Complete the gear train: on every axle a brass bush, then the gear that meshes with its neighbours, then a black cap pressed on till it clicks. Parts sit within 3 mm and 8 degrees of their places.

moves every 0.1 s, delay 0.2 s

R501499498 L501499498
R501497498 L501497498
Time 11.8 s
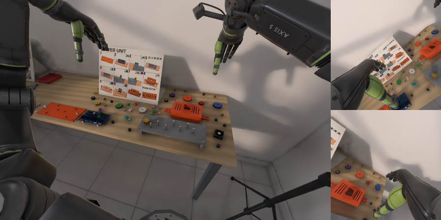C543 R551551369500600500537500593096t515488623i521606624m504606625r487607622l472604602e581524282 L439535363500600500465500406096t515512623i521394624m504394625r487393622l472396602e399550314 E521543

R501492499e498493501 L501491499e500493500
R500485499e498486501 L501484499e500486500
R500478498e498480501 L501478498e500480500
R501474498e497478500 L501474498e502478501
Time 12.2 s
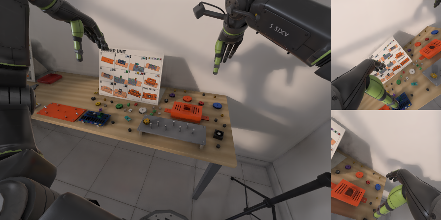C543 R551550369500600499536500593096t515488623i521606624m504606625r487607622l472604602e581525282 L439535363500600500465500406096t515512623i521394624m504394625r487393622l472396602e399551314 E521543

R501473498e497478500 L500473499e502477502
R501477498e498479501 L500476499e501479501
R500478499e498479501 L501478498e500479500
R501478499e498478501 L501477498e499479499
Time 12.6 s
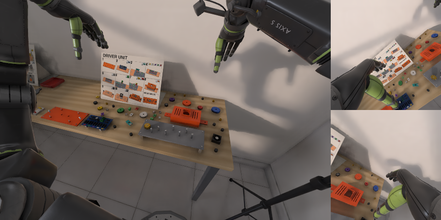C543 R551549369500600500536500593096t515488623i521606624m504606625r487607622l472604602e580524282 L439533363500600500464500407096t515512623i521394624m504394625r487393622l472396602e400550314 E521543

R501478498e499479501 L500477498e499479499
R501478498e499480501 L500477498e500479500
R501476498e498478501 L501477498e500479500
R501478498e498478501 L501478499e500479500
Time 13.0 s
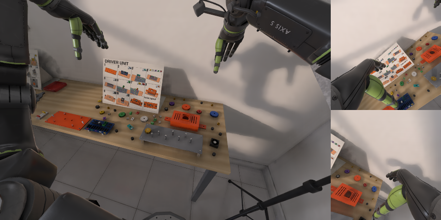C543 R551549368500600499536500593096t515488623i521606624m504606625r487607622l472604602e580525282 L439533362500600500465500406096t515512623i521394624m504394625r487393622l472396602e400550314 E521543

R501478498e498479501 L501478499e500480500
R500478498e498480501 L501478498e499480500
R500482498e500482501 L501482498e497482498
R500490498e501488501 L500489498e496488497
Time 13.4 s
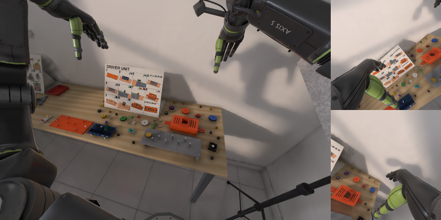C543 R551549368500600499537500593096t515488623i521606624m504606625r487607622l472604602e580524282 L439533363500600500465500406096t515512623i521394624m504394625r487393622l472396602e400550314 E521543

hold
R501499499
hold
hold
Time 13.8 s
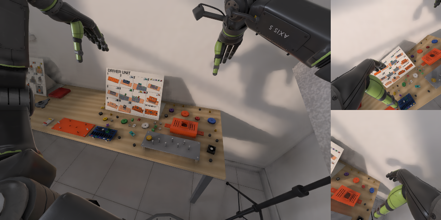C543 R551551368500600499537500593096t515488623i521606624m504606625r487607622l472604602e581524282 L439535362500600500465500406096t515512623i521394624m504394625r487393622l472396602e399550313 E521543

hold
hold
Ri501500500r500495501
Rm501500500r500472499l501485506
Ri502500500m502500500r501440477l505454502
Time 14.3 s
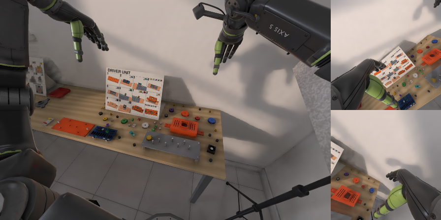C543 R551551369500600499536500593096t515488623i521606624m504606625r487607622l472604602e581524282 L439535362500600500465500406096t515512623i521394624m504394625r487393622l472396602e399550313 E521543

Rr502442452l507437477
Rr505468448l506454454
Rr502493469l504483460
Rl501499481
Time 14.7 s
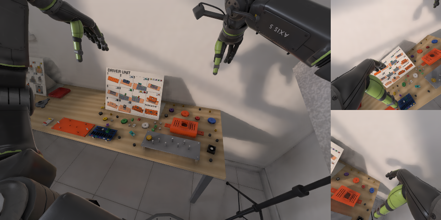C543 R551551369500600499537500593096t515488623i523605624m506606625r490542587l477545593e581524282 L439535362500600500465500406096t515512623i521394624m504394625r487393622l472396602e399550313 E521543

Rr500500498l500501494
Rr500500498l501500496
R499499498501500502500
R495500499501501505500
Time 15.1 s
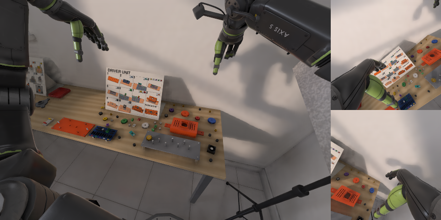C543 R551551369500600499537500593096t515488623i523606624m506606625r490540567l478539562e581524282 L439535362500600500465500406096t515512623i521394624m504394625r487393622l472396602e399550313 E521543

R491501501501502508500e498502501
R487502502502502512500e499501502
R482502502503503516500e502501500
R478501503503504520500e502503501
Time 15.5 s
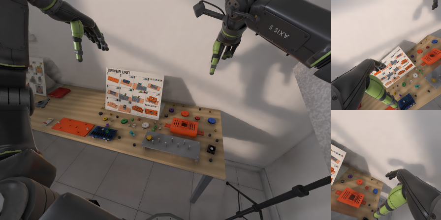C543 R547551369492600501538502592096t515488623i523606624m506606625r490540566l479539560e581525282 L439535362500600500465500406096t515512623i521394624m504394625r487393622l472396602e399550313 E521543

R474499503502506524500e501504501
R472497504501507528500e502505501
R470494503500509532500e504506501
R469490503498511537500e505507501
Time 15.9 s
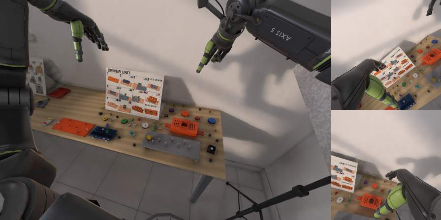C543 R536552372462592506543512590096t515488623i523606624m506606625r490540566l479539560e582525282 L439535362500600500465500406096t515512623i521394624m504394625r487393622l472396602e399550313 E521543

R469485503496512540500e505507500
R471480504494513543500e505507500
R474475505490515547500e505508500
R481471506487517550500e506509500
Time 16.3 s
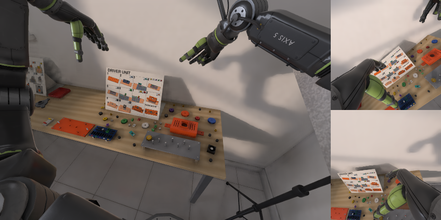C543 R520546374421559514543539581096t515488623i523606624m506606625r490540566l479539560e585528282 L439535362500600500465500406096t515512623i521394624m504394625r487393622l472396602e399550313 E521543

R489468508484517552500e507510499
R498467510481517555500e507510500
R508467513477518557500e507510499
R519471515474517559500e508511498
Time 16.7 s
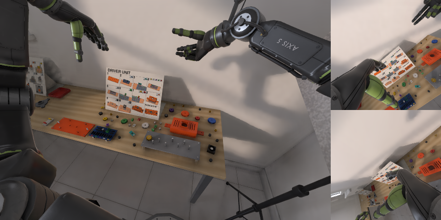C543 R512531379405495532516578561096t515488623i523606624m506606625r490540566l479539560e588531281 L439535362500600500465500406096t515512623i521394624m504394625r487393622l472396602e399550313 E521543

R527476517473516560500
R534484519471516562500
R537492519471515563500
R536502518472514562500
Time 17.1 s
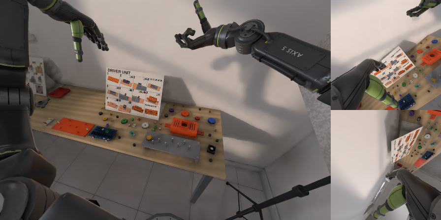C543 R522518388448445565453582532096t515488623i523606624m506606625r490540566l479539560e591535281 L439535362500600500465500406096t515512623i521394624m504394625r487393622l472396602e399550313 E521543

R533511517472513563500
R527519515474511562500
R522526512475511562500e492520508
R518533509477511560500e490518509
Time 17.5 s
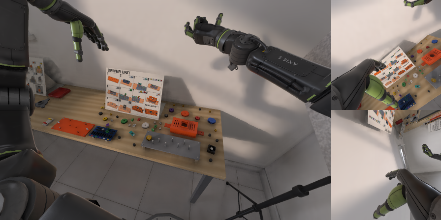C543 R539521398514462591405522524096t515488623i523606624m506606625r490540566l479539560e593540281 L439535362500600500465500406096t515512623i521394624m504394625r487393622l472396602e399550313 E521543

R515539506478513559500e490518507
R516547503478515558500e491522505
R521556499477518556500e494521503
R529566494476522552500e498519501
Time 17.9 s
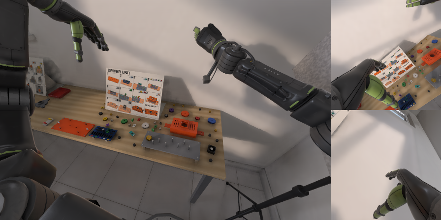C543 R548539402540521589425452545096t515488623i523606624m506606625r490540566l479539560e590548284 L439535362500600500465500406096t515512623i521394624m504394625r487393622l472396602e399550313 E521543

R536569489475526544500e500514499
R540572483475526536500e504513497
R538565478477525529500e505510497
R534558474478523523500e505510496
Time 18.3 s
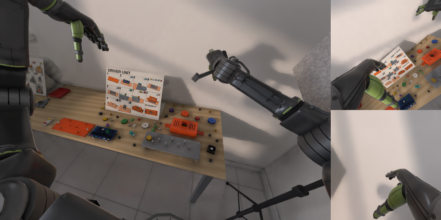C543 R558566399532570564482439577096t515488623i523606624m506606625r490540566l479539560e589556284 L439535362500600500465500406096t515512623i521394624m504394625r487393622l472396602e399550313 E521543

R530551472479521518500e504506497
R525544472482518515500e505504497
R521537472484516513500e504506498
R518529474486514511500e502505499
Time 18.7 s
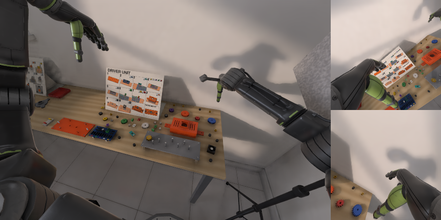C543 R573596386515596524534472590096t515488623i523606624m506606625r490540566l479539560e593560282 L439535362500600500465500406096t515512623i521394624m504394625r487393622l472396602e399550313 E521543

R515523478489511508500e501502500
R510518482492509506500
R507512487494506504500
R503505493496503502500
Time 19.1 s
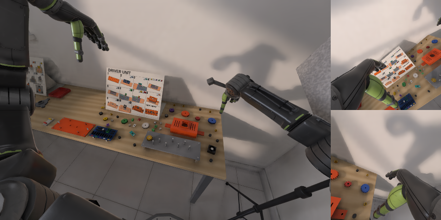C543 R580609375503600505553495585096t515488623i523606624m506606625r490540566l479539560e596562280 L439535362500600500465500406096t515512623i521394624m504394625r487393622l472396602e399550313 E521543

R501500497
R500498498500500500500
hold
hold
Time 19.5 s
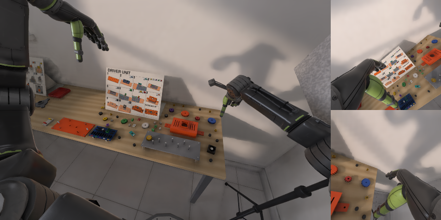C543 R580611373500600499557501582096t515488623i523606624m506606625r490540566l479539560e596563280 L439535362500600500465500406096t515512623i521394624m504394625r487393622l472396602e399550313 E521543

R502498499
B500501500
R504498498 B500502500
R505498497 B500504500
R506499496 B500506500
R506499496 B500507500
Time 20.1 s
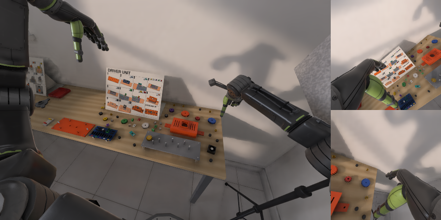C543 R580611373500600500557500582096t515488623i523606624m506606625r490540566l479539560e596563280 L439535362500600500465500406096t515512623i521394624m504394625r487393622l472396602e399550313 E521543

R508499496 B501508500
R510499495 B501510500
R512499495 B500512500
R512500494 B500513500
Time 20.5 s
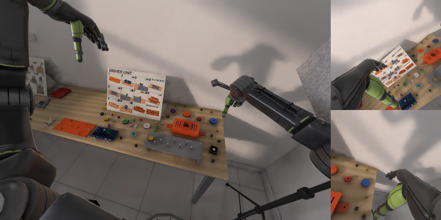C543 R583611372500600500557500582096t515488623i523606624m506606625r490540566l479539560e598563279 L439535362500600500465500406096t515512623i521394624m504394625r487393622l472396602e399550313 E521543

R512499493 B501513500
R514498493 B501514500
R515498493 B500515500
R515499492 B500516500
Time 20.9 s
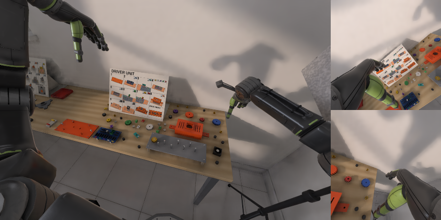C543 R588611370500600500557500582096t515488623i523606624m506606625r490540566l479539560e601564276 L439535362500600500465500406096t515512623i521394624m504394625r487393622l472396602e399550313 E521543

R515499491e509498492 B501517500
R516499492e508498493 B501517500
R516498493e507499494 B500516500
R515499492e507499494 B500517500
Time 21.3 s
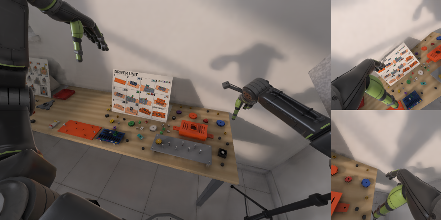C543 R594611367500600500557500582096t515488623i523606624m506606625r490540566l479539560e605564273 L439535362500600500465500406096t515512623i521394624m504394625r487393622l472396602e399550313 E521543

R515499492 B501517500
R514499493 B501516500
R514499494 B501516500
R514499493 B500515500
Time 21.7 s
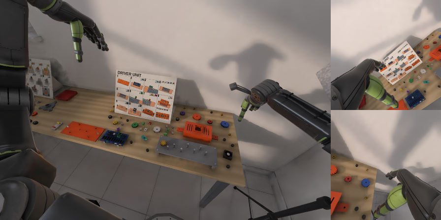C543 R600611364500600500557500582096t515488623i523606624m506606625r490540566l479539560e609563270 L438535362500600500465500407096t515512623i521394624m504394625r487393622l472396602e398550313 E521543

R513499493 B500514500
R513499493 B500513500
R512499494 B501512500
R510499495 B501511500
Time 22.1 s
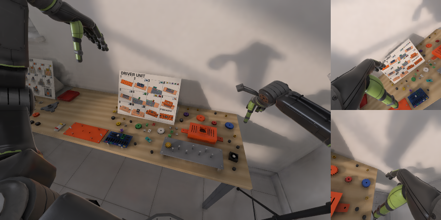C543 R606611362500600500557500582096t515488623i523606624m506606625r490540566l479539560e612563266 L438535362500600500465500406096t515512623i521394624m504394625r487393622l472396602e399550313 E521543

R509499495 B500510500
R507500495 B500508500
R506499495 B500507500
R505499496 B500505500
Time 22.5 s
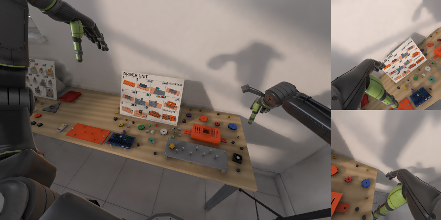C543 R610611360500600500557500582096t515488623i523606624m506606625r490540566l479539560e613563264 L438535362500600500465500406096t515512623i521394624m504394625r487393622l472396602e398550313 E521543

R504499498 B500504500
hold
R503499498
R504499496 B501500500
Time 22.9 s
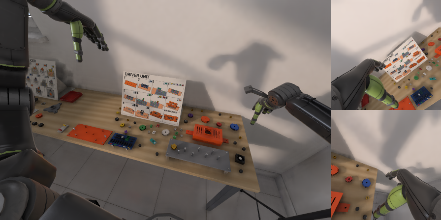C543 R612611359500600500557500582096t515488623i523606624m506606625r490540566l479539560e615564263 L438535362500600500465500406096t515512623i521394624m504394625r487393622l472396602e399550313 E521543

R504499495 B502501500
R503499496 B502502500
R502499496 B502503500
R502499494 B503504500
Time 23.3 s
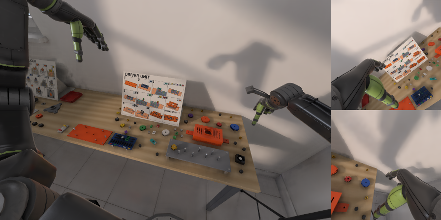C543 R613611359500600500557500582096t515488623i523606624m506606625r490540566l479539560e615564262 L438535362500600500465500406096t515512623i521394624m504394625r487393622l472396602e398550314 E521543

R503499493 B504505500
R504499493 B505506500
R504499492 B505507500
R505499491 B506507500
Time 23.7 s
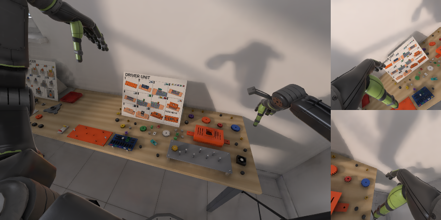C543 R614611357500600500557500582096t515488623i523606624m506606625r490540566l479539560e616564260 L438535363500600500465500406096t515512623i521394624m504394625r487393622l472396602e398550313 E521543

R505499490 B507507500
R505498489 B507508500
R506499488 B507509500
R506499488 B508510500
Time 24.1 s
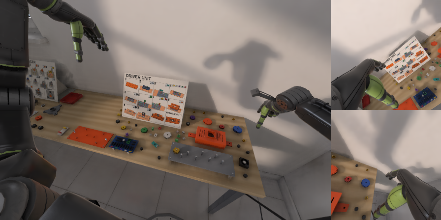C543 R616611354500600500557500582096t515488623i523606624m506606625r490540566l479539560e619564257 L438535363500600500465500406096t515512623i521394624m504394625r487393622l472396602e398550313 E521543

R506499487 B509510500
R506499487 B509511499
R507500487e507497487 B509511499
R508499486 B509512500
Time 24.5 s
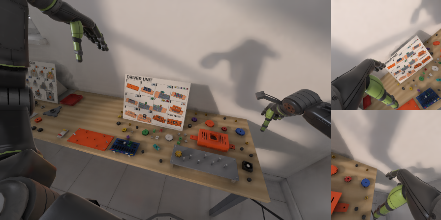C543 R619611349500600500557500582096t515488623i523606624m506606625r490540566l479539560e621564253 L438535363500600500465500406096t515512623i521394624m504394625r487393622l472396602e398550314 E521543

R507498486 B509512500
R508499485 B510512500
R508499484 B511512500
R508500484 B511513500
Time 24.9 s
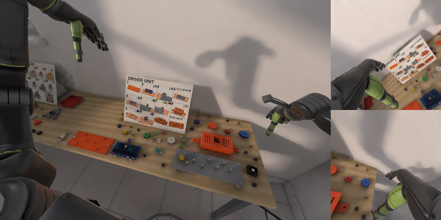C543 R622611343500600500557500582096t515488623i523606624m506606625r490540566l479539560e624563247 L438535363500600500465500406096t515512623i521394624m504394625r487393622l472396602e398550313 E521543

R508500485 B511513500
R508499484 B511513500
R508498484 B511513500
R509499484 B511513500
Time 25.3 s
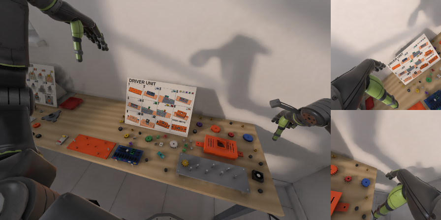C543 R625611337500600500557500582096t515488623i523606624m506606625r490540566l479539560e627563241 L438535363500600500465500406096t515512623i521394624m504394625r487393622l472396602e398550314 E521543

R508499484 B511514500
R508499484 B511514500
R508499484 B511513500
R508499484 B511513500
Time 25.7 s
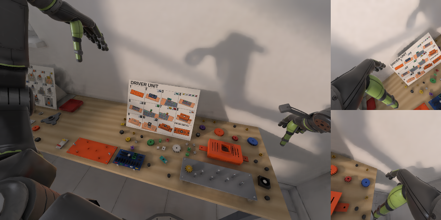C543 R629611331500600500557500582096t515488623i523606624m506606625r490540566l479539560e629563234 L438535363500600500465500406096t515512623i521394624m504394625r487393622l472396602e398550314 E521543

R508499484 B511513500
R508499484 B511513500
R508499485 B510513500
R508499486 B510512499
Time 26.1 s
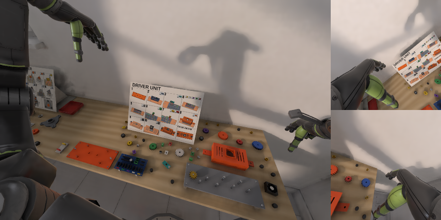C543 R632611324500600500557500582096t515488623i523606624m506606625r490540566l479539560e630562227 L438535363500600500465500406096t515512623i521394624m504394625r487393622l472396602e398550314 E521543

R507499485 B510512499
R507499485 B510511500
R507500487 B509511500
R506499488 B509511500
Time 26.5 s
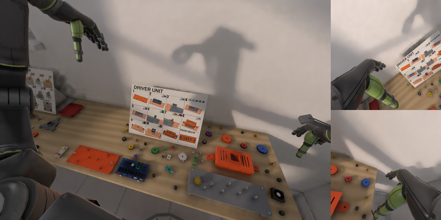C543 R635611318500600500557500582096t515488623i523606624m506606625r490540566l479539560e631561221 L438535363500600500465500406096t515512623i521394624m504394625r487393622l472396602e398550314 E521543

R506499487 B508510500
R505498489 B508509500
R506499489 B507509500
R506499490 B507509500
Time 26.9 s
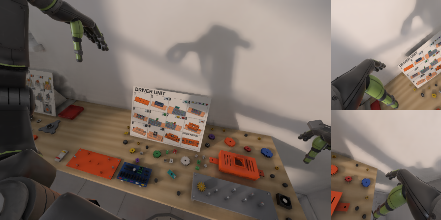C543 R638611313500600500557500582096t515488623i523606624m506606625r490540566l479539560e632561216 L438535363500600500465500406096t515512623i521394624m504394625r487393622l472396602e398550314 E521543

R504499491 B506508500
R503499491 B506507500
R504500491 B505506500
R504499493 B505505500
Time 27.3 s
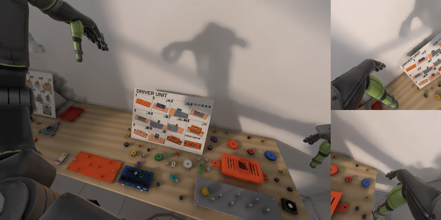C543 R640611309500600500557500582096t515488623i523606624m506606625r490540566l479539560e632560212 L438535363500600500465500406096t515512623i521394624m504394625r487393622l472396602e398550314 E521543

R503499494 B504505500
R502499495 B503504500
R501499495 B502503500
R501499496 B502502500
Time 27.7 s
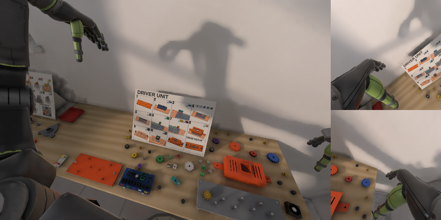C543 R642611306500600500557500582096t515488623i523606624m506606625r490540566l479539560e631559209 L438535363500600500465500406096t515512623i521394624m504394625r487393622l472396602e398550314 E521543

R501499497
hold
hold
hold
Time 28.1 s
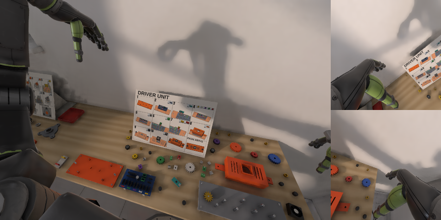C543 R642611305500600500557500582096t515488623i523606624m506606625r490540566l479539560e632559208 L438535363500600500465500406096t515512623i521394624m504394625r487393622l472396602e399550314 E521543

hold
R500509499500496500500t500502501i500497501m500498500 L500510500500497500500e493503494
R500521500500492500500t500512501i500485501m500488500 L501523500500494500500e484507486
R501534499500487500500t500511501 L502537501500492500500e477508477
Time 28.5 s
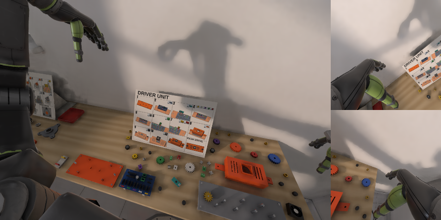C543 R642611305500600500557500582096t515488623i523606624m506606625r490540566l479539560e631559208 L438535363500600500465500406096t515512623i521394624m504394625r487393622l472396602e398550314 E521543

R501542500501484500500t500513500i501489500m500488500 L504545502500489500500e476508475
R501548499501483500500t500512500i501490500m500488500 L504551501500488500500
R501548499501484500500t500513500i500488500m500488500 L504550502500488500500
R501544500501485500500t500514500i500489500m500488500 L504551502500488500500
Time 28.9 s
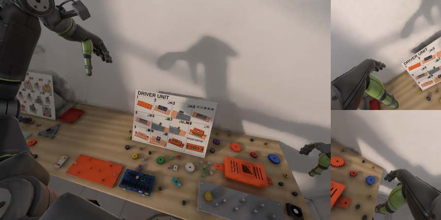C543 R643625305500600499542501591077t515500624i523590625m506594625r490540566l479539560e631562208 L440550364500600500476500403096t515512623i521394624m504394625r487393622l472396602e390553306 E521543

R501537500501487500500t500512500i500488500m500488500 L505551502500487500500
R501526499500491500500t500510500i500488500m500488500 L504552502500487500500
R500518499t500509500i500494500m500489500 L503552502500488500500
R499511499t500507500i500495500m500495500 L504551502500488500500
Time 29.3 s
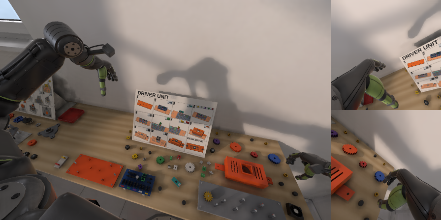C543 R643644305500600500520500598046t515517624i524576626m506578625r490540566l479539560e631567212 L442572365500600500494500400096t515512623i521394624m504394625r487393622l472396602e385557299 E521543

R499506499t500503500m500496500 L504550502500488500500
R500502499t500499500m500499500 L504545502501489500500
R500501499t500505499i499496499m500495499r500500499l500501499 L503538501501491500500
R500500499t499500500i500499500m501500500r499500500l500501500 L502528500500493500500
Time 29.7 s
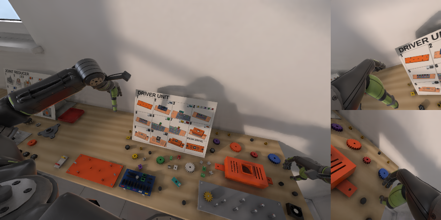C543 R643650305500600499517501599028t515525624i524568626m506569625r490540566l479539560e630570213 L444594367500600500513500401096t515512623i521394624m504394625r487393622l472396602e385561299 E521543

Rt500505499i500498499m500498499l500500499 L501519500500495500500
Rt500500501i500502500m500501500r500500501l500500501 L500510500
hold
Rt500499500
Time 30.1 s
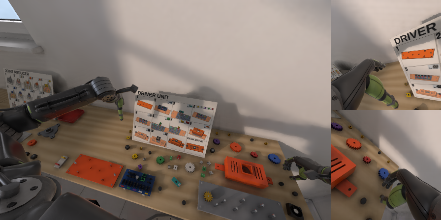C543 R643650305500600500517501599024t515527624i524565625m506566625r490540566l479539559e630570213 L445607368500600500524500403096t515512623i521394624m504394625r487393622l472396602e387565300 E521543

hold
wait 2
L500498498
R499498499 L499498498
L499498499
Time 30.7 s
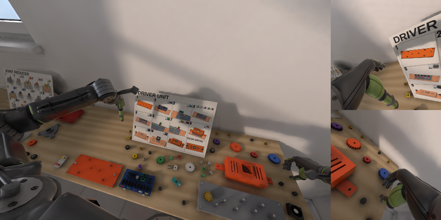C543 R643650305500600500517501599024t515527624i523567625m506566625r490540566l479539560e630570213 L445608368500600500524500403096t515512623i521394624m504394625r487393622l472396602e387566300 E521543

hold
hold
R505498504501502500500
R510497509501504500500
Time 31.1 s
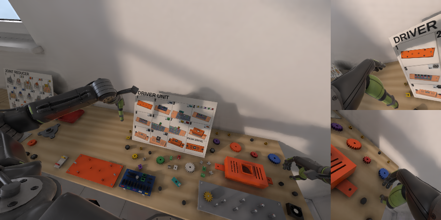C543 R643650305500600500517501599024t515527624i523567625m506566625r490540566l479539560e630570213 L445608368500600500524500403096t515512623i521394624m504394625r487393622l472396602e387565300 E521543

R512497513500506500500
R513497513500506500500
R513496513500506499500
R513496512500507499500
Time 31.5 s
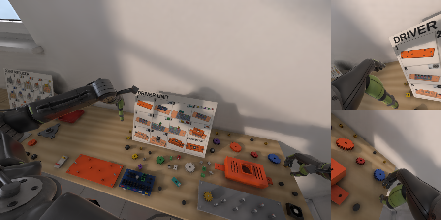C543 R647650309500600500523500597024t515527624i523567625m506566625r490540566l479539560e630571216 L445608368500600500524500403096t515512623i521394624m504394625r487393622l472396602e387565300 E521543

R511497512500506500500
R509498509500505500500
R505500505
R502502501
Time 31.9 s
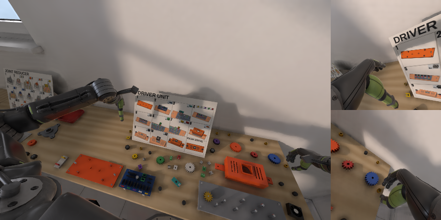C543 R653649315499600500532500595024t515527624i523567625m506566625r490540566l479539560e629572222 L445608368500600500524500403096t515512623i521394624m504394625r487393622l472396602e387565300 E521543

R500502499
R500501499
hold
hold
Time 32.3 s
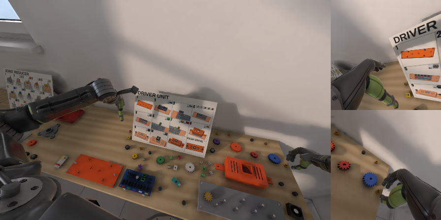C543 R654650316500600500533500594024t515527624i523567625m506566625r490540566l479539560e629573224 L445608368500600500524500403096t515512623i521394624m504394625r487393622l472396602e386565300 E521543

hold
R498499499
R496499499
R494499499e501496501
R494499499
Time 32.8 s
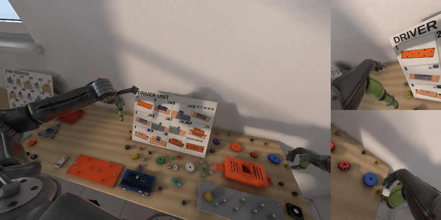C543 R653650316500600500533500594024t515527624i523567625m506566625r490540566l479539560e629573224 L445608368500600500524500403096t515512623i521394624m504394625r487393622l472396602e386565300 E521543

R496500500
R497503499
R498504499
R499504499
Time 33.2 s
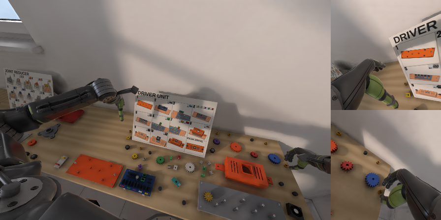C543 R652650316500600500533500594024t515527624i523567625m506566625r490540566l479539560e629572224 L445608368500600500524500403096t515512623i521394624m504394625r487393622l472396602e387565300 E521543

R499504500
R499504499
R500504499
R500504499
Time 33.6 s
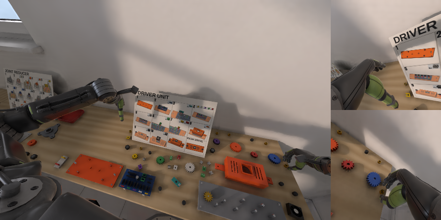C543 R651653316500600500533500594024t515527624i523567625m506566625r490540566l479539560e629573225 L445608368500600500524500403096t515512623i521394624m504394625r487393622l472396602e387565300 E521543

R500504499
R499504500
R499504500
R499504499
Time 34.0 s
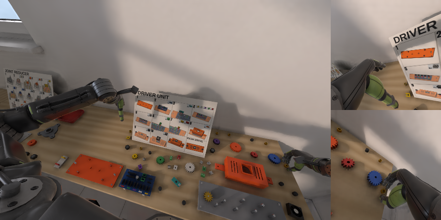C543 R651655315500600500533500594024t515527624i523567625m506566625r490540566l479539560e628574225 L445608368500600500524500403096t515512623i521394624m504394625r487393622l472396602e387565300 E521543

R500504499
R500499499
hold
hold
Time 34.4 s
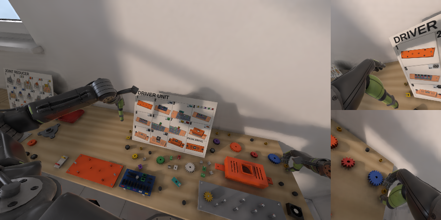C543 R652656316500600500533500594025t515527624i523567625m506566625r490540566l479539560e628575226 L445608368500600500524500403096t515512623i521394624m504394625r487393622l472396602e387565300 E521543

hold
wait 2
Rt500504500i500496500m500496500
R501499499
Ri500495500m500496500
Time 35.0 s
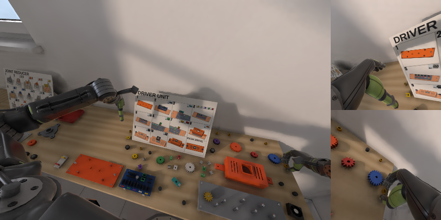C543 R651656316500600500533500594025t515527624i523567625m506566625r490540566l479539560e628575226 L445608368500600500524500403096t515512623i521394624m504394625r487393622l472396602e387565300 E521543

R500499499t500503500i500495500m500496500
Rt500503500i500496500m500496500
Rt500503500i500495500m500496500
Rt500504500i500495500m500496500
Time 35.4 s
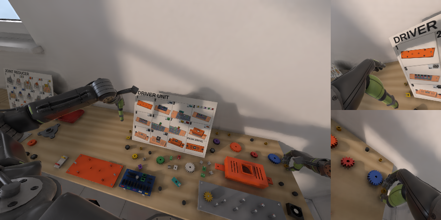C543 R652656316500600500533500594016t515531624i523562625m506562625r490540566l479539560e628575226 L445608368500600500524500403096t515512623i521394624m504394625r487393622l472396602e387565300 E521543

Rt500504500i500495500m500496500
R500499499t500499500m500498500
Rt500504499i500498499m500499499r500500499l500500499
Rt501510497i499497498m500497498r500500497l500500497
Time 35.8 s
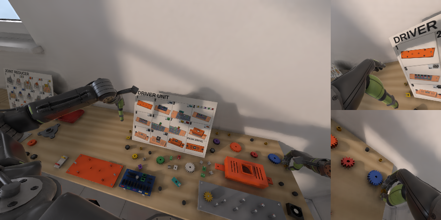C543 R652656316500600500533500594009t515533625i524557626m506557625r490540566l479539560e628575226 L445608368500600500524500403096t515512623i521394624m504394625r487393622l472396602e387565300 E521543

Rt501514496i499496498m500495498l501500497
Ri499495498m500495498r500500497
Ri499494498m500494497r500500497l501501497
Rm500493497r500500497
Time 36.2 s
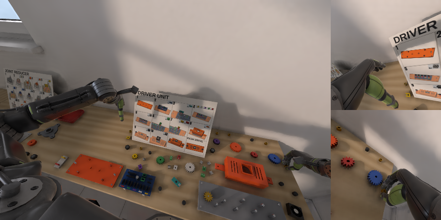C543 R652656316500600500533500594007t516535624i524556625m506557625r490540564l479539558e628575226 L445608368500600500524500403096t515512623i521394624m504394625r487393622l472396602e387565300 E521543

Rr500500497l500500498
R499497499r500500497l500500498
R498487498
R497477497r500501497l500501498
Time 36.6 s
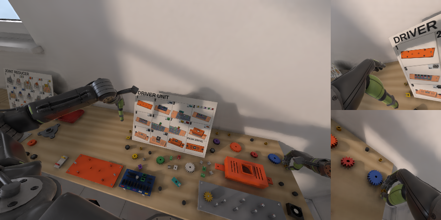C543 R652656316500600500533500594006t516535624i524555625m507557625r490540561l479540555e628575226 L445608368500600500524500403096t515512623i521394624m504394625r487393622l472396602e387565300 E521543

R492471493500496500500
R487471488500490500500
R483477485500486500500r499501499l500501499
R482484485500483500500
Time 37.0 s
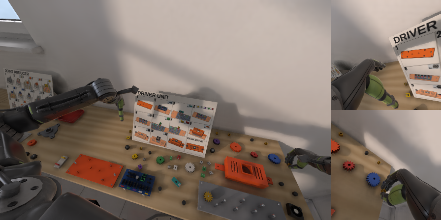C543 R650648314500600500531500595006t516535624i524555625m507557625r490541557l479541552e629572222 L445608368500600500524500403096t515512623i521394624m504394625r487393622l472396602e386565300 E521543

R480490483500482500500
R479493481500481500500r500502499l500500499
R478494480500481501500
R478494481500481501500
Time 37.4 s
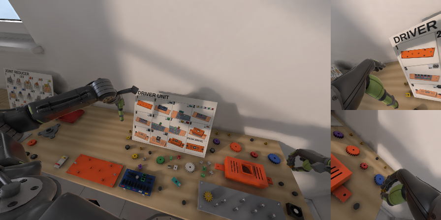C543 R643641308501600500508500600006t516535624i524555625m507557625r490541557l478542552e631567213 L445608368500600500524500403096t515512623i521394624m504394625r487393622l472396602e387565300 E521543

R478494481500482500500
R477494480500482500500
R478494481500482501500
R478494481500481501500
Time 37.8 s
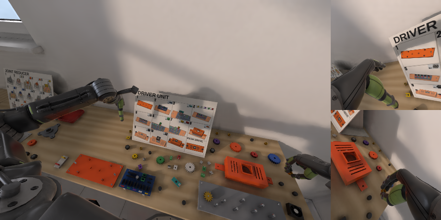C543 R633639300501600500481500598006t516535624i524555625m507557625r490543556l478542551e631565207 L445608368500600500524500403096t515512623i521394624m504394625r487393622l472396602e387565300 E521543

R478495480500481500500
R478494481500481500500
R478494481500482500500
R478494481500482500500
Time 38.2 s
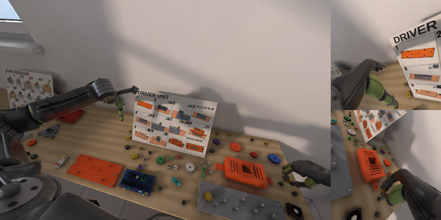C543 R624637292500600500454500589006t516535624i524555625m507557625r490543556l478542551e630563201 L445608368500600500524500403096t515512623i521394624m504394625r487393622l472396602e387565300 E521543

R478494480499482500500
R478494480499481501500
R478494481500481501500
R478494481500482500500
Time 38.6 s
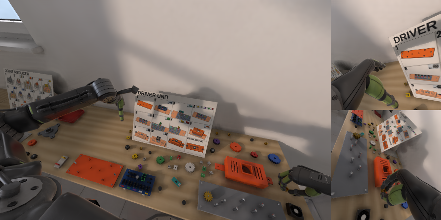C543 R615634284501600500432500574006t516535624i524555625m507557625r490543556l478542551e630561198 L445608368500600500524500403096t515512623i521394624m504394625r487393622l472396602e387566300 E521543

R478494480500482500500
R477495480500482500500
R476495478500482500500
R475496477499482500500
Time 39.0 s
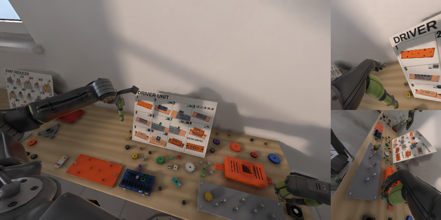C543 R605632276500600500415500552006t516535624i524555625m507557625r490543556l478542551e629559196 L445608368500600500524500403096t515512623i521394624m504394625r487393622l472396602e387566300 E521543

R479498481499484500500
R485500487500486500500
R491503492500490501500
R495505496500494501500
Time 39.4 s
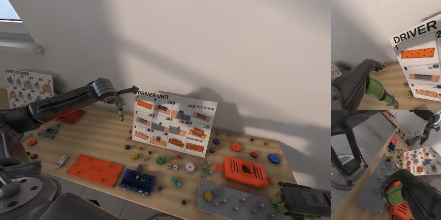C542 R595631268501600500404501529006t516535624i524555625m507557625r490543556l478542551e629558195 L445608368500600500524500403096t515512623i521394624m504394625r487393622l472396602e387566300 E521543

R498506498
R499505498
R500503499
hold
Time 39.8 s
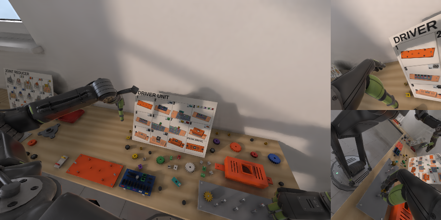C543 R593633266500600500402500518006t516535624i524555625m507557625r490543556l478542551e629560196 L445608368500600500524500403096t515512623i521394624m504394625r487393622l472396602e387566300 E521543

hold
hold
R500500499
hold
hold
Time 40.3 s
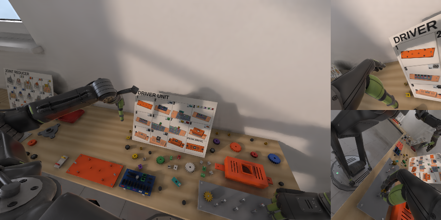C543 R593634266500600500402500519006t516535624i524555625m507557625r490543556l478542551e629560196 L445608368500600500524500403096t515512623i521394624m504394625r487393622l472396602e387566300 E521543

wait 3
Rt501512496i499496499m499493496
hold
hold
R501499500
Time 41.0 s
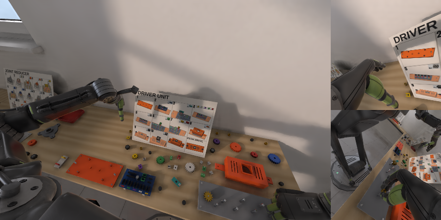C543 R593634266500600500402500519006t516535624i524556625m506557625r490543556l478542551e629560196 L445608368500600500524500403096t515512623i521394624m504394625r487393622l472396602e387566300 E521543

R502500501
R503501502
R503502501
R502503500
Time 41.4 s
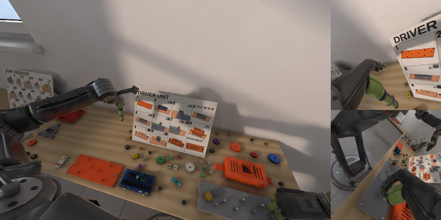C543 R593634266500600500402500519006t516535624i524556626m506557625r490543556l478542551e629560196 L445608368500600500524500403096t515512623i521394624m504394625r487393622l472396602e387566300 E521543

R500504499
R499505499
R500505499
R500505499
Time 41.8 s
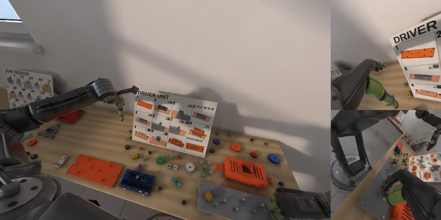C543 R594636266500600500402500519006t516535624i524556626m506557625r490543556l478542551e630561197 L445608368500600500524500403096t515512623i521394624m504394625r487393622l472396602e387566300 E521543

R500505499
R499505499i498494498m500494498
R499505499
R499504499
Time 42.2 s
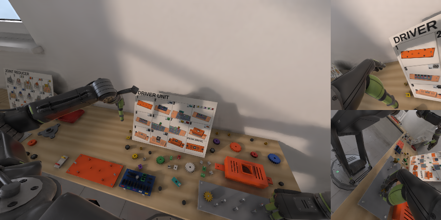C543 R594639266500600500402500519006t517535624i524556626m506556624r490543556l478542551e630562197 L445608368500600500524500403096t515512623i521394624m504394625r487393622l472396602e387566300 E521543

R499504499
R499505499
R499505499
R500505499t499512496i499495498e501499504
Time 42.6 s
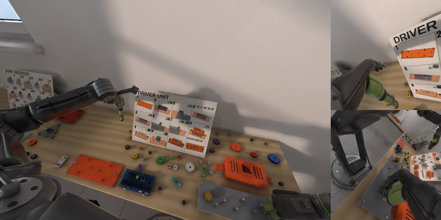C543 R594641266500600500402500519006t516535624i523556626m506557625r490543556l478542551e630563198 L445608368500600500524500403096t515512623i521394624m504394625r487393622l472396602e387566300 E521543

R500505499
R499504500
R499504499
R500503499
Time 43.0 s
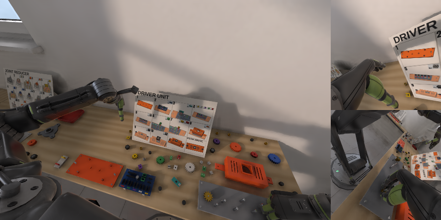C543 R594644266500600500402500519006t516535624i524556625m506557625r490543556l478542551e630563199 L445608368500600500524500403096t515512623i521394624m504394625r487393622l472396602e387566300 E521543

hold
R499499499
hold
hold
hold
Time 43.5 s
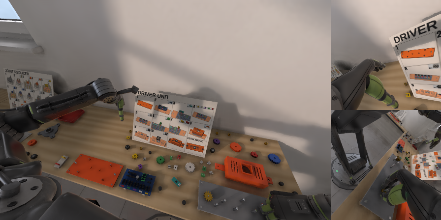C542 R594644266500600500402500519006t516535624i524555625m506557625r490543556l478542551e630563200 L445608368500600500524500403096t515512623i521394624m504394625r487393622l472396602e387566300 E521543

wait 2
Rt499507498i500498499m500496498
R500499500t500501500i500499500m500499500
Rt500498500i500502500m500502500
Rt500496500i500504500m500504500
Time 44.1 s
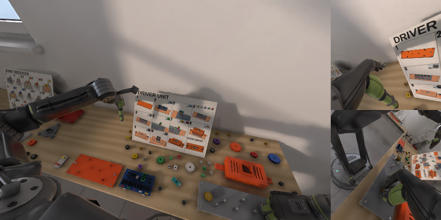C543 R594644266500600500402500519007t516535624i524555625m506557625r490543556l478542551e630563200 L445608368500600500524500403096t515512623i521394624m504394625r487393622l472396602e387566300 E521543

Rt500492500i500511500m500510500r500499502l500499501
Rt499492500i500511500m500509500r500498504l500499504
Ri500507500m500506500r500497505l501497504
Rt499496500i500502500m500501500r500499506l501499505
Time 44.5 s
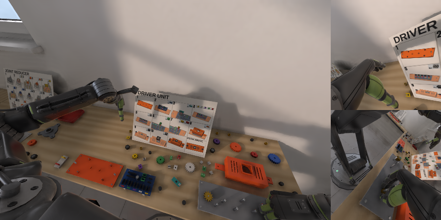C543 R594644267500600500402500519020t516529624i524563625m506564625r490542557l478541551e630563200 L445608368500600500524500403096t515512623i521394624m504394625r487393622l472396602e387566300 E521543

R499494499t500499500
R499482498r500500504l500500503
R501472500t500503500l501499502
R504466505500502500500r500500502l500500502
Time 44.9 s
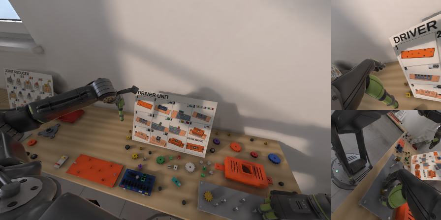C543 R594643267500600500402500518028t515524624i524567625m506567625r490541563l478540557e630563199 L445608368500600500524500403096t515512623i521394624m504394625r487393622l472396602e387566300 E521543

R506470510500506500500t500502500
R509482515500512500500r500500501l500500501
R512494519499517500500
R514501522500519500500
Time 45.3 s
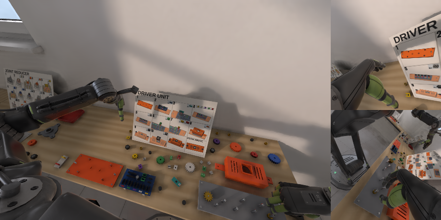C542 R596630270500600500403500525025t515527624i524567625m506567625r490541566l478539559e630559197 L445608368500600500524500403096t515512623i521394624m504394625r487393622l472396602e387566300 E521543

R514503524500519500500
R514504524500519500500
R514504524500519500500
R515504524501519500500
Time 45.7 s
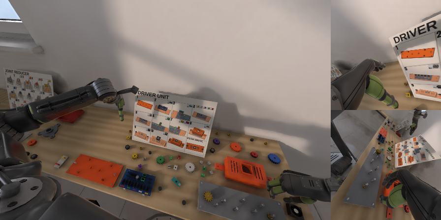C543 R602631280500600499414500550025t515527624i524567625m506567625r490540566l478539560e630560199 L445608368500600500524500403096t515512623i521394624m504394625r487393622l472396602e387566300 E521543

R515504524501519499500
R515504524500519499500
R515504524500520500500
R514504525501520500500
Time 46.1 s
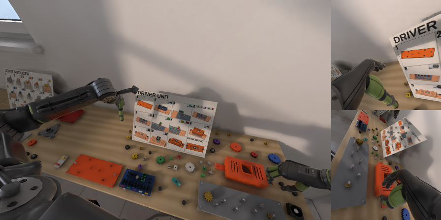C543 R609633290500600500431500573025t515527624i524567625m506567625r490540566l478539560e630563203 L445608368500600500524500403096t515512623i521394624m504394625r487393622l472396602e387566300 E521543

R514504524501519499500
R515503524500519499500e501501515
R515503524500519500500
R515503525501519500500
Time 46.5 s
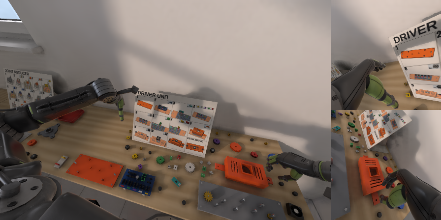C543 R615635301500600500455500589025t515527624i524567625m506567625r490540566l478539560e631565208 L445608368500600500524500403096t515512623i521394624m504394625r487393622l472396602e387565300 E521543

R514505524500519500500
R515504524500519499500
R515504524500519499500
R515504524501520500500
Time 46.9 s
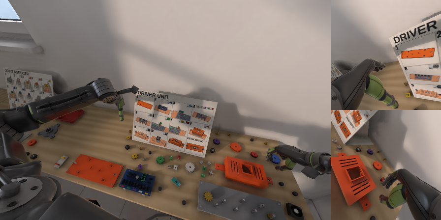C543 R621637311499600500478500598025t515527624i524567625m506567625r490540566l478539560e631567215 L445608368500600500524500403096t515512623i521394624m504394625r487393622l472396602e387565300 E521543

R515504524501520500500
R515503524500519499500
R514503525500519499500
R515504524500520500500
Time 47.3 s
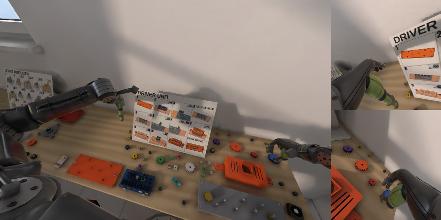C543 R628640323499600500510500599025t515527624i524567625m506567625r490540566l478539560e630570224 L445608368500600500524500403096t515512623i521394624m504394625r487393622l472396602e387565300 E521543

R515504524500520500500
R515504524500519499500
R515505525500519499500
R517506528500519500500
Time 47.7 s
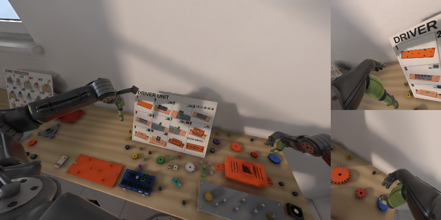C543 R635642333499600500538501592025t515527624i524567625m506567625r490540566l478539560e626574235 L445608368500600500524500403096t515512623i521394624m504394625r487393622l472396602e387565300 E521543

R516507526501518500500
R512507520501517499500
R508508512500514499500
R504509507500508499500
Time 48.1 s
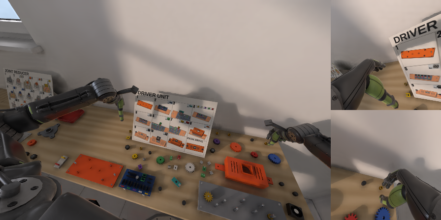C543 R642645344499600500562501579025t515527624i524567625m506567625r490540566l478539560e620577249 L445608368500600500524500403096t515512623i521394624m504394625r487393622l472396602e387565300 E521543

R502510503500504499500
R501508501
R501504500
R500502499e499498503
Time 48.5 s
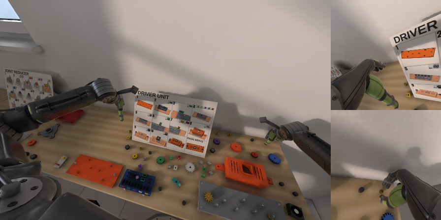C543 R644649347500600500570500571025t515527624i524567625m506567625r490540566l478539560e615580256 L445608367500600500524500403096t515512623i521394624m504394625r487393622l472396602e387565300 E521543

hold
hold
hold
hold
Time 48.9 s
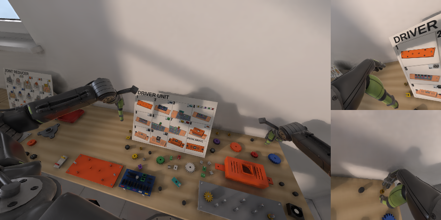C543 R644650348501600500570500571025t515527624i524567625m506567625r490540566l478539560e614579257 L445608367500600500524500403096t515512623i521394624m504394625r487393622l472396602e387565300 E521543

hold
hold
R500499498
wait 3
R501500498
R503500498
R504500498
R503501498
R502503498
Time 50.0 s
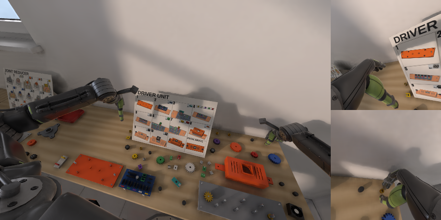C543 R644651347501600500570500571025t515527624i524567625m506567625r490540566l478539560e614580257 L445608368500600500524500403096t515512623i521394624m504394625r487393622l472396602e387565300 E521543

R501504499
R500504499
R500504499
R500504499
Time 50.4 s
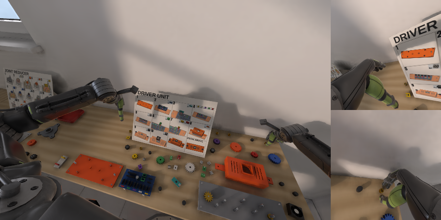C543 R645652347500600500570500571025t515527624i524567625m506567625r490540566l478539560e614580257 L445608368500600500524500403096t515512623i521394624m504394625r487393622l472396602e387565300 E521543

R500504499
R500505499
R500505499
R500504499
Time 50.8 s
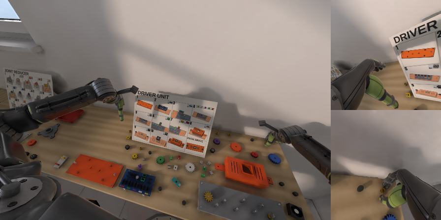C543 R645654347500600500570500571025t515527624i524567625m506567625r490540566l478539560e613581258 L445608368500600500524500403096t515512623i521394624m504394625r487393622l472396602e387565300 E521543

R500499499
R500499498
hold
hold
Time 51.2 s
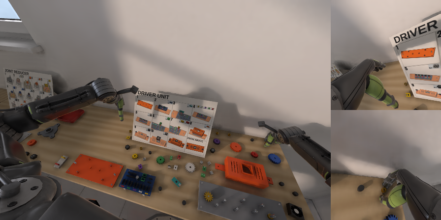C543 R646656347500600500570500571025t515527624i524567625m506567625r490540566l478539560e612582259 L445608368500600500524500403096t515512623i521394624m504394625r487393622l472396602e387565300 E521543

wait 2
Rt500502500i500498500m500498500
Rt500504500i500495500m500495500
Rt500504500m500495500
R499499499t500504500i500495500m500495500
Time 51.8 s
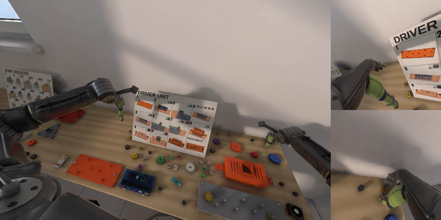C543 R645656347500600500570500571025t515527624i524567625m506566625r490540566l478539560e612582258 L445608368500600500524500403096t515512623i521394624m504394625r487393622l472396602e387565300 E521543

Rt500504500i500495500m500495500
R500499499t500504500i500495500m500495500
Rt500504500i500495500m500495500
Rt500505500i500494500m500495500
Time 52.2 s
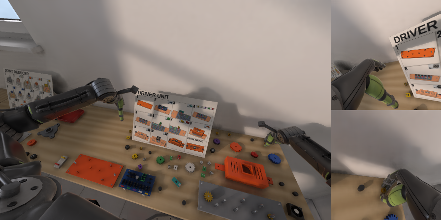C543 R645656347500600500570500571014t515531624i524560625m506560625r490540566l478539560e612582258 L445608368500600500524500403096t515512623i521394624m504394625r487393622l472396602e387565300 E521543

Rt500501500i499499500m500499500
Rt500506498i499498498m500498498r500500499
Rt501511496i498496497m500496497r500500497l501500497
Rt501514495i499493497m499494497
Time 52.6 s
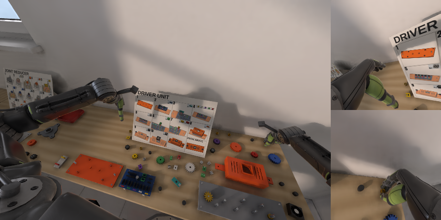C543 R645655347500600500570500571008t515533625i524557626m506556626r490540566l478539560e612582258 L445608368500600500524500403096t515512623i521394624m504394625r487393622l472396602e387565300 E521543

Rr500500497
Rr500500497l501501497
hold
Rt502511497m500496498r500500497
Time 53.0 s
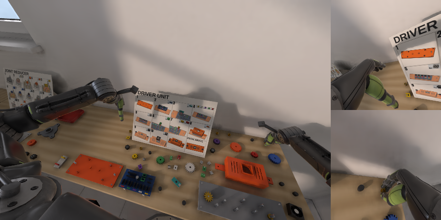C543 R645656347500600500570500571006t515536624i524557625m506555625r490540563l479539557e612582258 L445608368500600500524500403096t515512623i521394624m504394625r487393622l472396602e387565300 E521543

R499490498r500500497l500500498
R498478496
R492469488500497501500r500501497l500500498
R483466476500492501500
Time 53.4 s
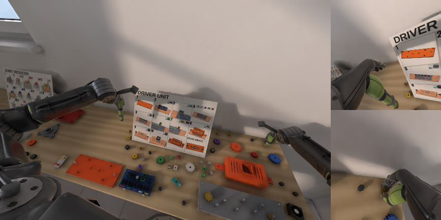C543 R645654347501600500570500571005t515536624i525557625m506555625r490540560l479540554e613582258 L445608367500600500524500403096t515512623i521394624m504394625r487393622l472396602e387565299 E521543

R475471464500488500500
R469482457500486500500i498492497r499501499l500501499
R466490454500484501500e519487454
R465492453499484501500
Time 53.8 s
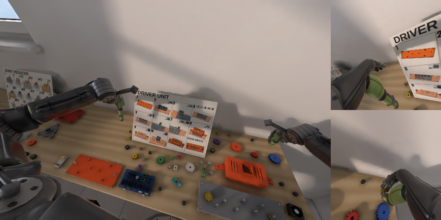C543 R639642338501600500563499578005t515536624i525557625m506555625r490541557l479540552e623576243 L445608367500600500524500403096t515512623i521394624m504394625r487393622l472396602e386565299 E521543

R465492453499484501500r500502499l500501499
R465493453499484501500
R465492454500484501500
R465492454499484501500
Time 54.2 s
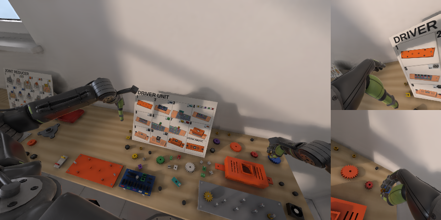C543 R624638319501600500543499590005t515536624i525557625m506555625r490542556l478541551e629571224 L445608368500600500524500403096t515512623i521394624m504394625r487393622l472396602e387565300 E521543

R465492454499484500500
R465493454499484500500
R465493453500484501500
R465492453500485501500
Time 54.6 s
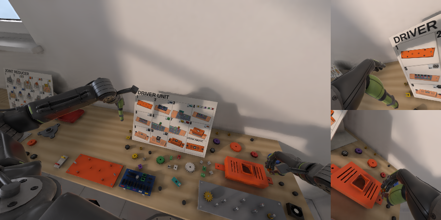C543 R609634301501600500522499598005t515536624i525557625m506555625r490543556l478542550e631565207 L445608368500600500524500403096t515512623i521394624m504394625r487393622l472396602e387565300 E521543

R467493456499486501500
R470496461499487501500
R477501471499490501500
R486506482500493500500
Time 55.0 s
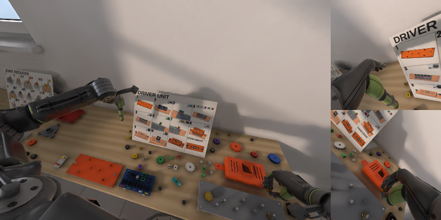C542 R595631282501600501500499600005t515536624i525557625m506555625r490543556l478542550e629558193 L445608368500600500524500403096t515512623i521394624m504394625r487393622l472396602e387565300 E521543

R494508491500496500500
R498507497
R500504500
R500502500
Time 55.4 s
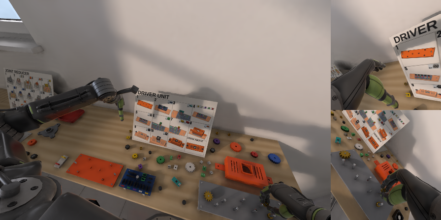C542 R588632273501600500489500599005t515536624i525557625m506555625r490543556l478542550e628555188 L445608368500600500524500403096t515512623i521394624m504394625r487393622l472396602e387566301 E521543

hold
hold
hold
hold
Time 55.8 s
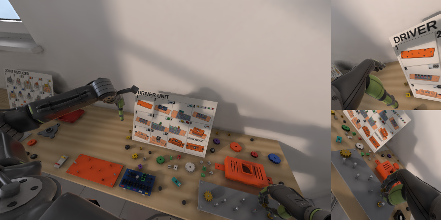C542 R588634273500600500489500599005t515536624i525557625m506555625r490543556l478542550e628556189 L445608368500600500524500403096t515512623i521394624m504394625r487393622l472396602e387565300 E521543

Ri497491497m500497499
hold
R500499500
hold
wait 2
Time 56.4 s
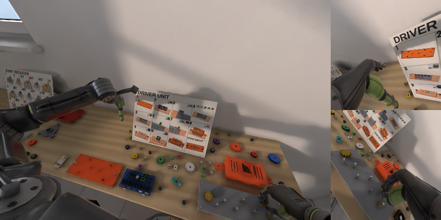C542 R588634273500600500489500599006t515535624i524557625m506555625r490543556l478542550e628556189 L445608368500600500524500403096t515512623i521394624m504394625r487393622l472396602e387565300 E521543

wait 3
R501500500
R503500501
R503501502
R502503501
R500504500
R499504500
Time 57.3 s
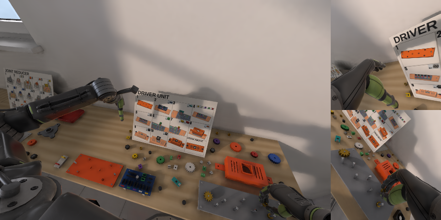C542 R589635274500600500489500599006t515535624i524557625m506555625r490543556l478542550e628556189 L445608368500600500524500403096t515512623i521394624m504394625r487393622l472396602e387565300 E521543

R499504499
R500505499
R500505500
R500505500
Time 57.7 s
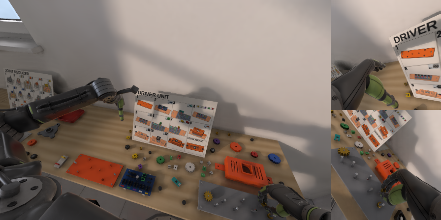C542 R589637274500600500489500599006t515535624i523557625m506555625r490543556l478542550e628557190 L445608368500600500524500403096t515512623i521394624m504394625r487393622l472396602e387565300 E521543

R500504499
R500504499
R500505500t501512496
R500505500
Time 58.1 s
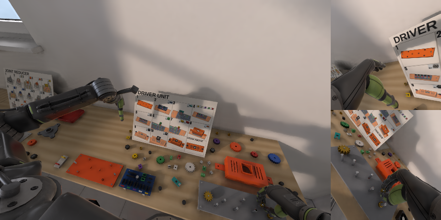C542 R589639274500600500489500599006t515535624i523557625m506554625r490543556l478542550e628558191 L445608368500600500524500403096t515512623i521394624m504394625r487393622l472396602e387565301 E521543

R500504499
R500504499
R500504500
R500505500
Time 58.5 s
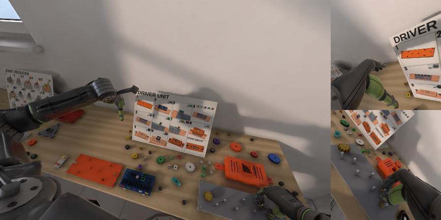C542 R589641274500600500489500599006t515535624i523557625m506555625r490543556l478542550e628559192 L445608368500600500524500403096t515512623i521394624m504394625r487393622l472396602e387565300 E521543

R500504500
R500504500
R500503500
R500502499
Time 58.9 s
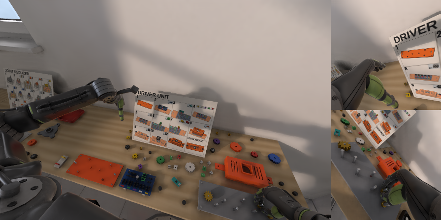C542 R589644274500600500489500599006t515535624i523557625m506554625r490543556l478542550e629560193 L445608368500600500524500403096t515512623i521394624m504394625r487393622l472396602e387566301 E521543

R500499499
hold
hold
hold
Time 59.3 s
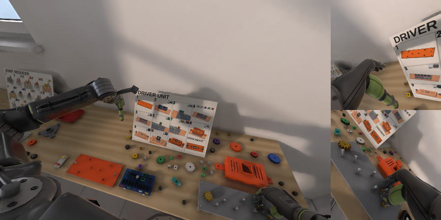C542 R589644274500600500489500599006t514535624i523557625m506555625r490543556l478542550e629560193 L445608368500600500524500403096t515512623i521394624m504394625r487393622l472396602e387566301 E521543

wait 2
Rt501506498i499496498m500499499
Rt500501500i500499500m500499500
Rt500498500i500502500m500502500
Rt500496500i500504500m500504500
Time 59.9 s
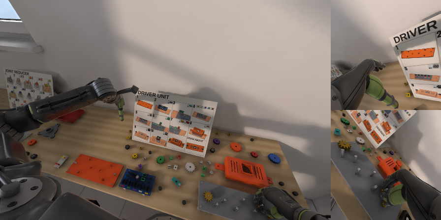C542 R589644274500600500489500599006t514535624i523557625m506555625r490543556l478542550e629560193 L445608368500600500524500403096t515512623i521394624m504394625r487393622l472396602e387565300 E521543

Rt500491500i500509500m500512500r500499502l500499501
Rt501492500i500509500m500511500r500496504l501498505
Rt501496500i500505500m500507500r500499505l500499504
Rt501500500r500499503l501498504
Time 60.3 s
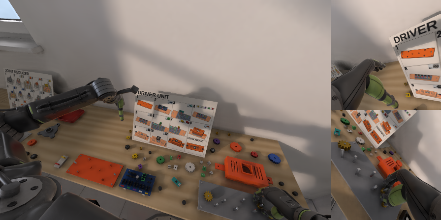C543 R589644274500600500489500599016t514530624i524562625m506560625r490543556l478541551e629560193 L445608368500600500524500403096t515512623i521394624m504394625r487393622l472396602e387565300 E521543

R500493500r500501504l501499504
R500482500l501499504
R500473499m501500500r500501503
R500468499r500500502
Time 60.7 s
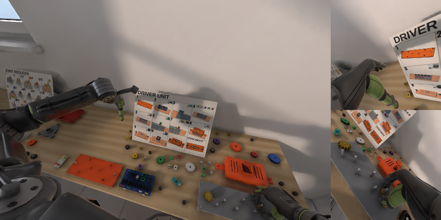C543 R589643274500600500489500599026t515526624i524567625m506567625r490541561l479539556e629560193 L445608368500600500524500403096t515512623i521394624m504394625r487393622l472396602e387565300 E521543

R499474498l500500501
R499487499r500499501
Rr500499501
hold
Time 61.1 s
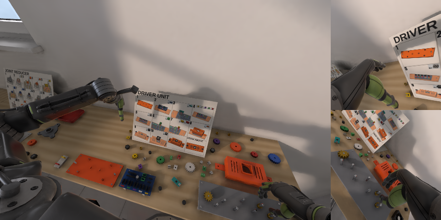C542 R589632274500600500489500599025t515527624i524567625m507567625r490541565l479539559e628555188 L445608368500600500524500403096t515512623i521394624m504394625r487393622l472396602e387565300 E521543

hold
R500494507500502500500t500488500i500512500m500512500
R501489518500504500500t500476500i500524500m500524500
R502491533499507500500t500466500i500533500m500530501
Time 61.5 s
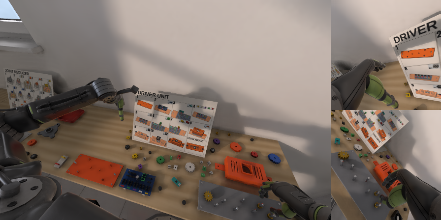C543 R589631274500600500489500599025t515527624i524567625m507567625r490540566l479539559e627555188 L445608368500600500524500403096t515512623i521394624m504394625r487393622l472396602e387565300 E521543

R502496545499510500500t500472499i500527499m500528500
R502501552499511500500
R503505552500511500500
R503508551500511500500i500502499e497522552
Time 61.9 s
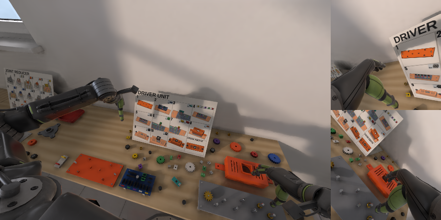C542 R590628288500600499499501600091t515494624i524601626m507599626r490540566l479539559e630562200 L445607368500600500524500403096t515512623i521394624m504394625r487393622l472396602e387566301 E521543

R502509550500510500500
R502511551500509499500
R503513550500508499500
R503513550500509500500
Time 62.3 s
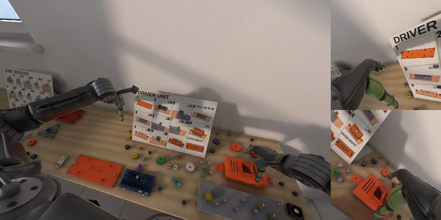C543 R591631310499600498515502599096t515488623i523602625m507606625r490540566l479539560e629572222 L445608368500600500524500403096t515512623i521394624m504394625r487393622l472396602e387565300 E521543

R503513550501509500500
R503514549501509499500e478511543
R503515548500509499500e475509543
R503515543500509500500e474509538
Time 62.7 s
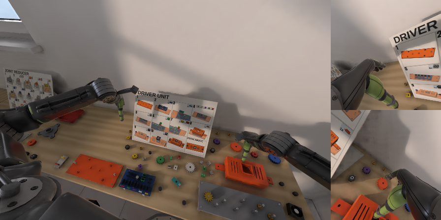C543 R592638332498600497527503596096t515488623i523602626m507606625r490540566l479539560e622580241 L445608368500600500524500403096t515512623i521394624m504394625r487393622l472396602e387565300 E521543

R503516535501508500500e476509531
R502515523501505499500
R502514511501502499500
R502511502501501500500
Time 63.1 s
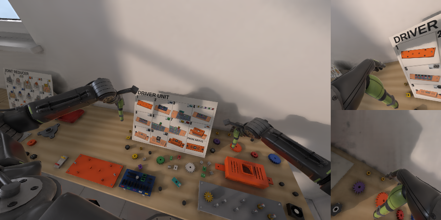C543 R593644350498600496539504592096t515488623i523602626m507606625r490540566l479539560e612583258 L445608367500600500524500403096t515512623i521394624m504394625r487393622l472396602e387565299 E521543

R502507499
R501503499
R500501499
hold
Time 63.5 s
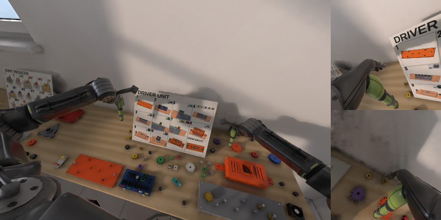C543 R593649353498600497542504591096t515488623i523602626m507606625r490540566l479539560e609585260 L445607367500600500524500403096t515512623i521394624m504394625r487393622l472396602e387565300 E521543

hold
R501499499
hold
hold
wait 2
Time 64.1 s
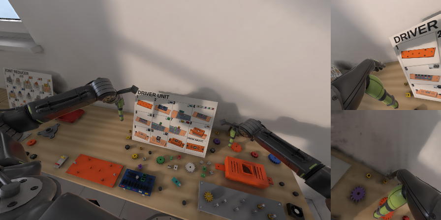C543 R593650353498600497541504591096t515488623i523602626m507606625r490540566l479539560e609586260 L445607368500600500524500403096t515512623i521394624m504394625r487393622l472396602e387565300 E521543

hold
R501499498
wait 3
R501500499
R502501500
R503503500
R502504500
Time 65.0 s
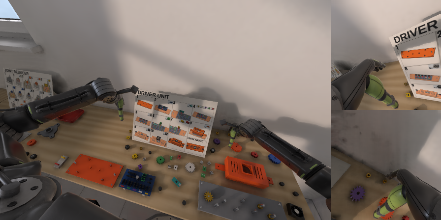C543 R594650353498600497541504591096t515488623i523602626m507606625r490540566l479539560e609586260 L445607368500600500524500403096t515512623i521394624m504394625r487393622l472396602e387565300 E521543

R501505499
R501505499
R501505499
R500505499
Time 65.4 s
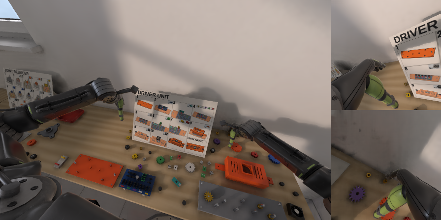C543 R594652354498600497541504591096t515488623i523602626m507606625r490540566l479539560e608586260 L445607368500600500524500403096t515512623i521394624m504394625r487393622l472396602e387565300 E521543

R500505499
R501504499
R501504499
R500505498
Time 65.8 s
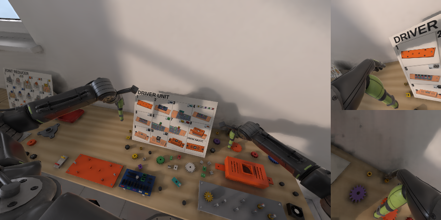C543 R594655354498600497541504591096t515488623i523602626m507606625r490540566l479539560e607588261 L445607368500600500524500403096t515512623i521394624m504394625r487393622l472396602e387565300 E521543

R500499498
Rm499501500
hold
hold
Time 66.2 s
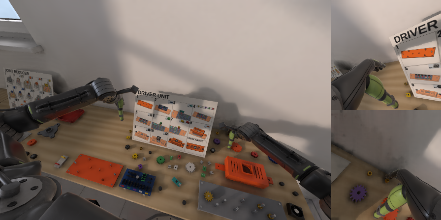C543 R594655354499600497541503591096t515488623i523602626m507607625r490540566l479539560e607588261 L445607368500600500524500403096t515512623i521394624m504394625r487393622l472396602e387565300 E521543

hold
hold
R500498496
R499498494m501499501
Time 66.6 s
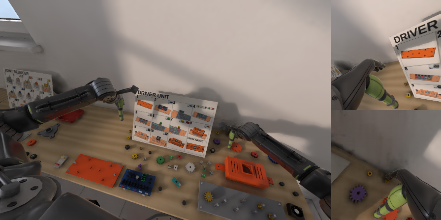C543 R594655354498600497541503591096t515488623i523602626m506607625r490540566l479539560e607588261 L445607368500600500524500403096t515512623i521394624m504394625r487393622l472396602e387565300 E521543

R497499491
R496499490m500499500
R496499489
R497498490
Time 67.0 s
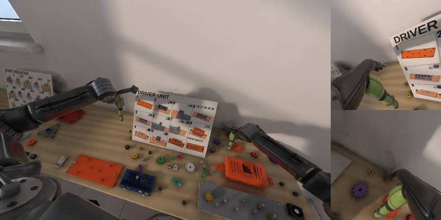C543 R593655351498600497541504591096t515488623i523602626m507607626r490540566l479539560e608588259 L445607367500600500524500403096t515512623i521394624m504394625r487393622l472396602e387565300 E521543

R499496495
R501492501
R501487503
R501484502
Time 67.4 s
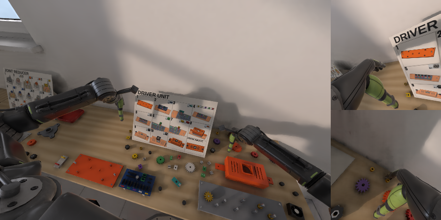C543 R592654349498600497541504591096t515488623i523602626m506606625r490540566l479539560e610589257 L445607368500600500524500403096t515512623i521394624m504394625r487393622l472396602e387565300 E521543

R501489501
R501495500
hold
hold
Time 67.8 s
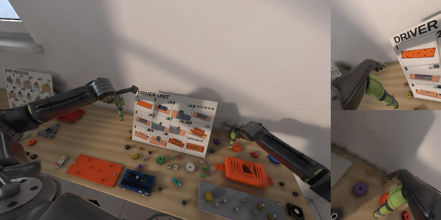C543 R593649350498600497542504591096t515488623i523602626m506606625r490540566l479539560e610587258 L445607368500600500524500403096t515512623i521394624m504394625r487393622l472396602e387565300 E521543

R504498506501500499500t500505501i500497500m500494500
R507497514502500499500t500511501i500491500m500488500
R508497517502500499500t500515501m500488500
R507498514502500499500t500513500i501495498m500488500
R504500508t500512500i501493499m500488500
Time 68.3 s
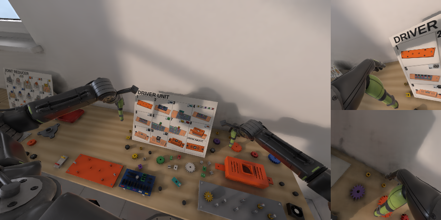C543 R594649353499600498541502591090t515494624i523597627m506600625r490540566l479539560e609586260 L445607368500600500524500403096t515512623i521394624m504394625r487393622l472396602e387565300 E521543

R502502502t500513500i500490500m500488500
R501503499t500513500i500488500m500488500
Rt500511500i500489500m500488500
Rt500509500i500488500m500488500
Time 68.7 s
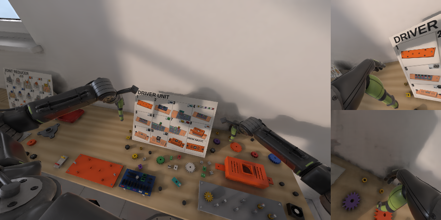C543 R596649358500600500541500591060t515510624i524586626m506584625r490540566l479539560e607586262 L445607368500600500524500403096t515512623i521394624m504394625r487393622l472396602e387565300 E521543

Rt500509500i500488500m500495500
Rt500502500i500494500m500495500
R501500499t500503500i500496500
Rt500502499i500498499m500497499
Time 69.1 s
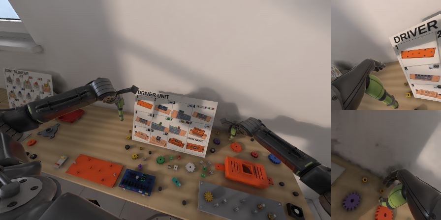C543 R596650357500600500541500591032t515523625i524571626m506570625r490540566l479539560e607587262 L445607367500600500524500403096t515512623i521394624m504394625r487393622l472396602e387565300 E521543

Rt500508498i499495499m500496499r500500498l500501498
Rt500501500i500499500m500499500r500500501l500501500
R502500499i500501501m500501501r500500501l500500501
R503502499t500496501i500504501m500503501
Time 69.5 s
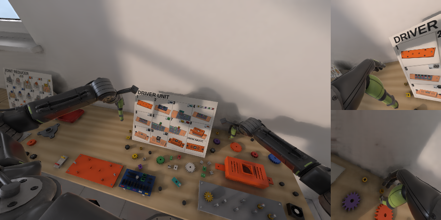C543 R596650358500600500541500591024t515527624i524566625m506566625r490540565l479539559e607587262 L445607367500600500524500403096t515512623i521394624m504394625r487393622l472396602e387565300 E521543

R503504499t500497500m500503500
R502504499t500497500
R501505499
R500505499
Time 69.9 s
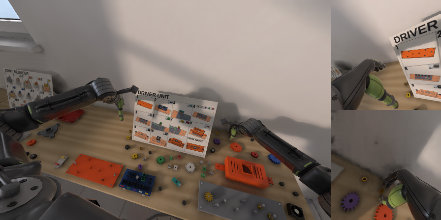C543 R597651358500600500541500591028t515526624i523568626m506568625r490540566l478539560e606587262 L445607368500600500524500403096t515512623i521394624m504394625r487393622l472396602e387565300 E521543

R500505499
R501504499
R501504499e499499502
R500505499
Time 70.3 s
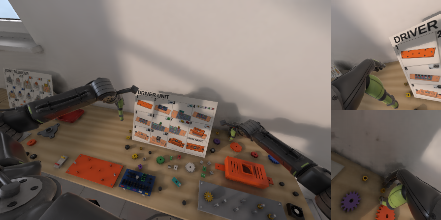C543 R597654358500600500541500591030t515524624i523569626m506569625r490540566l478539560e606588262 L445607367500600500524500403096t515512623i521394624m504394625r487393622l472396602e387565300 E521543

R500504499
R500499498i500501500
Ri501502500
hold
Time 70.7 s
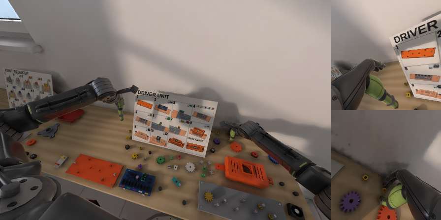C543 R597655358500600500541500591030t515524624i523568626m506569625r490540566l478539560e605588263 L445607368500600500524500403096t515512623i521394624m504394625r487393622l472396602e387565300 E521543

hold
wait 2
Rt500505500i500495500m500496500
Rm500495500
Ri500494500
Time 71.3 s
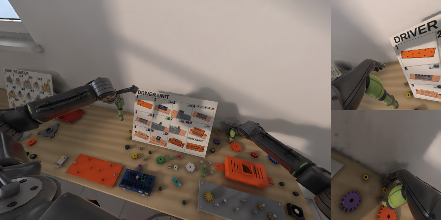C543 R597655358500600500541500591031t515524624i524570626m506569625r490540566l478539560e605588262 L445607368500600500524500403096t515512623i521394624m504394625r487393622l472396602e387565300 E521543

Rt500504500i500494500m500495500
Rt500504500i500494500m500495500
Ri500494500m500495500
Rt500504500i499493500m500495500
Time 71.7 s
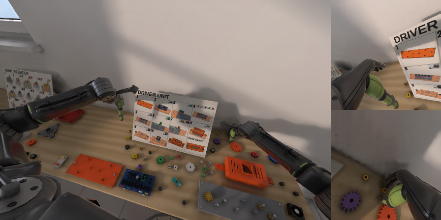C543 R597655358500600500541500591020t515529624i524563626m506564625r490540566l478539560e605588262 L445607368500600500524500403096t515512623i521394624m504394625r487393622l472396602e387565300 E521543

Rt500504500i499493500m500495500
Rt500504500i500493499m500495500
R501499498t500502500i500497499m500499500
Rt501507498i499496498m500498498r500500499l501500499
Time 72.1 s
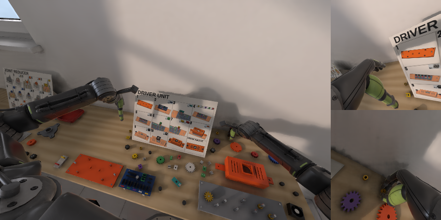C543 R597655358500600500541500591009t515533625i524557626m506558626r490540566l478539560e605588263 L445607368500600500524500403096t515512623i521394624m504394625r487393622l472396602e387565300 E521543

Rt501513496i498495498m500496498r500500497l501500497
Rt502514495i498493497m500495497
Rr500500497l501500497
Rm500494497r500500497l501500497
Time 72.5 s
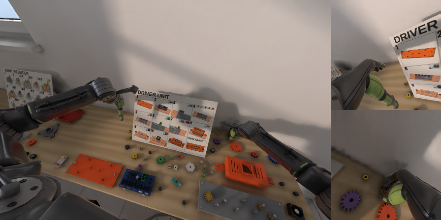C543 R597655358500600500541500591007t515534625i524555626m506557625r490540565l479539559e606588262 L445607368500600500524500403096t515512623i521394624m504394625r487393622l472396602e387565300 E521543

Rt501511496r500500497
Rr500500497l500500498
Rr500500497l500500498
hold
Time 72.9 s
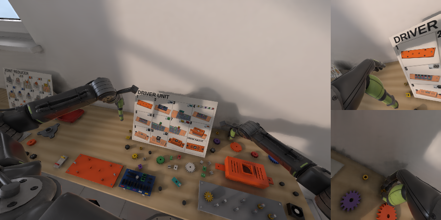C543 R597655358500600500541500591006t516535624i524554626m506557625r490540561l480539555e606588262 L445607367500600500524500403096t515512623i521394624m504394625r487393622l472396602e387565300 E521543

R500498499t500511497r500501498l500501498
R499488498 L502499496500503500500
R498476496 L504499493500508500500
R492468489500496500500r499501499l500501499 L506498490500513500500
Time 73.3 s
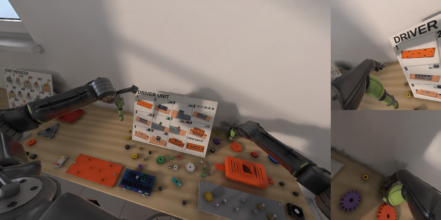C543 R597655358500600500541500591006t516535624i524554625m506557625r491540558l479539553e606588262 L445607367500600500524500403096t515512623i521394624m504394625r487393622l472396602e387565300 E521543

R484467480500491500500 L507498488500516500500
R477472472500486500500 L509498486500517500500
R472481466500482500500r500501499l500501499e519491479 L509499486500518500500
R468487463500481500500e517492479 L509499487500518499500
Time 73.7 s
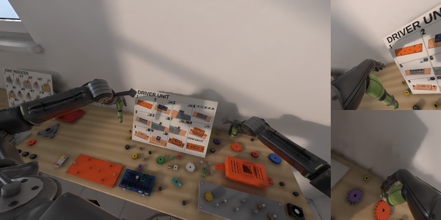C543 R593643353500600500536500593006t515534624i524554625m506556625r490541557l479541551e611584258 L447607364500600500507500400096t515512623i521394624m504394625r487393622l472396602e384563296 E521543

R467488462499481501500 L508499487500518499500
R466489461499480501500 L508498487500518500500
R466489461499480500500 L509498487500518500500
R466489461499480500500 L509498487500518499500
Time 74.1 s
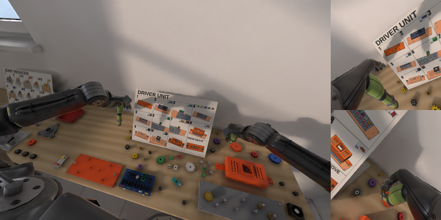C543 R582637341501600501513499599006t515534624i524554625m506556625r490542556l478542551e618581249 L450607360500600500484500401096t515512623i521394624m504394625r487393622l472396602e381559292 E521543

R466489461500480501500 L509499486500519499500
R466489461500481501500e507492490 L509499486500519500500
R467489463499481500500 L509499487500518500500
R470489466499482500500 L508499487500518500500
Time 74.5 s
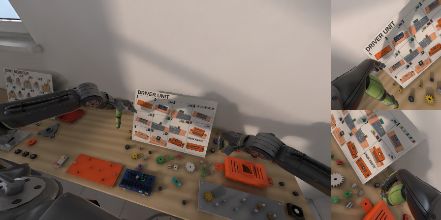C543 R565632323500600501481499598006t515534624i524554625m506556625r490542556l478542551e622579243 L454607354500600500454500411096t515512623i521394624m504394625r487393622l472396602e379556289 E521543

R474491469499484500500 L508499487500518499500
R480493476500488501500 L509498487500518499500
R486495483500492501500 L509498487500517500500
R493497490 L508499488500516500500
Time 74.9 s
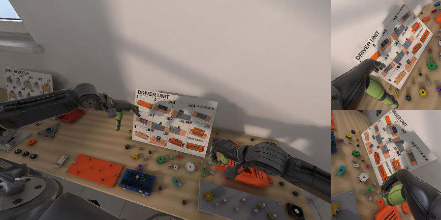C543 R552627309501600500456500590006t515534624i524554625m506556625r490542556l478542551e624577241 L458607348500600500432500427096t515512623i521394624m504394625r487393622l472396602e379555288 E521543

L507499490500514500500
L505499492500511500500
L504499494500508500500
Rt500512496i499495498r500501499 L503499496
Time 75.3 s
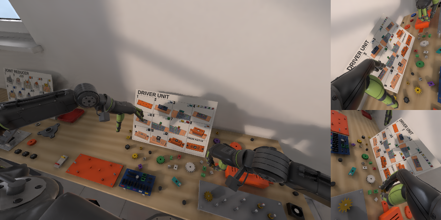C543 R548626305500600500450500587006t515534624i524554625m506556625r490542556l478542551e624577240 L461607344500600500416500445096t515512623i521394624m504394625r487393622l472396602e379555288 E521543

L501499498500501500500
L500498498
hold
hold
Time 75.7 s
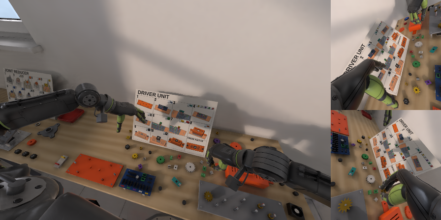C543 R548626305500600500450500587006t515535624i524554625m506557625r490543556l478542550e624577240 L462607343500600500412500452096t515512623i521394624m504394625r487393622l472396602e379556288 E521543

L501499499
B500500497
B500500488
B500501473
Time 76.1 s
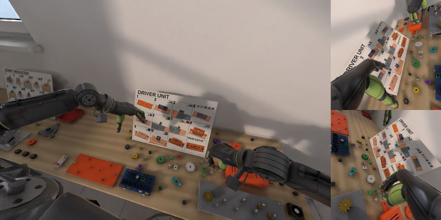C543 R548626305500600500450500587006t515535624i524554625m506557625r490543555l478542550e624577240 L462607342500600500413500452096t515512623i521394624m504394625r487393622l472396602e379556288 E521543

B499502459
B499502446
B499502436
B499503430
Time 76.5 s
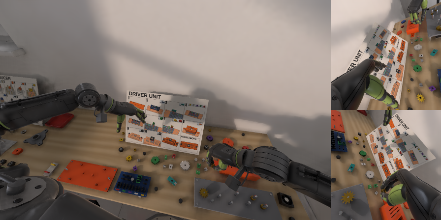C543 R548626305500600500450500587006t515535624i524554625m506557625r490543555l478542550e624577243 L462607342500600500413500451096t515512623i521394624m504394625r487393622l472396602e378556286 E521543

B499503427
B499502428
B499502430
B499503437
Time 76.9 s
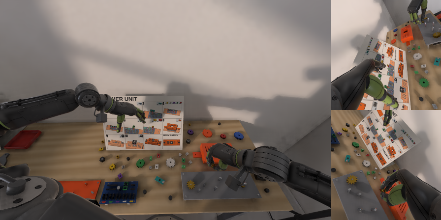C543 R549626305500600500450500587006t515535624i524554625m506557625r490543555l478542550e624577244 L462607342500600500413500452096t515512623i521394624m504394625r487393622l472396602e377556285 E521543

B500502447
B500501459
B500501472
B500501488
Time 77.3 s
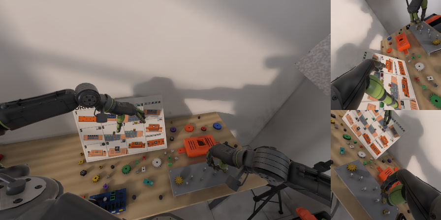C543 R549626305500600500450500587006t515535624i524554625m506557625r490543555l478542550e624577242 L462607342500600500413500452096t515512623i521394624m504394625r487393622l472396602e378556287 E521543

hold
hold
R500499499
hold
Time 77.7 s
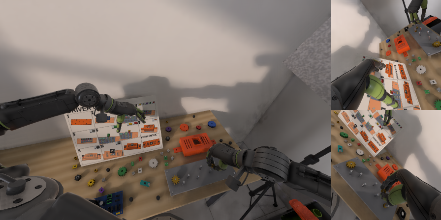C543 R548626305500600500450500587006t515535624i524554625m506557625r490543555l478542550e624577240 L462607342500600500413500451096t515512623i521394624m504394625r487393622l472396602e379556288 E521543

hold
R501506499
R502513499
R502515498
R501512498
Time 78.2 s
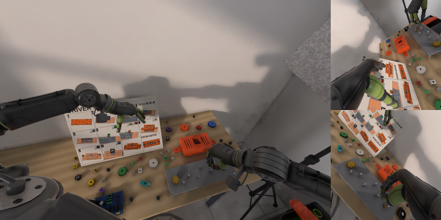C543 R549627305500600500450500587006t515535624i524554625m506557625r490543555l478542550e624577240 L462607342500600500413500451096t515512623i521394624m504394625r487393622l472396602e379556288 E521543

R501509499
R500506499
R500503499
hold
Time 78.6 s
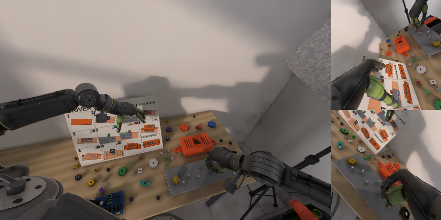C543 R549633305500600500450500587006t515535624i524554625m506557625r490543555l478542550e624580239 L462607342500600500413500451096t515512623i521394624m504394625r487393622l472396602e379556288 E521543

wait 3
Rt501512496
hold
hold
R502500499
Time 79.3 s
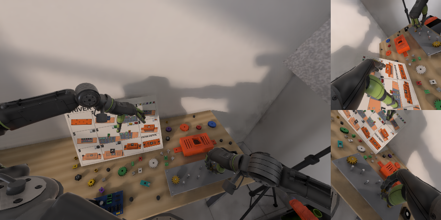C543 R549634305500600500450500587006t515535624i524554625m506557625r490543555l478542550e623580239 L462607342500600500413500451096t515512623i521394624m504394625r487393622l472396602e379556288 E521543

R504501500
R504503500
R502504500
R500504499
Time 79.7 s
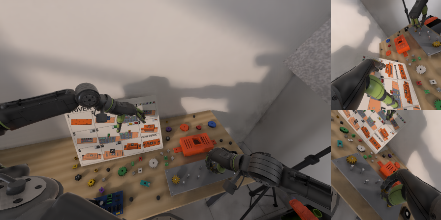C543 R550634305500600500450500587006t516535624i525555625m506557625r490543555l478542550e624580239 L462607342500600500413500451096t515512623i521394624m504394625r487393622l472396602e379556288 E521543

R500504499
R500505499
R500505499
R500505499
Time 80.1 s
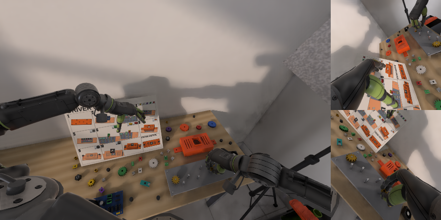C543 R550636305500600500450500587006t516535624i525555625m506557625r490543555l478542550e623581238 L462607342500600500413500451096t515512623i521394624m504394625r487393622l472396602e379556288 E521543

R501505499
R501505499
R500505499
R500505499
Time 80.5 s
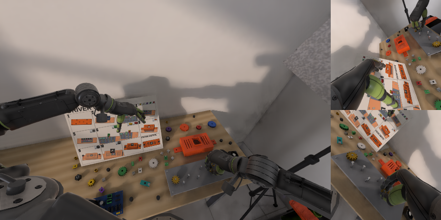C543 R550639305500600500450500587006t516535624i524554625m506557625r490543555l478542550e623582238 L462607343500600500413500451096t515512623i521394624m504394625r487393622l472396602e379556289 E521543

R500505499
R500505499
R500505500
R501505500
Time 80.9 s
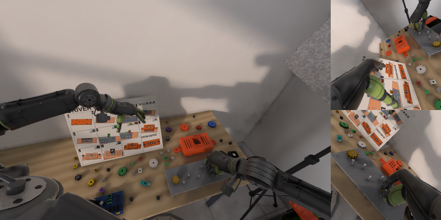C543 R550641305500600500450500587006t516535624i525554625m506557625r490543555l478542550e623583238 L462607343500600500413500451096t515512623i521394624m504394625r487393622l472396602e379556289 E521543

R500505499
R500504499
R501499499
hold
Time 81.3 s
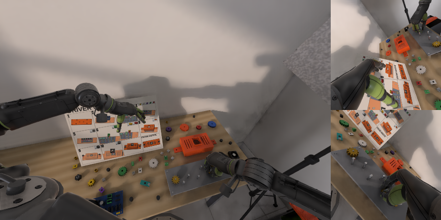C543 R550644305500600500450500587006t516534624i524554625m506556625r490543555l478542550e622585238 L462607343500600500413500452096t515512623i521394624m504394625r487393622l472396602e379556289 E521543

hold
hold
hold
hold
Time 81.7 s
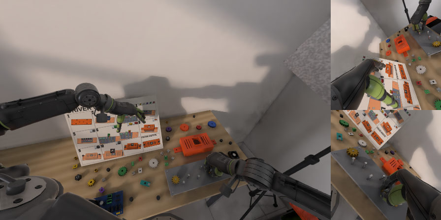C543 R550644305500600500450500587006t516534624i524554625m506556625r490543555l478542550e622584237 L462607343500600500413500451096t515512623i521394624m504394625r487393622l472396602e379556289 E521543

hold
Lr500501500
Li501500500m501500500r500518501l500505503
Li502500500r500547490l503533506
Li502500500m502500500r502562461l507560489
Lr503543450l507557460
Lr502517458l502529455
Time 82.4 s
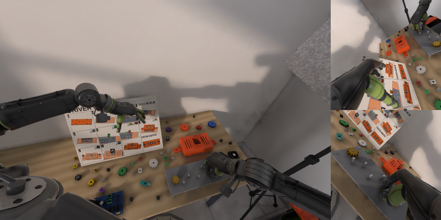C543 R550644305500600500450500587006t516535624i524554625m506556625r490543555l478542550e622584237 L462607343500600500413500451096t515512623i522395624m505394625r487429617l474418609e379556289 E521543

Ll501505470
Ll501499491
Rt500510497i499497499 L502499499t500496501i501506501m500505500r500500498l501499496
Rt500504499i499499500m500498499 L512500500500496500500t500488501i500515501m500512500r500500499
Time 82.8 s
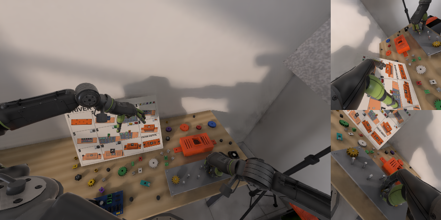C543 R550644305500600500450500587006t516535624i524554625m506556625r490543555l478542550e622584237 L462607343500600500413500451096t515512623i523394624m506394625r490460568l478461562e379556289 E521543

R500498499t500499500i500501500m500501500 L524502502500492500500i500514501m500512500
R500488499t500497500i500503500m500503500 L538505504500487500500t500487500i500511500m500512500
R501476499t500495500i500504500m500505500 L549507505500483501500t500488500i500511500m500512500
R506466499500501500500t500491500i500513500m500510500r500499502l500499501 L555507506500481501500t500487500i500511500m500512500
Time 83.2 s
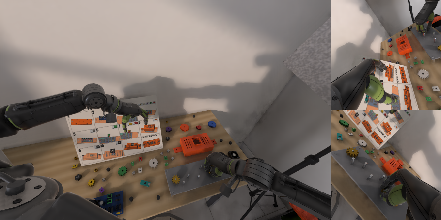C543 R550643305500600500450500587009t516533624i524556626m506557625r490543555l478542550e622584238 L469608344500600500417500445078t515501624i523409626m506406625r490460566l479461560e381560292 E521543

R512461499500502500500t499494500i500510500m500508500r500498506l500498505 L556506506501481500500t500487500i500511500m500512500
R525464498500507500500t499498500i499506500r500499504l500498504 L556507506501481500500t500489500i500506500m500512500
R540471498500513500500m500501500r500499507l501499506 L556507506501480500500t500496500i500505500m500505500
R549478498500516500500 L555507506501480501500t500498500i500504500m500504500e567522529
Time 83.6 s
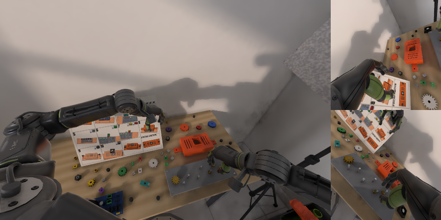C543 R554628305500600500453500588026t515526624i524567626m506567625r490541559l478540553e625578237 L492612346500600499435500424049t515485624i523423626m506421625r490460566l479461560e399576309 E521543

R552481498500516500500r500499505l501500504 L556507505501481501500t500497500e569516524
R553481499500516500500r500500502 L555507506501481500500t500495499i500503499m500504499r500500499l500500499e570513517
R552481499500516500500r500500501 L554508507501481500500t500498500i500501500m500501500r500500499e570511510
R552481499500516500500 L549508508500480500500r500501500e566505505
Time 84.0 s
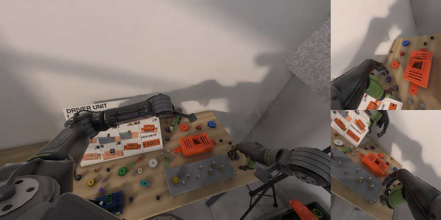C543 R574619305500600500474500597026t515526624i523567626m506567625r490540565l479539559e629569224 L515615349500600500460500408039t515481624i523427626m506427625r490460566l479461560e426586322 E521543

R551482499500515500500 L541508510500480500500i500499500r500500501
R548483499500514500500 L526507513501481500500
R542484499500513499500 L511506516501481500500l500500501
R530488499500510499500 L497506518501481500500
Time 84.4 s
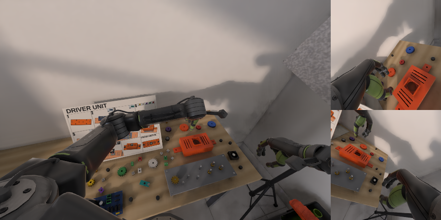C543 R597612305499600500497500600025t515527624i523567626m506567625r490540566l479539559e631563212 L535618354500600499488499401037t515479624i523428625m506427625r490460566l479461559e454589325 E521543

R520491500500507500500 L489506519500481500500
R510495500 L482506520500481500500
R503497500500501499500 L478505521501481500500
L474505522501480500500
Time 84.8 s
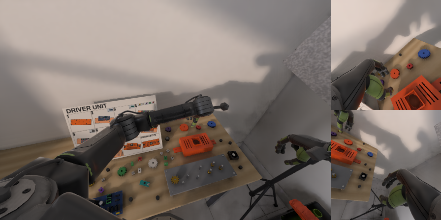C543 R609608304499600500510500599025t515527624i523567626m506567625r490540566l479539559e631560207 L534621362500600499516499401037t515480624i523427625m506427625r490460567l478461560e462589324 E521543

L473505522500480500500
L474505522500481501500e500496502
L474504523500481501500e501493503
L474504522501481500500
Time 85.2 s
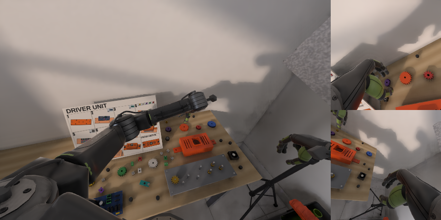C543 R610608304500600500510500599025t515527624i523567626m506567625r490540566l479539559e631560207 L523624371500600500544499410037t515480624i523427625m506427625r490460567l478461560e462590323 E521543

L474505522501481500500
L475508520500481500500
L478510518500481500500
R499499499 L481516515501485500500
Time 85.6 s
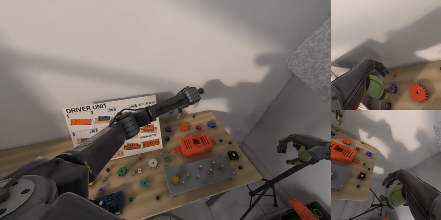C543 R610608304500600500510500599025t515527624i523567626m506567625r490540566l479539559e631560207 L513626381500600500568500427037t515480624i523427625m506427625r490460567l478461560e463588324 E521543

L484522513501489500500
L489528508
L493531504500498500500
L496527501
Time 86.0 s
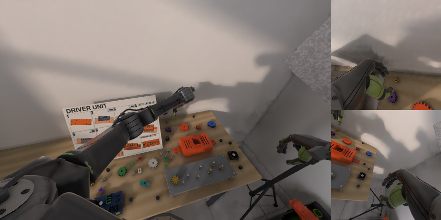C543 R610608304500600500510500599025t515527624i523567626m506567625r490540566l479539559e631560207 L506635388500600500581500442037t515480624i523427625m506427625r490460567l478461560e466587324 E521543

L498521499501500500500
L499513499
L499507499
L499503499
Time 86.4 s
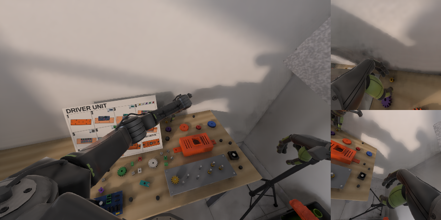C543 R610608304500600500510500599025t515527624i523567626m506567625r490540566l479539559e631560207 L505646389500600500582500442037t515480624i523427625m506427625r490460567l478461560e469590321 E521543

L499501499
hold
hold
hold
hold
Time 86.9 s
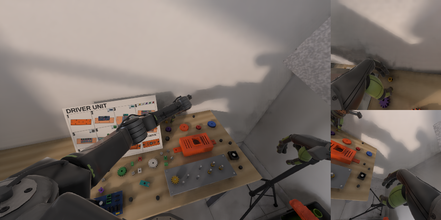C543 R610608304500600500510500599025t515527624i523567626m506567625r490540566l479539559e631560207 L505647389500600500582500442037t515480624i523427625m506427625r490460567l478461560e469591321 E521543

hold
R497499500
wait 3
L498500500
L497502501
L497503501
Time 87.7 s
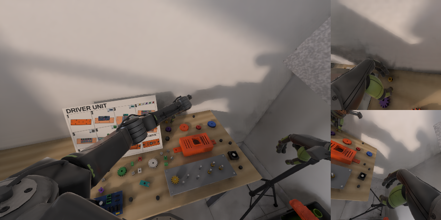C543 R609608304500600500510500599025t515527624i523567626m506567625r490540566l479539559e631560207 L505647389500600500582500442037t515480624i523427625m506427625r490460567l478461560e469591321 E521543

L498504500
L498504499
L498504499
L498505499
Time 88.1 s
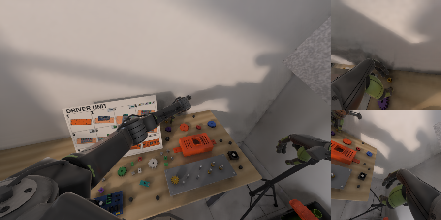C543 R609608304500600500510500599025t515527624i523567626m506567625r490540566l479539559e631560207 L504649389500600500582500442037t515480624i523427625m506427625r490460567l478461560e470591320 E521543

L499505499
L499505499
L499504499
L499504499
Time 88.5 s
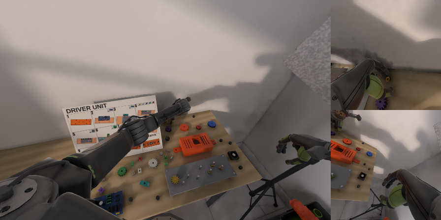C543 R609608304500600500510500599025t515527624i523567626m506567625r490540566l479539559e631560207 L504652389500600500582500442037t515480624i523427625m506427625r490460567l478461560e471592320 E521543

L499499499
hold
hold
hold
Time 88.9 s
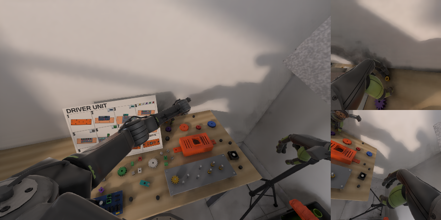C543 R609608305500600500510500599025t515527624i523567626m506567625r490540566l479539559e631560207 L505653389500600500582500442037t515479624i523427625m506427625r490460567l478461560e471592320 E521543

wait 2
Lt500495500i500504500m500505500
hold
L499499500t500495500i500504500m500505500
Lt500496500i500504500m500505500
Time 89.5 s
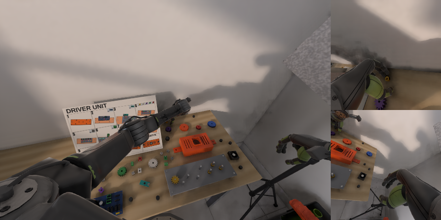C543 R609608305500600500510500599025t515527624i523567626m506567625r490540566l479539559e631560207 L505653389500600500582500442036t515479624i523428625m506428625r490460567l478461560e471592320 E521543

Lt500496500i500504500m500505500
Lt500496500i500504500m500505500
L498499499t500495500i500504500m500505500
Lt500495500i500504500m500505500
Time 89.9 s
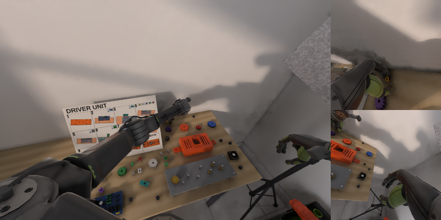C543 R609608305500600500510500599025t515527624i523567626m506567625r490540566l479539559e631560207 L505653390500600500582500442024t515474624i523434625m506435625r490460567l478461560e471592320 E521543

Lt500495500i500504500m500505500
Lt500495500i500504500m500505500
Lt500495500i500504500m500505500
Lt500495500i500505500m500505500
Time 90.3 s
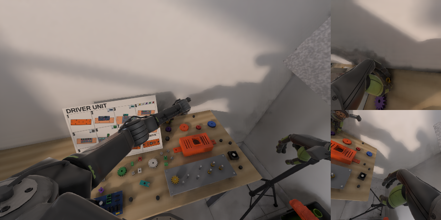C543 R609608305500600500510500599025t515527624i523567626m506567625r490540566l479539559e631560207 L504652389500600500582500442014t515469625i523439625m506441626r490460567l478461560e471592320 E521543

Lt500498499i500501500
Lt501493498i500502499m500502498r500500499l501500499
Lt501488496i499504498m500503497r500500497l501500497
Lt501485495i499506498m500505497
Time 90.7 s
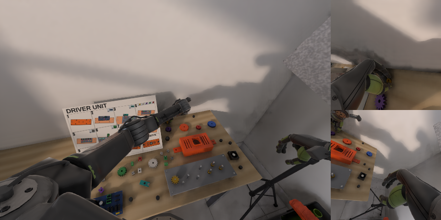C543 R609608305500600500510500599025t515527624i523567626m506567625r490540566l479539559e631560207 L504652390500600500582500442008t515467625i524442626m506446626r490460567l478461560e471592320 E521543

Lt501487496r500500497l501500497
Li498507497r500500497l501500498
Li498508497r500500497l500500498
Lt501491497i499506498m499504498
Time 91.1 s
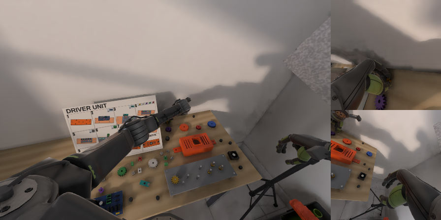C543 R609608305500600500510500599025t515527624i523567626m506567625r490540566l479539559e631560207 L504653389500600500582500442005t515464624i524441625m506446625r490460564l479461557e471592320 E521543

Lt500496499i500502500m500502499r500500501
Lt500501500i500499500m500499500l500500501
Lt500503500i500497500m501497500
Lt500504500i500495500m500495500
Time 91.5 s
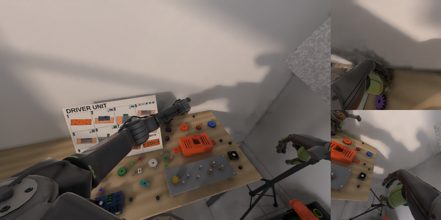C543 R609608305500600500510500599025t515527624i523567626m506567625r490540566l479539559e631560207 L504653389500600500582500442006t515464624i524441625m506446625r490460561l479460555e471592320 E521543

Lt500509500i500491500m500487500r500500502l500500502
Lt500510500i500494500m500489500
Lt500509500m500493500r500500502
Lt500503500i499500500m500499500r500500502l500500502
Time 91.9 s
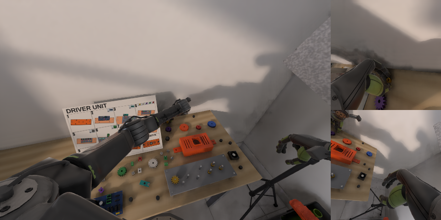C543 R609608304500600500510500599025t515527624i523567626m506567625r490540566l479539559e631560207 L504653389500600500582500442016t515469624i524435625m506440625r490460563l479460556e471592320 E521543

Lt500498500i500501500
hold
hold
Lt500496499i500502499m500502499
Lt500499500i499500500m499500500
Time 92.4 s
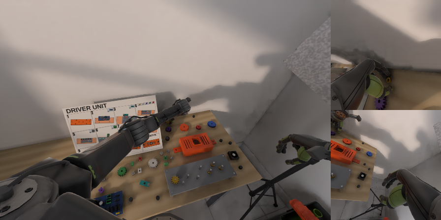C543 R609608304500600500510500599025t515527624i523567626m506567625r490540566l479539559e631560207 L504653389500600500582500442025t515473624i524433625m506434625r490460566l478461559e471592320 E521543

Lm500499500
Li500499501m500499501
hold
hold
hold
Li500500499
hold
L498499499
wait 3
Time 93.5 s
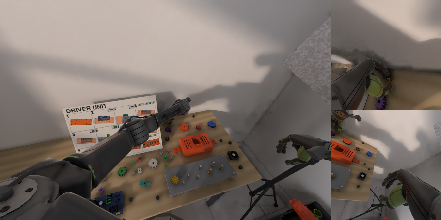C543 R609608305500600500510500599025t515527624i523567626m506567625r490540566l479539559e631560207 L504653389500600500582500442025t515473624i524433625m506433626r490460566l478461559e471592320 E521543

L499499501t500495500i500503501m500506500
L499499503
Lt500495500i500504500m500506499
L499500500t500496500i500506500m500506500
Lt500496500i500506500m500505500
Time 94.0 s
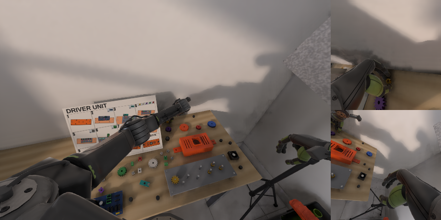C543 R609608305500600500510500599025t515527624i523567626m506567625r490540566l479539559e631560207 L504652390500600500582500442017t515469624i524436626m506438626r490460566l478461559e472591320 E521543

Lt500496500i500506500m500505500
Lt500495500i500507500m500506500
Lt500500499i500502500m500503500
L499500499t501494498i499503498m500502498
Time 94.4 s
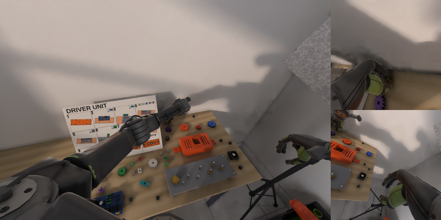C543 R609608305500600500510500599025t515527624i523567626m506567625r490540566l479539559e631560207 L504652391500600500582500442009t515466625i524441626m506444626r490460566l478461559e472591320 E521543

Lt501488496i499504497m500503497r500500498l501500498
Lt501485495i499507497m500504497r500500497
Ll501500497
Lt501488496i498507498m499505498r500500497
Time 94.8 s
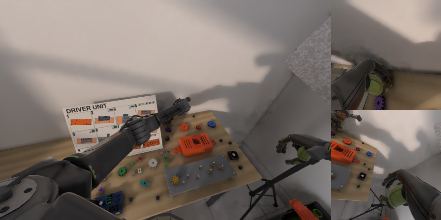C543 R609608305500600500510500599025t515527624i523567626m506567625r490540566l479539559e631560207 L505653391500600500582500442006t515465624i524442625m506445625r490460565l479461558e473591320 E521543

Lr500500497l500500498
Lt502489497r500500497l500500498
hold
L499497499r500500497l500499498
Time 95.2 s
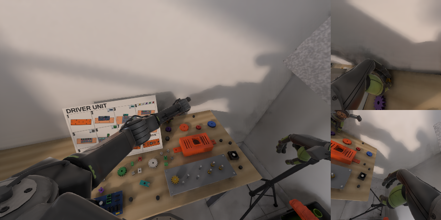C543 R609608305500600500510500599025t515527624i523567626m506567625r490540566l479539559e631560207 L505653391500600500582500442005t515464624i524442626m506445625r490460561l479460555e473591320 E521543

L499488498
L501477496500501500500r500499498l500499498
L504473489500506500500
L507475482500511500500
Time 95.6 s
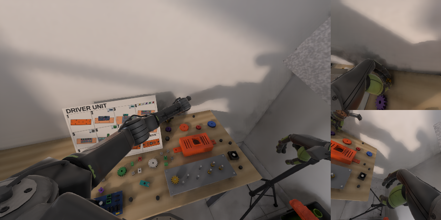C543 R609608304500600500510500599025t515527624i523567626m506567625r490540566l479539559e631560207 L505649390500600500582500442005t515464624i524442626m506446625r491460558l479460553e472591320 E521543

L508481476499515500500t501488496i498508497m500504498r499499499l500499499
L510486473499518500500
L512491470499519500500
L513493470500519499500i499508497r500499499l500500499
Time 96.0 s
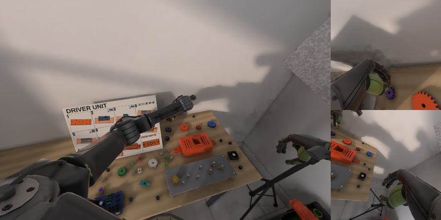C543 R609608304500600500510500599025t515527624i523567626m506567625r490540566l479539559e631560207 L508640382500600500570500429005t515464624i524442626m506446625r490459557l478459552e462594321 E521543

L512494470500518499500e484504499
L511494470499518500500
L512493470499519500500r500498499
L513493469499519500500
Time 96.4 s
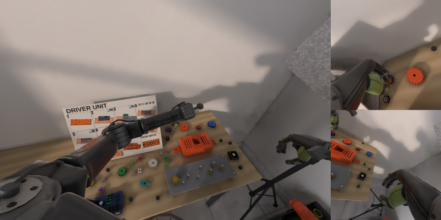C543 R609608305500600500510500599025t515527624i523567626m506567625r490540566l479539559e631560207 L514638369500600501548501412005t515464624i524442625m506446625r490458556l478458551e454597320 E521543

L512494470499519500500
L512494470500519500500
L512493470500518499500
L512493470499518499500
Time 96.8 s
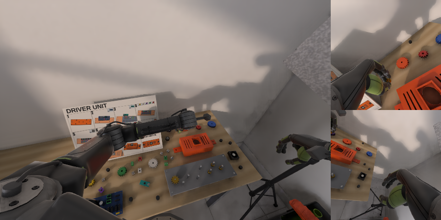C543 R609608305500600500510500599025t515527624i523567626m506567625r490540566l479539559e631560207 L519635357499600500521500402005t515464624i524442625m506446625r490457555l478458551e449599319 E521543

L512493470499518500500
L512494470500519500500
L512494470500519499500e498497502
L512494470499519499500
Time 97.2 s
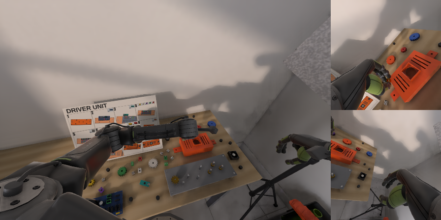C543 R609608305500600500510500599025t515527624i523567626m506567625r490540566l479539559e631560207 L525633344499600500494500400005t515464624i524442625m506446625r490457555l478458551e447600318 E521543

L511493471499518500500
L512493470500518500500
L512493470500518500500
L512493469499519499500
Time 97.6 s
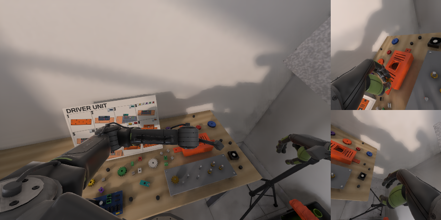C543 R609608305500600500510500599025t515527624i523567626m506567625r490540566l479539559e631560207 L530630331499600500467500406005t515464624i524442625m506446625r490457555l478458551e447599319 E521543

L514493467499519499500
L514494465500519500500
L511496470500517500500
L508499479500514499500
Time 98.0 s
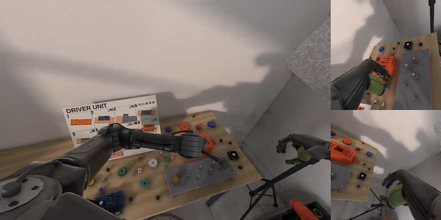C543 R609608305500600500510500599025t515527624i523567626m506567625r490540566l479539559e631560207 L536628317500600500442500419005t515464624i524442625m506446625r490457555l478458551e449599319 E521543

L504503488499510499500e500498501
L501506493499506500500
L499506497
L499505499
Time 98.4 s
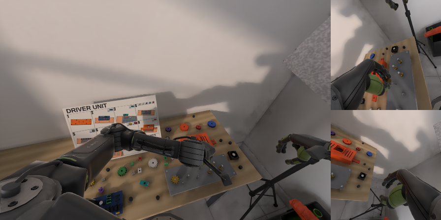C542 R609608305500600500510500599025t515527624i523567626m506567625r490540566l479539559e631560208 L540629309500600500427500431005t515464624i524442625m506446625r490457555l478458551e451599319 E521543

L499503500
L499501499
hold
hold
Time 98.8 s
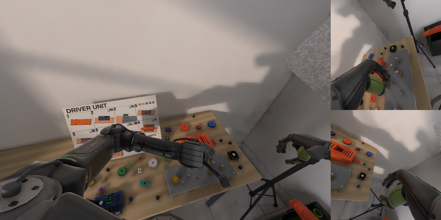C543 R609608305500600500510500599025t515527624i523567626m506567625r490540566l479539559e631560208 L540631309500600500427500432005t515464624i524442625m506446625r490457555l478458551e451600319 E521543

L499499500
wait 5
L498500500
L497501501
L497503502
L498504501
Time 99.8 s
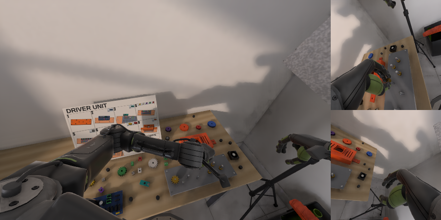C543 R609608305500600500510500599025t515527624i523567626m506567625r490540566l479539559e631560207 L540631309500600500427500432005t515464624i524442625m506446625r490457555l478458551e450600319 E521543

L499504500t503488496i498509497m500503498
L499504499
L498505499
L498505499
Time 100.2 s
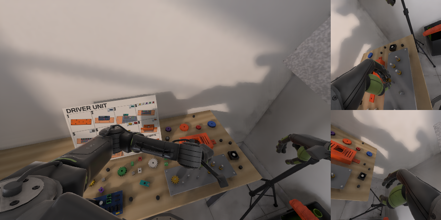C543 R609608305500600500510500599025t515527624i523567626m506567625r490540566l479539559e631560207 L539633310500600500427500432005t515464624i524442626m506446625r490457555l478458551e449600318 E521543

L498505500
L499505499
L499505499
L499505499
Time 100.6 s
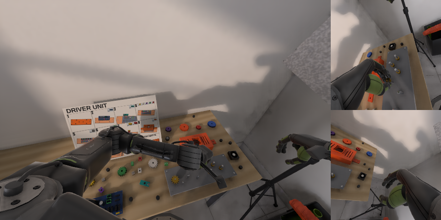C543 R609608305500600500510500599025t515527624i523567626m506567625r490540566l479539559e631560207 L539636310500600500427500432005t515464624i524442626m506446624r490457555l478458551e449601317 E521543

L499505499
L499504499
L499504499
L499505499
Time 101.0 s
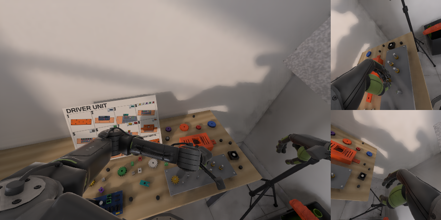C543 R609608305500600500510500599025t515527624i523567626m506567625r490540566l479539559e631560207 L539638310500600500427500432005t515464624i524442626m506445624r490457555l478458551e448602317 E521543

L499505499
L499505499
L499505499
L499505499
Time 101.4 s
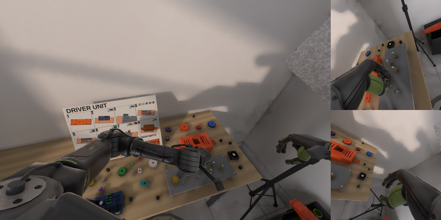C543 R609608305500600500510500599025t515527624i523567626m506567625r490540566l479539559e631560207 L539640310500600500427500432005t515464624i524442626m506445624r490457555l478458551e448603316 E521543

L499503499
L499499499
hold
hold
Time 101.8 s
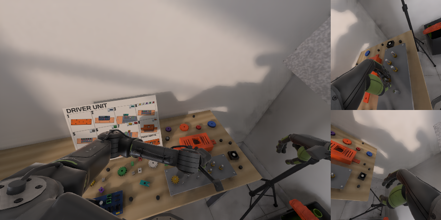C542 R610608305500600500510500599025t515527624i523567626m506567625r490540566l479539559e631560208 L539642310500600500427500432005t515464624i524443625m506445624r490457555l478458551e448604316 E521543

hold
Lt502488496m500503499
hold
Lt501493498i498506498m500502500
L499499499t500499500i500501500m500501500
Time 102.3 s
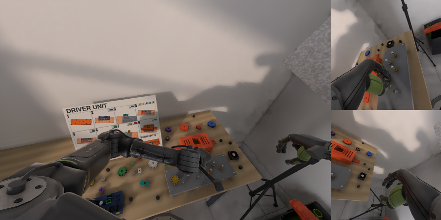C543 R609608305500600500510500599025t515527624i523567626m506567625r490540566l479539559e631560207 L539641310500600500427500432005t515464624i524442626m506445625r490457555l478458551e448604315 E521543

Lt500502500i500498500m500498500
Lt501504500i500496500m500496499
Lt501508500i500491500m500490500r500501501l500501501
Lt501508500i500491500m500489500r500501502
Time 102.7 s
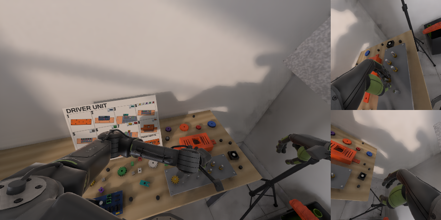C543 R609608305500600500510500599025t515527624i523567626m506567625r490540566l479539559e631560207 L539641310500600500427500432009t514466624i524441626m506444625r490457555l478458551e448604315 E521543

Lt500504500i500492499r500502506l500501504
Li499495499m500497500r500501504
L499494500i500499500r500502507l501501506
L499483500i500502500r500501505
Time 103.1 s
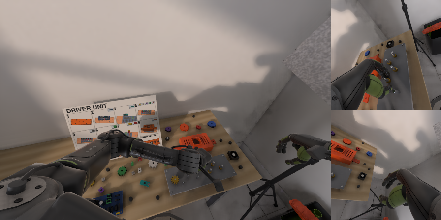C543 R609608305500600500510500599025t515527624i523567626m506567625r490540566l479539559e631560208 L539641310500600500427500432026t515473624i524431625m506433625r490459559l478460553e447604315 E521543

L495472500500501500500r500501504l501501504
L485467502500502500500i500502500
L471471505500503500500r500500501
L456485507500505500500
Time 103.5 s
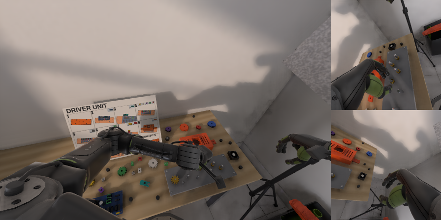C543 R609608305500600500510500599025t515527624i523567626m506567625r490540566l479539559e631560207 L539635310500600500426500432026t515473624i524432625m506433625r490460565l479461558e448602317 E521543

L446496508500506500500e437483497
L442501508500507500500e431478491
L442502508500507500500e430474484
L443502507500507500500
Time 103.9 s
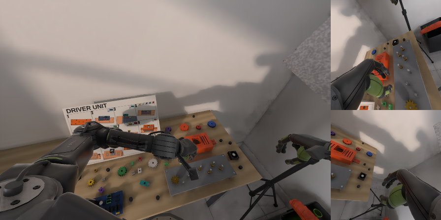C543 R609608305500600500510500599025t515527624i523567626m506567625r490540566l479539559e631560207 L519628313500600500421500438025t515473624i524433625m506433625r490460566l479461559e430596318 E521543

L443501506500506500500
L443501505499505500500
L443502504499504500500
L443502504500501500500
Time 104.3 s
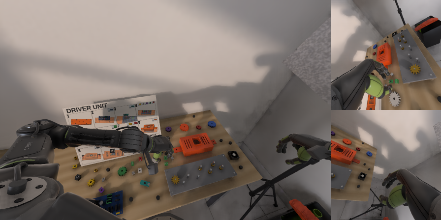C543 R610607305500600500510500599025t515527624i523567626m506567625r490540566l479539559e631560207 L495629316500600500416500446025t515473624i524433625m506433625r490460566l479461559e400583309 E521543

L443501503
L443501501500499500500
L442501501
L443502499500499500500
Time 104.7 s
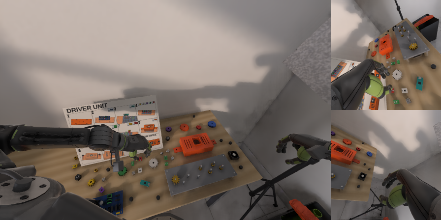C543 R610607305500600500510500599025t515527624i523567626m506567625r490540566l479539559e631560208 L471630318500600500415500448025t515473624i524433625m506433625r490460566l479461559e381562291 E521543

L447501500
L458501500500499500500e499469478
L467501501e502475488
L470500501500499501500e503478491
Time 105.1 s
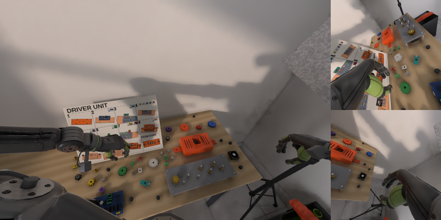C542 R610607305500600500510500599025t515527624i523567626m506567625r490540566l479539559e631560208 L448631318500600500415500447025t515473624i524433625m506433625r490460566l479461559e375541275 E521543

L468500501e501485487
L464501500500499501500e496499475
L462501500e493508468
L458501499
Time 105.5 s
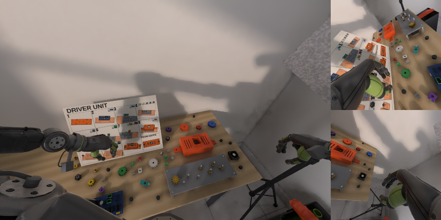C543 R610608305500600500510500599025t515527624i523567626m506567625r490540566l479539559e631560208 L434632319500600500416500446025t515473624i524433625m506433625r490460566l479461559e375532269 E521543

L451501498500500500500
L446502498500499500500
L445502499
L443502499
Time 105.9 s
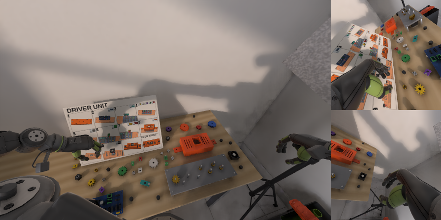C542 R610607305500600500510500599025t515527624i523567626m506567625r490540566l479539559e632560208 L415632319500600500417500445025t515473624i524433625m506433625r490460566l479461559e373537255 E521543

L443502498499499501500
L448502495499497501500
L456503491500494501500
L468504489500490501500
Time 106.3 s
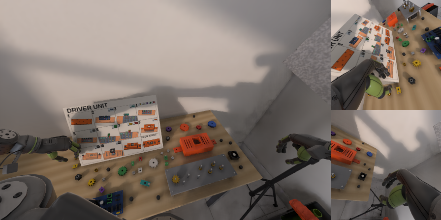C542 R610607305500600500510500599025t515527624i523567626m506567625r490540566l479539559e632560208 L391634318500600500417500444025t515473624i524433625m506433625r490460566l479461559e372542247 E521543

L481503489500485501500
L491502491500481500500e503500483
L495502492500480500500
L498504500501481501500
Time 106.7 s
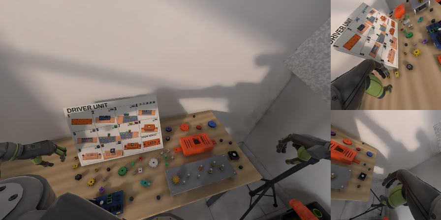C542 R610607305500600500510500599025t515527624i523567626m506567625r490540566l479539559e632560208 L379635314500600500429500430025t515473624i524433625m506433625r490460566l479461559e373544241 E521543

L503508512500481501500
L508511524500482500500
L512513533500485500500
L512515531500489501500
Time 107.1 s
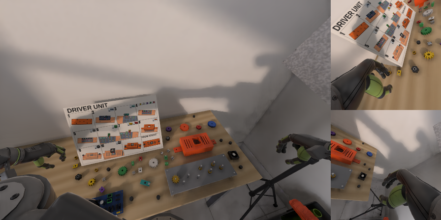C542 R610607305500600501510499599025t515527624i523567626m506567625r490540566l479539559e632560208 L379638317500600500452500412025t515473624i524433625m506433625r490460566l479461559e373543239 E521543

L509515520501493501500
L504512508
L502508502501499500500
L501504500
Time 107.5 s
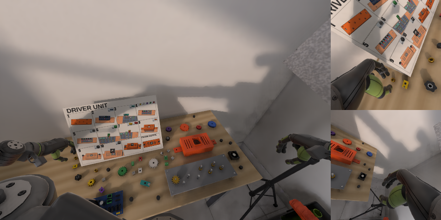C543 R610607305500600500510500599025t515527624i523567626m506567625r490540566l479539559e632560207 L383645327500600500465500406025t515473624i524433625m506433625r490460566l479461559e372543252 E521543

L500502500
hold
hold
hold
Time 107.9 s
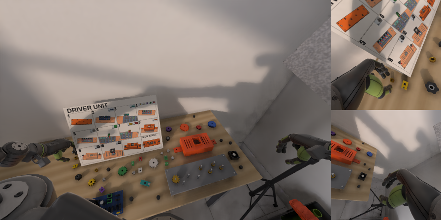C542 R610607305500600500510500599025t515527624i523567626m506567625r490540566l479539559e632560208 L383647328500600501465501406025t515473624i524433625m506433625r490460566l479461559e372545253 E521543

L501499499
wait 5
L501499500
L502499500
hold
hold
hold
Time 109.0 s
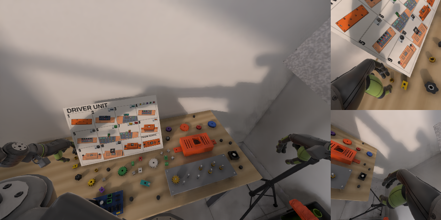C542 R610607305500600500510500599025t515527624i523567626m506567625r490540566l479539559e632560208 L384647327500600500465500406025t515473624i524433625m506433625r490460566l479461559e371545253 E521543

L501499501t500503500i500498500m500498500
L503500502
L504501502
L504502502
L503503501
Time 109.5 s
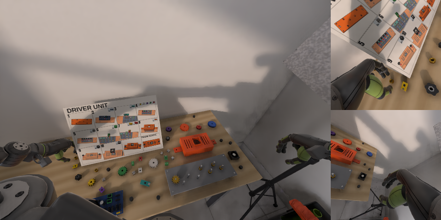C542 R610607305500600500510500599025t515527624i523567626m506567625r490540566l479539559e632560208 L384647328500600500465500406029t515475624i524431625m506431625r490460566l479461559e371545254 E521543

L501504500
L500504500
L500504500
L501505500
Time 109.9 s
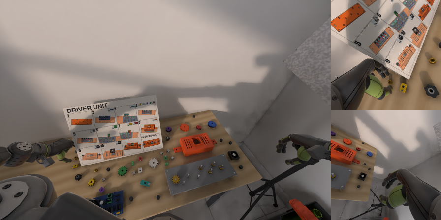C542 R610607305500600500510500599025t515527624i523567626m506567625r490540566l479539559e632560208 L385649328500600500465500406030t515476624i524431625m506431625r490460566l479461559e371546255 E521543

L501505500
L501505499
L500504500
L500504500
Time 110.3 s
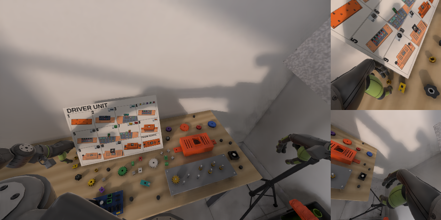C542 R610607305500600500510500599025t515527624i523567626m506567625r490540566l479539559e632560208 L385652328500600500465501406030t515476624i524431625m506431625r490460566l479461559e371548256 E521543

L500504500
L500505499
L501505499
L500499499t500499500
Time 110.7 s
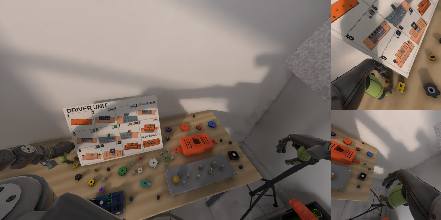C542 R610607305500600500510500599025t515527624i523567626m506567625r490540566l479539559e632560208 L385654329500600501465501406030t515476624i524432625m506431625r490460566l479461559e371550256 E521543

hold
hold
hold
hold
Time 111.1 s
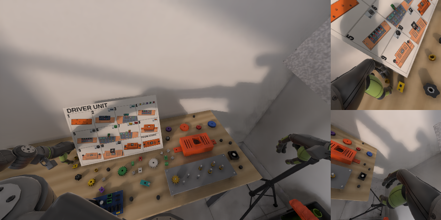C542 R610607305500600500510500599025t515527624i523567626m506567625r490540566l479539559e632560208 L385654329500600500465500406030t515476624i524432625m506431625r490460566l479461559e371550256 E521543

hold
L500499500t500496500i500504500m500504500
L500499501
Lt500496500m500504500
L500499500t500496500i500504500m500504500
Lt500496500i500504500m500504500
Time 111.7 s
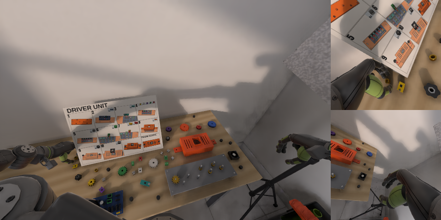C542 R610607305500600500510500599025t515527624i523567626m506567625r490540566l479539559e632560208 L385654329500600501465501406024t515473624i524434625m506434625r490460566l479461559e371550256 E521543

Lt500496500i500504500m500504500
Lt500496500i500504500m500504500
Lt500496500i500504500m500504500
Lt500496500i500504500m500504500
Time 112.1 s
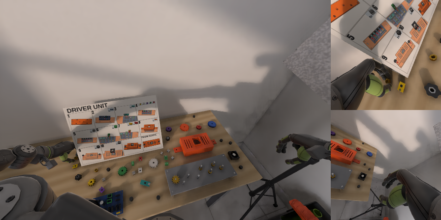C542 R610607305500600500510500599025t515527624i523567626m506567625r490540566l479539559e632560208 L385654329500600500465501406015t515469624i524439625m506438625r490460566l479461559e371550256 E521543

Lt500501500i500504500m501500500
Li500504500m500499500
Li500505500
Lt500496499i499500499m500502499
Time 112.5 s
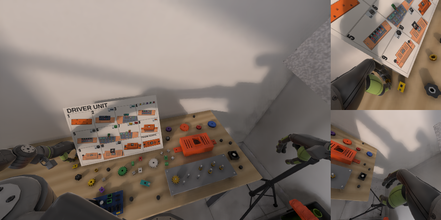C542 R610607305500600500510500599025t515527624i523567626m506567625r490540566l479539559e632560208 L385654329500600501465501406009t515466625i524443625m506441626r490460566l479461559e371550256 E521543

Lt500491498i499501499m500505498r500500498l500500499
Lt500493498m500504499r500500497l501500497
Lt500493498i499502499
Lt500492498i499504499m499506498r500500497l501500497
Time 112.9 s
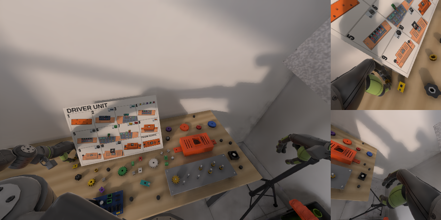C542 R610607305500600500510500599025t515527624i523567626m506567625r490540566l479539559e632560208 L385654329500600500465500406008t515466624i523445625m506441625r490460566l479461559e371550256 E521543

Lr500500497
Lt500493498i500503499l500500498
Lr500500497l500500498
hold
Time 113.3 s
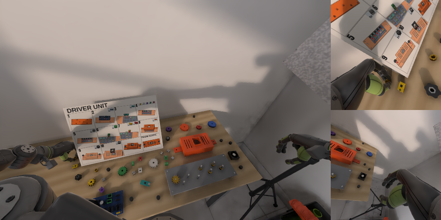C542 R610607305500600500510500599025t515527624i523567626m506567625r490540566l479539559e632560208 L385654329500600501465501406006t516465624i523447625m506441626r490460562l479461556e371550256 E521543

Li500501500r500499497l500499498
hold
L500497500
L500487499t499493498r499499499l500499499
L499476498
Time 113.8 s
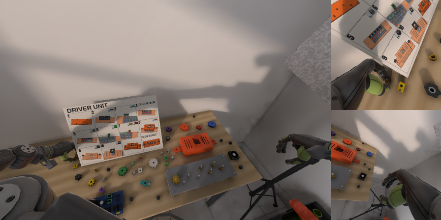C542 R610607305500600500510500599025t515527624i523567626m506567625r490540566l479539559e632560208 L385654329500600501465501406005t516464624i524447625m506441626r491459558l479460553e371550256 E521543

L498473495499505500500
L497476493499511500500m500506497r500499499l500499499
L497484494500515500500
L498491497500517500500t499492498i499502499m500507497r500499499
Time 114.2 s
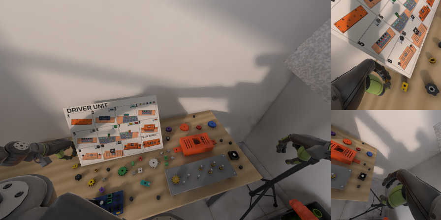C542 R610607305500600500510500599025t515527624i523567626m506567625r490540566l479539559e632560208 L384646328500600500463500407005t515464624i524447625m506441626r490459557l478459552e372545253 E521543

L499495498500519500500t499491497r500499499
L499496497499520499500
L499496497499519499500t500492498i500501500
L499496497500519500500e499506509
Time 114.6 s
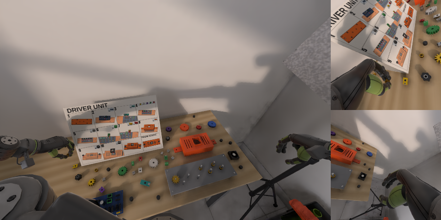C542 R610607305500600500510500599025t515527624i523567626m506567625r490540566l479539559e632560208 L383641326499600500441500419005t515465624i523448624m506441625r490458556l478458551e371548248 E521543

L499496497500519500500
L499495496500519500500
L498496496500520500500
L498496496499520500500
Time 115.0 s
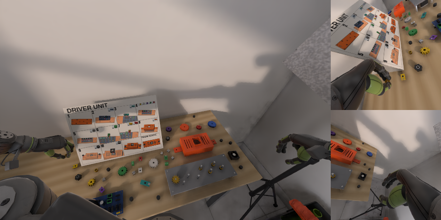C542 R610607305500600500510500599025t515527624i523567626m506567625r490540566l479539559e632560208 L382640324500600500420500439005t515465624i523447625m506441626r490457556l478458551e371551251 E521543

L499497497499519500500
L499497497499519500500
L499497496499519500500
L499497497500519500500
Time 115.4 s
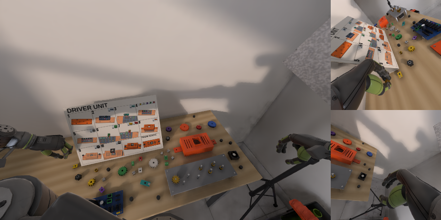C542 R610607305500600500510500599025t515527624i523567626m506567625r490540566l479539559e632560208 L381638323500600500406500465005t515464624i523447625m506441626r490457556l478458551e371553255 E521543

L500497497500519500500
L500497497500519500500
L501497497499520500500
L501497497499520500500
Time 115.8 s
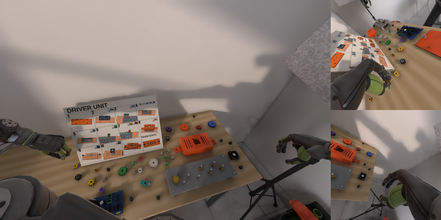C542 R610607305500600500510500599025t515527624i523567626m506567625r490540566l479539559e632560208 L380638321500600500400500493005t515464624i523447625m506441626r490457556l478458551e371553261 E521543

L501497497500519500500
L501498497500519500500
L501498496500519500500
L505497496500517500500
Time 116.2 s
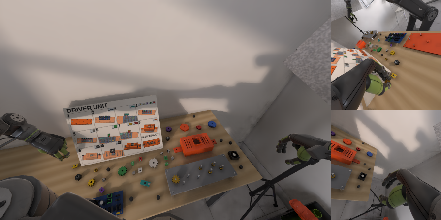C542 R610607305500600500510500599025t515527624i523567626m506567625r490540566l479539559e632560208 L381637320500600500403500522005t515464624i523447625m506441626r490457556l478458551e372554266 E521543

L523494491499507500500
L542491486499496500500
L552491486500491500500
L556494490500490500500t499491497m500508496
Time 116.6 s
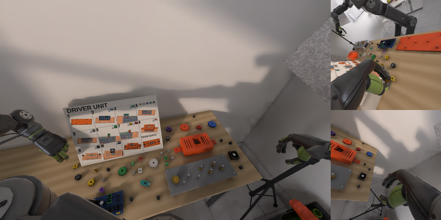C543 R610607305500600500510500599025t515527624i523567626m506567625r490540566l479539559e632560207 L385636318500600500410500543005t515464624i523447625m506441626r490457556l478458551e372553267 E521543

L557496493500490500500t499490496m500509496e499500490
L558496494500490499500t499488496i499502499
L557496494500491499500
L558497493500491499500
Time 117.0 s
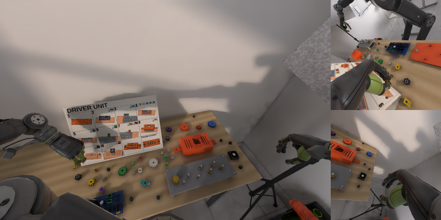C542 R610607305500600500510500599025t515527624i523567626m506567625r490540566l479539559e632560208 L407633313499600500405499530005t515464624i523448625m506441625r490457556l478458551e371552260 E521543

L558497494501491499500
L557496494501491499500
L557496494500491499500
L557497494500490499500
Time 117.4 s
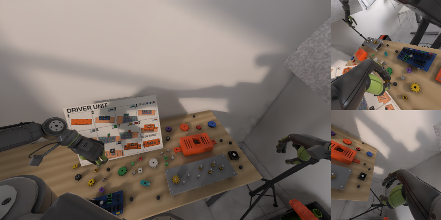C542 R610607305500600500510500599025t515527624i523567626m506567625r490540566l479539559e632560208 L431632310499600500402499518005t515464624i523448624m506441625r490457556l478458551e371551263 E521543

L558497494500490499500
L557496493500491499500
L557496492500492499500
L557496493500491499500
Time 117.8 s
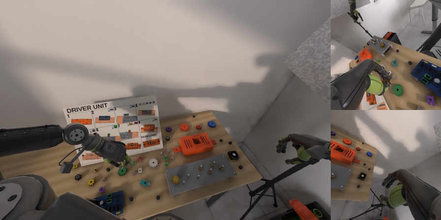C542 R610607305500600500510500599025t515527624i523567626m506567625r490540566l479539559e631560208 L452631308499600500400499506004t515464624i523448624m506441625r490457556l478458551e374553275 E521543

L556496493500491500500e533516557
L556497493500491500500
L556497494500491500500
L556497493500490499500
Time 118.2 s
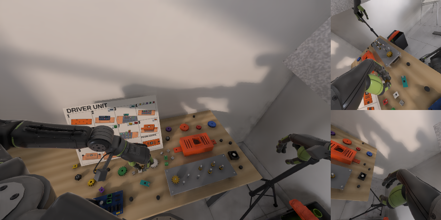C542 R610607305500600500510500599025t515527624i523567626m506567625r490540566l479539559e631560208 L479630304499600499400499492004t515464624i523448624m506441625r490457556l478458551e384560297 E521543

L556496493501490499500i500501499m499510495
L552496493501491499500e562522535
L533497495500494499500
L511498497
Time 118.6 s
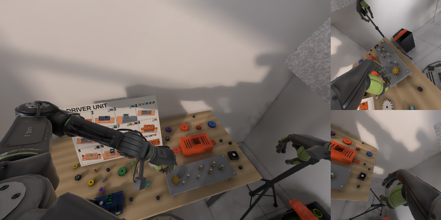C543 R610608305500600500510500599025t515527624i523567626m506567625r490540566l479539559e631560207 L503629302499600500402499479004t515464624i523448624m506441625r490457556l478458551e407570318 E521543

Li500500501
hold
hold
hold
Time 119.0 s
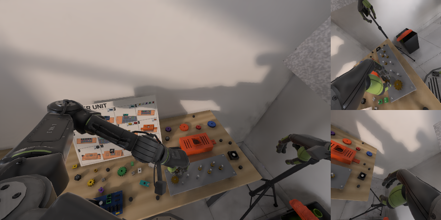C543 R609608305500600500510500599025t515527624i523567626m506567625r490540566l479539559e631560207 L512628300500600500404500473004t515464624i523448624m505441625r490457556l478458551e417573324 E521543

L498500500
hold
L498500500
hold
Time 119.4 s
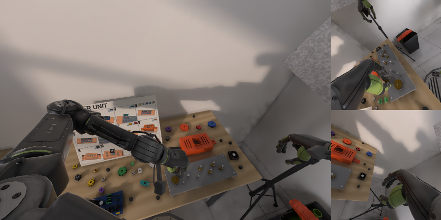C543 R610608305500600500510500599025t515527624i523567626m506567625r490540566l479539559e631560207 L512628301500600500404500473004t515464624i523447625m505441625r490457556l478458551e417573323 E521543

hold
hold
L522498497500497501500
L545497494500493501500
L552498493500493500500
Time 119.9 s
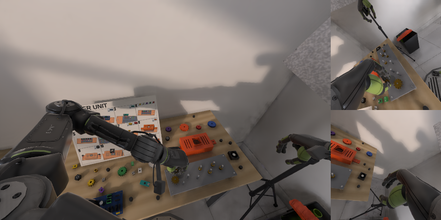C543 R610608305500600500510500599025t515527624i523567626m506567625r490540566l479539559e631560207 L512629301500600500404500473004t515464624i523447625m505441625r490457556l478458551e417573323 E521543

L545500494501494500500e554512507
L531504495501495499500e539509502
L517507496501496499500
L505508498
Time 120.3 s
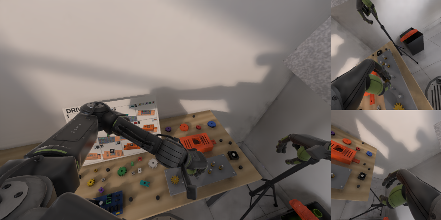C543 R609608305500600500510500599025t515527624i523567626m506567625r490540566l479539559e630560207 L530629299499600500407499465004t515464624i523447625m505441625r490457556l478458551e440579328 E521543

L500506499t498490496i500501499
L499503500
hold
hold
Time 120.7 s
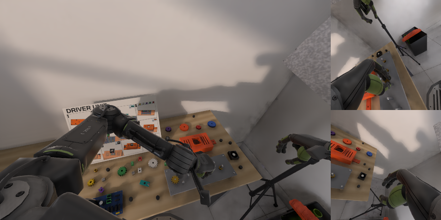C543 R609607305500600500510500599025t515527624i523567626m506567625r490540566l479539559e631560208 L536632298500600500408500461004t515464624i523448625m505441625r490457556l478458551e446582328 E521543

L499500499
hold
hold
hold
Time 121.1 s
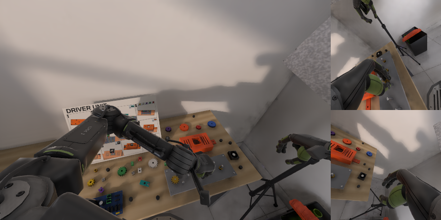C543 R609608305500600500510500599025t515527624i523567626m506567625r490540566l479539559e631560207 L536632298500600500408500461004t515464624i523448624m505441625r490457556l478458551e446583328 E521543

hold
hold
L499498499
hold
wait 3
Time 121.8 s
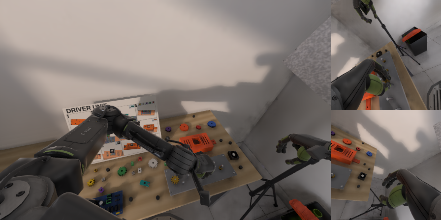C543 R609608305500600500510500599025t515527624i523567626m506567625r490540566l479539559e631560207 L536632298500600500408500461004t515464624i523448624m505441625r490457556l478458551e446583328 E521543

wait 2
L498499500
L496501501
L495502501
L497504500t498489497i500499501m500511495
L498505499
L499505499i499503499m500510495
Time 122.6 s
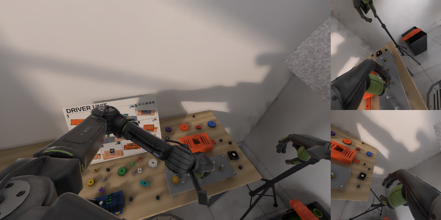C543 R609608305500600500510500599025t515527624i523567626m506567625r490540566l479539559e631560207 L535633298500600500408500461004t515464624i523448624m505441625r490457556l478458551e445583328 E521543

L499505500
L499506500
L498506500
L498506499
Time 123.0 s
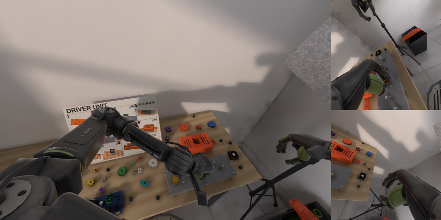C542 R609608305500600500510500599025t515527624i523567626m506567625r490540566l479539559e631560208 L535635298500600500408500461004t514464624i523449624m505442625r490457556l478458551e445584327 E521543

L498506499
L498506499
L498505500
L498505500
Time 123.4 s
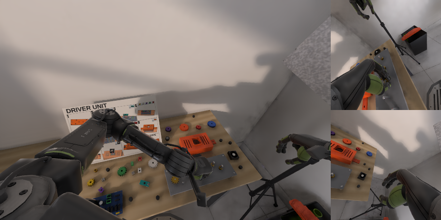C543 R609608305500600500510500599025t515527624i523567626m506567625r490540566l479539559e631560208 L535638298500600500408500461003t514464624i523449624m505441625r490457556l478458551e444586326 E521543

L498505500
L498505500
L498505499
L498505499
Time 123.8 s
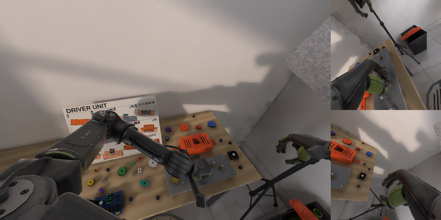C543 R609608305500600500510500599025t515527624i523567626m506567625r490540566l479539559e631560208 L535640298500600500408500461003t514464624i523449624m505441625r490457556l478458551e444587326 E521543

L498504500
hold
L498499500
hold
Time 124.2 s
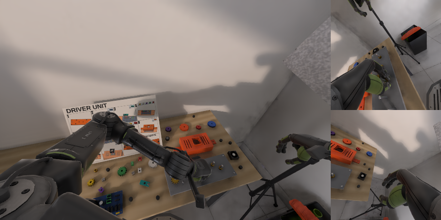C543 R609608305500600500510500599025t515527624i523567626m506567625r490540566l479539559e631560208 L535642298500600500408500461003t514463624i523449624m505441625r490457556l478458551e444588325 E521543

hold
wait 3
Lt500495498m500505498
Lt501500500i500500501m500501500
Lt500502500i500498500m500498500
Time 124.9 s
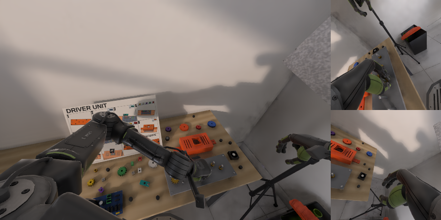C543 R609608305500600500510500599025t515527624i523567626m506567625r490540566l479539559e631560208 L535642298500600500408500461003t514463624i523449624m505440625r490457556l478458551e444588325 E521543

Lt499504500i500496500m500496500
Lt499509500i500488500m500491500r500501502l500501501
Lt500508500i501484500m501491500r500502506l501503503
Lt501507501m501492500r500501504l500501504
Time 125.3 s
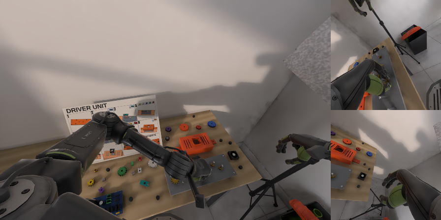C543 R609608305500600500510500599025t515527624i523567626m506567625r490540566l479539559e631560208 L535642298500600500408500461010t514466624i523446624m505437625r490457556l478458551e444588325 E521543

Li501495501m501495500r500501503l500501503
L499494499t501501500i500500501m501497500r500501505l500499504
L499484499m500503500l501501504
L499476500m500505500r500500504l501501504
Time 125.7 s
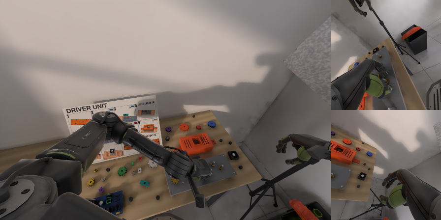C543 R609608305500600500510500599025t515527624i523567626m506567625r490540566l479539559e631560207 L535642298500600500408500461029t515474625i524432625m506428625r490459561l478460555e444588325 E521543

L499472500m500505500
L499477500
L499488499
hold
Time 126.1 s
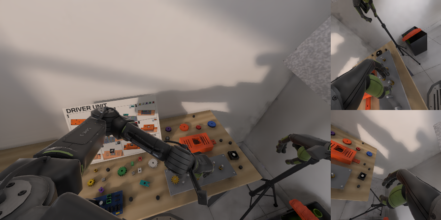C543 R609608305500600500510500599025t515527624i523567626m506567625r490540566l479539559e631560207 L535632298500600500408500461026t515474624i524433625m507432625r490460566l479461559e444584327 E521543

hold
hold
L485494501500502500500t500513500i500487500m500487500
L469490503500505500500t500524500i500475500m500476500
L451492506500507500500t500530501i500467500m500469501e443480496
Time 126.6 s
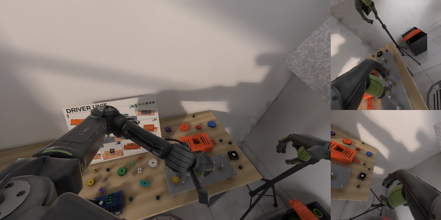C543 R609608305500600500510500599025t515527624i523567626m506567625r490540566l479539559e631560207 L534630298500600500408500462026t515474624i524433625m507432625r490460566l479461559e445583328 E521543

L439497507500509500500t500524499i500476499m500473500e426476487
L434500508499510500500t500517498e420473475
L434501507499510500500i500496499
L434501507500510501500
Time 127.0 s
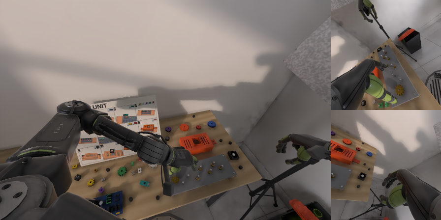C543 R609608305500600500510500599025t515527624i523567626m506567625r490540566l479539559e631560207 L512628301500600500404500472094t515507625i524398626m507397626r490460566l479461559e422575325 E521543

L433501508500510501500
L435501509500510501500i500497499
L438501509500509500500
L439502508500509500500
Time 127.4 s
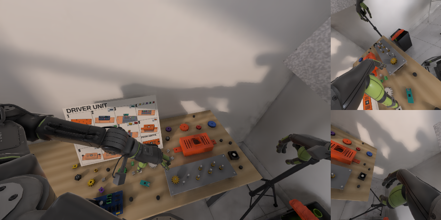C543 R610607305500600500510500599025t515527624i523567626m506567625r490540566l479539559e631560207 L485629305499600500401499487096t515512623i524396625m507394625r490460566l479461559e391563306 E521543

L438502508500509501500
L437501508500510501500
L435501508500511501500e488492456
L434502508500511501500e493497463
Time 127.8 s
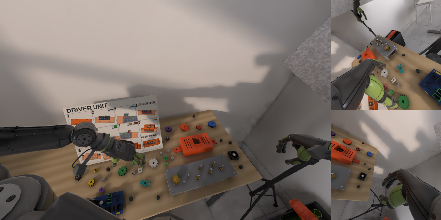C542 R610607305500600500510500599025t515527624i523567626m506567625r490540566l479539559e631560208 L459630308499600500400499500096t515512623i524394624m507394625r490460566l479461559e375554280 E521543

L435502507500511501500e496500471
L434502507499511502500
L433502508499511502500
L433502508499511501500
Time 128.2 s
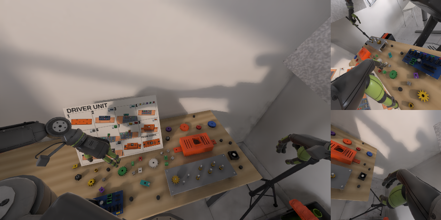C542 R610607305500600500510500599025t515527624i523567626m506567625r490540566l479539559e632560208 L431630312499600501401499516096t515512623i524394624m507394625r490460566l479461559e371552262 E521543

L433502508499511501500
L432501508499511502500
L433501507499511502500
L436501507499509502500
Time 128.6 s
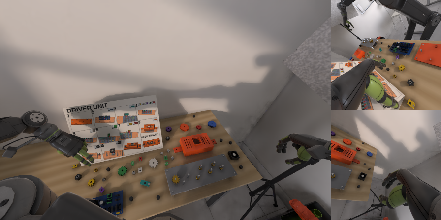C542 R610607305500600500510500599025t515527624i523567626m506567625r490540566l479539559e632560208 L403631316500600501405499530096t515512623i524394624m507394625r490460566l479461559e371552259 E521543

L443500505499505502500
L459498503499497502500
L479498501499486501500e499503497
L492498500500480501500
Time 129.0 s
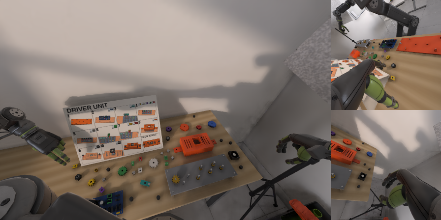C543 R610607305500600500510500599025t515527624i523567626m506567625r490540566l479539559e632560208 L377631318499600501407499538096t515512623i524394624m507394625r490460566l479461559e372552265 E521543

L495498500500478501500
L496498500500478500500
L496498500500477500500
L496498500500477500500
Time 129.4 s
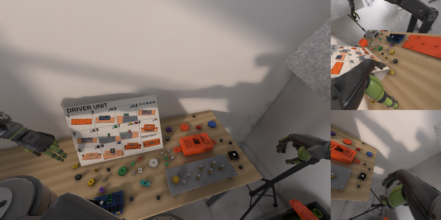C542 R610607305500600500510500599025t515527624i523567626m506567625r490540566l479539559e632560208 L373631319499600500400499510096t515512623i524394624m507394625r490460566l479461559e371553262 E521543

L496498501500477500500
L495498507501477500500
L494497515501477500500
L496499528500478501500
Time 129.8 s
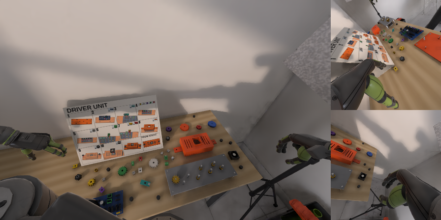C542 R610607305500600500510500599025t515527624i523567626m506567625r490540566l479539559e632560208 L371631320499600500403499475096t515512623i524394624m507394625r490460566l479461559e371552255 E521543

L498501540500477501500
L501505544500478501500
L502511540500478501500
L504518534500479502500
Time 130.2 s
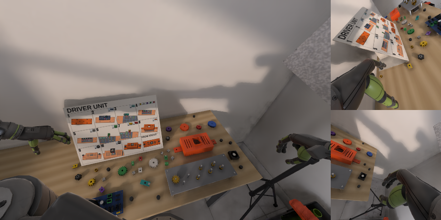C542 R610607305500600500510500599025t515527624i523567626m506567625r490540566l479539559e632560208 L369631333499600499417499444096t515512623i524394624m507394625r490460566l479461559e371552258 E521543

L505525529500479502500
L504527521500484502500
L503525512500491501500
L502518506500496501500
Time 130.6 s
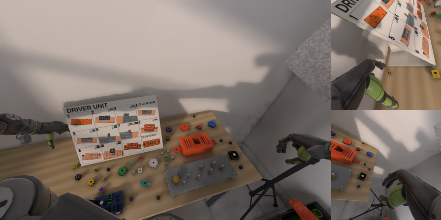C542 R610607305500600500510500599025t515527624i523567626m506567625r490540566l479539559e632560208 L371640347499600497438497422096t515512623i524394624m507394625r490460566l479461559e372554268 E521543

L501510502
L500505499
hold
L501500499
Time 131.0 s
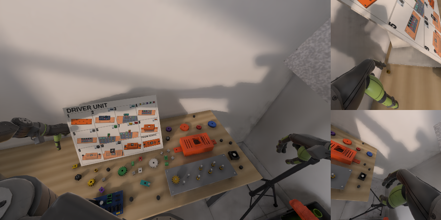C543 R610607305500600500510500599025t515527624i523567626m506567625r490540566l479539559e632560207 L371647350498600497443496418096t515512623i524394624m507394625r490460566l479461559e374555274 E521543

hold
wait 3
L501498499
L502498499
hold
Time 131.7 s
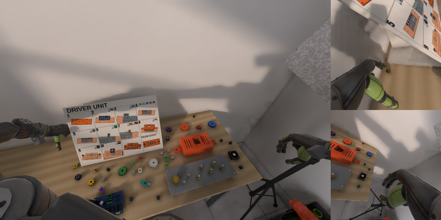C543 R610607305500600500510500599025t515527624i523567626m506567625r490540566l479539559e632560208 L371648349498600497443496418096t515512623i524394624m507394625r490460566l479461559e374556275 E521543

hold
hold
L501499499
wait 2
L501500500
L502502500
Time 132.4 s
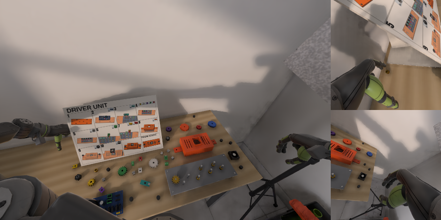C543 R610607305500600500510500599025t515527624i523567626m506567625r490540566l479539559e632560208 L372648349498600497442496418096t515512623i524394624m507394625r490460566l479461559e374555274 E521543

L503503500
L502504500
L501505500
L500504500
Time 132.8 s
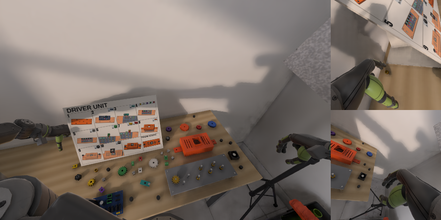C543 R610607305500600500510500599025t515527624i523567626m506567625r490540566l479539559e632560208 L372649350498600497443496418096t515512623i524394624m507394625r490460566l479461559e374556275 E521543

L500504499
L501504499
L501504499
L500504499
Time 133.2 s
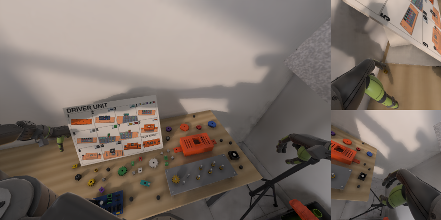C543 R610607305500600500510500599025t515527624i523567626m506567625r490540566l479539559e632560208 L372651350498600497442496418096t515512623i524394624m507394625r490460566l479461559e374556277 E521543

L500504499
L501499499
Lm499500500
hold
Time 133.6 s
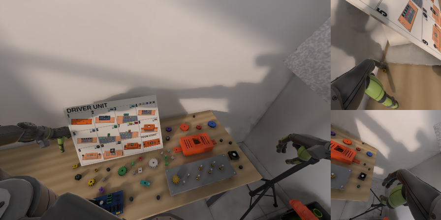C542 R610607305500600500510500599025t515527624i523567626m506567625r490540566l479539559e631560208 L372653350498600498443497418096t515512623i524394624m507394625r490460566l479461559e375557279 E521543

hold
hold
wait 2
L499498497
L497498495
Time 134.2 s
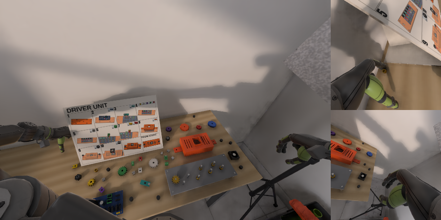C542 R610607305500600500510500599025t515527624i523567626m506567625r490540566l479539559e632560208 L372653350498600497443496418096t515512623i524394624m506394625r490460566l479461559e375556278 E521543

L495498492
L494498491
L495498490
L495499490
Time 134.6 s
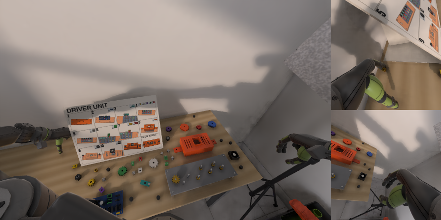C543 R610607305500600500510500599025t515527624i523567626m506567625r490540566l479539559e632560208 L371652347498600497443496418096t515512623i524394624m506394625r490460566l479461559e374556277 E521543

L494499491
L495498492
L498495496
L502491501
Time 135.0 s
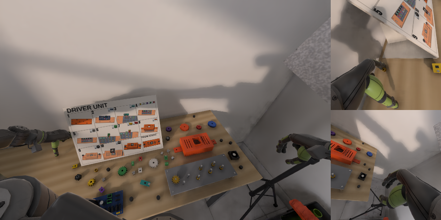C542 R610607305500600500510500599025t515527624i523567626m506567625r490540566l479539559e632560208 L368652344498600497443496418096t515512623i524394624m506394625r490460566l479461559e374556274 E521543

L503487503
L503485502
L502489501
hold
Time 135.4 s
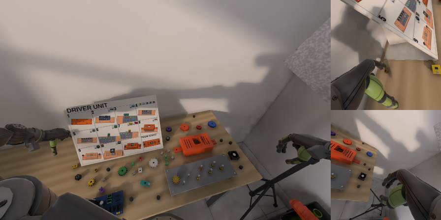C543 R610607305500600500510500599025t515527624i523567626m506567625r490540566l479539559e632560208 L368649344498600497442496418096t515512623i524394624m506394625r490460566l479461559e373555272 E521543

hold
hold
L502498503501496500500t500494501i500504501m500504500
L505498506502492500500t500482502i500512501m500513500
L508498508502487500500i500513500m500513500
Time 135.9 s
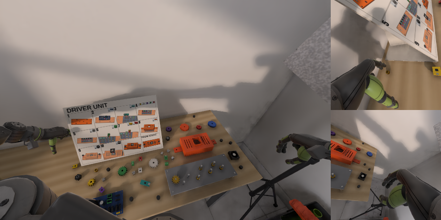C542 R610607305500600500510500599025t515527624i523567626m506567625r490540566l479539559e632560208 L369647344498600497443496418096t515512623i524394624m506394625r490460566l479461559e373554270 E521543

L509498510501484499500t500486500i500511499m500513500
L509498511502484499500t500488500i500511500m500512500
L509498510502486500500t500486500i500514500m500512500
L507498507502490500500t500485500i500513500m500512500
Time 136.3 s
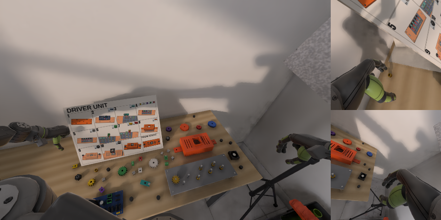C542 R610607305500600500510500599025t515527624i523567626m506567625r490540566l479539559e632560208 L371647348499600498458498409071t515495625i523409625m506408625r490460566l479461559e373553270 E521543

L505499505501493500500t500489500i500512500m500512500
L502501502t500491500i500512500m500512500
L501503500500499500500t500498500i500504500m500510500
L500502499t500497500i500505500m500505500
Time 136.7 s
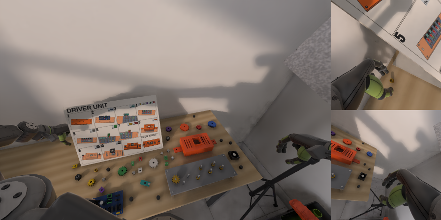C542 R610607305500600500510500599025t515527624i523567626m506567625r490540566l479539559e632560208 L374647351500600500473500404039t515478625i523425625m506423625r490460566l479461559e373551271 E521543

L500501499i500501500m501500500
Lt500493498i500504499m500501499r500500499l500500499
Lt500498499i500501500m500502500r499500500l500499500
Lt500495499i500502500m500504500r500500499l500500499
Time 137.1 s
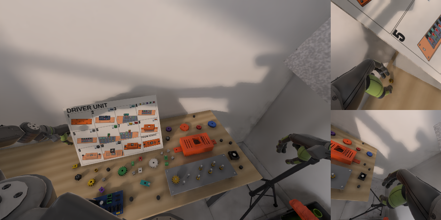C543 R610607305500600500510500599025t515527624i523567626m506567625r490540566l479539559e632560208 L374648352500600500474500403027t515474625i524432625m506432625r490460566l479461559e373552271 E521543

Lt500501500i500499500m500499500r500500501l500500501
Lt500495499i500502499m500501499r500500499l500500499
Lt500504501i500499500m500499500r500500501l500500501
L501499500
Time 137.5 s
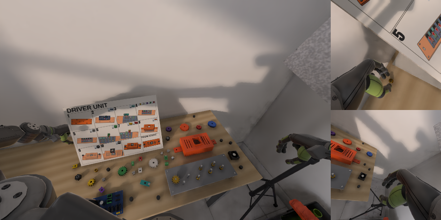C542 R610607305500600500510500599025t515527624i523567626m506567625r490540566l479539559e632560208 L374648352500600500474500403021t515470623i523434625m506434625r490460566l478461559e373552272 E521543

L502499501i500499501m500499501
L502500503
L502502503
L502503502
L501504500
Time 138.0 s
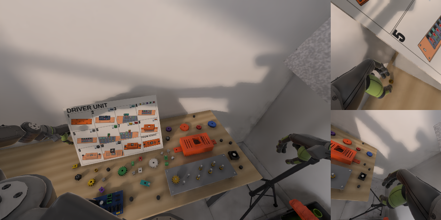C542 R610607305500600500510500599025t515527624i523567626m506567625r490540566l479539559e632560208 L374648352500600500474500403025t515473624i524433625m506433625r490460566l478461560e373552272 E521543

L500504499
L500504499
L501504500
L501504499
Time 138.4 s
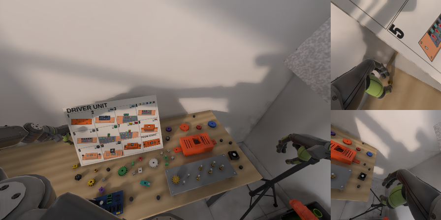C543 R610607305500600500510500599025t515527624i523567626m506567625r490540566l479539559e632560208 L375650353500600500474500403025t515473624i524433625m506433625r490460566l478461560e374553274 E521543

L500504500
L500504499
L500504499
L500504499
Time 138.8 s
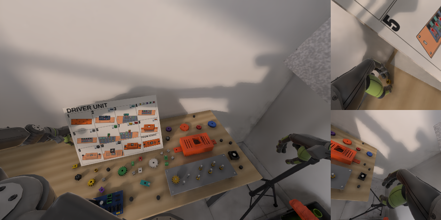C542 R610607305500600500510500599025t515527624i523567626m506567625r490540566l479539559e632560208 L375653353500600500474500403025t515473624i524433625m506433625r490460566l478461560e374554275 E521543

L500498498
hold
L500499500
hold
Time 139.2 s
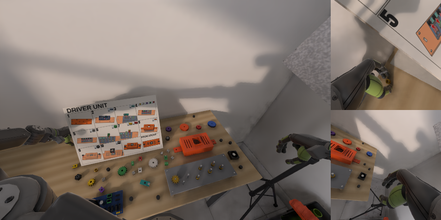C542 R610607305500600500510500599025t515527624i523567626m506567625r490540566l479539559e631560208 L374653353500600500474500404025t515473624i524433625m506433625r490460566l478461560e374555276 E521543

hold
hold
Lt500495500i500505500m500505500
hold
Lt500495500i500505500m500505500
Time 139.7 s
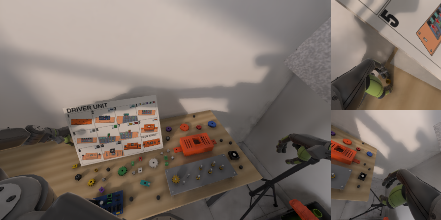C542 R610607305500600500510500599025t515527624i523567626m506567625r490540566l479539559e632560208 L375653353500600500474500403025t515474624i524434625m506433625r490460566l478461560e374555275 E521543

Lt500496500i500505500m500505500
Lt500496500i500505500m500505500
Lt500496500i500506500m500505500
Lt500498500i500506500m500506500
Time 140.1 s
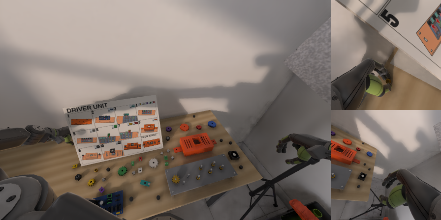C543 R610607305500600500510500599025t515527624i523567626m506567625r490540566l479539559e632560208 L375653353500600500474500403014t515468624i524439626m506439625r490460566l478461560e374554275 E521543

Lt500498499i500501499m500502499
Lt500492498i499502499m500503498r500500499l501500499
Lt501486496i499503498m500504497r500500497l501500497
Lt501486495i499505498m500505497
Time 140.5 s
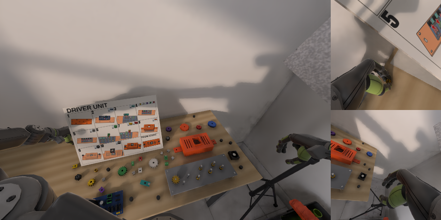C542 R610607305500600500510500599025t515527624i523567626m506567625r490540566l479539559e632560208 L375653353500600500474500403008t515467625i524445626m506443626r490460566l478461560e374554275 E521543

Lt501486496i499507498m499507497r500500497l501500497
Lt501488496m499508497r500500497l501500497
Lr500500497
Lr500500497l500500498
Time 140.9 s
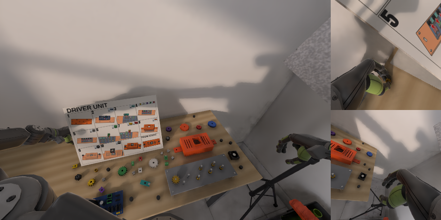C542 R610607305500600500510500599025t515527624i523567626m506567625r490540566l479539559e632560208 L375653353500600500474500403006t516464624i524444625m506442625r490460563l479461557e374554275 E521543

Lr500500497l500500498
hold
Lr500499498l500499498
hold
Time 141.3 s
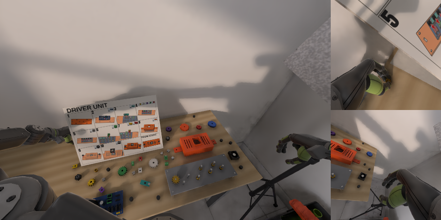C542 R610607305500600500510500599025t515527624i523567626m506567625r490540566l479539559e632560208 L375653353500600500474500403006t516464624i524444626m506443626r490460559l479461553e374554275 E521543

Re499500500 Le499504496
Lr499499499l500499499
Le500505494
L501493499
L502481500r500499499l500499500
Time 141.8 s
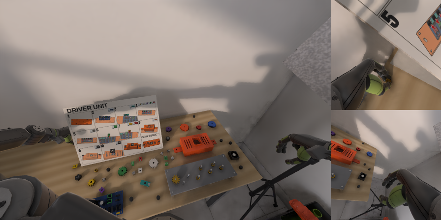C542 R610608305500600500510500599025t515527624i523567626m506567625r490540566l479539559e632561208 L375653353500600500474500403006t516464624i524444626m506443626r490459557l479460552e374556274 E521543

L502467499
L501454499
L502448492500499499500
L506451481500498499500
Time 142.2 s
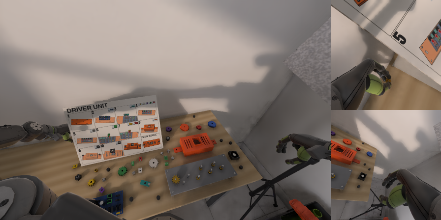C543 R610607305500600500510500599025t515527624i523567626m506567625r490540566l479539559e632560208 L375646353500600500474500403006t516464624i524444626m506443626r490458556l478458551e373554269 E521543

L507463467500498500500
L507480454500498500500e502483455
L504492447
L500499444500502499500
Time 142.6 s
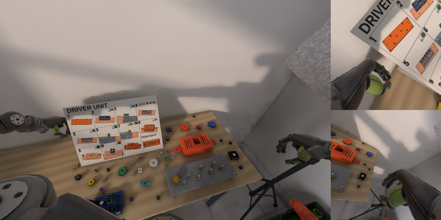C543 R610607305500600500510500599025t515527624i523567626m506567625r490540566l479539559e632560208 L376627345499600500476500403006t516464624i524444626m506443626r490458556l478458551e372544255 E521543

L503501447500503499500
L513500451500503499500
L527497467499502500500
L539494490499500500500
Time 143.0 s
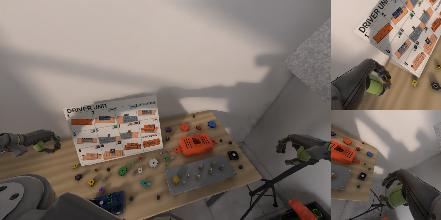C542 R610608305500600500510500599025t515527624i523567626m506567625r490540566l479539559e632561208 L377626323500600501475501403005t516464624i524445626m506443626r490458556l478458551e375541234 E521543

L543494507499498500500e502460531
L538495512499498499500e502468535
L533496511e500486522
L529496509500499498500e496509505
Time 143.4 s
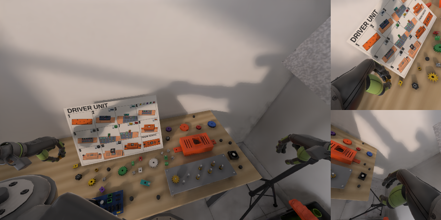C542 R610607305500600501510499599025t515527624i523567626m506567625r490540566l479539559e632561208 L391624315499600500475500403005t516464624i524445626m506443626r490458556l478458551e378529234 E521543

L531495510500498499500e491527495
L540494513500497499500
L548493517500497500500
L551492519500497500500t500488496i498507497r500499499
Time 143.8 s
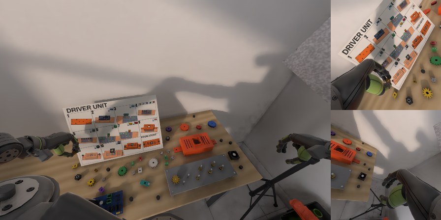C542 R610607305500600500510500599025t515527624i523567626m506567625r490540566l479539559e631560208 L404622319500600499477499403005t516464624i524445626m506443626r490458556l478458551e376530238 E521543

L552491520500497500500
L552491519500497500500
L552492518500497500500
L551492518500497500500
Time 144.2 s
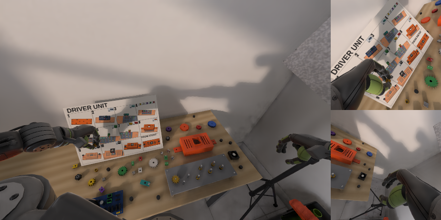C542 R610607305500600500510500599025t515527624i523567626m506567625r490540566l479539559e632560208 L425619327500600500481500402005t515464624i524445625m506443626r490457556l478458551e372545250 E521543

L552492517500497500500
L552492516500497500500
L553494515500497500500
L554496512500497500500
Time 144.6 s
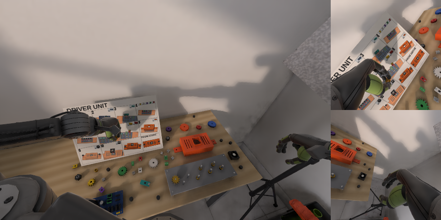C542 R610607305500600500510500599025t515527624i523567626m506567625r490540566l479539559e631560208 L447615334500600500486500401005t515465624i524445625m506443626r490457556l478458551e375553278 E521543

L554497509500497500500e548507563
L555499505e552505556
L554501503
L554504499500501500500
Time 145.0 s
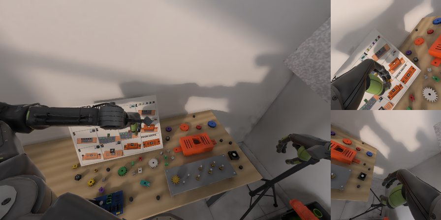C543 R610607305500600500510500599025t515527624i523567626m506567625r490540566l479539559e631560207 L470613340500600500490500400005t515465624i524445625m506443626r490457556l478458551e391558307 E521543

L554505497501502500500
L554506495e559506528
L553508493500501500500e558501523
L554508493500502500500e558504517
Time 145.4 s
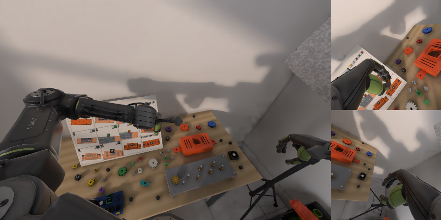C543 R610608305500600500510500599025t515527624i523567626m506567625r490540566l479539559e631560207 L494615340500600500490500401005t515465624i524445625m506443626r490457556l478458551e414562324 E521543

L553508493e557508511
L553507493500501499500e554509506
L552508493500501499500e554510501
L553507493e554509497
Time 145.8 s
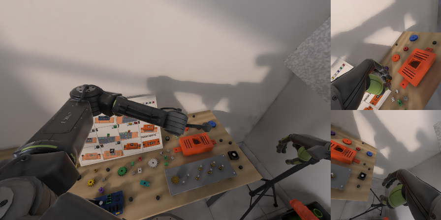C543 R610607305500600500510500599025t515527624i523567626m506567625r490540566l479539559e631560207 L517618337499600500488500401005t515465624i524445625m506443626r490457556l478458551e440564332 E521543

L552507493501502499500e551506494
L552507494
L550507494
L545507494500501499500
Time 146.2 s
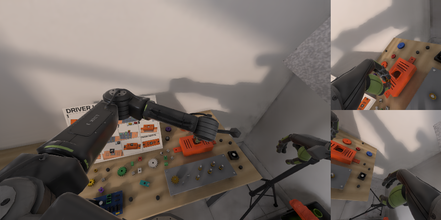C543 R609607305500600500510500599025t515527624i523567626m506567625r490540566l479539559e631560207 L540622334499600500486500401005t515465624i524445625m506443626r490457556l478458551e463567331 E521543

L537506495
L527503497
L517501498
L506500499
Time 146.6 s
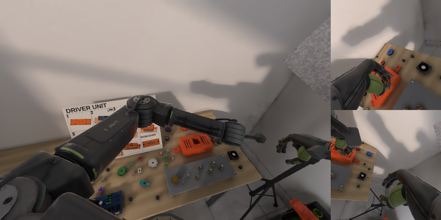C543 R609607305500600500510500599025t515527624i523567626m506567625r490540566l479539559e630560207 L560625332499600500485500401005t515465624i524445625m506443626r490457556l478458551e481570325 E521543

hold
hold
hold
hold
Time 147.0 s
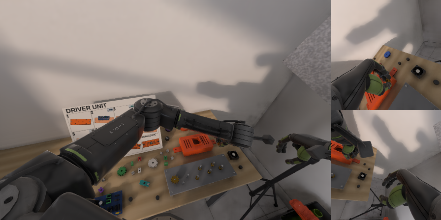C543 R609607305500600500510500599025t515527624i523567626m506567625r490540566l479539559e630560208 L565626332500600500485500401005t515465624i524445625m506443626r490457556l478458551e485571323 E521543

Lt502488496i498506498m500508496
L497499500
hold
hold
hold
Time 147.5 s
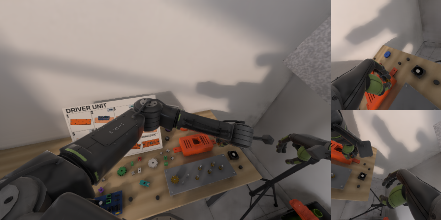C543 R609607305500600500510500599025t515527624i523567626m506567625r490540566l479539559e630560207 L565626332500600500485500401006t516465624i523445625m506443625r490457556l478458551e485571323 E521543

L499499499 B498501500
B491506500
B479513500
B466520499
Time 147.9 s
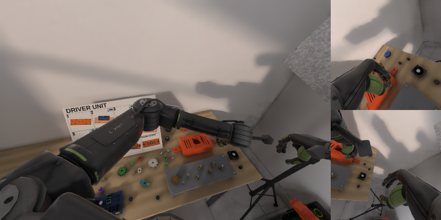C543 R609608305500600500510500599025t515527624i523567626m506567625r490540566l479539559e630560207 L564626332500600500485500401006t516465624i523445625m506443625r490457556l478458551e484571323 E521543

B456525499
B450529499
B447531500
B448530499
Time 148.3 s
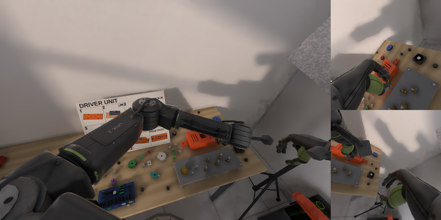C543 R608607304500600500510500599025t515527624i523567626m506567625r490540566l479539559e632560208 L563626331500600500485500401006t516465624i523445625m506443625r490457556l478458551e485571324 E521543

B452528499
B460523499
B471517500
B483510500
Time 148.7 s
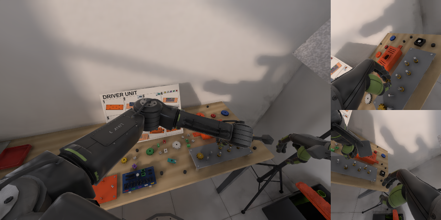C542 R610607305500600501510499599025t515527624i523567626m506567625r490540566l479539559e633560210 L565626332500600500485500401006t516465624i523445625m506443625r490457556l478458551e487571325 E521543

hold
hold
Lt500487496
hold
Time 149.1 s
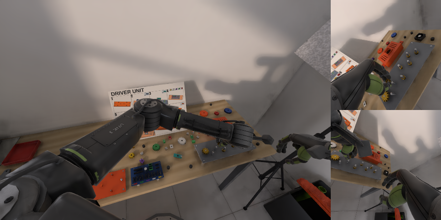C542 R610607305500600501510499599025t515527624i523567626m506567625r490540566l479539559e632561208 L565626332500600500485500401006t516465624i523445625m506443625r490457556l478458551e486571323 E521543

hold
hold
hold
hold
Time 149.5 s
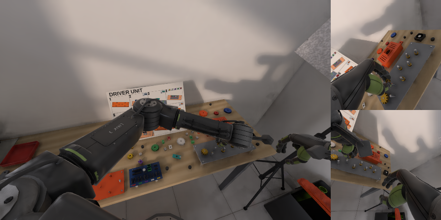C543 R609608305500600500510500599025t515527624i523567626m506567625r490540566l479539559e630560207 L564626332500600500485500401006t515465624i523445625m506443625r490457556l478458551e484571322 E521543

hold
hold
L498503499
L498506499
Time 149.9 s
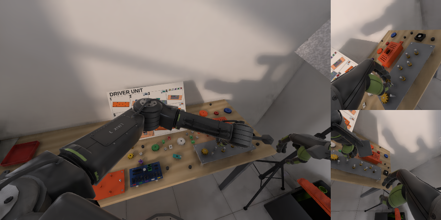C543 R609607305500600500510500599025t515527624i523567626m506567625r490540566l479539559e630560207 L564626332500600500485500401006t515465624i523445625m506443625r490457556l478458551e484571323 E521543

L498508499
L499507499e501509497
L499506499e500513496
L499504499e501512496
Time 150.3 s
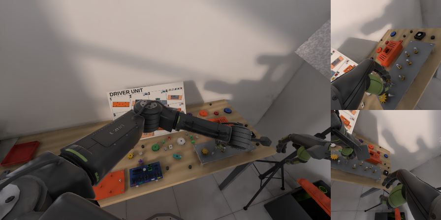C543 R609607305500600500510500599025t515527624i523567626m506567625r490540566l479539559e630560207 L564629332500600500485500401006t515465624i523445625m506443625r490457556l478458551e484573322 E521543

L498502500
hold
hold
L499499499
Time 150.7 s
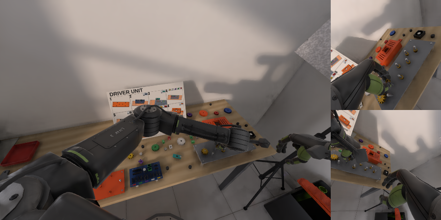C543 R609607305500600500510500599025t515527624i523567626m506567625r490540566l479539559e630560207 L564631332500600500485500401006t515465624i523445625m506443625r490457556l478458551e484577321 E521543

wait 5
L498499500
L496500500
L495502500
L496503499
L498504499
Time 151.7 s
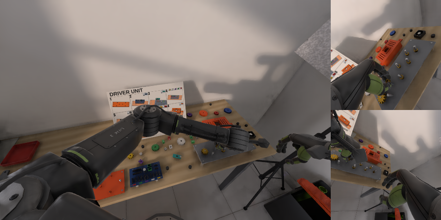C543 R609607305500600500510500599025t515527624i523567626m506567625r490540566l479539559e630560207 L564631332500600500485500401006t515465624i523445625m506443625r490457556l478458551e483577322 E521543

L499505499
L499505499
L499504499
L499504499
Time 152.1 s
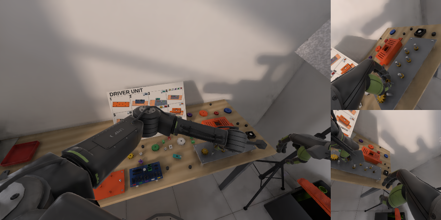C543 R609607305500600500510500599025t515527624i523567626m506567625r490540566l479539559e630560207 L563634332500600500485500401006t515465624i523445625m506443625r490457556l478458551e483578321 E521543

L499505499
L499505499
L499504499
L499504499
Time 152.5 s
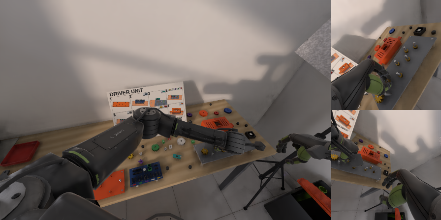C543 R609607305500600500510500599025t515527624i523567626m506567625r490540566l479539559e630560207 L563636332500600500485500401006t515465624i523445625m506443625r490457556l478458551e483579321 E521543

L498505499
L498505499e500509496
L499505499e500511495
L499505499e500509496
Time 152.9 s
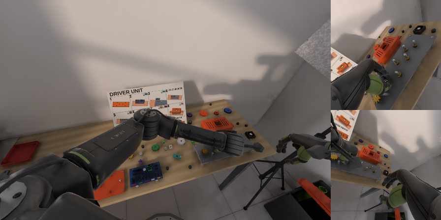C543 R609607305500600500510500599025t515527624i523567626m506567625r490540566l479539559e630560207 L563638332500600500485500401006t515465624i523445625m506443625r490457556l478458551e483581320 E521543

L499504499
L499503499
hold
Li499505498m500507497
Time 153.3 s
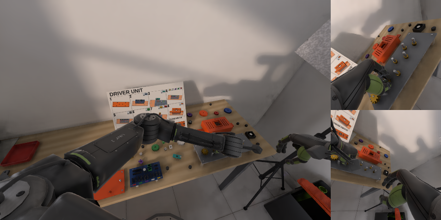C543 R609607305500600500510500599025t515527624i523567626m506567625r490540566l479539559e630560207 L563641332500600500485500401006t515465624i523445625m506443625r490457556l478458551e483584319 E521543

L499499500
hold
hold
hold
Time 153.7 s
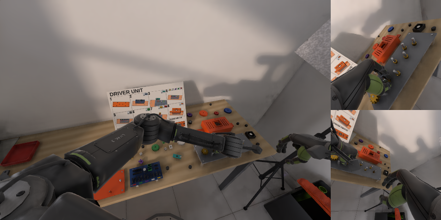C543 R609607305500600500510500599025t515527624i523567626m506567625r490540566l479539559e631560208 L563641332500600500485500401006t515465624i523445625m506443625r490457556l478458551e483584319 E521543

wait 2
L498499499t500494498i500503499m500504498
Lt500499500i500501500m500501500
Lt500502500i500498500m500498500
Lt500504500i500496500m500496500
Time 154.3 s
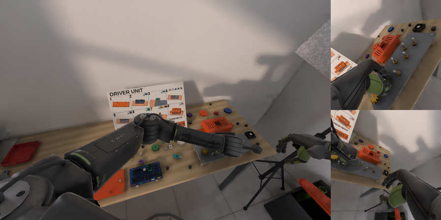C543 R609607305500600500510500599025t515527624i523567626m506567625r490540566l479539559e630560208 L563641332500600500485500401006t515465624i523445625m507443625r490457556l478458551e483584319 E521543

Lt500509500i500488500m500490500r500501502l500501501
Li500488500m500490500r500503503l500500503
Lt500504500i500492500m500494500r500502506l500501504
Li500498500m500497500r500501504l501503504
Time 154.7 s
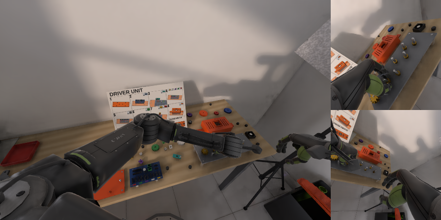C543 R609607305500600500510500599025t515527624i523567626m506567625r490540566l479539559e630560207 L563641332500600500485500401016t515470625i524440625m507438625r490457556l478458551e483585319 E521543

L499493500t500499500i500501500m499500500l501502505
L499481500m500501500r500499504
L493472500500501500500
L482468501500502500500r500500502l500500502
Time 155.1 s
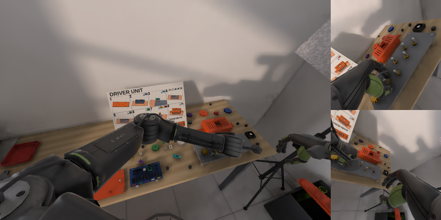C543 R609607305500600500510500599025t515527624i523567626m506567625r490540566l479539559e630560207 L563640332500600500485500401027t515474625i524432625m506432625r490460561l478461557e482584319 E521543

L468477503500504500500r500500502
L455490505500507500500r500501501e455494517
L447502505500508500500e446497515
L444506504499508500500e442499510
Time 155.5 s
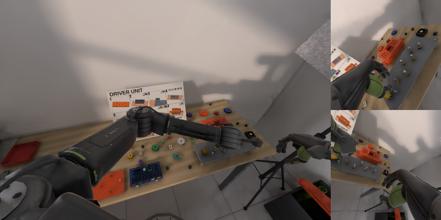C543 R609607305500600500510500599025t515527624i523567626m506567625r490540566l479539559e630560208 L556629333500600500482500402025t515473625i524433625m506433625r490459565l478461560e475580324 E521543

L444507504499508500500e441500505
L445507504500507500500e440497501
L445507504500507501500
L445506505500508501500
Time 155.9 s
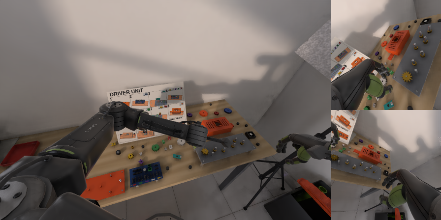C543 R609607305500600500510500599025t515527624i523567626m506567625r490540566l479539559e631560207 L534631335501600500470500405025t515473625i524433625m506433625r490460566l478461560e450579329 E521543

L445506505499508500500
L444507505499508500500e438486481
L444507505500508500500
L444506505500507500500
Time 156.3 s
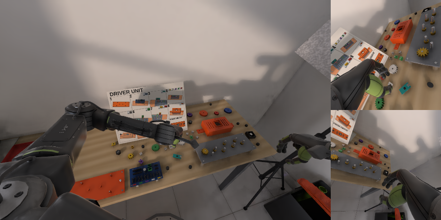C543 R610607305500600500510500599025t515527624i523567626m506567625r490540566l479539559e631560207 L511634337500600500459500409025t515473625i524433625m506433625r490460566l478461560e424577325 E521543

L445506504500507500500
L446506504500508500500
L445507505500508500500
L444507505500507499500
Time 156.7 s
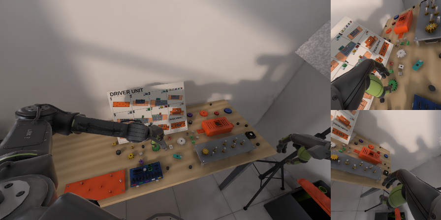C543 R610607305500600500510500599025t515527624i523567626m506567625r490540566l479539559e631560207 L488637340500600500449500414025t515473625i524433625m506433625r490460566l478461560e400570313 E521543

L448507505500506499500
L454508504500506500500
L465511503500505500500
L479513501500503500500
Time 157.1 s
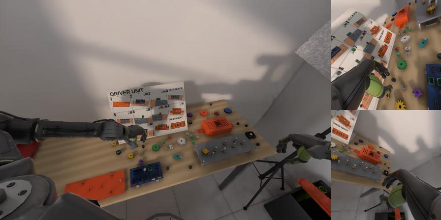C543 R610607305500600500510500599025t515527624i523567626m506567625r490540566l479539559e631560207 L467640342500600500441500419025t515473625i524433625m506433625r490460566l478461560e384562297 E521543

L491512500
L497508500500501500500
L500504500
L500501499
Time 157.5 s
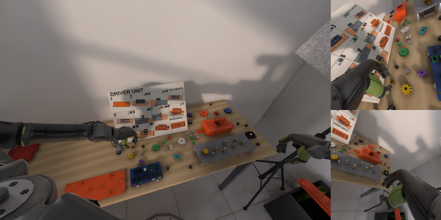C543 R610607305500600500510500599025t515527624i523567626m506567625r490540566l479539559e631560208 L455646343500600500436500423025t515473625i524433625m506433625r490460566l478461560e381560292 E521543

L500500499
hold
hold
hold
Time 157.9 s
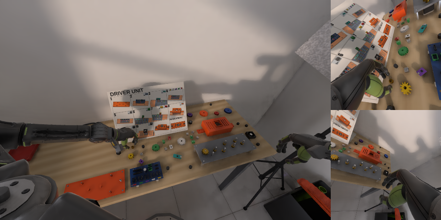C543 R610607305500600500510500599025t515527624i523567626m506567625r490540566l479539559e631560208 L454648343500600500436500423025t515473625i524433625m506433625r490460566l478461560e381561292 E521543

hold
L500499499
L501499499
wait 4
L502501501
L503502501
L502503501
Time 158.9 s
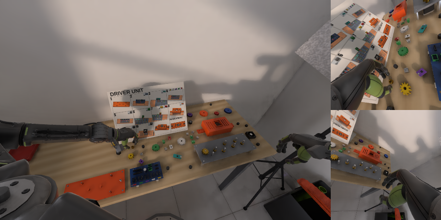C543 R610607305500600500510500599025t515527624i523567626m506567625r490540566l479539559e631560208 L455648343500600500436500423025t515473625i524433625m506433625r490460566l478461560e381561293 E521543

L500504500
L500504499
L500504498
L500504499
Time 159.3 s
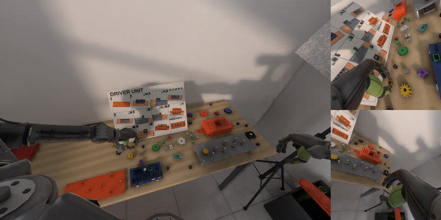C543 R610607305500600500510500599025t515527624i523567626m506567625r490540566l479539559e631560208 L456650344500600500436500423025t515473625i524433625m506433625r490460566l478461560e382562294 E521543

L499504499
L499504499
L500504499
L500504499
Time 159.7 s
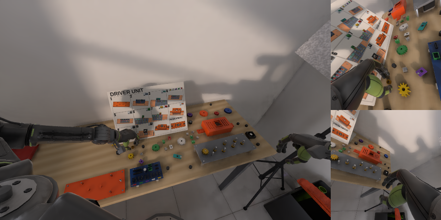C543 R610607305500600500510500599025t515527624i523567626m506567625r490540566l479539559e631560208 L456652344500600500436500423025t515473625i524433625m506433625r490460566l478461560e383563295 E521543

L500504499
L500499499
hold
L499499500
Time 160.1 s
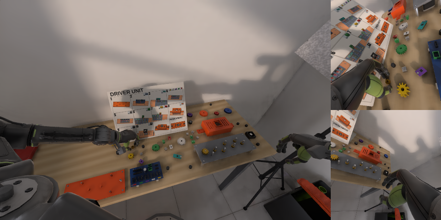C542 R610607305500600500510500599025t515527624i523567626m506567625r490540566l479539559e631560208 L456653344500600500436500423026t514474625i524433625m506433625r490460566l478461560e383563295 E521543

hold
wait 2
L499499500t500494500i500505500m500505500
hold
Lt500494500i500505500m500505500
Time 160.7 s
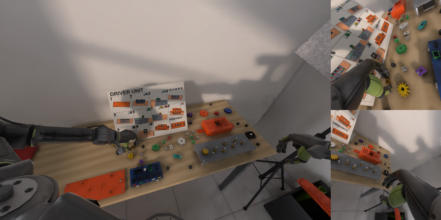C543 R610607305500600500510500599025t515527624i523567626m506567625r490540566l479539559e631560208 L456653344500600500436500423025t515473625i524433625m506433625r490460566l478461560e383563295 E521543

Lt500495500i500505500m500505500
Lt500495500i500505500m500505500
Lt500494500i500505500m500506500
Lt500499500i500506500m500501500
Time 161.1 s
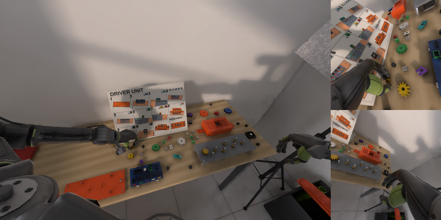C543 R610607305500600500510500599025t515527624i523567626m506567625r490540566l479539559e631560208 L455653344500600500436500423014t515468625i524438625m506438625r490460566l478461560e383563295 E521543

Lt500496499i500501500m500502499
Lt501491497i499502499m500504498l501500499
Lt501486496i499504498m499506497r500500497l501500497
Lt501485495i498506498m499508497
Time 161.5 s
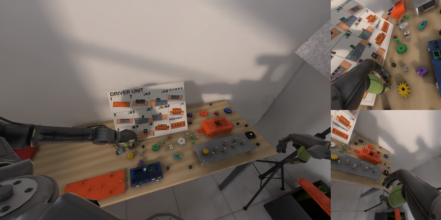C543 R610607305500600500510500599025t515527624i523567626m506567625r490540566l479539559e631560208 L455653344500600500436500423009t515466625i524444626m507442626r490460566l478461560e383563295 E521543

Li499506497r500500497l501500497
Lr500500497l501500497
hold
Lr500500497l500500498
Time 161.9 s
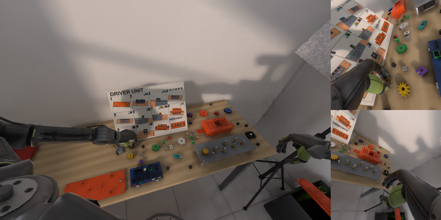C543 R610607305500600500510500599025t515527624i523567626m506567625r490540566l479539559e631560208 L455653344500600500436500423006t515464625i524443626m506442626r490460563l479461557e383563295 E521543

Lm500508496r500500497l500500498
L500497499
L502487499r500499498l500499498
L506476499500499500500
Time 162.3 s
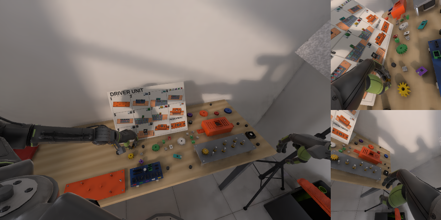C543 R610607305500600500510500599025t515527624i523567626m506567625r490540566l479539559e631560208 L455653344500600500436500423005t515464625i524444625m506442626r491460559l479461554e383563295 E521543

L520470496500496500500
L536470493500492500500r499499499l500499499
L548478491500490501500
L554487491500490501500
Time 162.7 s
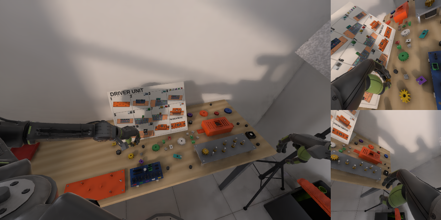C542 R610607305500600500510500599025t515527624i523567626m506567625r490540566l479539559e632560208 L461643343500600500439500421006t515464625i524444625m506442626r491459557l479460552e383562295 E521543

L556491490500489500500r500498499l500499499e540522541
L555491490500489500500
L555491490500489500500
L554491489500489500500
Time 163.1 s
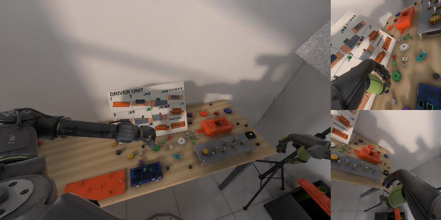C543 R610607305500600500510500599025t515527624i523567626m506567625r490540566l479539559e631560207 L484637339500600500453500412006t515464625i524444625m506442626r490458556l478459551e394569308 E521543

L554491489500489500500e564519529
L554491490501489501500e568516524
L554492490501489501500e570514517
L554492489500489500500e570512510
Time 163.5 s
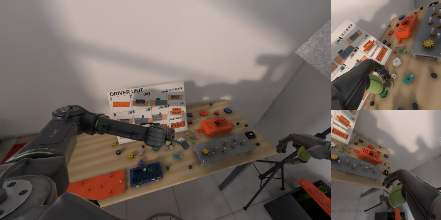C543 R610607305500600500510500599025t515527624i523567626m506567625r490540566l479539559e631560207 L507634335501600500468500405005t515464625i524444625m506442626r490457556l478458551e419579322 E521543

L554491490500489500500e569509504
L553491490500489500500e567504499
L554491489500489500500
L552491490501490500500
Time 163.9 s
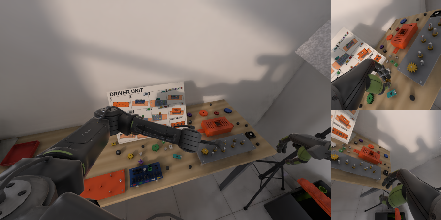C543 R609607305500600500510500599025t515527624i523567626m506567625r490540566l479539559e631560207 L530631330500600500484500401005t515464625i524444625m506442626r490457556l478458551e448584327 E521543

L548493491501491500500
L542496492501493499500e548496484
L528501494500494499500e533492489
L515506496500496499500e520491494
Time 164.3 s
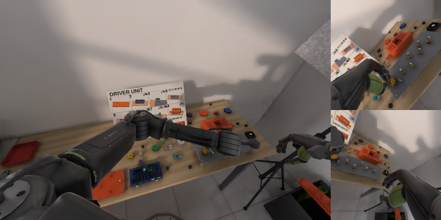C543 R609607305500600500510500599025t515527624i523567626m506567625r490540566l479539559e630560207 L552628326499600500499500400005t515464625i524444625m506442626r490457556l478458551e475584322 E521543

L506506499
L501505500
L499503499500500500500
L498501499
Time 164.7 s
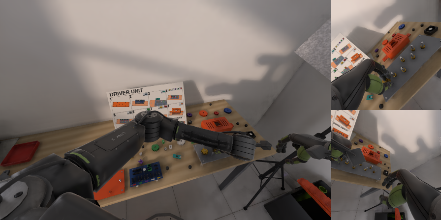C543 R609607305500600500510500599025t515527624i523567626m506567625r490540566l479539559e630560208 L559630325500600500503500400005t515464625i524444625m506442626r490457556l478458551e485582319 E521543

hold
hold
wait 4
L498499500t499487496i498505499
hold
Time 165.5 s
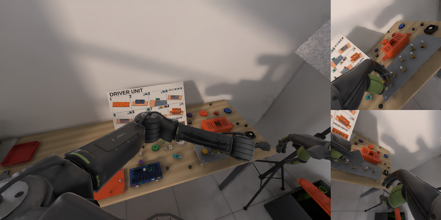C543 R609607305500600500510500599025t515527624i523567626m506567625r490540566l479539559e630560207 L559631325500600500503500400005t515464625i524444625m506442626r490457556l478458551e485582319 E521543

hold
hold
hold
hold
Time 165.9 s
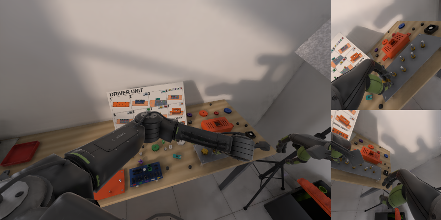C543 R609607305500600500510500599025t515527624i523567626m506567625r490540566l479539559e630560207 L559631325500600500503500400006t514464625i523444625m506442626r490457556l478458551e484582319 E521543

hold
L498499499
L496500498
L494501499
L495503499
L497504499
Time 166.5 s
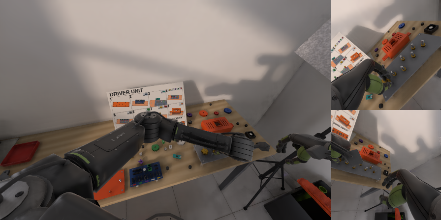C543 R609607305500600500510500599025t515527624i523567626m506567625r490540566l479539559e630560208 L558632325500600500503500400006t514464625i523444625m506442626r490457556l478458551e484583319 E521543

L499504499
L499504500
L499504499
L499504499
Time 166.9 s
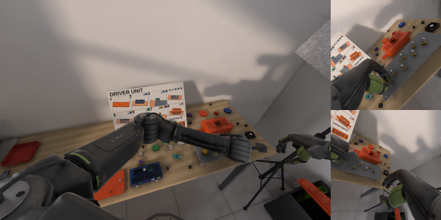C543 R609607305500600500510500599025t515527624i523567626m506567625r490540566l479539559e630560207 L557633325500600500504500400006t514464625i523444625m506442626r490457556l478458551e483584319 E521543

L499505499
L498505499
L498504499t501487495
L499504499
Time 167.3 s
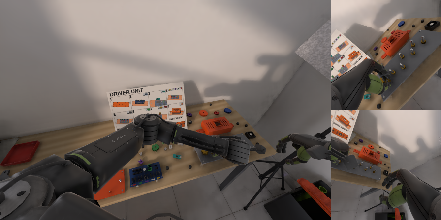C543 R609607305500600500510500599025t515527624i523567626m506567625r490540566l479539559e630560207 L557636325500600500503500400006t514464625i523444625m506442626r490457556l478458551e483585318 E521543

L499505499
L499505499
L499504499
L499504499
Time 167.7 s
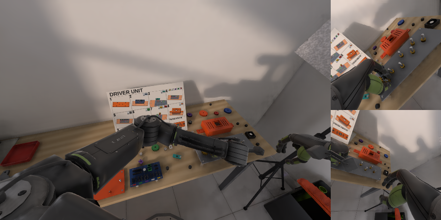C543 R609607305500600500510500599025t515527624i523567626m506567625r490540566l479539559e630560207 L557638325500600500504500400006t514463624i524444625m506442626r490457556l478458551e483586318 E521543

L499504499
L498504499
L498505499
L499504499
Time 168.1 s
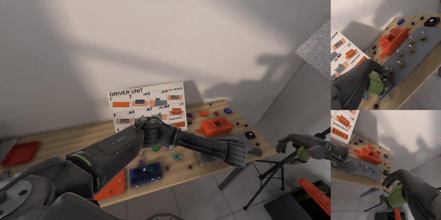C543 R609607305500600500510500599025t515527624i523567626m506567625r490540566l479539559e630560207 L557640325500600500503500400006t514463624i524444625m506442626r490457556l478458551e483587317 E521543

L499499499
hold
hold
hold
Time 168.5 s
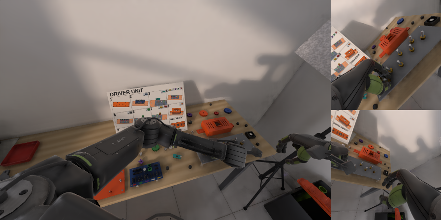C543 R609607305500600500510500599025t515527624i523567626m506567625r490540566l479539559e631560208 L558641325500600500504500400006t515464624i524444625m506442626r490457556l478458551e483588317 E521543

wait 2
Rt500496500i500504499m500504500 Lt501490497i499505498
Rt500486500i500514499m500514500 Lt500496499i500502500m500503499
Ri500513500 Lt500501500i500499500m500499500
Lt500503500i500497500m500497500
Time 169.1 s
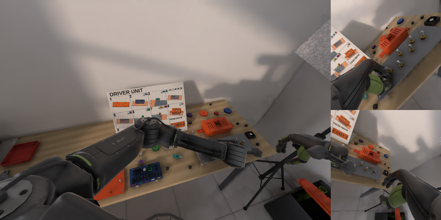C543 R609607305500600500510500599030t515524624i523569625m506569625r490540566l479539559e630560207 L557641325500600500504500400006t515464624i524444625m506442626r490457556l478458551e483588317 E521543

Lt500504500i500495500m500495500
Ri500501500 Lt500509500i500490500m500491500r500501504l500501503
Lt500507500i500489500m500491500
Li500490500r500502507l501502506
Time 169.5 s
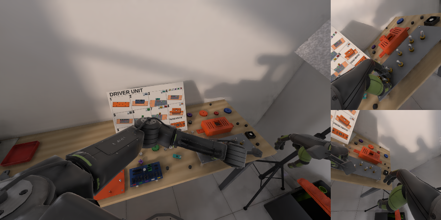C543 R609607305500600500510500599053t515513624i523580625m506581625r490540566l479539559e630560208 L557641325500600500503500400013t514468624i524440625m506438626r490457556l478458551e483588317 E521543

Lr500500504l500501503
Lr500499503
L498498500m500499500r500500502l500500502
L499489500i500500499m500500499
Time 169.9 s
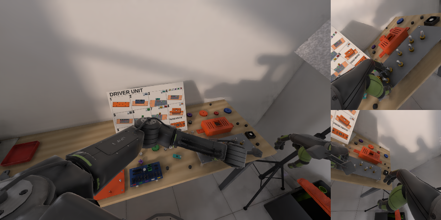C543 R609607305500600500510500599054t515512624i524581625m506581625r490540566l479539559e630560208 L557641325500600500503500400028t514473624i524430625m506430625r490459563l478460556e483588317 E521543

R498499500 L499478500i500502500m500502500
R490501502 L493469502i500504500m500503500r500501501l501500501
R479504504500499500500 L484465505500499500500l501500501
R465509509 L471469510500498500500r500501501e478486516
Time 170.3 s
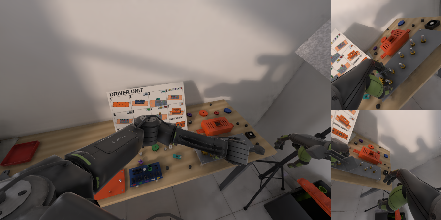C543 R609608305500600500510500599054t515512624i524581625m506581625r490540566l479539559e630560208 L557635325500600500503500400028t514474624i524430625m506431625r490459564l478460558e483586318 E521543

R455512512500498500500 L459478514500497500500r500500501l500501501e467481520
R449513514500498500500 L452485517500497500500e461472522
R449513514500498499500 L450488518500496500500e457473519
R449514513500498499500 L449489517499496501500e453483513
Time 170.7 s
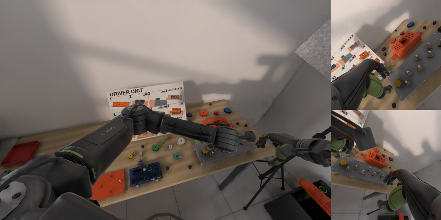C543 R593612309500600500508500600054t515512624i524581625m506581625r490540566l479539559e630565217 L544624330501600500507500400026t514474624i524433625m506433625r490460566l479461559e473580325 E521543

R450513513500498500500 L450488517499497501500e452491507
R449513513500498500500 L450488517500497500500e451492503
R449514514500498500500 L450488517500497500500e450491500
R449514514500498500500 L449488518500496501500e450489497
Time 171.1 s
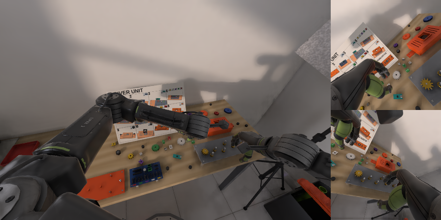C543 R572618315500600500505500600054t515512624i524581625m506581625r490540566l479539559e626573234 L523619338500600500512500401026t514474624i524433625m506433625r490460566l479461559e453572331 E521543

R450514514500498500500 L450488518500496501500e452490493
R449514513501498500500 L450488518500497500500e450489489
R450514513501498500500 L450488517500497500500e452488486
R449513513500498500500 L450488517500497500500e452489482
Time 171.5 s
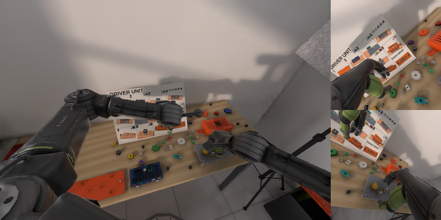C543 R551625322500600500502500600054t515512624i524581625m506581625r490540566l479539559e616581252 L502615346500600500517500401026t514474624i524433625m506433625r490460566l478461559e432568329 E521543

R450513513500498500500 L451487517500497500500e455488479
R450513514501497500500 L454489516500497500500
R451514513 L461490513500497500500
R450514513500498500500 L470492510500497501500
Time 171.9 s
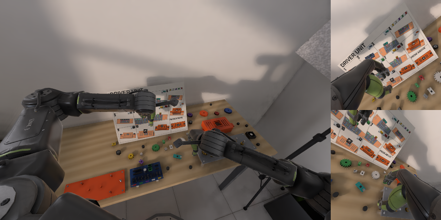C543 R529631328500600500499500600054t515512624i524581625m506581625r490540566l479539559e601588267 L481610353501600500521500402026t514474624i524433625m506433625r490460566l479461559e411562322 E521543

R451514513500498500500e455506520 L479494507
R452514514501498501500e455504517 L490496503
R452513514501498501500e454504514 L497497500
R455515511e455505510
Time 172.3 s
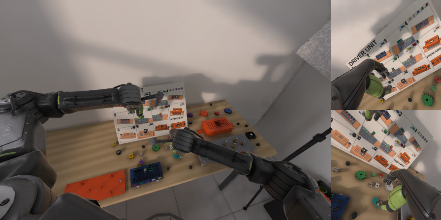C543 R508638334501600499496501600054t515512624i524581625m506581625r490540566l479539559e582592277 L469608358500600500524500403026t514474624i524433625m506433625r490460566l479461559e401560315 E521543

R462515509501498500500e460504506
R474515506e472504502
R486514504
R496511501
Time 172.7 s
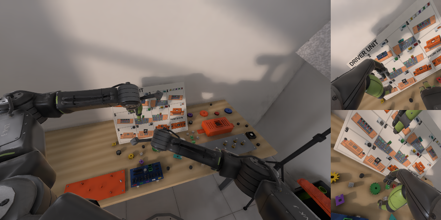C543 R490645339501600500493501600054t515512624i524581625m506581625r490540566l479539559e564594282 L469607358500600500524500403026t514474624i524433625m506433625r490460566l479461559e400559314 E521543

R500507499500500501500
R501504499 L501499499
hold
hold
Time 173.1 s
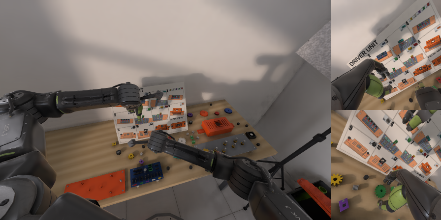C543 R487649340500600500493500600054t515512624i524581625m506581625r490540566l479539559e559595281 L469607358500600500524500403026t514474624i524433625m506433625r490460566l479461559e400559314 E521543

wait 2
R501499499
hold
R502499499 L502498498
R503499498 L503498498
hold
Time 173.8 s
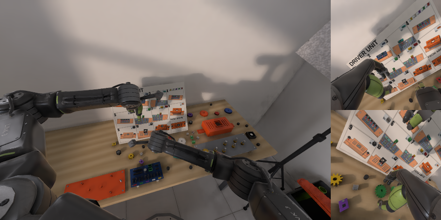C543 R488649340500600500493500600054t515512624i524581625m506581625r490540566l479539559e559596281 L469607358500600500524500403026t514474624i524433625m506433625r490460566l479461559e400559314 E521543

hold
R500499499
hold
R500499500
R499500502
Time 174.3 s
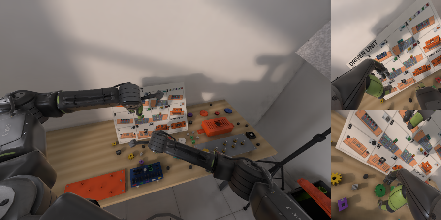C543 R488650340500600500493500600054t515512624i524581625m506581625r490540566l479539559e560596281 L469607358500600500524500403026t514474624i524433625m506433625r490460566l479461559e401560315 E521543

R499501502
R499503501
R500504500
R500504499
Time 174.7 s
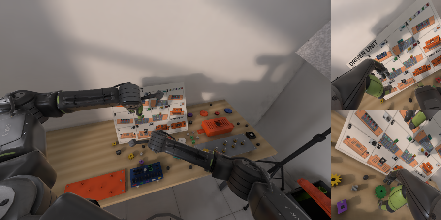C543 R488650341500600500493500600054t515512624i524581625m506581625r490540566l479539559e559596281 L469607358500600500524500403026t514474624i524433625m506433625r490460566l479461559e401559315 E521543

R500504499
R501504499
R501504499
R501504498
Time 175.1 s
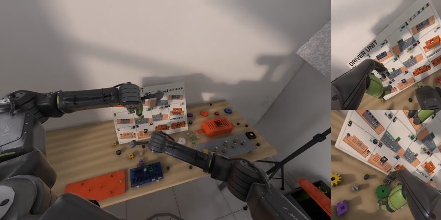C543 R487653342500600500493500600054t515512624i524581625m506581625r490540566l479539559e558597281 L469607358500600500524500403026t514474624i524433625m506433625r490460566l479461559e401560315 E521543

R500504498
R500504499
R500504499
R501499498
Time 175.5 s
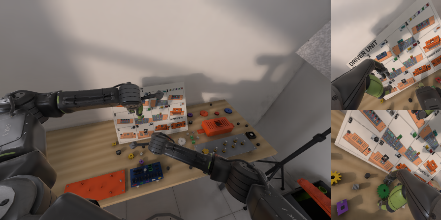C543 R487655341500600500493500600053t515512624i523580625m506581625r490540566l479539559e558598280 L469607358500600500524500403026t514474624i524433625m506433625r490460566l479461559e401560315 E521543

hold
hold
hold
hold
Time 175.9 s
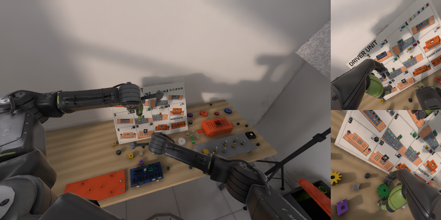C543 R487655341500600500493500600053t515513624i523581625m506581625r490540566l479539559e557598280 L469607358500600500524500403026t514474624i524433625m506433625r490460566l479461559e401560315 E521543

hold
R500499499t500506500i500495500m500496500
R500498499
Rm500495500
Rt500504500i500495500m500496500
Rt500503500i500495500m500496500
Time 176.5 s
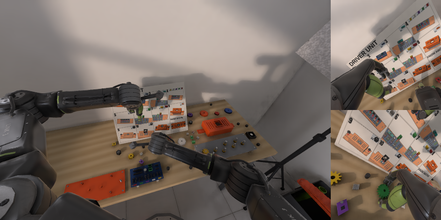C543 R487654341500600500493500600045t515517624i523577625m506577625r490540566l479539559e557598280 L469607358500600500524500403026t514474624i524433625m506433625r490460566l479461559e401560315 E521543

Rt500503500m500496500
Rt500499500i500498500m500496500
Rt500505500i500498500m500499500
Rt501513498i500495499m500496499r500500497l500500498
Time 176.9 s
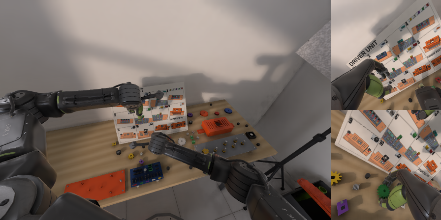C543 R487654341500600500493500600039t515518624i524572625m506573625r490540566l479539559e557598280 L469607358500600500524500403026t514474624i524433625m506433625r490460566l479461559e401560315 E521543

Rt501515498
Rt501512498i499495499r500500497l501500497
Rt501513497i499492498m500493498r500500497
Rr500500497l501501498
Ri499492499r500500497l500500498
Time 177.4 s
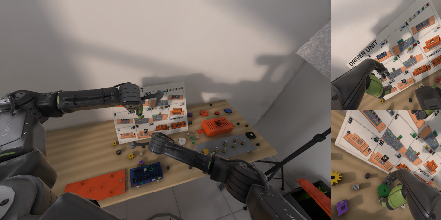C543 R487654341500600500493500600036t515521624i524572625m506573625r490540563l479539557e557598280 L469607358500600500524500403026t514474624i524433625m506433625r490460566l479461559e401560315 E521543

hold
Rr500500497l500500498
hold
hold
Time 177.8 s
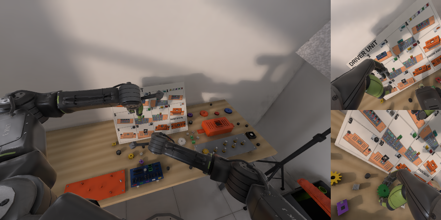C543 R487654341500600500493500600036t515521624i524571625m506573625r490540560l479540554e557598280 L469607358500600500524500403026t514474624i524433625m506433625r490460566l479461559e401560315 E521543

Rr499501498l500501498
hold
hold
Rr500502499l500501499
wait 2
R501488499
R504477498
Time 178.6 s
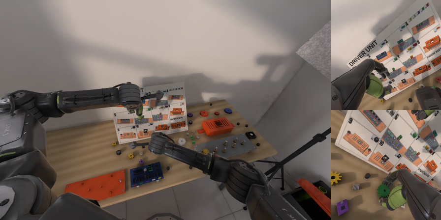C543 R487654341500600500493500600036t515521624i524571626m506573625r490542556l478542551e557598280 L469607358500600500524500403026t514474624i524433625m506433625r490460566l479461559e401560315 E521543

R515468495
R529467492
R540473490t502514497m500493498e540490498
R547482488500501500500t502516497i498491498m500492498e545492493
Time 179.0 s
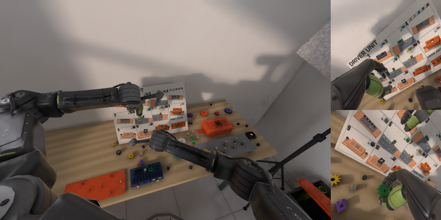C543 R490647341500600500493500600036t515521624i524571626m506573625r490543556l478542551e562596281 L469607358500600500524500403026t514474624i524433625m506433625r490460566l479461559e401560315 E521543

R550487488t502518496i498490497m500491497
R550490487t502519496
R551490487
R551490487500501500500m500492498e543491479
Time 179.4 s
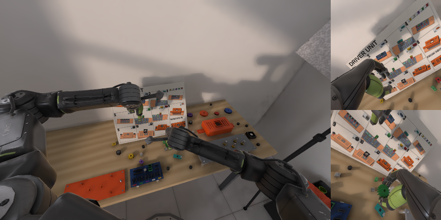C543 R508638336500600500494500600035t515521624i524571625m506572625r490543556l478542551e580593278 L469607358500600500524500403026t514474624i524433625m506433625r490460566l479461559e400559315 E521543

R550490488e540488478
R550489488t502516497i499492499m500493499
R549489487t502514498m500494499
R549491487499501500500t501513498i499493499
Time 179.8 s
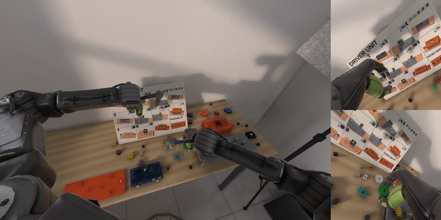C543 R530634331500600501495499600035t515521624i524571625m506572625r490543556l478542551e599589268 L469607358500600500524500403026t514474624i524433625m506433625r490460566l479461559e400559315 E521543

R544493489
R537496491t501513497
R526501493e515492482
R516505495
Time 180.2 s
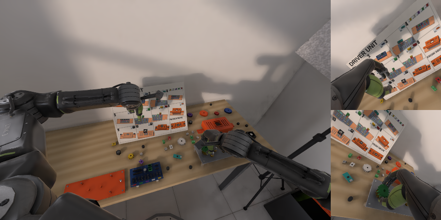C543 R550630327500600500496500600036t515521625i524571626m506572625r490543556l478542551e613585255 L469607358500600500524500403026t514474624i524433625m506433625r490460566l479461559e400559315 E521543

R507506498
R502506499
R500503499
R500501499
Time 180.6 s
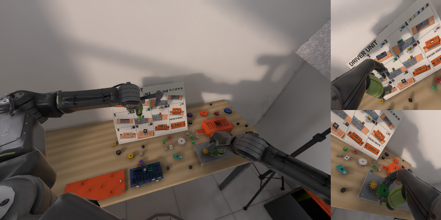C543 R558632325500600500496500600036t515521624i524571626m506572625r490543556l478542551e617583249 L469607358500600500524500403026t514474624i524433625m506433625r490460566l479461559e400560315 E521543

hold
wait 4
R499499499
hold
hold
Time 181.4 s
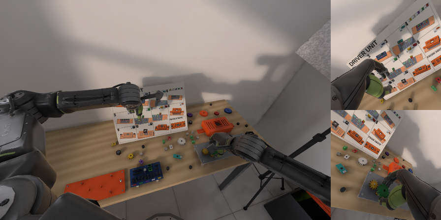C543 R558633325500600500496500600036t515521624i524571626m506572625r490543556l478542551e617584249 L469607358500600500524500403026t514474624i524433625m506433625r490460566l479461559e400559315 E521543

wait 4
R501499498501502500500
R501499498501504500500
R501500498500504500500
R500502498500503500500
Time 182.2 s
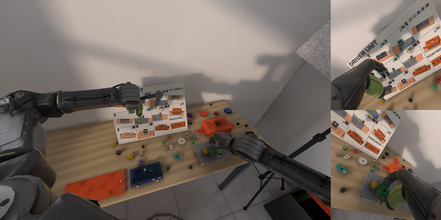C543 R558633325500600500497500600036t515521624i524571626m506572625r490543556l478542551e617584249 L469607358500600500524500403026t514474624i524433625m506433625r490460566l479461559e400559315 E521543

R500503499
R500504499
R501505499
R500505498
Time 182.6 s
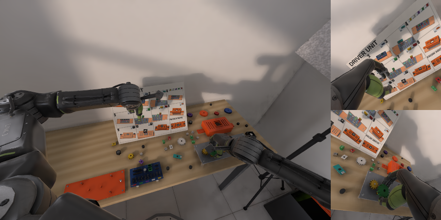C543 R558634324500600500501500600036t515521624i524571626m506572625r490543556l478542551e617585249 L469607358500600500524500403026t514474624i524433625m506433625r490460566l479461559e400559315 E521543

R500504499
R500504499
R500504499
R500504499t500513498m501494498
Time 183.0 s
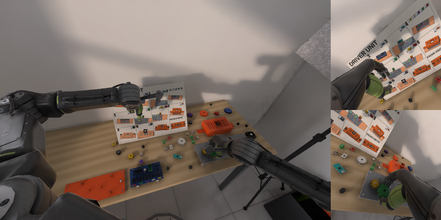C543 R558637324500600500501500600036t515521624i524571626m506572625r490543556l478542551e616586249 L469607358500600500524500403026t514474624i524433625m506433625r490460566l479461559e400559315 E521543

R500504499
R500504499
R501505499
R501505499
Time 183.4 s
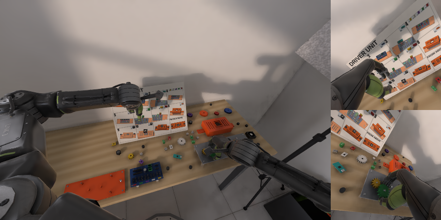C543 R558639324500600500501500600036t515521624i524571626m506572625r490543556l478542551e616587249 L469607358500600500524500403026t514474624i524433625m506433625r490460566l479461559e400559315 E521543

hold
R500501498
Rt501515497i498492498m500493498
Rt502517496i498491498m500492497
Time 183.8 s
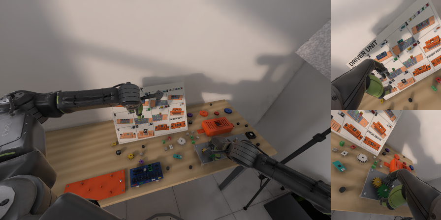C543 R558641325500600500501500600036t515521625i524571625m507572625r490543556l478542551e616588248 L469607358500600500524500403026t514474624i524433625m506433625r490460566l479461559e400560315 E521543

Rt502519495i498490497m500491497
R501500499t501509498i499495499m500495499
R501499499t500499500i501500500m500500501
R500493498t500498500i500502500m500503500
R500485498t500496500i500504500m500504500
R500477499t500491500i499509500m500509500r500499502l500499501
R500473499t500493500i499509500m500508500r500497503l501497503e504485506
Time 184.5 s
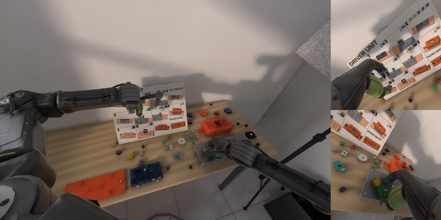C543 R558640324500600500501500600039t514520624i525572625m506574626r490543556l478542551e616588248 L469607358500600500524500403026t514474624i524433625m506433625r490460566l479461559e400560315 E521543

R501477499i500505500m500504500r500498506l501498505
R501489499i500501500r500499504
Rt501500500m500499500r500500503l500500502
R500499499m500499500r500500502l500500503
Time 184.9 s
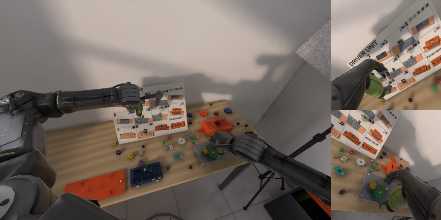C543 R558630325500600501501499600055t514512624i524581625m506582625r490540559l479539554e617583250 L469607358500600500524500403026t514474624i524433625m506433625r490460566l479461559e400560315 E521543

Rr500500502
R505496498t500505500i500495500m500495500r500500504l500500503
R513491496500501500500m500495500
R526489493t500502500i500499500m500499500
R540493490500502500500t500508499i500497499m500497499r500500499l501500500
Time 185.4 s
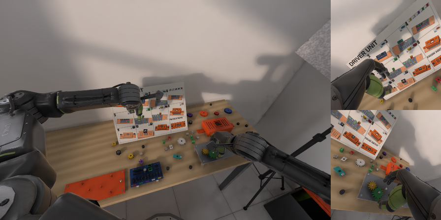C543 R558629324500600500501500600052t515513624i524580625m506580625r490540564l478539558e618582250 L469607358500600500524500403026t514474624i524433625m506433625r490460566l479461559e400559315 E521543

R549497488500502500500t500502500i500498500r499500500
R552498487500502500500t500508499i500495500m500495499r500500498l500500499
R552498487500503500500t500498501i500500501m500500501r500500501l500500501
R553499487500503500500i500501500l500500501
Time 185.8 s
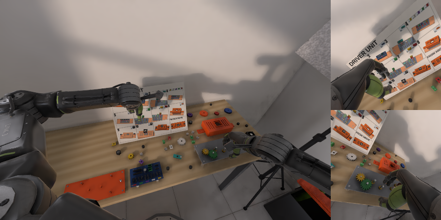C543 R574627321500600500504500600041t515520624i524576625m506576625r490540565l479539559e624578238 L469607358500600500524500403026t514474624i524433625m506433625r490460566l479461559e400560315 E521543

R552499488500502500500e509484468
R552498488500502500500t500498500m500501500e507483471
R552498488500503500500e505485473
R552499487500503500500
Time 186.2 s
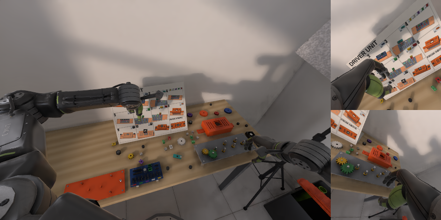C543 R596627316500600500507500600042t515519625i524575625m506575626r490540566l479539560e629571223 L469607358500600500524500403026t514474624i524433625m506433625r490460566l479461559e400560315 E521543

R551498488500503500500
R552498488500503500500
R552498488
R551498488501502500500
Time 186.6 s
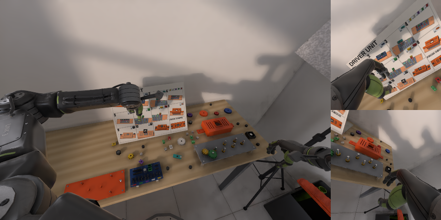C543 R616627311500600500511500599043t515518625i524576625m506576625r490540566l479539560e631566212 L469607358500600500524500403026t514474624i524433625m506433625r490460566l479461559e400560315 E521543

R552498487501503500500
R551499488500503499500
R548498489500502499500
R542498490500502500500
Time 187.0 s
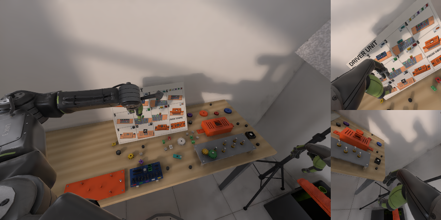C543 R641626305499600500515500599043t515518625i524576625m506576625r490540566l479539560e631564207 L469607358500600500524500403026t514474624i524433625m506433625r490460566l479461559e400560315 E521543

R534498491
R524498494500501499500
R514499496500501499500
hold
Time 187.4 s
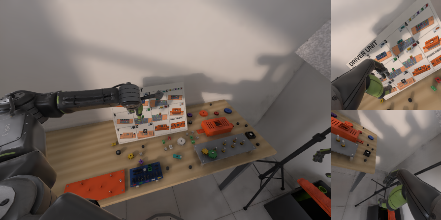C543 R660626301499600500518500598043t515518625i524576625m506576625r490540566l479539560e631564208 L469607358500600500524500403026t514474624i524433625m506433625r490460566l479461559e399560315 E521543

hold
hold
hold
hold
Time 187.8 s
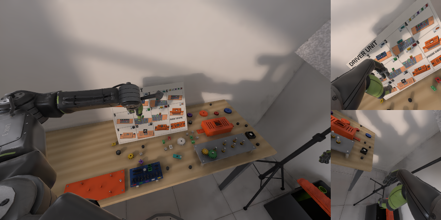C543 R664626300500600500519500598043t515518625i524576625m506576625r490540566l479539560e631565208 L469607358500600500524500403026t514474624i524433625m506433625r490460566l479461559e399560315 E521543

hold
R498498500
hold
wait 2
B500500503
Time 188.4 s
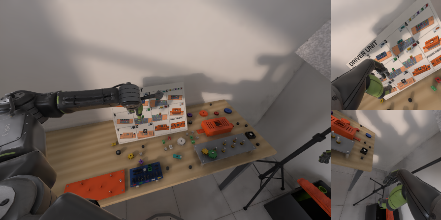C543 R663626300500600500519500598043t515518625i524576625m506576625r490540566l479539560e631564208 L469607358500600500524500403026t514474624i524433625m506433625r490460566l479461559e400560315 E521543

B502499512
B504497525
B506496538
B508496550
B510495560
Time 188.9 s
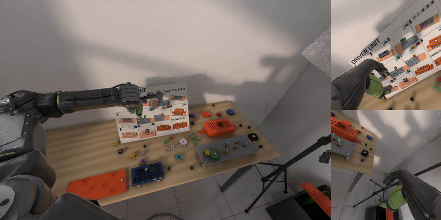C542 R664626300500600500519500598043t515517625i524576625m506576625r490540566l479539560e631565209 L469607358500600500524500403026t514474624i524433625m506433625r490460566l479461559e400560315 E521543

B512494567
R499498499 B512494572
B513493576
B513493577
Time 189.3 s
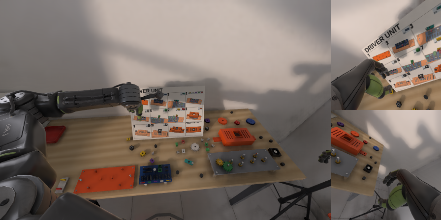C543 R663626301500600500519500598043t515517625i524576625m506576625r490540566l479539560e631565209 L469607358500600500524500403026t514474624i524433625m506433625r490460566l479461559e400560315 E521543

B512494574
B511494570
B510495562
B509495553
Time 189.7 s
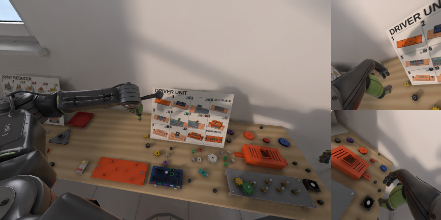C543 R663626300500600500519500598043t515518625i524576625m506576625r490540566l479539560e630564208 L469607358500600500524500403026t514474624i524433625m506433625r490460566l479461559e399560315 E521543

B507496542
B505497531
B503499517
hold
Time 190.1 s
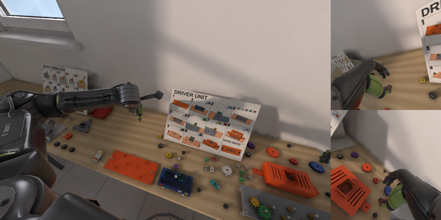C543 R663626300500600500519500598043t515518625i524576625m506576625r490540566l479539560e631564208 L469607358500600500524500403026t514474624i524433625m506433625r490460566l479461559e399560315 E521543

hold
hold
hold
hold
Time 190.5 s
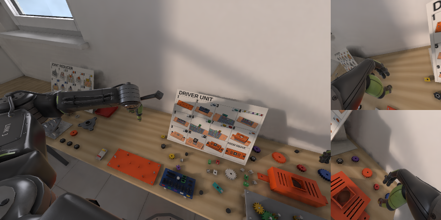C543 R663626300500600500519500598043t515518625i524576625m506576625r490540566l479539560e631564208 L469607358500600500524500403026t514474624i524433625m506433625r490460566l479461559e399560315 E521543

R501507505
R503516511
R505527518
R507532523
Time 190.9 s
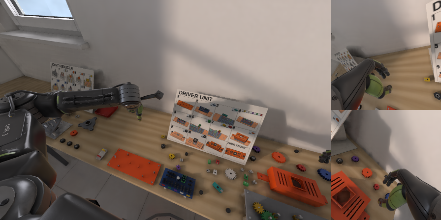C543 R664627301500600500519500598043t515518625i524576625m506576625r490540566l479539560e631565209 L469607358500600500524500403026t514474624i524433625m506433625r490460566l479461559e400560315 E521543

R506533521
R505530516
R503523509
R501516505
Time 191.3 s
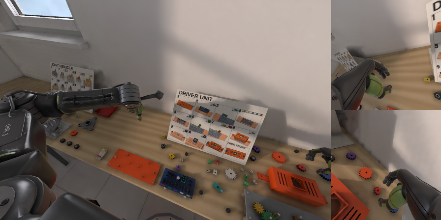C543 R666641310499600500519500598043t515517625i524576625m506576625r490540566l479539560e629573222 L469607358500600500524500403026t514474624i524433625m506433625r490460566l479461559e399560315 E521543

R500509501
R499505500
R499502499
hold
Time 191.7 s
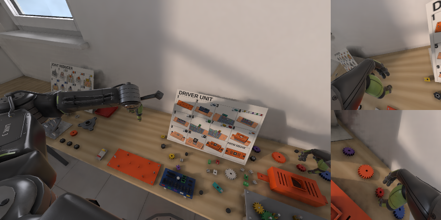C543 R668649312500600500519500598043t515517625i524576625m506576625r490540566l479539560e626578228 L469607358500600500524500403026t514474624i524433625m506433625r490460566l479461559e399560315 E521543

R499499500
hold
hold
hold
R499500499
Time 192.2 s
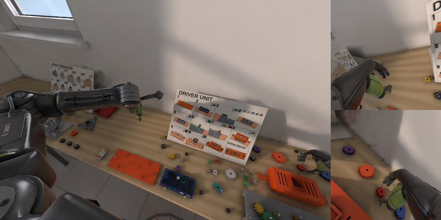C543 R668650313500600500519500598043t515517625i524576625m506576625r490540566l479539560e626579228 L469607358500600500524500403026t514474624i524433625m506433625r490460566l479461559e399560315 E521543

R499502499
R499504500
R499504500
R499504499
R499504499
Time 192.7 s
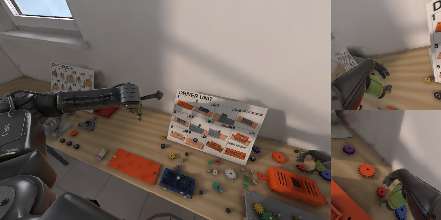C543 R667651313500600500519500598043t515517625i524576625m506576625r490540566l479539560e626580229 L469607358500600500524500403026t514474624i524433625m506433625r490460566l479461559e399560315 E521543

R499504500
R499504500
R499504499
R499503499
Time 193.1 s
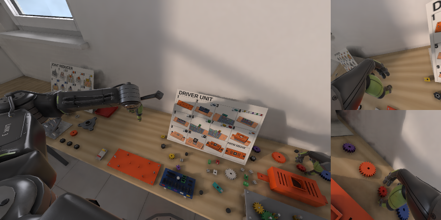C543 R667654313500600500519500598043t515517625i524576625m506576625r490540566l479539560e625581230 L469607358500600500524500403026t514474624i524433625m506433625r490460566l479461559e399560315 E521543

R499503499
R499498499
hold
hold
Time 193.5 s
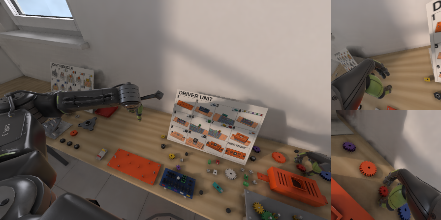C543 R668655313500600500519500598044t515517625i524576625m506576625r490540566l479539560e625582230 L469607358500600500524500403026t514474624i524433625m506433625r490460566l479461559e400560315 E521543

hold
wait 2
Rt500504500i500497500m500496500
Rt500506500i500495500m500495500
Rm500495500
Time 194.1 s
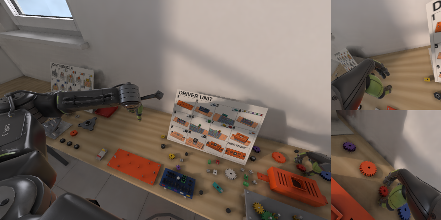C543 R667655313500600500519500598043t515517625i524576625m506576625r490540566l479539560e625582230 L469607358500600500524500403026t514474624i524433625m506433625r490460566l479461559e399560315 E521543

Rt500505500i500495500m500495500
R499498500t500505500i500495500m500495500
Rt500505500i500495500m500495500
Rt500500499i500495500m500499500
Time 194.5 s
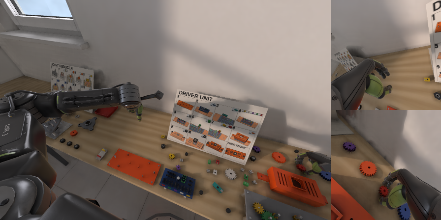C543 R667655313500600500519500598032t515523625i524570625m506570625r490540566l479539560e625582230 L469607358500600500524500403026t514474624i524433625m506433625r490460566l479461559e399560315 E521543

Rt500503499i500499500m500498499
Rt501511497i499497499m500495498r500500498l500500499
Rt501519496i499495498m500492497r500500497l501500497
Rt501521495i499492498m500490497
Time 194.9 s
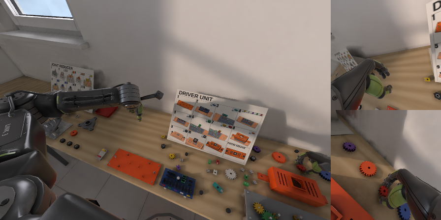C543 R667655313500600500519500598028t515524624i524566626m506568626r490540566l479539560e625582230 L469607358500600500524500403026t514474624i524433625m506433625r490460566l479461559e399560315 E521543

Rt501519495i499492498m500490496r500500497l501501497
Rr500500497
R499498499t501517495m499489496l500500498
R498490498r500500497l500500498
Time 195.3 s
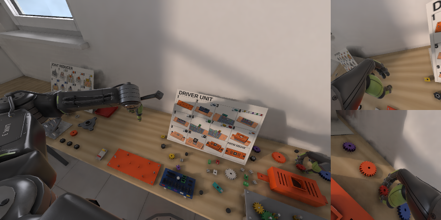C543 R667655313500600500519500598025t515528624i524566625m506568626r490540563l479539557e625582230 L469607358500600500524500403026t514474624i524433625m506433625r490460566l479461559e399560315 E521543

R497479497
R490467493500499500500i498491497m501491497r500501497l500501498
R480461487500497500500
R470465479500496500500r500501498l500501498
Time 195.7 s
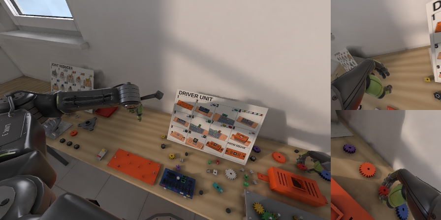C543 R667651312500600500519500598024t515528624i524566625m505566625r490540560l479540554e626580228 L469607358500600500524500403026t514474624i524433625m506433625r490460566l479461559e399560315 E521543

R462473474500495500500
R458479472500494501500
R457481472500494501500r500501499l500501499
R457484472499494501500
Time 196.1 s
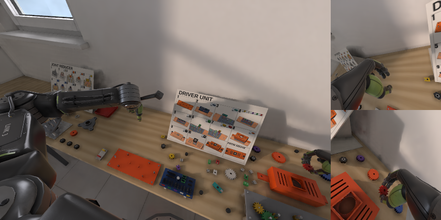C543 R656637305501600500514500599024t515528624i524566625m506567625r490541557l478541552e630570212 L469607358500600500524500403026t514474624i524433625m506433625r490460566l479461559e399560315 E521543

R456486471499494501500
R455489471500494501500r499501499
R455491470500493501500
R454494470500493500500
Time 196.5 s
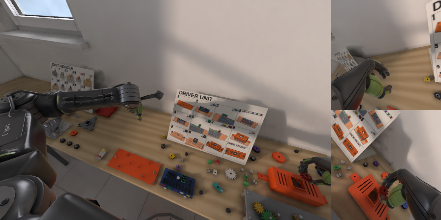C543 R638630293501600500505500600024t515528624i524566625m506567625r490542556l478542551e629561197 L469607358500600500524500403026t514474624i524433625m506433625r490460566l479461559e400560315 E521543

R455497471499494500500
R455500471499494501500
R455501471500494501500
R459503473500495501500
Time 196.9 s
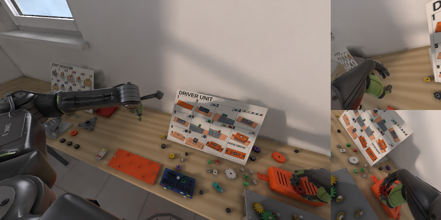C542 R619628281501600500496500600024t515528624i524566625m506567625r490542556l478542551e627552187 L469607358500600500524500403026t514474624i524433625m506433625r490460566l479461559e400560315 E521543

R465505477500496501500e495495490
R475507483500497500500
R485509490500498500500
R493509495
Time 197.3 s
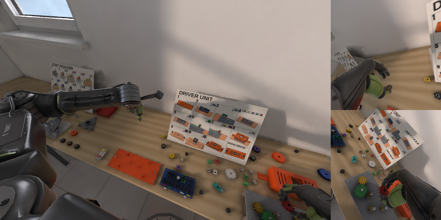C542 R602629270500600500488500599024t515528624i524566625m506567625r490542556l478542551e624546181 L469607358500600500524500403026t514474624i524433625m506433625r490460566l479461559e400560315 E521543

R497507498499499501500
R499504499
hold
hold
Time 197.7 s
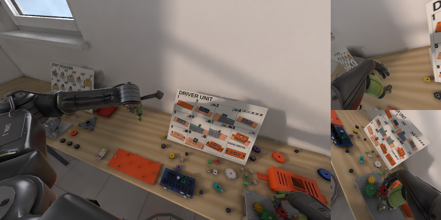C542 R598633268500600500486500599024t515528624i524566625m506567625r490542556l478542551e624547181 L469607358500600500524500403026t514474624i524433625m506433625r490460566l479461559e400560315 E521543

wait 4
R500500500
hold
hold
hold
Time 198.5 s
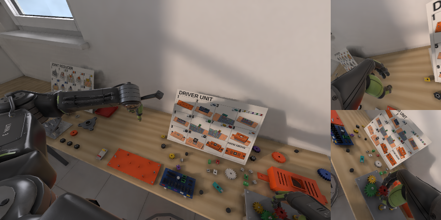C542 R598633268500600500486500599024t515528624i524566625m506567625r490542556l478542551e624548182 L469607358500600500524500403026t514474624i524433625m506433625r490460566l479461559e400560315 E521543

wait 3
R500500498
R501501496
R501502496
R500503498
R499504499
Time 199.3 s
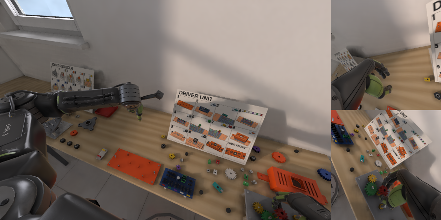C542 R598634267500600500486500599024t515528624i524566625m506567625r490542556l478542551e624547181 L469607358500600500524500403026t514474624i524433625m506433625r490460566l479461559e400560315 E521543

R499505499
R499505499
R499506499
R499505499
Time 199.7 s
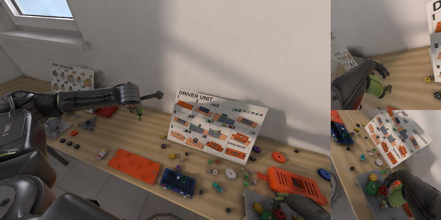C543 R598636267500600500486500599024t515528624i524566625m506567625r490542556l478542551e624548182 L469607358500600500524500403026t514474624i524433625m506433625r490460566l479461559e400560315 E521543

R499505499
R500505499t502511497i498493498m500494497r500501500
R500505499
R499505499m501494498
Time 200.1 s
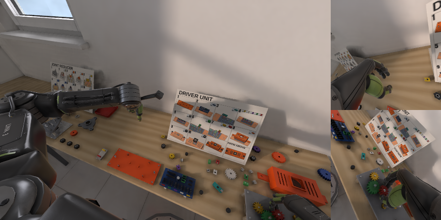C543 R598639267500600500486500599024t515528624i524566625m506567625r490542556l478542551e625549183 L469607358500600500524500403026t514474624i524433625m506433625r490460566l479461559e400560315 E521543

R499505499
R499503499
R500499499t501514496i498492498m500493498
Rt502516496i498491498m500492498
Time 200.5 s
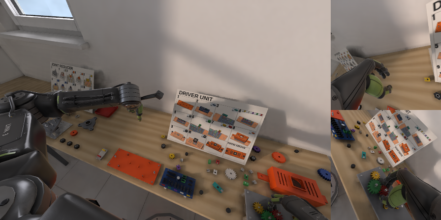C543 R598641267500600500486500599024t515527624i524566625m506567625r490543556l478542551e626551184 L469607358500600500524500403026t514474624i524433625m506433625r490460566l479461559e400560315 E521543

hold
hold
hold
hold
Rt501512497i498492498m501493498
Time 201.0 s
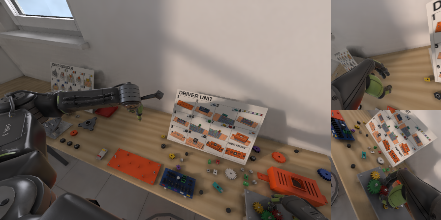C542 R598641267500600500486500599024t516528624i524566625m506567626r490543556l478542551e626551184 L469607358500600500524500403026t514474624i524433625m506433625r490460566l479461559e400560315 E521543

Rt500505499i499497499m500497499
Rt500499500i500501500m500501500
R499499499500501499500t500497500i500503500m500503500
Rt500496500i500505500m500505500
Rt500486500i500514500m500514500r500498503l501498502
Rt500480500i499523499m500522499r500497504l500499503
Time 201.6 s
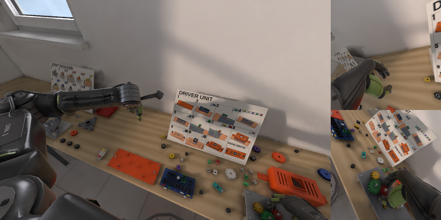C542 R598641267500600500487500599029t515525624i525569625m506569626r490543556l478542551e626551184 L469607358500600500524500403026t514474624i524433625m506433625r490460566l479461559e400560315 E521543

Rt500484500i499516500m501515499r500498507l501498505
Ri499507500l500499503
Rr500499503
Ri500499500r500500502l500500502
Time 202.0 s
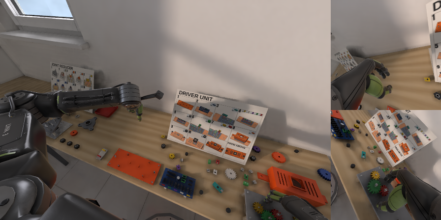C542 R598641267500600500487501599068t515507624i524590625m506589625r490540562l478540555e626551184 L469607358500600500524500403026t514474624i524433625m506433625r490460566l479461559e400560315 E521543

R500490499r500500502
R500480499r500500502
R504471505r500500502l500500502
R510468512501501500500
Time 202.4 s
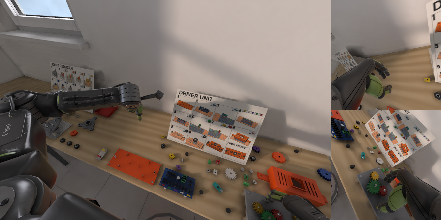C543 R598638267500600500487500599069t515505624i524589625m507589625r490540565l478540557e625550183 L469607358500600500524500403026t514474624i524433625m506433625r490460566l479461559e400560315 E521543

R519476523500504501500l501500501
R527488533500506500500l501499501
R532498539500507500500
R534504540500507500500
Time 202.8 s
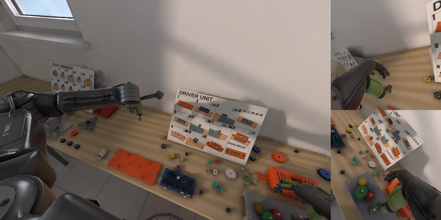C542 R605628274500600500491500600069t515505624i524589625m507589625r490540566l478540559e625547182 L469607358500600500524500403026t514474624i524433625m506433625r490460566l479461559e400560316 E521543

R533508539500507500500
R532510538501506499500
R532511537501506499500
R532512538501505499500
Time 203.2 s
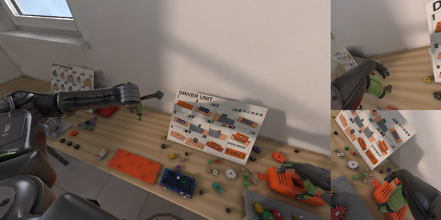C543 R618630291499600499501501600069t515505624i524589625m507589625r490540566l479539560e629558193 L469607358500600500524500403026t514474624i524433625m506433625r490460566l479461559e400560315 E521543

R532514538500505499500
R532514538501506499500e499520537
R532514538501506499500e497517539
R532514537501505499500
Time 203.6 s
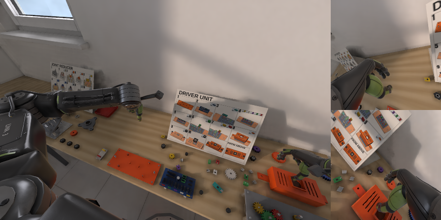C543 R632636307499600499508501600069t515505624i524589625m507589625r490540566l479539560e630569207 L469607358500600500524500403026t514474624i524433625m506433625r490460566l479461559e400560315 E521543

R528515533500505499500
R524516528500505499500
R517516519501504499500
R509515509
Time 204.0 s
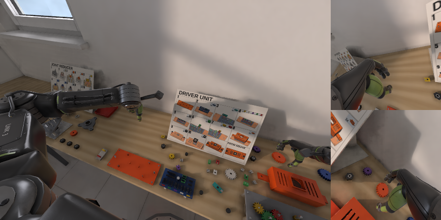C543 R645643322499600499516501599069t515505624i524589625m507589625r490540566l479539560e628576224 L469607358500600500524500403026t514474624i524433625m506433625r490460566l479461559e400560315 E521543

R504511502
R502506500
R500503499500501499500
hold
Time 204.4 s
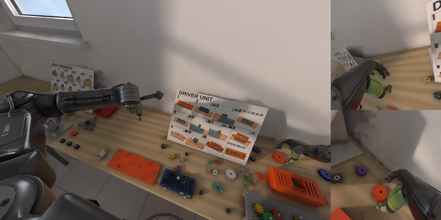C543 R649649326499600500518500598069t515505624i524589625m507589625r490540566l479539560e625580232 L469607358500600500524500403026t514474624i524433625m506433625r490460566l479461559e399560315 E521543

R499500499
hold
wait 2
R499500500500499500500
R499502500
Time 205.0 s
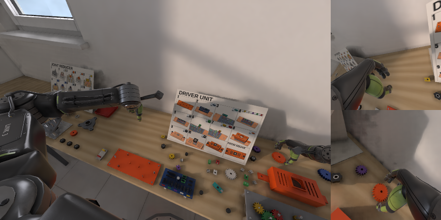C543 R649650326500600500519500598069t515505624i524589625m507589625r490540566l479539560e625581232 L469607358500600500524500403026t514474624i524433625m506433625r490460566l479461559e399560315 E521543

R499503500500498500500
R499504500
R499504499
R500504499
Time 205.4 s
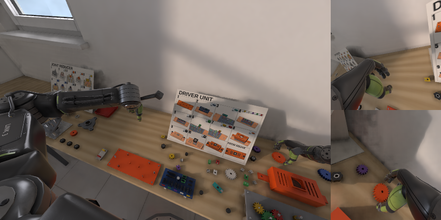C543 R649651326500600500517500599069t515505624i524589625m507589625r490540566l479539560e624582233 L469607358500600500524500403026t514474624i524433625m506433625r490460566l479461559e400560315 E521543

R500504499
R499504500
R499504500
R499504499
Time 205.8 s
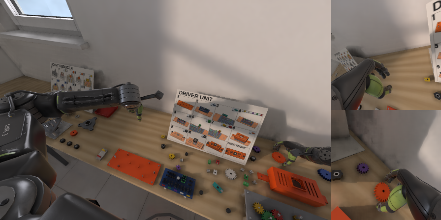C543 R649654326500600500517500599069t515505624i524589625m507589625r490540566l479539560e624583234 L469607358500600500524500403026t514474624i524433625m506433625r490460566l479461559e400560315 E521543

R499504499
R500504499
R499498499m500500501
hold
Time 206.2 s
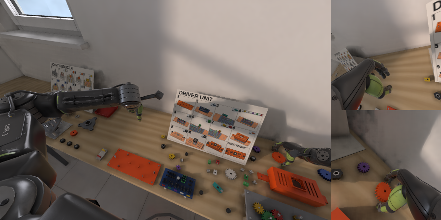C543 R649655327500600500517500599069t515505624i524589625m507588625r490540566l479539560e623584234 L469607358500600500524500403026t514474624i524433625m506433625r490460566l479461559e400560315 E521543

R500499499
hold
hold
Rm499500500
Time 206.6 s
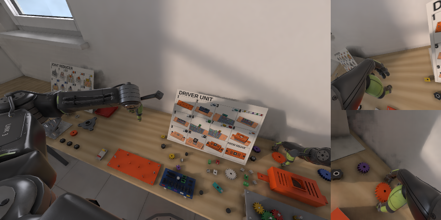C543 R649655326500600500517500599068t515505624i524589625m507588625r490540566l479539560e623584234 L469607358500600500524500403026t514474624i524433625m506433625r490460566l479461559e400560315 E521543

R500499499t500505500i500494500m499495500
Rm500495500
R501498499t500505500i500494500m500495500
Rt500505500i500495500m500495500
Ri500495500m500495500
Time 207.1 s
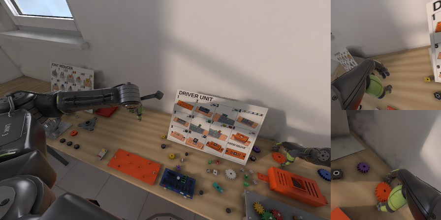C543 R649655326500600500517500599061t515509624i524584625m506586625r490540566l479539560e623584234 L469607358500600500524500403026t514474624i524433625m506433625r490460566l479461559e400560315 E521543

Rt500499500i500500501m500495500
Ri500501500m500495500
Rt500507500i500497500m500498500r500500499l500500499
R499499499t500516499i499493499m500496499r500500497l500500498
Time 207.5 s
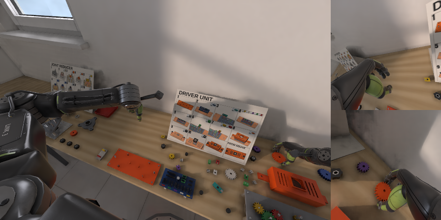C543 R649655326500600500517500599056t515510624i524581626m506581625r490540566l479539560e623584234 L469607358500600500524500403026t514474624i524433625m506433625r490460566l479461559e400560315 E521543

Rt501522497i499490499m500493498l501500497
Rr500500497
Rt501519497i499488499m500490498r500500497l501501497
Rr500500497
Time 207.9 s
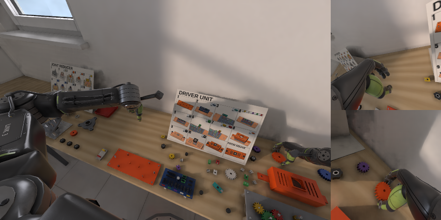C543 R649655326500600500517500599052t515513624i524580625m506580625r490540564l479539558e623584234 L469607358500600500524500403026t514474624i524433625m506433625r490460566l479461559e400560315 E521543

Rr500500497l500500498
Rr500500497l500500498
hold
Rr500501497l500501498
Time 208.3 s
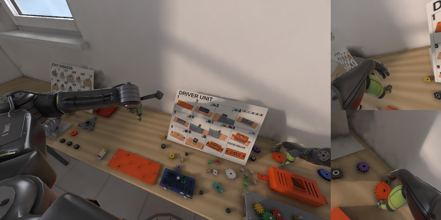C543 R649655326500600500517500599051t515514624i524579626m506579625r490540561l479540555e623584234 L469607358500600500524500403026t514474624i524433625m506433625r490460566l479461559e400560315 E521543

R499494499
R498483498
R495471492r500501499l500501499
R488463481
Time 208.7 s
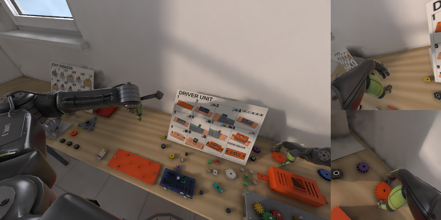C543 R649654326500600500517501599051t515514624i524579626m506579625r490541557l479540552e623583234 L469607358500600500524500403026t514474624i524433625m506433625r490460566l479461559e399560315 E521543

R480464469
R474472460500499500500r499501499l500501499
R471480455
R470484454
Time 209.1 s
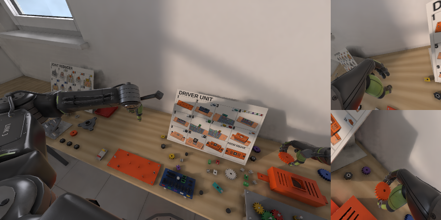C543 R643640317500600500517500599051t515514624i524579626m506579625r490541557l478541551e628576222 L469607358500600500524500403026t514474624i524433625m506433625r490460566l479461559e399560315 E521543

R469485454
R469486454499499501500
R469487453
R469489452
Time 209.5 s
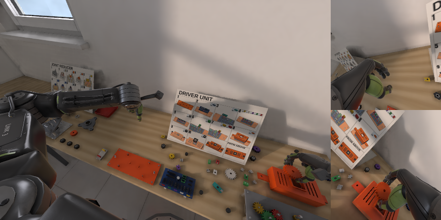C543 R631633298501600500516500599051t515514624i524579626m506579625r490542556l478542551e630566203 L469607358500600500524500403026t514474624i524433625m506433625r490460566l479461559e400560315 E521543

R468490452500499501500
R468493452
R470498454499499500500e485473471
R473503458e486478475
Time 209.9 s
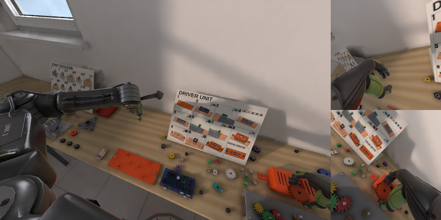C542 R618628278500600501515499599050t515514624i524579626m506579625r490542556l478542551e627551187 L469607358500600500524500403026t514474624i524433625m506433625r490460566l479461559e400560315 E521543

R478506467
R485509477500499501500
R491510488
R496508495
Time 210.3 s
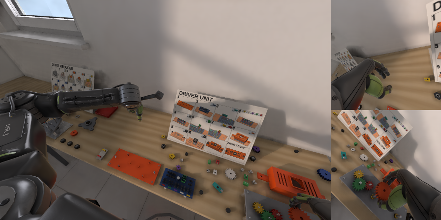C542 R607630262501600500514500599050t515514624i524579626m506579625r490542556l478542551e621541176 L469607358500600500524500403026t514474624i524433625m506433625r490460566l479461559e400560315 E521543

R499506499
R500503500
hold
hold
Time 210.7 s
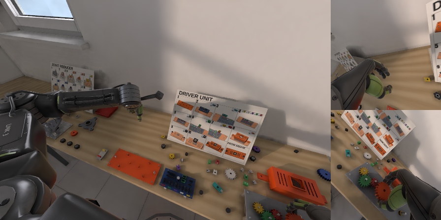C542 R606633260500600500513500599050t515514624i524579626m506579625r490542556l478542551e620542176 L469608358500600500524500403026t514474624i524433625m506433625r490460566l479461559e400560315 E521543

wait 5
R500500499500498500500
R500501498500495500500
R500501498500494500500
R499500499500495500500
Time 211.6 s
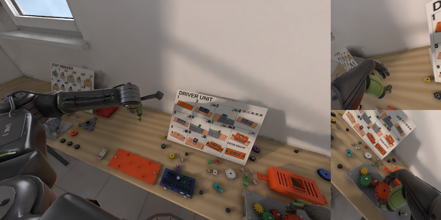C542 R606634260500600500511500599050t515514624i524579626m506579625r490542556l478542551e621542176 L469608358500600500524500403026t514474624i524433625m506433625r490460566l479461559e400560315 E521543

R499501500500497500500
R500503500
R500505499500499500500
R499505499
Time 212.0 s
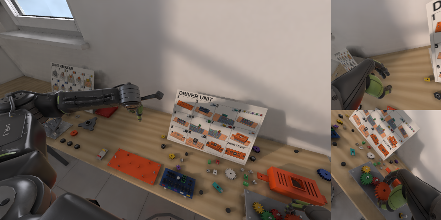C542 R606635260500600500505500600050t515514624i524579626m506579625r490542556l478542551e621541177 L469608358500600500524500403026t514474624i524433625m506433625r490460566l479461559e400560315 E521543

R499505499
R500505499
R500504499
R499504499
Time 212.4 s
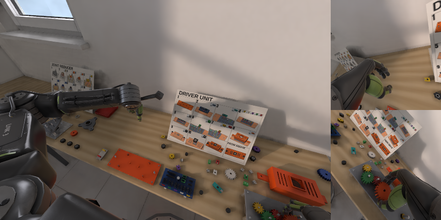C543 R606637260500600500504500600050t515514624i524579626m506579625r490542556l478542551e622543177 L469608358500600500524500403026t514474624i524433625m506433625r490460566l479461559e400560315 E521543

R499505499
R500505500
R500505500
R499504499
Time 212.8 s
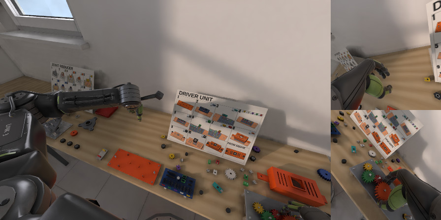C542 R606640260500600500504500600050t515514624i524579626m506579625r490542556l478542551e622544178 L469608358500600500524500403026t514474624i524433625m506433625r490460566l479461559e400560315 E521543

R499503499
hold
R500499499
hold
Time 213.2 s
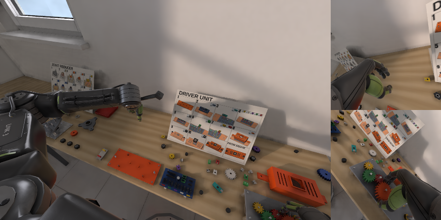C542 R606641260500600500504500600050t515514624i524579626m506579625r490542556l478542551e623545179 L469608358500600500524500403026t514474624i524433625m506433625r490460566l479461559e400560315 E521543

hold
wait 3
Rt501515498i498491498m500493498r500501500
Rt500506500i499497500m500497500
Rt500499500i500501500m500501500r500499500
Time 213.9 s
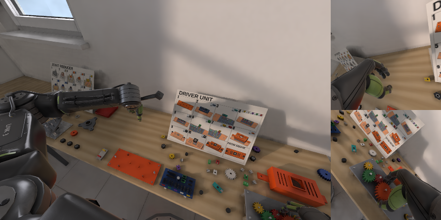C542 R606641260500600500504500600050t515514624i524579626m506579625r490542556l478542551e623545179 L469608358500600500524500403026t514474624i524433625m506433625r490460566l479461559e400560315 E521543

Rt500497500i500503500m500503500r500499500
Rt500495500i500505500m500505500
Rt500492500i500509500m500509500r500498502l500499501
R499499500t500494500i500507500r500499506l501498505
Rt500497500i500503500m500504500r500499505l500498504
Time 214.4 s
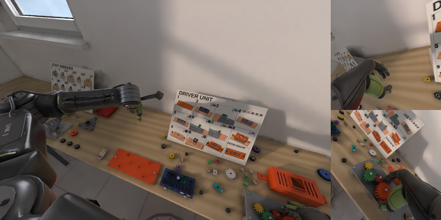C542 R606641260500600500504500600057t515510624i524583626m506582625r490542556l478542551e623545179 L469608358500600500524500403026t514474624i524433625m506433625r490460566l479461559e400560315 E521543

R499498500l501498506
R499491500r500501504
R499482499m501499500r500500504l501499504
R499476499r500501503
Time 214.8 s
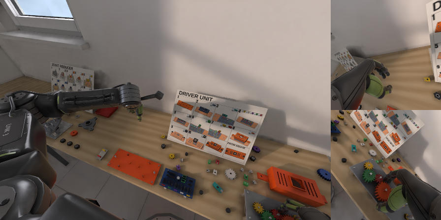C542 R606641260500600500504500600069t515505624i524589626m506589625r490540561l478540556e623545179 L469608358500600500524500403026t514474624i524433625m506433625r490460566l479461559e400560315 E521543

R499474499r500500502l500500501
R499482499
hold
R499499500
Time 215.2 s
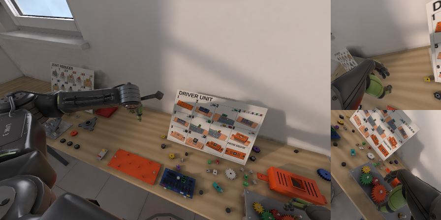C542 R606632260500600500504500600069t515505624i524589626m507588625r490541565l479539559e620539176 L469608358500600500524500403026t514474624i524433625m506433625r490460566l479461559e400560315 E521543

hold
R500499501t500505500i500497500m500495500
R502494507t500510500i500490500
R504489516m500495500
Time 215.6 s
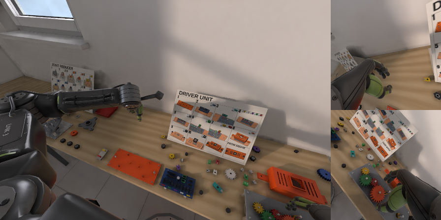C542 R606631260500600500504500600069t515505624i524589626m507588625r490540566l478539559e620538176 L469608358500600500524500403026t514474624i524433625m506433625r490460566l479461559e400560315 E521543

R507491530t500504500i500496500m500495500
R510495543t500499500m500499500
R512500550t500504499i500497499m500497499r500500499
R513504551t500502500i500498500m500497500r500500501
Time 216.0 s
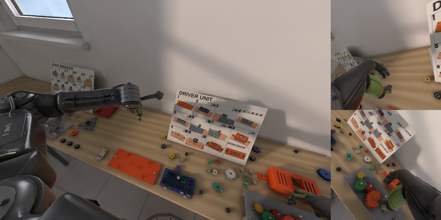C542 R608628267500600500504500600052t515514624i524580626m507582626r490540566l478539559e623540180 L469607358500600500524500403026t514474624i524433625m506433625r490460566l479461559e400560316 E521543

R512508551501501499500t500505500i499496500m500496500r500500499
R512509550501501499500t500500501i500501500m500499500r500500501
R512511549t500499500i500501500
R512512549e500532543
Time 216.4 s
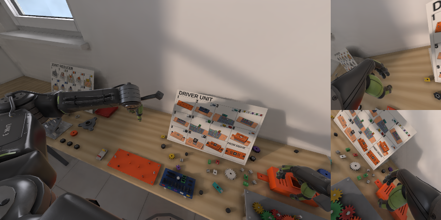C543 R613630289499600500505500600047t515516624i524578626m507579625r490540566l478539559e629559194 L469608358500600500524500403026t514474624i524433625m506433625r490460566l479461559e400560315 E521543

R512514550
R513513549501501499500
R512514548
R512514547
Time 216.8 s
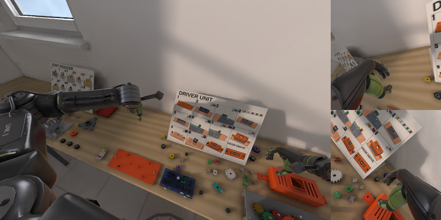C543 R619636311499600500505500600049t515515624i524579626m507579625r490540566l478539559e629574212 L469608358500600500524500403026t514474624i524433625m506433625r490460566l479461559e400560315 E521543

R511515542
R509516536
R507516524501501499500
R505514512
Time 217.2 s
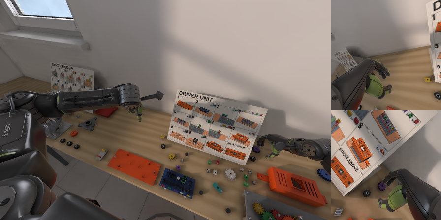C543 R624643330499600499506501600049t515515624i524579626m507579625r490540566l478539559e624583231 L469608358500600500524500403026t514474624i524433625m506433625r490460566l479461559e400560315 E521543

R503511503
R501507500
R500503499
R500501499
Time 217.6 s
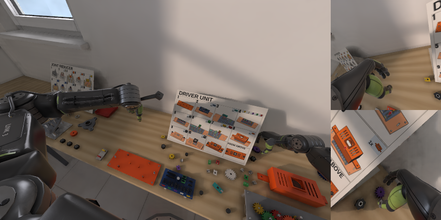C543 R626649337499600500507500600049t515515624i524579626m507579625r490540566l478539559e620587239 L469608358500600500524500403026t514474624i524433625m506433625r490460566l479461559e400560314 E521543

R500500499
hold
hold
hold
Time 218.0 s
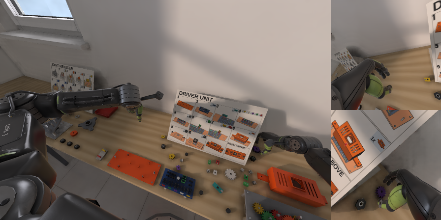C543 R626650338500600500507500600049t515515624i524579626m507579625r490540566l478539559e620587239 L469608358500600500524500403026t514474624i524433625m506433625r490460566l479461559e400560315 E521543

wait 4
R500499499
R500501499500499500500
R500504500500498500500
R499505500
R499504500
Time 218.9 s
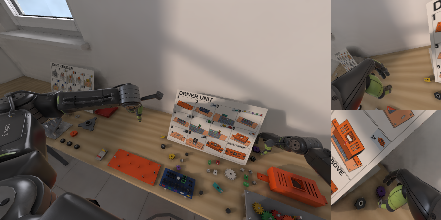C543 R626651338500600500506500600049t515515624i524579626m507579625r490540566l478539559e620588239 L469608358500600500524500403026t514474624i524433625m506433625r490460566l479461559e400560315 E521543

R500504499
R499504499
R499504499
R499504500
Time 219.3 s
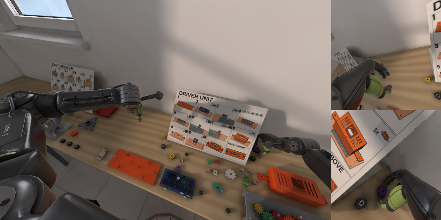C543 R626654338500600500505500600049t515515624i524579626m507579625r490540566l478539559e619589240 L469608358500600500524500403026t514474624i524433625m506433625r490460566l479461559e400560315 E521543

R500504499
R500504499
R500505499
R500499499
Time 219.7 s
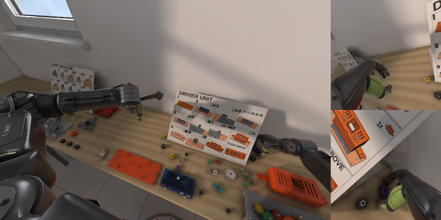C543 R626656338500600500505500600049t515515624i524579626m507579625r490540566l478539559e618590240 L469608358500600500524500403026t514474624i524433625m506433625r490460566l479461559e400560315 E521543

hold
R500499499t500501500
hold
hold
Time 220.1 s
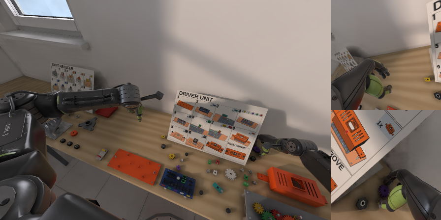C543 R626656338500600500505500600049t515515624i524578625m507579625r490540566l478539559e618590241 L469608358500600500524500403026t514474624i524433625m506433625r490460566l479461559e400560315 E521543

hold
Rt500505500i500495500m500495500
hold
R500498500i500495500
Rt500504500i500494500m500495500
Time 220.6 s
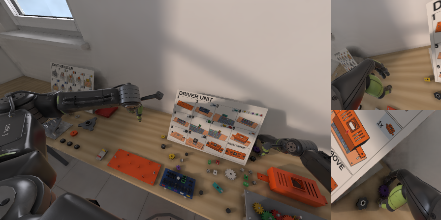C543 R626656338500600500505500600044t515517624i524576626m507576625r490540566l478539559e618590240 L469608358500600500524500403026t514474624i524433625m506433625r490460566l479461559e400560315 E521543

Rt500504500i500494500
Rt500504500i500494500m500495500
Rt500499500i500499500m500495500
Rm500495500
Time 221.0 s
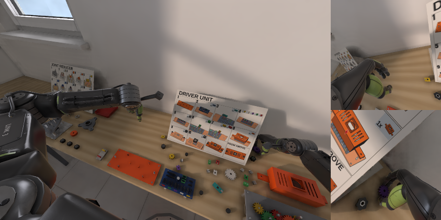C543 R626656338500600500505500600035t515521624i524570626m507571625r490540566l478539559e618590241 L469608358500600500524500403026t514474624i524433625m506433625r490460566l479461559e400560315 E521543

Rt500506499i499496499m500499500r500500499
Rt501514498i499493499m500498499r500500497l501501498
Rt501512498i499494499m500500499
Rt501511498i499493498m499497498r500500497l501501497
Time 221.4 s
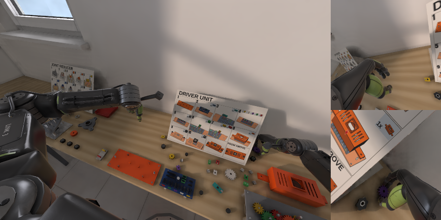C543 R626656338500600500505500600033t515520624i524569626m507568625r490540566l478539559e618590241 L469608358500600500524500403026t514474624i524433625m506433625r490460566l479461559e400560315 E521543

Rt501512498i499491498m499495498r500500497
R499499499r500500497l500500498
Rt501513497r500500497l500500498
Rr500500497l500500498
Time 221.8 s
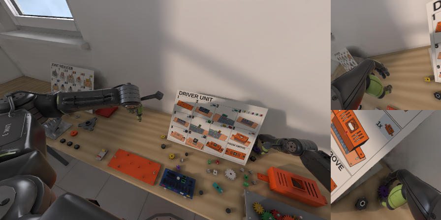C543 R626656338500600500505500600031t515522624i524569626m506568625r490540562l479540556e618590241 L469608358500600500524500403026t514474624i524433625m506433625r490460566l479461559e400560315 E521543

R500496498l500501498
R500487497r500501497l500501498
R499476494
R497467483500499500500l500501498
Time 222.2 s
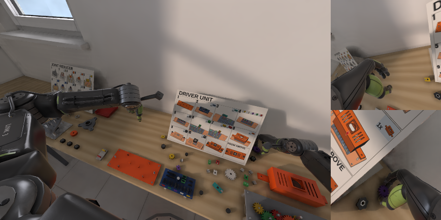C543 R626655338500600500505500600030t515523624i524568626m506568625r490540559l478541553e618589240 L469608358500600500524500403026t514474624i524433625m506433625r490460566l479461559e400560315 E521543

R496465470500498500500r500501499
R494473458500497500500t501514497i498491498
R493483451500496500500t501516496i498490497m501494498r499501499
R493489448499496501500t501518496i498489497m501493498r499501499
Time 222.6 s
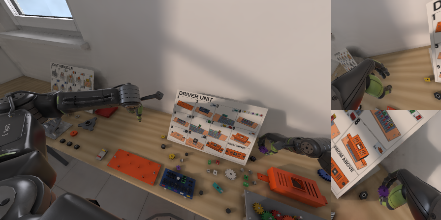C543 R625642329500600500503500600030t515523624i524568626m505568625r490542557l478542551e624584231 L469608358500600500524500403026t514474624i524433625m506433625r490460566l479461559e400560314 E521543

R492490448499496501500
R492490448500496501500
R492490448500497501500
R492490447499497500500
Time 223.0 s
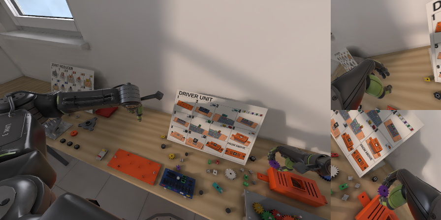C543 R622637308501600500498500600030t515523624i524568626m506568625r490542556l478542551e628576212 L469608358500600500524500403026t514474624i524433625m506433625r490460566l479461559e400560315 E521543

R492490448499496500500
R493490448499496501500
R493491449500497501500
R493493455500497500500e487461472
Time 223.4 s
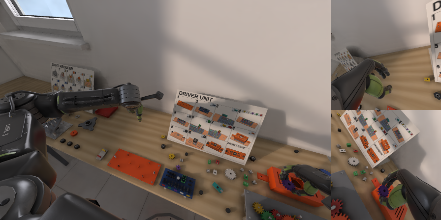C543 R619633289501600500493500600030t514523624i524568626m506568625r490543556l478542551e629559193 L469608358500600500524500403026t514474624i524433625m506433625r490460566l479461559e400560315 E521543

R494497462e488469481
R496503474500498501500e492482489
R497508484499498501500e497493496
R499508494e501500502
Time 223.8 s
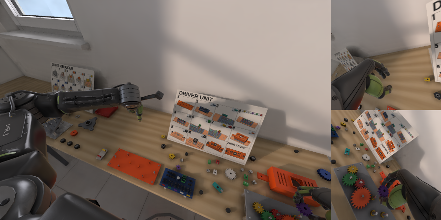C542 R616630268501600500489500599030t514523624i524568626m506568625r490543556l478542551e624542182 L469608358500600500524500403026t514474624i524433625m506433625r490460566l479461559e400560315 E521543

R499505499e502502502
R499503500
hold
R500500499
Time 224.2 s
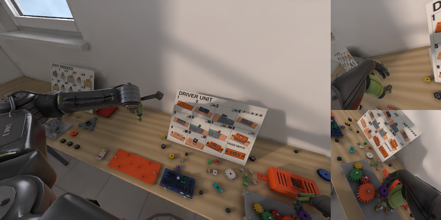C542 R616634266500600500487500599030t514523624i524568626m506568625r490543556l478542551e623541181 L469608358500600500524500403026t514474624i524433625m506433625r490460566l479461559e400560315 E521543

hold
hold
R499499499
hold
hold
Rt503517496
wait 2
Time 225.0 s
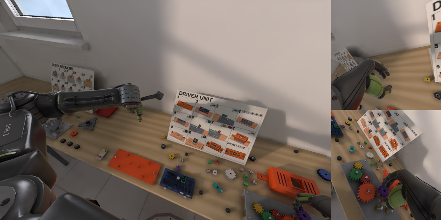C542 R616634266500600500487500599030t514523624i524568626m506568625r490543556l478542551e623541181 L469608358500600500524500403026t514474624i524433625m506433625r490460566l479461559e400560315 E521543

R500499499500498500500
R499500499500495500500
R499500499500493500500
R499500499501494500500
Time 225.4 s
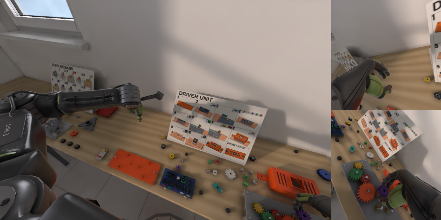C542 R616634266500600500486500599030t516523624i524568626m506568625r490543556l478542551e623541181 L469608358500600500524500403026t514474624i524433625m506433625r490460566l479461559e400560315 E521543

R499501500501496500500
R499504499
R499505499
R499505499
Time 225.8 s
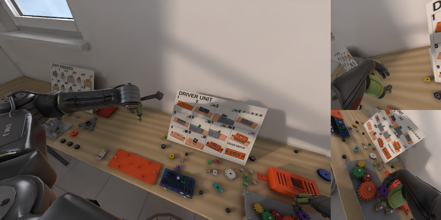C542 R616635265500600500478500598030t516523624i524568626m506568625r490543556l478542551e624542182 L469608358500600500524500403026t514474624i524433625m506433625r490460566l479461559e400560315 E521543

R500505499
R499505499
R499505499
R499505499
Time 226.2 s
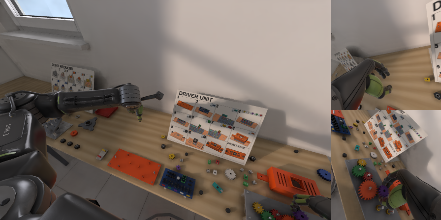C543 R616637265500600500478500598030t515523624i524568626m506568625r490543556l478542551e624543182 L469608358500600500524500403026t514474624i524433625m506433625r490460566l479461559e400560315 E521543

R499505499t501517496
R499504499
R499504499
R499505499
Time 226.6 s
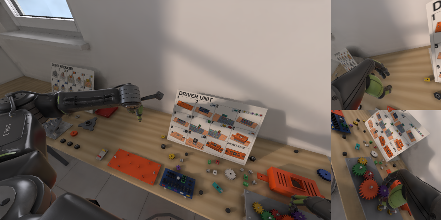C542 R616640265500600500478500598030t515523624i524568625m506568625r490543556l478542551e625545183 L469608358500600500524500403026t514474624i524433625m506433625r490460566l479461559e400560315 E521543

R499503499
R499501499
R499499499
hold
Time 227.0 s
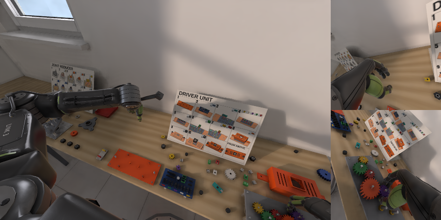C542 R616642265500600500478500598029t515523624i524568625m506568625r490543556l478542551e625546184 L469608358500600500524500403026t514474624i524433625m506433625r490460566l479461559e400560315 E521543

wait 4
E492501
E469504
E436508
E403512
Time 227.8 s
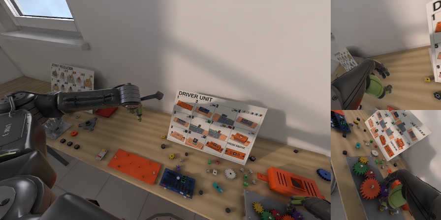C543 R616642266500600500477500597030t514523624i524568625m506568625r490543556l478542551e625546185 L468608358500600500525500403026t514474624i524433625m506433625r490460566l479461559e399560315 E520543

E379514
E370515
E376515
E400512
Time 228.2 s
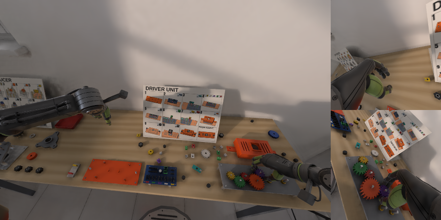C545 R597641303500600500446500584030t514523624i524568625m506568625r490543556l478542551e633545230 L427607340500600500556500417026t514474624i524433625m506433625r490460566l479461559e377559276 E501545

E435508
hold
hold
hold
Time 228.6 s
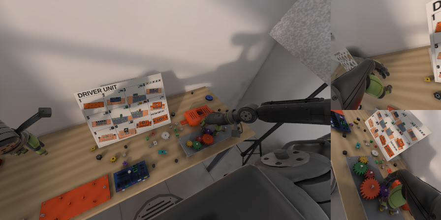C548 R554640340500600500414500551030t514523624i524568625m506568625r490543556l478542551e619544291 L385606297500600500587500451026t514474624i524433625m506433625r490460566l479461559e369558217 E474548

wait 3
Rt502515497i498491498m500494498
Rt501506499i499496499m500497499
R500499499t500499500i500501500m500501500
Rt500497500i500503500m500503500
Rt500496500i500504500m500505500
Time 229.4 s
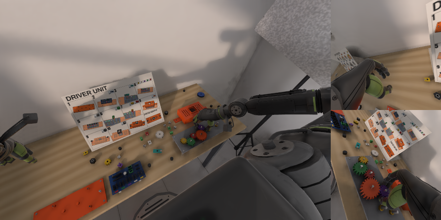C548 R549640342500600500412500547030t514523624i524568626m506568625r490543556l478542551e616544296 L382606292500600500589500455026t514474624i524433625m506433625r490460566l479461559e370558211 E471549

Rt501486500i500515500m500515500r500500503l501498502
Rt501486500i499517500m500517500r500499504l501498503
Rt500490500i499512500m500511500r501497504l501498506
Rt500497500r500499505
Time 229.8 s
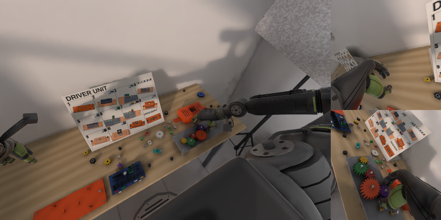C548 R549640342500600500412500547043t514517624i524575626m506575625r490542557l478541551e616544296 L382606292500600500589500455026t514474624i524433625m506433625r490460566l479461559e370558211 E471549

Ri500500499l500499503
R500498499i500499500r500500504l500500502
R500489499r500500502l500500502
R500478499r500500502
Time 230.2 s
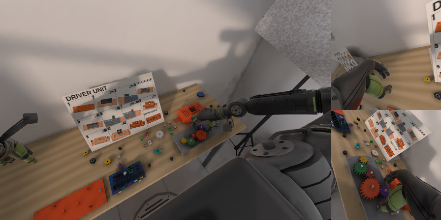C548 R549640342500600500412500547064t515507624i523586626m506586625r490541563l479539557e616544296 L382606292500600500589500455026t514474624i524433625m506433625r490460566l479461559e370558211 E471549

R502471505500502499500
R503469514500506500500
R505477524500511500500
R507487533500516500500
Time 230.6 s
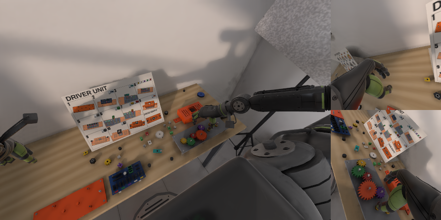C548 R549632343500600500412500548063t515508624i523586626m506586625r490541565l478539559e617540293 L382606292500600500589500455026t514474624i524433625m506433625r490460566l479461559e370558211 E471549

R507496534500518500500
R507499532500518500500
R507502531500519500500
R508503533501519500500
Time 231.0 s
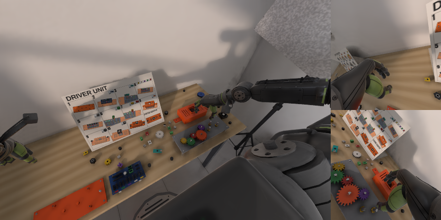C548 R552626356500600500424500565063t515508624i523586626m506586625r490541565l478539559e617540294 L382606292500600500589500455026t514474624i524433625m506433625r490460566l479461559e370558211 E471549

R509505537501519500500
R509507541501519500500
R510509545500519500500
R510510548500518500500
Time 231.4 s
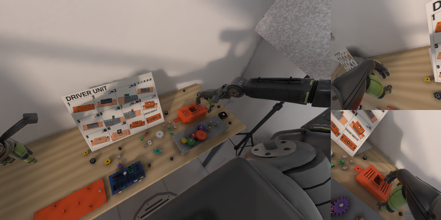C548 R555628371500600500445500584063t515508624i523586626m506586625r490541565l478539559e615548299 L382606292500600500589500455026t514474624i524433625m506433625r490460566l479461559e370558211 E471549

R511512547501518499500
R510512547501518499500
R510512544501518499500
R509511542501518500500
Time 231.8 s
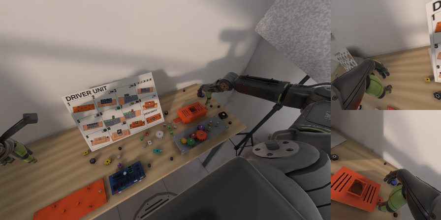C548 R560633391500600499470501595063t515508624i523586626m506586625r490541565l478539559e609562308 L382606292500600500589500455026t514474624i524433625m506433625r490460566l479461559e370558211 E471549

R509511542501518500500
R509512543501518499500e460520528
R508513538501517499500
R506512530501515499500
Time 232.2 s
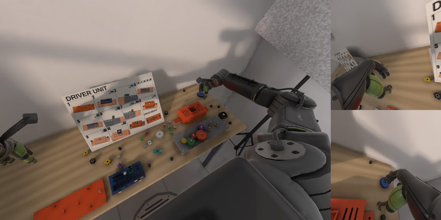C548 R564639410499600499497501600063t515508624i523586626m506586625r490541565l478539559e597574317 L382606291500600500589500455026t514474624i524433625m506433625r490460566l479461559e370558211 E471549

R504512518501511499500
R502511509501506499500
R501509504
R500506501501500500500
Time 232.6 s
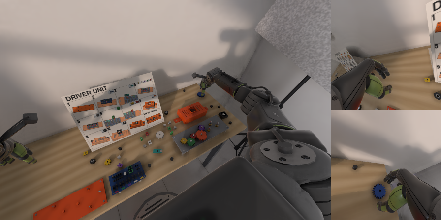C549 R567645422500600499518501598063t515508624i523586626m506586625r490541565l478539559e582579326 L383606291500600500589500455026t514474624i524433625m506433625r490460566l479461559e370558210 E471549

R500503499
hold
hold
R499499499
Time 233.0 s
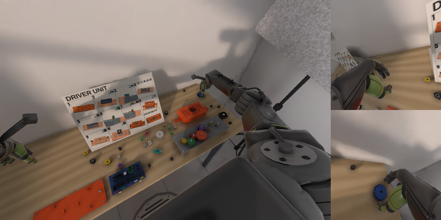C549 R567648424500600500520500598063t515508624i523586626m506586625r490541565l478539559e578581327 L383606291500600500589500455026t514474624i524433625m506433625r490460566l479461559e370558211 E471549

hold
hold
hold
hold
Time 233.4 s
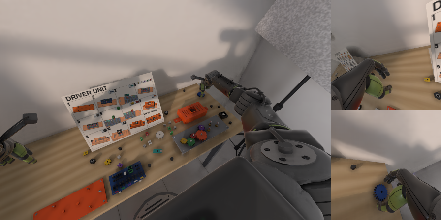C549 R567649424500600500520500598063t515508624i523586626m506586625r490541565l478539559e578581327 L383606291500600500589500455026t514474624i524433625m506433625r490460566l479461559e370558211 E471549

hold
R500498498
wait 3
R499499499
R500501499500499500500
R501503499500498500500
R501504499
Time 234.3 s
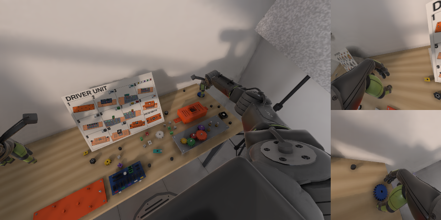C549 R567649424500600500520500598063t515508624i523586626m506586625r490541565l478539559e578581327 L383606291500600500589500455026t514474624i524433625m506433625r490460566l479461559e370558211 E471549

R500504499
R500504499
R500504499
R499503499
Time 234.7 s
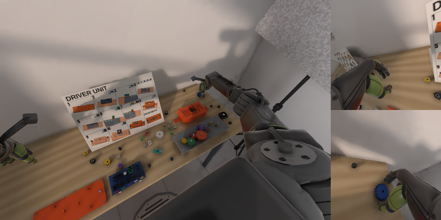C549 R567651424500600500518500598063t515508624i523586626m506586625r490541565l478539559e577582327 L383606291500600500589500455026t514474624i524433625m506433625r490460566l479461559e370558211 E471549

R499503499
R500504499
R500504499
R500498499
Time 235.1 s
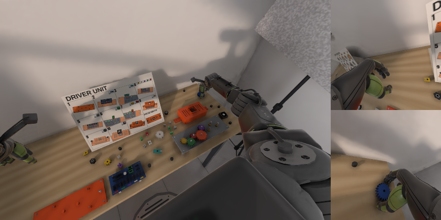C549 R567653424500600500518500598063t515508624i523586626m506586625r490541565l478539559e576583327 L383606291500600500589500455026t514474624i524433625m506433625r490460566l479461559e370558211 E471549

R500498498
Rm501500500
hold
hold
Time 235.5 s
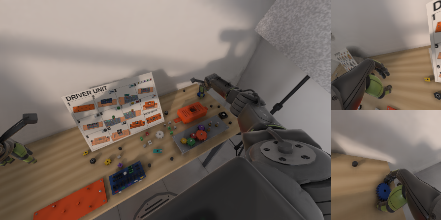C548 R567654424500600500518500598063t515508624i523585626m506586625r490541565l478539559e575583328 L383606291500600500589500455026t514474624i524433625m506433625r490460566l479461559e370558211 E471549

hold
Rt500502500i500499500m500498501
R501498499t500505500i500497500m500495500
hold
Rt500505500i500496500m500495500
R500498498t500504500i500496500m500495500
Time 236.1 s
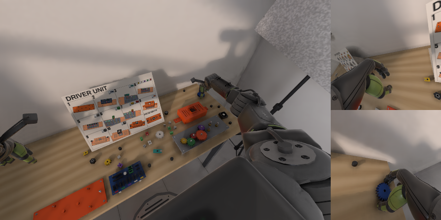C548 R567654424500600500518500598060t515509624i523584626m507585626r490541565l478539559e575583328 L383606291500600500589500455026t514474624i524433625m506433625r490460566l479461559e370558211 E471549

Rt500504500i500496500m500495500
Rt500499500i500495500m500498500
Ri500495500m499500500
Ri500494500m500501500
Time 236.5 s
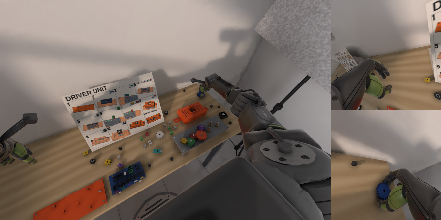C549 R568654424500600500518500598051t515514625i523580626m507579625r490541565l478539559e576583327 L383606291500600500589500455026t514474624i524433625m506433625r490460566l479461559e370558211 E471549

Rt500505499i500498499m500498499
Rt501514499i500496499m500494499r500500498l501500498
Rt501521497i499494498m500491498r500500497
Ri499491498m500491498l501500497
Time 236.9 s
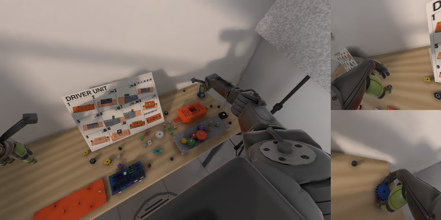C549 R568654424500600500518500598050t515512624i524575626m506579625r490541565l478539559e576583327 L383606291500600500589500455026t514474624i524433625m506433625r490460566l479461559e370558211 E471549

Rt501519497i499489499m500490498r500500497
Rt502518497i499489499r500500497l501500497
hold
R500496499t502519497r500500497l500501498
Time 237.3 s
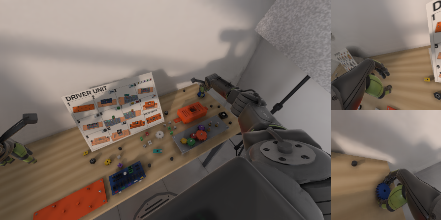C549 R568654424500600500518500598046t515516624i524576625m506577625r490541562l479539556e576583327 L383606291500600500589500455026t514474624i524433625m506433625r490460566l479461559e370558211 E471549

R500487498l500500498
R500476495
R499468484500498500500r500501498l500501498
R498464471500495500500
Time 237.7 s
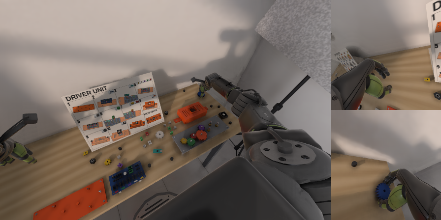C549 R568652424500600500518500598046t515516624i524576626m506576625r490540559l479540553e577582327 L383606291500600500589500455026t514474624i524433625m506433625r490460566l479461559e370558211 E471549

R497470459500492500500
R496478452500491500500t502519497r500501499l500501499
R495484448499490500500
R494486447499490500500
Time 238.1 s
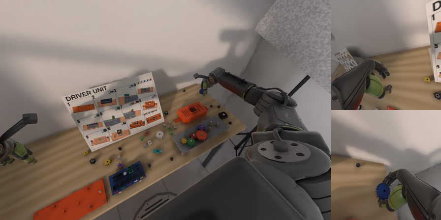C549 R567639413500600501512499599045t515515624i524576626m506576625r490541557l479541552e594575319 L383606291500600500589500455026t514474624i524433625m506433625r490460566l479461559e370558211 E471549

R494487447499491501500i498490498r499501499l500501500
R495487447499492501500
R495488448498492500500
R495489447499492500500
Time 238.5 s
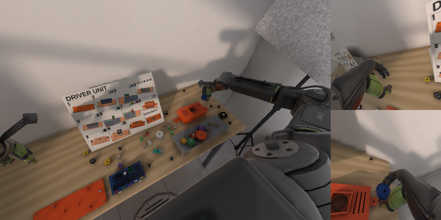C548 R564632392501600501498499600045t515515624i524576626m506576625r490542556l478542551e609562307 L382606291500600500589500455026t514474624i524433625m506433625r490460566l479461559e370558211 E471549

R495490447499491500500
R495492446499490501500e509465476
R495496447499489501500e506468478
R495498448499489500500e504472480
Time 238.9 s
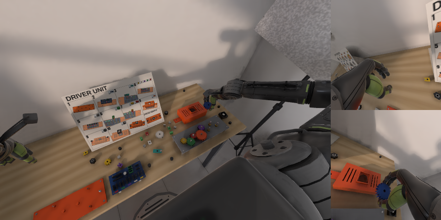C548 R562628370501600501486499599045t515515624i524575625m506576625r490543556l478542551e615545298 L382606292500600500589500455026t514474624i524433625m506433625r490460566l479461559e370558211 E471549

R496502452499490500500e503481482
R496506461499492501500e503489486
R497509473500495500500
R499510484500497500500
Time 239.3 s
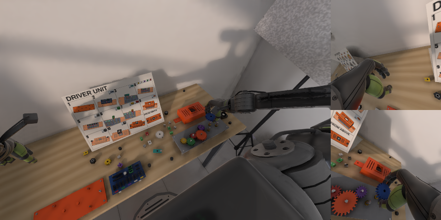C548 R560627349500600501471500596045t515515624i524575625m506576625r490543556l478542551e618534289 L382606292500600500589500455026t514474624i524433625m506433625r490460566l479461559e370558211 E471549

R499508493499498500500
R500506498
R500503499
R500501499
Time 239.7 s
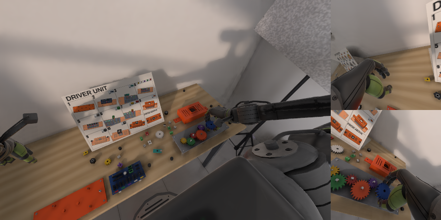C548 R559631341500600500465500594045t515515624i524575625m506576625r490543556l478542551e618534288 L382606292500600500589500455026t514474624i524433625m506433625r490460566l479461559e370558211 E471549

R500500499
hold
hold
hold
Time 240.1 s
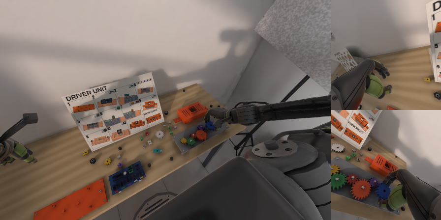C548 R559632341500600500465500594045t515515624i524575625m506576625r490543556l478542551e618535288 L382606292500600500589500455026t514474624i524433625m506433625r490460566l479461559e370558211 E471549

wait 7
R500500500500501500500
R499501500500504500500
R499501500501505500500
R499501499501504500500
R500502500500502500500
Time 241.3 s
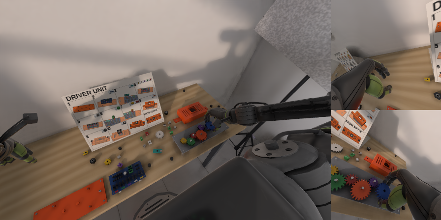C548 R559633341500600500469500595045t515515624i524575625m506576625r490543556l478542551e618535289 L382606292500600500589500455026t514474624i524433625m506433625r490460566l479461559e370558211 E471549

R500504499
R500504499
R500504499
R500504499
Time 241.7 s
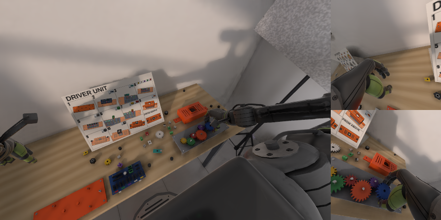C548 R559634341500600500471500596045t515515624i524575625m506576625r490543556l478542551e618537290 L382606292500600500589500455026t514474624i524433625m506433625r490460566l479461559e370558211 E471549

R500504499
R499504500
R499505500
R500505499t503519497
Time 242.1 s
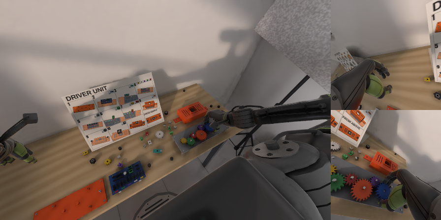C548 R559637341500600500471500596045t515515624i524575625m506576625r490543556l478542551e618539291 L382606292500600500589500455026t514474624i524433625m506433625r490460566l479461559e370558211 E471549

R500504499
R500504499
R499504499
R499503499
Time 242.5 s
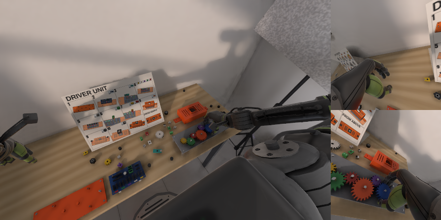C548 R559639341500600500471500596045t516515624i524575625m506576625r490543556l478542551e618540292 L382606292500600500589500455026t514474624i524433625m506433625r490460566l479461559e370558211 E471549

R500499499
hold
hold
hold
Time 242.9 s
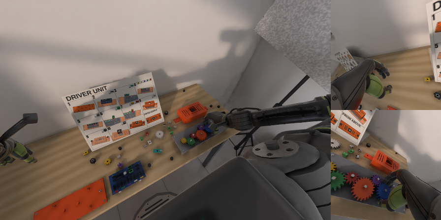C548 R559639341500600500471500596045t516515624i524575625m506576625r490543556l478542551e618541292 L382606292500600500589500455026t514474624i524433625m506433625r490460566l479461559e370558211 E471549

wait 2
Rt501519497m501492498
Rt501509499i499496499m500496499
R499499499t500499500i500501500m500501500
Rt500498500i500502500m500502500
Rt500496500i500504500m500504500
Rt500492500i500510500m500509500r500499502l500499502
Rm500509500r500499504l500499503
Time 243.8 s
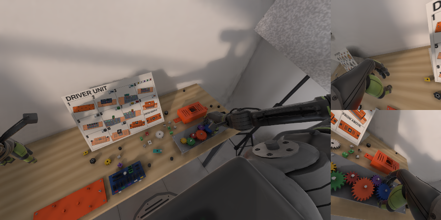C548 R559639341500600500471500596050t515513624i524577625m506578625r490543556l478542551e618541292 L382606292500600500589500455026t514474624i524433625m506433625r490460566l479461559e370558211 E471549

Rt500497500i500505500m500505500r501497505l501498505
Rr500499506l501499503
R500493499l501498504
R500485499t500501500r500501503
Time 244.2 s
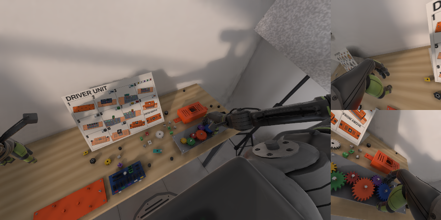C548 R559640341500600500471500596065t515506625i524586625m506586625r490540561l478540555e618541292 L382606292500600500589500455026t514474624i524433625m506433625r490460566l479461559e370558211 E471549

R500478499r500500502l501499503
R500474499r500500502
R500479499l500500501
R500490499
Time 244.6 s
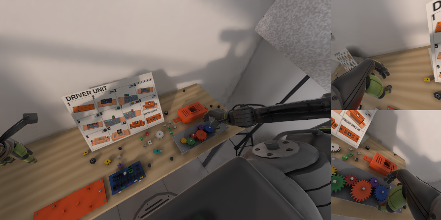C548 R559633341500600500471500596064t515507624i524586625m506586625r490540565l479539559e618537290 L382606292500600500589500455026t514474624i524433625m506433625r490460566l479461559e370558211 E471549

hold
hold
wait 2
R491493499500499500500t500507500i500493500m500493500
R479488499t500502500i500499500m500499500
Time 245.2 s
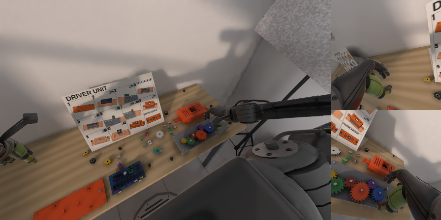C548 R559629341500600500471500596064t515507624i524586625m506586625r490541566l478539559e618534287 L382606292500600500589500455026t514474624i524433625m506433625r490460566l479461559e370558211 E471549

R463490498500498500500t500508500i499496500m500496500r500500499l500501499
R451496498500497500500t500504500i500495500m500495500r500499500l501500500
R445499498500496500500i500495500m500495500
R444499497500496500500t500503500i500495500m500495500r500500501
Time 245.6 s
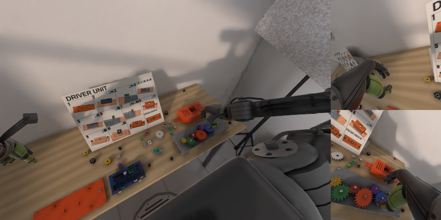C548 R550626341500600500470500595056t515512625i524583625m506583625r490541566l478539559e618538291 L382606292500600500589500455026t514474624i524433625m506433625r490460566l479461559e370558212 E471549

R444500494500496500500t500504500i500496500m500496500
R445502490501496500500t500502500i500498500m500499500
R446503487501496500500t500510498i500495499m500495499r500500498l500501499
R446504485500497500500t500503500i500498500m500498500r500500499l500501500e451549530
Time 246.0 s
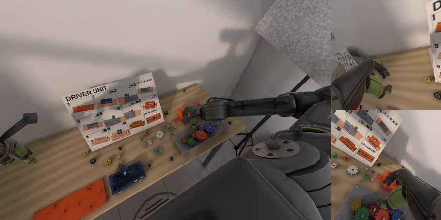C548 R526626340500600499464501593044t515517625i524576625m506576625r490540566l479539559e610561307 L382606292500600500589500455026t514474624i524433625m506433625r490460566l479461559e370558211 E471549

R448506483500497500500t500508499i500495500m500495499r500500498l500500499e447542526
R448507480501496500500t499496501i500502501m500502501r500500501l500500501e444539520
R449508478500496500500i500502500e443536514
R450508477500497500500l500500501e442531509
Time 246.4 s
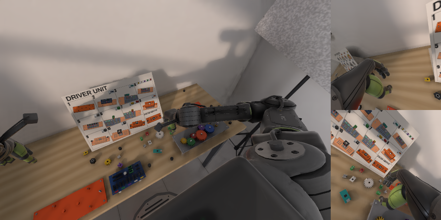C548 R503628334500600500460500592035t515523624i524572625m506573625r490540565l479539559e590582320 L382606292500600500589500455026t514474624i524433625m506433625r490460566l479461559e370558211 E471549

R451510476500497500500t500498500e442527505
R450510476500497500500e443523501
R450510476500497501500e445519497
R451509476500496501500
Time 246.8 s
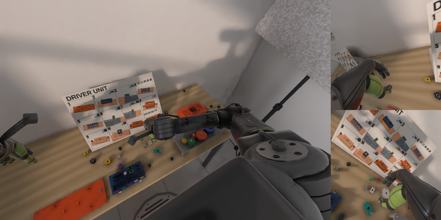C548 R481633325501600500455500589040t515519625i524574625m506575626r490540566l479539560e566596324 L383606292500600500589500455026t514474624i524433625m506433625r490460566l479461559e370558211 E471549

R452509476500496500500
R452509477500497500500
R452509477501497501500e451506486
R452509476501496501500e453503485
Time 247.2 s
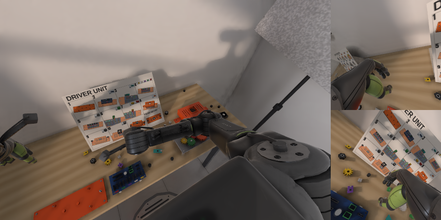C548 R460637315501600500450501587041t515519624i524574625m506575626r490540566l479539560e542603322 L383606291500600500589500455026t514474624i524433625m506433625r490460566l479461559e370558211 E471549

R457510479500497501500e460502484
R464512482500498501500e467502483
R476513488500498501500
R488513493
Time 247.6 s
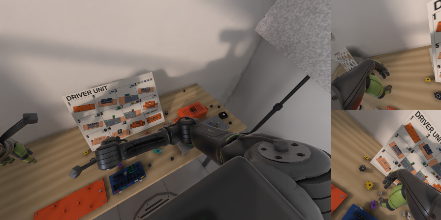C548 R439642305501600500446500584041t515519624i524574625m506575626r490540566l479539560e522605315 L383606292500600500589500455026t514474624i524433625m506433625r490460566l479461559e371558211 E471549

R497511497
R500507499
hold
R501501500
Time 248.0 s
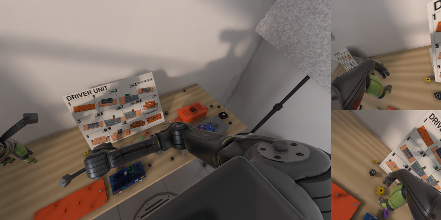C548 R432647302501600500445500583041t515519624i524574625m506575626r490540566l479539560e517606311 L383606292500600500589500455026t514474624i524433625m506433625r490460566l479461559e371558212 E471549

hold
hold
hold
hold
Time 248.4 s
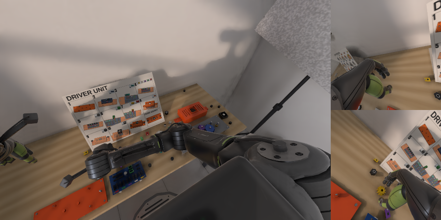C548 R432649302500600500445500584041t515519624i524574625m506575626r490540566l479539560e517607311 L383606292500600500589500455026t514474624i524433625m506433625r490460566l479461559e371558211 E471549

hold
R503498500
hold
R502499500
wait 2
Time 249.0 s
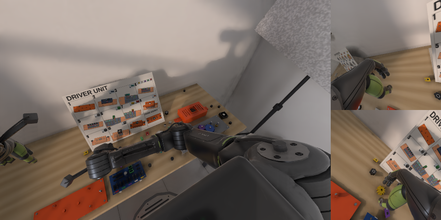C548 R432648302500600500445500583041t515519624i524574625m506575626r490540566l479539560e517607311 L383606292500600500589500455026t514474624i524433625m506433625r490460566l479461559e371558211 E471549

R501499500
R499499501500501500500
R498500502
R498502502500501500500
R500503501
R501504500
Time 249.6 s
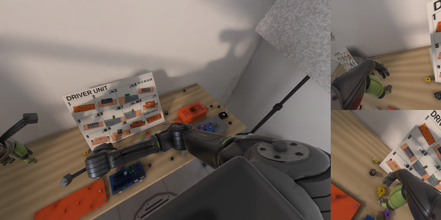C548 R431649303500600500446500584041t515519624i524574625m506575626r490540566l479539560e517607310 L383606292500600500589500455026t514474624i524433625m506433625r490460566l479461559e371558211 E471549

R501504500
R501504500
R501504500
R501505500
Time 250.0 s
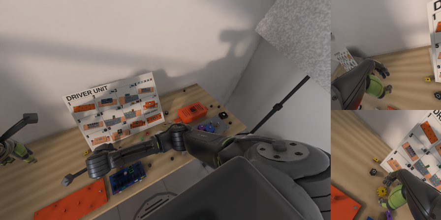C548 R431651303500600500446500584041t515519624i524574625m506575626r490540566l479539560e517607310 L383606292500600500589500455026t514474624i524433625m506433625r490460566l479461559e371558211 E471549

R501505500
R502504499
R502504499
R501499500m501500500
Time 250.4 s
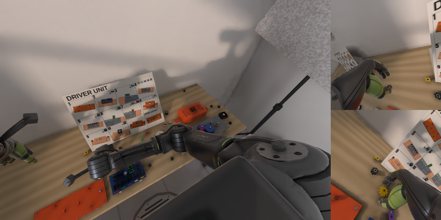C548 R431653303500600500446500584041t515519624i524574625m506575626r490540566l479539560e517608309 L383606292500600500589500455026t514474624i524433625m506433625r490460566l479461559e371558211 E471549

hold
R501499500
hold
hold
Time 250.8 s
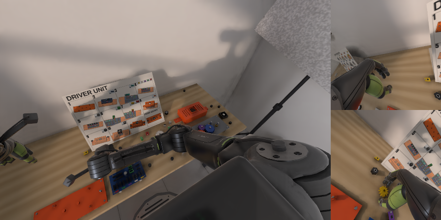C548 R431653303500600500446500584041t515519624i524574625m507575625r490540566l479539560e517608309 L383606292500600500589500455026t514474624i524433625m506433625r490460566l479461559e371558211 E471549

hold
R501498499t500505500i500495500m500495500
hold
R501498499t500505500i500495500m500495500
Rt500504500i500495500m500495500
Rt500504500i500495500m500495500
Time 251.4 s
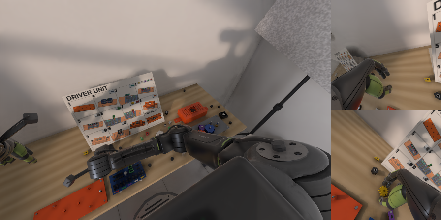C548 R431653303500600500446500584034t515522624i524571625m507571625r490540566l479539560e517608309 L383606292500600500589500455026t514474624i524433625m506433625r490460566l479461559e371558211 E471549

Rt500504500i500495500m500495500
Rt500499500i500498500
Rt501507498i499497499m499497498r500500499l500500499
Rt501515496i499495498m499495497r500500497l501500497
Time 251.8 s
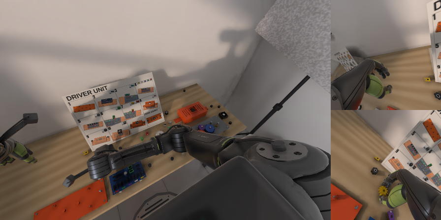C548 R431653303500600500446500584026t515525625i524565626m507566626r490540566l479539560e517608309 L383606292500600500589500455026t514474624i524433625m506433625r490460566l479461559e371558211 E471549

Rt502521494i499493498m499493497
Rt502519495i499492498r500500497l501501497
Ri499491497m500492497r500500497l501500498
Rt501516495i499490497m500491497l500500498
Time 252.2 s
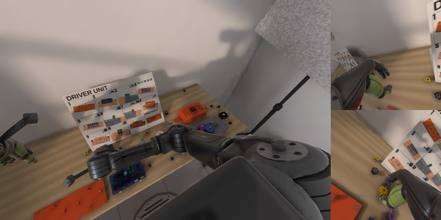C548 R431653303500600500446500584022t515528624i524565625m506566625r490540563l479539557e517608309 L383606292500600500589500455026t514474624i524433625m506433625r490460566l479461559e371558211 E471549

Rr500500497l500500498
Rl500500498
Rr500501497l500501498
R501497500
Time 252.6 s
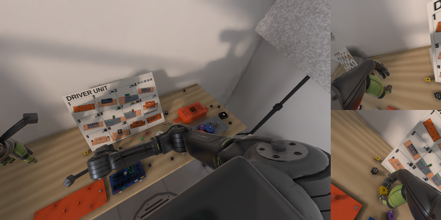C548 R431653303500600500446500584022t515528624i524565625m506565625r490540560l479540554e517608309 L383606292500600500589500455026t514474624i524433625m506433625r490460566l479461559e371558211 E471549

R503487500
R507476501r500501498l500501498
R519469506500499500500
R534469511500498500500
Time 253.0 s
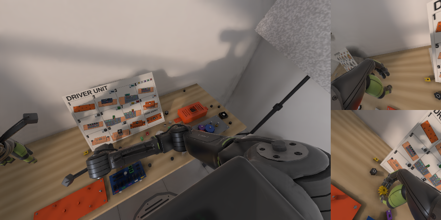C548 R432650303500600500446500584022t515528624i524565625m506565625r490541558l479541552e517607310 L383606292500600500589500455026t514474624i524433625m506433625r490460566l479461559e371558211 E471549

R545478516500498500500r499502499e539493523
R551488518500497500500e548493522
R553493519500497500500e554493518
R553495518500497500500e556492513
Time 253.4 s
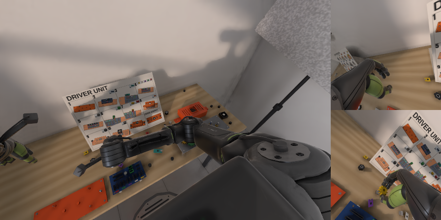C548 R446639308500600500444500583022t515528624i524565625m506565625r490542556l478541551e528605317 L383606292500600500589500455026t514474624i524433625m506433625r490460566l479461559e371558211 E471549

R553495518500497499500e558487511
R554494518500497499500
R552494518499497500500
R552494518499497500500
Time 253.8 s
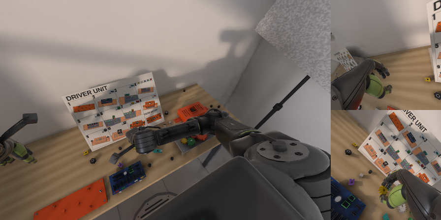C548 R469637316500600501440499580022t515528624i524565625m506565625r490543556l478542551e552601323 L383606292500600500589500455026t514474624i524433625m506433625r490460566l479461559e370558211 E471549

R553494519500497500500
R553494518500497500500e562461490
R553494518500497500500e559455485
R552494519500497500500
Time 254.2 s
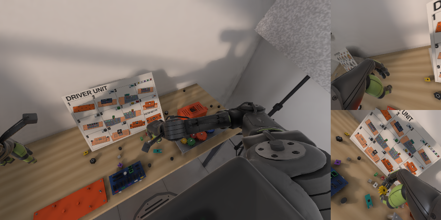C548 R491635324500600500437500577021t515528624i524565625m506565625r490543556l478542551e579591322 L383606291500600500589500455026t514474624i524433625m506433625r490460566l479461559e370558211 E471549

R552494519500497500500
R552494518500498500500
R552494519500498500500
R552494518500497500500
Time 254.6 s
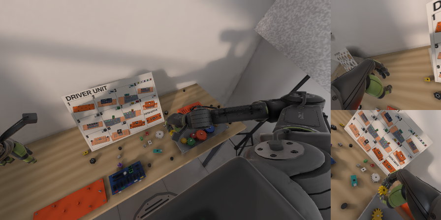C548 R513632332500600500433500574021t515528624i524565625m506565625r490543556l478542551e603571313 L382606292500600500589500455026t514474624i524433625m506433625r490460566l479461559e370558211 E471549

R553494518500497500500
R552494518500497500500
R551494518499497500500
R550494518499497500500
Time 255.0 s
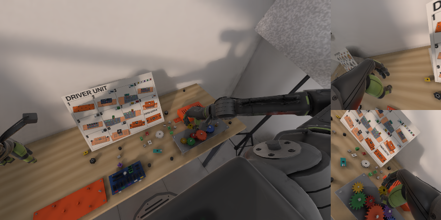C548 R535630340500600500430500572021t514529624i524565625m506565625r490543556l478542551e615550299 L382606292500600500589500455026t514474624i524433625m506433625r490460566l479461559e370558211 E471549

R542496515500498500500e500472489
R533498512501498500500e498481495
R526500510t503516496i497490497e500492495
R520504507e502503496
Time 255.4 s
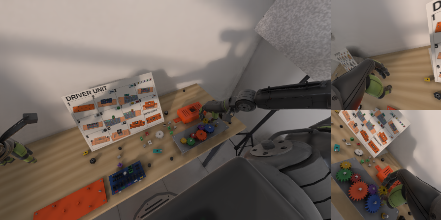C548 R553629347500600499428501569021t514529624i524565625m506564625r490543556l478542551e617535291 L382606292500600500589500455026t514474624i524433625m506433625r490460566l479461559e370558211 E471549

R512506503500499500500
R506506501t502515496i498491497m501494498
R502505499t501511497i499493498m501496499
R500502499t500511497
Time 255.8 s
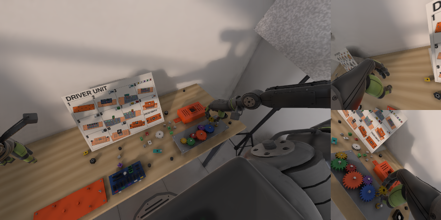C548 R563631351500600500427500568022t516528624i523565625m506564625r490543556l478542551e617534290 L382606292500600500589500455026t514474624i524433625m506433625r490460566l479461559e370558211 E471549

R499500499
hold
R500499499
R500499499
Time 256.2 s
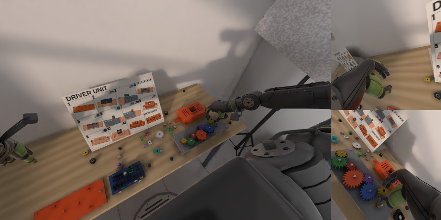C548 R563632350500600500427500568022t515528624i523565625m507565625r490543556l478542551e618535290 L382606292500600500589500455026t514474624i524433625m506433625r490460566l479461559e370558211 E471549

hold
hold
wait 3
R499499499
hold
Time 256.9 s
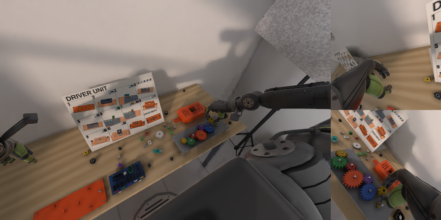C548 R563632350500600500427500568022t515528624i523565625m507565625r490543556l478542551e617535290 L382606292500600500589500455026t514474624i524433625m506433625r490460566l479461559e370558211 E471549

R499499498
hold
hold
hold
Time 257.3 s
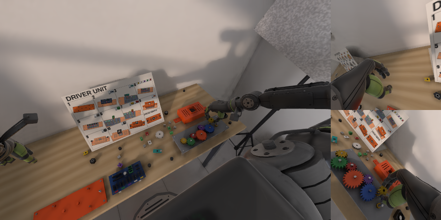C548 R562632350500600500426500568022t515528624i523565625m507565625r490543556l478542551e617535291 L382606292500600500589500455026t514474624i524433625m506433625r490460566l479461559e370558211 E471549

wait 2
R501499500500498500500
R502500500500495500500
R501500500500494501500
R500501500500495501500
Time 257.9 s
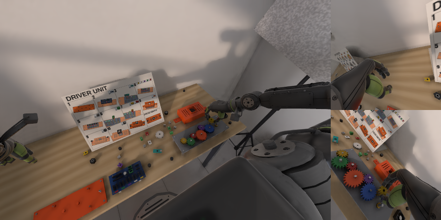C548 R563632350500600500425500566022t515528624i523565625m507565625r490543556l478542551e618536290 L382606292500600500589500455026t514474624i524433625m506433625r490460566l479461559e370558211 E471549

R500502500500497500500
R500504499
R500504499
R500504499
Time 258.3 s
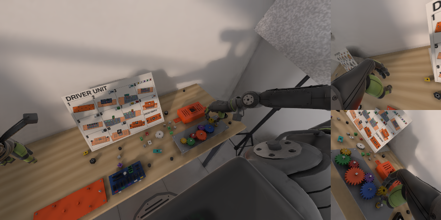C548 R563634351500600500421500562022t515528624i523565625m507565625r490543556l478542551e618538290 L382606292500600500589500455026t514474624i524433625m506433625r490460566l479461559e370558211 E471549

R500504499
R500505499
R500505499
R500505499
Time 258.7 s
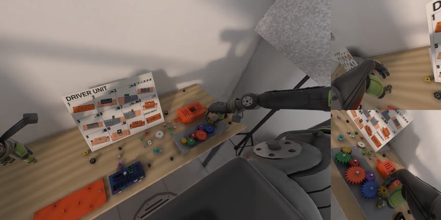C548 R563636351500600500421500562022t515527624i523565625m507565625r490543556l478542551e618540291 L382606292500600500589500455026t514474624i524433625m506433625r490460566l479461559e370558211 E471549

R500504499
R500504499
R499504499
R499504499
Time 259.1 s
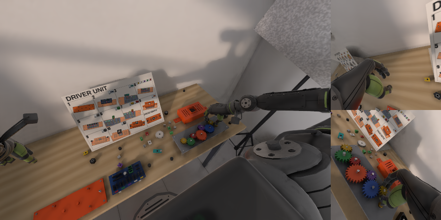C548 R563638351500600500421500562022t515527624i523565625m507565625r490543556l478542551e618541292 L382606292500600500589500455026t514474624i524433625m506433625r490460566l479461559e370558211 E471549

R500503500
R500499499t500513497m500495498
Rt500515496i499493498m500494497
hold
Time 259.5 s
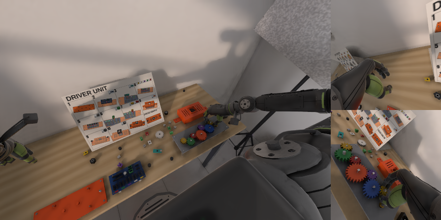C548 R563640351500600500421500562022t515527624i523564625m507565625r490543556l478542551e618542293 L382606292500600500589500455026t514474624i524433625m506433625r490460566l479461559e370558212 E471549

Rt501515496
Rm500494498
hold
Rt502514496
Rt501507498i499497499m500497499
Rt500499500i500501500m500501500
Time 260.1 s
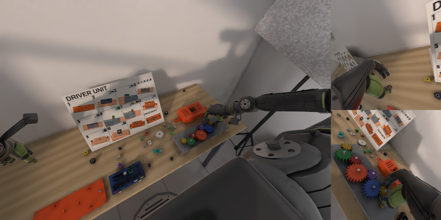C548 R563639351500600500421500562022t514527624i524564625m507565625r490543556l478542551e618542293 L382606292500600500589500455026t514474624i524433625m506433625r490460566l479461559e370558211 E471549

Rt500498500i500502500m500502500
Rt500496500i500504500m500504500
Rt500489500i500512500m500512500r500498502l500499502
Rt501483500i500518500m500517500r500499504l500499503
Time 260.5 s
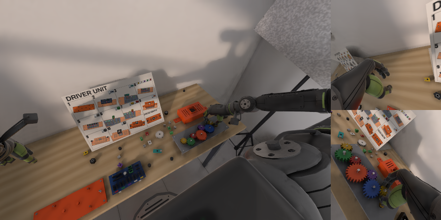C548 R563640351500600500421500562026t514525624i524566625m507567625r490543556l478542551e618542293 L382606292500600500589500455026t514474624i524433625m506433625r490460566l479461559e370558211 E471549

Rt501488500i500513500m500513500r501497505l501498506
Rr500499506l500500504
Rr500500504l500500502
Rr500500504l500500502
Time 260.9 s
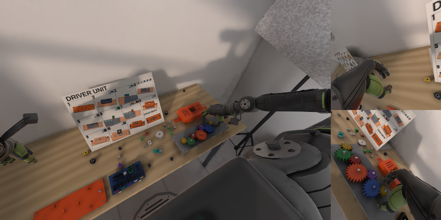C548 R563640351500600500421500562057t515510624i524583625m507583625r490540560l478540555e618542293 L382606292500600500589500455026t514474624i524433625m506433625r490460566l479461559e370558211 E471549

Rr500500502
Rr500500502
R500491499l501500501
R500480499r500500501l501500501
R493471498501501500500
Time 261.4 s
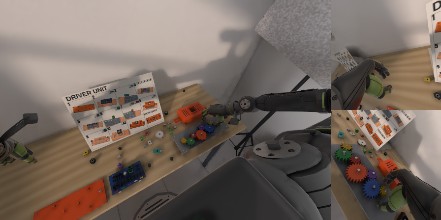C548 R563640351500600500421500562058t515510624i524583625m507584625r490540565l478540558e618542293 L382606292500600500589500455026t514474624i524433625m506433625r490460566l479461559e370558211 E471549

R482468496500502500500l500499501
R473475494500504500500
R467487493500505500500
R464495493499506500500
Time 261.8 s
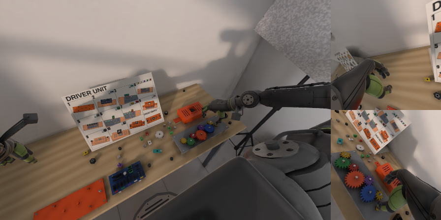C548 R560629350500600500422500563059t515510624i524583625m507584625r490540566l479539559e618536290 L382606292500600500589500455026t514474624i524433625m506433625r490460566l479461559e370558211 E471549

R459499493499507500500
R452501492500508500500
R448504492501509500500
R447508492501509500500
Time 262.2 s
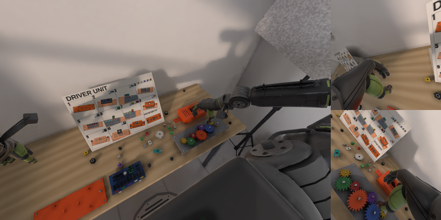C548 R544626347500600499427501569059t515510624i524583625m507584625r490540566l478539559e617540295 L382606292500600500589500455026t514474624i524433625m506433625r490460566l479461559e370558211 E471549

R447512491501509500500
R449515491501508500500
R451518492500508500500e460555527
R452522492500508500500e455553523
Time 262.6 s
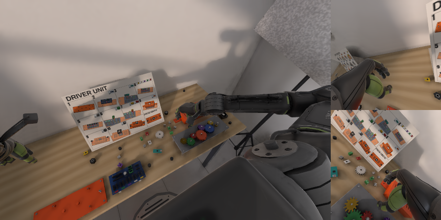C548 R522630344500600500437500578059t515510624i524583625m507584625r490540566l478539559e609562307 L382606292500600500589500455026t514474624i524433625m506433625r490460566l479461559e370558211 E471549

R456522492501507500500e455547516
R461523492500506500500
R472520494500505500500
R485519496500503500500
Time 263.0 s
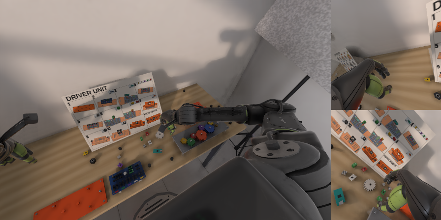C548 R501639341500600500446500584059t515510624i524583625m507584625r490540566l478539559e592585317 L383606292500600500589500455026t514474624i524433625m506433625r490460566l479461559e370558211 E471549

R494514498
R499508499
R501504499
hold
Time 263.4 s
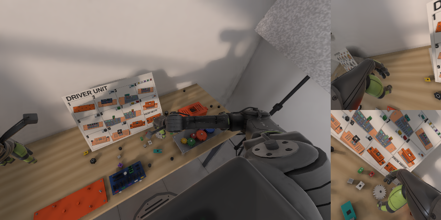C548 R493647340500600499451501587058t515510624i524583625m507584625r490540566l478539559e583594317 L383606291500600500589500455026t514474624i524433625m506433625r490460566l479461559e370558211 E471549

hold
hold
R501500500
hold
hold
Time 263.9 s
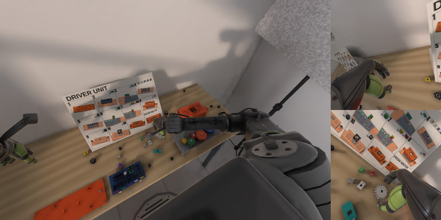C548 R493649340500600500451500587058t515510624i524583625m507584625r490540566l478539559e582595317 L383606292500600500589500455026t514474624i524433625m506433625r490460566l479461559e370558211 E471549

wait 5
R501499500
R501501501
R500503501
R499505500
R500505499
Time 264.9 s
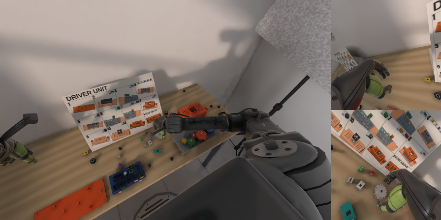C548 R493649340500600500451500587058t515510624i524583625m507584625r490540566l478539559e583595317 L383606292500600500589500455026t514474624i524433625m506433625r490460566l479461559e370558211 E471549

R501504499
R501504500
R500505500
R500505499
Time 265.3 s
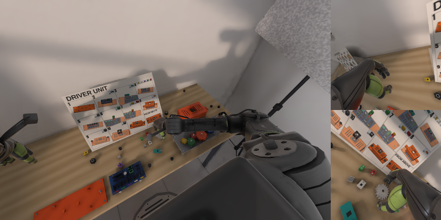C548 R493651340500600500450500587058t515510624i524583625m507584625r490540566l478539559e582595316 L383606292500600500589500455026t514474624i524433625m506433625r490460566l479461559e370558211 E471549

R500504499
R501504500
R501505500
R501499499
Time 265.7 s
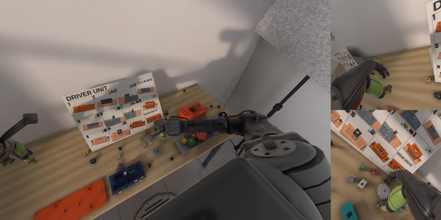C548 R493654340500600500450500587058t515510624i524583625m507583625r490540566l478539559e582596316 L383606292500600500589500455026t514474624i524433625m506433625r490460566l479461559e370558211 E471549

Ri500501501m500501501
hold
hold
hold
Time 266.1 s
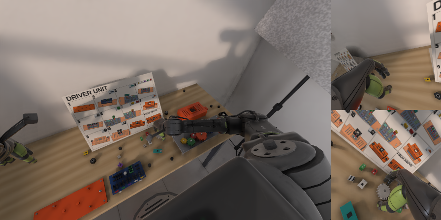C548 R492654340500600500450500587059t515510624i524584625m507583625r490540566l478539559e582597316 L382606292500600500589500455026t514474624i524433625m506433625r490460566l479461559e370558211 E471549

hold
Rt500506500i500496499m500495500
R501499500
Ri500495500
R501499499t500504500i500495500m500495500
Rt500504500i500495500m500495500
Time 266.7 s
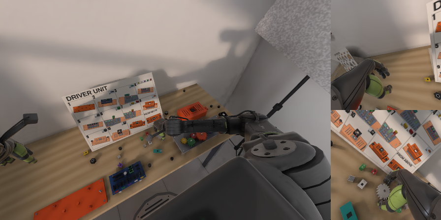C548 R493654340500600500450500587052t515514624i524581625m507580625r490540566l478539559e582597316 L383606292500600500589500455026t514474624i524433625m506433625r490460566l479461559e370558211 E471549

Ri500495500m500495500
Rt500501500i500499500m500499500
Rt500509499i500497500m500497499r500500499l501501499
Rt501517497i499494499m499494498r500500497l501500497
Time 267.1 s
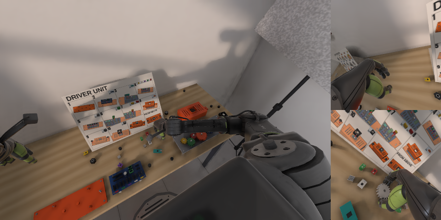C548 R493654340500600500451500587045t515516624i524576625m507576625r490540566l478539559e582597316 L383606292500600500589500455026t514474624i524433625m506433625r490460566l479461559e370558211 E471549

Rt501519497i499492499m499492498l501500497
Ri499491499r500500497l501500497
Rt501518496i499489498m500490497r500500497l501500497
Rt501517497i499489498m501490498
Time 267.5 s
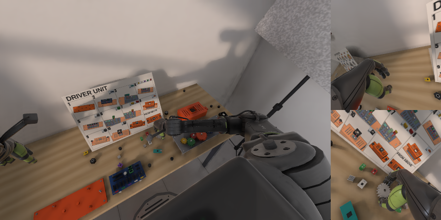C548 R493654340500600500450500587041t515520624i524576625m506575625r490540563l479539557e582597316 L383606292500600500589500455026t514474624i524433625m506433625r490460566l479461559e370558211 E471549

Rr500500497l500500498
hold
Rt501518496r500501497l500501498
hold
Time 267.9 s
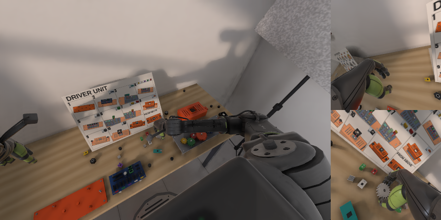C548 R493654340500600500450500587040t515519624i525574625m506574625r490540560l479539554e582597316 L383606292500600500589500455026t514474624i524433625m506433625r490460566l479461559e370558211 E471549

R501493499
R503482499r499501498l500501499
R510471501501501500500
R524464502500503500500
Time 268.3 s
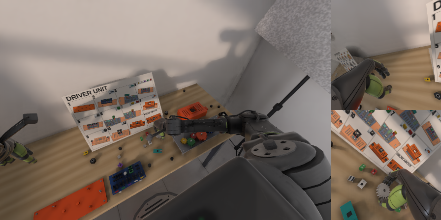C548 R493652340500600500451500587040t515519624i525574625m506574625r490541558l479540552e582596316 L383606292500600500589500455026t514474624i524433625m506433625r490460566l479461559e370558211 E471549

R537465503500504500500r500502499l500501499
R548473504500504500500
R553481504500505500500
R554484505500505500500
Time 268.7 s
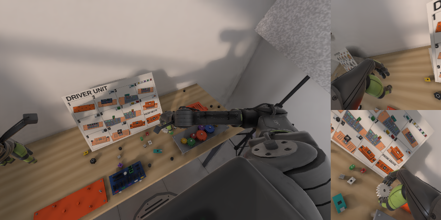C548 R502639341500600500454500589040t515519624i525574625m506574625r490542556l478541551e591587316 L383606291500600500589500455026t514474624i524433625m506433625r490460566l479461559e370558211 E471549

R554485505499504500500
R553486505499504500500
R554486505500505500500
R555487505500505500500
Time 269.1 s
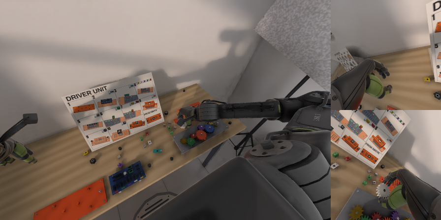C548 R527632344500600500460500592040t515519624i525574625m506574625r490543556l478542551e609566307 L382606292500600500589500455026t514474624i524433625m506433625r490460566l479461559e370558211 E471549

R556490505500506500500e510445470
R555494505500506500500
R553497505500506500500
R548502505500505499500
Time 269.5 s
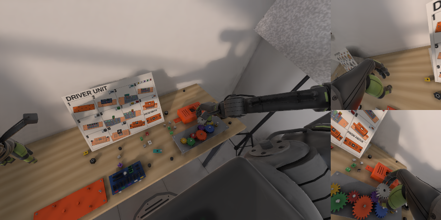C548 R551627346500600500468500595040t515519624i525574625m506574625r490543556l478542551e616539295 L382606292500600500589500455026t514474624i524433625m506433625r490460566l479461559e370558211 E471549

R539506504500504500500
R525509502500503500500
R513510501
R505508500
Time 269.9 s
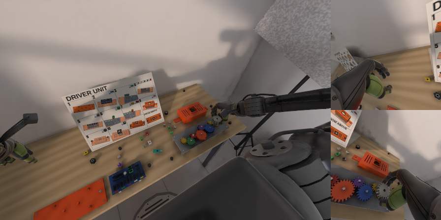C548 R570629348500600500474500597040t515519624i525574625m506574625r490543556l478542551e617528287 L382606292500600500589500455026t514474624i524433625m506433625r490460566l479461559e370558211 E471549

R501505499
hold
R499500499
hold
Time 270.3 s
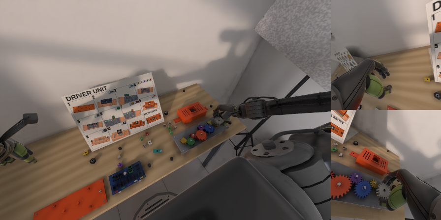C548 R572632348500600500475500597040t515519624i525574625m506574625r490543556l478542551e617530287 L382606292500600500589500455026t514474624i524433625m506433625r490460566l479461559e370558211 E471549

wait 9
R499499499500498500500
R499499499500495500500
R500500498500493500500
R500500498501492500500
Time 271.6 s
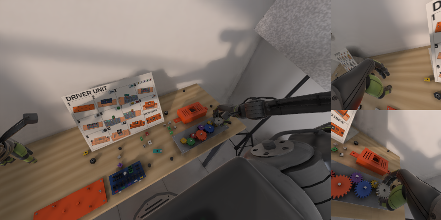C548 R571632348500600500474500597040t515519624i525574625m506574625r490543556l478542551e617531287 L382606292500600500589500455026t514474624i524433625m506433625r490460566l479461559e370558211 E471549

R500500499501494500500
R500501499500497500500
R500503499
R499504499500499500500
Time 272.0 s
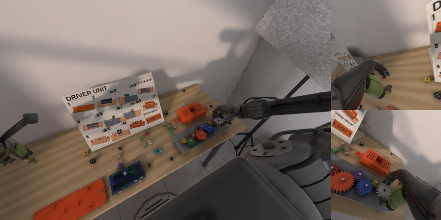C548 R572633348500600500464500593040t515519624i525574625m506574625r490543556l478542551e617530287 L382606292500600500589500455026t514474624i524433625m506433625r490460566l479461559e370558211 E471549

R500504499
R500504499
R500499499
hold
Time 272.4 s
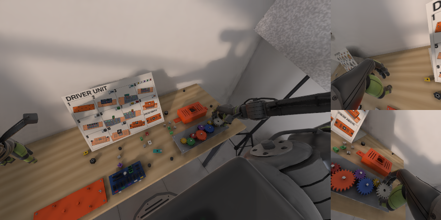C548 R571634348500600500463500593040t515519624i525574625m506574625r490543556l478542551e617531288 L382606292500600500589500455026t514474624i524433625m506433625r490460566l479461559e370558211 E471549

Rt502518496i497490498
R500499500
hold
hold
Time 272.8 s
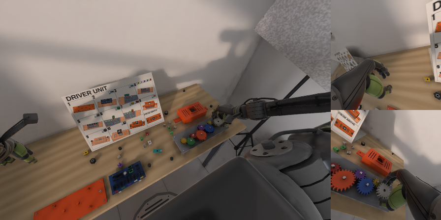C548 R571634348500600500463500593040t515519624i524574625m506574625r490543556l478542551e617531288 L382606292500600500589500455026t514474624i524433625m506433625r490460566l479461559e370558211 E471549

R500497499
R500496499
R500496499
hold
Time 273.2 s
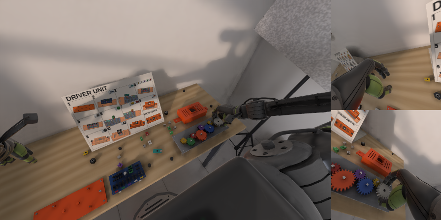C548 R571634348500600500463500593040t516519624i524574625m506574625r490543556l478542551e617530288 L382606292500600500589500455026t514474624i524433625m506433625r490460566l479461559e370558211 E471549

hold
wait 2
R500499500500499500500
R501499500500498500500t500518496
R501501500500498500500
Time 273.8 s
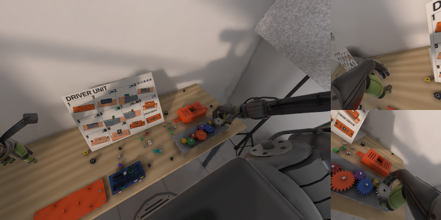C548 R571633348500600500463500593040t516519624i524574625m506574625r490543556l478542551e617530287 L382606292500600500589500455026t514474624i524433625m506433625r490460566l479461559e370558211 E471549

R500502499
R500504499
R500504499
R500505499
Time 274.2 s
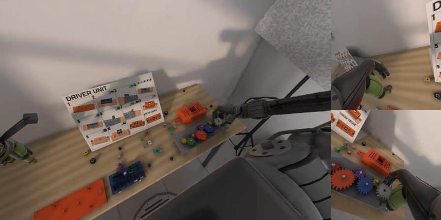C548 R572634348500600500461500592040t515519624i524574625m506574625r490543556l478542551e617530288 L382606292500600500589500455026t514474624i524433625m506433625r490460566l479461559e370558211 E471549

R500504499
R500504499
R500504499
R500505500
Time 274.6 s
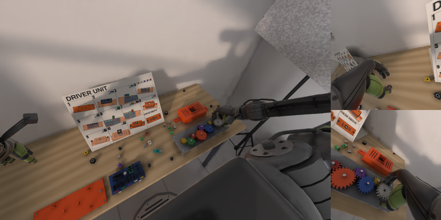C548 R572636348500600500461500592040t515519624i524574625m506574625r490543556l478542551e618532288 L382606292500600500589500455026t514474624i524433625m506433625r490460566l479461559e370558211 E471549

R500505500
R500504499
R500504499
R500503499
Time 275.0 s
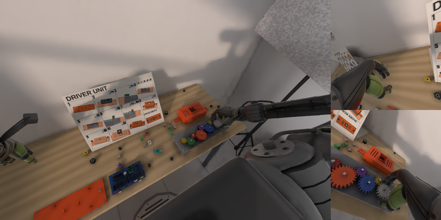C548 R572639348500600500461500592040t515519624i524574625m506574625r490543556l478542551e618535289 L382606292500600500589500455026t514474624i524433625m506433625r490460566l479461559e370558211 E471549

hold
R500499499
hold
hold
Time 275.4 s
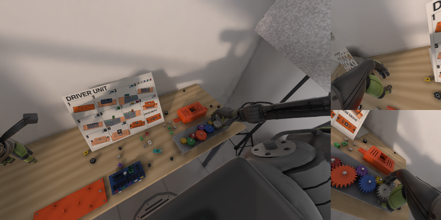C548 R572640348500600500461500592040t515519624i524574625m506574625r490543556l478542551e618536290 L382606292500600500589500455026t514474624i524433625m506433625r490460566l479461559e370558212 E471549

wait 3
Rt500509499i499495500m501496499
Rt500499500i500499500m500499500
Rt500498500i500502500m500502500
Rt500496500i500504500m500504500
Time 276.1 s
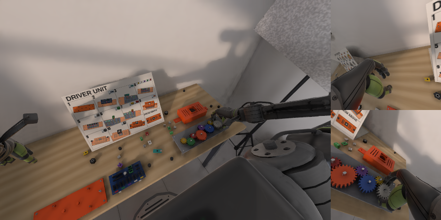C548 R572640348500600500461500592041t515519624i524575626m506574625r490543556l478542551e618536289 L382606292500600500589500455026t514474624i524433625m506433625r490460566l479461559e370558211 E471549

Rt500492500i499509500m500510500r500499502l500499501
Ri499509500m500510500r500497503l500498505
Rt500496500i500505500m500505500r500499505l500499504
Ri500501500r500499503l501498504
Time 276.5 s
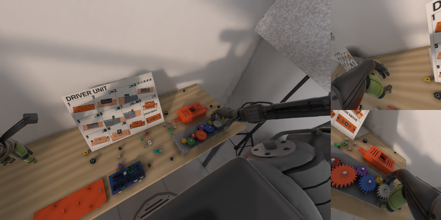C548 R572640348500600500461500592054t515512624i524581626m506581625r490542557l478541551e618536289 L382606292500600500589500455026t514474624i524433625m506433625r490460566l479461559e370558211 E471549

R500494499i500499500r500501504l501499504
R500485499i500499500r500500504l501499504
R500477499
R500473499r500500502
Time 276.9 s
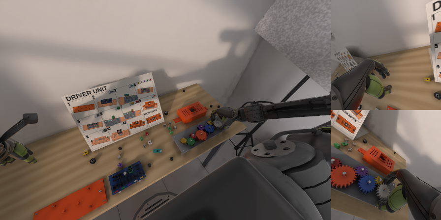C548 R572639348500600500461500592059t515510624i523584626m506584625r490541561l479539556e618535289 L382606292500600500589500455026t514474624i524433625m506433625r490460566l479461559e370558211 E471549

R499478499l500500501
R499489499r500499501
Rr500499501
Rr500499501
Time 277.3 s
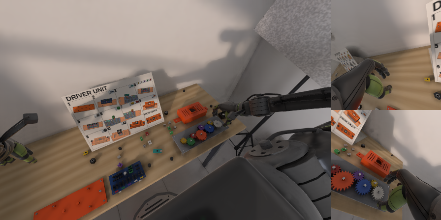C548 R572629348500600500461500592059t515510624i523584626m506584625r490541565l479539559e616526287 L382606292500600500589500455026t514474624i524433625m506433625r490460566l479461559e370558211 E471549

hold
R501497500500501500500t500512500i500488500m500488500
R503495500500504500500
R506495501500509500500t500511500i500488500m500488500
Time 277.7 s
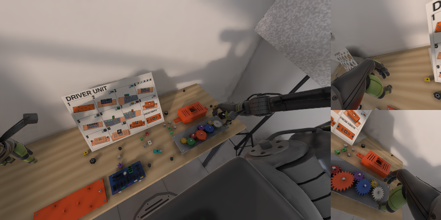C548 R572629348500600500461500592058t515510624i523583626m506584625r490540566l479539560e616526287 L382606292500600500589500455026t514474624i524433625m506433625r490460566l479461559e370558211 E471549

R509499503500514500500t500508500
R513504505500517500500t500502500i500495500m500495500
R516508507500518500500t500503500
R517509508500519500500i500497499m500498499
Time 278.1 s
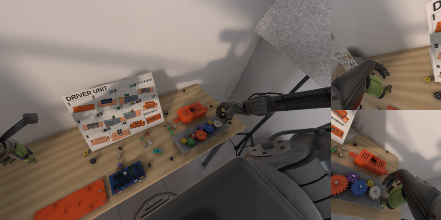C548 R575629349500600500476500597031t515524624i524569626m506570626r490540566l479539560e617526286 L382606292500600500589500455026t514474624i524433625m506433625r490460566l479461559e370558211 E471549

R516509507500519500500t501508499i500496499m500496499r500500498l500501498
R516508506500518500500t500501500i500501500m501500500r500500501l501500500
R515508506500518500500r500500501
R515508506500518499500l500500501
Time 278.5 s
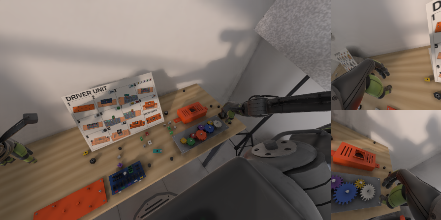C548 R582633353500600500503500600022t516528624i523565625m506566625r490540565l478539559e618531286 L382606292500600500589500455026t514474624i524433625m506433625r490460566l479461559e370558211 E471549

R515509506500518499500m500501500
R516510507500518499500
R517511507500518500500
R517512507500518500500
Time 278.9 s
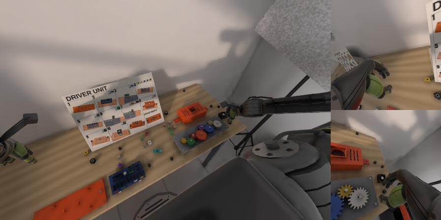C548 R589637356500600500530500595026t515526624i523567625m507567625r490540566l479539560e618536289 L382606292500600500589500455026t514474624i524433625m506433625r490460566l479461559e370558211 E471549

R516511506500519500500
R511510505501517500500
R508508503501515499500
R506508502500511499500
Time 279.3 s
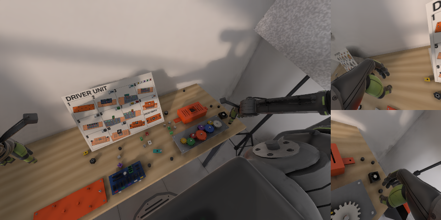C548 R596642359499600500555501584026t515526624i523568625m507568625r490540566l479539560e618541292 L382606292500600500589500455026t514474624i524433625m506433625r490460566l479461559e370558211 E471549

R504509501500507500500
R503509500500503500500
R501507500
R500504499
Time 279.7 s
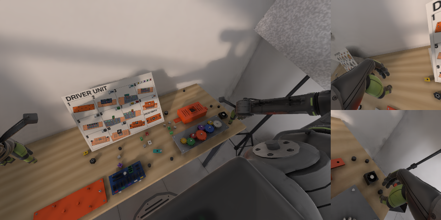C548 R598647360500600500566500575026t515526624i523568625m507568625r490540566l479539560e617546296 L382606292500600500589500455026t514474624i524433625m506433625r490460566l479461559e370558211 E471549

hold
R500500499
hold
hold
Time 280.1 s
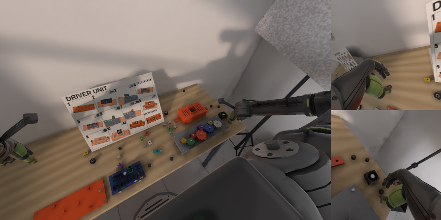C548 R599649360500600500566500575026t515526624i523568625m507568625r490540566l479539560e616547297 L382606292500600500589500455026t514474624i524433625m506433625r490460566l479461559e370558211 E471549

hold
R500500499
R502501500
R502503500
R501504499
R500504499
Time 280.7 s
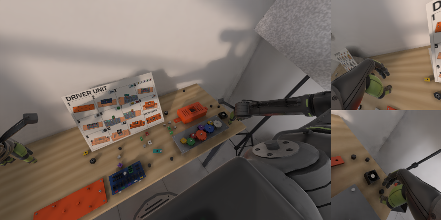C548 R599649360500600500566500575026t515526624i523568625m507568625r490540566l479539560e616548297 L382606292500600500589500455026t514474624i524433625m506433625r490460566l479461559e370558211 E471549

R500504499
R500504499500501500500
R500504499
R499504499
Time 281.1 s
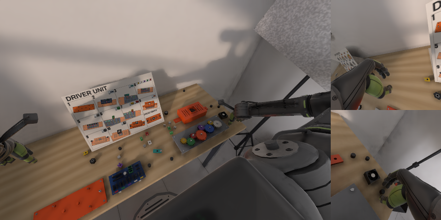C548 R599652360500600500566500575026t515526624i523568625m507568625r490540566l479539560e616549298 L382606292500600500589500455026t514474624i524433625m506433625r490460566l479461559e370558211 E471549

R499504499
R500504499
R500499499
hold
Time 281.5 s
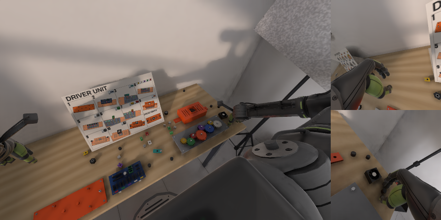C548 R599654360500600500567500575027t515526624i523567625m507568625r490540566l479539560e615551299 L382606292500600500589500455026t514474624i524433625m506433625r490460566l479461559e370558211 E471549

hold
hold
Rt500501500
hold
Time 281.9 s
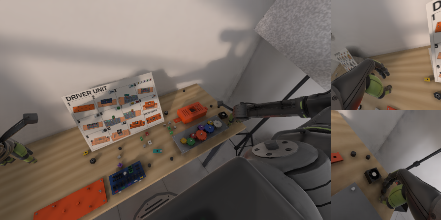C548 R599653360500600500567500575027t515526624i523567625m507568625r490540566l479539560e615550299 L382606292500600500589500455026t514474624i524433625m506433625r490460566l479461559e370558211 E471549

Rt500506500i500495500m500495500
R500498500
R500497500t500506500i500495500m500495500
Rt500505500i500495500m500495500
Rt500505500i500495500m500495500
R499499499t500505500i500495500m500495500
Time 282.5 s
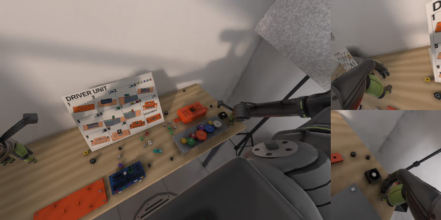C548 R599653360500600500567500575016t515532625i523562625m507562625r490540566l479539560e615550299 L382606292500600500589500455026t514474624i524433625m506433625r490460566l479461559e370558211 E471549

Rt500500499i500495500m499500500
Rt500503499i500499499m500498499
Rt500508498i499498499m500496499r500500499l500500499
Rt501512497i499497499m500494498r500500497l501500497
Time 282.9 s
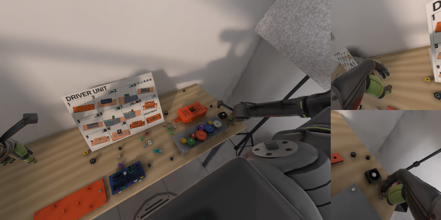C548 R599653361500600500567500575011t515533625i524557626m506560626r490540566l479539560e615550299 L382606292500600500589500455026t514474624i524433625m506433625r490460566l479461559e370558211 E471549

Ri499496499
Rr500500497l501501497
Rr500500497l501500498
Rr500500497l500500498
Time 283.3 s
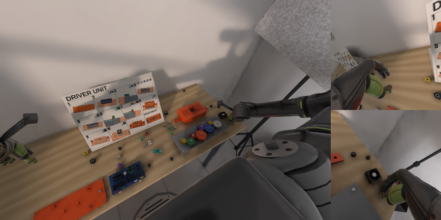C548 R599653361500600500567500575008t515535624i523558626m506559626r490540564l479539557e615550299 L382606292500600500589500455026t514474624i524433625m506433625r490460566l479461559e370558211 E471549

Rr500500497l500500498
hold
Rr500501497l500501498
R500494499
R498483498
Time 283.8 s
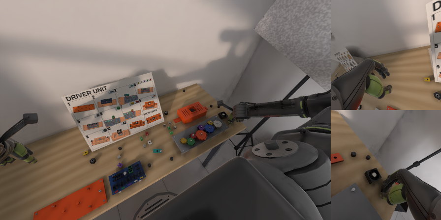C548 R599653361500600500567500575008t515535624i523557626m506559626r490540560l479540554e615550299 L382606292500600500589500455026t514474624i524433625m506433625r490460566l479461559e370558211 E471549

R492471496r499501498l500501498
R481462491
R469461486
R460467482t501511497i499495498m499493497r500502499
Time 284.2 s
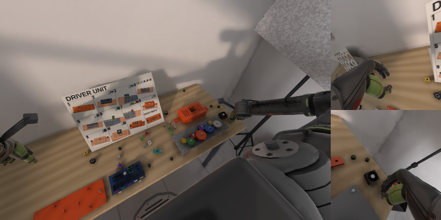C548 R598647360500600500567500575008t515535624i523557626m506559626r490541557l479541552e616547296 L382606292500600500589500455026t514474624i524433625m506433625r490460566l479461559e370558211 E471549

R456475481t501512496i499494498
R458481482t501513496
R464487485
R475496489
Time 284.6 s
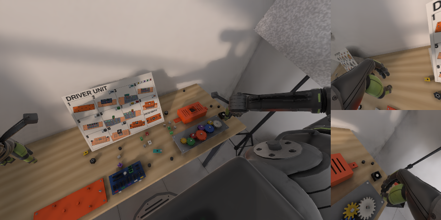C548 R582633354500600500567500574008t515535624i523557625m506559626r490543556l478542551e617544295 L382606292500600500589500455026t514474624i524433625m506433625r490460566l479461559e370558211 E471549

R485502493t500511497i499495498
R494505496t500509497m500494497
R498505498500499500500i499496498
hold
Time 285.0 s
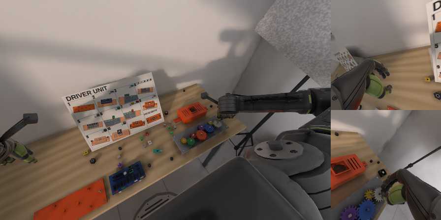C548 R571630349500600500567500574007t515536624i524557625m506559626r490543556l478542551e616549298 L382606292500600500589500455026t514474624i524433625m506433625r490460566l479461559e370558211 E471549

Ri499497499m500495498
R500500499
hold
hold
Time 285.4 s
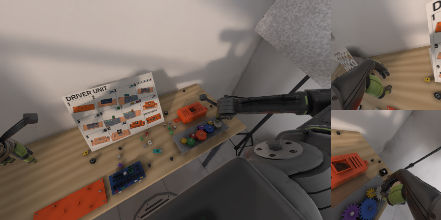C548 R570632349500600500566500575008t515535624i523557625m506558625r490543556l478542551e615550299 L382606292500600500589500455026t514474624i524433625m506433625r490460566l479461559e370558211 E471549

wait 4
R501499499
R503500498
R503501498
R502503498
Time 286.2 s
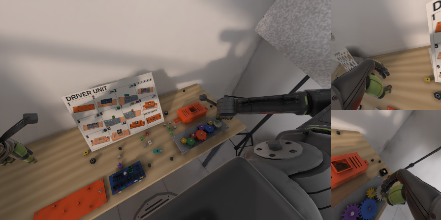C548 R570632349500600500566500575008t515535624i523557625m506559626r490543556l478542551e615550299 L382606292500600500589500455026t514474624i524433625m506433625r490460566l479461559e370558211 E471549

R500504499
R500504499
R500504499
R500504499
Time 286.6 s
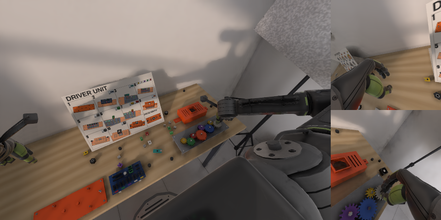C548 R571634349500600500566500575008t515535624i523557625m506559626r490543556l478542551e615550299 L382606292500600500589500455026t514474624i524433625m506433625r490460566l479461559e370558211 E471549

R500504499
R500504500t499509498
R500503500
Rt500511497i500496499
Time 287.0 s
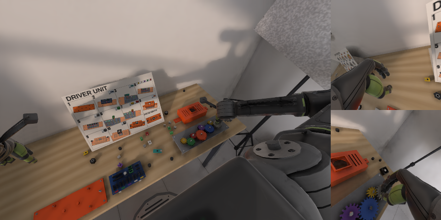C548 R571636349500600500566500575008t515535624i523557625m506559626r490543556l478542551e615551300 L382606292500600500589500455026t514474624i524433625m506433625r490460566l479461559e370558211 E471549

R500499499t501513496m500494497
hold
Rt501512496i499496498
hold
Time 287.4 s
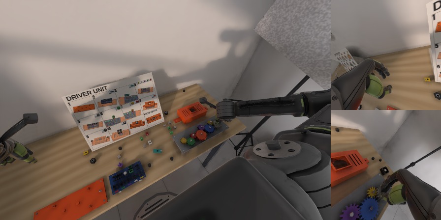C548 R571636349500600500566500575007t514535625i524556625m506558625r490543556l478542551e615551300 L382606292500600500589500455026t514474624i524433625m506433625r490460566l479461559e370558212 E471549

hold
hold
R500501499t501513496m500493497
R500503499t501514496i499495499
R501504499t502515495m500492497
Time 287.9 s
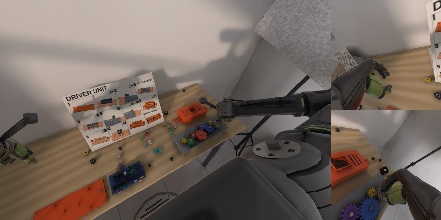C548 R571636349500600500566500575007t514535624i524556624m506559625r490543556l478542551e615551300 L382606292500600500589500455026t514474624i524433625m506433625r490460566l479461559e370558211 E471549

R501505499t502517494i498494498m500491496
R501507500t502519493i498493497m500490496
R500508500t502520493i498492497
R501500500i499493497
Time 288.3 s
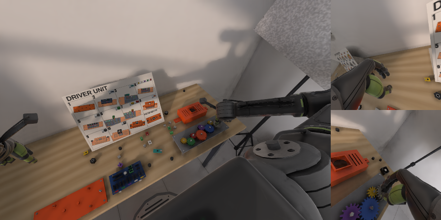C548 R571637349500600501566499575007t514535624i523556625m506558625r490543556l478542551e615551300 L382606292500600500589500455026t514474624i524433625m506433625r490460566l479461559e370558212 E471549

Rt503521492
R501501500
hold
hold
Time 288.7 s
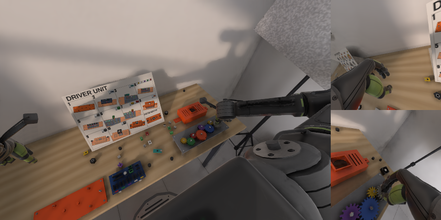C548 R571636349500600500566500575006t514535624i524555624m507558625r490543556l478542551e615551300 L382606292500600500589500455026t514474624i524433625m506433625r490460566l479461559e370558211 E471549

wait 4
R500499500
hold
hold
hold
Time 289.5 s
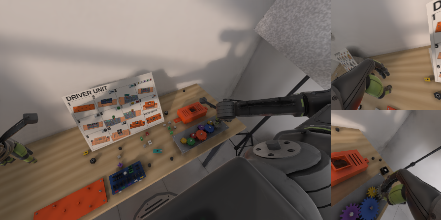C548 R571636349500600500566500575006t515536624i524556624m507559625r490543556l478542551e615551300 L382606292500600500589500455026t514474624i524433625m506433625r490460566l479461559e370558211 E471549

R500499499
hold
hold
hold
Rt501514495i499495498m499492496
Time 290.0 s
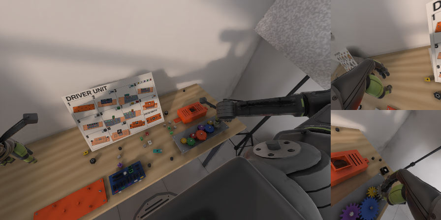C548 R571636348500600500566500575006t515536624i524556624m507559625r490543556l478542551e615551300 L382606292500600500589500455026t514474624i524433625m506433625r490460566l479461559e370558211 E471549

Rt500504499i500498500m500498499
Rt500499500i500501500m500501500
Rt500497500i500503500m500503500
Rt500495500i500506500m500505500
Rt501493500i500509500m500507500r500499502l501498503
Rm500505500r500498506l500498505
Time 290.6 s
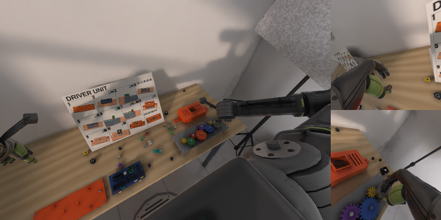C548 R571636348500600500566500575010t514534625i524557625m506560625r490543556l478542551e615551300 L382606292500600500589500455026t514474624i524433625m506433625r490460566l479461559e370558211 E471549

Rt500498500i500503501m500502500r500498504l500499504
Rr500497504l500500502
Rm500499500r500499505l500500502
R500498499
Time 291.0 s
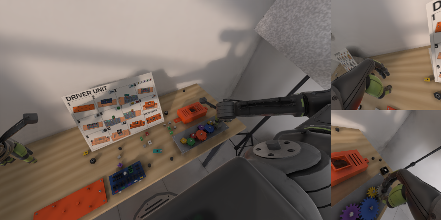C548 R571636348500600500566500575024t515527625i524566625m506567625r490541560l478540555e615551300 L382606292500600500589500455026t514474624i524433625m506433625r490460566l479461559e370558211 E471549

R500495499r500501503
R500491499i500501500l501500502
R500489499r500500501
R500489499
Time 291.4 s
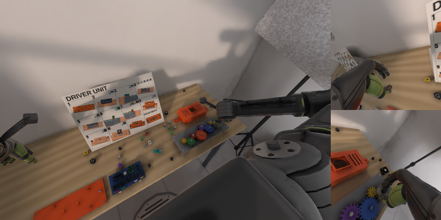C548 R571636348500600500566500575023t515528625i524565626m506566625r490540565l478540557e615550300 L382606292500600500589500455026t514474624i524433625m506433625r490460566l479461559e370558211 E471549

Rl500500501
R501497499
hold
R500499499
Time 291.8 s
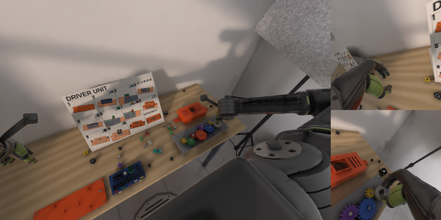C548 R571632349500600500566500575023t515528625i524566626m506566625r490540566l479540559e616549299 L382606292500600500589500455026t514474624i524433625m506433625r490460566l479461559e370558211 E471549

Rt500506500i499493500m500495500
hold
Rt500506500i500493500m500495500
Rt500505500i500493500m500495500
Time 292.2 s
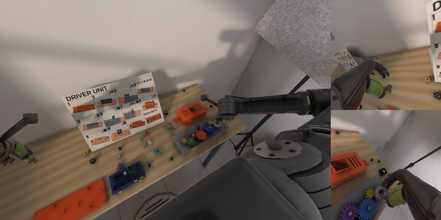C548 R571632348500600500566500575017t515531625i524563626m506563626r490540566l479539559e616549298 L382606292500600500589500455026t514474624i524433625m506433625r490460566l479461559e370558211 E471549

Rt500505500i500493500m500495500
Rt500505500i500493499m500494500
Rt500505500i500495499m500494500
Rt500505500m500494500
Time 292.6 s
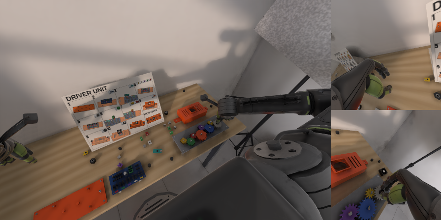C548 R571632348500600500566500575003t515537625i524554626m506557626r490540566l479539559e616549298 L382606292500600500589500455026t514474624i524433625m506433625r490460566l479461559e370558211 E471549

Rt500505498i499497499m500498498
R501499499t501512496i498494498m499495497r500501498l500500498
Rt502519492i497491496m499492495r500500497
Rt503521491i497490495m499491495r500500497l501500497
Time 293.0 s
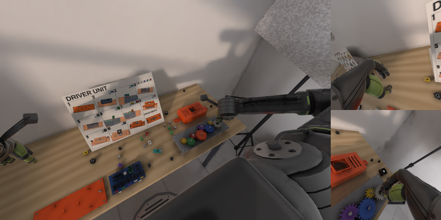C548 R571632348500600500566500575000t515542624i524551625m506552625r490540566l479539559e616549298 L382606292500600500589500455026t514474624i524433625m506433625r490460566l479461559e370558211 E471549

Ri498490496r500500497l501501498
Ri498490496m499492496r500500497l501501498
Rt503518492r500500497l500500498
Rm500492496r500500497l500500498
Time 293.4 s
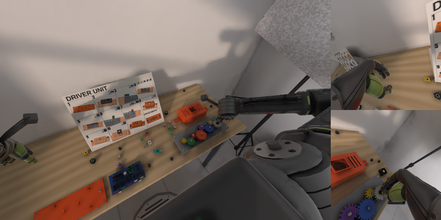C548 R571632348500600500566500575000t515545623i524550625m506550624r490540562l479540556e616549298 L382606292500600500589500455026t514474624i524433625m506433625r490460566l479461559e370558211 E471549

Rr500500497l500500498
R500500499r500501497l500501498
R500502499l500501498
R500504499
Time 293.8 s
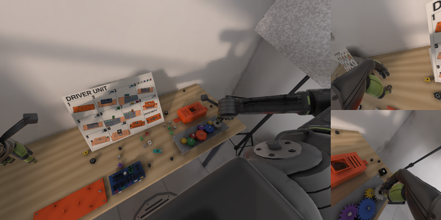C548 R571632348500600500566500575000t515545623i524550625m506550624r490540559l479540553e616548298 L382606292500600500589500455026t514474624i524433625m506433625r490460566l479461559e370558211 E471549

R500504499r499501499l500501499
R500504499
R501506499r500501499
R501507499r500502499
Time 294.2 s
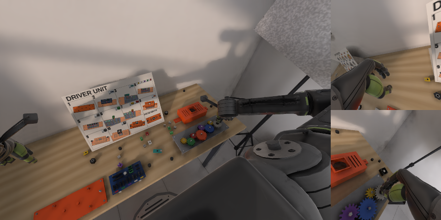C548 R571633349500600501566500575000t515545623i524550625m507550624r490541557l478542551e616549299 L382606292500600500589500455026t514474624i524433625m506433625r490460566l479461559e370558211 E471549

R501508499
R501510500
R501500501
R501500500
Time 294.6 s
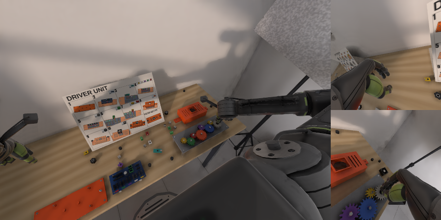C548 R572634349500600501566499575000t515545623i524550625m507550624r490543556l478542551e616550300 L383606292500600500589500455026t514474624i524433625m506433625r490460566l479461559e370558212 E471549

hold
hold
hold
hold
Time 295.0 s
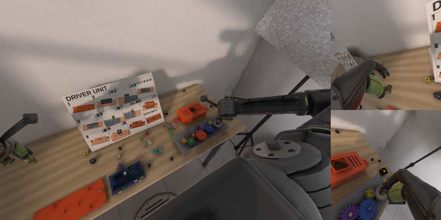C548 R571634349500600500566500575000t515545623i524550625m507550624r490543556l478542551e615549299 L382606292500600500589500455026t514474624i524433625m506433625r490460566l479461559e370558211 E471549

R501498499
R501495498
hold
R500497499
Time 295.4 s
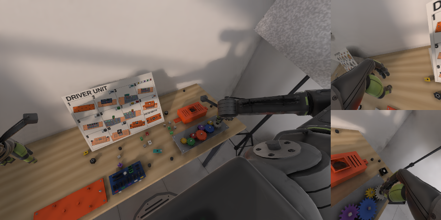C548 R572633349500600500566500575000t515545623i524550625m507550624r490543556l478542551e615549299 L382606292500600500589500455026t514474624i524433625m506433625r490460566l479461559e370558211 E471549

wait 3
R500500499
R500502499
R500504499
R500504500
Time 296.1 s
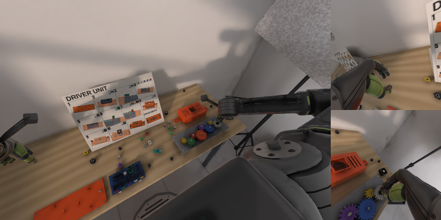C548 R572633349500600500566500575000t515545623i524550625m507550624r490543556l478542551e616549298 L382606292500600500589500455026t514474624i524433625m506433625r490460566l479461559e370558211 E471549

R500503500
R501505500
R501507500
R501509500
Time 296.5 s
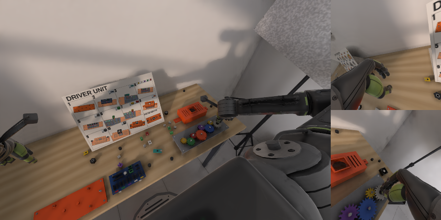C548 R572634349500600501566500575000t515545623i524550625m507550624r490543556l478542551e616549299 L382606292500600500589500455026t514474624i524433625m506433625r490460566l479461559e370558212 E471549

R501510500
hold
hold
R501506500
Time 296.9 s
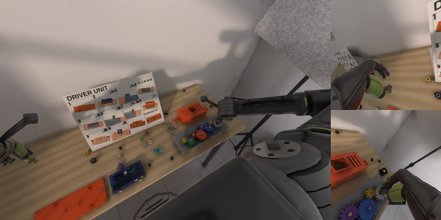C548 R572634350500600501566499575000t515545623i524550625m507550624r490543556l478542551e616550300 L383606292500600500589500455026t514474624i524433625m506433625r490460566l479461559e370558212 E471549

R501502500
R501498500
R501495500
R501495499
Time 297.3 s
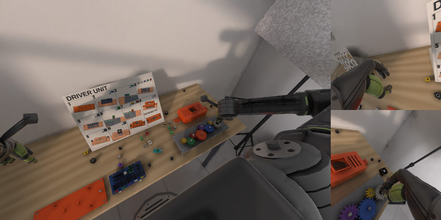C548 R572634349500600500566500575000t515545623i524550625m507550624r490543556l478542551e616549299 L382606292500600500589500455026t514474624i524433625m506433625r490460566l479461559e370558212 E471549

R500496498
hold
hold
hold
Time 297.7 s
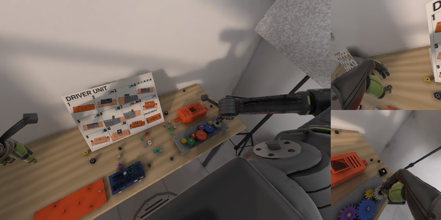C548 R572632349500600500566500575000t515545623i524550625m507550624r490543556l478542551e616548298 L382606292500600500589500455026t514474624i524433625m506433625r490460566l479461559e370558211 E471549

hold
R500501499
R500503499
R500504499
R500504499
R500504499
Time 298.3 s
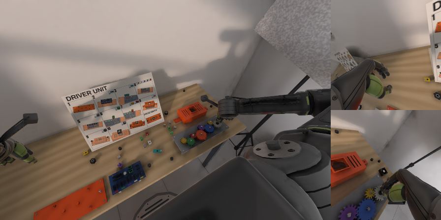C548 R572633349500600500566500575000t515545623i524550625m507550624r490543556l478542551e616549299 L382606292500600500589500455026t514474624i524433625m506433625r490460566l479461559e370558211 E471549

R500506499
R500507499
R500509499499500500500
R500509499
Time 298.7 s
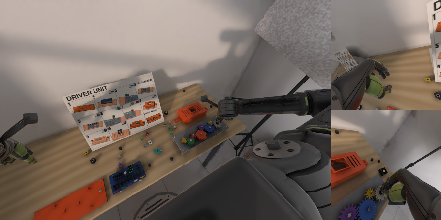C548 R572634349500600501566499575000t515545623i524550625m507550624r490543556l478542551e616549300 L382606292500600500589500455026t514474624i524433625m506433625r490460566l479461559e370558212 E471549

hold
hold
R500505499
R500501499
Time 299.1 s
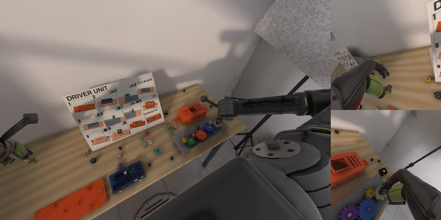C548 R572634350500600501566499575000t515545623i524550625m507550624r490543556l478542551e616549300 L382606292500600500589500455026t514474624i524433625m506433625r490460566l479461559e370558212 E471549

R500497499
R500494499
R500494499
hold
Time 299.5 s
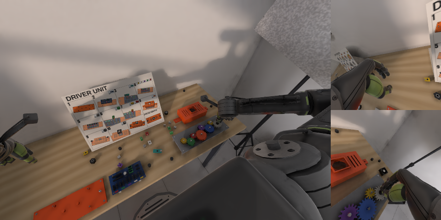C548 R572633348500600500566500575000t515545623i524550625m507550624r490543556l478542551e615549299 L382606292500600500589500455026t514474624i524433625m506433625r490460566l479461559e370558211 E471549

hold
hold
R500499499
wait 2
Rt502514494i497492497m499494497r500500501
Rt501501498i499502499m500503499r500499502l500500502
Rt500486501i500512501m501513501r500499505l501497505
Rt500482501i501516500m500515501r500498505l501497507
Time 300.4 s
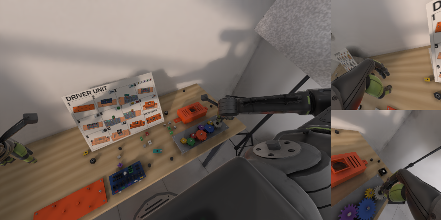C548 R572632349500600500566500575000t515545623i523551626m506550624r490543556l478542551e616548298 L382606292500600500589500455026t514474624i524433625m506433625r490460566l479461559e370558211 E471549

Rm500513502
Rr500500502l500500504
Rr500500502l500500502
Rr500500502
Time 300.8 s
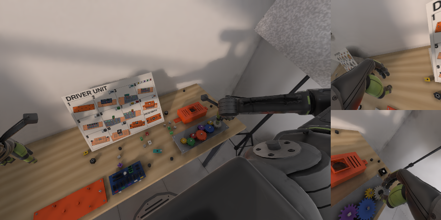C548 R572632348500600500566500575023t515528624i524566626m507566625r490541562l479539558e616548298 L382606292500600500589500455026t514474624i524433625m506433625r490460566l479461559e370558211 E471549

Rr500500502
Rr500500502
R500500499
R499501498r500499501
R499503498r500499501
R499504499
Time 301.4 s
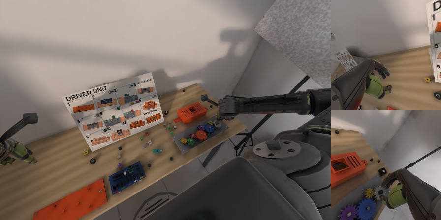C548 R572632349500600500566500575026t515526624i524567626m507567625r490541565l479539560e616548298 L382606292500600500589500455026t514474624i524433625m506433625r490460566l479461559e370558211 E471549

R500504499
R500504499
R500504499
R500504499
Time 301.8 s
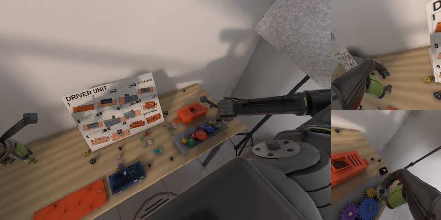C548 R571634348500600500566500575026t515526624i524567626m507567625r490540566l479539560e615550299 L382606292500600500589500455026t514474624i524433625m506433625r490460566l479461559e370558211 E471549

R500502499
hold
hold
R500499499t500504500i499494500m500495500
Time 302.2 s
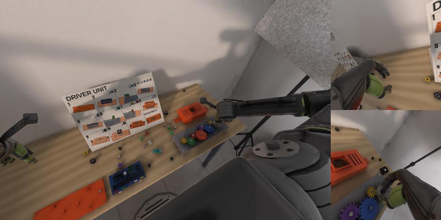C548 R571636348500600500566500575026t515526624i524567626m507567625r490540566l479539560e615550300 L382606292500600500589500455026t514474624i524433625m506433625r490460566l479461559e370558211 E471549

hold
Ri500494500m500494500
Rt500503501i500494500m500494500
Rt500503501i500494500m500494500
Rt500504500i500494500m500494500
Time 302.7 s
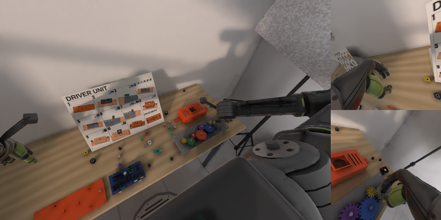C548 R571636348500600500566500575016t515530624i524561626m507561626r490540566l479539560e615551300 L382606292500600500589500455026t514474624i524433625m506433625r490460566l479461559e370558211 E471549

Rt500506499i500497499m500499499
Rt500505499i499497499m499497499
Rt500509497i499496498m499495497r500500498l500500498
Rt501514496i498493498m499492497r500500497l501500497
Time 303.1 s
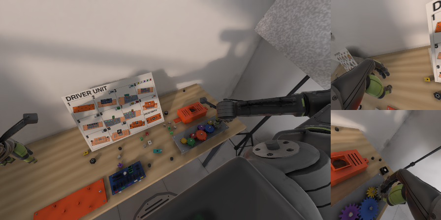C548 R571636348500600500566500575010t515533625i524556626m507558626r490540566l479539560e615550300 L382606292500600500589500455026t514474624i524433625m506433625r490460566l479461559e370558211 E471549

Rt501512496m500493497r500500497
Rr500500497l501501497
Rr500500497
Rr500500497l500500498
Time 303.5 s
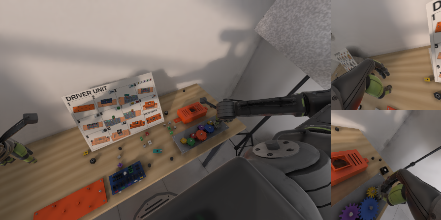C548 R571636348500600500566500575007t515534624i524556626m506557626r490540563l479539557e615551300 L382606292500600500589500455026t514474624i524433625m506433625r490460566l479461559e370558211 E471549

Rr500500497l500500498
hold
Rr500501497l500501498
R500498499
R500495499
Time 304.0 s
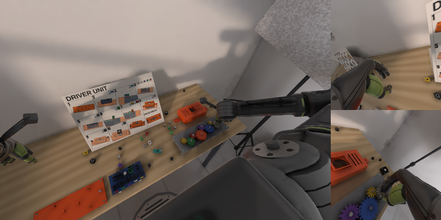C548 R571636348500600500566500575007t515534624i524556626m506557626r490540559l479540554e615551300 L382606292500600500589500455026t514474624i524433625m506433625r490460566l479461559e370558211 E471549

R500493499t500511497r499501499l500501499
R500493498
R500493499
R499493499r500501499l500501499
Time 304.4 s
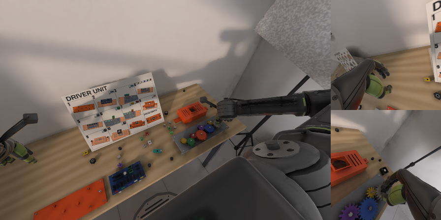C548 R571635348500600500566500575007t515534624i523556626m506557626r490541557l478541552e615550299 L382606292500600500589500455026t514474624i524433625m506433625r490460566l479461559e370558211 E471549

R499493499
R499493500
R499494501
R499494501
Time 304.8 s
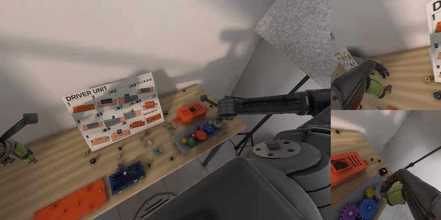C548 R571632348500600500566500575008t515534625i523555626m506557626r490542556l478542551e615549299 L382606292500600500589500455026t514474624i524433625m506433625r490460566l479461559e370558211 E471549

R499495501
hold
hold
hold
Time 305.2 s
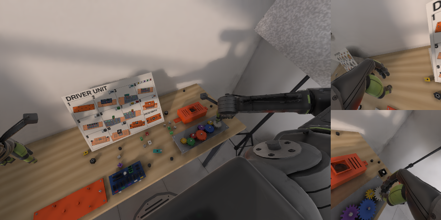C548 R571630349500600500566500575008t515534625i523555626m506557626r490542556l478542551e616548299 L382606292500600500589500455026t514474624i524433625m506433625r490460566l479461559e370558211 E471549

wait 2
R500499498
R501501497
R502503497
R502504498
R501504499
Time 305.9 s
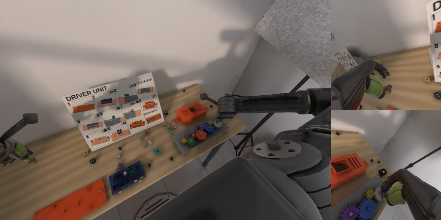C548 R571631349500600500566500575008t515534625i523555626m506557626r490542556l478542551e616548298 L382606292500600500589500455026t514474624i524433625m506433625r490460566l479461559e370558211 E471549

R500505500
R500505500
R500504499
R500504499
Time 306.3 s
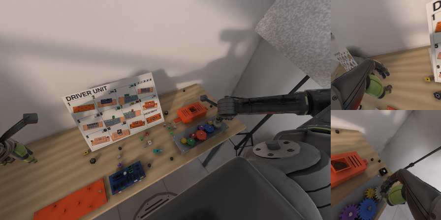C548 R571633349500600500566500575008t515534625i523555626m506557626r490542556l478542551e615549299 L382606292500600500589500455026t514474624i524433625m506433625r490460566l479461559e370558211 E471549

R500505499
R500505499
R500505499
R500504499
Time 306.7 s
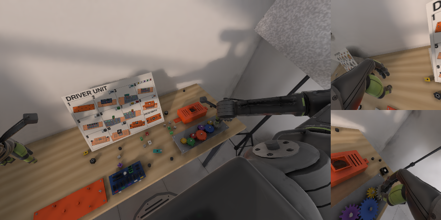C548 R571636349500600500566500575008t515534625i523555626m506557626r490542556l478542551e615550300 L382606292500600500589500455026t514474624i524433625m506433625r490460566l479461559e370558211 E471549

R500499499t501514496r500501500
hold
hold
hold
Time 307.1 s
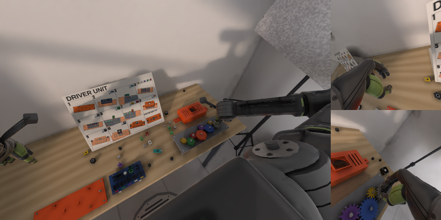C548 R571636349500600500566500575007t515534625i523555626m506557626r490543556l478542551e615551300 L382606292500600500589500455026t514474624i524433625m506433625r490460566l479461559e370558211 E471549

hold
hold
Rt502514495i499493497m499493496
R500501499t502520493i498491496m499490495
R500503499
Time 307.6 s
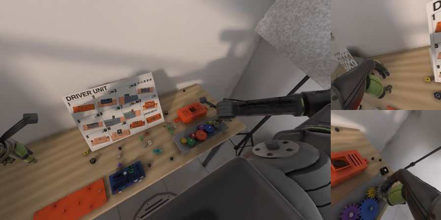C548 R571636349500600500566500575007t515534625i523555626m506557626r490543556l478542551e615551300 L382606292500600500589500455026t514474624i524433625m506433625r490460566l479461559e370558211 E471549

R500505499
R500506499
R500507499
R501500500500500500500
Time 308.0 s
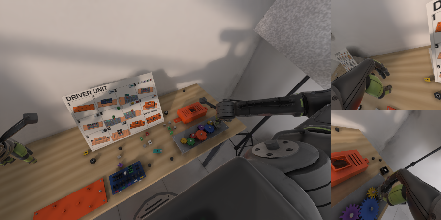C548 R571637349500600500566500575006t515534624i523554625m506556625r490543556l478542551e615551300 L382606292500600500589500455026t514474624i524433625m506433625r490460566l479461559e370558212 E471549

hold
R500501500
hold
hold
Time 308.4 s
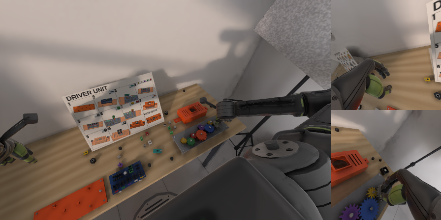C548 R571636349500600501566500575006t515534624i523554625m506556625r490543556l478542551e615551300 L382606292500600500589500455026t514474624i524433625m506433625r490460566l479461559e370558211 E471549

hold
R500500499
hold
hold
hold
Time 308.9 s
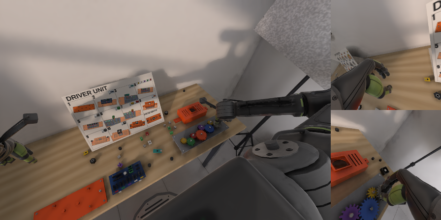C548 R571636349500600501566499575006t515534624i523554625m506556625r490543556l478542551e615551300 L382606292500600500589500455026t514474624i524433625m506433625r490460566l479461559e370558211 E471549

R500498499
R500496499
R500494499
R500493499
R500492499
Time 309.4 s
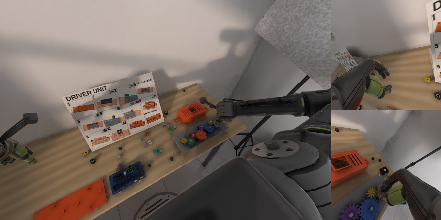C548 R571636349500600500566500575006t515534624i523554625m506557625r490543556l478542551e615551300 L382606292500600500589500455026t514474624i524433625m506433625r490460566l479461559e370558211 E471549

R500492499
R499493500
R499494501
R498494501
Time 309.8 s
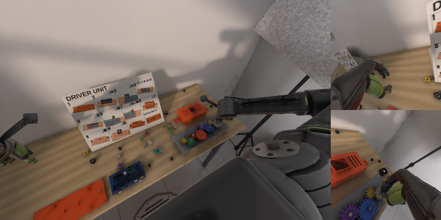C548 R571633349500600501566500575006t515534624i523554625m506557625r490543556l478542551e615549299 L382606292500600500589500455026t514474624i524433625m506433625r490460566l479461559e370558211 E471549

R499494500
R499496500
hold
Rt501520493
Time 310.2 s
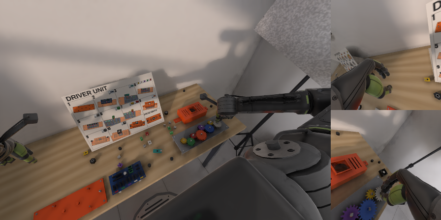C548 R571631349500600500566500575006t515534624i523554625m506557625r490543556l478542551e615549299 L382606292500600500589500455026t514474624i524433625m506433625r490460566l479461559e370558211 E471549

hold
hold
hold
R501500497
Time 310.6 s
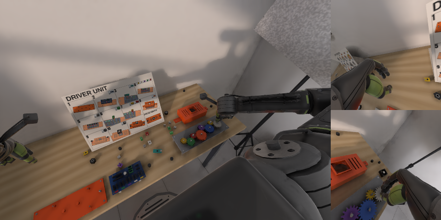C548 R571631350500600501566500575006t515534624i523554625m506557625r490543556l478542551e615549299 L382606292500600500589500455026t514474624i524433625m506433625r490460566l479461559e370558211 E471549

R502502497
R501504497
R500504498
R500504499
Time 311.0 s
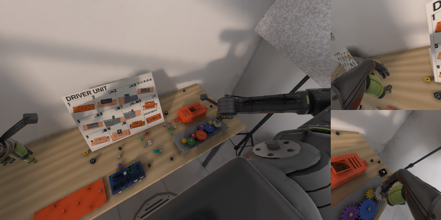C548 R571632349500600501566499575006t515534624i523554625m506557625r490543556l478542551e615549299 L382606292500600500589500455026t514474624i524433625m506433625r490460566l479461559e370558211 E471549

R501504499
R500504499
R500504499
R500504499
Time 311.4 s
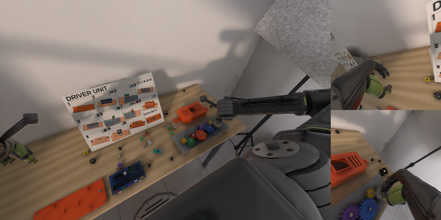C548 R571634349500600500566500575006t515534624i523554625m506557625r490543556l478542551e615550299 L382606292500600500589500455026t514474624i524433625m506433625r490460566l479461559e370558211 E471549

R500505499
R499505499
R499503500
R500499499
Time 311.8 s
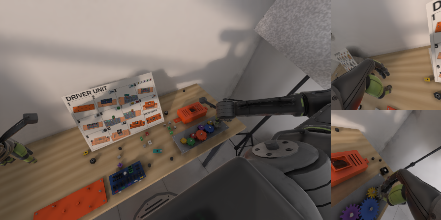C548 R571636349500600500566499575006t515534624i523554625m506557625r490543556l478542551e615551300 L382606292500600500589500455026t514474624i524433625m506433625r490460566l479461559e370558211 E471549

hold
hold
hold
hold
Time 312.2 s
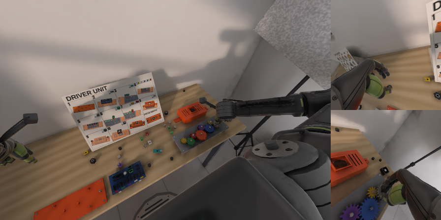C548 R571636349500600501566499575006t514534624i523554625m506557625r490543556l478542551e615551300 L382606292500600500589500455026t514474624i524433625m506433625r490460566l479461559e370558211 E471549

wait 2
R500501500
R500503500
R500504499
R500506499
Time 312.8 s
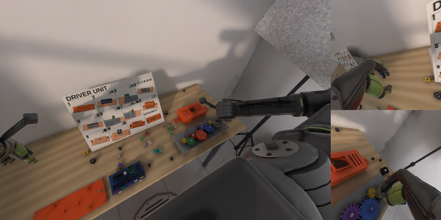C548 R571637349500600501566499575006t514534624i523554625m506557625r490543556l478542551e615551300 L382606292500600500589500455026t514474624i524433625m506433625r490460566l479461559e370558211 E471549

R500508500499500500500
R500500500500500500500
hold
R500501500500500500500
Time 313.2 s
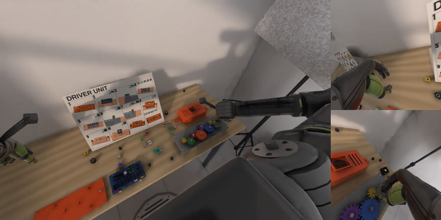C548 R571637350500600501566499575006t514534624i523554625m506557625r490543556l478542551e615551301 L382606292500600500589500455026t514474624i524433625m506433625r490460566l479461559e370558212 E471549

hold
hold
hold
R500500499499500500500
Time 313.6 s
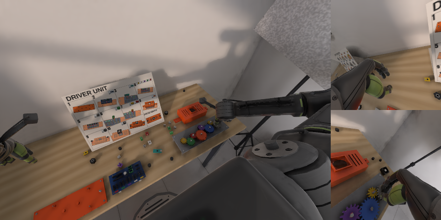C548 R571636349500600501566499575006t514534624i523554625m506557625r490543556l478542551e615551301 L382606292500600500589500455026t514474624i524433625m506433625r490460566l479461559e370558211 E471549

hold
hold
hold
R500499499
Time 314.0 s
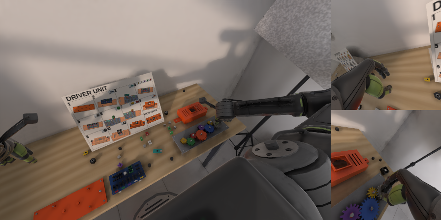C548 R571636349500600500566500575006t514534624i523554625m506557625r490543556l478542551e615551300 L382606292500600500589500455026t514474624i524433625m506433625r490460566l479461559e370558211 E471549

hold
R500498500
hold
hold
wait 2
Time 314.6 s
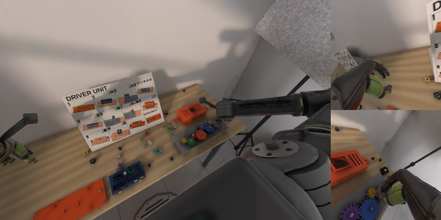C548 R571636349500600500566500575006t514534624i523554625m506557625r490543556l478542551e615551300 L382606292500600500589500455026t514474624i524433625m506433625r490460566l479461559e370558211 E471549

hold
R500498499
R500497499
hold
R499497499
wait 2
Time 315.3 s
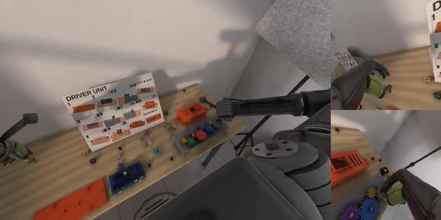C548 R571636349500600500566500575006t514534624i523554625m506557625r490543556l478542551e615551300 L382606292500600500589500455026t514474624i524433625m506433625r490460566l479461559e370558211 E471549

R500499499t503520493m500489495
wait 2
Rt501510497i499496498m500494497
Rt499500500i500499500m499500500
Rt500498500i500502500m499502500
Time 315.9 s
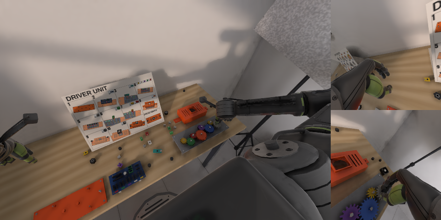C548 R571635349500600500566500575006t515534624i523554625m506557625r490543556l478542551e615551300 L382606292500600500589500455026t514474624i524433625m506433625r490460566l479461559e370558211 E471549

Rt500496500i500504500m500504500
Rt500494500i500509500m500507500r500499502l500499501
R500500499t501495500i500509500m501507500r500500504l501498505
Rt501499500i500506500m500504500r500499504l500499503
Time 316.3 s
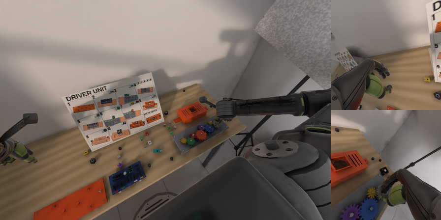C548 R571635349500600500566500575012t514532625i523557625m505560626r490543556l478542551e615551300 L382606292500600500589500455026t514474624i524433625m506433625r490460566l479461559e370558211 E471549

R500499499m500501500r500497504l501498505
Rm500499500r500498504l500500503
Rr500499505
Rl500500502
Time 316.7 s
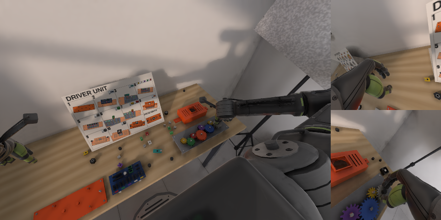C548 R571636349500600500566500575022t515528625i523565625m506566626r490541561l478540555e615551300 L382606292500600500589500455026t514474624i524433625m506433625r490460566l479461559e370558211 E471549

hold
Rr500500501
Rl501500501
hold
Rt500506500i500496500m500494500l501499501
hold
Rt500506500i500496500m500494500
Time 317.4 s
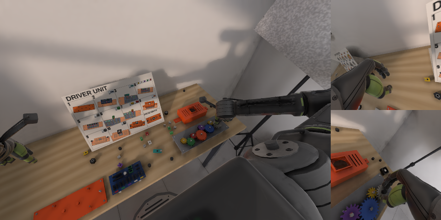C548 R571636349500600500566500575021t515529625i523565625m506565626r490540566l479540559e615551300 L382606292500600500589500455026t514474624i524433625m506433625r490460566l479461559e370558211 E471549

Ri500496500
Rt500500499i500496500m500499499
Ri500496500
Ri500495500
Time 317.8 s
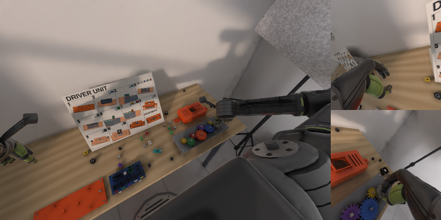C548 R571636349500600500566500575012t515533625i523560625m506560626r490540566l479539560e615551300 L382606292500600500589500455026t514474624i524433625m506433625r490460566l479461559e370558211 E471549

Ri500495500
Ri500495500
Rt500502500i500499500
Rt500507499i500499499m500497499r500500499l500500499
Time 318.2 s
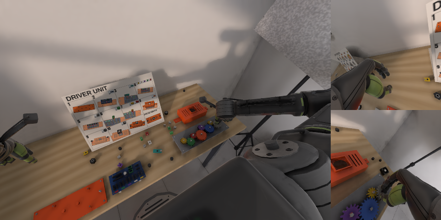C548 R571636349500600500566500575010t515532624i523555626m506560625r490540566l479539560e615551300 L382606292500600500589500455026t514474624i524433625m506433625r490460566l479461559e370558211 E471549

Rr500500497l500500497
Ri499497499m500496499
Rt500506498m500495498r500500497l501500497
Rt500508498i499496499m500494498r500500497l501501497
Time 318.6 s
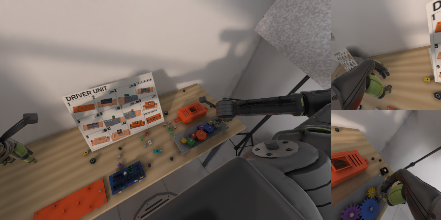C548 R571636349500600500566500575008t515534624i524554625m506560625r490540565l479539558e615551300 L382606292500600500589500455026t514474624i524433625m506433625r490460566l479461559e370558211 E471549

Rt501509497r500500497
Ri499496498m500493497r500500497l500500498
Rt501510497r500500497l500500498
R500497499l500500498
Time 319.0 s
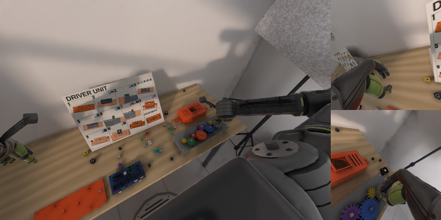C548 R571636349500600500566500575007t515534624i523553625m506559626r490540561l479540555e615551300 L382606292500600500589500455026t514474624i524433625m506433625r490460566l479461559e370558211 E471549

R500494499m499493497r500501498l500501498
R500492499t500510497
R500492499t500511497l500501499
R499489498500499500500m500492497r499501499l500501499
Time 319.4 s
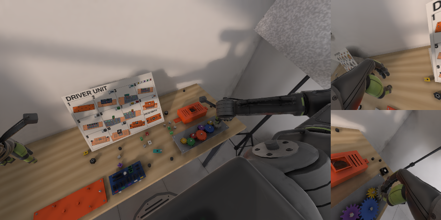C548 R571635349500600500566500575006t516535624i523552625m507559625r491540558l479540552e615550300 L382606292500600500589500455026t514474624i524433625m506433625r490460566l479461559e370558211 E471549

R497484496500497500500
R494484494500493500500r499501499
R492488493500487500500t501512496r500502499
R491493492500482500500
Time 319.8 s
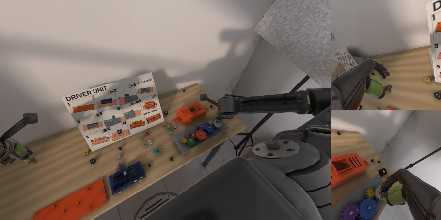C548 R570630348500600500565500576006t515535624i523552625m506559626r490541557l478541551e616548298 L382606292500600500589500455026t514474624i524433625m506433625r490460566l479461559e370558211 E471549

R489496491500480501500
R487497490500480501500m499491496
R487498489500481500500t500512496i500496499
R486499489500481500500
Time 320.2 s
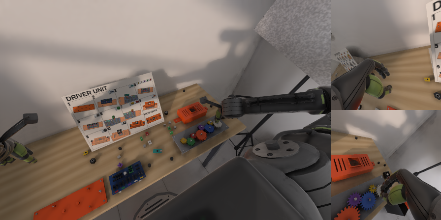C548 R566627346500600500545500589006t516535624i523552625m507559626r490543556l478541551e617543295 L382606292500600500589500455026t514474624i524433625m506433625r490460566l479461559e370558211 E471549

R486500490500481500500
R487500490501481500500
R488499490501481501500
R487499490500481501500
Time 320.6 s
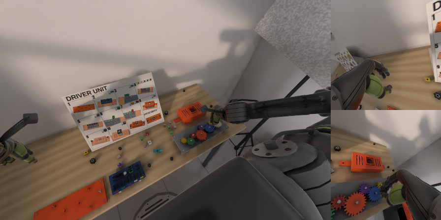C548 R560627341501600500518500598005t516535624i524551625m506559626r490543556l478541551e617539293 L382606292500600500589500455026t514474624i524433625m506433625r490460566l479461559e370558211 E471549

R487499490500481500500
R487500490500480500500
R487500490500481500500
R487499490500481500500
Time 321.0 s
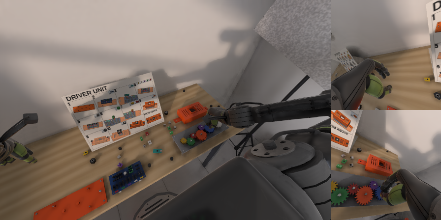C548 R555627338500600500489500599005t516535624i524551625m506559626r490543556l478541551e617536291 L382606292500600500589500455026t514474624i524433625m506433625r490460566l479461559e370558211 E471549

R487499490500481501500
R488499490500481501500
R488499490500481500500
R487499490500481500500
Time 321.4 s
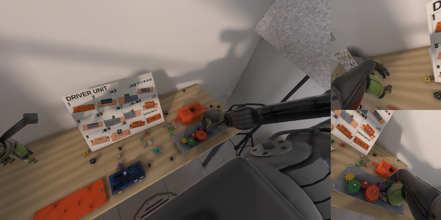C548 R549627333500600500461500592005t516535624i524551625m506559626r490543556l478541551e617533290 L382606292500600500589500455026t514474624i524433625m506433625r490460566l479461559e370558211 E471549

R487499491500481500500
R486500490500481500500
R485500488500480500500
R484500488500480501500i499498499m500490495
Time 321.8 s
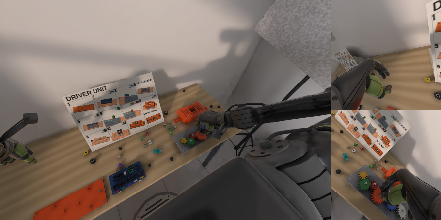C548 R544627330500600500437500577005t516535624i524551625m506559626r490543556l478541551e616532291 L382606292500600500589500455026t514474624i524433625m506433625r490460566l479461559e370558211 E471549

R484500488500481501500
R485501489500481500500
R487502490500481500500
R490503492499482500500
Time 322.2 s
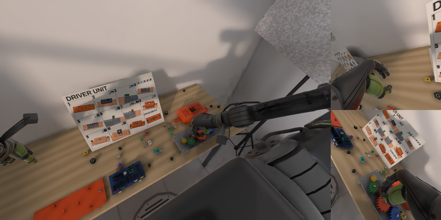C548 R537628325500600500417500556005t516535624i524551625m507559626r490543556l478541551e614531296 L382606292500600500589500455026t514474624i524433625m506433625r490460566l479461559e370558211 E471549

R493502494500483500500
R495503495500487500500
R496505496500492501500
R498506497500495501500
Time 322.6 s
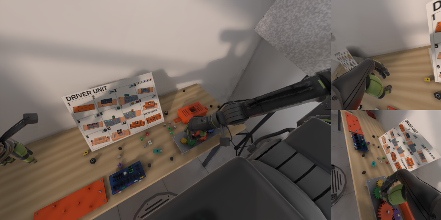C548 R532629321500600500405500532005t516535624i524551625m507559625r490543556l478541551e609528303 L382606292500600500589500455026t514474624i524433625m506433625r490460566l479461559e370558211 E471549

R499505499
R500503499500500500500
R501502499
hold
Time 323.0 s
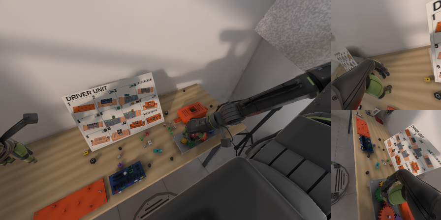C548 R531631321500600500403500523005t516535624i524551625m507559625r490543556l478541551e607529307 L382606292500600500589500455026t514474624i524433625m506433625r490460566l479461559e370558211 E471549

R500500499
hold
Ri499499500
hold
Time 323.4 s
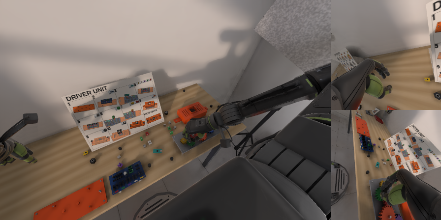C548 R531632321500600500403500523005t516535624i524551625m507559625r490543556l478541551e607530307 L382606292500600500589500455026t514474624i524433625m506433625r490460566l479461559e370558211 E471549

hold
hold
hold
hold
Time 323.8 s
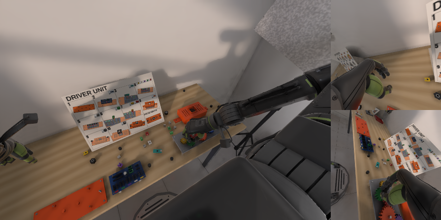C548 R531632321500600500403500524006t516535624i523552625m507559626r490543556l478541551e607530307 L382606292500600500589500455026t514474624i524433625m506433625r490460566l479461559e370558211 E471549

R501499499
R502500500
R502502501
R501504500
R501504499
R501504499
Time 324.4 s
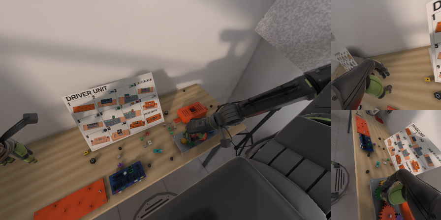C548 R532633321500600500403500524006t516535624i523552625m507559626r490543556l478541551e607530307 L382606292500600500589500455026t514474624i524433625m506433625r490460566l479461559e370558211 E471549

R500504499
R500504499
R501504499
R501504499
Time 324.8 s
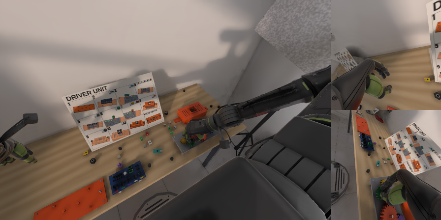C548 R532635321500600500403500524006t516535624i523552625m507559625r490543556l478541551e608533307 L382606292500600500589500455026t514474624i524433625m506433625r490460566l479461559e370558211 E471549

R500503499
R500499499
hold
hold
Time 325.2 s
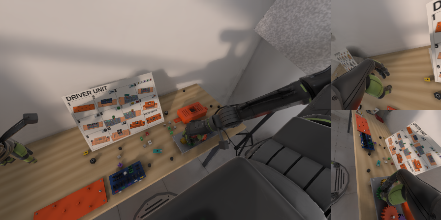C548 R532636321500600500403500524005t516535624i523552625m507559625r490543556l478541551e608535307 L382606292500600500589500455026t514474624i524433625m506433625r490460566l479461559e370558211 E471549

hold
hold
hold
R501500499t499514495m499489495
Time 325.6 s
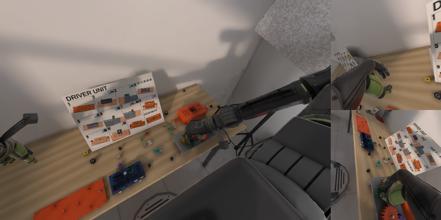C548 R532636321500600500403500524005t516535624i523552625m507559625r490543556l478541551e608534307 L382606292500600500589500455026t514474624i524433625m506433625r490460566l479461559e370558211 E471549

R501501499t500519493i500496499m499487494
R501503499
R501505499i499496498
R501506499
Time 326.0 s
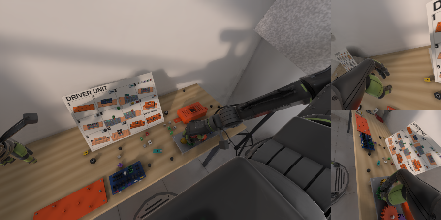C548 R532636321500600500403500524004t516536624i524551625m507559625r490543556l478541551e608535307 L382606292500600500589500455026t514474624i524433625m506433625r490460566l479461559e370558211 E471549

R501506500i499499499
R501499500
Rt501519493i498493497m499490496
hold
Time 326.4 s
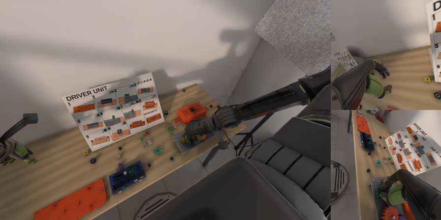C548 R531637322500600500403500523004t516535624i523550624m507558624r490543556l478541551e608536308 L382606292500600500589500455026t514474624i524433625m506433625r490460566l479461559e370558212 E471549

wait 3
R501500500t500513496i499496499m499492497
Rt500504499i500499499m500498499
Rt500499500i500501500m500501500
Rt500497500i500503500m500503500
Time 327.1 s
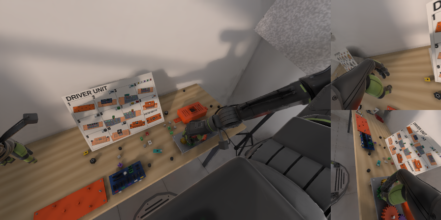C548 R532637321500600500403500524004t517536624i523550624m506559625r490543556l478541551e608535307 L382606292500600500589500455026t514474624i524433625m506433625r490460566l479461559e370558211 E471549

Rt500495500i500506500m500505500
Rt499490500i500514500m500510500r500499502l501498503
Rt499490500i501518500m500510500r500498506l500498505
R501499499t499492500i500512501r500499504l500499504
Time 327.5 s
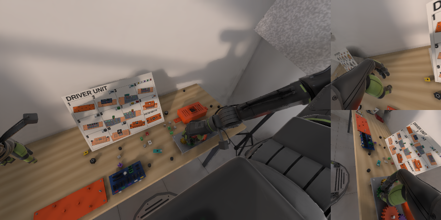C548 R532637321500600500403500524010t517533624i523553624m506562625r490543556l478541551e608535307 L382606292500600500589500455026t514474624i524433625m506433625r490460566l479461559e370558211 E471549

Rt499499500i500504501m500500501r500497504l500500502
Rt500502500i500502501m500500501r500499505l501500505
Rt500510499i500499500m500498499l501500504
Rt501516497i500495499m500494498r500501500l501500500
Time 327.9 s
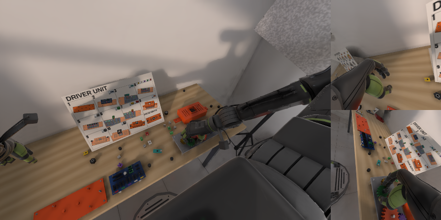C548 R532637321500600500403500524031t515524624i523569625m506571625r490541561l478540555e608535307 L382606292500600500589500455026t514474624i524433625m506433625r490460566l479461559e370558211 E471549

R500498499t501518495i499493498m500492497r500500497
R500493499t501511497r500500497
R499486499t499488502i501503501m500502501r500500502l500500502
R499481499t498485503m500504503r500500502l500500502
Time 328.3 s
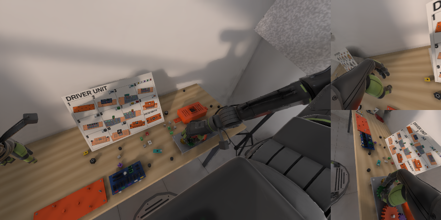C548 R532637321500600500403500524013t516536622i523564624m506565624r490540563l479539557e608535307 L382606292500600500589500455026t514474624i524433625m506433625r490460566l479461559e370558211 E471549

R499481499r500500502
R500489499t500496501m500502501r500500502l500500501
Rt500501500
R501499499
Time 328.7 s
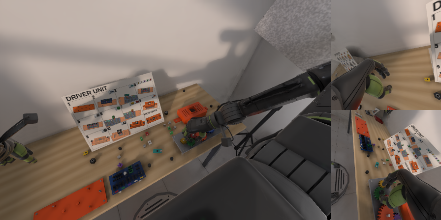C548 R532630321500600500403500524027t515525625i524567625m506567626r490540565l479539558e606527306 L382606292500600500589500455026t514474624i524433625m506433625r490460566l479461559e370558211 E471549

Rt500502500
R500498500500501500500t500494500i500507500m500507500
R500494502500504500500t500489500i500512500m500512500
R500491506500507500500
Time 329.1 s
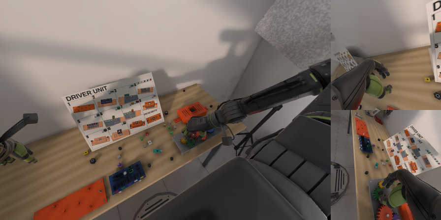C548 R532629321500600500403500524027t515526625i524567625m506568626r490540566l479539559e606526306 L382606292500600500589500455026t514474624i524433625m506433625r490460566l479461559e370558211 E471549

R500492515500512500500
R500494522500517500500
R500496526500519500500
R501498527500519500500
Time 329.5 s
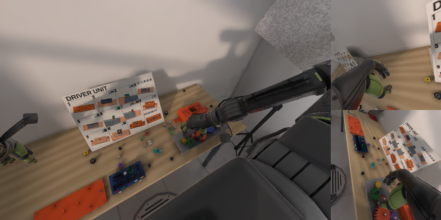C548 R532627325500600500406500534049t515515625i524579625m506579626r490540566l479539559e607526304 L382606292500600500589500455026t514474624i524433625m506433625r490460566l479461559e370558211 E471549

R500499526501519500500
R500498525501519500500
R500498525501519499500
R500498525500519499500
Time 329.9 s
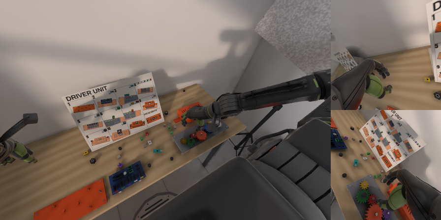C548 R532626336500600500419500559050t515515625i524579625m506580626r490540566l479539559e612535302 L382606292500600500589500455026t514474624i524433625m506433625r490460566l479461559e370558211 E471549

R499498524500519500500
R500498525501519500500
R500498525501519500500
R500499524500519500500
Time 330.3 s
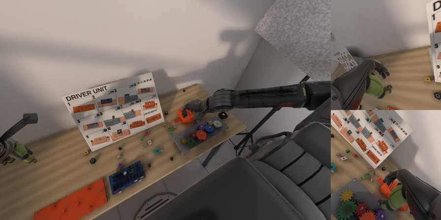C548 R532626347500600499439501579050t515515625i524579625m506580626r490540566l479539559e613549303 L382606292500600500589500455026t514474624i524433625m506433625r490460566l479461559e370558211 E471549

R500498524500519500500
R500498524501519500500
R500498525501519499500
R500499525500519499500
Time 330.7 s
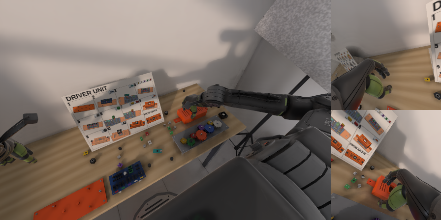C548 R532626358500600499464501593050t515515625i524579625m506580626r490540566l479539559e611568304 L382606292500600500589500455026t514474624i524433625m506433625r490460566l479461559e370558211 E471549

R499498525500519500500
R500498524501519500500
R500498524501519500500
R500499524501519499500
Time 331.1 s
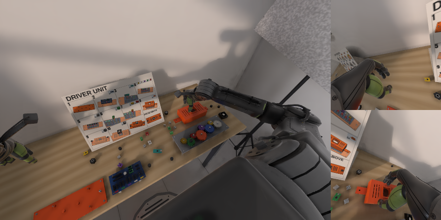C548 R532626369500600499492501600050t515515625i524579625m506580626r490540566l479539559e602583308 L382606292500600500589500455026t514474624i524433625m506433625r490460566l479461559e370558211 E471549

R500499525500519499500
R500498525500519500500
R500498522500517500500
R500498518501515500500
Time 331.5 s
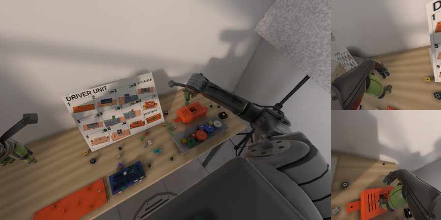C548 R532625380500600500521500598050t515515625i524579625m506580626r490540566l479539559e590591314 L383606292500600500589500455026t514474624i524433625m506433625r490460566l479461559e370558211 E471549

R500498513501511500500
R500498509501507500500
hold
R500499500500501500500
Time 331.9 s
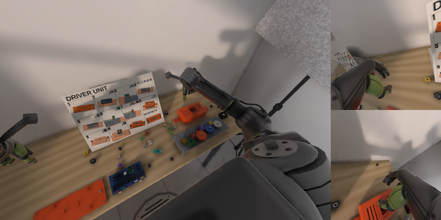C548 R532625389500600500542500591050t515515625i524579625m506580626r490540566l479539559e581593319 L383606291500600500589500455026t514474624i524433625m506433625r490460566l479461559e370558211 E471549

hold
hold
B501499500
B505490500
B511476500
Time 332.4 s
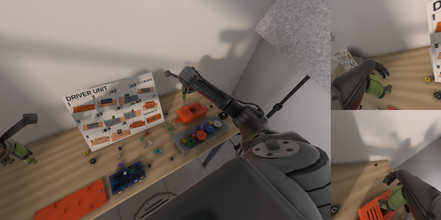C548 R532625390500600500544500590050t515515625i524579625m506580626r490540566l479539559e579593320 L383606291500600500589500455026t514474624i524433625m506433625r490460566l479461559e370558211 E471549

B517463500
B521457499
B520458499
B516467499
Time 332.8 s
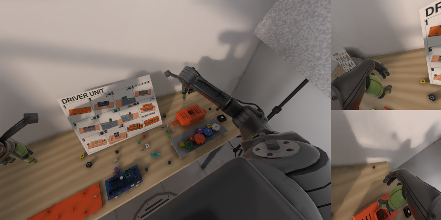C548 R533624391500600500544499590050t515515625i524579625m506580626r490540566l479539559e581594322 L383606293501600500589500455026t514474624i524433625m506433625r490460566l479461559e372558214 E471549

B509482500
hold
hold
hold
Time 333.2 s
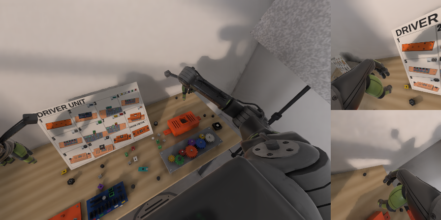C549 R531626388499600499544501590050t515515625i524579625m506580626r490540566l479539559e577593317 L382606290500600499589500455026t514474624i524433625m506433625r490460566l479461559e368558207 E471549

hold
hold
hold
hold
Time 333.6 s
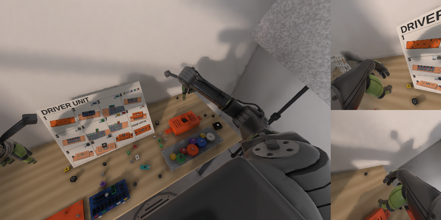C548 R532625390500600500544500590050t515515625i524579625m506580626r490540566l479539559e580594321 L383606292500600500589500455026t514474624i524433625m506433625r490460566l479461559e371558212 E471549

hold
hold
R499499500
R497505506
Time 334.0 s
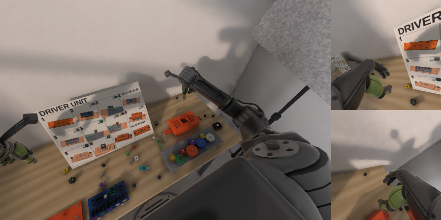C549 R532625390500600500544500590050t515515625i524579625m506580626r490540566l479539559e579593319 L383606291500600500589500455026t514474624i524433625m506433625r490460566l479461559e370558211 E471549

R493510513
R488517522
R484522528
R482525530
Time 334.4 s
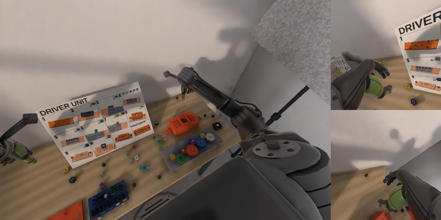C548 R530627393500600500544500590050t515515625i524579625m506580626r490540566l479539559e576594321 L382606291500600500589500455026t514474624i524433625m506433625r490460566l479461559e370558211 E471549

R483525530
R486524526
R489521519
R493518511
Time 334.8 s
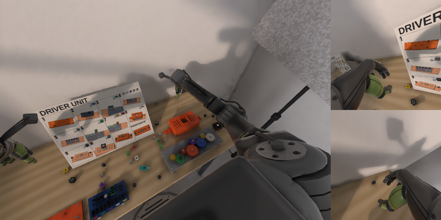C548 R523638405500600499544501590050t515515625i524579625m506580626r490540566l479539559e563596325 L383606291500600500589500455026t514474624i524433625m506433625r490460566l479461559e370558211 E471549

R497513505
R500509501
R501506500
hold
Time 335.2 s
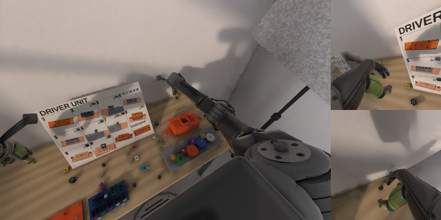C549 R520646411500600499544500590050t515515625i524579625m506580626r490540566l479539559e555596326 L383606291500600500589500455026t514474624i524433625m506433625r490460566l479461559e370558211 E471549

R500501499
R500500499
hold
hold
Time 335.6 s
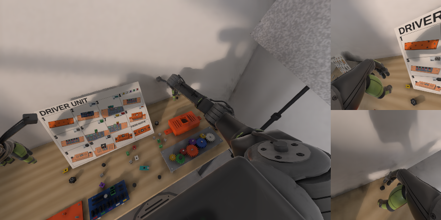C548 R520648411500600500544500590050t515515625i524579625m506580626r490540566l479539559e554596326 L383606291500600500589500455026t514474624i524433625m506433625r490460566l479461559e370558211 E471549

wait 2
R501499499
R502499500
hold
R501498499
hold
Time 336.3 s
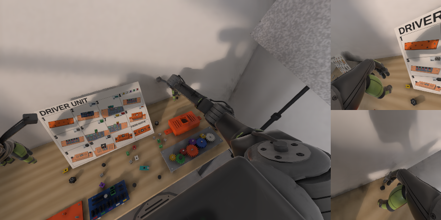C548 R520649412500600500544500590050t515515625i524579625m506580626r490540566l479539559e554596326 L383606291500600500589500455026t514474624i524433625m506433625r490460566l479461559e370558211 E471549

hold
R501500500
R502502501
R502503501
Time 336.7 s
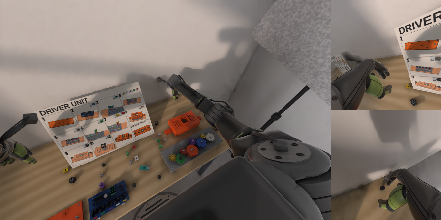C548 R520648411500600500544500590050t515515625i524579625m506580626r490540566l479539559e554596326 L383606291500600500589500455026t514474624i524433625m506433625r490460566l479461559e370558211 E471549

R502504500
R501504499
R501505499
R500504499
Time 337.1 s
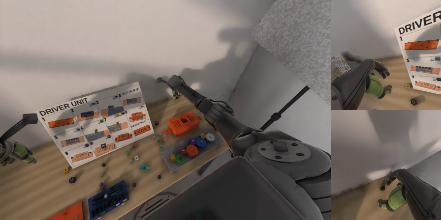C549 R521650412500600500544500590050t515515625i524579625m506580626r490540566l479539559e554596326 L383606291500600500589500455026t514474624i524433625m506433625r490460566l479461559e370558211 E471549

R500504499
R500504499
R501505499
R501505500
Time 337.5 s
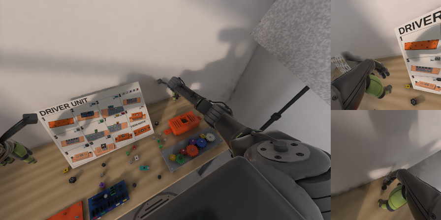C548 R521652412500600500544500590050t515515625i524579625m506580626r490540566l479539559e553597326 L383606291500600500589500455026t514474624i524433625m506433625r490460566l479461559e370558211 E471549

R501504500
R501498499
Rt501500500
R501499499
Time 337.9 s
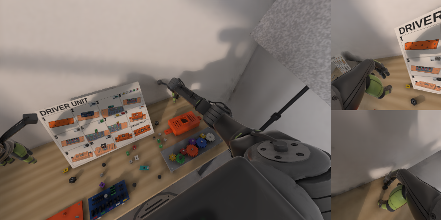C548 R521654413500600500544500590050t514514625i524579625m506579625r490540566l479539559e552597326 L383606291500600500589500455026t514474624i524433625m506433625r490460566l479461559e370558211 E471549

hold
hold
hold
R500498500t500505500i500495500m500495500
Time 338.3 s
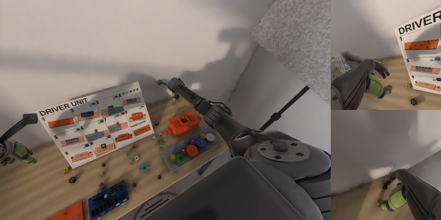C549 R521654412500600500544500590050t515514625i524579625m506580625r490540566l479539559e553597325 L383606291500600500589500455026t514474624i524433625m506433625r490460566l479461559e370558211 E471549

hold
Rt500505500i500495500m500495500
R500498499t500504500i500495500m500495500
Rt500504500i500495500m500495500
Rt500504500i500495500m500495500
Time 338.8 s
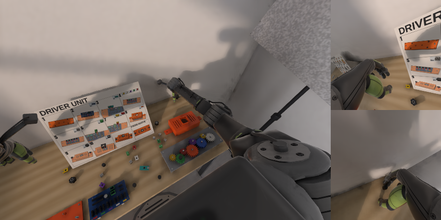C549 R521654412500600500544500590041t515519625i524574625m506575625r490540566l479539559e552597326 L383606291500600500589500455026t514474624i524433625m506433625r490460566l479461559e370558211 E471549

Rt500505500i500495500m500495500
Rt500505500i500495500m500495500
Rt500505500i500495500m500494500
Rt500505500i500495500m500494500
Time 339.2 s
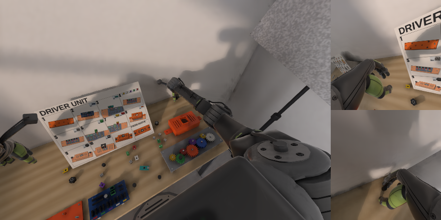C548 R521654412500600500544500590030t515523625i524568625m506569626r490540566l479539559e552597326 L383606291500600500589500455026t514474624i524433625m506433625r490460566l479461559e370558211 E471549

Rt499505500i500495500m500494500
Rt499505500i500495500m500494500
Rt500505500i500495500m500494500
Rt500506500i500495500m500494500
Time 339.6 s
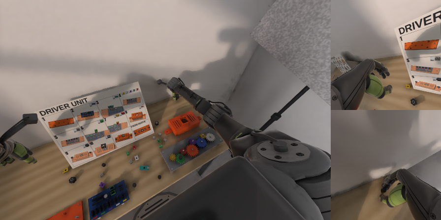C548 R521654412500600500544500590017t515529625i524562625m506561626r490540566l479539559e552597326 L383606291500600500589500455026t514474624i524433625m506433625r490460566l479461559e370558211 E471549

Rt500501500i500495500m500496500
R501499499t500505498i499498499m500498498r500500499
Rt501511496i499497498m499496497r500500498l500500498
Rt502516495i498496498m499495497r500500497
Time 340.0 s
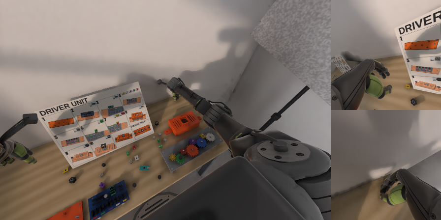C548 R521653412500600500544500590010t515532625i525557626m507556627r490540566l479539559e552597326 L383606291500600500589500455026t514474624i524433625m506433625r490460566l479461559e370558211 E471549

Ri498494498r500500497l501500497
Rt501513496m500494497r500500497
Rt501512496i499492497r500500497l501501498
Rr500500497l500500498
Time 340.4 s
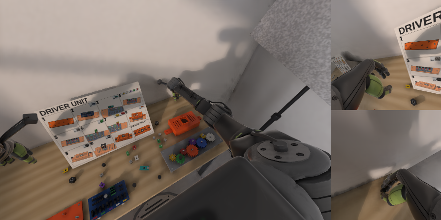C548 R521654412500600500544500590007t515535624i524558626m506556625r490540563l479539557e553597326 L383606291500600500589500455026t514474624i524433625m506433625r490460566l479461559e370558211 E471549

hold
Rt500512496r500500497l500500498
R500497499
R500487498
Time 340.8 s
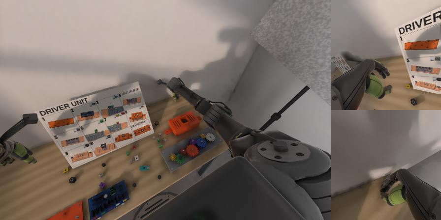C548 R521654412500600500544500590007t515535624i524558625m506556625r491540560l479540554e553597326 L383606291500600500589500455026t514474624i524433625m506433625r490460566l479461559e370558211 E471549

R500476495r499501498l500501498
R498469486501496500500
R496468475500490500500
R495474465500486500500r500502499l500501499
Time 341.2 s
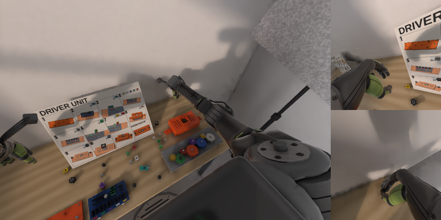C549 R521649411500600500544500590007t515535624i524557625m506556625r490540558l479540553e554597326 L383606291500600500589500455026t514474624i524433625m506433625r490460566l479461559e370558211 E471549

R493483459500483500500
R491489456499481500500
R491490454499481500500e531499488
R491490453499481500500
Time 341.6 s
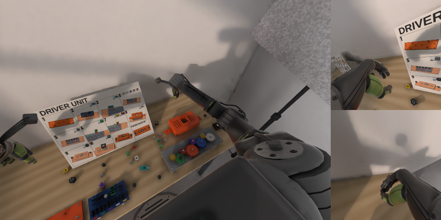C548 R518638398500600501527499596007t515535624i524557625m506556625r490542556l478542551e567599321 L383606291500600500589500455026t514474624i524433625m506433625r490460566l479461559e370558211 E471549

R491490453499481500500
R491490454499481500500
R491490454499481500500
R491490454499481500500
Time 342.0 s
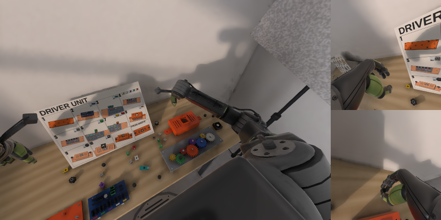C548 R514634379500600501499499600007t515535624i524557625m506556625r490542556l478542551e580598316 L383606291500600500589500455026t514474624i524433625m506433625r490460566l479461559e370558211 E471549

R491490454499481500500
R491490454500481500500
R491490454500482500500
R492491458499483500500
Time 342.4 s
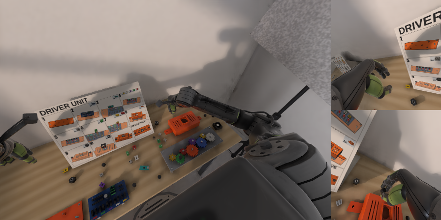C548 R510630360500600501472500596007t515535624i524557625m506556625r490542556l478542551e588595312 L383606292500600500589500455026t514474624i524433625m506433625r490460566l479461559e370558211 E471549

R494492465499485500500
R495494473499489500500
R497496482499493500500
R499498490
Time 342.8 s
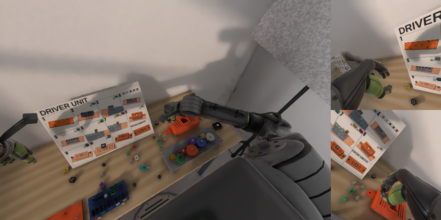C548 R506626343500600501449499586007t515535624i524557625m506556625r490542556l478542551e593593310 L382606292500600500589500455026t514474624i524433625m506433625r490460566l479461559e370558211 E471549

R500499496
R500499499500499500500
hold
hold
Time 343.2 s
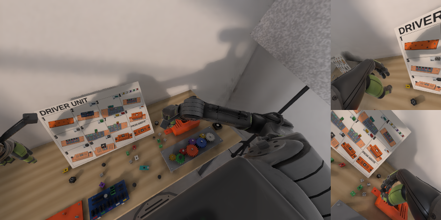C548 R505625338500600500444500583007t515535624i524557625m506556625r490542556l478542551e594592310 L382606292500600500589500455026t514474624i524433625m506433625r490460566l479461559e370558211 E471549

B499500500
B491500500
B477500500
B462500500
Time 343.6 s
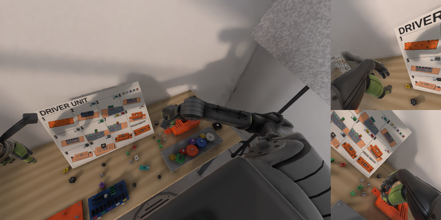C548 R505625338501600500443500582007t515535624i524557625m506556625r490542556l478542551e594592310 L383606292500600500589500455026t514474624i524433625m506433625r490460566l479461559e370558211 E471549

B451500501
B446500501
Ri498492497m500495498r500501500 B448500501
B457500500
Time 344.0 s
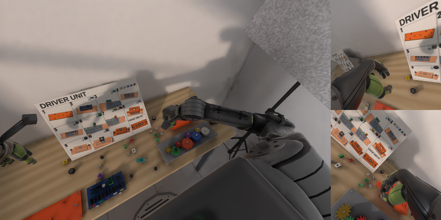C549 R506625336500600500443500582007t515535624i524557625m506556625r490542556l478542551e595592308 L383606290500600500589500455026t514474624i524433625m506433625r490460566l479461559e371558209 E471549

B471500500
B487500500
hold
hold
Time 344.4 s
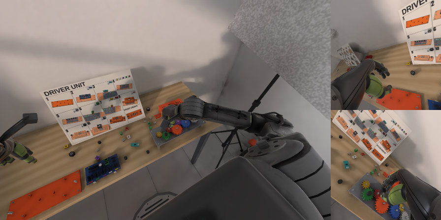C548 R504624339500600501443500582007t515535624i524557625m506556625r490543556l478542551e592593312 L382605292500600500589500455026t514474624i524433625m506433625r490460566l479461559e369558214 E471549

hold
hold
hold
hold
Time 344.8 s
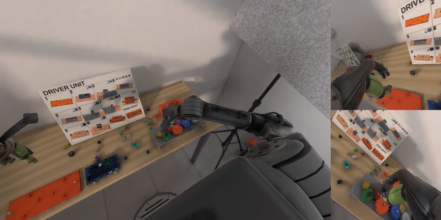C549 R505625338501600500443501582007t515535624i524557625m506556625r490543556l478542551e594592309 L383606291500600499589499455026t514474624i524433625m506433625r490460566l479461559e371558210 E471549

hold
hold
hold
R500505499
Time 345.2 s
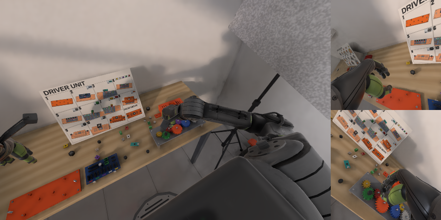C548 R505625338500600500443500582007t515535624i524557625m506556625r490543556l478542551e594592310 L382606292500600500589500455026t514474624i524433625m506433625r490460566l479461559e370558211 E471549

R500510499
R501512500500501501500
R501510500
R500507500500500500500
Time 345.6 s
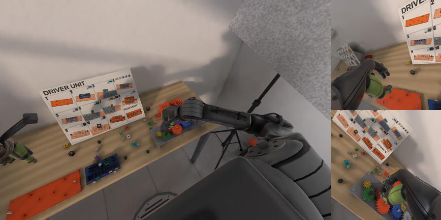C548 R505627338500600500443500582007t515535624i524557625m506556625r490543556l478542551e594593309 L383606292500600500589500455026t514474624i524433625m506433625r490460566l479461559e370558211 E471549

R500505499
R501503499
R501502499
hold
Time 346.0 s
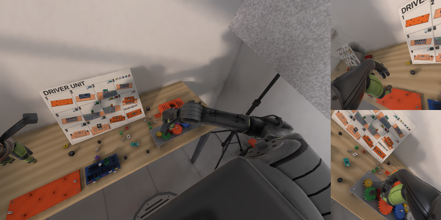C548 R505631338500600500443500582007t515535624i524557625m506556625r490543556l478542551e594594308 L382606292500600500589500455026t514474624i524433625m506433625r490460566l479461559e370558211 E471549

hold
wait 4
R501499500t502511497i498491497
R502500502
R503502503
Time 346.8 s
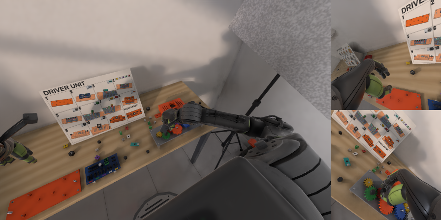C548 R505632338500600500443500582007t515535624i524557625m506556625r490543556l478542551e594594307 L383606292500600500589500455026t514474624i524433625m506433625r490460566l479461559e370558211 E471549

R502503501
R501504500
R500505499
R500505499
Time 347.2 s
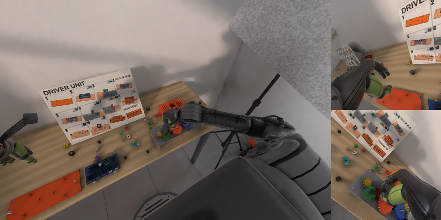C548 R505633339500600500443500582007t515534624i524557625m506555625r490543556l478542551e595594307 L382606292500600500589500455026t514474624i524433625m506433625r490460566l479461559e370558211 E471549

R500504499
R501505499
R501505499
R500503499
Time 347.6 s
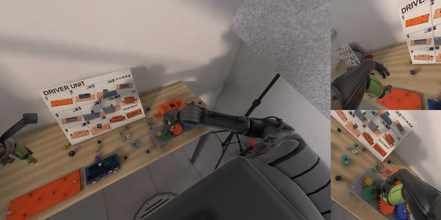C548 R505635339500600500443500582007t515534624i524556625m506556625r490543556l478542551e595595306 L382606292500600500589500455026t514474624i524433625m506433625r490460566l479461559e370558211 E471549

Rt501513496m500497499
R500499499
hold
hold
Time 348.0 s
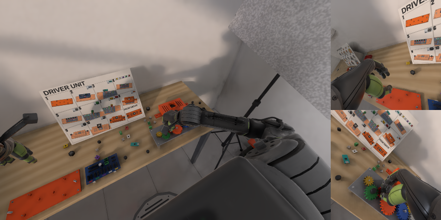C548 R505636339500600500443500583007t515534624i524556625m506555625r490543556l478542551e595595306 L382606292500600500589500455026t514474624i524433625m506433625r490460566l479461559e370558211 E471549

hold
hold
hold
R501501499t503518494i497490496m500494497
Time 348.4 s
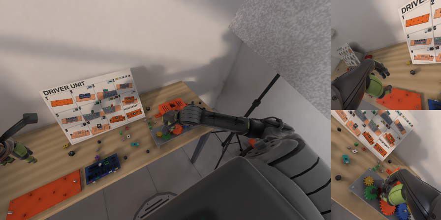C548 R505636339500600500443500582007t514534624i524556625m506556625r490543556l478542551e595595306 L382606292500600500589500455026t514474624i524433625m506433625r490460566l479461559e370558211 E471549

R501503499t503519493i497489495m500493497
R500504499
R500506499t503520493
R501507499
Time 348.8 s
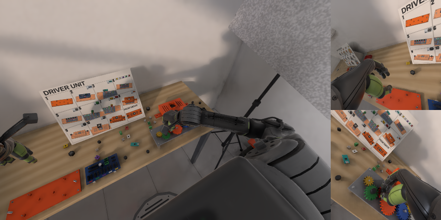C548 R505636340500600500443500582007t514534624i524556625m507555625r490543556l478542551e595595306 L382606292500600500589500455026t514474624i524433625m506433625r490460566l479461559e370558211 E471549

R500508498
hold
R500499499500500500500i498492498m499492496
R500499499499500500500
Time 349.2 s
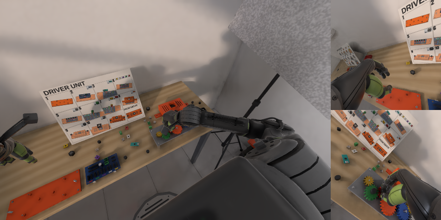C548 R505637340500600501443499582007t514534624i523556624m507555625r490543556l478542551e595596306 L382606292500600500589500455026t514474624i524433625m506433625r490460566l479461559e370558212 E471549

hold
hold
hold
hold
R500499499
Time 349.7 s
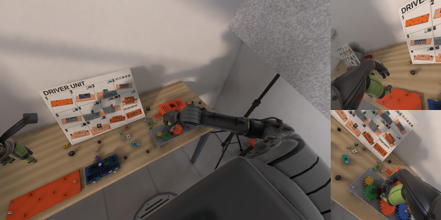C548 R505636339500600500443500582007t514534624i523556625m506555625r490543556l478542551e595595306 L382606292500600500589500455026t514474624i524433625m506433625r490460566l479461559e370558211 E471549

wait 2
Rt503520493i498490496
Rt502515495i499493497m500494497
R500500499t501505499i500498499m500498499
Rt500499500i500501500m500501500
Rt500497500i500503500m500503500
Rt500495500i500505500m500505500
Rt501491500i500511500m500512500r500498503l500498504
R501500499t501494500i500509500m500512500r500497504l500499503
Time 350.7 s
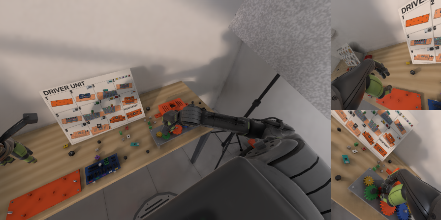C548 R505636339500600500443500582012t514531624i524559625m506557625r490543556l478542551e595595306 L382606292500600500589500455026t514474624i524433625m506433625r490460566l479461559e370558211 E471549

Rt501498500i500505500m500506500r500498506l501498506
hold
Rr500500502l500500503
R500497499r500500502l500500502
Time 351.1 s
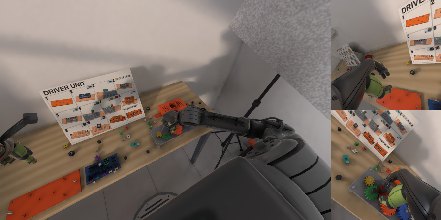C548 R505637339500600500443500582028t515525625i524568625m506569625r490540561l478539556e595595306 L383606292500600500589500455026t514474624i524433625m506433625r490460566l479461559e370558211 E471549

R500487498r500500502l500500502
R497477496r500500502
R487475487500497500500r500500502
R476479477500494500500
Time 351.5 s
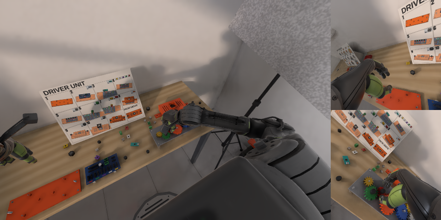C548 R505633339500600500444500583027t515526625i524568625m506568625r490540564l478539559e595595306 L382606292500600500589500455026t514474624i524433625m506433625r490460566l479461559e370558211 E471549

R469493470500492500500
R465507467500491499500
R466521467500491500500
R469529470500491500500
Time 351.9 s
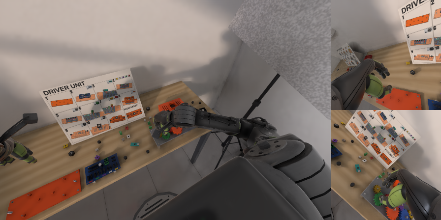C548 R494628329500600500436500577027t515526625i524568625m506568625r490540566l478539559e586600310 L382606292500600500589500455026t514474624i524433625m506433625r490460566l479461559e370558211 E471549

R475533475500492500500
R480531481500494501500
R488525488500496501500
R495518493
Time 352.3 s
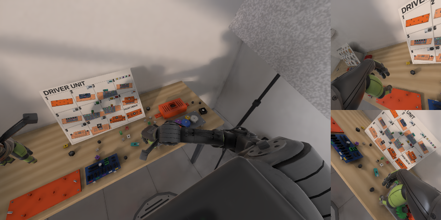C548 R482640317500600500427500569027t515526625i524568625m506568625r490540566l478539559e574610307 L383606292500600500589500455026t514474624i524433625m506433625r490460566l479461559e370558211 E471549

R499512497500499500500
R500507499
R501503500
R501501500
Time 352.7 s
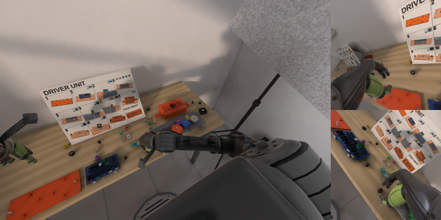C548 R479648315500600500425500566027t515526625i524568625m506568625r490540566l478539559e573614303 L383606292500600500589500455026t514474624i524433625m506433625r490460566l479461559e370558211 E471549

hold
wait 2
R500500499
R499501500
R498502500
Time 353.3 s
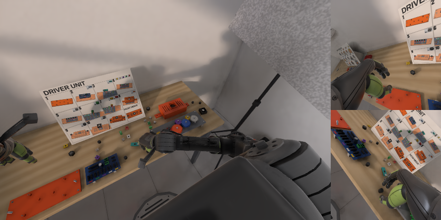C548 R479649315500600500425500566027t515526625i524568625m506568625r490540566l478539559e573614303 L383606292500600500589500455026t514474624i524433625m506433625r490460566l479461559e370558211 E471549

R498503500e499499502
R500504500
R501504500
R501504499
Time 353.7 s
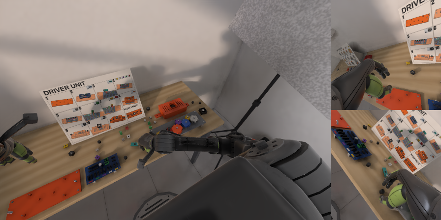C548 R478650315500600500425500566027t515526625i524568625m506568625r490540566l478539559e572614303 L383606292500600500589500455026t514474624i524433625m506433625r490460566l479461559e370558211 E471549

R501504499
R501505499
R501505500
R501504500
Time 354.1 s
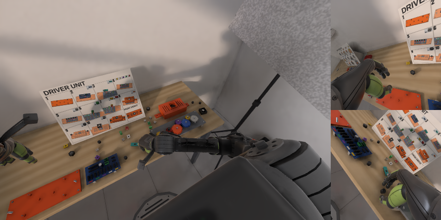C548 R478652315500600500425500566027t515526625i524568625m506568625r490540566l478539559e573614302 L383606292500600500589500455026t514474624i524433625m506433625r490460566l479461559e370558211 E471549

R501504500
R501499500
hold
hold
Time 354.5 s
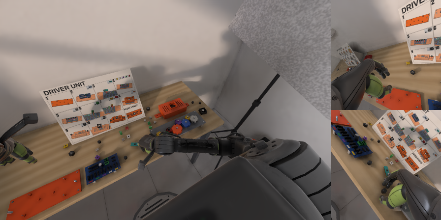C548 R478654315500600500425500566027t515526624i524568625m506568625r490540566l478539559e573614302 L383606292500600500589500455026t514474624i524433625m506433625r490460566l479461559e370558212 E471549

hold
hold
hold
R501499498t500506500i500495500m500496500
R500498498
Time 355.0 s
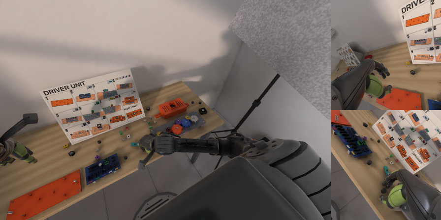C548 R478654315500600500425500566027t515526625i524568625m506568625r490540566l478539559e573614302 L383606292500600500589500455026t514474624i524433625m506433625r490460566l479461559e370558211 E471549

Ri500495500m500496500
Rt500505500i500495500m500496500
Rt500505500i500495500m500496500
Rt500505500i500495500m500496500
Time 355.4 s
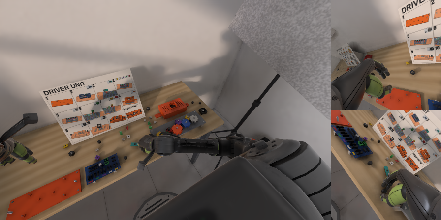C548 R478653315500600500425500566016t515532625i524562625m506563625r490540566l478539559e572615302 L383606292500600500589500455026t514474624i524433625m506433625r490460566l479461559e370558211 E471549

Rt500501500i500495500m500501500
Ri500495500m500501500
Rt500500499i500494500
Rt500504499i499498499m500499500
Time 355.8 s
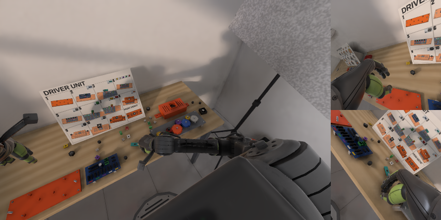C548 R478653315500600500425500566010t515534625i524557626m506562625r490540566l478539559e572615302 L383606292500600500589500455026t514474624i524433625m506433625r490460566l479461559e370558211 E471549

Rt501508498i499498499m500497499r500500499l501500499
Rr500500497l501500497
Ri500498499
Rt500506498i499497498m500496498r500500497
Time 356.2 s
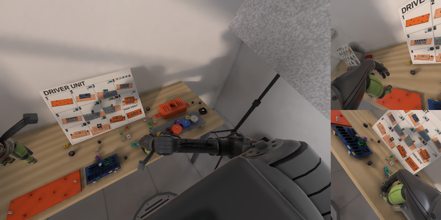C548 R478653315500600500425500566006t515537624i523554625m506562625r490540565l479539559e572615302 L383606292500600500589500455026t514474624i524433625m506433625r490460566l479461559e370558211 E471549

Rt500507498m500495498r500500497l500500498
Rt500508498l500500498
Rm500494498r500500497l500501498
Rt500508497r500500497l501501498
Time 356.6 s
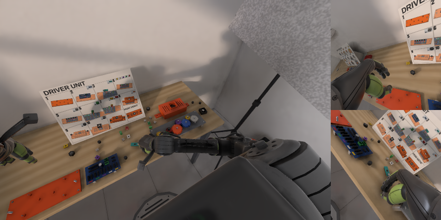C548 R478653315500600500425500566005t515537624i523553624m506562625r490540561l479539555e572615302 L383606292500600500589500455026t514474624i524433625m506433625r490460566l479461559e370558211 E471549

Rt500509497l500501498
Rr500501498l500501498
Ri500497499
Rm499493497l500501499
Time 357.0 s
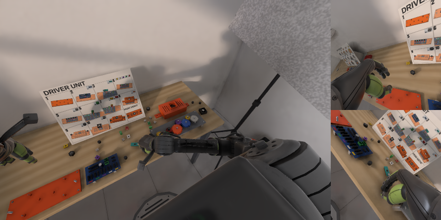C548 R478653315500600500425500566005t516538624i523553624m507562625r491540558l479541553e572615302 L383606292500600500589500455026t514474624i524433625m506433625r490460566l479461559e370558211 E471549

Rr499501499l500501499
Rt499507498i499498500m500495498
Rt500502499i499500500m501498499r500501500
Rt500499500i500502500m501501500r501499501l500499501
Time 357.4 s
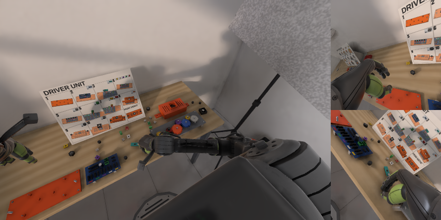C548 R478653315500600500425500566004t516538624i524552624m506562625r490541557l478542551e572615302 L383606292500600500589500455026t514474624i524433625m506433625r490460566l479461559e370558211 E471549

Rt500497500i501504500m500503500
Rt500495500i501506500m500505500
Rt500490500i500513501m500509500r500499502l500500502
Ri500511501m500504500r499500506l501497503
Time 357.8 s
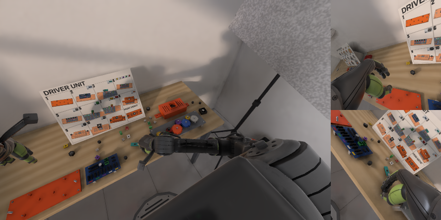C548 R478653315500600500425500566009t515535624i524555624m507565625r491541558l478541552e572615302 L383606292500600500589500455026t514474624i524433625m506433625r490460566l479461559e370558211 E471549

Rm500499500r499500505l501498505
Rr500499503
Ri500501500r500500502l500500503
Rr500500502
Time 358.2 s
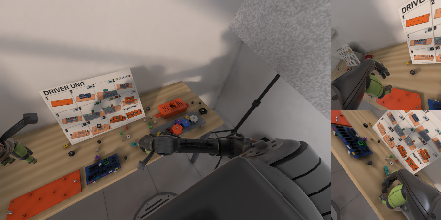C548 R478653315500600500425500566026t515526624i524566625m507569625r490540563l479539556e572615302 L383606292500600500589500455026t514474624i524433625m506433625r490460566l479461559e370558211 E471549

Rl500500502
Rr500500502
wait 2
R501499501t500504500i500495500m500495500
R501499503
Rt500504500i500495500m500495500
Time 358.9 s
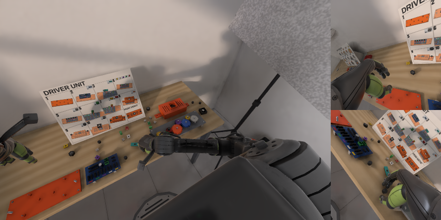C548 R478653315500600500425500566026t515526624i524567625m507567625r490540566l479539559e572615302 L383606292500600500589500455026t514474624i524433625m506433625r490460566l479461559e370558211 E471549

Rt500504500i500495500m500495500
Ri500495500m500495500
Rt500504500i500495500m500495500
Rt500502500i500495500
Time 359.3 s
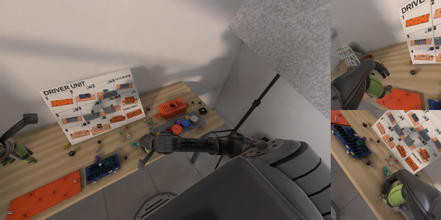C548 R478653316500600500425500566014t515531624i524560625m507560625r490540566l479539559e573614302 L383606292500600500589500455026t514474624i524433625m506433625r490460566l479461559e370558211 E471549

Rt500499500i500495500m500500499
Ri500495500
Rt500505499i499499499m499497499
Rt501511497i499498498m499494498r500501498l500501498
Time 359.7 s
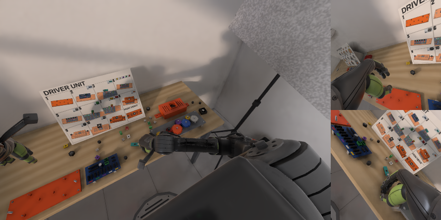C548 R478653316500600500425500566011t515531625i524554626m507559625r490540566l479539559e573614302 L383606292500600500589500455026t514474624i524433625m506433625r490460566l479461559e370558211 E471549

Ri499500499m499495499r500500497l501500497
Ri499498499m500495498r500500497l501501497
Rt499508498m500494498r500500497l501501497
Rm500493497r500500497
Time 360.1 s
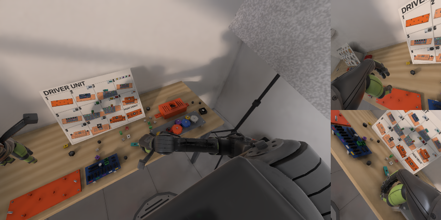C548 R478653316500600500425500566007t516534624i523554625m506558626r490540564l479539557e572614302 L383606292500600500589500455026t514474624i524433625m506433625r490460566l479461559e370558211 E471549

Ri500497499r500500497l500500498
R501498500r500500497l500500498
R502489500
R503478501i500499500r500501497l500501498
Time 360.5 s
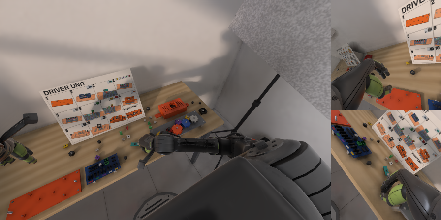C548 R478653316500600500425500566007t516534624i523553625m506558626r490540560l479540554e573614302 L383606292500600500589500455026t514474624i524433625m506433625r490460566l479461559e370558211 E471549

R509467505
R517460510
R525460515t499509497i499498499r499501499l500501499
R531465519500501500500t499510497m500492497
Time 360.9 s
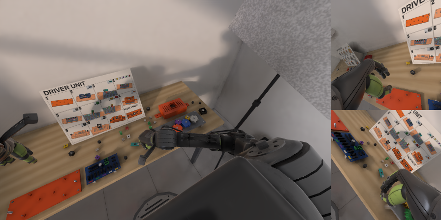C548 R480643317500600500425500566007t516534624i524553625m506558626r491541557l479541552e573612305 L383606292500600500589500455026t514474624i524433625m506433625r490460566l479461559e370558211 E471549

R537472522t499512496i499497499m500492496r499501499
R539478524500501500500m499491496r500502499
R541486525t499510497i500498499m499492496e545457499
R540494525499501500500t498508498i500499500e543454495
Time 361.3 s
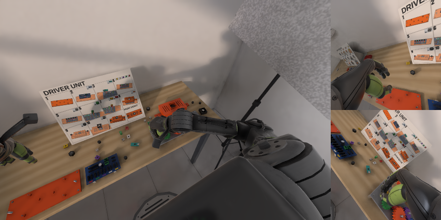C548 R494629326500600500426500567006t516534624i523553625m507558626r490542556l478542551e584602310 L383606292500600500589500455026t514474624i524433625m506433625r490460566l479461559e370558211 E471549

R537500524
R530505520500501500500
R521508513t499510496i499499499
R512509507500501500500t499511496
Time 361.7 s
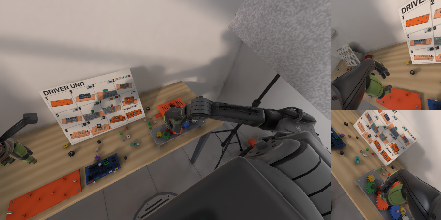C548 R510628337500600500427500568007t515533624i524553625m506558625r490543556l478542551e602583308 L382606292500600500589500455026t514474624i524433625m506433625r490460566l479461559e370558211 E471549

R506508503
R501506500t499510497m500491496
R500503499
R500501498m499491496
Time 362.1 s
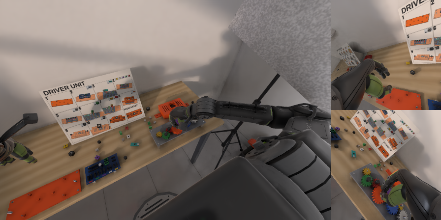C548 R514631340500600500428500569007t515534624i523553625m506558625r490543556l478542551e607577305 L382606292500600500589500455026t514474624i524433625m506433625r490460566l479461559e370558211 E471549

hold
hold
hold
hold
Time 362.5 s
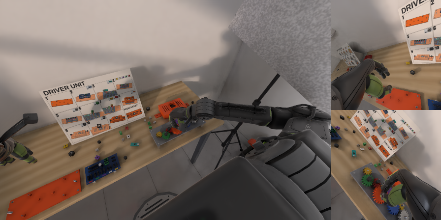C548 R514632339500600500428500569007t515534624i523553624m506558625r490543556l478542551e606578305 L382606292500600500589500455026t514474624i524433625m506433625r490460566l479461559e370558211 E471549

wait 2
R501500500
R502501502
R503502502
R502503500
R501504499
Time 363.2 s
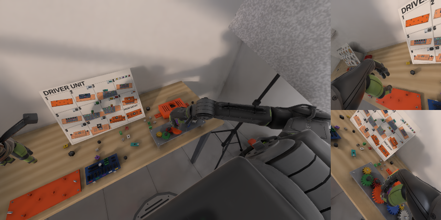C548 R515633340500600500428500569007t515534624i523553624m506558625r490543556l478542551e607578305 L382606292500600500589500455026t514474624i524433625m506433625r490460566l479461559e370558211 E471549

R500504499t498510497i500499500m500490495
R500504499
R500504499
R501504499
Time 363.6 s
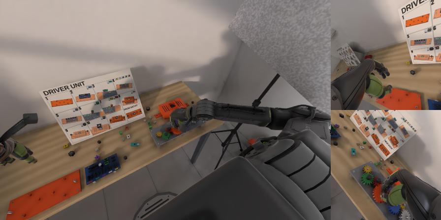C548 R515635340500600500428500569007t515534624i523553625m506558625r490543556l478542551e607578305 L382606292500600500589500455026t514474624i524433625m506433625r490460566l479461559e370558211 E471549

R501504499
R501504500
Rt498512497
R501498499500500500500
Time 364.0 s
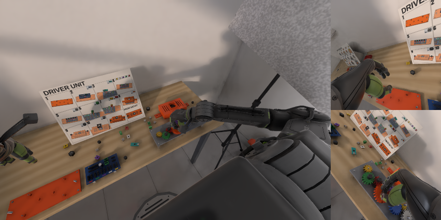C548 R515636340500600500428500569007t515533624i523553625m506557625r490543556l478542551e607579305 L382606292500600500589500455026t514474624i524433625m506433625r490460566l479461559e370558211 E471549

hold
hold
hold
hold
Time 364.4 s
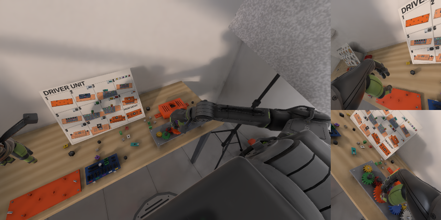C548 R515636340500600500428500569007t515533625i523553625m506557625r490543556l478542551e607579304 L382606292500600500589500455026t514474624i524433625m506433625r490460566l479461559e370558211 E471549

hold
R501501499t499517494i500498499m499488494
R501503499t499519493i500497499m499487494
R501504499
R501505500m499487493
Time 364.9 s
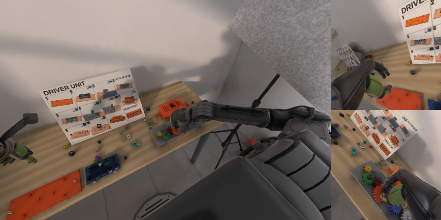C548 R515636340500600500428500569006t515534624i523553625m506557625r490543556l478542551e607579304 L382606292500600500589500455026t514474624i524433625m506433625r490460566l479461559e370558211 E471549

R500507500
R501508500
R501499500500500500500
hold
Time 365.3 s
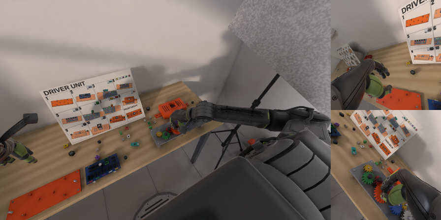C548 R515637341500600500428500569005t515534624i524551624m506557624r490543556l478542551e606579305 L382606292500600500589500455026t514474624i524433625m506433625r490460566l479461559e370558212 E471549

Rt502519493i498494497m499489496
hold
hold
hold
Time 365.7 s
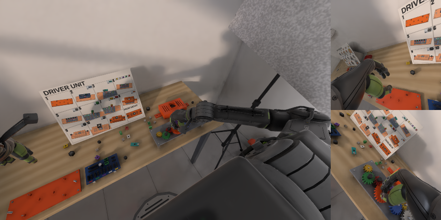C548 R515637340500600500428500569005t516534624i523551624m506557624r490543556l478542551e607579304 L382606292500600500589500455026t514474624i524433625m506433625r490460566l479461559e370558211 E471549

Rt500514496i499496499m500491497
R501500500t500505499i500499500m500497499
Rt500499500i500501500m500501500
Rt500497500i500503500m500503500
Rt500496500i500505500m500505500
Rt500492500i501514501m500509500r500498504l501498502
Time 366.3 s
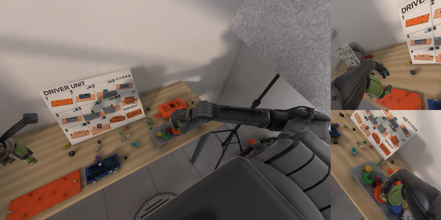C548 R515637340500600500427500569008t516533624i523552624m506559625r490543556l478542551e607579304 L382606292500600500589500455026t514474624i524433625m506433625r490460566l479461559e370558211 E471549

Rt499491500i501517500m500510500r500499503l500499503
Rt499491500i500511501m500509501r500498507l500498505
Rt499494500i500504501r500500504
Rt499499500i500499501m500500501r500499506l501499505
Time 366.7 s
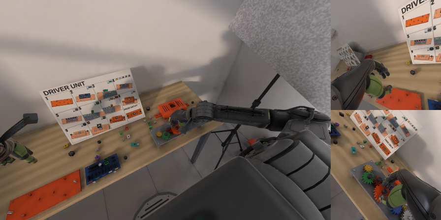C548 R515637340500600500428500569027t516525624i524567625m506568625r490542559l478541554e607579304 L382606292500600500589500455026t514474624i524433625m506433625r490460566l479461559e370558211 E471549

Rt500507499m500498499
Rt501515498i499497499m500494498r500499500l501500500
Rt502521495i499494498m500492497r500500497l500500497
Ri499494498m500493498l501500497
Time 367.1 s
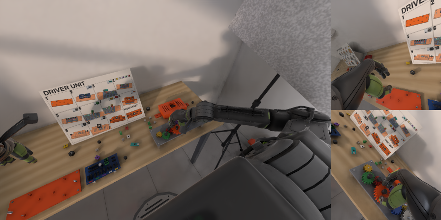C548 R515637340500600500428500569027t515526624i524568626m506569625r490540565l479539559e607579304 L382606292500600500589500455026t514474624i524433625m506433625r490460566l479461559e370558211 E471549

R500497499t499492502i500500501m500503502r500500502l500500502
R498487500t499489502r500500502l500500502
R493477500t499488502i501503501r500500502
R480477497t500496501r500500502l500500501
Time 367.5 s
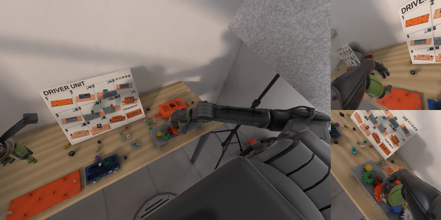C548 R515636340500600500428500569018t516532623i523565625m506565624r490540564l479539558e607579304 L382606292500600500589500455026t514474624i524433625m506433625r490460566l479461559e370558211 E471549

R464484494t500501500
R453495493500501500500r500500501
R447503493
R444507493500501500500
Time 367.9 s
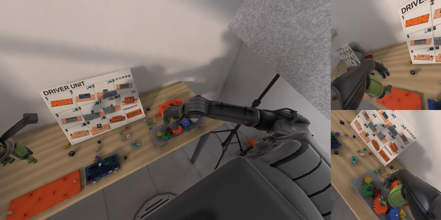C548 R504629339500600500428500569027t515525625i524567626m506568625r490540566l479539559e600586308 L382606292500600500589500455026t514474624i524433625m506433625r490460566l479461559e370558211 E471549

R445508493
R446507493
R446507492501501500500
R446507492
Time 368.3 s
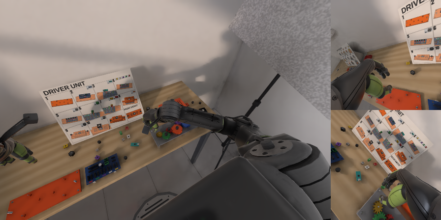C548 R481632336500600500429500570027t515526624i524567626m506568626r490540566l479539559e575603314 L383606292500600500589500455026t514474624i524433625m506433625r490460566l479461559e370558211 E471549

R446508493500501500500e445508501
R445508494500501501500e446503500
R446507494
R446507493500501501500
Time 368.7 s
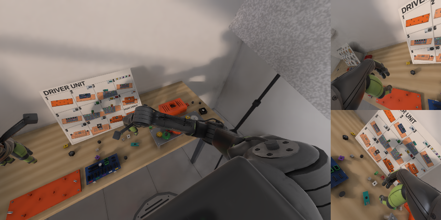C548 R460635334501600500430501571027t515526624i524567626m506568626r490540566l479539559e550610315 L383606291500600500589500455026t514474624i524433625m506433625r490460566l479461559e370558211 E471549

R447507493
R446508493
R447508493501501501500e451488489
R453509494e458482494
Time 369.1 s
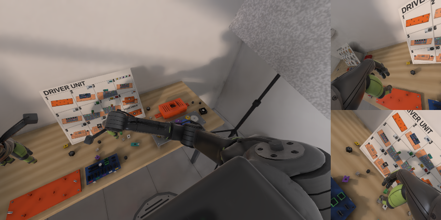C548 R433639331501600499430501572027t515526624i524567626m506568626r490540566l479539559e528609313 L383606291500600500589500455026t514474624i524433625m506433625r490460566l479461559e371558211 E471549

R460511495e464478498
R474513498500501501500e476482501
R487513499e487488502
R496510500e495493503
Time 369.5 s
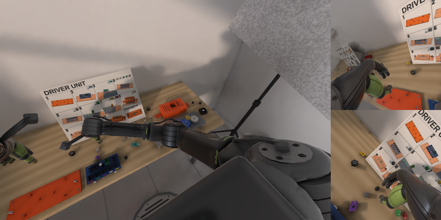C548 R414644328501600500431500572027t515526624i524567626m506568626r490540566l479539559e509602310 L383606292500600500589500455026t514474624i524433625m506433625r490460566l479461559e371558211 E471549

R500506500e499495503
Re500496503
R502501500
Re499495504
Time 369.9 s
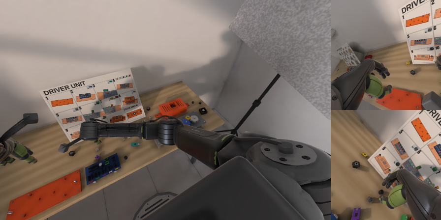C548 R411648328500600500431500573027t515526624i524567626m506568626r490540566l479539559e506598311 L383606292500600500589500455026t514474624i524433625m506433625r490460566l479461559e371558211 E471549

hold
hold
hold
hold
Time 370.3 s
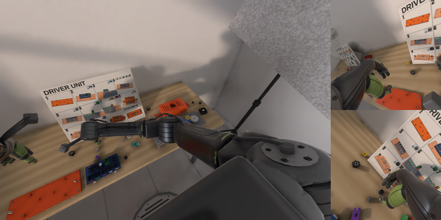C548 R411648329500600500431500573027t515526624i524567626m506568626r490540566l479539559e506596313 L383606291500600500589500455026t514474624i524433625m506433625r490460566l479461559e371558211 E471549

hold
hold
R502500500
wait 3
R501499500e499496502
R501502500e498495503
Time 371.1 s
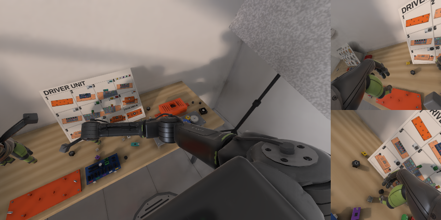C548 R411649329500600500431500573027t515526624i524567626m506568626r490540566l479539559e506597313 L383606291500600500589500455026t514474624i524433625m506433625r490460566l479461559e371558211 E471549

R501504501e498495502
R501504501e498496501
R501503500e498496501
R502504499e498496502
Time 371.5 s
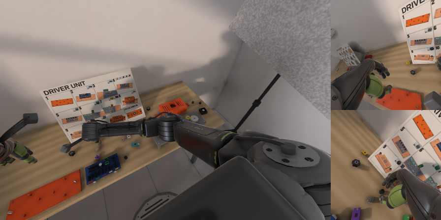C548 R411650329500600500431500573027t515526624i524567626m506568626r490540566l479539559e506595314 L383606292500600500589500455026t514474624i524433625m506433625r490460566l479461559e371558211 E471549

R502504499e498496502
R502504500e498496502
R501504500e497496501
R501504500e497496500
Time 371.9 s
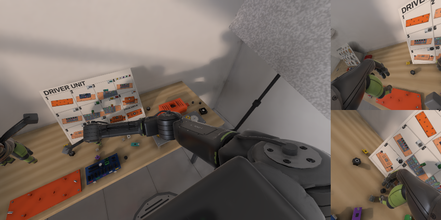C548 R411653329500600500431500573027t515526624i524567626m506568626r490540566l479539559e505594315 L383606291500600500589500455026t514474624i524433625m506433625r490460566l479461559e371558211 E471549

R501504499e497496500
R502499500e499501499
Ri499500500
R501499500
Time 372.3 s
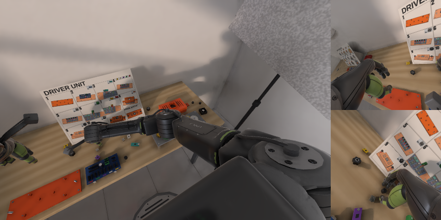C548 R411654329500600500431500573027t515526624i524567626m506568625r490540566l479539559e505592316 L383606292500600500589500455026t514474624i524433625m506433625r490460566l479461559e371558211 E471549

hold
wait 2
R501498498t500505500i501495500m500495500
Re498496501
R501498499t500505500i500494500m500494500
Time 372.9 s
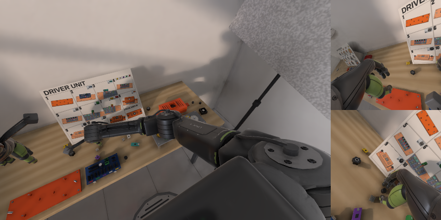C548 R411654329500600500431500573026t515526624i523567626m506568625r490540566l479539559e505593315 L383606292500600500589500455026t514474624i524433625m506433625r490460566l479461559e371558211 E471549

Rt500504500i500494500m500494500
R501498500t500504500i500494500m500494500
Rt500504500i500494500m500494500
Rt500500499i500494500m500499500
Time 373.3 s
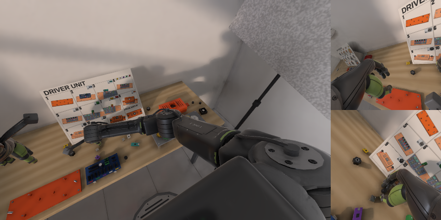C548 R411654329500600500431500573014t515532624i524560626m506561626r490540566l479539559e505592316 L383606292500600500589500455026t514474624i524433625m506433625r490460566l479461559e371558211 E471549

Rt500502499i499498499m500498499
Rt501508498i499497499m500496498r500500499
Rt501513497i499497498m500494497r500500497l500500497
Rt501511497l501500497
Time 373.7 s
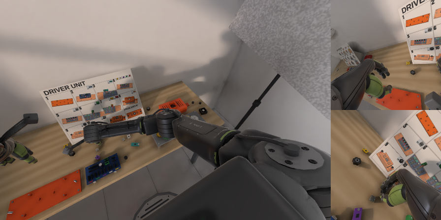C548 R411653329500600500431500573010t515532624i524555626m506558626r490540566l479539559e505592316 L383606291500600500589500455026t514474624i524433625m506433625r490460566l479461559e371558211 E471549

Ri499495498r500500497
Rr500500497l501501498
Rl500500498
Rt500510497r500500497l500500498
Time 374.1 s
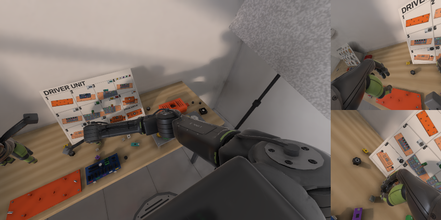C548 R411653329500600500431500573007t515534624i524556625m506557626r490540563l479539556e505592316 L383606291500600500589500455026t514474624i524433625m506433625r490460566l479461559e371558211 E471549

Rr500500497l500500498
R502497500t501511497l500501498
R503488500r500501497l500501498
R506477500l500501498e504488511
R517470503m499494497e514485520
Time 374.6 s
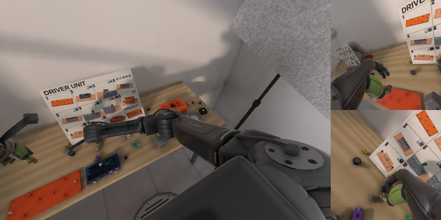C548 R411653329500600500431500573007t515534624i524555625m506557626r491540559l479540553e505592316 L383606291500600500589500455026t514474624i524433625m506433625r490460566l479461559e371558211 E471549

R531468506500501500500t500512496i498494498r499501499l500501499e527488525
R543476508499502500500t501513496m500493497e538495524
R550486510r499501499e544498521
R552492511500502499500r500502499e546499517
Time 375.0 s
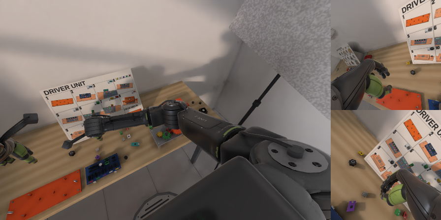C548 R418642330500600501432499573007t515534624i524555625m506557625r490541557l478541551e512587324 L383606291500600500589500455026t514474624i524433625m506433625r490460566l479461559e371558211 E471549

R553493510500502499500e547498514
R553493510e548497511
R553493511499502500500e550495509
R552494510e550492506
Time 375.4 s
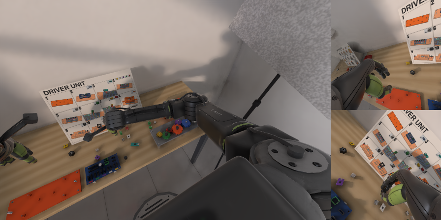C548 R439637334500600501434499575007t515534624i524556626m507557626r490543556l478542551e531586331 L383606291500600500589500455026t514474624i524433625m506433625r490460566l479461559e371558211 E471549

R553493510500502500500
R552493511
R552493511500502499500
R552493510
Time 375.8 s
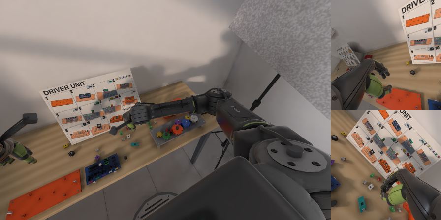C548 R461635339499600500436499577007t515534624i524556626m507557626r490543556l478542551e553583334 L383606291500600500589500455026t514474624i524433625m506433625r490460566l479461559e370558211 E471549

R551493510499501500500
R552493510499502500500e550479486
R551493510e547478483
R551493510500502500500e546477479
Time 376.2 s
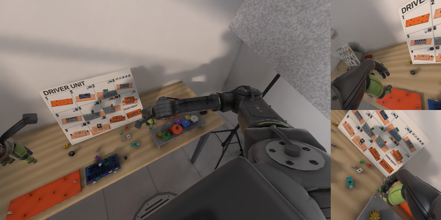C548 R483632344500600500437500578007t515534624i524556626m507557626r490543556l478542551e576578330 L383606291500600500589500455026t514474624i524433625m506433625r490460566l479461559e370558211 E471549

R550493510
R546495509500501500500
R538498508500501500500t500513496
R527503505500501499500
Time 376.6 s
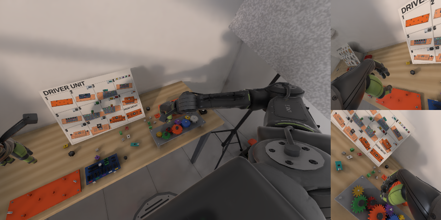C548 R504629348499600500439500580007t515534624i524556626m507557626r490543556l478542551e595568321 L383606291500600500589500455026t514474624i524433625m506433625r490460566l479461559e370558211 E471549

R516507503500501499500
R507507501
R502505500
R500503499
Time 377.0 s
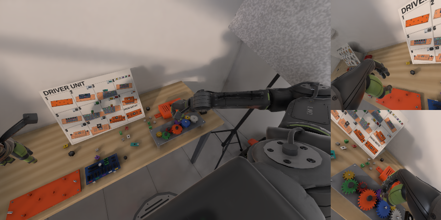C548 R516630351500600500440500580007t515534624i524555626m507557626r490543556l478542551e604563314 L382606292500600500589500455026t514474624i524433625m506433625r490460566l479461559e370558211 E471549

hold
hold
hold
hold
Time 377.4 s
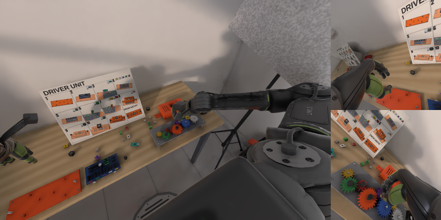C548 R517632351500600500441500580007t515534624i524555626m507557626r490543556l478542551e604563314 L382606292500600500589500455026t514474624i524433625m506433625r490460566l479461559e370558211 E471549

hold
hold
R499499499
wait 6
R501499499
R503500500
R504501500
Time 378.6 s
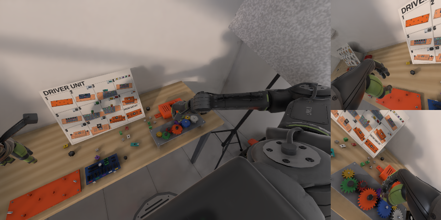C548 R517632351500600500441500580007t515534624i524555626m507557626r490543556l478542551e604564314 L382606292500600500589500455026t514474624i524433625m506433625r490460566l479461559e370558211 E471549

R503503500
R501504500
R500504499
R500504499
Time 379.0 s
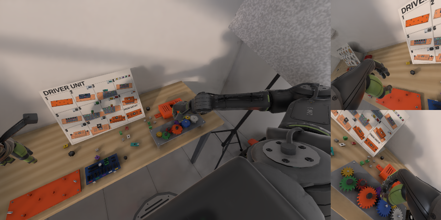C548 R518633351500600500441500580007t515534624i524555626m507557626r490543556l478542551e604563314 L382606292500600500589500455026t514474624i524433625m506433625r490460566l479461559e370558211 E471549

R500504499
R500504499
R500504499
R500503499
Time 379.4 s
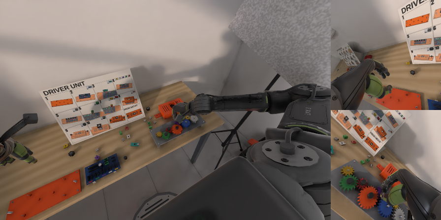C548 R518636351500600500441500580007t515534624i524555626m507557626r490543556l478542551e604564314 L382606292500600500589500455026t514474624i524433625m506433625r490460566l479461559e370558211 E471549

Rt500513496i500495498
hold
R500499499
Ri499497499
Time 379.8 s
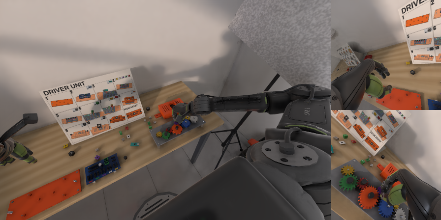C548 R518636352500600500441500580007t515534624i524555625m507557625r490543556l478542551e604565314 L382606292500600500589500455026t514474624i524433625m506433625r490460566l479461559e370558211 E471549

hold
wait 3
R500501499t502518494i498494498m499490496
R500503499t502520493i498493497m499489495
R500504499
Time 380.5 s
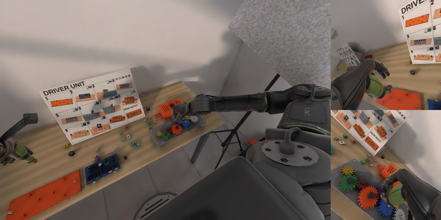C548 R518636351500600500441500580007t515534624i524555625m507557626r490543556l478542551e604565314 L382606292500600500589500455026t514474624i524433625m506433625r490460566l479461559e370558211 E471549

R501506499
R501507499
R501508499
R500499499
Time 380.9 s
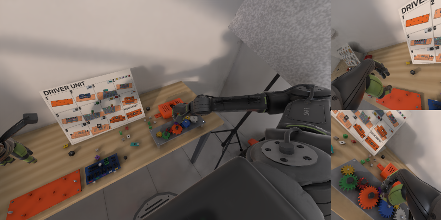C548 R518637352500600501441500580006t515534624i524554625m506557625r490543556l478542551e603565314 L382606292500600500589500455026t514474624i524433625m506433625r490460566l479461559e370558212 E471549

Ri498492497m499490496
R500500500
hold
hold
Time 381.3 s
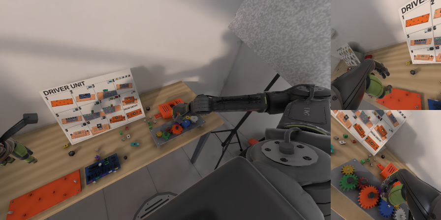C548 R518637351500600500441500580006t515535624i524554625m506557625r490543556l478542551e603565314 L382606292500600500589500455026t514474624i524433625m506433625r490460566l479461559e370558211 E471549

hold
Rt501510497i499496499m500495498
Rt500501500i500501500m500499500
Rt500498500i500502500m500502500
Rt500496500i500504500m500504500
Rt500491500i501512500m500511500r500499502l500499501
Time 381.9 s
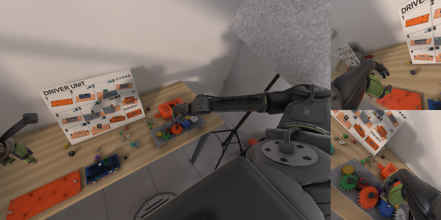C548 R518637352500600500441500580007t515534624i524554625m505557626r490543556l478542551e604565314 L382606292500600500589500455026t514474624i524433625m506433625r490460566l479461559e370558211 E471549

Rt501491500i500513500m500511500r500496503l501497503
Rt501495500i500511500m501510500r500499505l501498505
Rt501500500i499504501r500499503l500499503
R500493498t500502500i499500501m501500500r500501505l500500502
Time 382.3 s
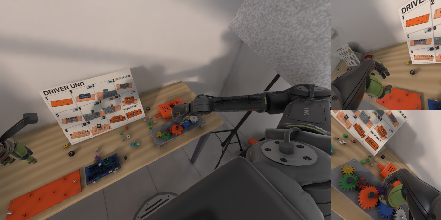C548 R518637351500600500441500580025t515526625i525565625m505566625r490542557l478540552e604565314 L382606292500600500589500455026t514474624i524433625m506433625r490460566l479461559e370558211 E471549

R499483498i499498500m500497500l500500502
R493476494500501500500
R482475487500502500500r500500502
R471480480500503500500l500500502
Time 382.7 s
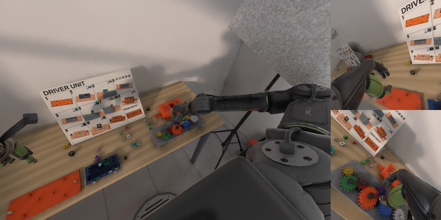C548 R517634351500600500441500580028t515526625i524568626m506569625r490541563l478539556e604564313 L382606292500600500589500455026t514474624i524433625m506433625r490460566l479461559e370558211 E471549

R463491474500504500500
R458500472500505500500r500499501
R457505471500505500500l501500501e453529525
R459508471500504500500e450527521
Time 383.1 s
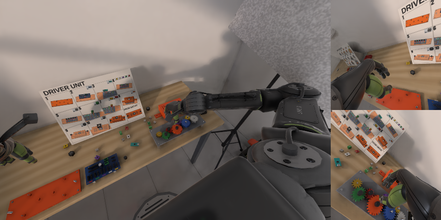C548 R506626344500600500444500583027t515526625i523567625m506568625r490541565l478539558e597568320 L382606292500600500589500455026t514474624i524433625m506433625r490460566l479461559e370558211 E471549

R460509471500503500500
R460511471500503500500
R459513471500503500500
R459514472500504500500e443526501
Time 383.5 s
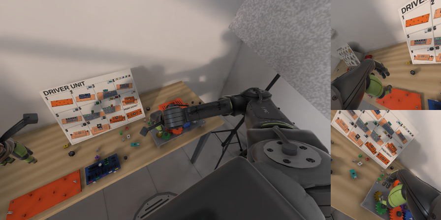C548 R488630332500600500450500586027t515526625i523567625m506568625r490540566l479539559e576580328 L383606292500600500589500455026t514474624i524433625m506433625r490460566l479461559e370558211 E471549

R460514473500504500500e444522497
R460513473501503500500e446521492
R461514472500503500500e447520487
R464515474500504500500e454517485
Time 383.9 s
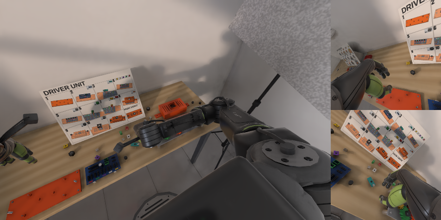C548 R470636320500600500455500589027t515526625i523567625m506568625r490540566l479539559e553592329 L383606291500600500589500455026t514474624i524433625m506433625r490460566l479461559e370558211 E471549

R469516478500503500500e462514484
R478515484500502500500e474510486
R488514491
R496511496500501501500
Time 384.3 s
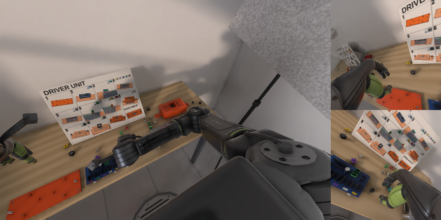C548 R455642309500600500459500591027t515526625i523567625m506568625r490540566l479539559e533599323 L383606291500600500589500455026t514474624i524433625m506433625r490460566l479461559e371558211 E471549

R500508499
R501504499
R501501500
R501500500
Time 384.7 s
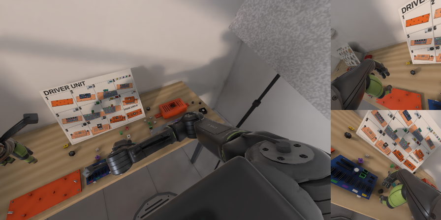C548 R451648307500600500460500592027t515526625i523567625m506568625r490540566l479539559e529602320 L383606292500600500589500455026t514474624i524433625m506433625r490460566l479461559e371558211 E471549

R501500500
hold
hold
hold
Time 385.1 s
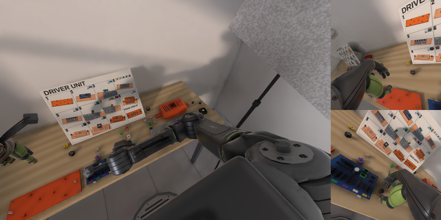C548 R451649307500600500460500592027t515526625i523567625m506568625r490540566l479539559e529602320 L383606292500600500589500455026t514474624i524433625m506433625r490460566l479461559e371558211 E471549

hold
hold
R502499500
hold
R502499500
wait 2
R501499500
R501501502
R501502503
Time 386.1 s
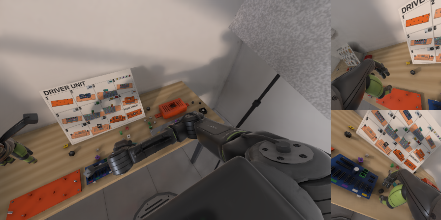C548 R451649307500600500460500592027t515526625i523567625m506568625r490540566l479539559e530602320 L383606292500600500589500455026t514474624i524433625m506433625r490460566l479461559e371558211 E471549

R501503502
R501504501
R501505500
R501505499
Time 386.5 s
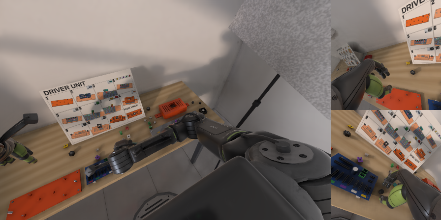C548 R451650308500600500460500592027t515526625i523567625m506568625r490540566l479539559e530602320 L383606292500600500589500455026t514474624i524433625m506433625r490460566l479461559e371558211 E471549

R501505499
R501505500
R501505500
R501505500
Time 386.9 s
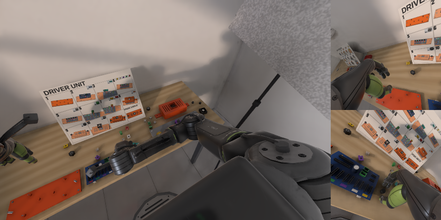C548 R451653308500600500460500592027t515526625i523567625m506568625r490540566l479539559e530603320 L383606292500600500589500455026t514474624i524433625m506433625r490460566l479461559e371558211 E471549

R501499500
hold
R501499500
hold
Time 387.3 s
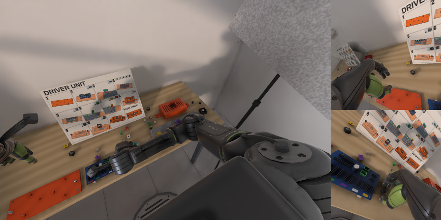C548 R451654308500600499460501592026t515526625i523567625m506568625r490540566l479539559e530604319 L383606292500600500589500455026t514474624i524433625m506433625r490460566l479461559e370558211 E471549

hold
Rt500501500
Rt500502500m500499500
R501499499t500506500i500496500m500495500
R500498499
R500498499t500506500i500496500m500495500
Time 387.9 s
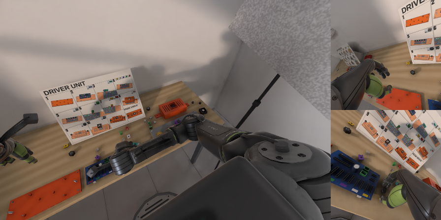C548 R451654308500600500460500592025t515527625i523567625m506567625r490540566l479539559e531604319 L383606292500600500589500455026t514474624i524433625m506433625r490460566l479461559e371558211 E471549

Rt500505500i500495500m500495500
Rt500505500m500495500
Rt500505500i500495500m500495500
Rt500500499i500495500m500500499
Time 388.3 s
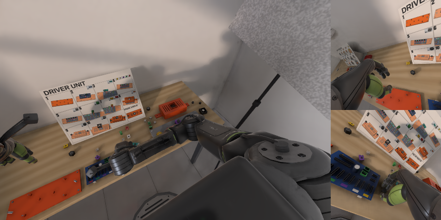C548 R451653308500600500460500592012t515534625i523561625m506560626r490540566l479539559e530604319 L383606292500600500589500455026t514474624i524433625m506433625r490460566l479461559e371558211 E471549

Rt500500499i500497500m500500499
Rt500508498i500499499m500496498
Rt501513496i499498498m500494498r500500497l500500498
Rt501511498i499498499m500495499
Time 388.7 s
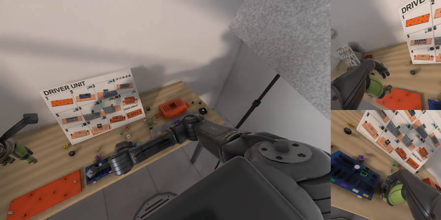C548 R451653308500600500460500592011t515533625i524558626m506560625r490540566l479539559e530604319 L383606292500600500589500455026t514474624i524433625m506433625r490460566l479461559e371558211 E471549

Rt501510497i499496499m500494498r500500497l501500497
Rr500500497
Rr500500497l501501498
Rt500509497r500500497l500500498
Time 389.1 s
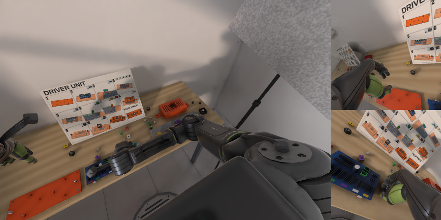C548 R451653308500600500460500592008t516536625i524559625m506560626r490540563l479539557e530604319 L383606292500600500589500455026t514474624i524433625m506433625r490460566l479461559e371558211 E471549

Rm499493497r500500497l500500498
hold
R502492500r500501497l500501498
R503480500
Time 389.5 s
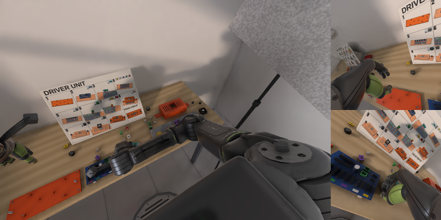C548 R451653308500600500460500592008t516536624i524558625m506559626r490540559l479539554e530604319 L383606292500600500589500455026t514474624i524433625m506433625r490460566l479461559e371558211 E471549

R512470505
R524466511500499500500r499501499l500501499
R535469518500498500500e533482520
R542477522500497500500t500511497i499495498m500493497r499501499l500501499e544480519
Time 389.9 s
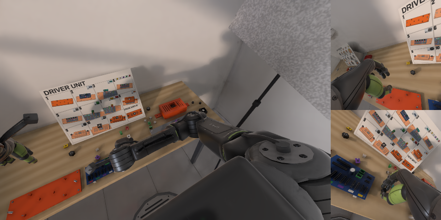C548 R454644309500600500460500592008t516536624i524558625m506559626r491541557l479540552e532602321 L383606292500600500589500455026t514474624i524433625m506433625r490460566l479461559e371558211 E471549

R546483525t500513496m500492497r500502499e552481514
R547486525500498500500i499494498e556480509
R547486524500497500500t499509497i499497499m500494497e558477505
R546486524e558474500
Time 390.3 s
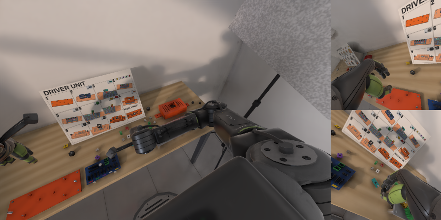C548 R471635319500600500457500590007t516536625i524558625m506559626r490543556l478542551e549594328 L383606292500600500589500455026t514474624i524433625m506433625r490460566l479461559e370558211 E471549

R547487525500498500500e559471494
R547488525500498500500e559469488
R548490525500498500500e558467482
R548491525500498500500
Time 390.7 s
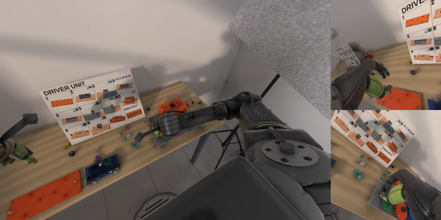C548 R491630330500600500454500589008t515536625i523558625m506559625r490543556l478542551e575583328 L383606291500600500589500455026t514474624i524433625m506433625r490460566l479461559e370558211 E471549

R548494525500497500500
R547497524500497500500t500511497i500496499
R544500523500498500500t500512496m500493497
R539503521500498500500t500514495i499495498
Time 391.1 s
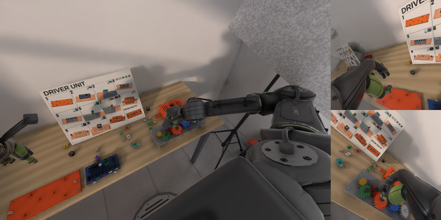C548 R511627341500600500450500587008t515536625i523558625m506559625r490543556l478542551e598569318 L382606292500600500589500455026t514474624i524433625m506433625r490460566l479461559e370558211 E471549

R530507516t500513496m500492497
R519510510
R509509504m500491496
R503507500t499509497i500497499m500493497
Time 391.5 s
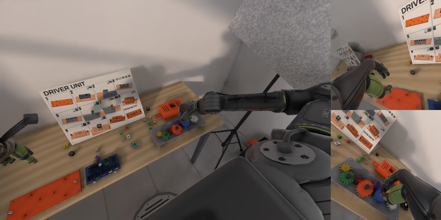C548 R526630349500600500448500586007t515536624i523558625m506559626r490543556l478542551e609559308 L382606292500600500589500455026t514474624i524433625m506433625r490460566l479461559e370558211 E471549

R500504499
hold
R500500499
hold
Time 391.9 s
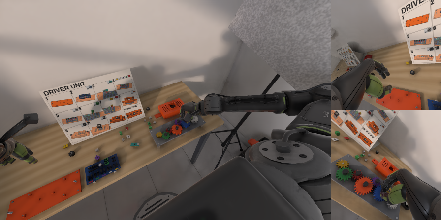C548 R528633350500600500448500586008t515536625i524558625m507559626r490543556l478542551e610559307 L382606292500600500589500455026t514474624i524433625m506433625r490460566l479461559e370558211 E471549

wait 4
R499499499
hold
hold
hold
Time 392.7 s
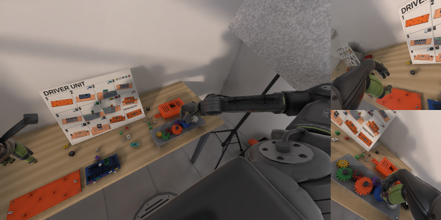C548 R528633350500600500448500586008t515536625i524558625m507559626r490543556l478542551e610559307 L382606292500600500589500455026t514474624i524433625m506433625r490460566l479461559e370558211 E471549

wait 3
R501499499
R503500500
R503501501
R502503500t501509497m499493496
R501504499
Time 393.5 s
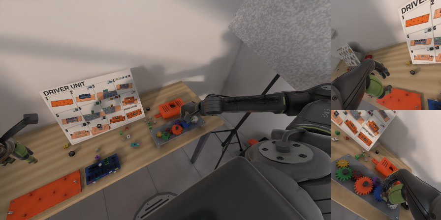C548 R528633350500600500448500586008t515536625i524558625m507559626r490543556l478542551e610559307 L382606292500600500589500455026t514474624i524433625m506433625r490460566l479461559e370558211 E471549

R500504499
R500504499
R500504499
R500504499
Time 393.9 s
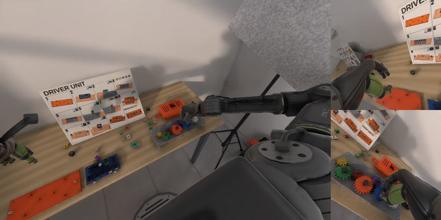C548 R528635350500600500448500586007t516535624i524558625m506558625r490543556l478542551e610559307 L382606292500600500589500455026t514474624i524433625m506433625r490460566l479461559e370558211 E471549

R500504499
R500503499t499510497
R500499499t499512497
Rt499513496i499497499m500493497
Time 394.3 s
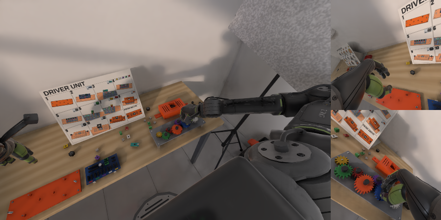C548 R528637350500600500448500586007t516535624i524557625m506558624r490543556l478542551e610560308 L382606292500600500589500455026t514474624i524433625m506433625r490460566l479461559e370558211 E471549

hold
hold
hold
hold
hold
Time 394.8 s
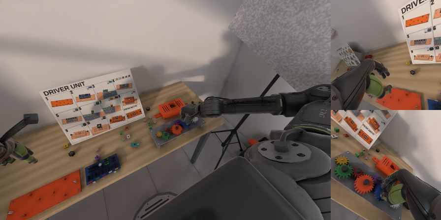C548 R528636350500600500448500586007t515536625i524557625m506558624r490543556l478542551e610560308 L382606292500600500589500455026t514474624i524433625m506433625r490460566l479461559e370558211 E471549

R500501499t501519493i498494498m500489495
R500503499t501520493i498493498
R500504499m499489495
R500506499
R500507499
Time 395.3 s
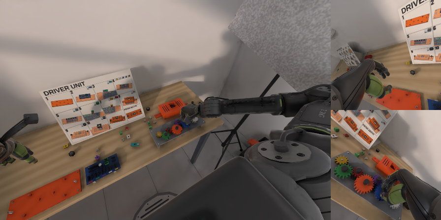C548 R528637350500600500448500586007t516536625i523557625m507558624r490543556l478542551e609560308 L382606292500600500589500455026t514474624i524433625m506433625r490460566l479461559e370558211 E471549

R501508499
R500499500
Rt502522492i499493498m500491497
R500500500
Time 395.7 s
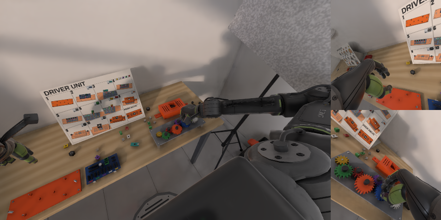C548 R528637351500600500448499586006t515536625i523556625m505558624r490543556l478542551e609560308 L382606292500600500589500455026t514474624i524433625m506433625r490460566l479461559e370558212 E471549

hold
hold
hold
R500499499
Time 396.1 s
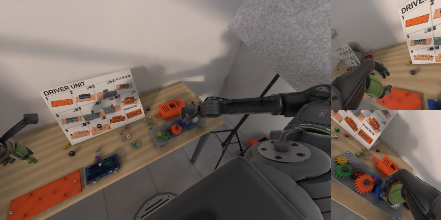C548 R528637350500600500448500586006t515536625i523556625m505558625r490543556l478542551e609560308 L382606292500600500589500455026t514474624i524433625m506433625r490460566l479461559e370558211 E471549

hold
Rt502520492i498492496m500489495
hold
Rt501513496i499495498m500493497
R500500500t500502499i500499500m500499499
Rt500498500i500502501m500502500
R500500499t500497499i500504500m500504500
Rt500493499i500508500m500508500r500499501l500499501
Rt500491500i500510500m500510500r500499502l501498503
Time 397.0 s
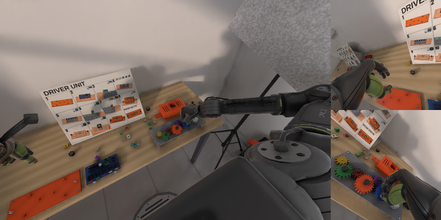C548 R528637350500600500448500586010t515534625i524558625m506559625r490543556l478542551e610560308 L382606292500600500589500455026t514474624i524433625m506433625r490460566l479461559e370558211 E471549

Rt500493500i500507500m500505500r500498506l501498505
Rt500498500r500499504
R501495499m501499500r500499507
R501486500r500499505l500500502
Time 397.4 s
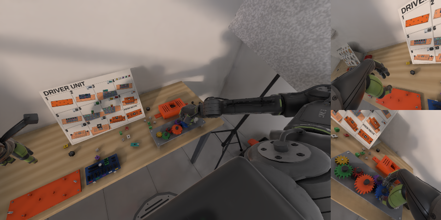C548 R528637350500600500448500586027t515526624i524567625m506568625r490541560l479539555e610560308 L382606292500600500589500455026t514474624i524433625m506433625r490460566l479461559e370558211 E471549

R503477506r500499503
R506474518r500500502l500500502
R511480530r500500501l500500502
R515492540
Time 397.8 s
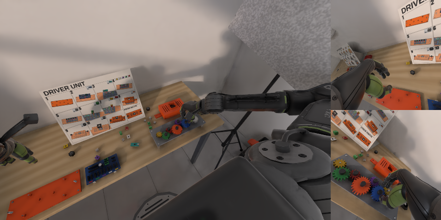C548 R529631352500600500448500586026t515526624i524568625m507567625r490540565l479539557e611558306 L382606292500600500589500455026t514474624i524433625m506433625r490460566l479461559e370558211 E471549

R517503545500501501500
R517511546
R517514545501501500500
R517516545
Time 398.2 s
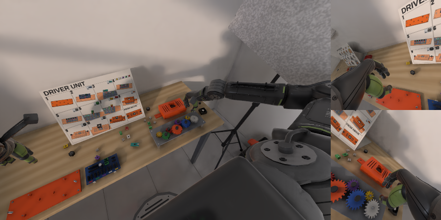C548 R536629370500600499449501586026t515526624i524568625m507567625r490540566l478539559e610558307 L382606292500600500589500455026t514474624i524433625m506433625r490460566l479461559e370558211 E471549

R517517544501501500500
R516519543
R515519541
R513519535501501500500
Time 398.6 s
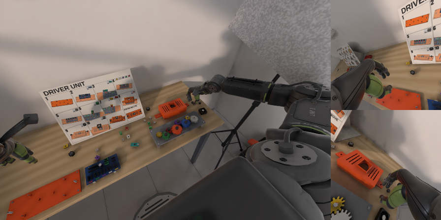C548 R542636387500600499450500587026t515526624i524568625m507567625r490540566l478539559e604563313 L382606292500600500589500455026t514474624i524433625m506433625r490460566l479461559e370558211 E471549

R510518526
R506516515
R503512507
R501508501
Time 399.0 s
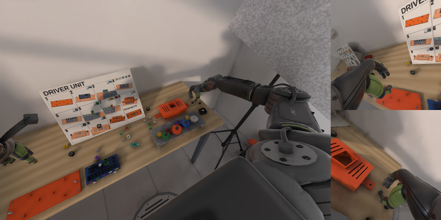C549 R548645403499600499451500587026t515526624i524568625m507567625r490540566l478539559e596570319 L383606291500600500589500455026t514474624i524433625m506433625r490460566l479461559e370558211 E471549

R500505499
R500502499
R500500499
R500499499
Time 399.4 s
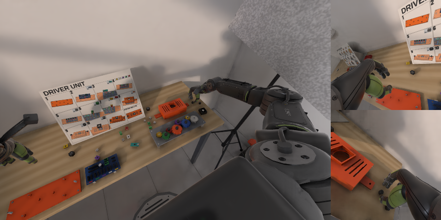C548 R549649404500600500451500587026t515526624i524568625m507567625r490540566l478539559e594573320 L383606291500600500589500455026t514474624i524433625m506433625r490460566l479461559e370558211 E471549

R500499499
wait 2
R500499499t500498500i500502500m500503500
R500502499e498498502
R500504499
R500503499
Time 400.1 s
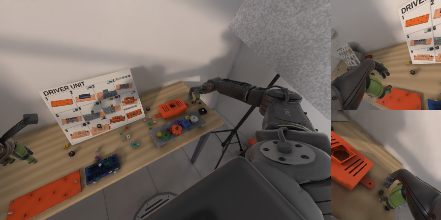C548 R549650404500600500451500587028t515525624i524569625m507569625r490540566l478539559e593573321 L382606291500600500589500455026t514474624i524433625m506433625r490460566l479461559e370558211 E471549

R500504499
R500504499
R500504499
R500504499
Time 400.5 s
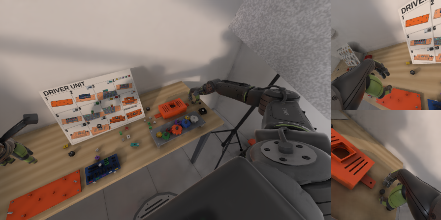C548 R549652404500600500451500587031t515524624i524570625m507570625r490540566l478539559e593573321 L383606291500600500589500455026t514474624i524433625m506433625r490460566l479461559e370558211 E471549

R500504499
R500504499
R500504499
R500498498
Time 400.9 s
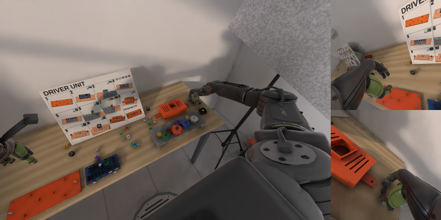C548 R549654404500600500451500587031t515524624i524570625m507570625r490540566l478539559e592575321 L383606291500600500589500455026t514474624i524433625m506433625r490460566l479461559e370558211 E471549

hold
hold
hold
hold
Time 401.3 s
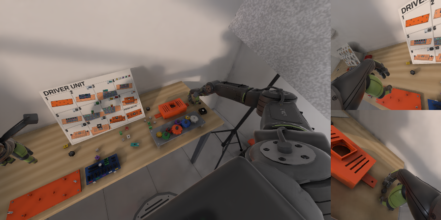C548 R549654404500600500451500587031t515524624i524570625m507570625r490540566l478539559e592575321 L382606291500600500589500455026t514474624i524433625m506433625r490460566l479461559e370558211 E471549

R500499499
Rt500504500i500496500m500495500
R500498499
R500497500t500504500i500496500m500495500
Rt500504500i500496500m500495500
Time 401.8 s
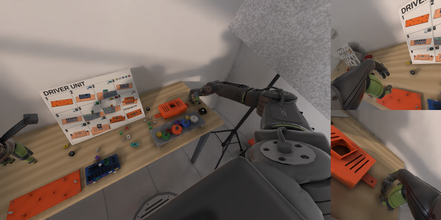C548 R549654404500600500451500587027t515525624i524568625m507568625r490540566l478539559e592575321 L383606291500600500589500455026t514474624i524433625m506433625r490460566l479461559e370558211 E471549

Ri500496500m500495500
Rt500503500i500496500m500495500
Rt500503500i500496500m500495500
Rt500504500i500496500m500495500
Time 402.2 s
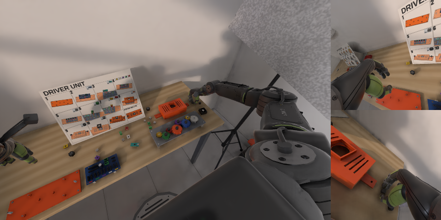C548 R549654404500600500451500587017t515530624i524563625m507561625r490540566l478539559e592575321 L382606291500600500589500455026t514474624i524433625m506433625r490460566l479461559e370558211 E471549

Ri500496500m500495500
Rt499499500i500496500m499500500
Ri500495500
Rt500503499i500499500m500498499
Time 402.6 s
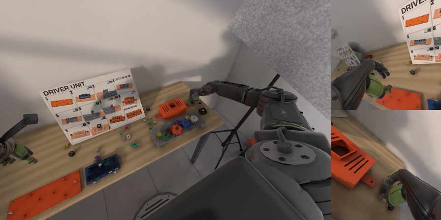C548 R549654404500600500451500587011t516532625i524558625m507557626r490540566l478539559e592575321 L383606291500600500589500455026t514474624i524433625m506433625r490460566l479461559e370558211 E471549

Rt501509498i499499499m500495498r500500499l501500499
Rt501510498r500500497l501500497
Rt501510498i499497499
Rm500495498r500500497l501500497
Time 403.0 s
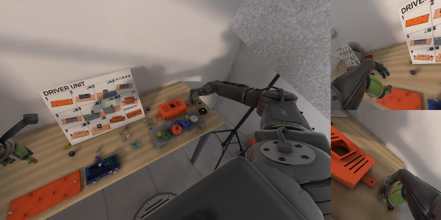C548 R549654404500600500451500587009t515533624i524557625m506556625r490540566l479539559e592575321 L383606291500600500589500455026t514474624i524433625m506433625r490460566l479461559e370558211 E471549

Ri499495498r500500497l500500498
R500494498t501509497m500494498r500500497l500500498
R499484497r500500497l500500498
R497473492
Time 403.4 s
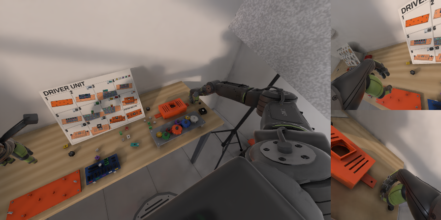C548 R549654404500600500451500587008t515533624i523557625m506556625r490540562l479539555e592575321 L383606291500600500589500455026t514474624i524433625m506433625r490460566l479461559e370558211 E471549

R493466482i500496499r500501497l500501498
R489466470t500510497
R485473461t500511497m499494497
R483481455t500512496i499495498m499493497r499501498l500501499
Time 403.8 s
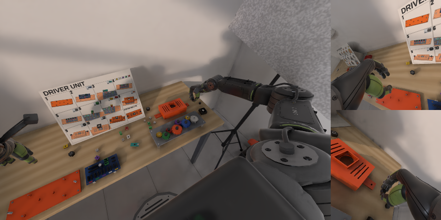C549 R547642399500600500451500587008t516533624i524557625m507556626r491540558l479540553e597569319 L383606291500600500589500455026t514474624i524433625m506433625r490460566l479461559e370558211 E471549

R482485453
R482486453r499501499l500501499
R482486453r500502499
R483488455
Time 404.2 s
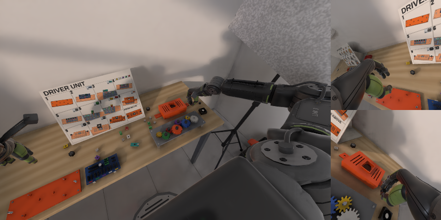C548 R540634381500600501451499587007t516534624i524557625m506556626r490541556l478541551e606562312 L382606292500600500589500455026t514474624i524433625m506433625r490460566l479461559e370558211 E471549

R485490461
R487495469
R491502479
R495506488
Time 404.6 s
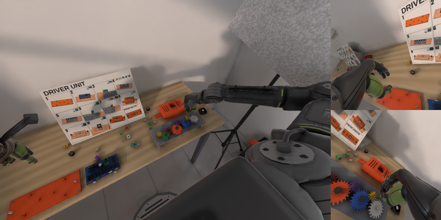C548 R533630364499600501451499587007t516534624i524557625m506556626r490543556l478542551e610558308 L382606292500600500589500455026t514474624i524433625m506433625r490460566l479461559e370558211 E471549

R499506494
R500504497
R501502499
hold
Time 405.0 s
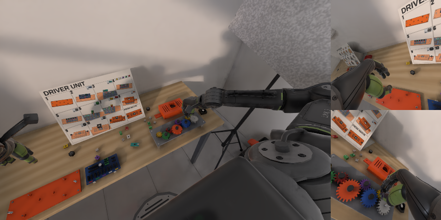C548 R531632359499600500451500587007t516534624i524557625m506556626r490543556l478542551e610559307 L382606292500600500589500455026t514474624i524433625m506433625r490460566l479461559e370558211 E471549

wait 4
R500499499
hold
R500499499500500499500m500492496
hold
hold
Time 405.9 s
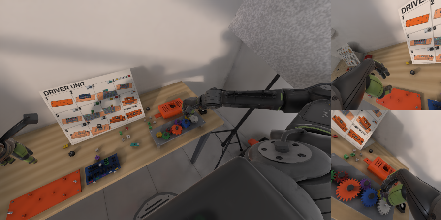C548 R531633359499600500451500587007t516534624i524557625m506556626r490543556l478542551e610559308 L382606292500600500589500455026t514474624i524433625m506433625r490460566l479461559e370558211 E471549

hold
R502500500
R504500500
R504502500
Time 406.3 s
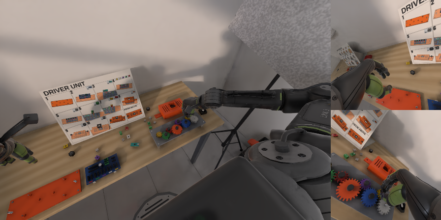C548 R531633359500600500451500587007t516534624i524557625m506556625r490543556l478542551e609559308 L382606292500600500589500455026t514474624i524433625m506433625r490460566l479461559e370558211 E471549

R502503499
R500504499
R499504499
R500504499
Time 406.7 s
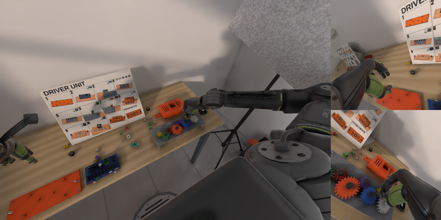C548 R532634359500600500451500587007t516534624i524557625m506556625r490543556l478542551e610559307 L382606292500600500589500455026t514474624i524433625m506433625r490460566l479461559e370558211 E471549

R500504499
R500504499
R500504499
hold
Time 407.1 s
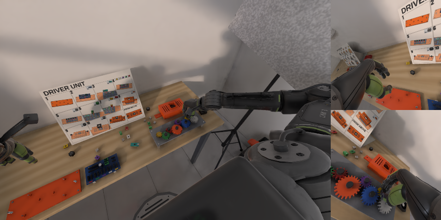C548 R532636359500600500451500587007t516534624i524556625m506556625r490543556l478542551e609560308 L382606292500600500589500455026t514474624i524433625m506433625r490460566l479461559e370558211 E471549

R500499499
hold
hold
hold
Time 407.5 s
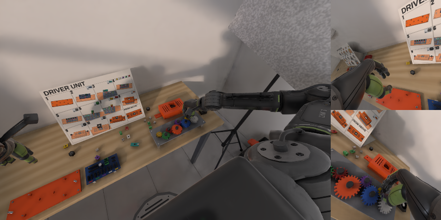C548 R532636360500600500451500587007t516533624i524556625m506555625r490543556l478542551e609560308 L382606292500600500589500455026t514474624i524433625m506433625r490460566l479461559e370558211 E471549

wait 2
Rt499513496
R500501499t500518494i498493498m499490495
R500503499t500519494
R500505499
R500506499m500490495
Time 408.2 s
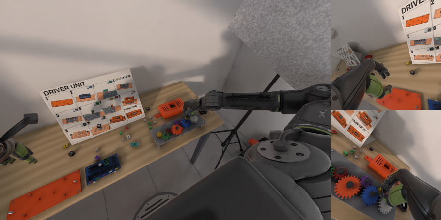C548 R532637360500600500451500587007t516534624i524556625m506555625r490543556l478542551e609560308 L382606292500600500589500455026t514474624i524433625m506433625r490460566l479461559e370558211 E471549

R500507499
R500508499
R500508499
R500499499500500500500
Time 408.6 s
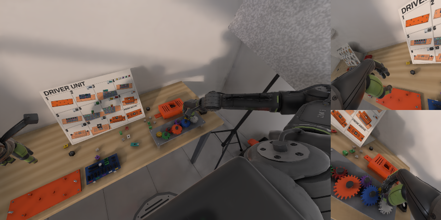C548 R532637360500600501451499587007t516533624i523555625m506555624r490543556l478542551e609561309 L382606292500600500589500455026t514474624i524433625m506433625r490460566l479461559e370558212 E471549

R500499499499500500500
hold
hold
hold
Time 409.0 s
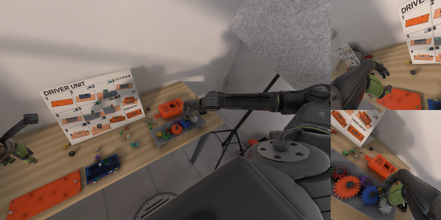C548 R532637360500600500451500587007t516533624i523555625m506555624r490543556l478542551e609560308 L382606292500600500589500455026t514474624i524433625m506433625r490460566l479461559e370558211 E471549

hold
R500499499
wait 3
Rt500515495i499496498m499493496
R500500499t500505499i500499500m500497499
Rt500499500i500501500m500501500
R500501499t500497500i500503500m500503500
Rt500495500i500505500m500505500
R500500499t500492499i500511500m500512500r500498504l500499504
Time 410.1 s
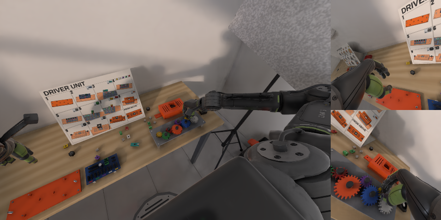C548 R532637360500600500451500587009t516532625i524556625m506556625r490543556l478542551e609560308 L382606292500600500589500455026t514474624i524433625m506433625r490460566l479461559e370558211 E471549

Ri500513500m500513500r500499504l500499503
Rt499498500i500507501m500509501r500498507l501498506
R500497499i500501501m500501501r500500504l500499503
R501487500t499502500i500498500r500500503l500500503
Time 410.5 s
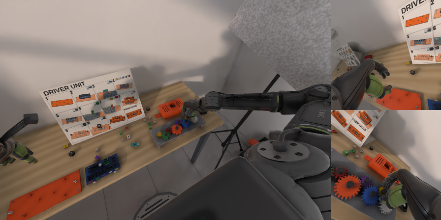C548 R532637359500600500451500587027t516525624i524566625m506567625r490542559l478541554e609561308 L382606292500600500589500455026t514474624i524433625m506433625r490460566l479461559e370558211 E471549

R503478503t500501500r500500502l500500502
R511480515t500501500r500500502l501499502
R520490527l501500501
R526501537r500499501l501500501
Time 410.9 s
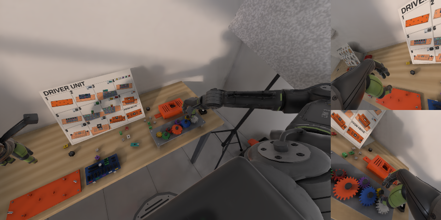C548 R533633360500600500451500587027t515526624i524567625m506568626r490541563l478540558e610559307 L382606292500600500589500455026t514474624i524433625m506433625r490460566l479461559e370558211 E471549

R528511541r500499501
R529515542
R529516541r500500501
R529515541
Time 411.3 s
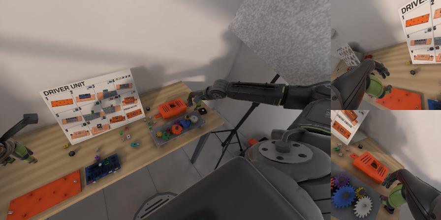C548 R542633375500600500451500587026t515526624i524567625m506568626r490540565l479539559e610559308 L382606292500600500589500455026t514474624i524433625m506433625r490460566l479461559e370558211 E471549

R527515540
R525515536501500500500
R521516530
R514515520
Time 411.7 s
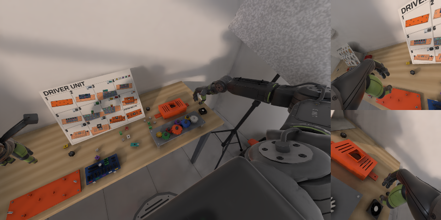C548 R555640393500600499451501587026t515526624i524567625m506568626r490540566l479539559e605564312 L382606292500600500589500455026t514474624i524433625m506433625r490460566l479461559e370558211 E471549

R507514509
R503510503
R500505500
R499502499
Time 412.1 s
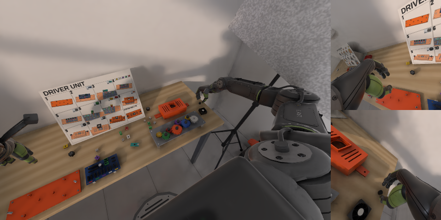C549 R561647402500600499451500587026t515526624i524567625m506568626r490540566l479539559e599570316 L382606291500600500589500455026t514474624i524433625m506433625r490460566l479461559e370558211 E471549

hold
hold
R500499499
hold
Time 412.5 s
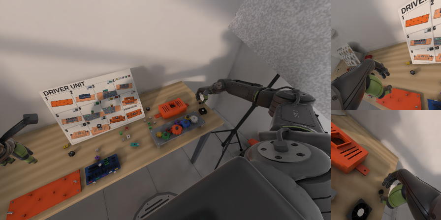C548 R562649402500600500451500587026t515526624i524567625m506568626r490540566l479539559e598571317 L382606291500600500589500455026t514474624i524433625m506433625r490460566l479461559e370558211 E471549

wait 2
R500500499
R500502499
R499503499
R499504499
R500504499
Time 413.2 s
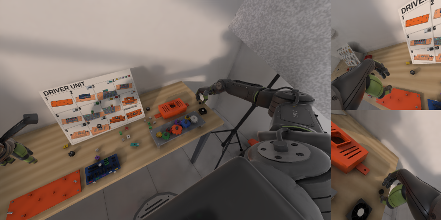C548 R562650402500600500451500587026t515526624i524567625m506568626r490540566l479539559e598572317 L382606291500600500589500455026t514474624i524433625m506433625r490460566l479461559e370558211 E471549

R500504499
R500503499
R500504499
R500504499
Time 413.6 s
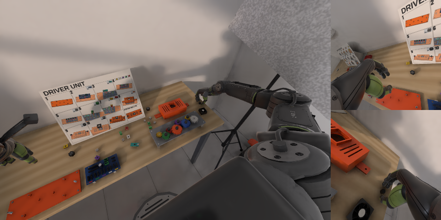C548 R561653402500600500451500587026t515526624i524567625m506568626r490540566l479539559e597573317 L382606291500600500589500455026t514474624i524433625m506433625r490460566l479461559e370558211 E471549

R499504499
R500498499
hold
R500499499
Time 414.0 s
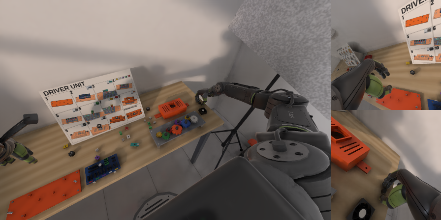C548 R562654403500600500451500587027t515526624i524567625m506568626r490540566l479539559e597574318 L382606291500600500589500455026t514474624i524433625m506433625r490460566l479461559e370558211 E471549

hold
hold
hold
R500498499t501502500i500499500m500497500
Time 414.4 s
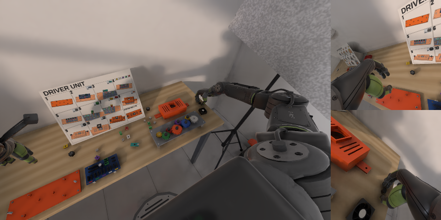C548 R561654403500600500451500587026t515526624i524567625m506568626r490540566l479539559e597574317 L382606291500600500589500455026t514474624i524433625m506433625r490460566l479461559e370558211 E471549

R500497499t500505500i500496500m500494500
hold
Rt500504500i500496500m500494500
Rt500504500i500496500m500494500
Rt500504500i500496500m500494500
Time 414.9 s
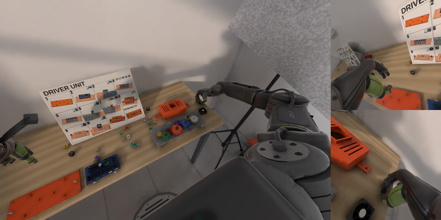C548 R562654402500600500451500587018t515530624i524564625m506563626r490540566l479539559e597574317 L382606291500600500589500455026t514474624i524433625m506433625r490460566l479461559e370558211 E471549

Rt500504500i500496500m500494499
Rt500499500i500496500m500500499
Ri500496500
Ri500495500
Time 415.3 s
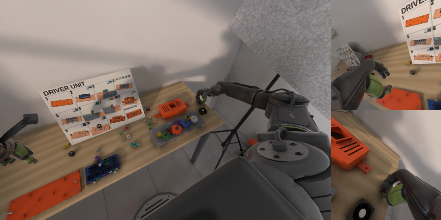C548 R562654403500600500451500587011t515533625i524559625m506558626r490540566l479539559e597574317 L382606291500600500589500455026t514474624i524433625m506433625r490460566l479461559e370558211 E471549

Rt500502500i500498500m500499500
Rt500508498m500497499r500500499
Rt501511497i499499498m500496498r500500497l500500497
Rt501509498i499498499m500497499
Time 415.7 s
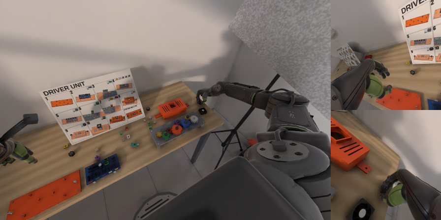C548 R562654403500600500451500587011t515531625i524556626m506558625r490540566l479539559e597574317 L382606291500600500589500455026t514474624i524433625m506433625r490460566l479461559e370558211 E471549

Rt501508498i499496499m500496499r500500497
Rt501509497i499495498m500495498r500500497l501501498
R499497498l501501498
R499488497r500500497l501501498
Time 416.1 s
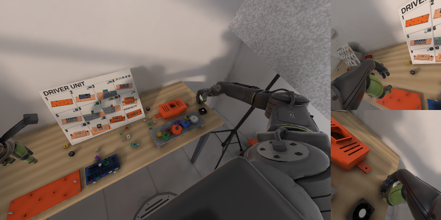C548 R562654403500600500451500587009t515534624i524557626m506558626r490540563l479539557e597574317 L382606291500600500589500455026t514474624i524433625m506433625r490460566l479461559e370558211 E471549

R499477495r500500497l500500498
R494467486500502500500
R488464475500505500500r500501497l500500498
R483470463500507500500t500510498m499495498
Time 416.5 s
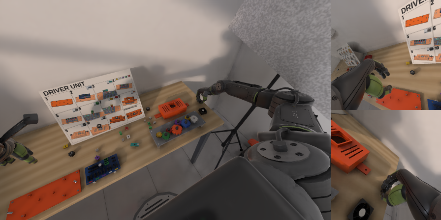C549 R561649402500600500451500587008t516534624i524557625m507557625r490540560l479540554e599571316 L382606291500600500589500455026t514474624i524433625m506433625r490460566l479461559e370558211 E471549

R480478456500508500500t500511497i499495499l500501498
R478484453499509500500t501513496i499494498m499494497r499501499
R478486454499509501500
R478487454499509501500t500512496r499501499
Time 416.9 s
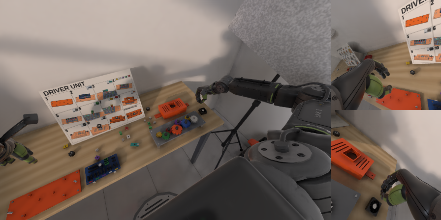C548 R555637388501600501459500591008t516534624i524557625m506557625r490541557l479541552e608561309 L382606291500600500589500455026t514474624i524433625m506433625r490460566l479461559e370558211 E471549

R478486454500508500500
R480489458500507500500
R483493464499506500500
R488499474499505500500
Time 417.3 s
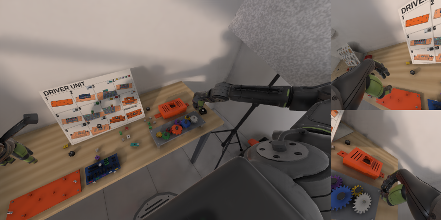C548 R545631369500600501471499596007t516535624i524556625m506557625r490542556l478541551e612556304 L382606292500600500589500455026t514474624i524433625m506433625r490460566l479461559e370558211 E471549

R493504484499503500500
R497507493499502500500
R499506497
hold
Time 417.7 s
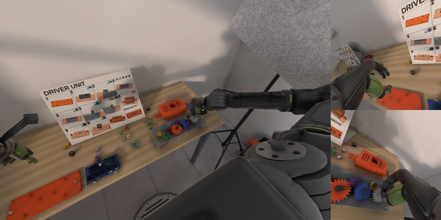C548 R540631358500600500478500598007t516535624i524556625m506557625r490542556l478541551e612556305 L382606292500600500589500455026t514474624i524433625m506433625r490460566l479461559e370558211 E471549

R500500499
hold
R500500499
hold
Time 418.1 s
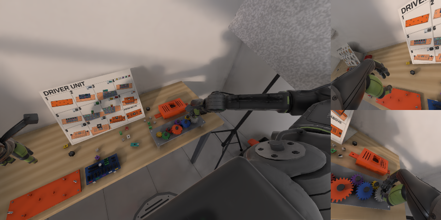C548 R539633357500600500479500598007t516535624i524556625m506557625r490542556l478541551e612557305 L382606292500600500589500455026t514474624i524433625m506433625r490460566l479461559e370558211 E471549

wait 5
R501499499
R503499500
R504500500
R504502500t499511496r500501500l500501500
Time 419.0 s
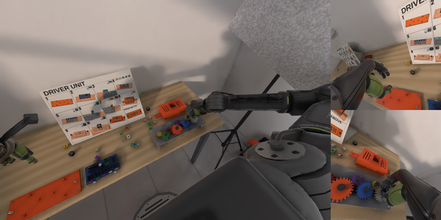C548 R540633357500600500479500598007t516535624i524556625m506557625r490542556l478541551e612557305 L382606292500600500589500455026t514474624i524433625m506433625r490460566l479461559e370558211 E471549

R502503499
R501504499
R500504499
R500504499
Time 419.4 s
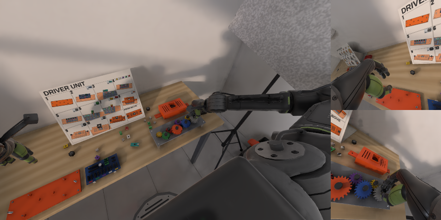C548 R541634358500600500479500598007t515534624i524556625m506557625r490543556l478542551e612557305 L382606292500600500589500455026t514474624i524433625m506433625r490460566l479461559e370558211 E471549

R500504499
R500504499
R500503499
hold
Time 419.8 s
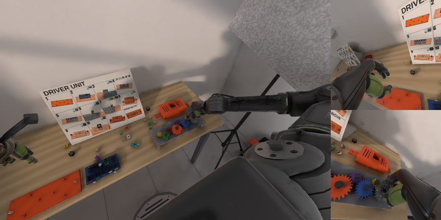C548 R541636357500600500479500598007t515534624i524556625m506557625r490543556l478542551e612558305 L382606292500600500589500455026t514474624i524433625m506433625r490460566l479461559e370558211 E471549

R500499499
hold
hold
hold
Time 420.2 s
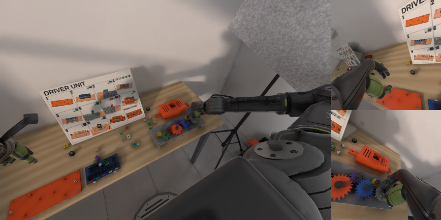C548 R541636358500600500479500598007t515534624i524555625m506557625r490543556l478542551e611558305 L382606292500600500589500455026t514474624i524433625m506433625r490460566l479461559e370558211 E471549

hold
hold
Rt501515496i498494498m500493497
R500502499t501518494i498492497m500491496
R500504499
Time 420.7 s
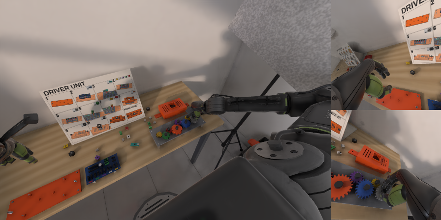C548 R541636358500600500479500598007t515534624i524555625m506557625r490543556l478542551e611558305 L382606292500600500589500455026t514474624i524433625m506433625r490460566l479461559e370558211 E471549

R500505499t501519493
R500507499
R501508499
R501508499
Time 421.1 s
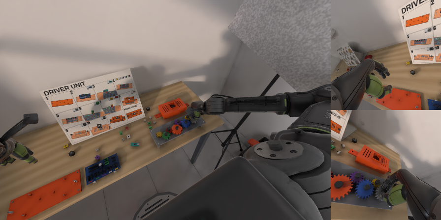C548 R541637358500600500479500598007t515534624i523555624m506557624r490543556l478542551e611558306 L382606292500600500589500455026t514474624i524433625m506433625r490460566l479461559e370558212 E471549

R500500500
hold
Rt502519493
hold
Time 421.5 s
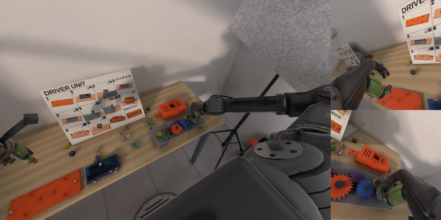C548 R541637358500600500479500598006t515534624i523555624m506557625r490543556l478542551e611558306 L382606292500600500589500455026t514474624i524433625m506433625r490460566l479461559e370558212 E471549

hold
hold
R500499500
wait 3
Rt501512497i499496499m500495498
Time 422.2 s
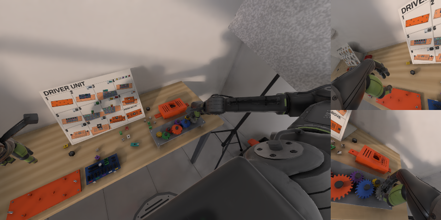C548 R541637358500600500479500598007t515534624i523555625m506557625r490543556l478542551e611558306 L382606292500600500589500455026t514474624i524433625m506433625r490460566l479461559e370558211 E471549

R500500499t500502500i500499500m500499500
R500501499t500498500i500502500m500502500
Rt500497500i500504500m500504500
Rt500493499i501510500m500509500r500499501l500499501
Rt500492499i500512500m500510500r500498504l500500503
Rt500492500i500511501l500499504
R501499499m500503501r500499507l501498505
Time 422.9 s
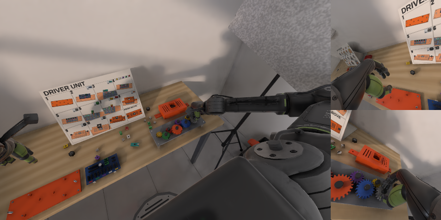C548 R541637358500600500479500598018t515529624i524561625m506563625r490542557l478542552e611558305 L382606292500600500589500455026t514474624i524433625m506433625r490460566l479461559e370558211 E471549

R501495499t501499501i500502501r500499507l501497506
R501485499t501506500i500498500m500499500r500500505
R500472499t501512498i499495499m500496499r500501500l501500500
R500459499t501516496i499493498m500494497r500500497l501500497
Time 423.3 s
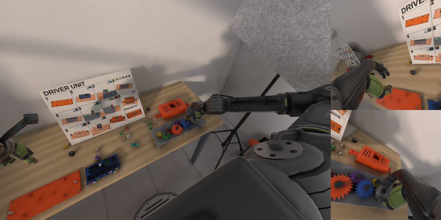C548 R541636357500600500479500598031t515523624i524570626m506568625r490540565l478539558e611558305 L382606292500600500589500455026t514474624i524433625m506433625r490460566l479461559e370558211 E471549

R500454498t499498500i501500500m500501500r500500501l500500501
R500456499i501502501r500500502l500500502
R500463499r500500502l500500502
R500473499t500496501
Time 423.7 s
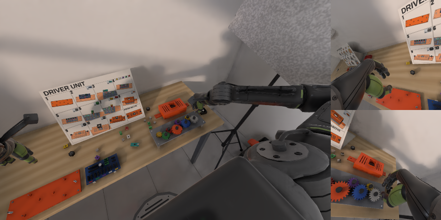C548 R541619357500600500479500598018t515533623i524565625m506565624r490540565l479539558e614552302 L382606292500600500589500455026t514474624i524433625m506433625r490460566l479461559e370558211 E471549

R500483499
R500492499
R500497499
hold
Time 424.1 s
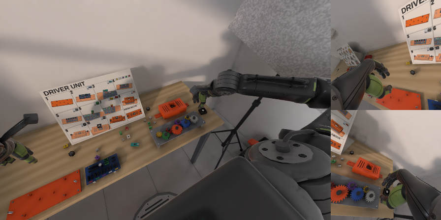C548 R541609358500600500479500598026t515526624i524567626m506568625r490540566l479539560e615549300 L382606292500600500589500455026t514474624i524433625m506433625r490460566l479461559e370558211 E471549

hold
hold
hold
hold
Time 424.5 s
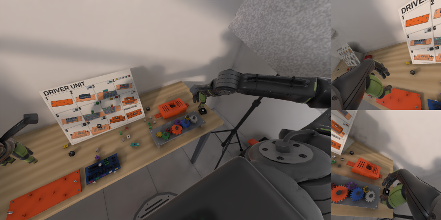C548 R541609358500600500479500598026t515526624i524567626m506568625r490540566l479539560e615549300 L382606292500600500589500455026t514474624i524433625m506433625r490460566l479461559e370558211 E471549

hold
hold
hold
hold
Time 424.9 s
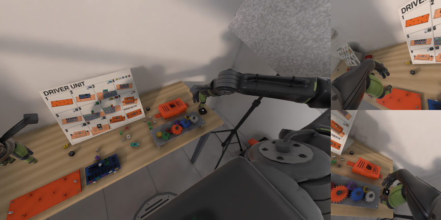C548 R541609358500600500479500598026t515526624i524567626m506568625r490540566l479539560e615549300 L382606292500600500589500455026t514474624i524433625m506433625r490460566l479461559e370558211 E471549

done
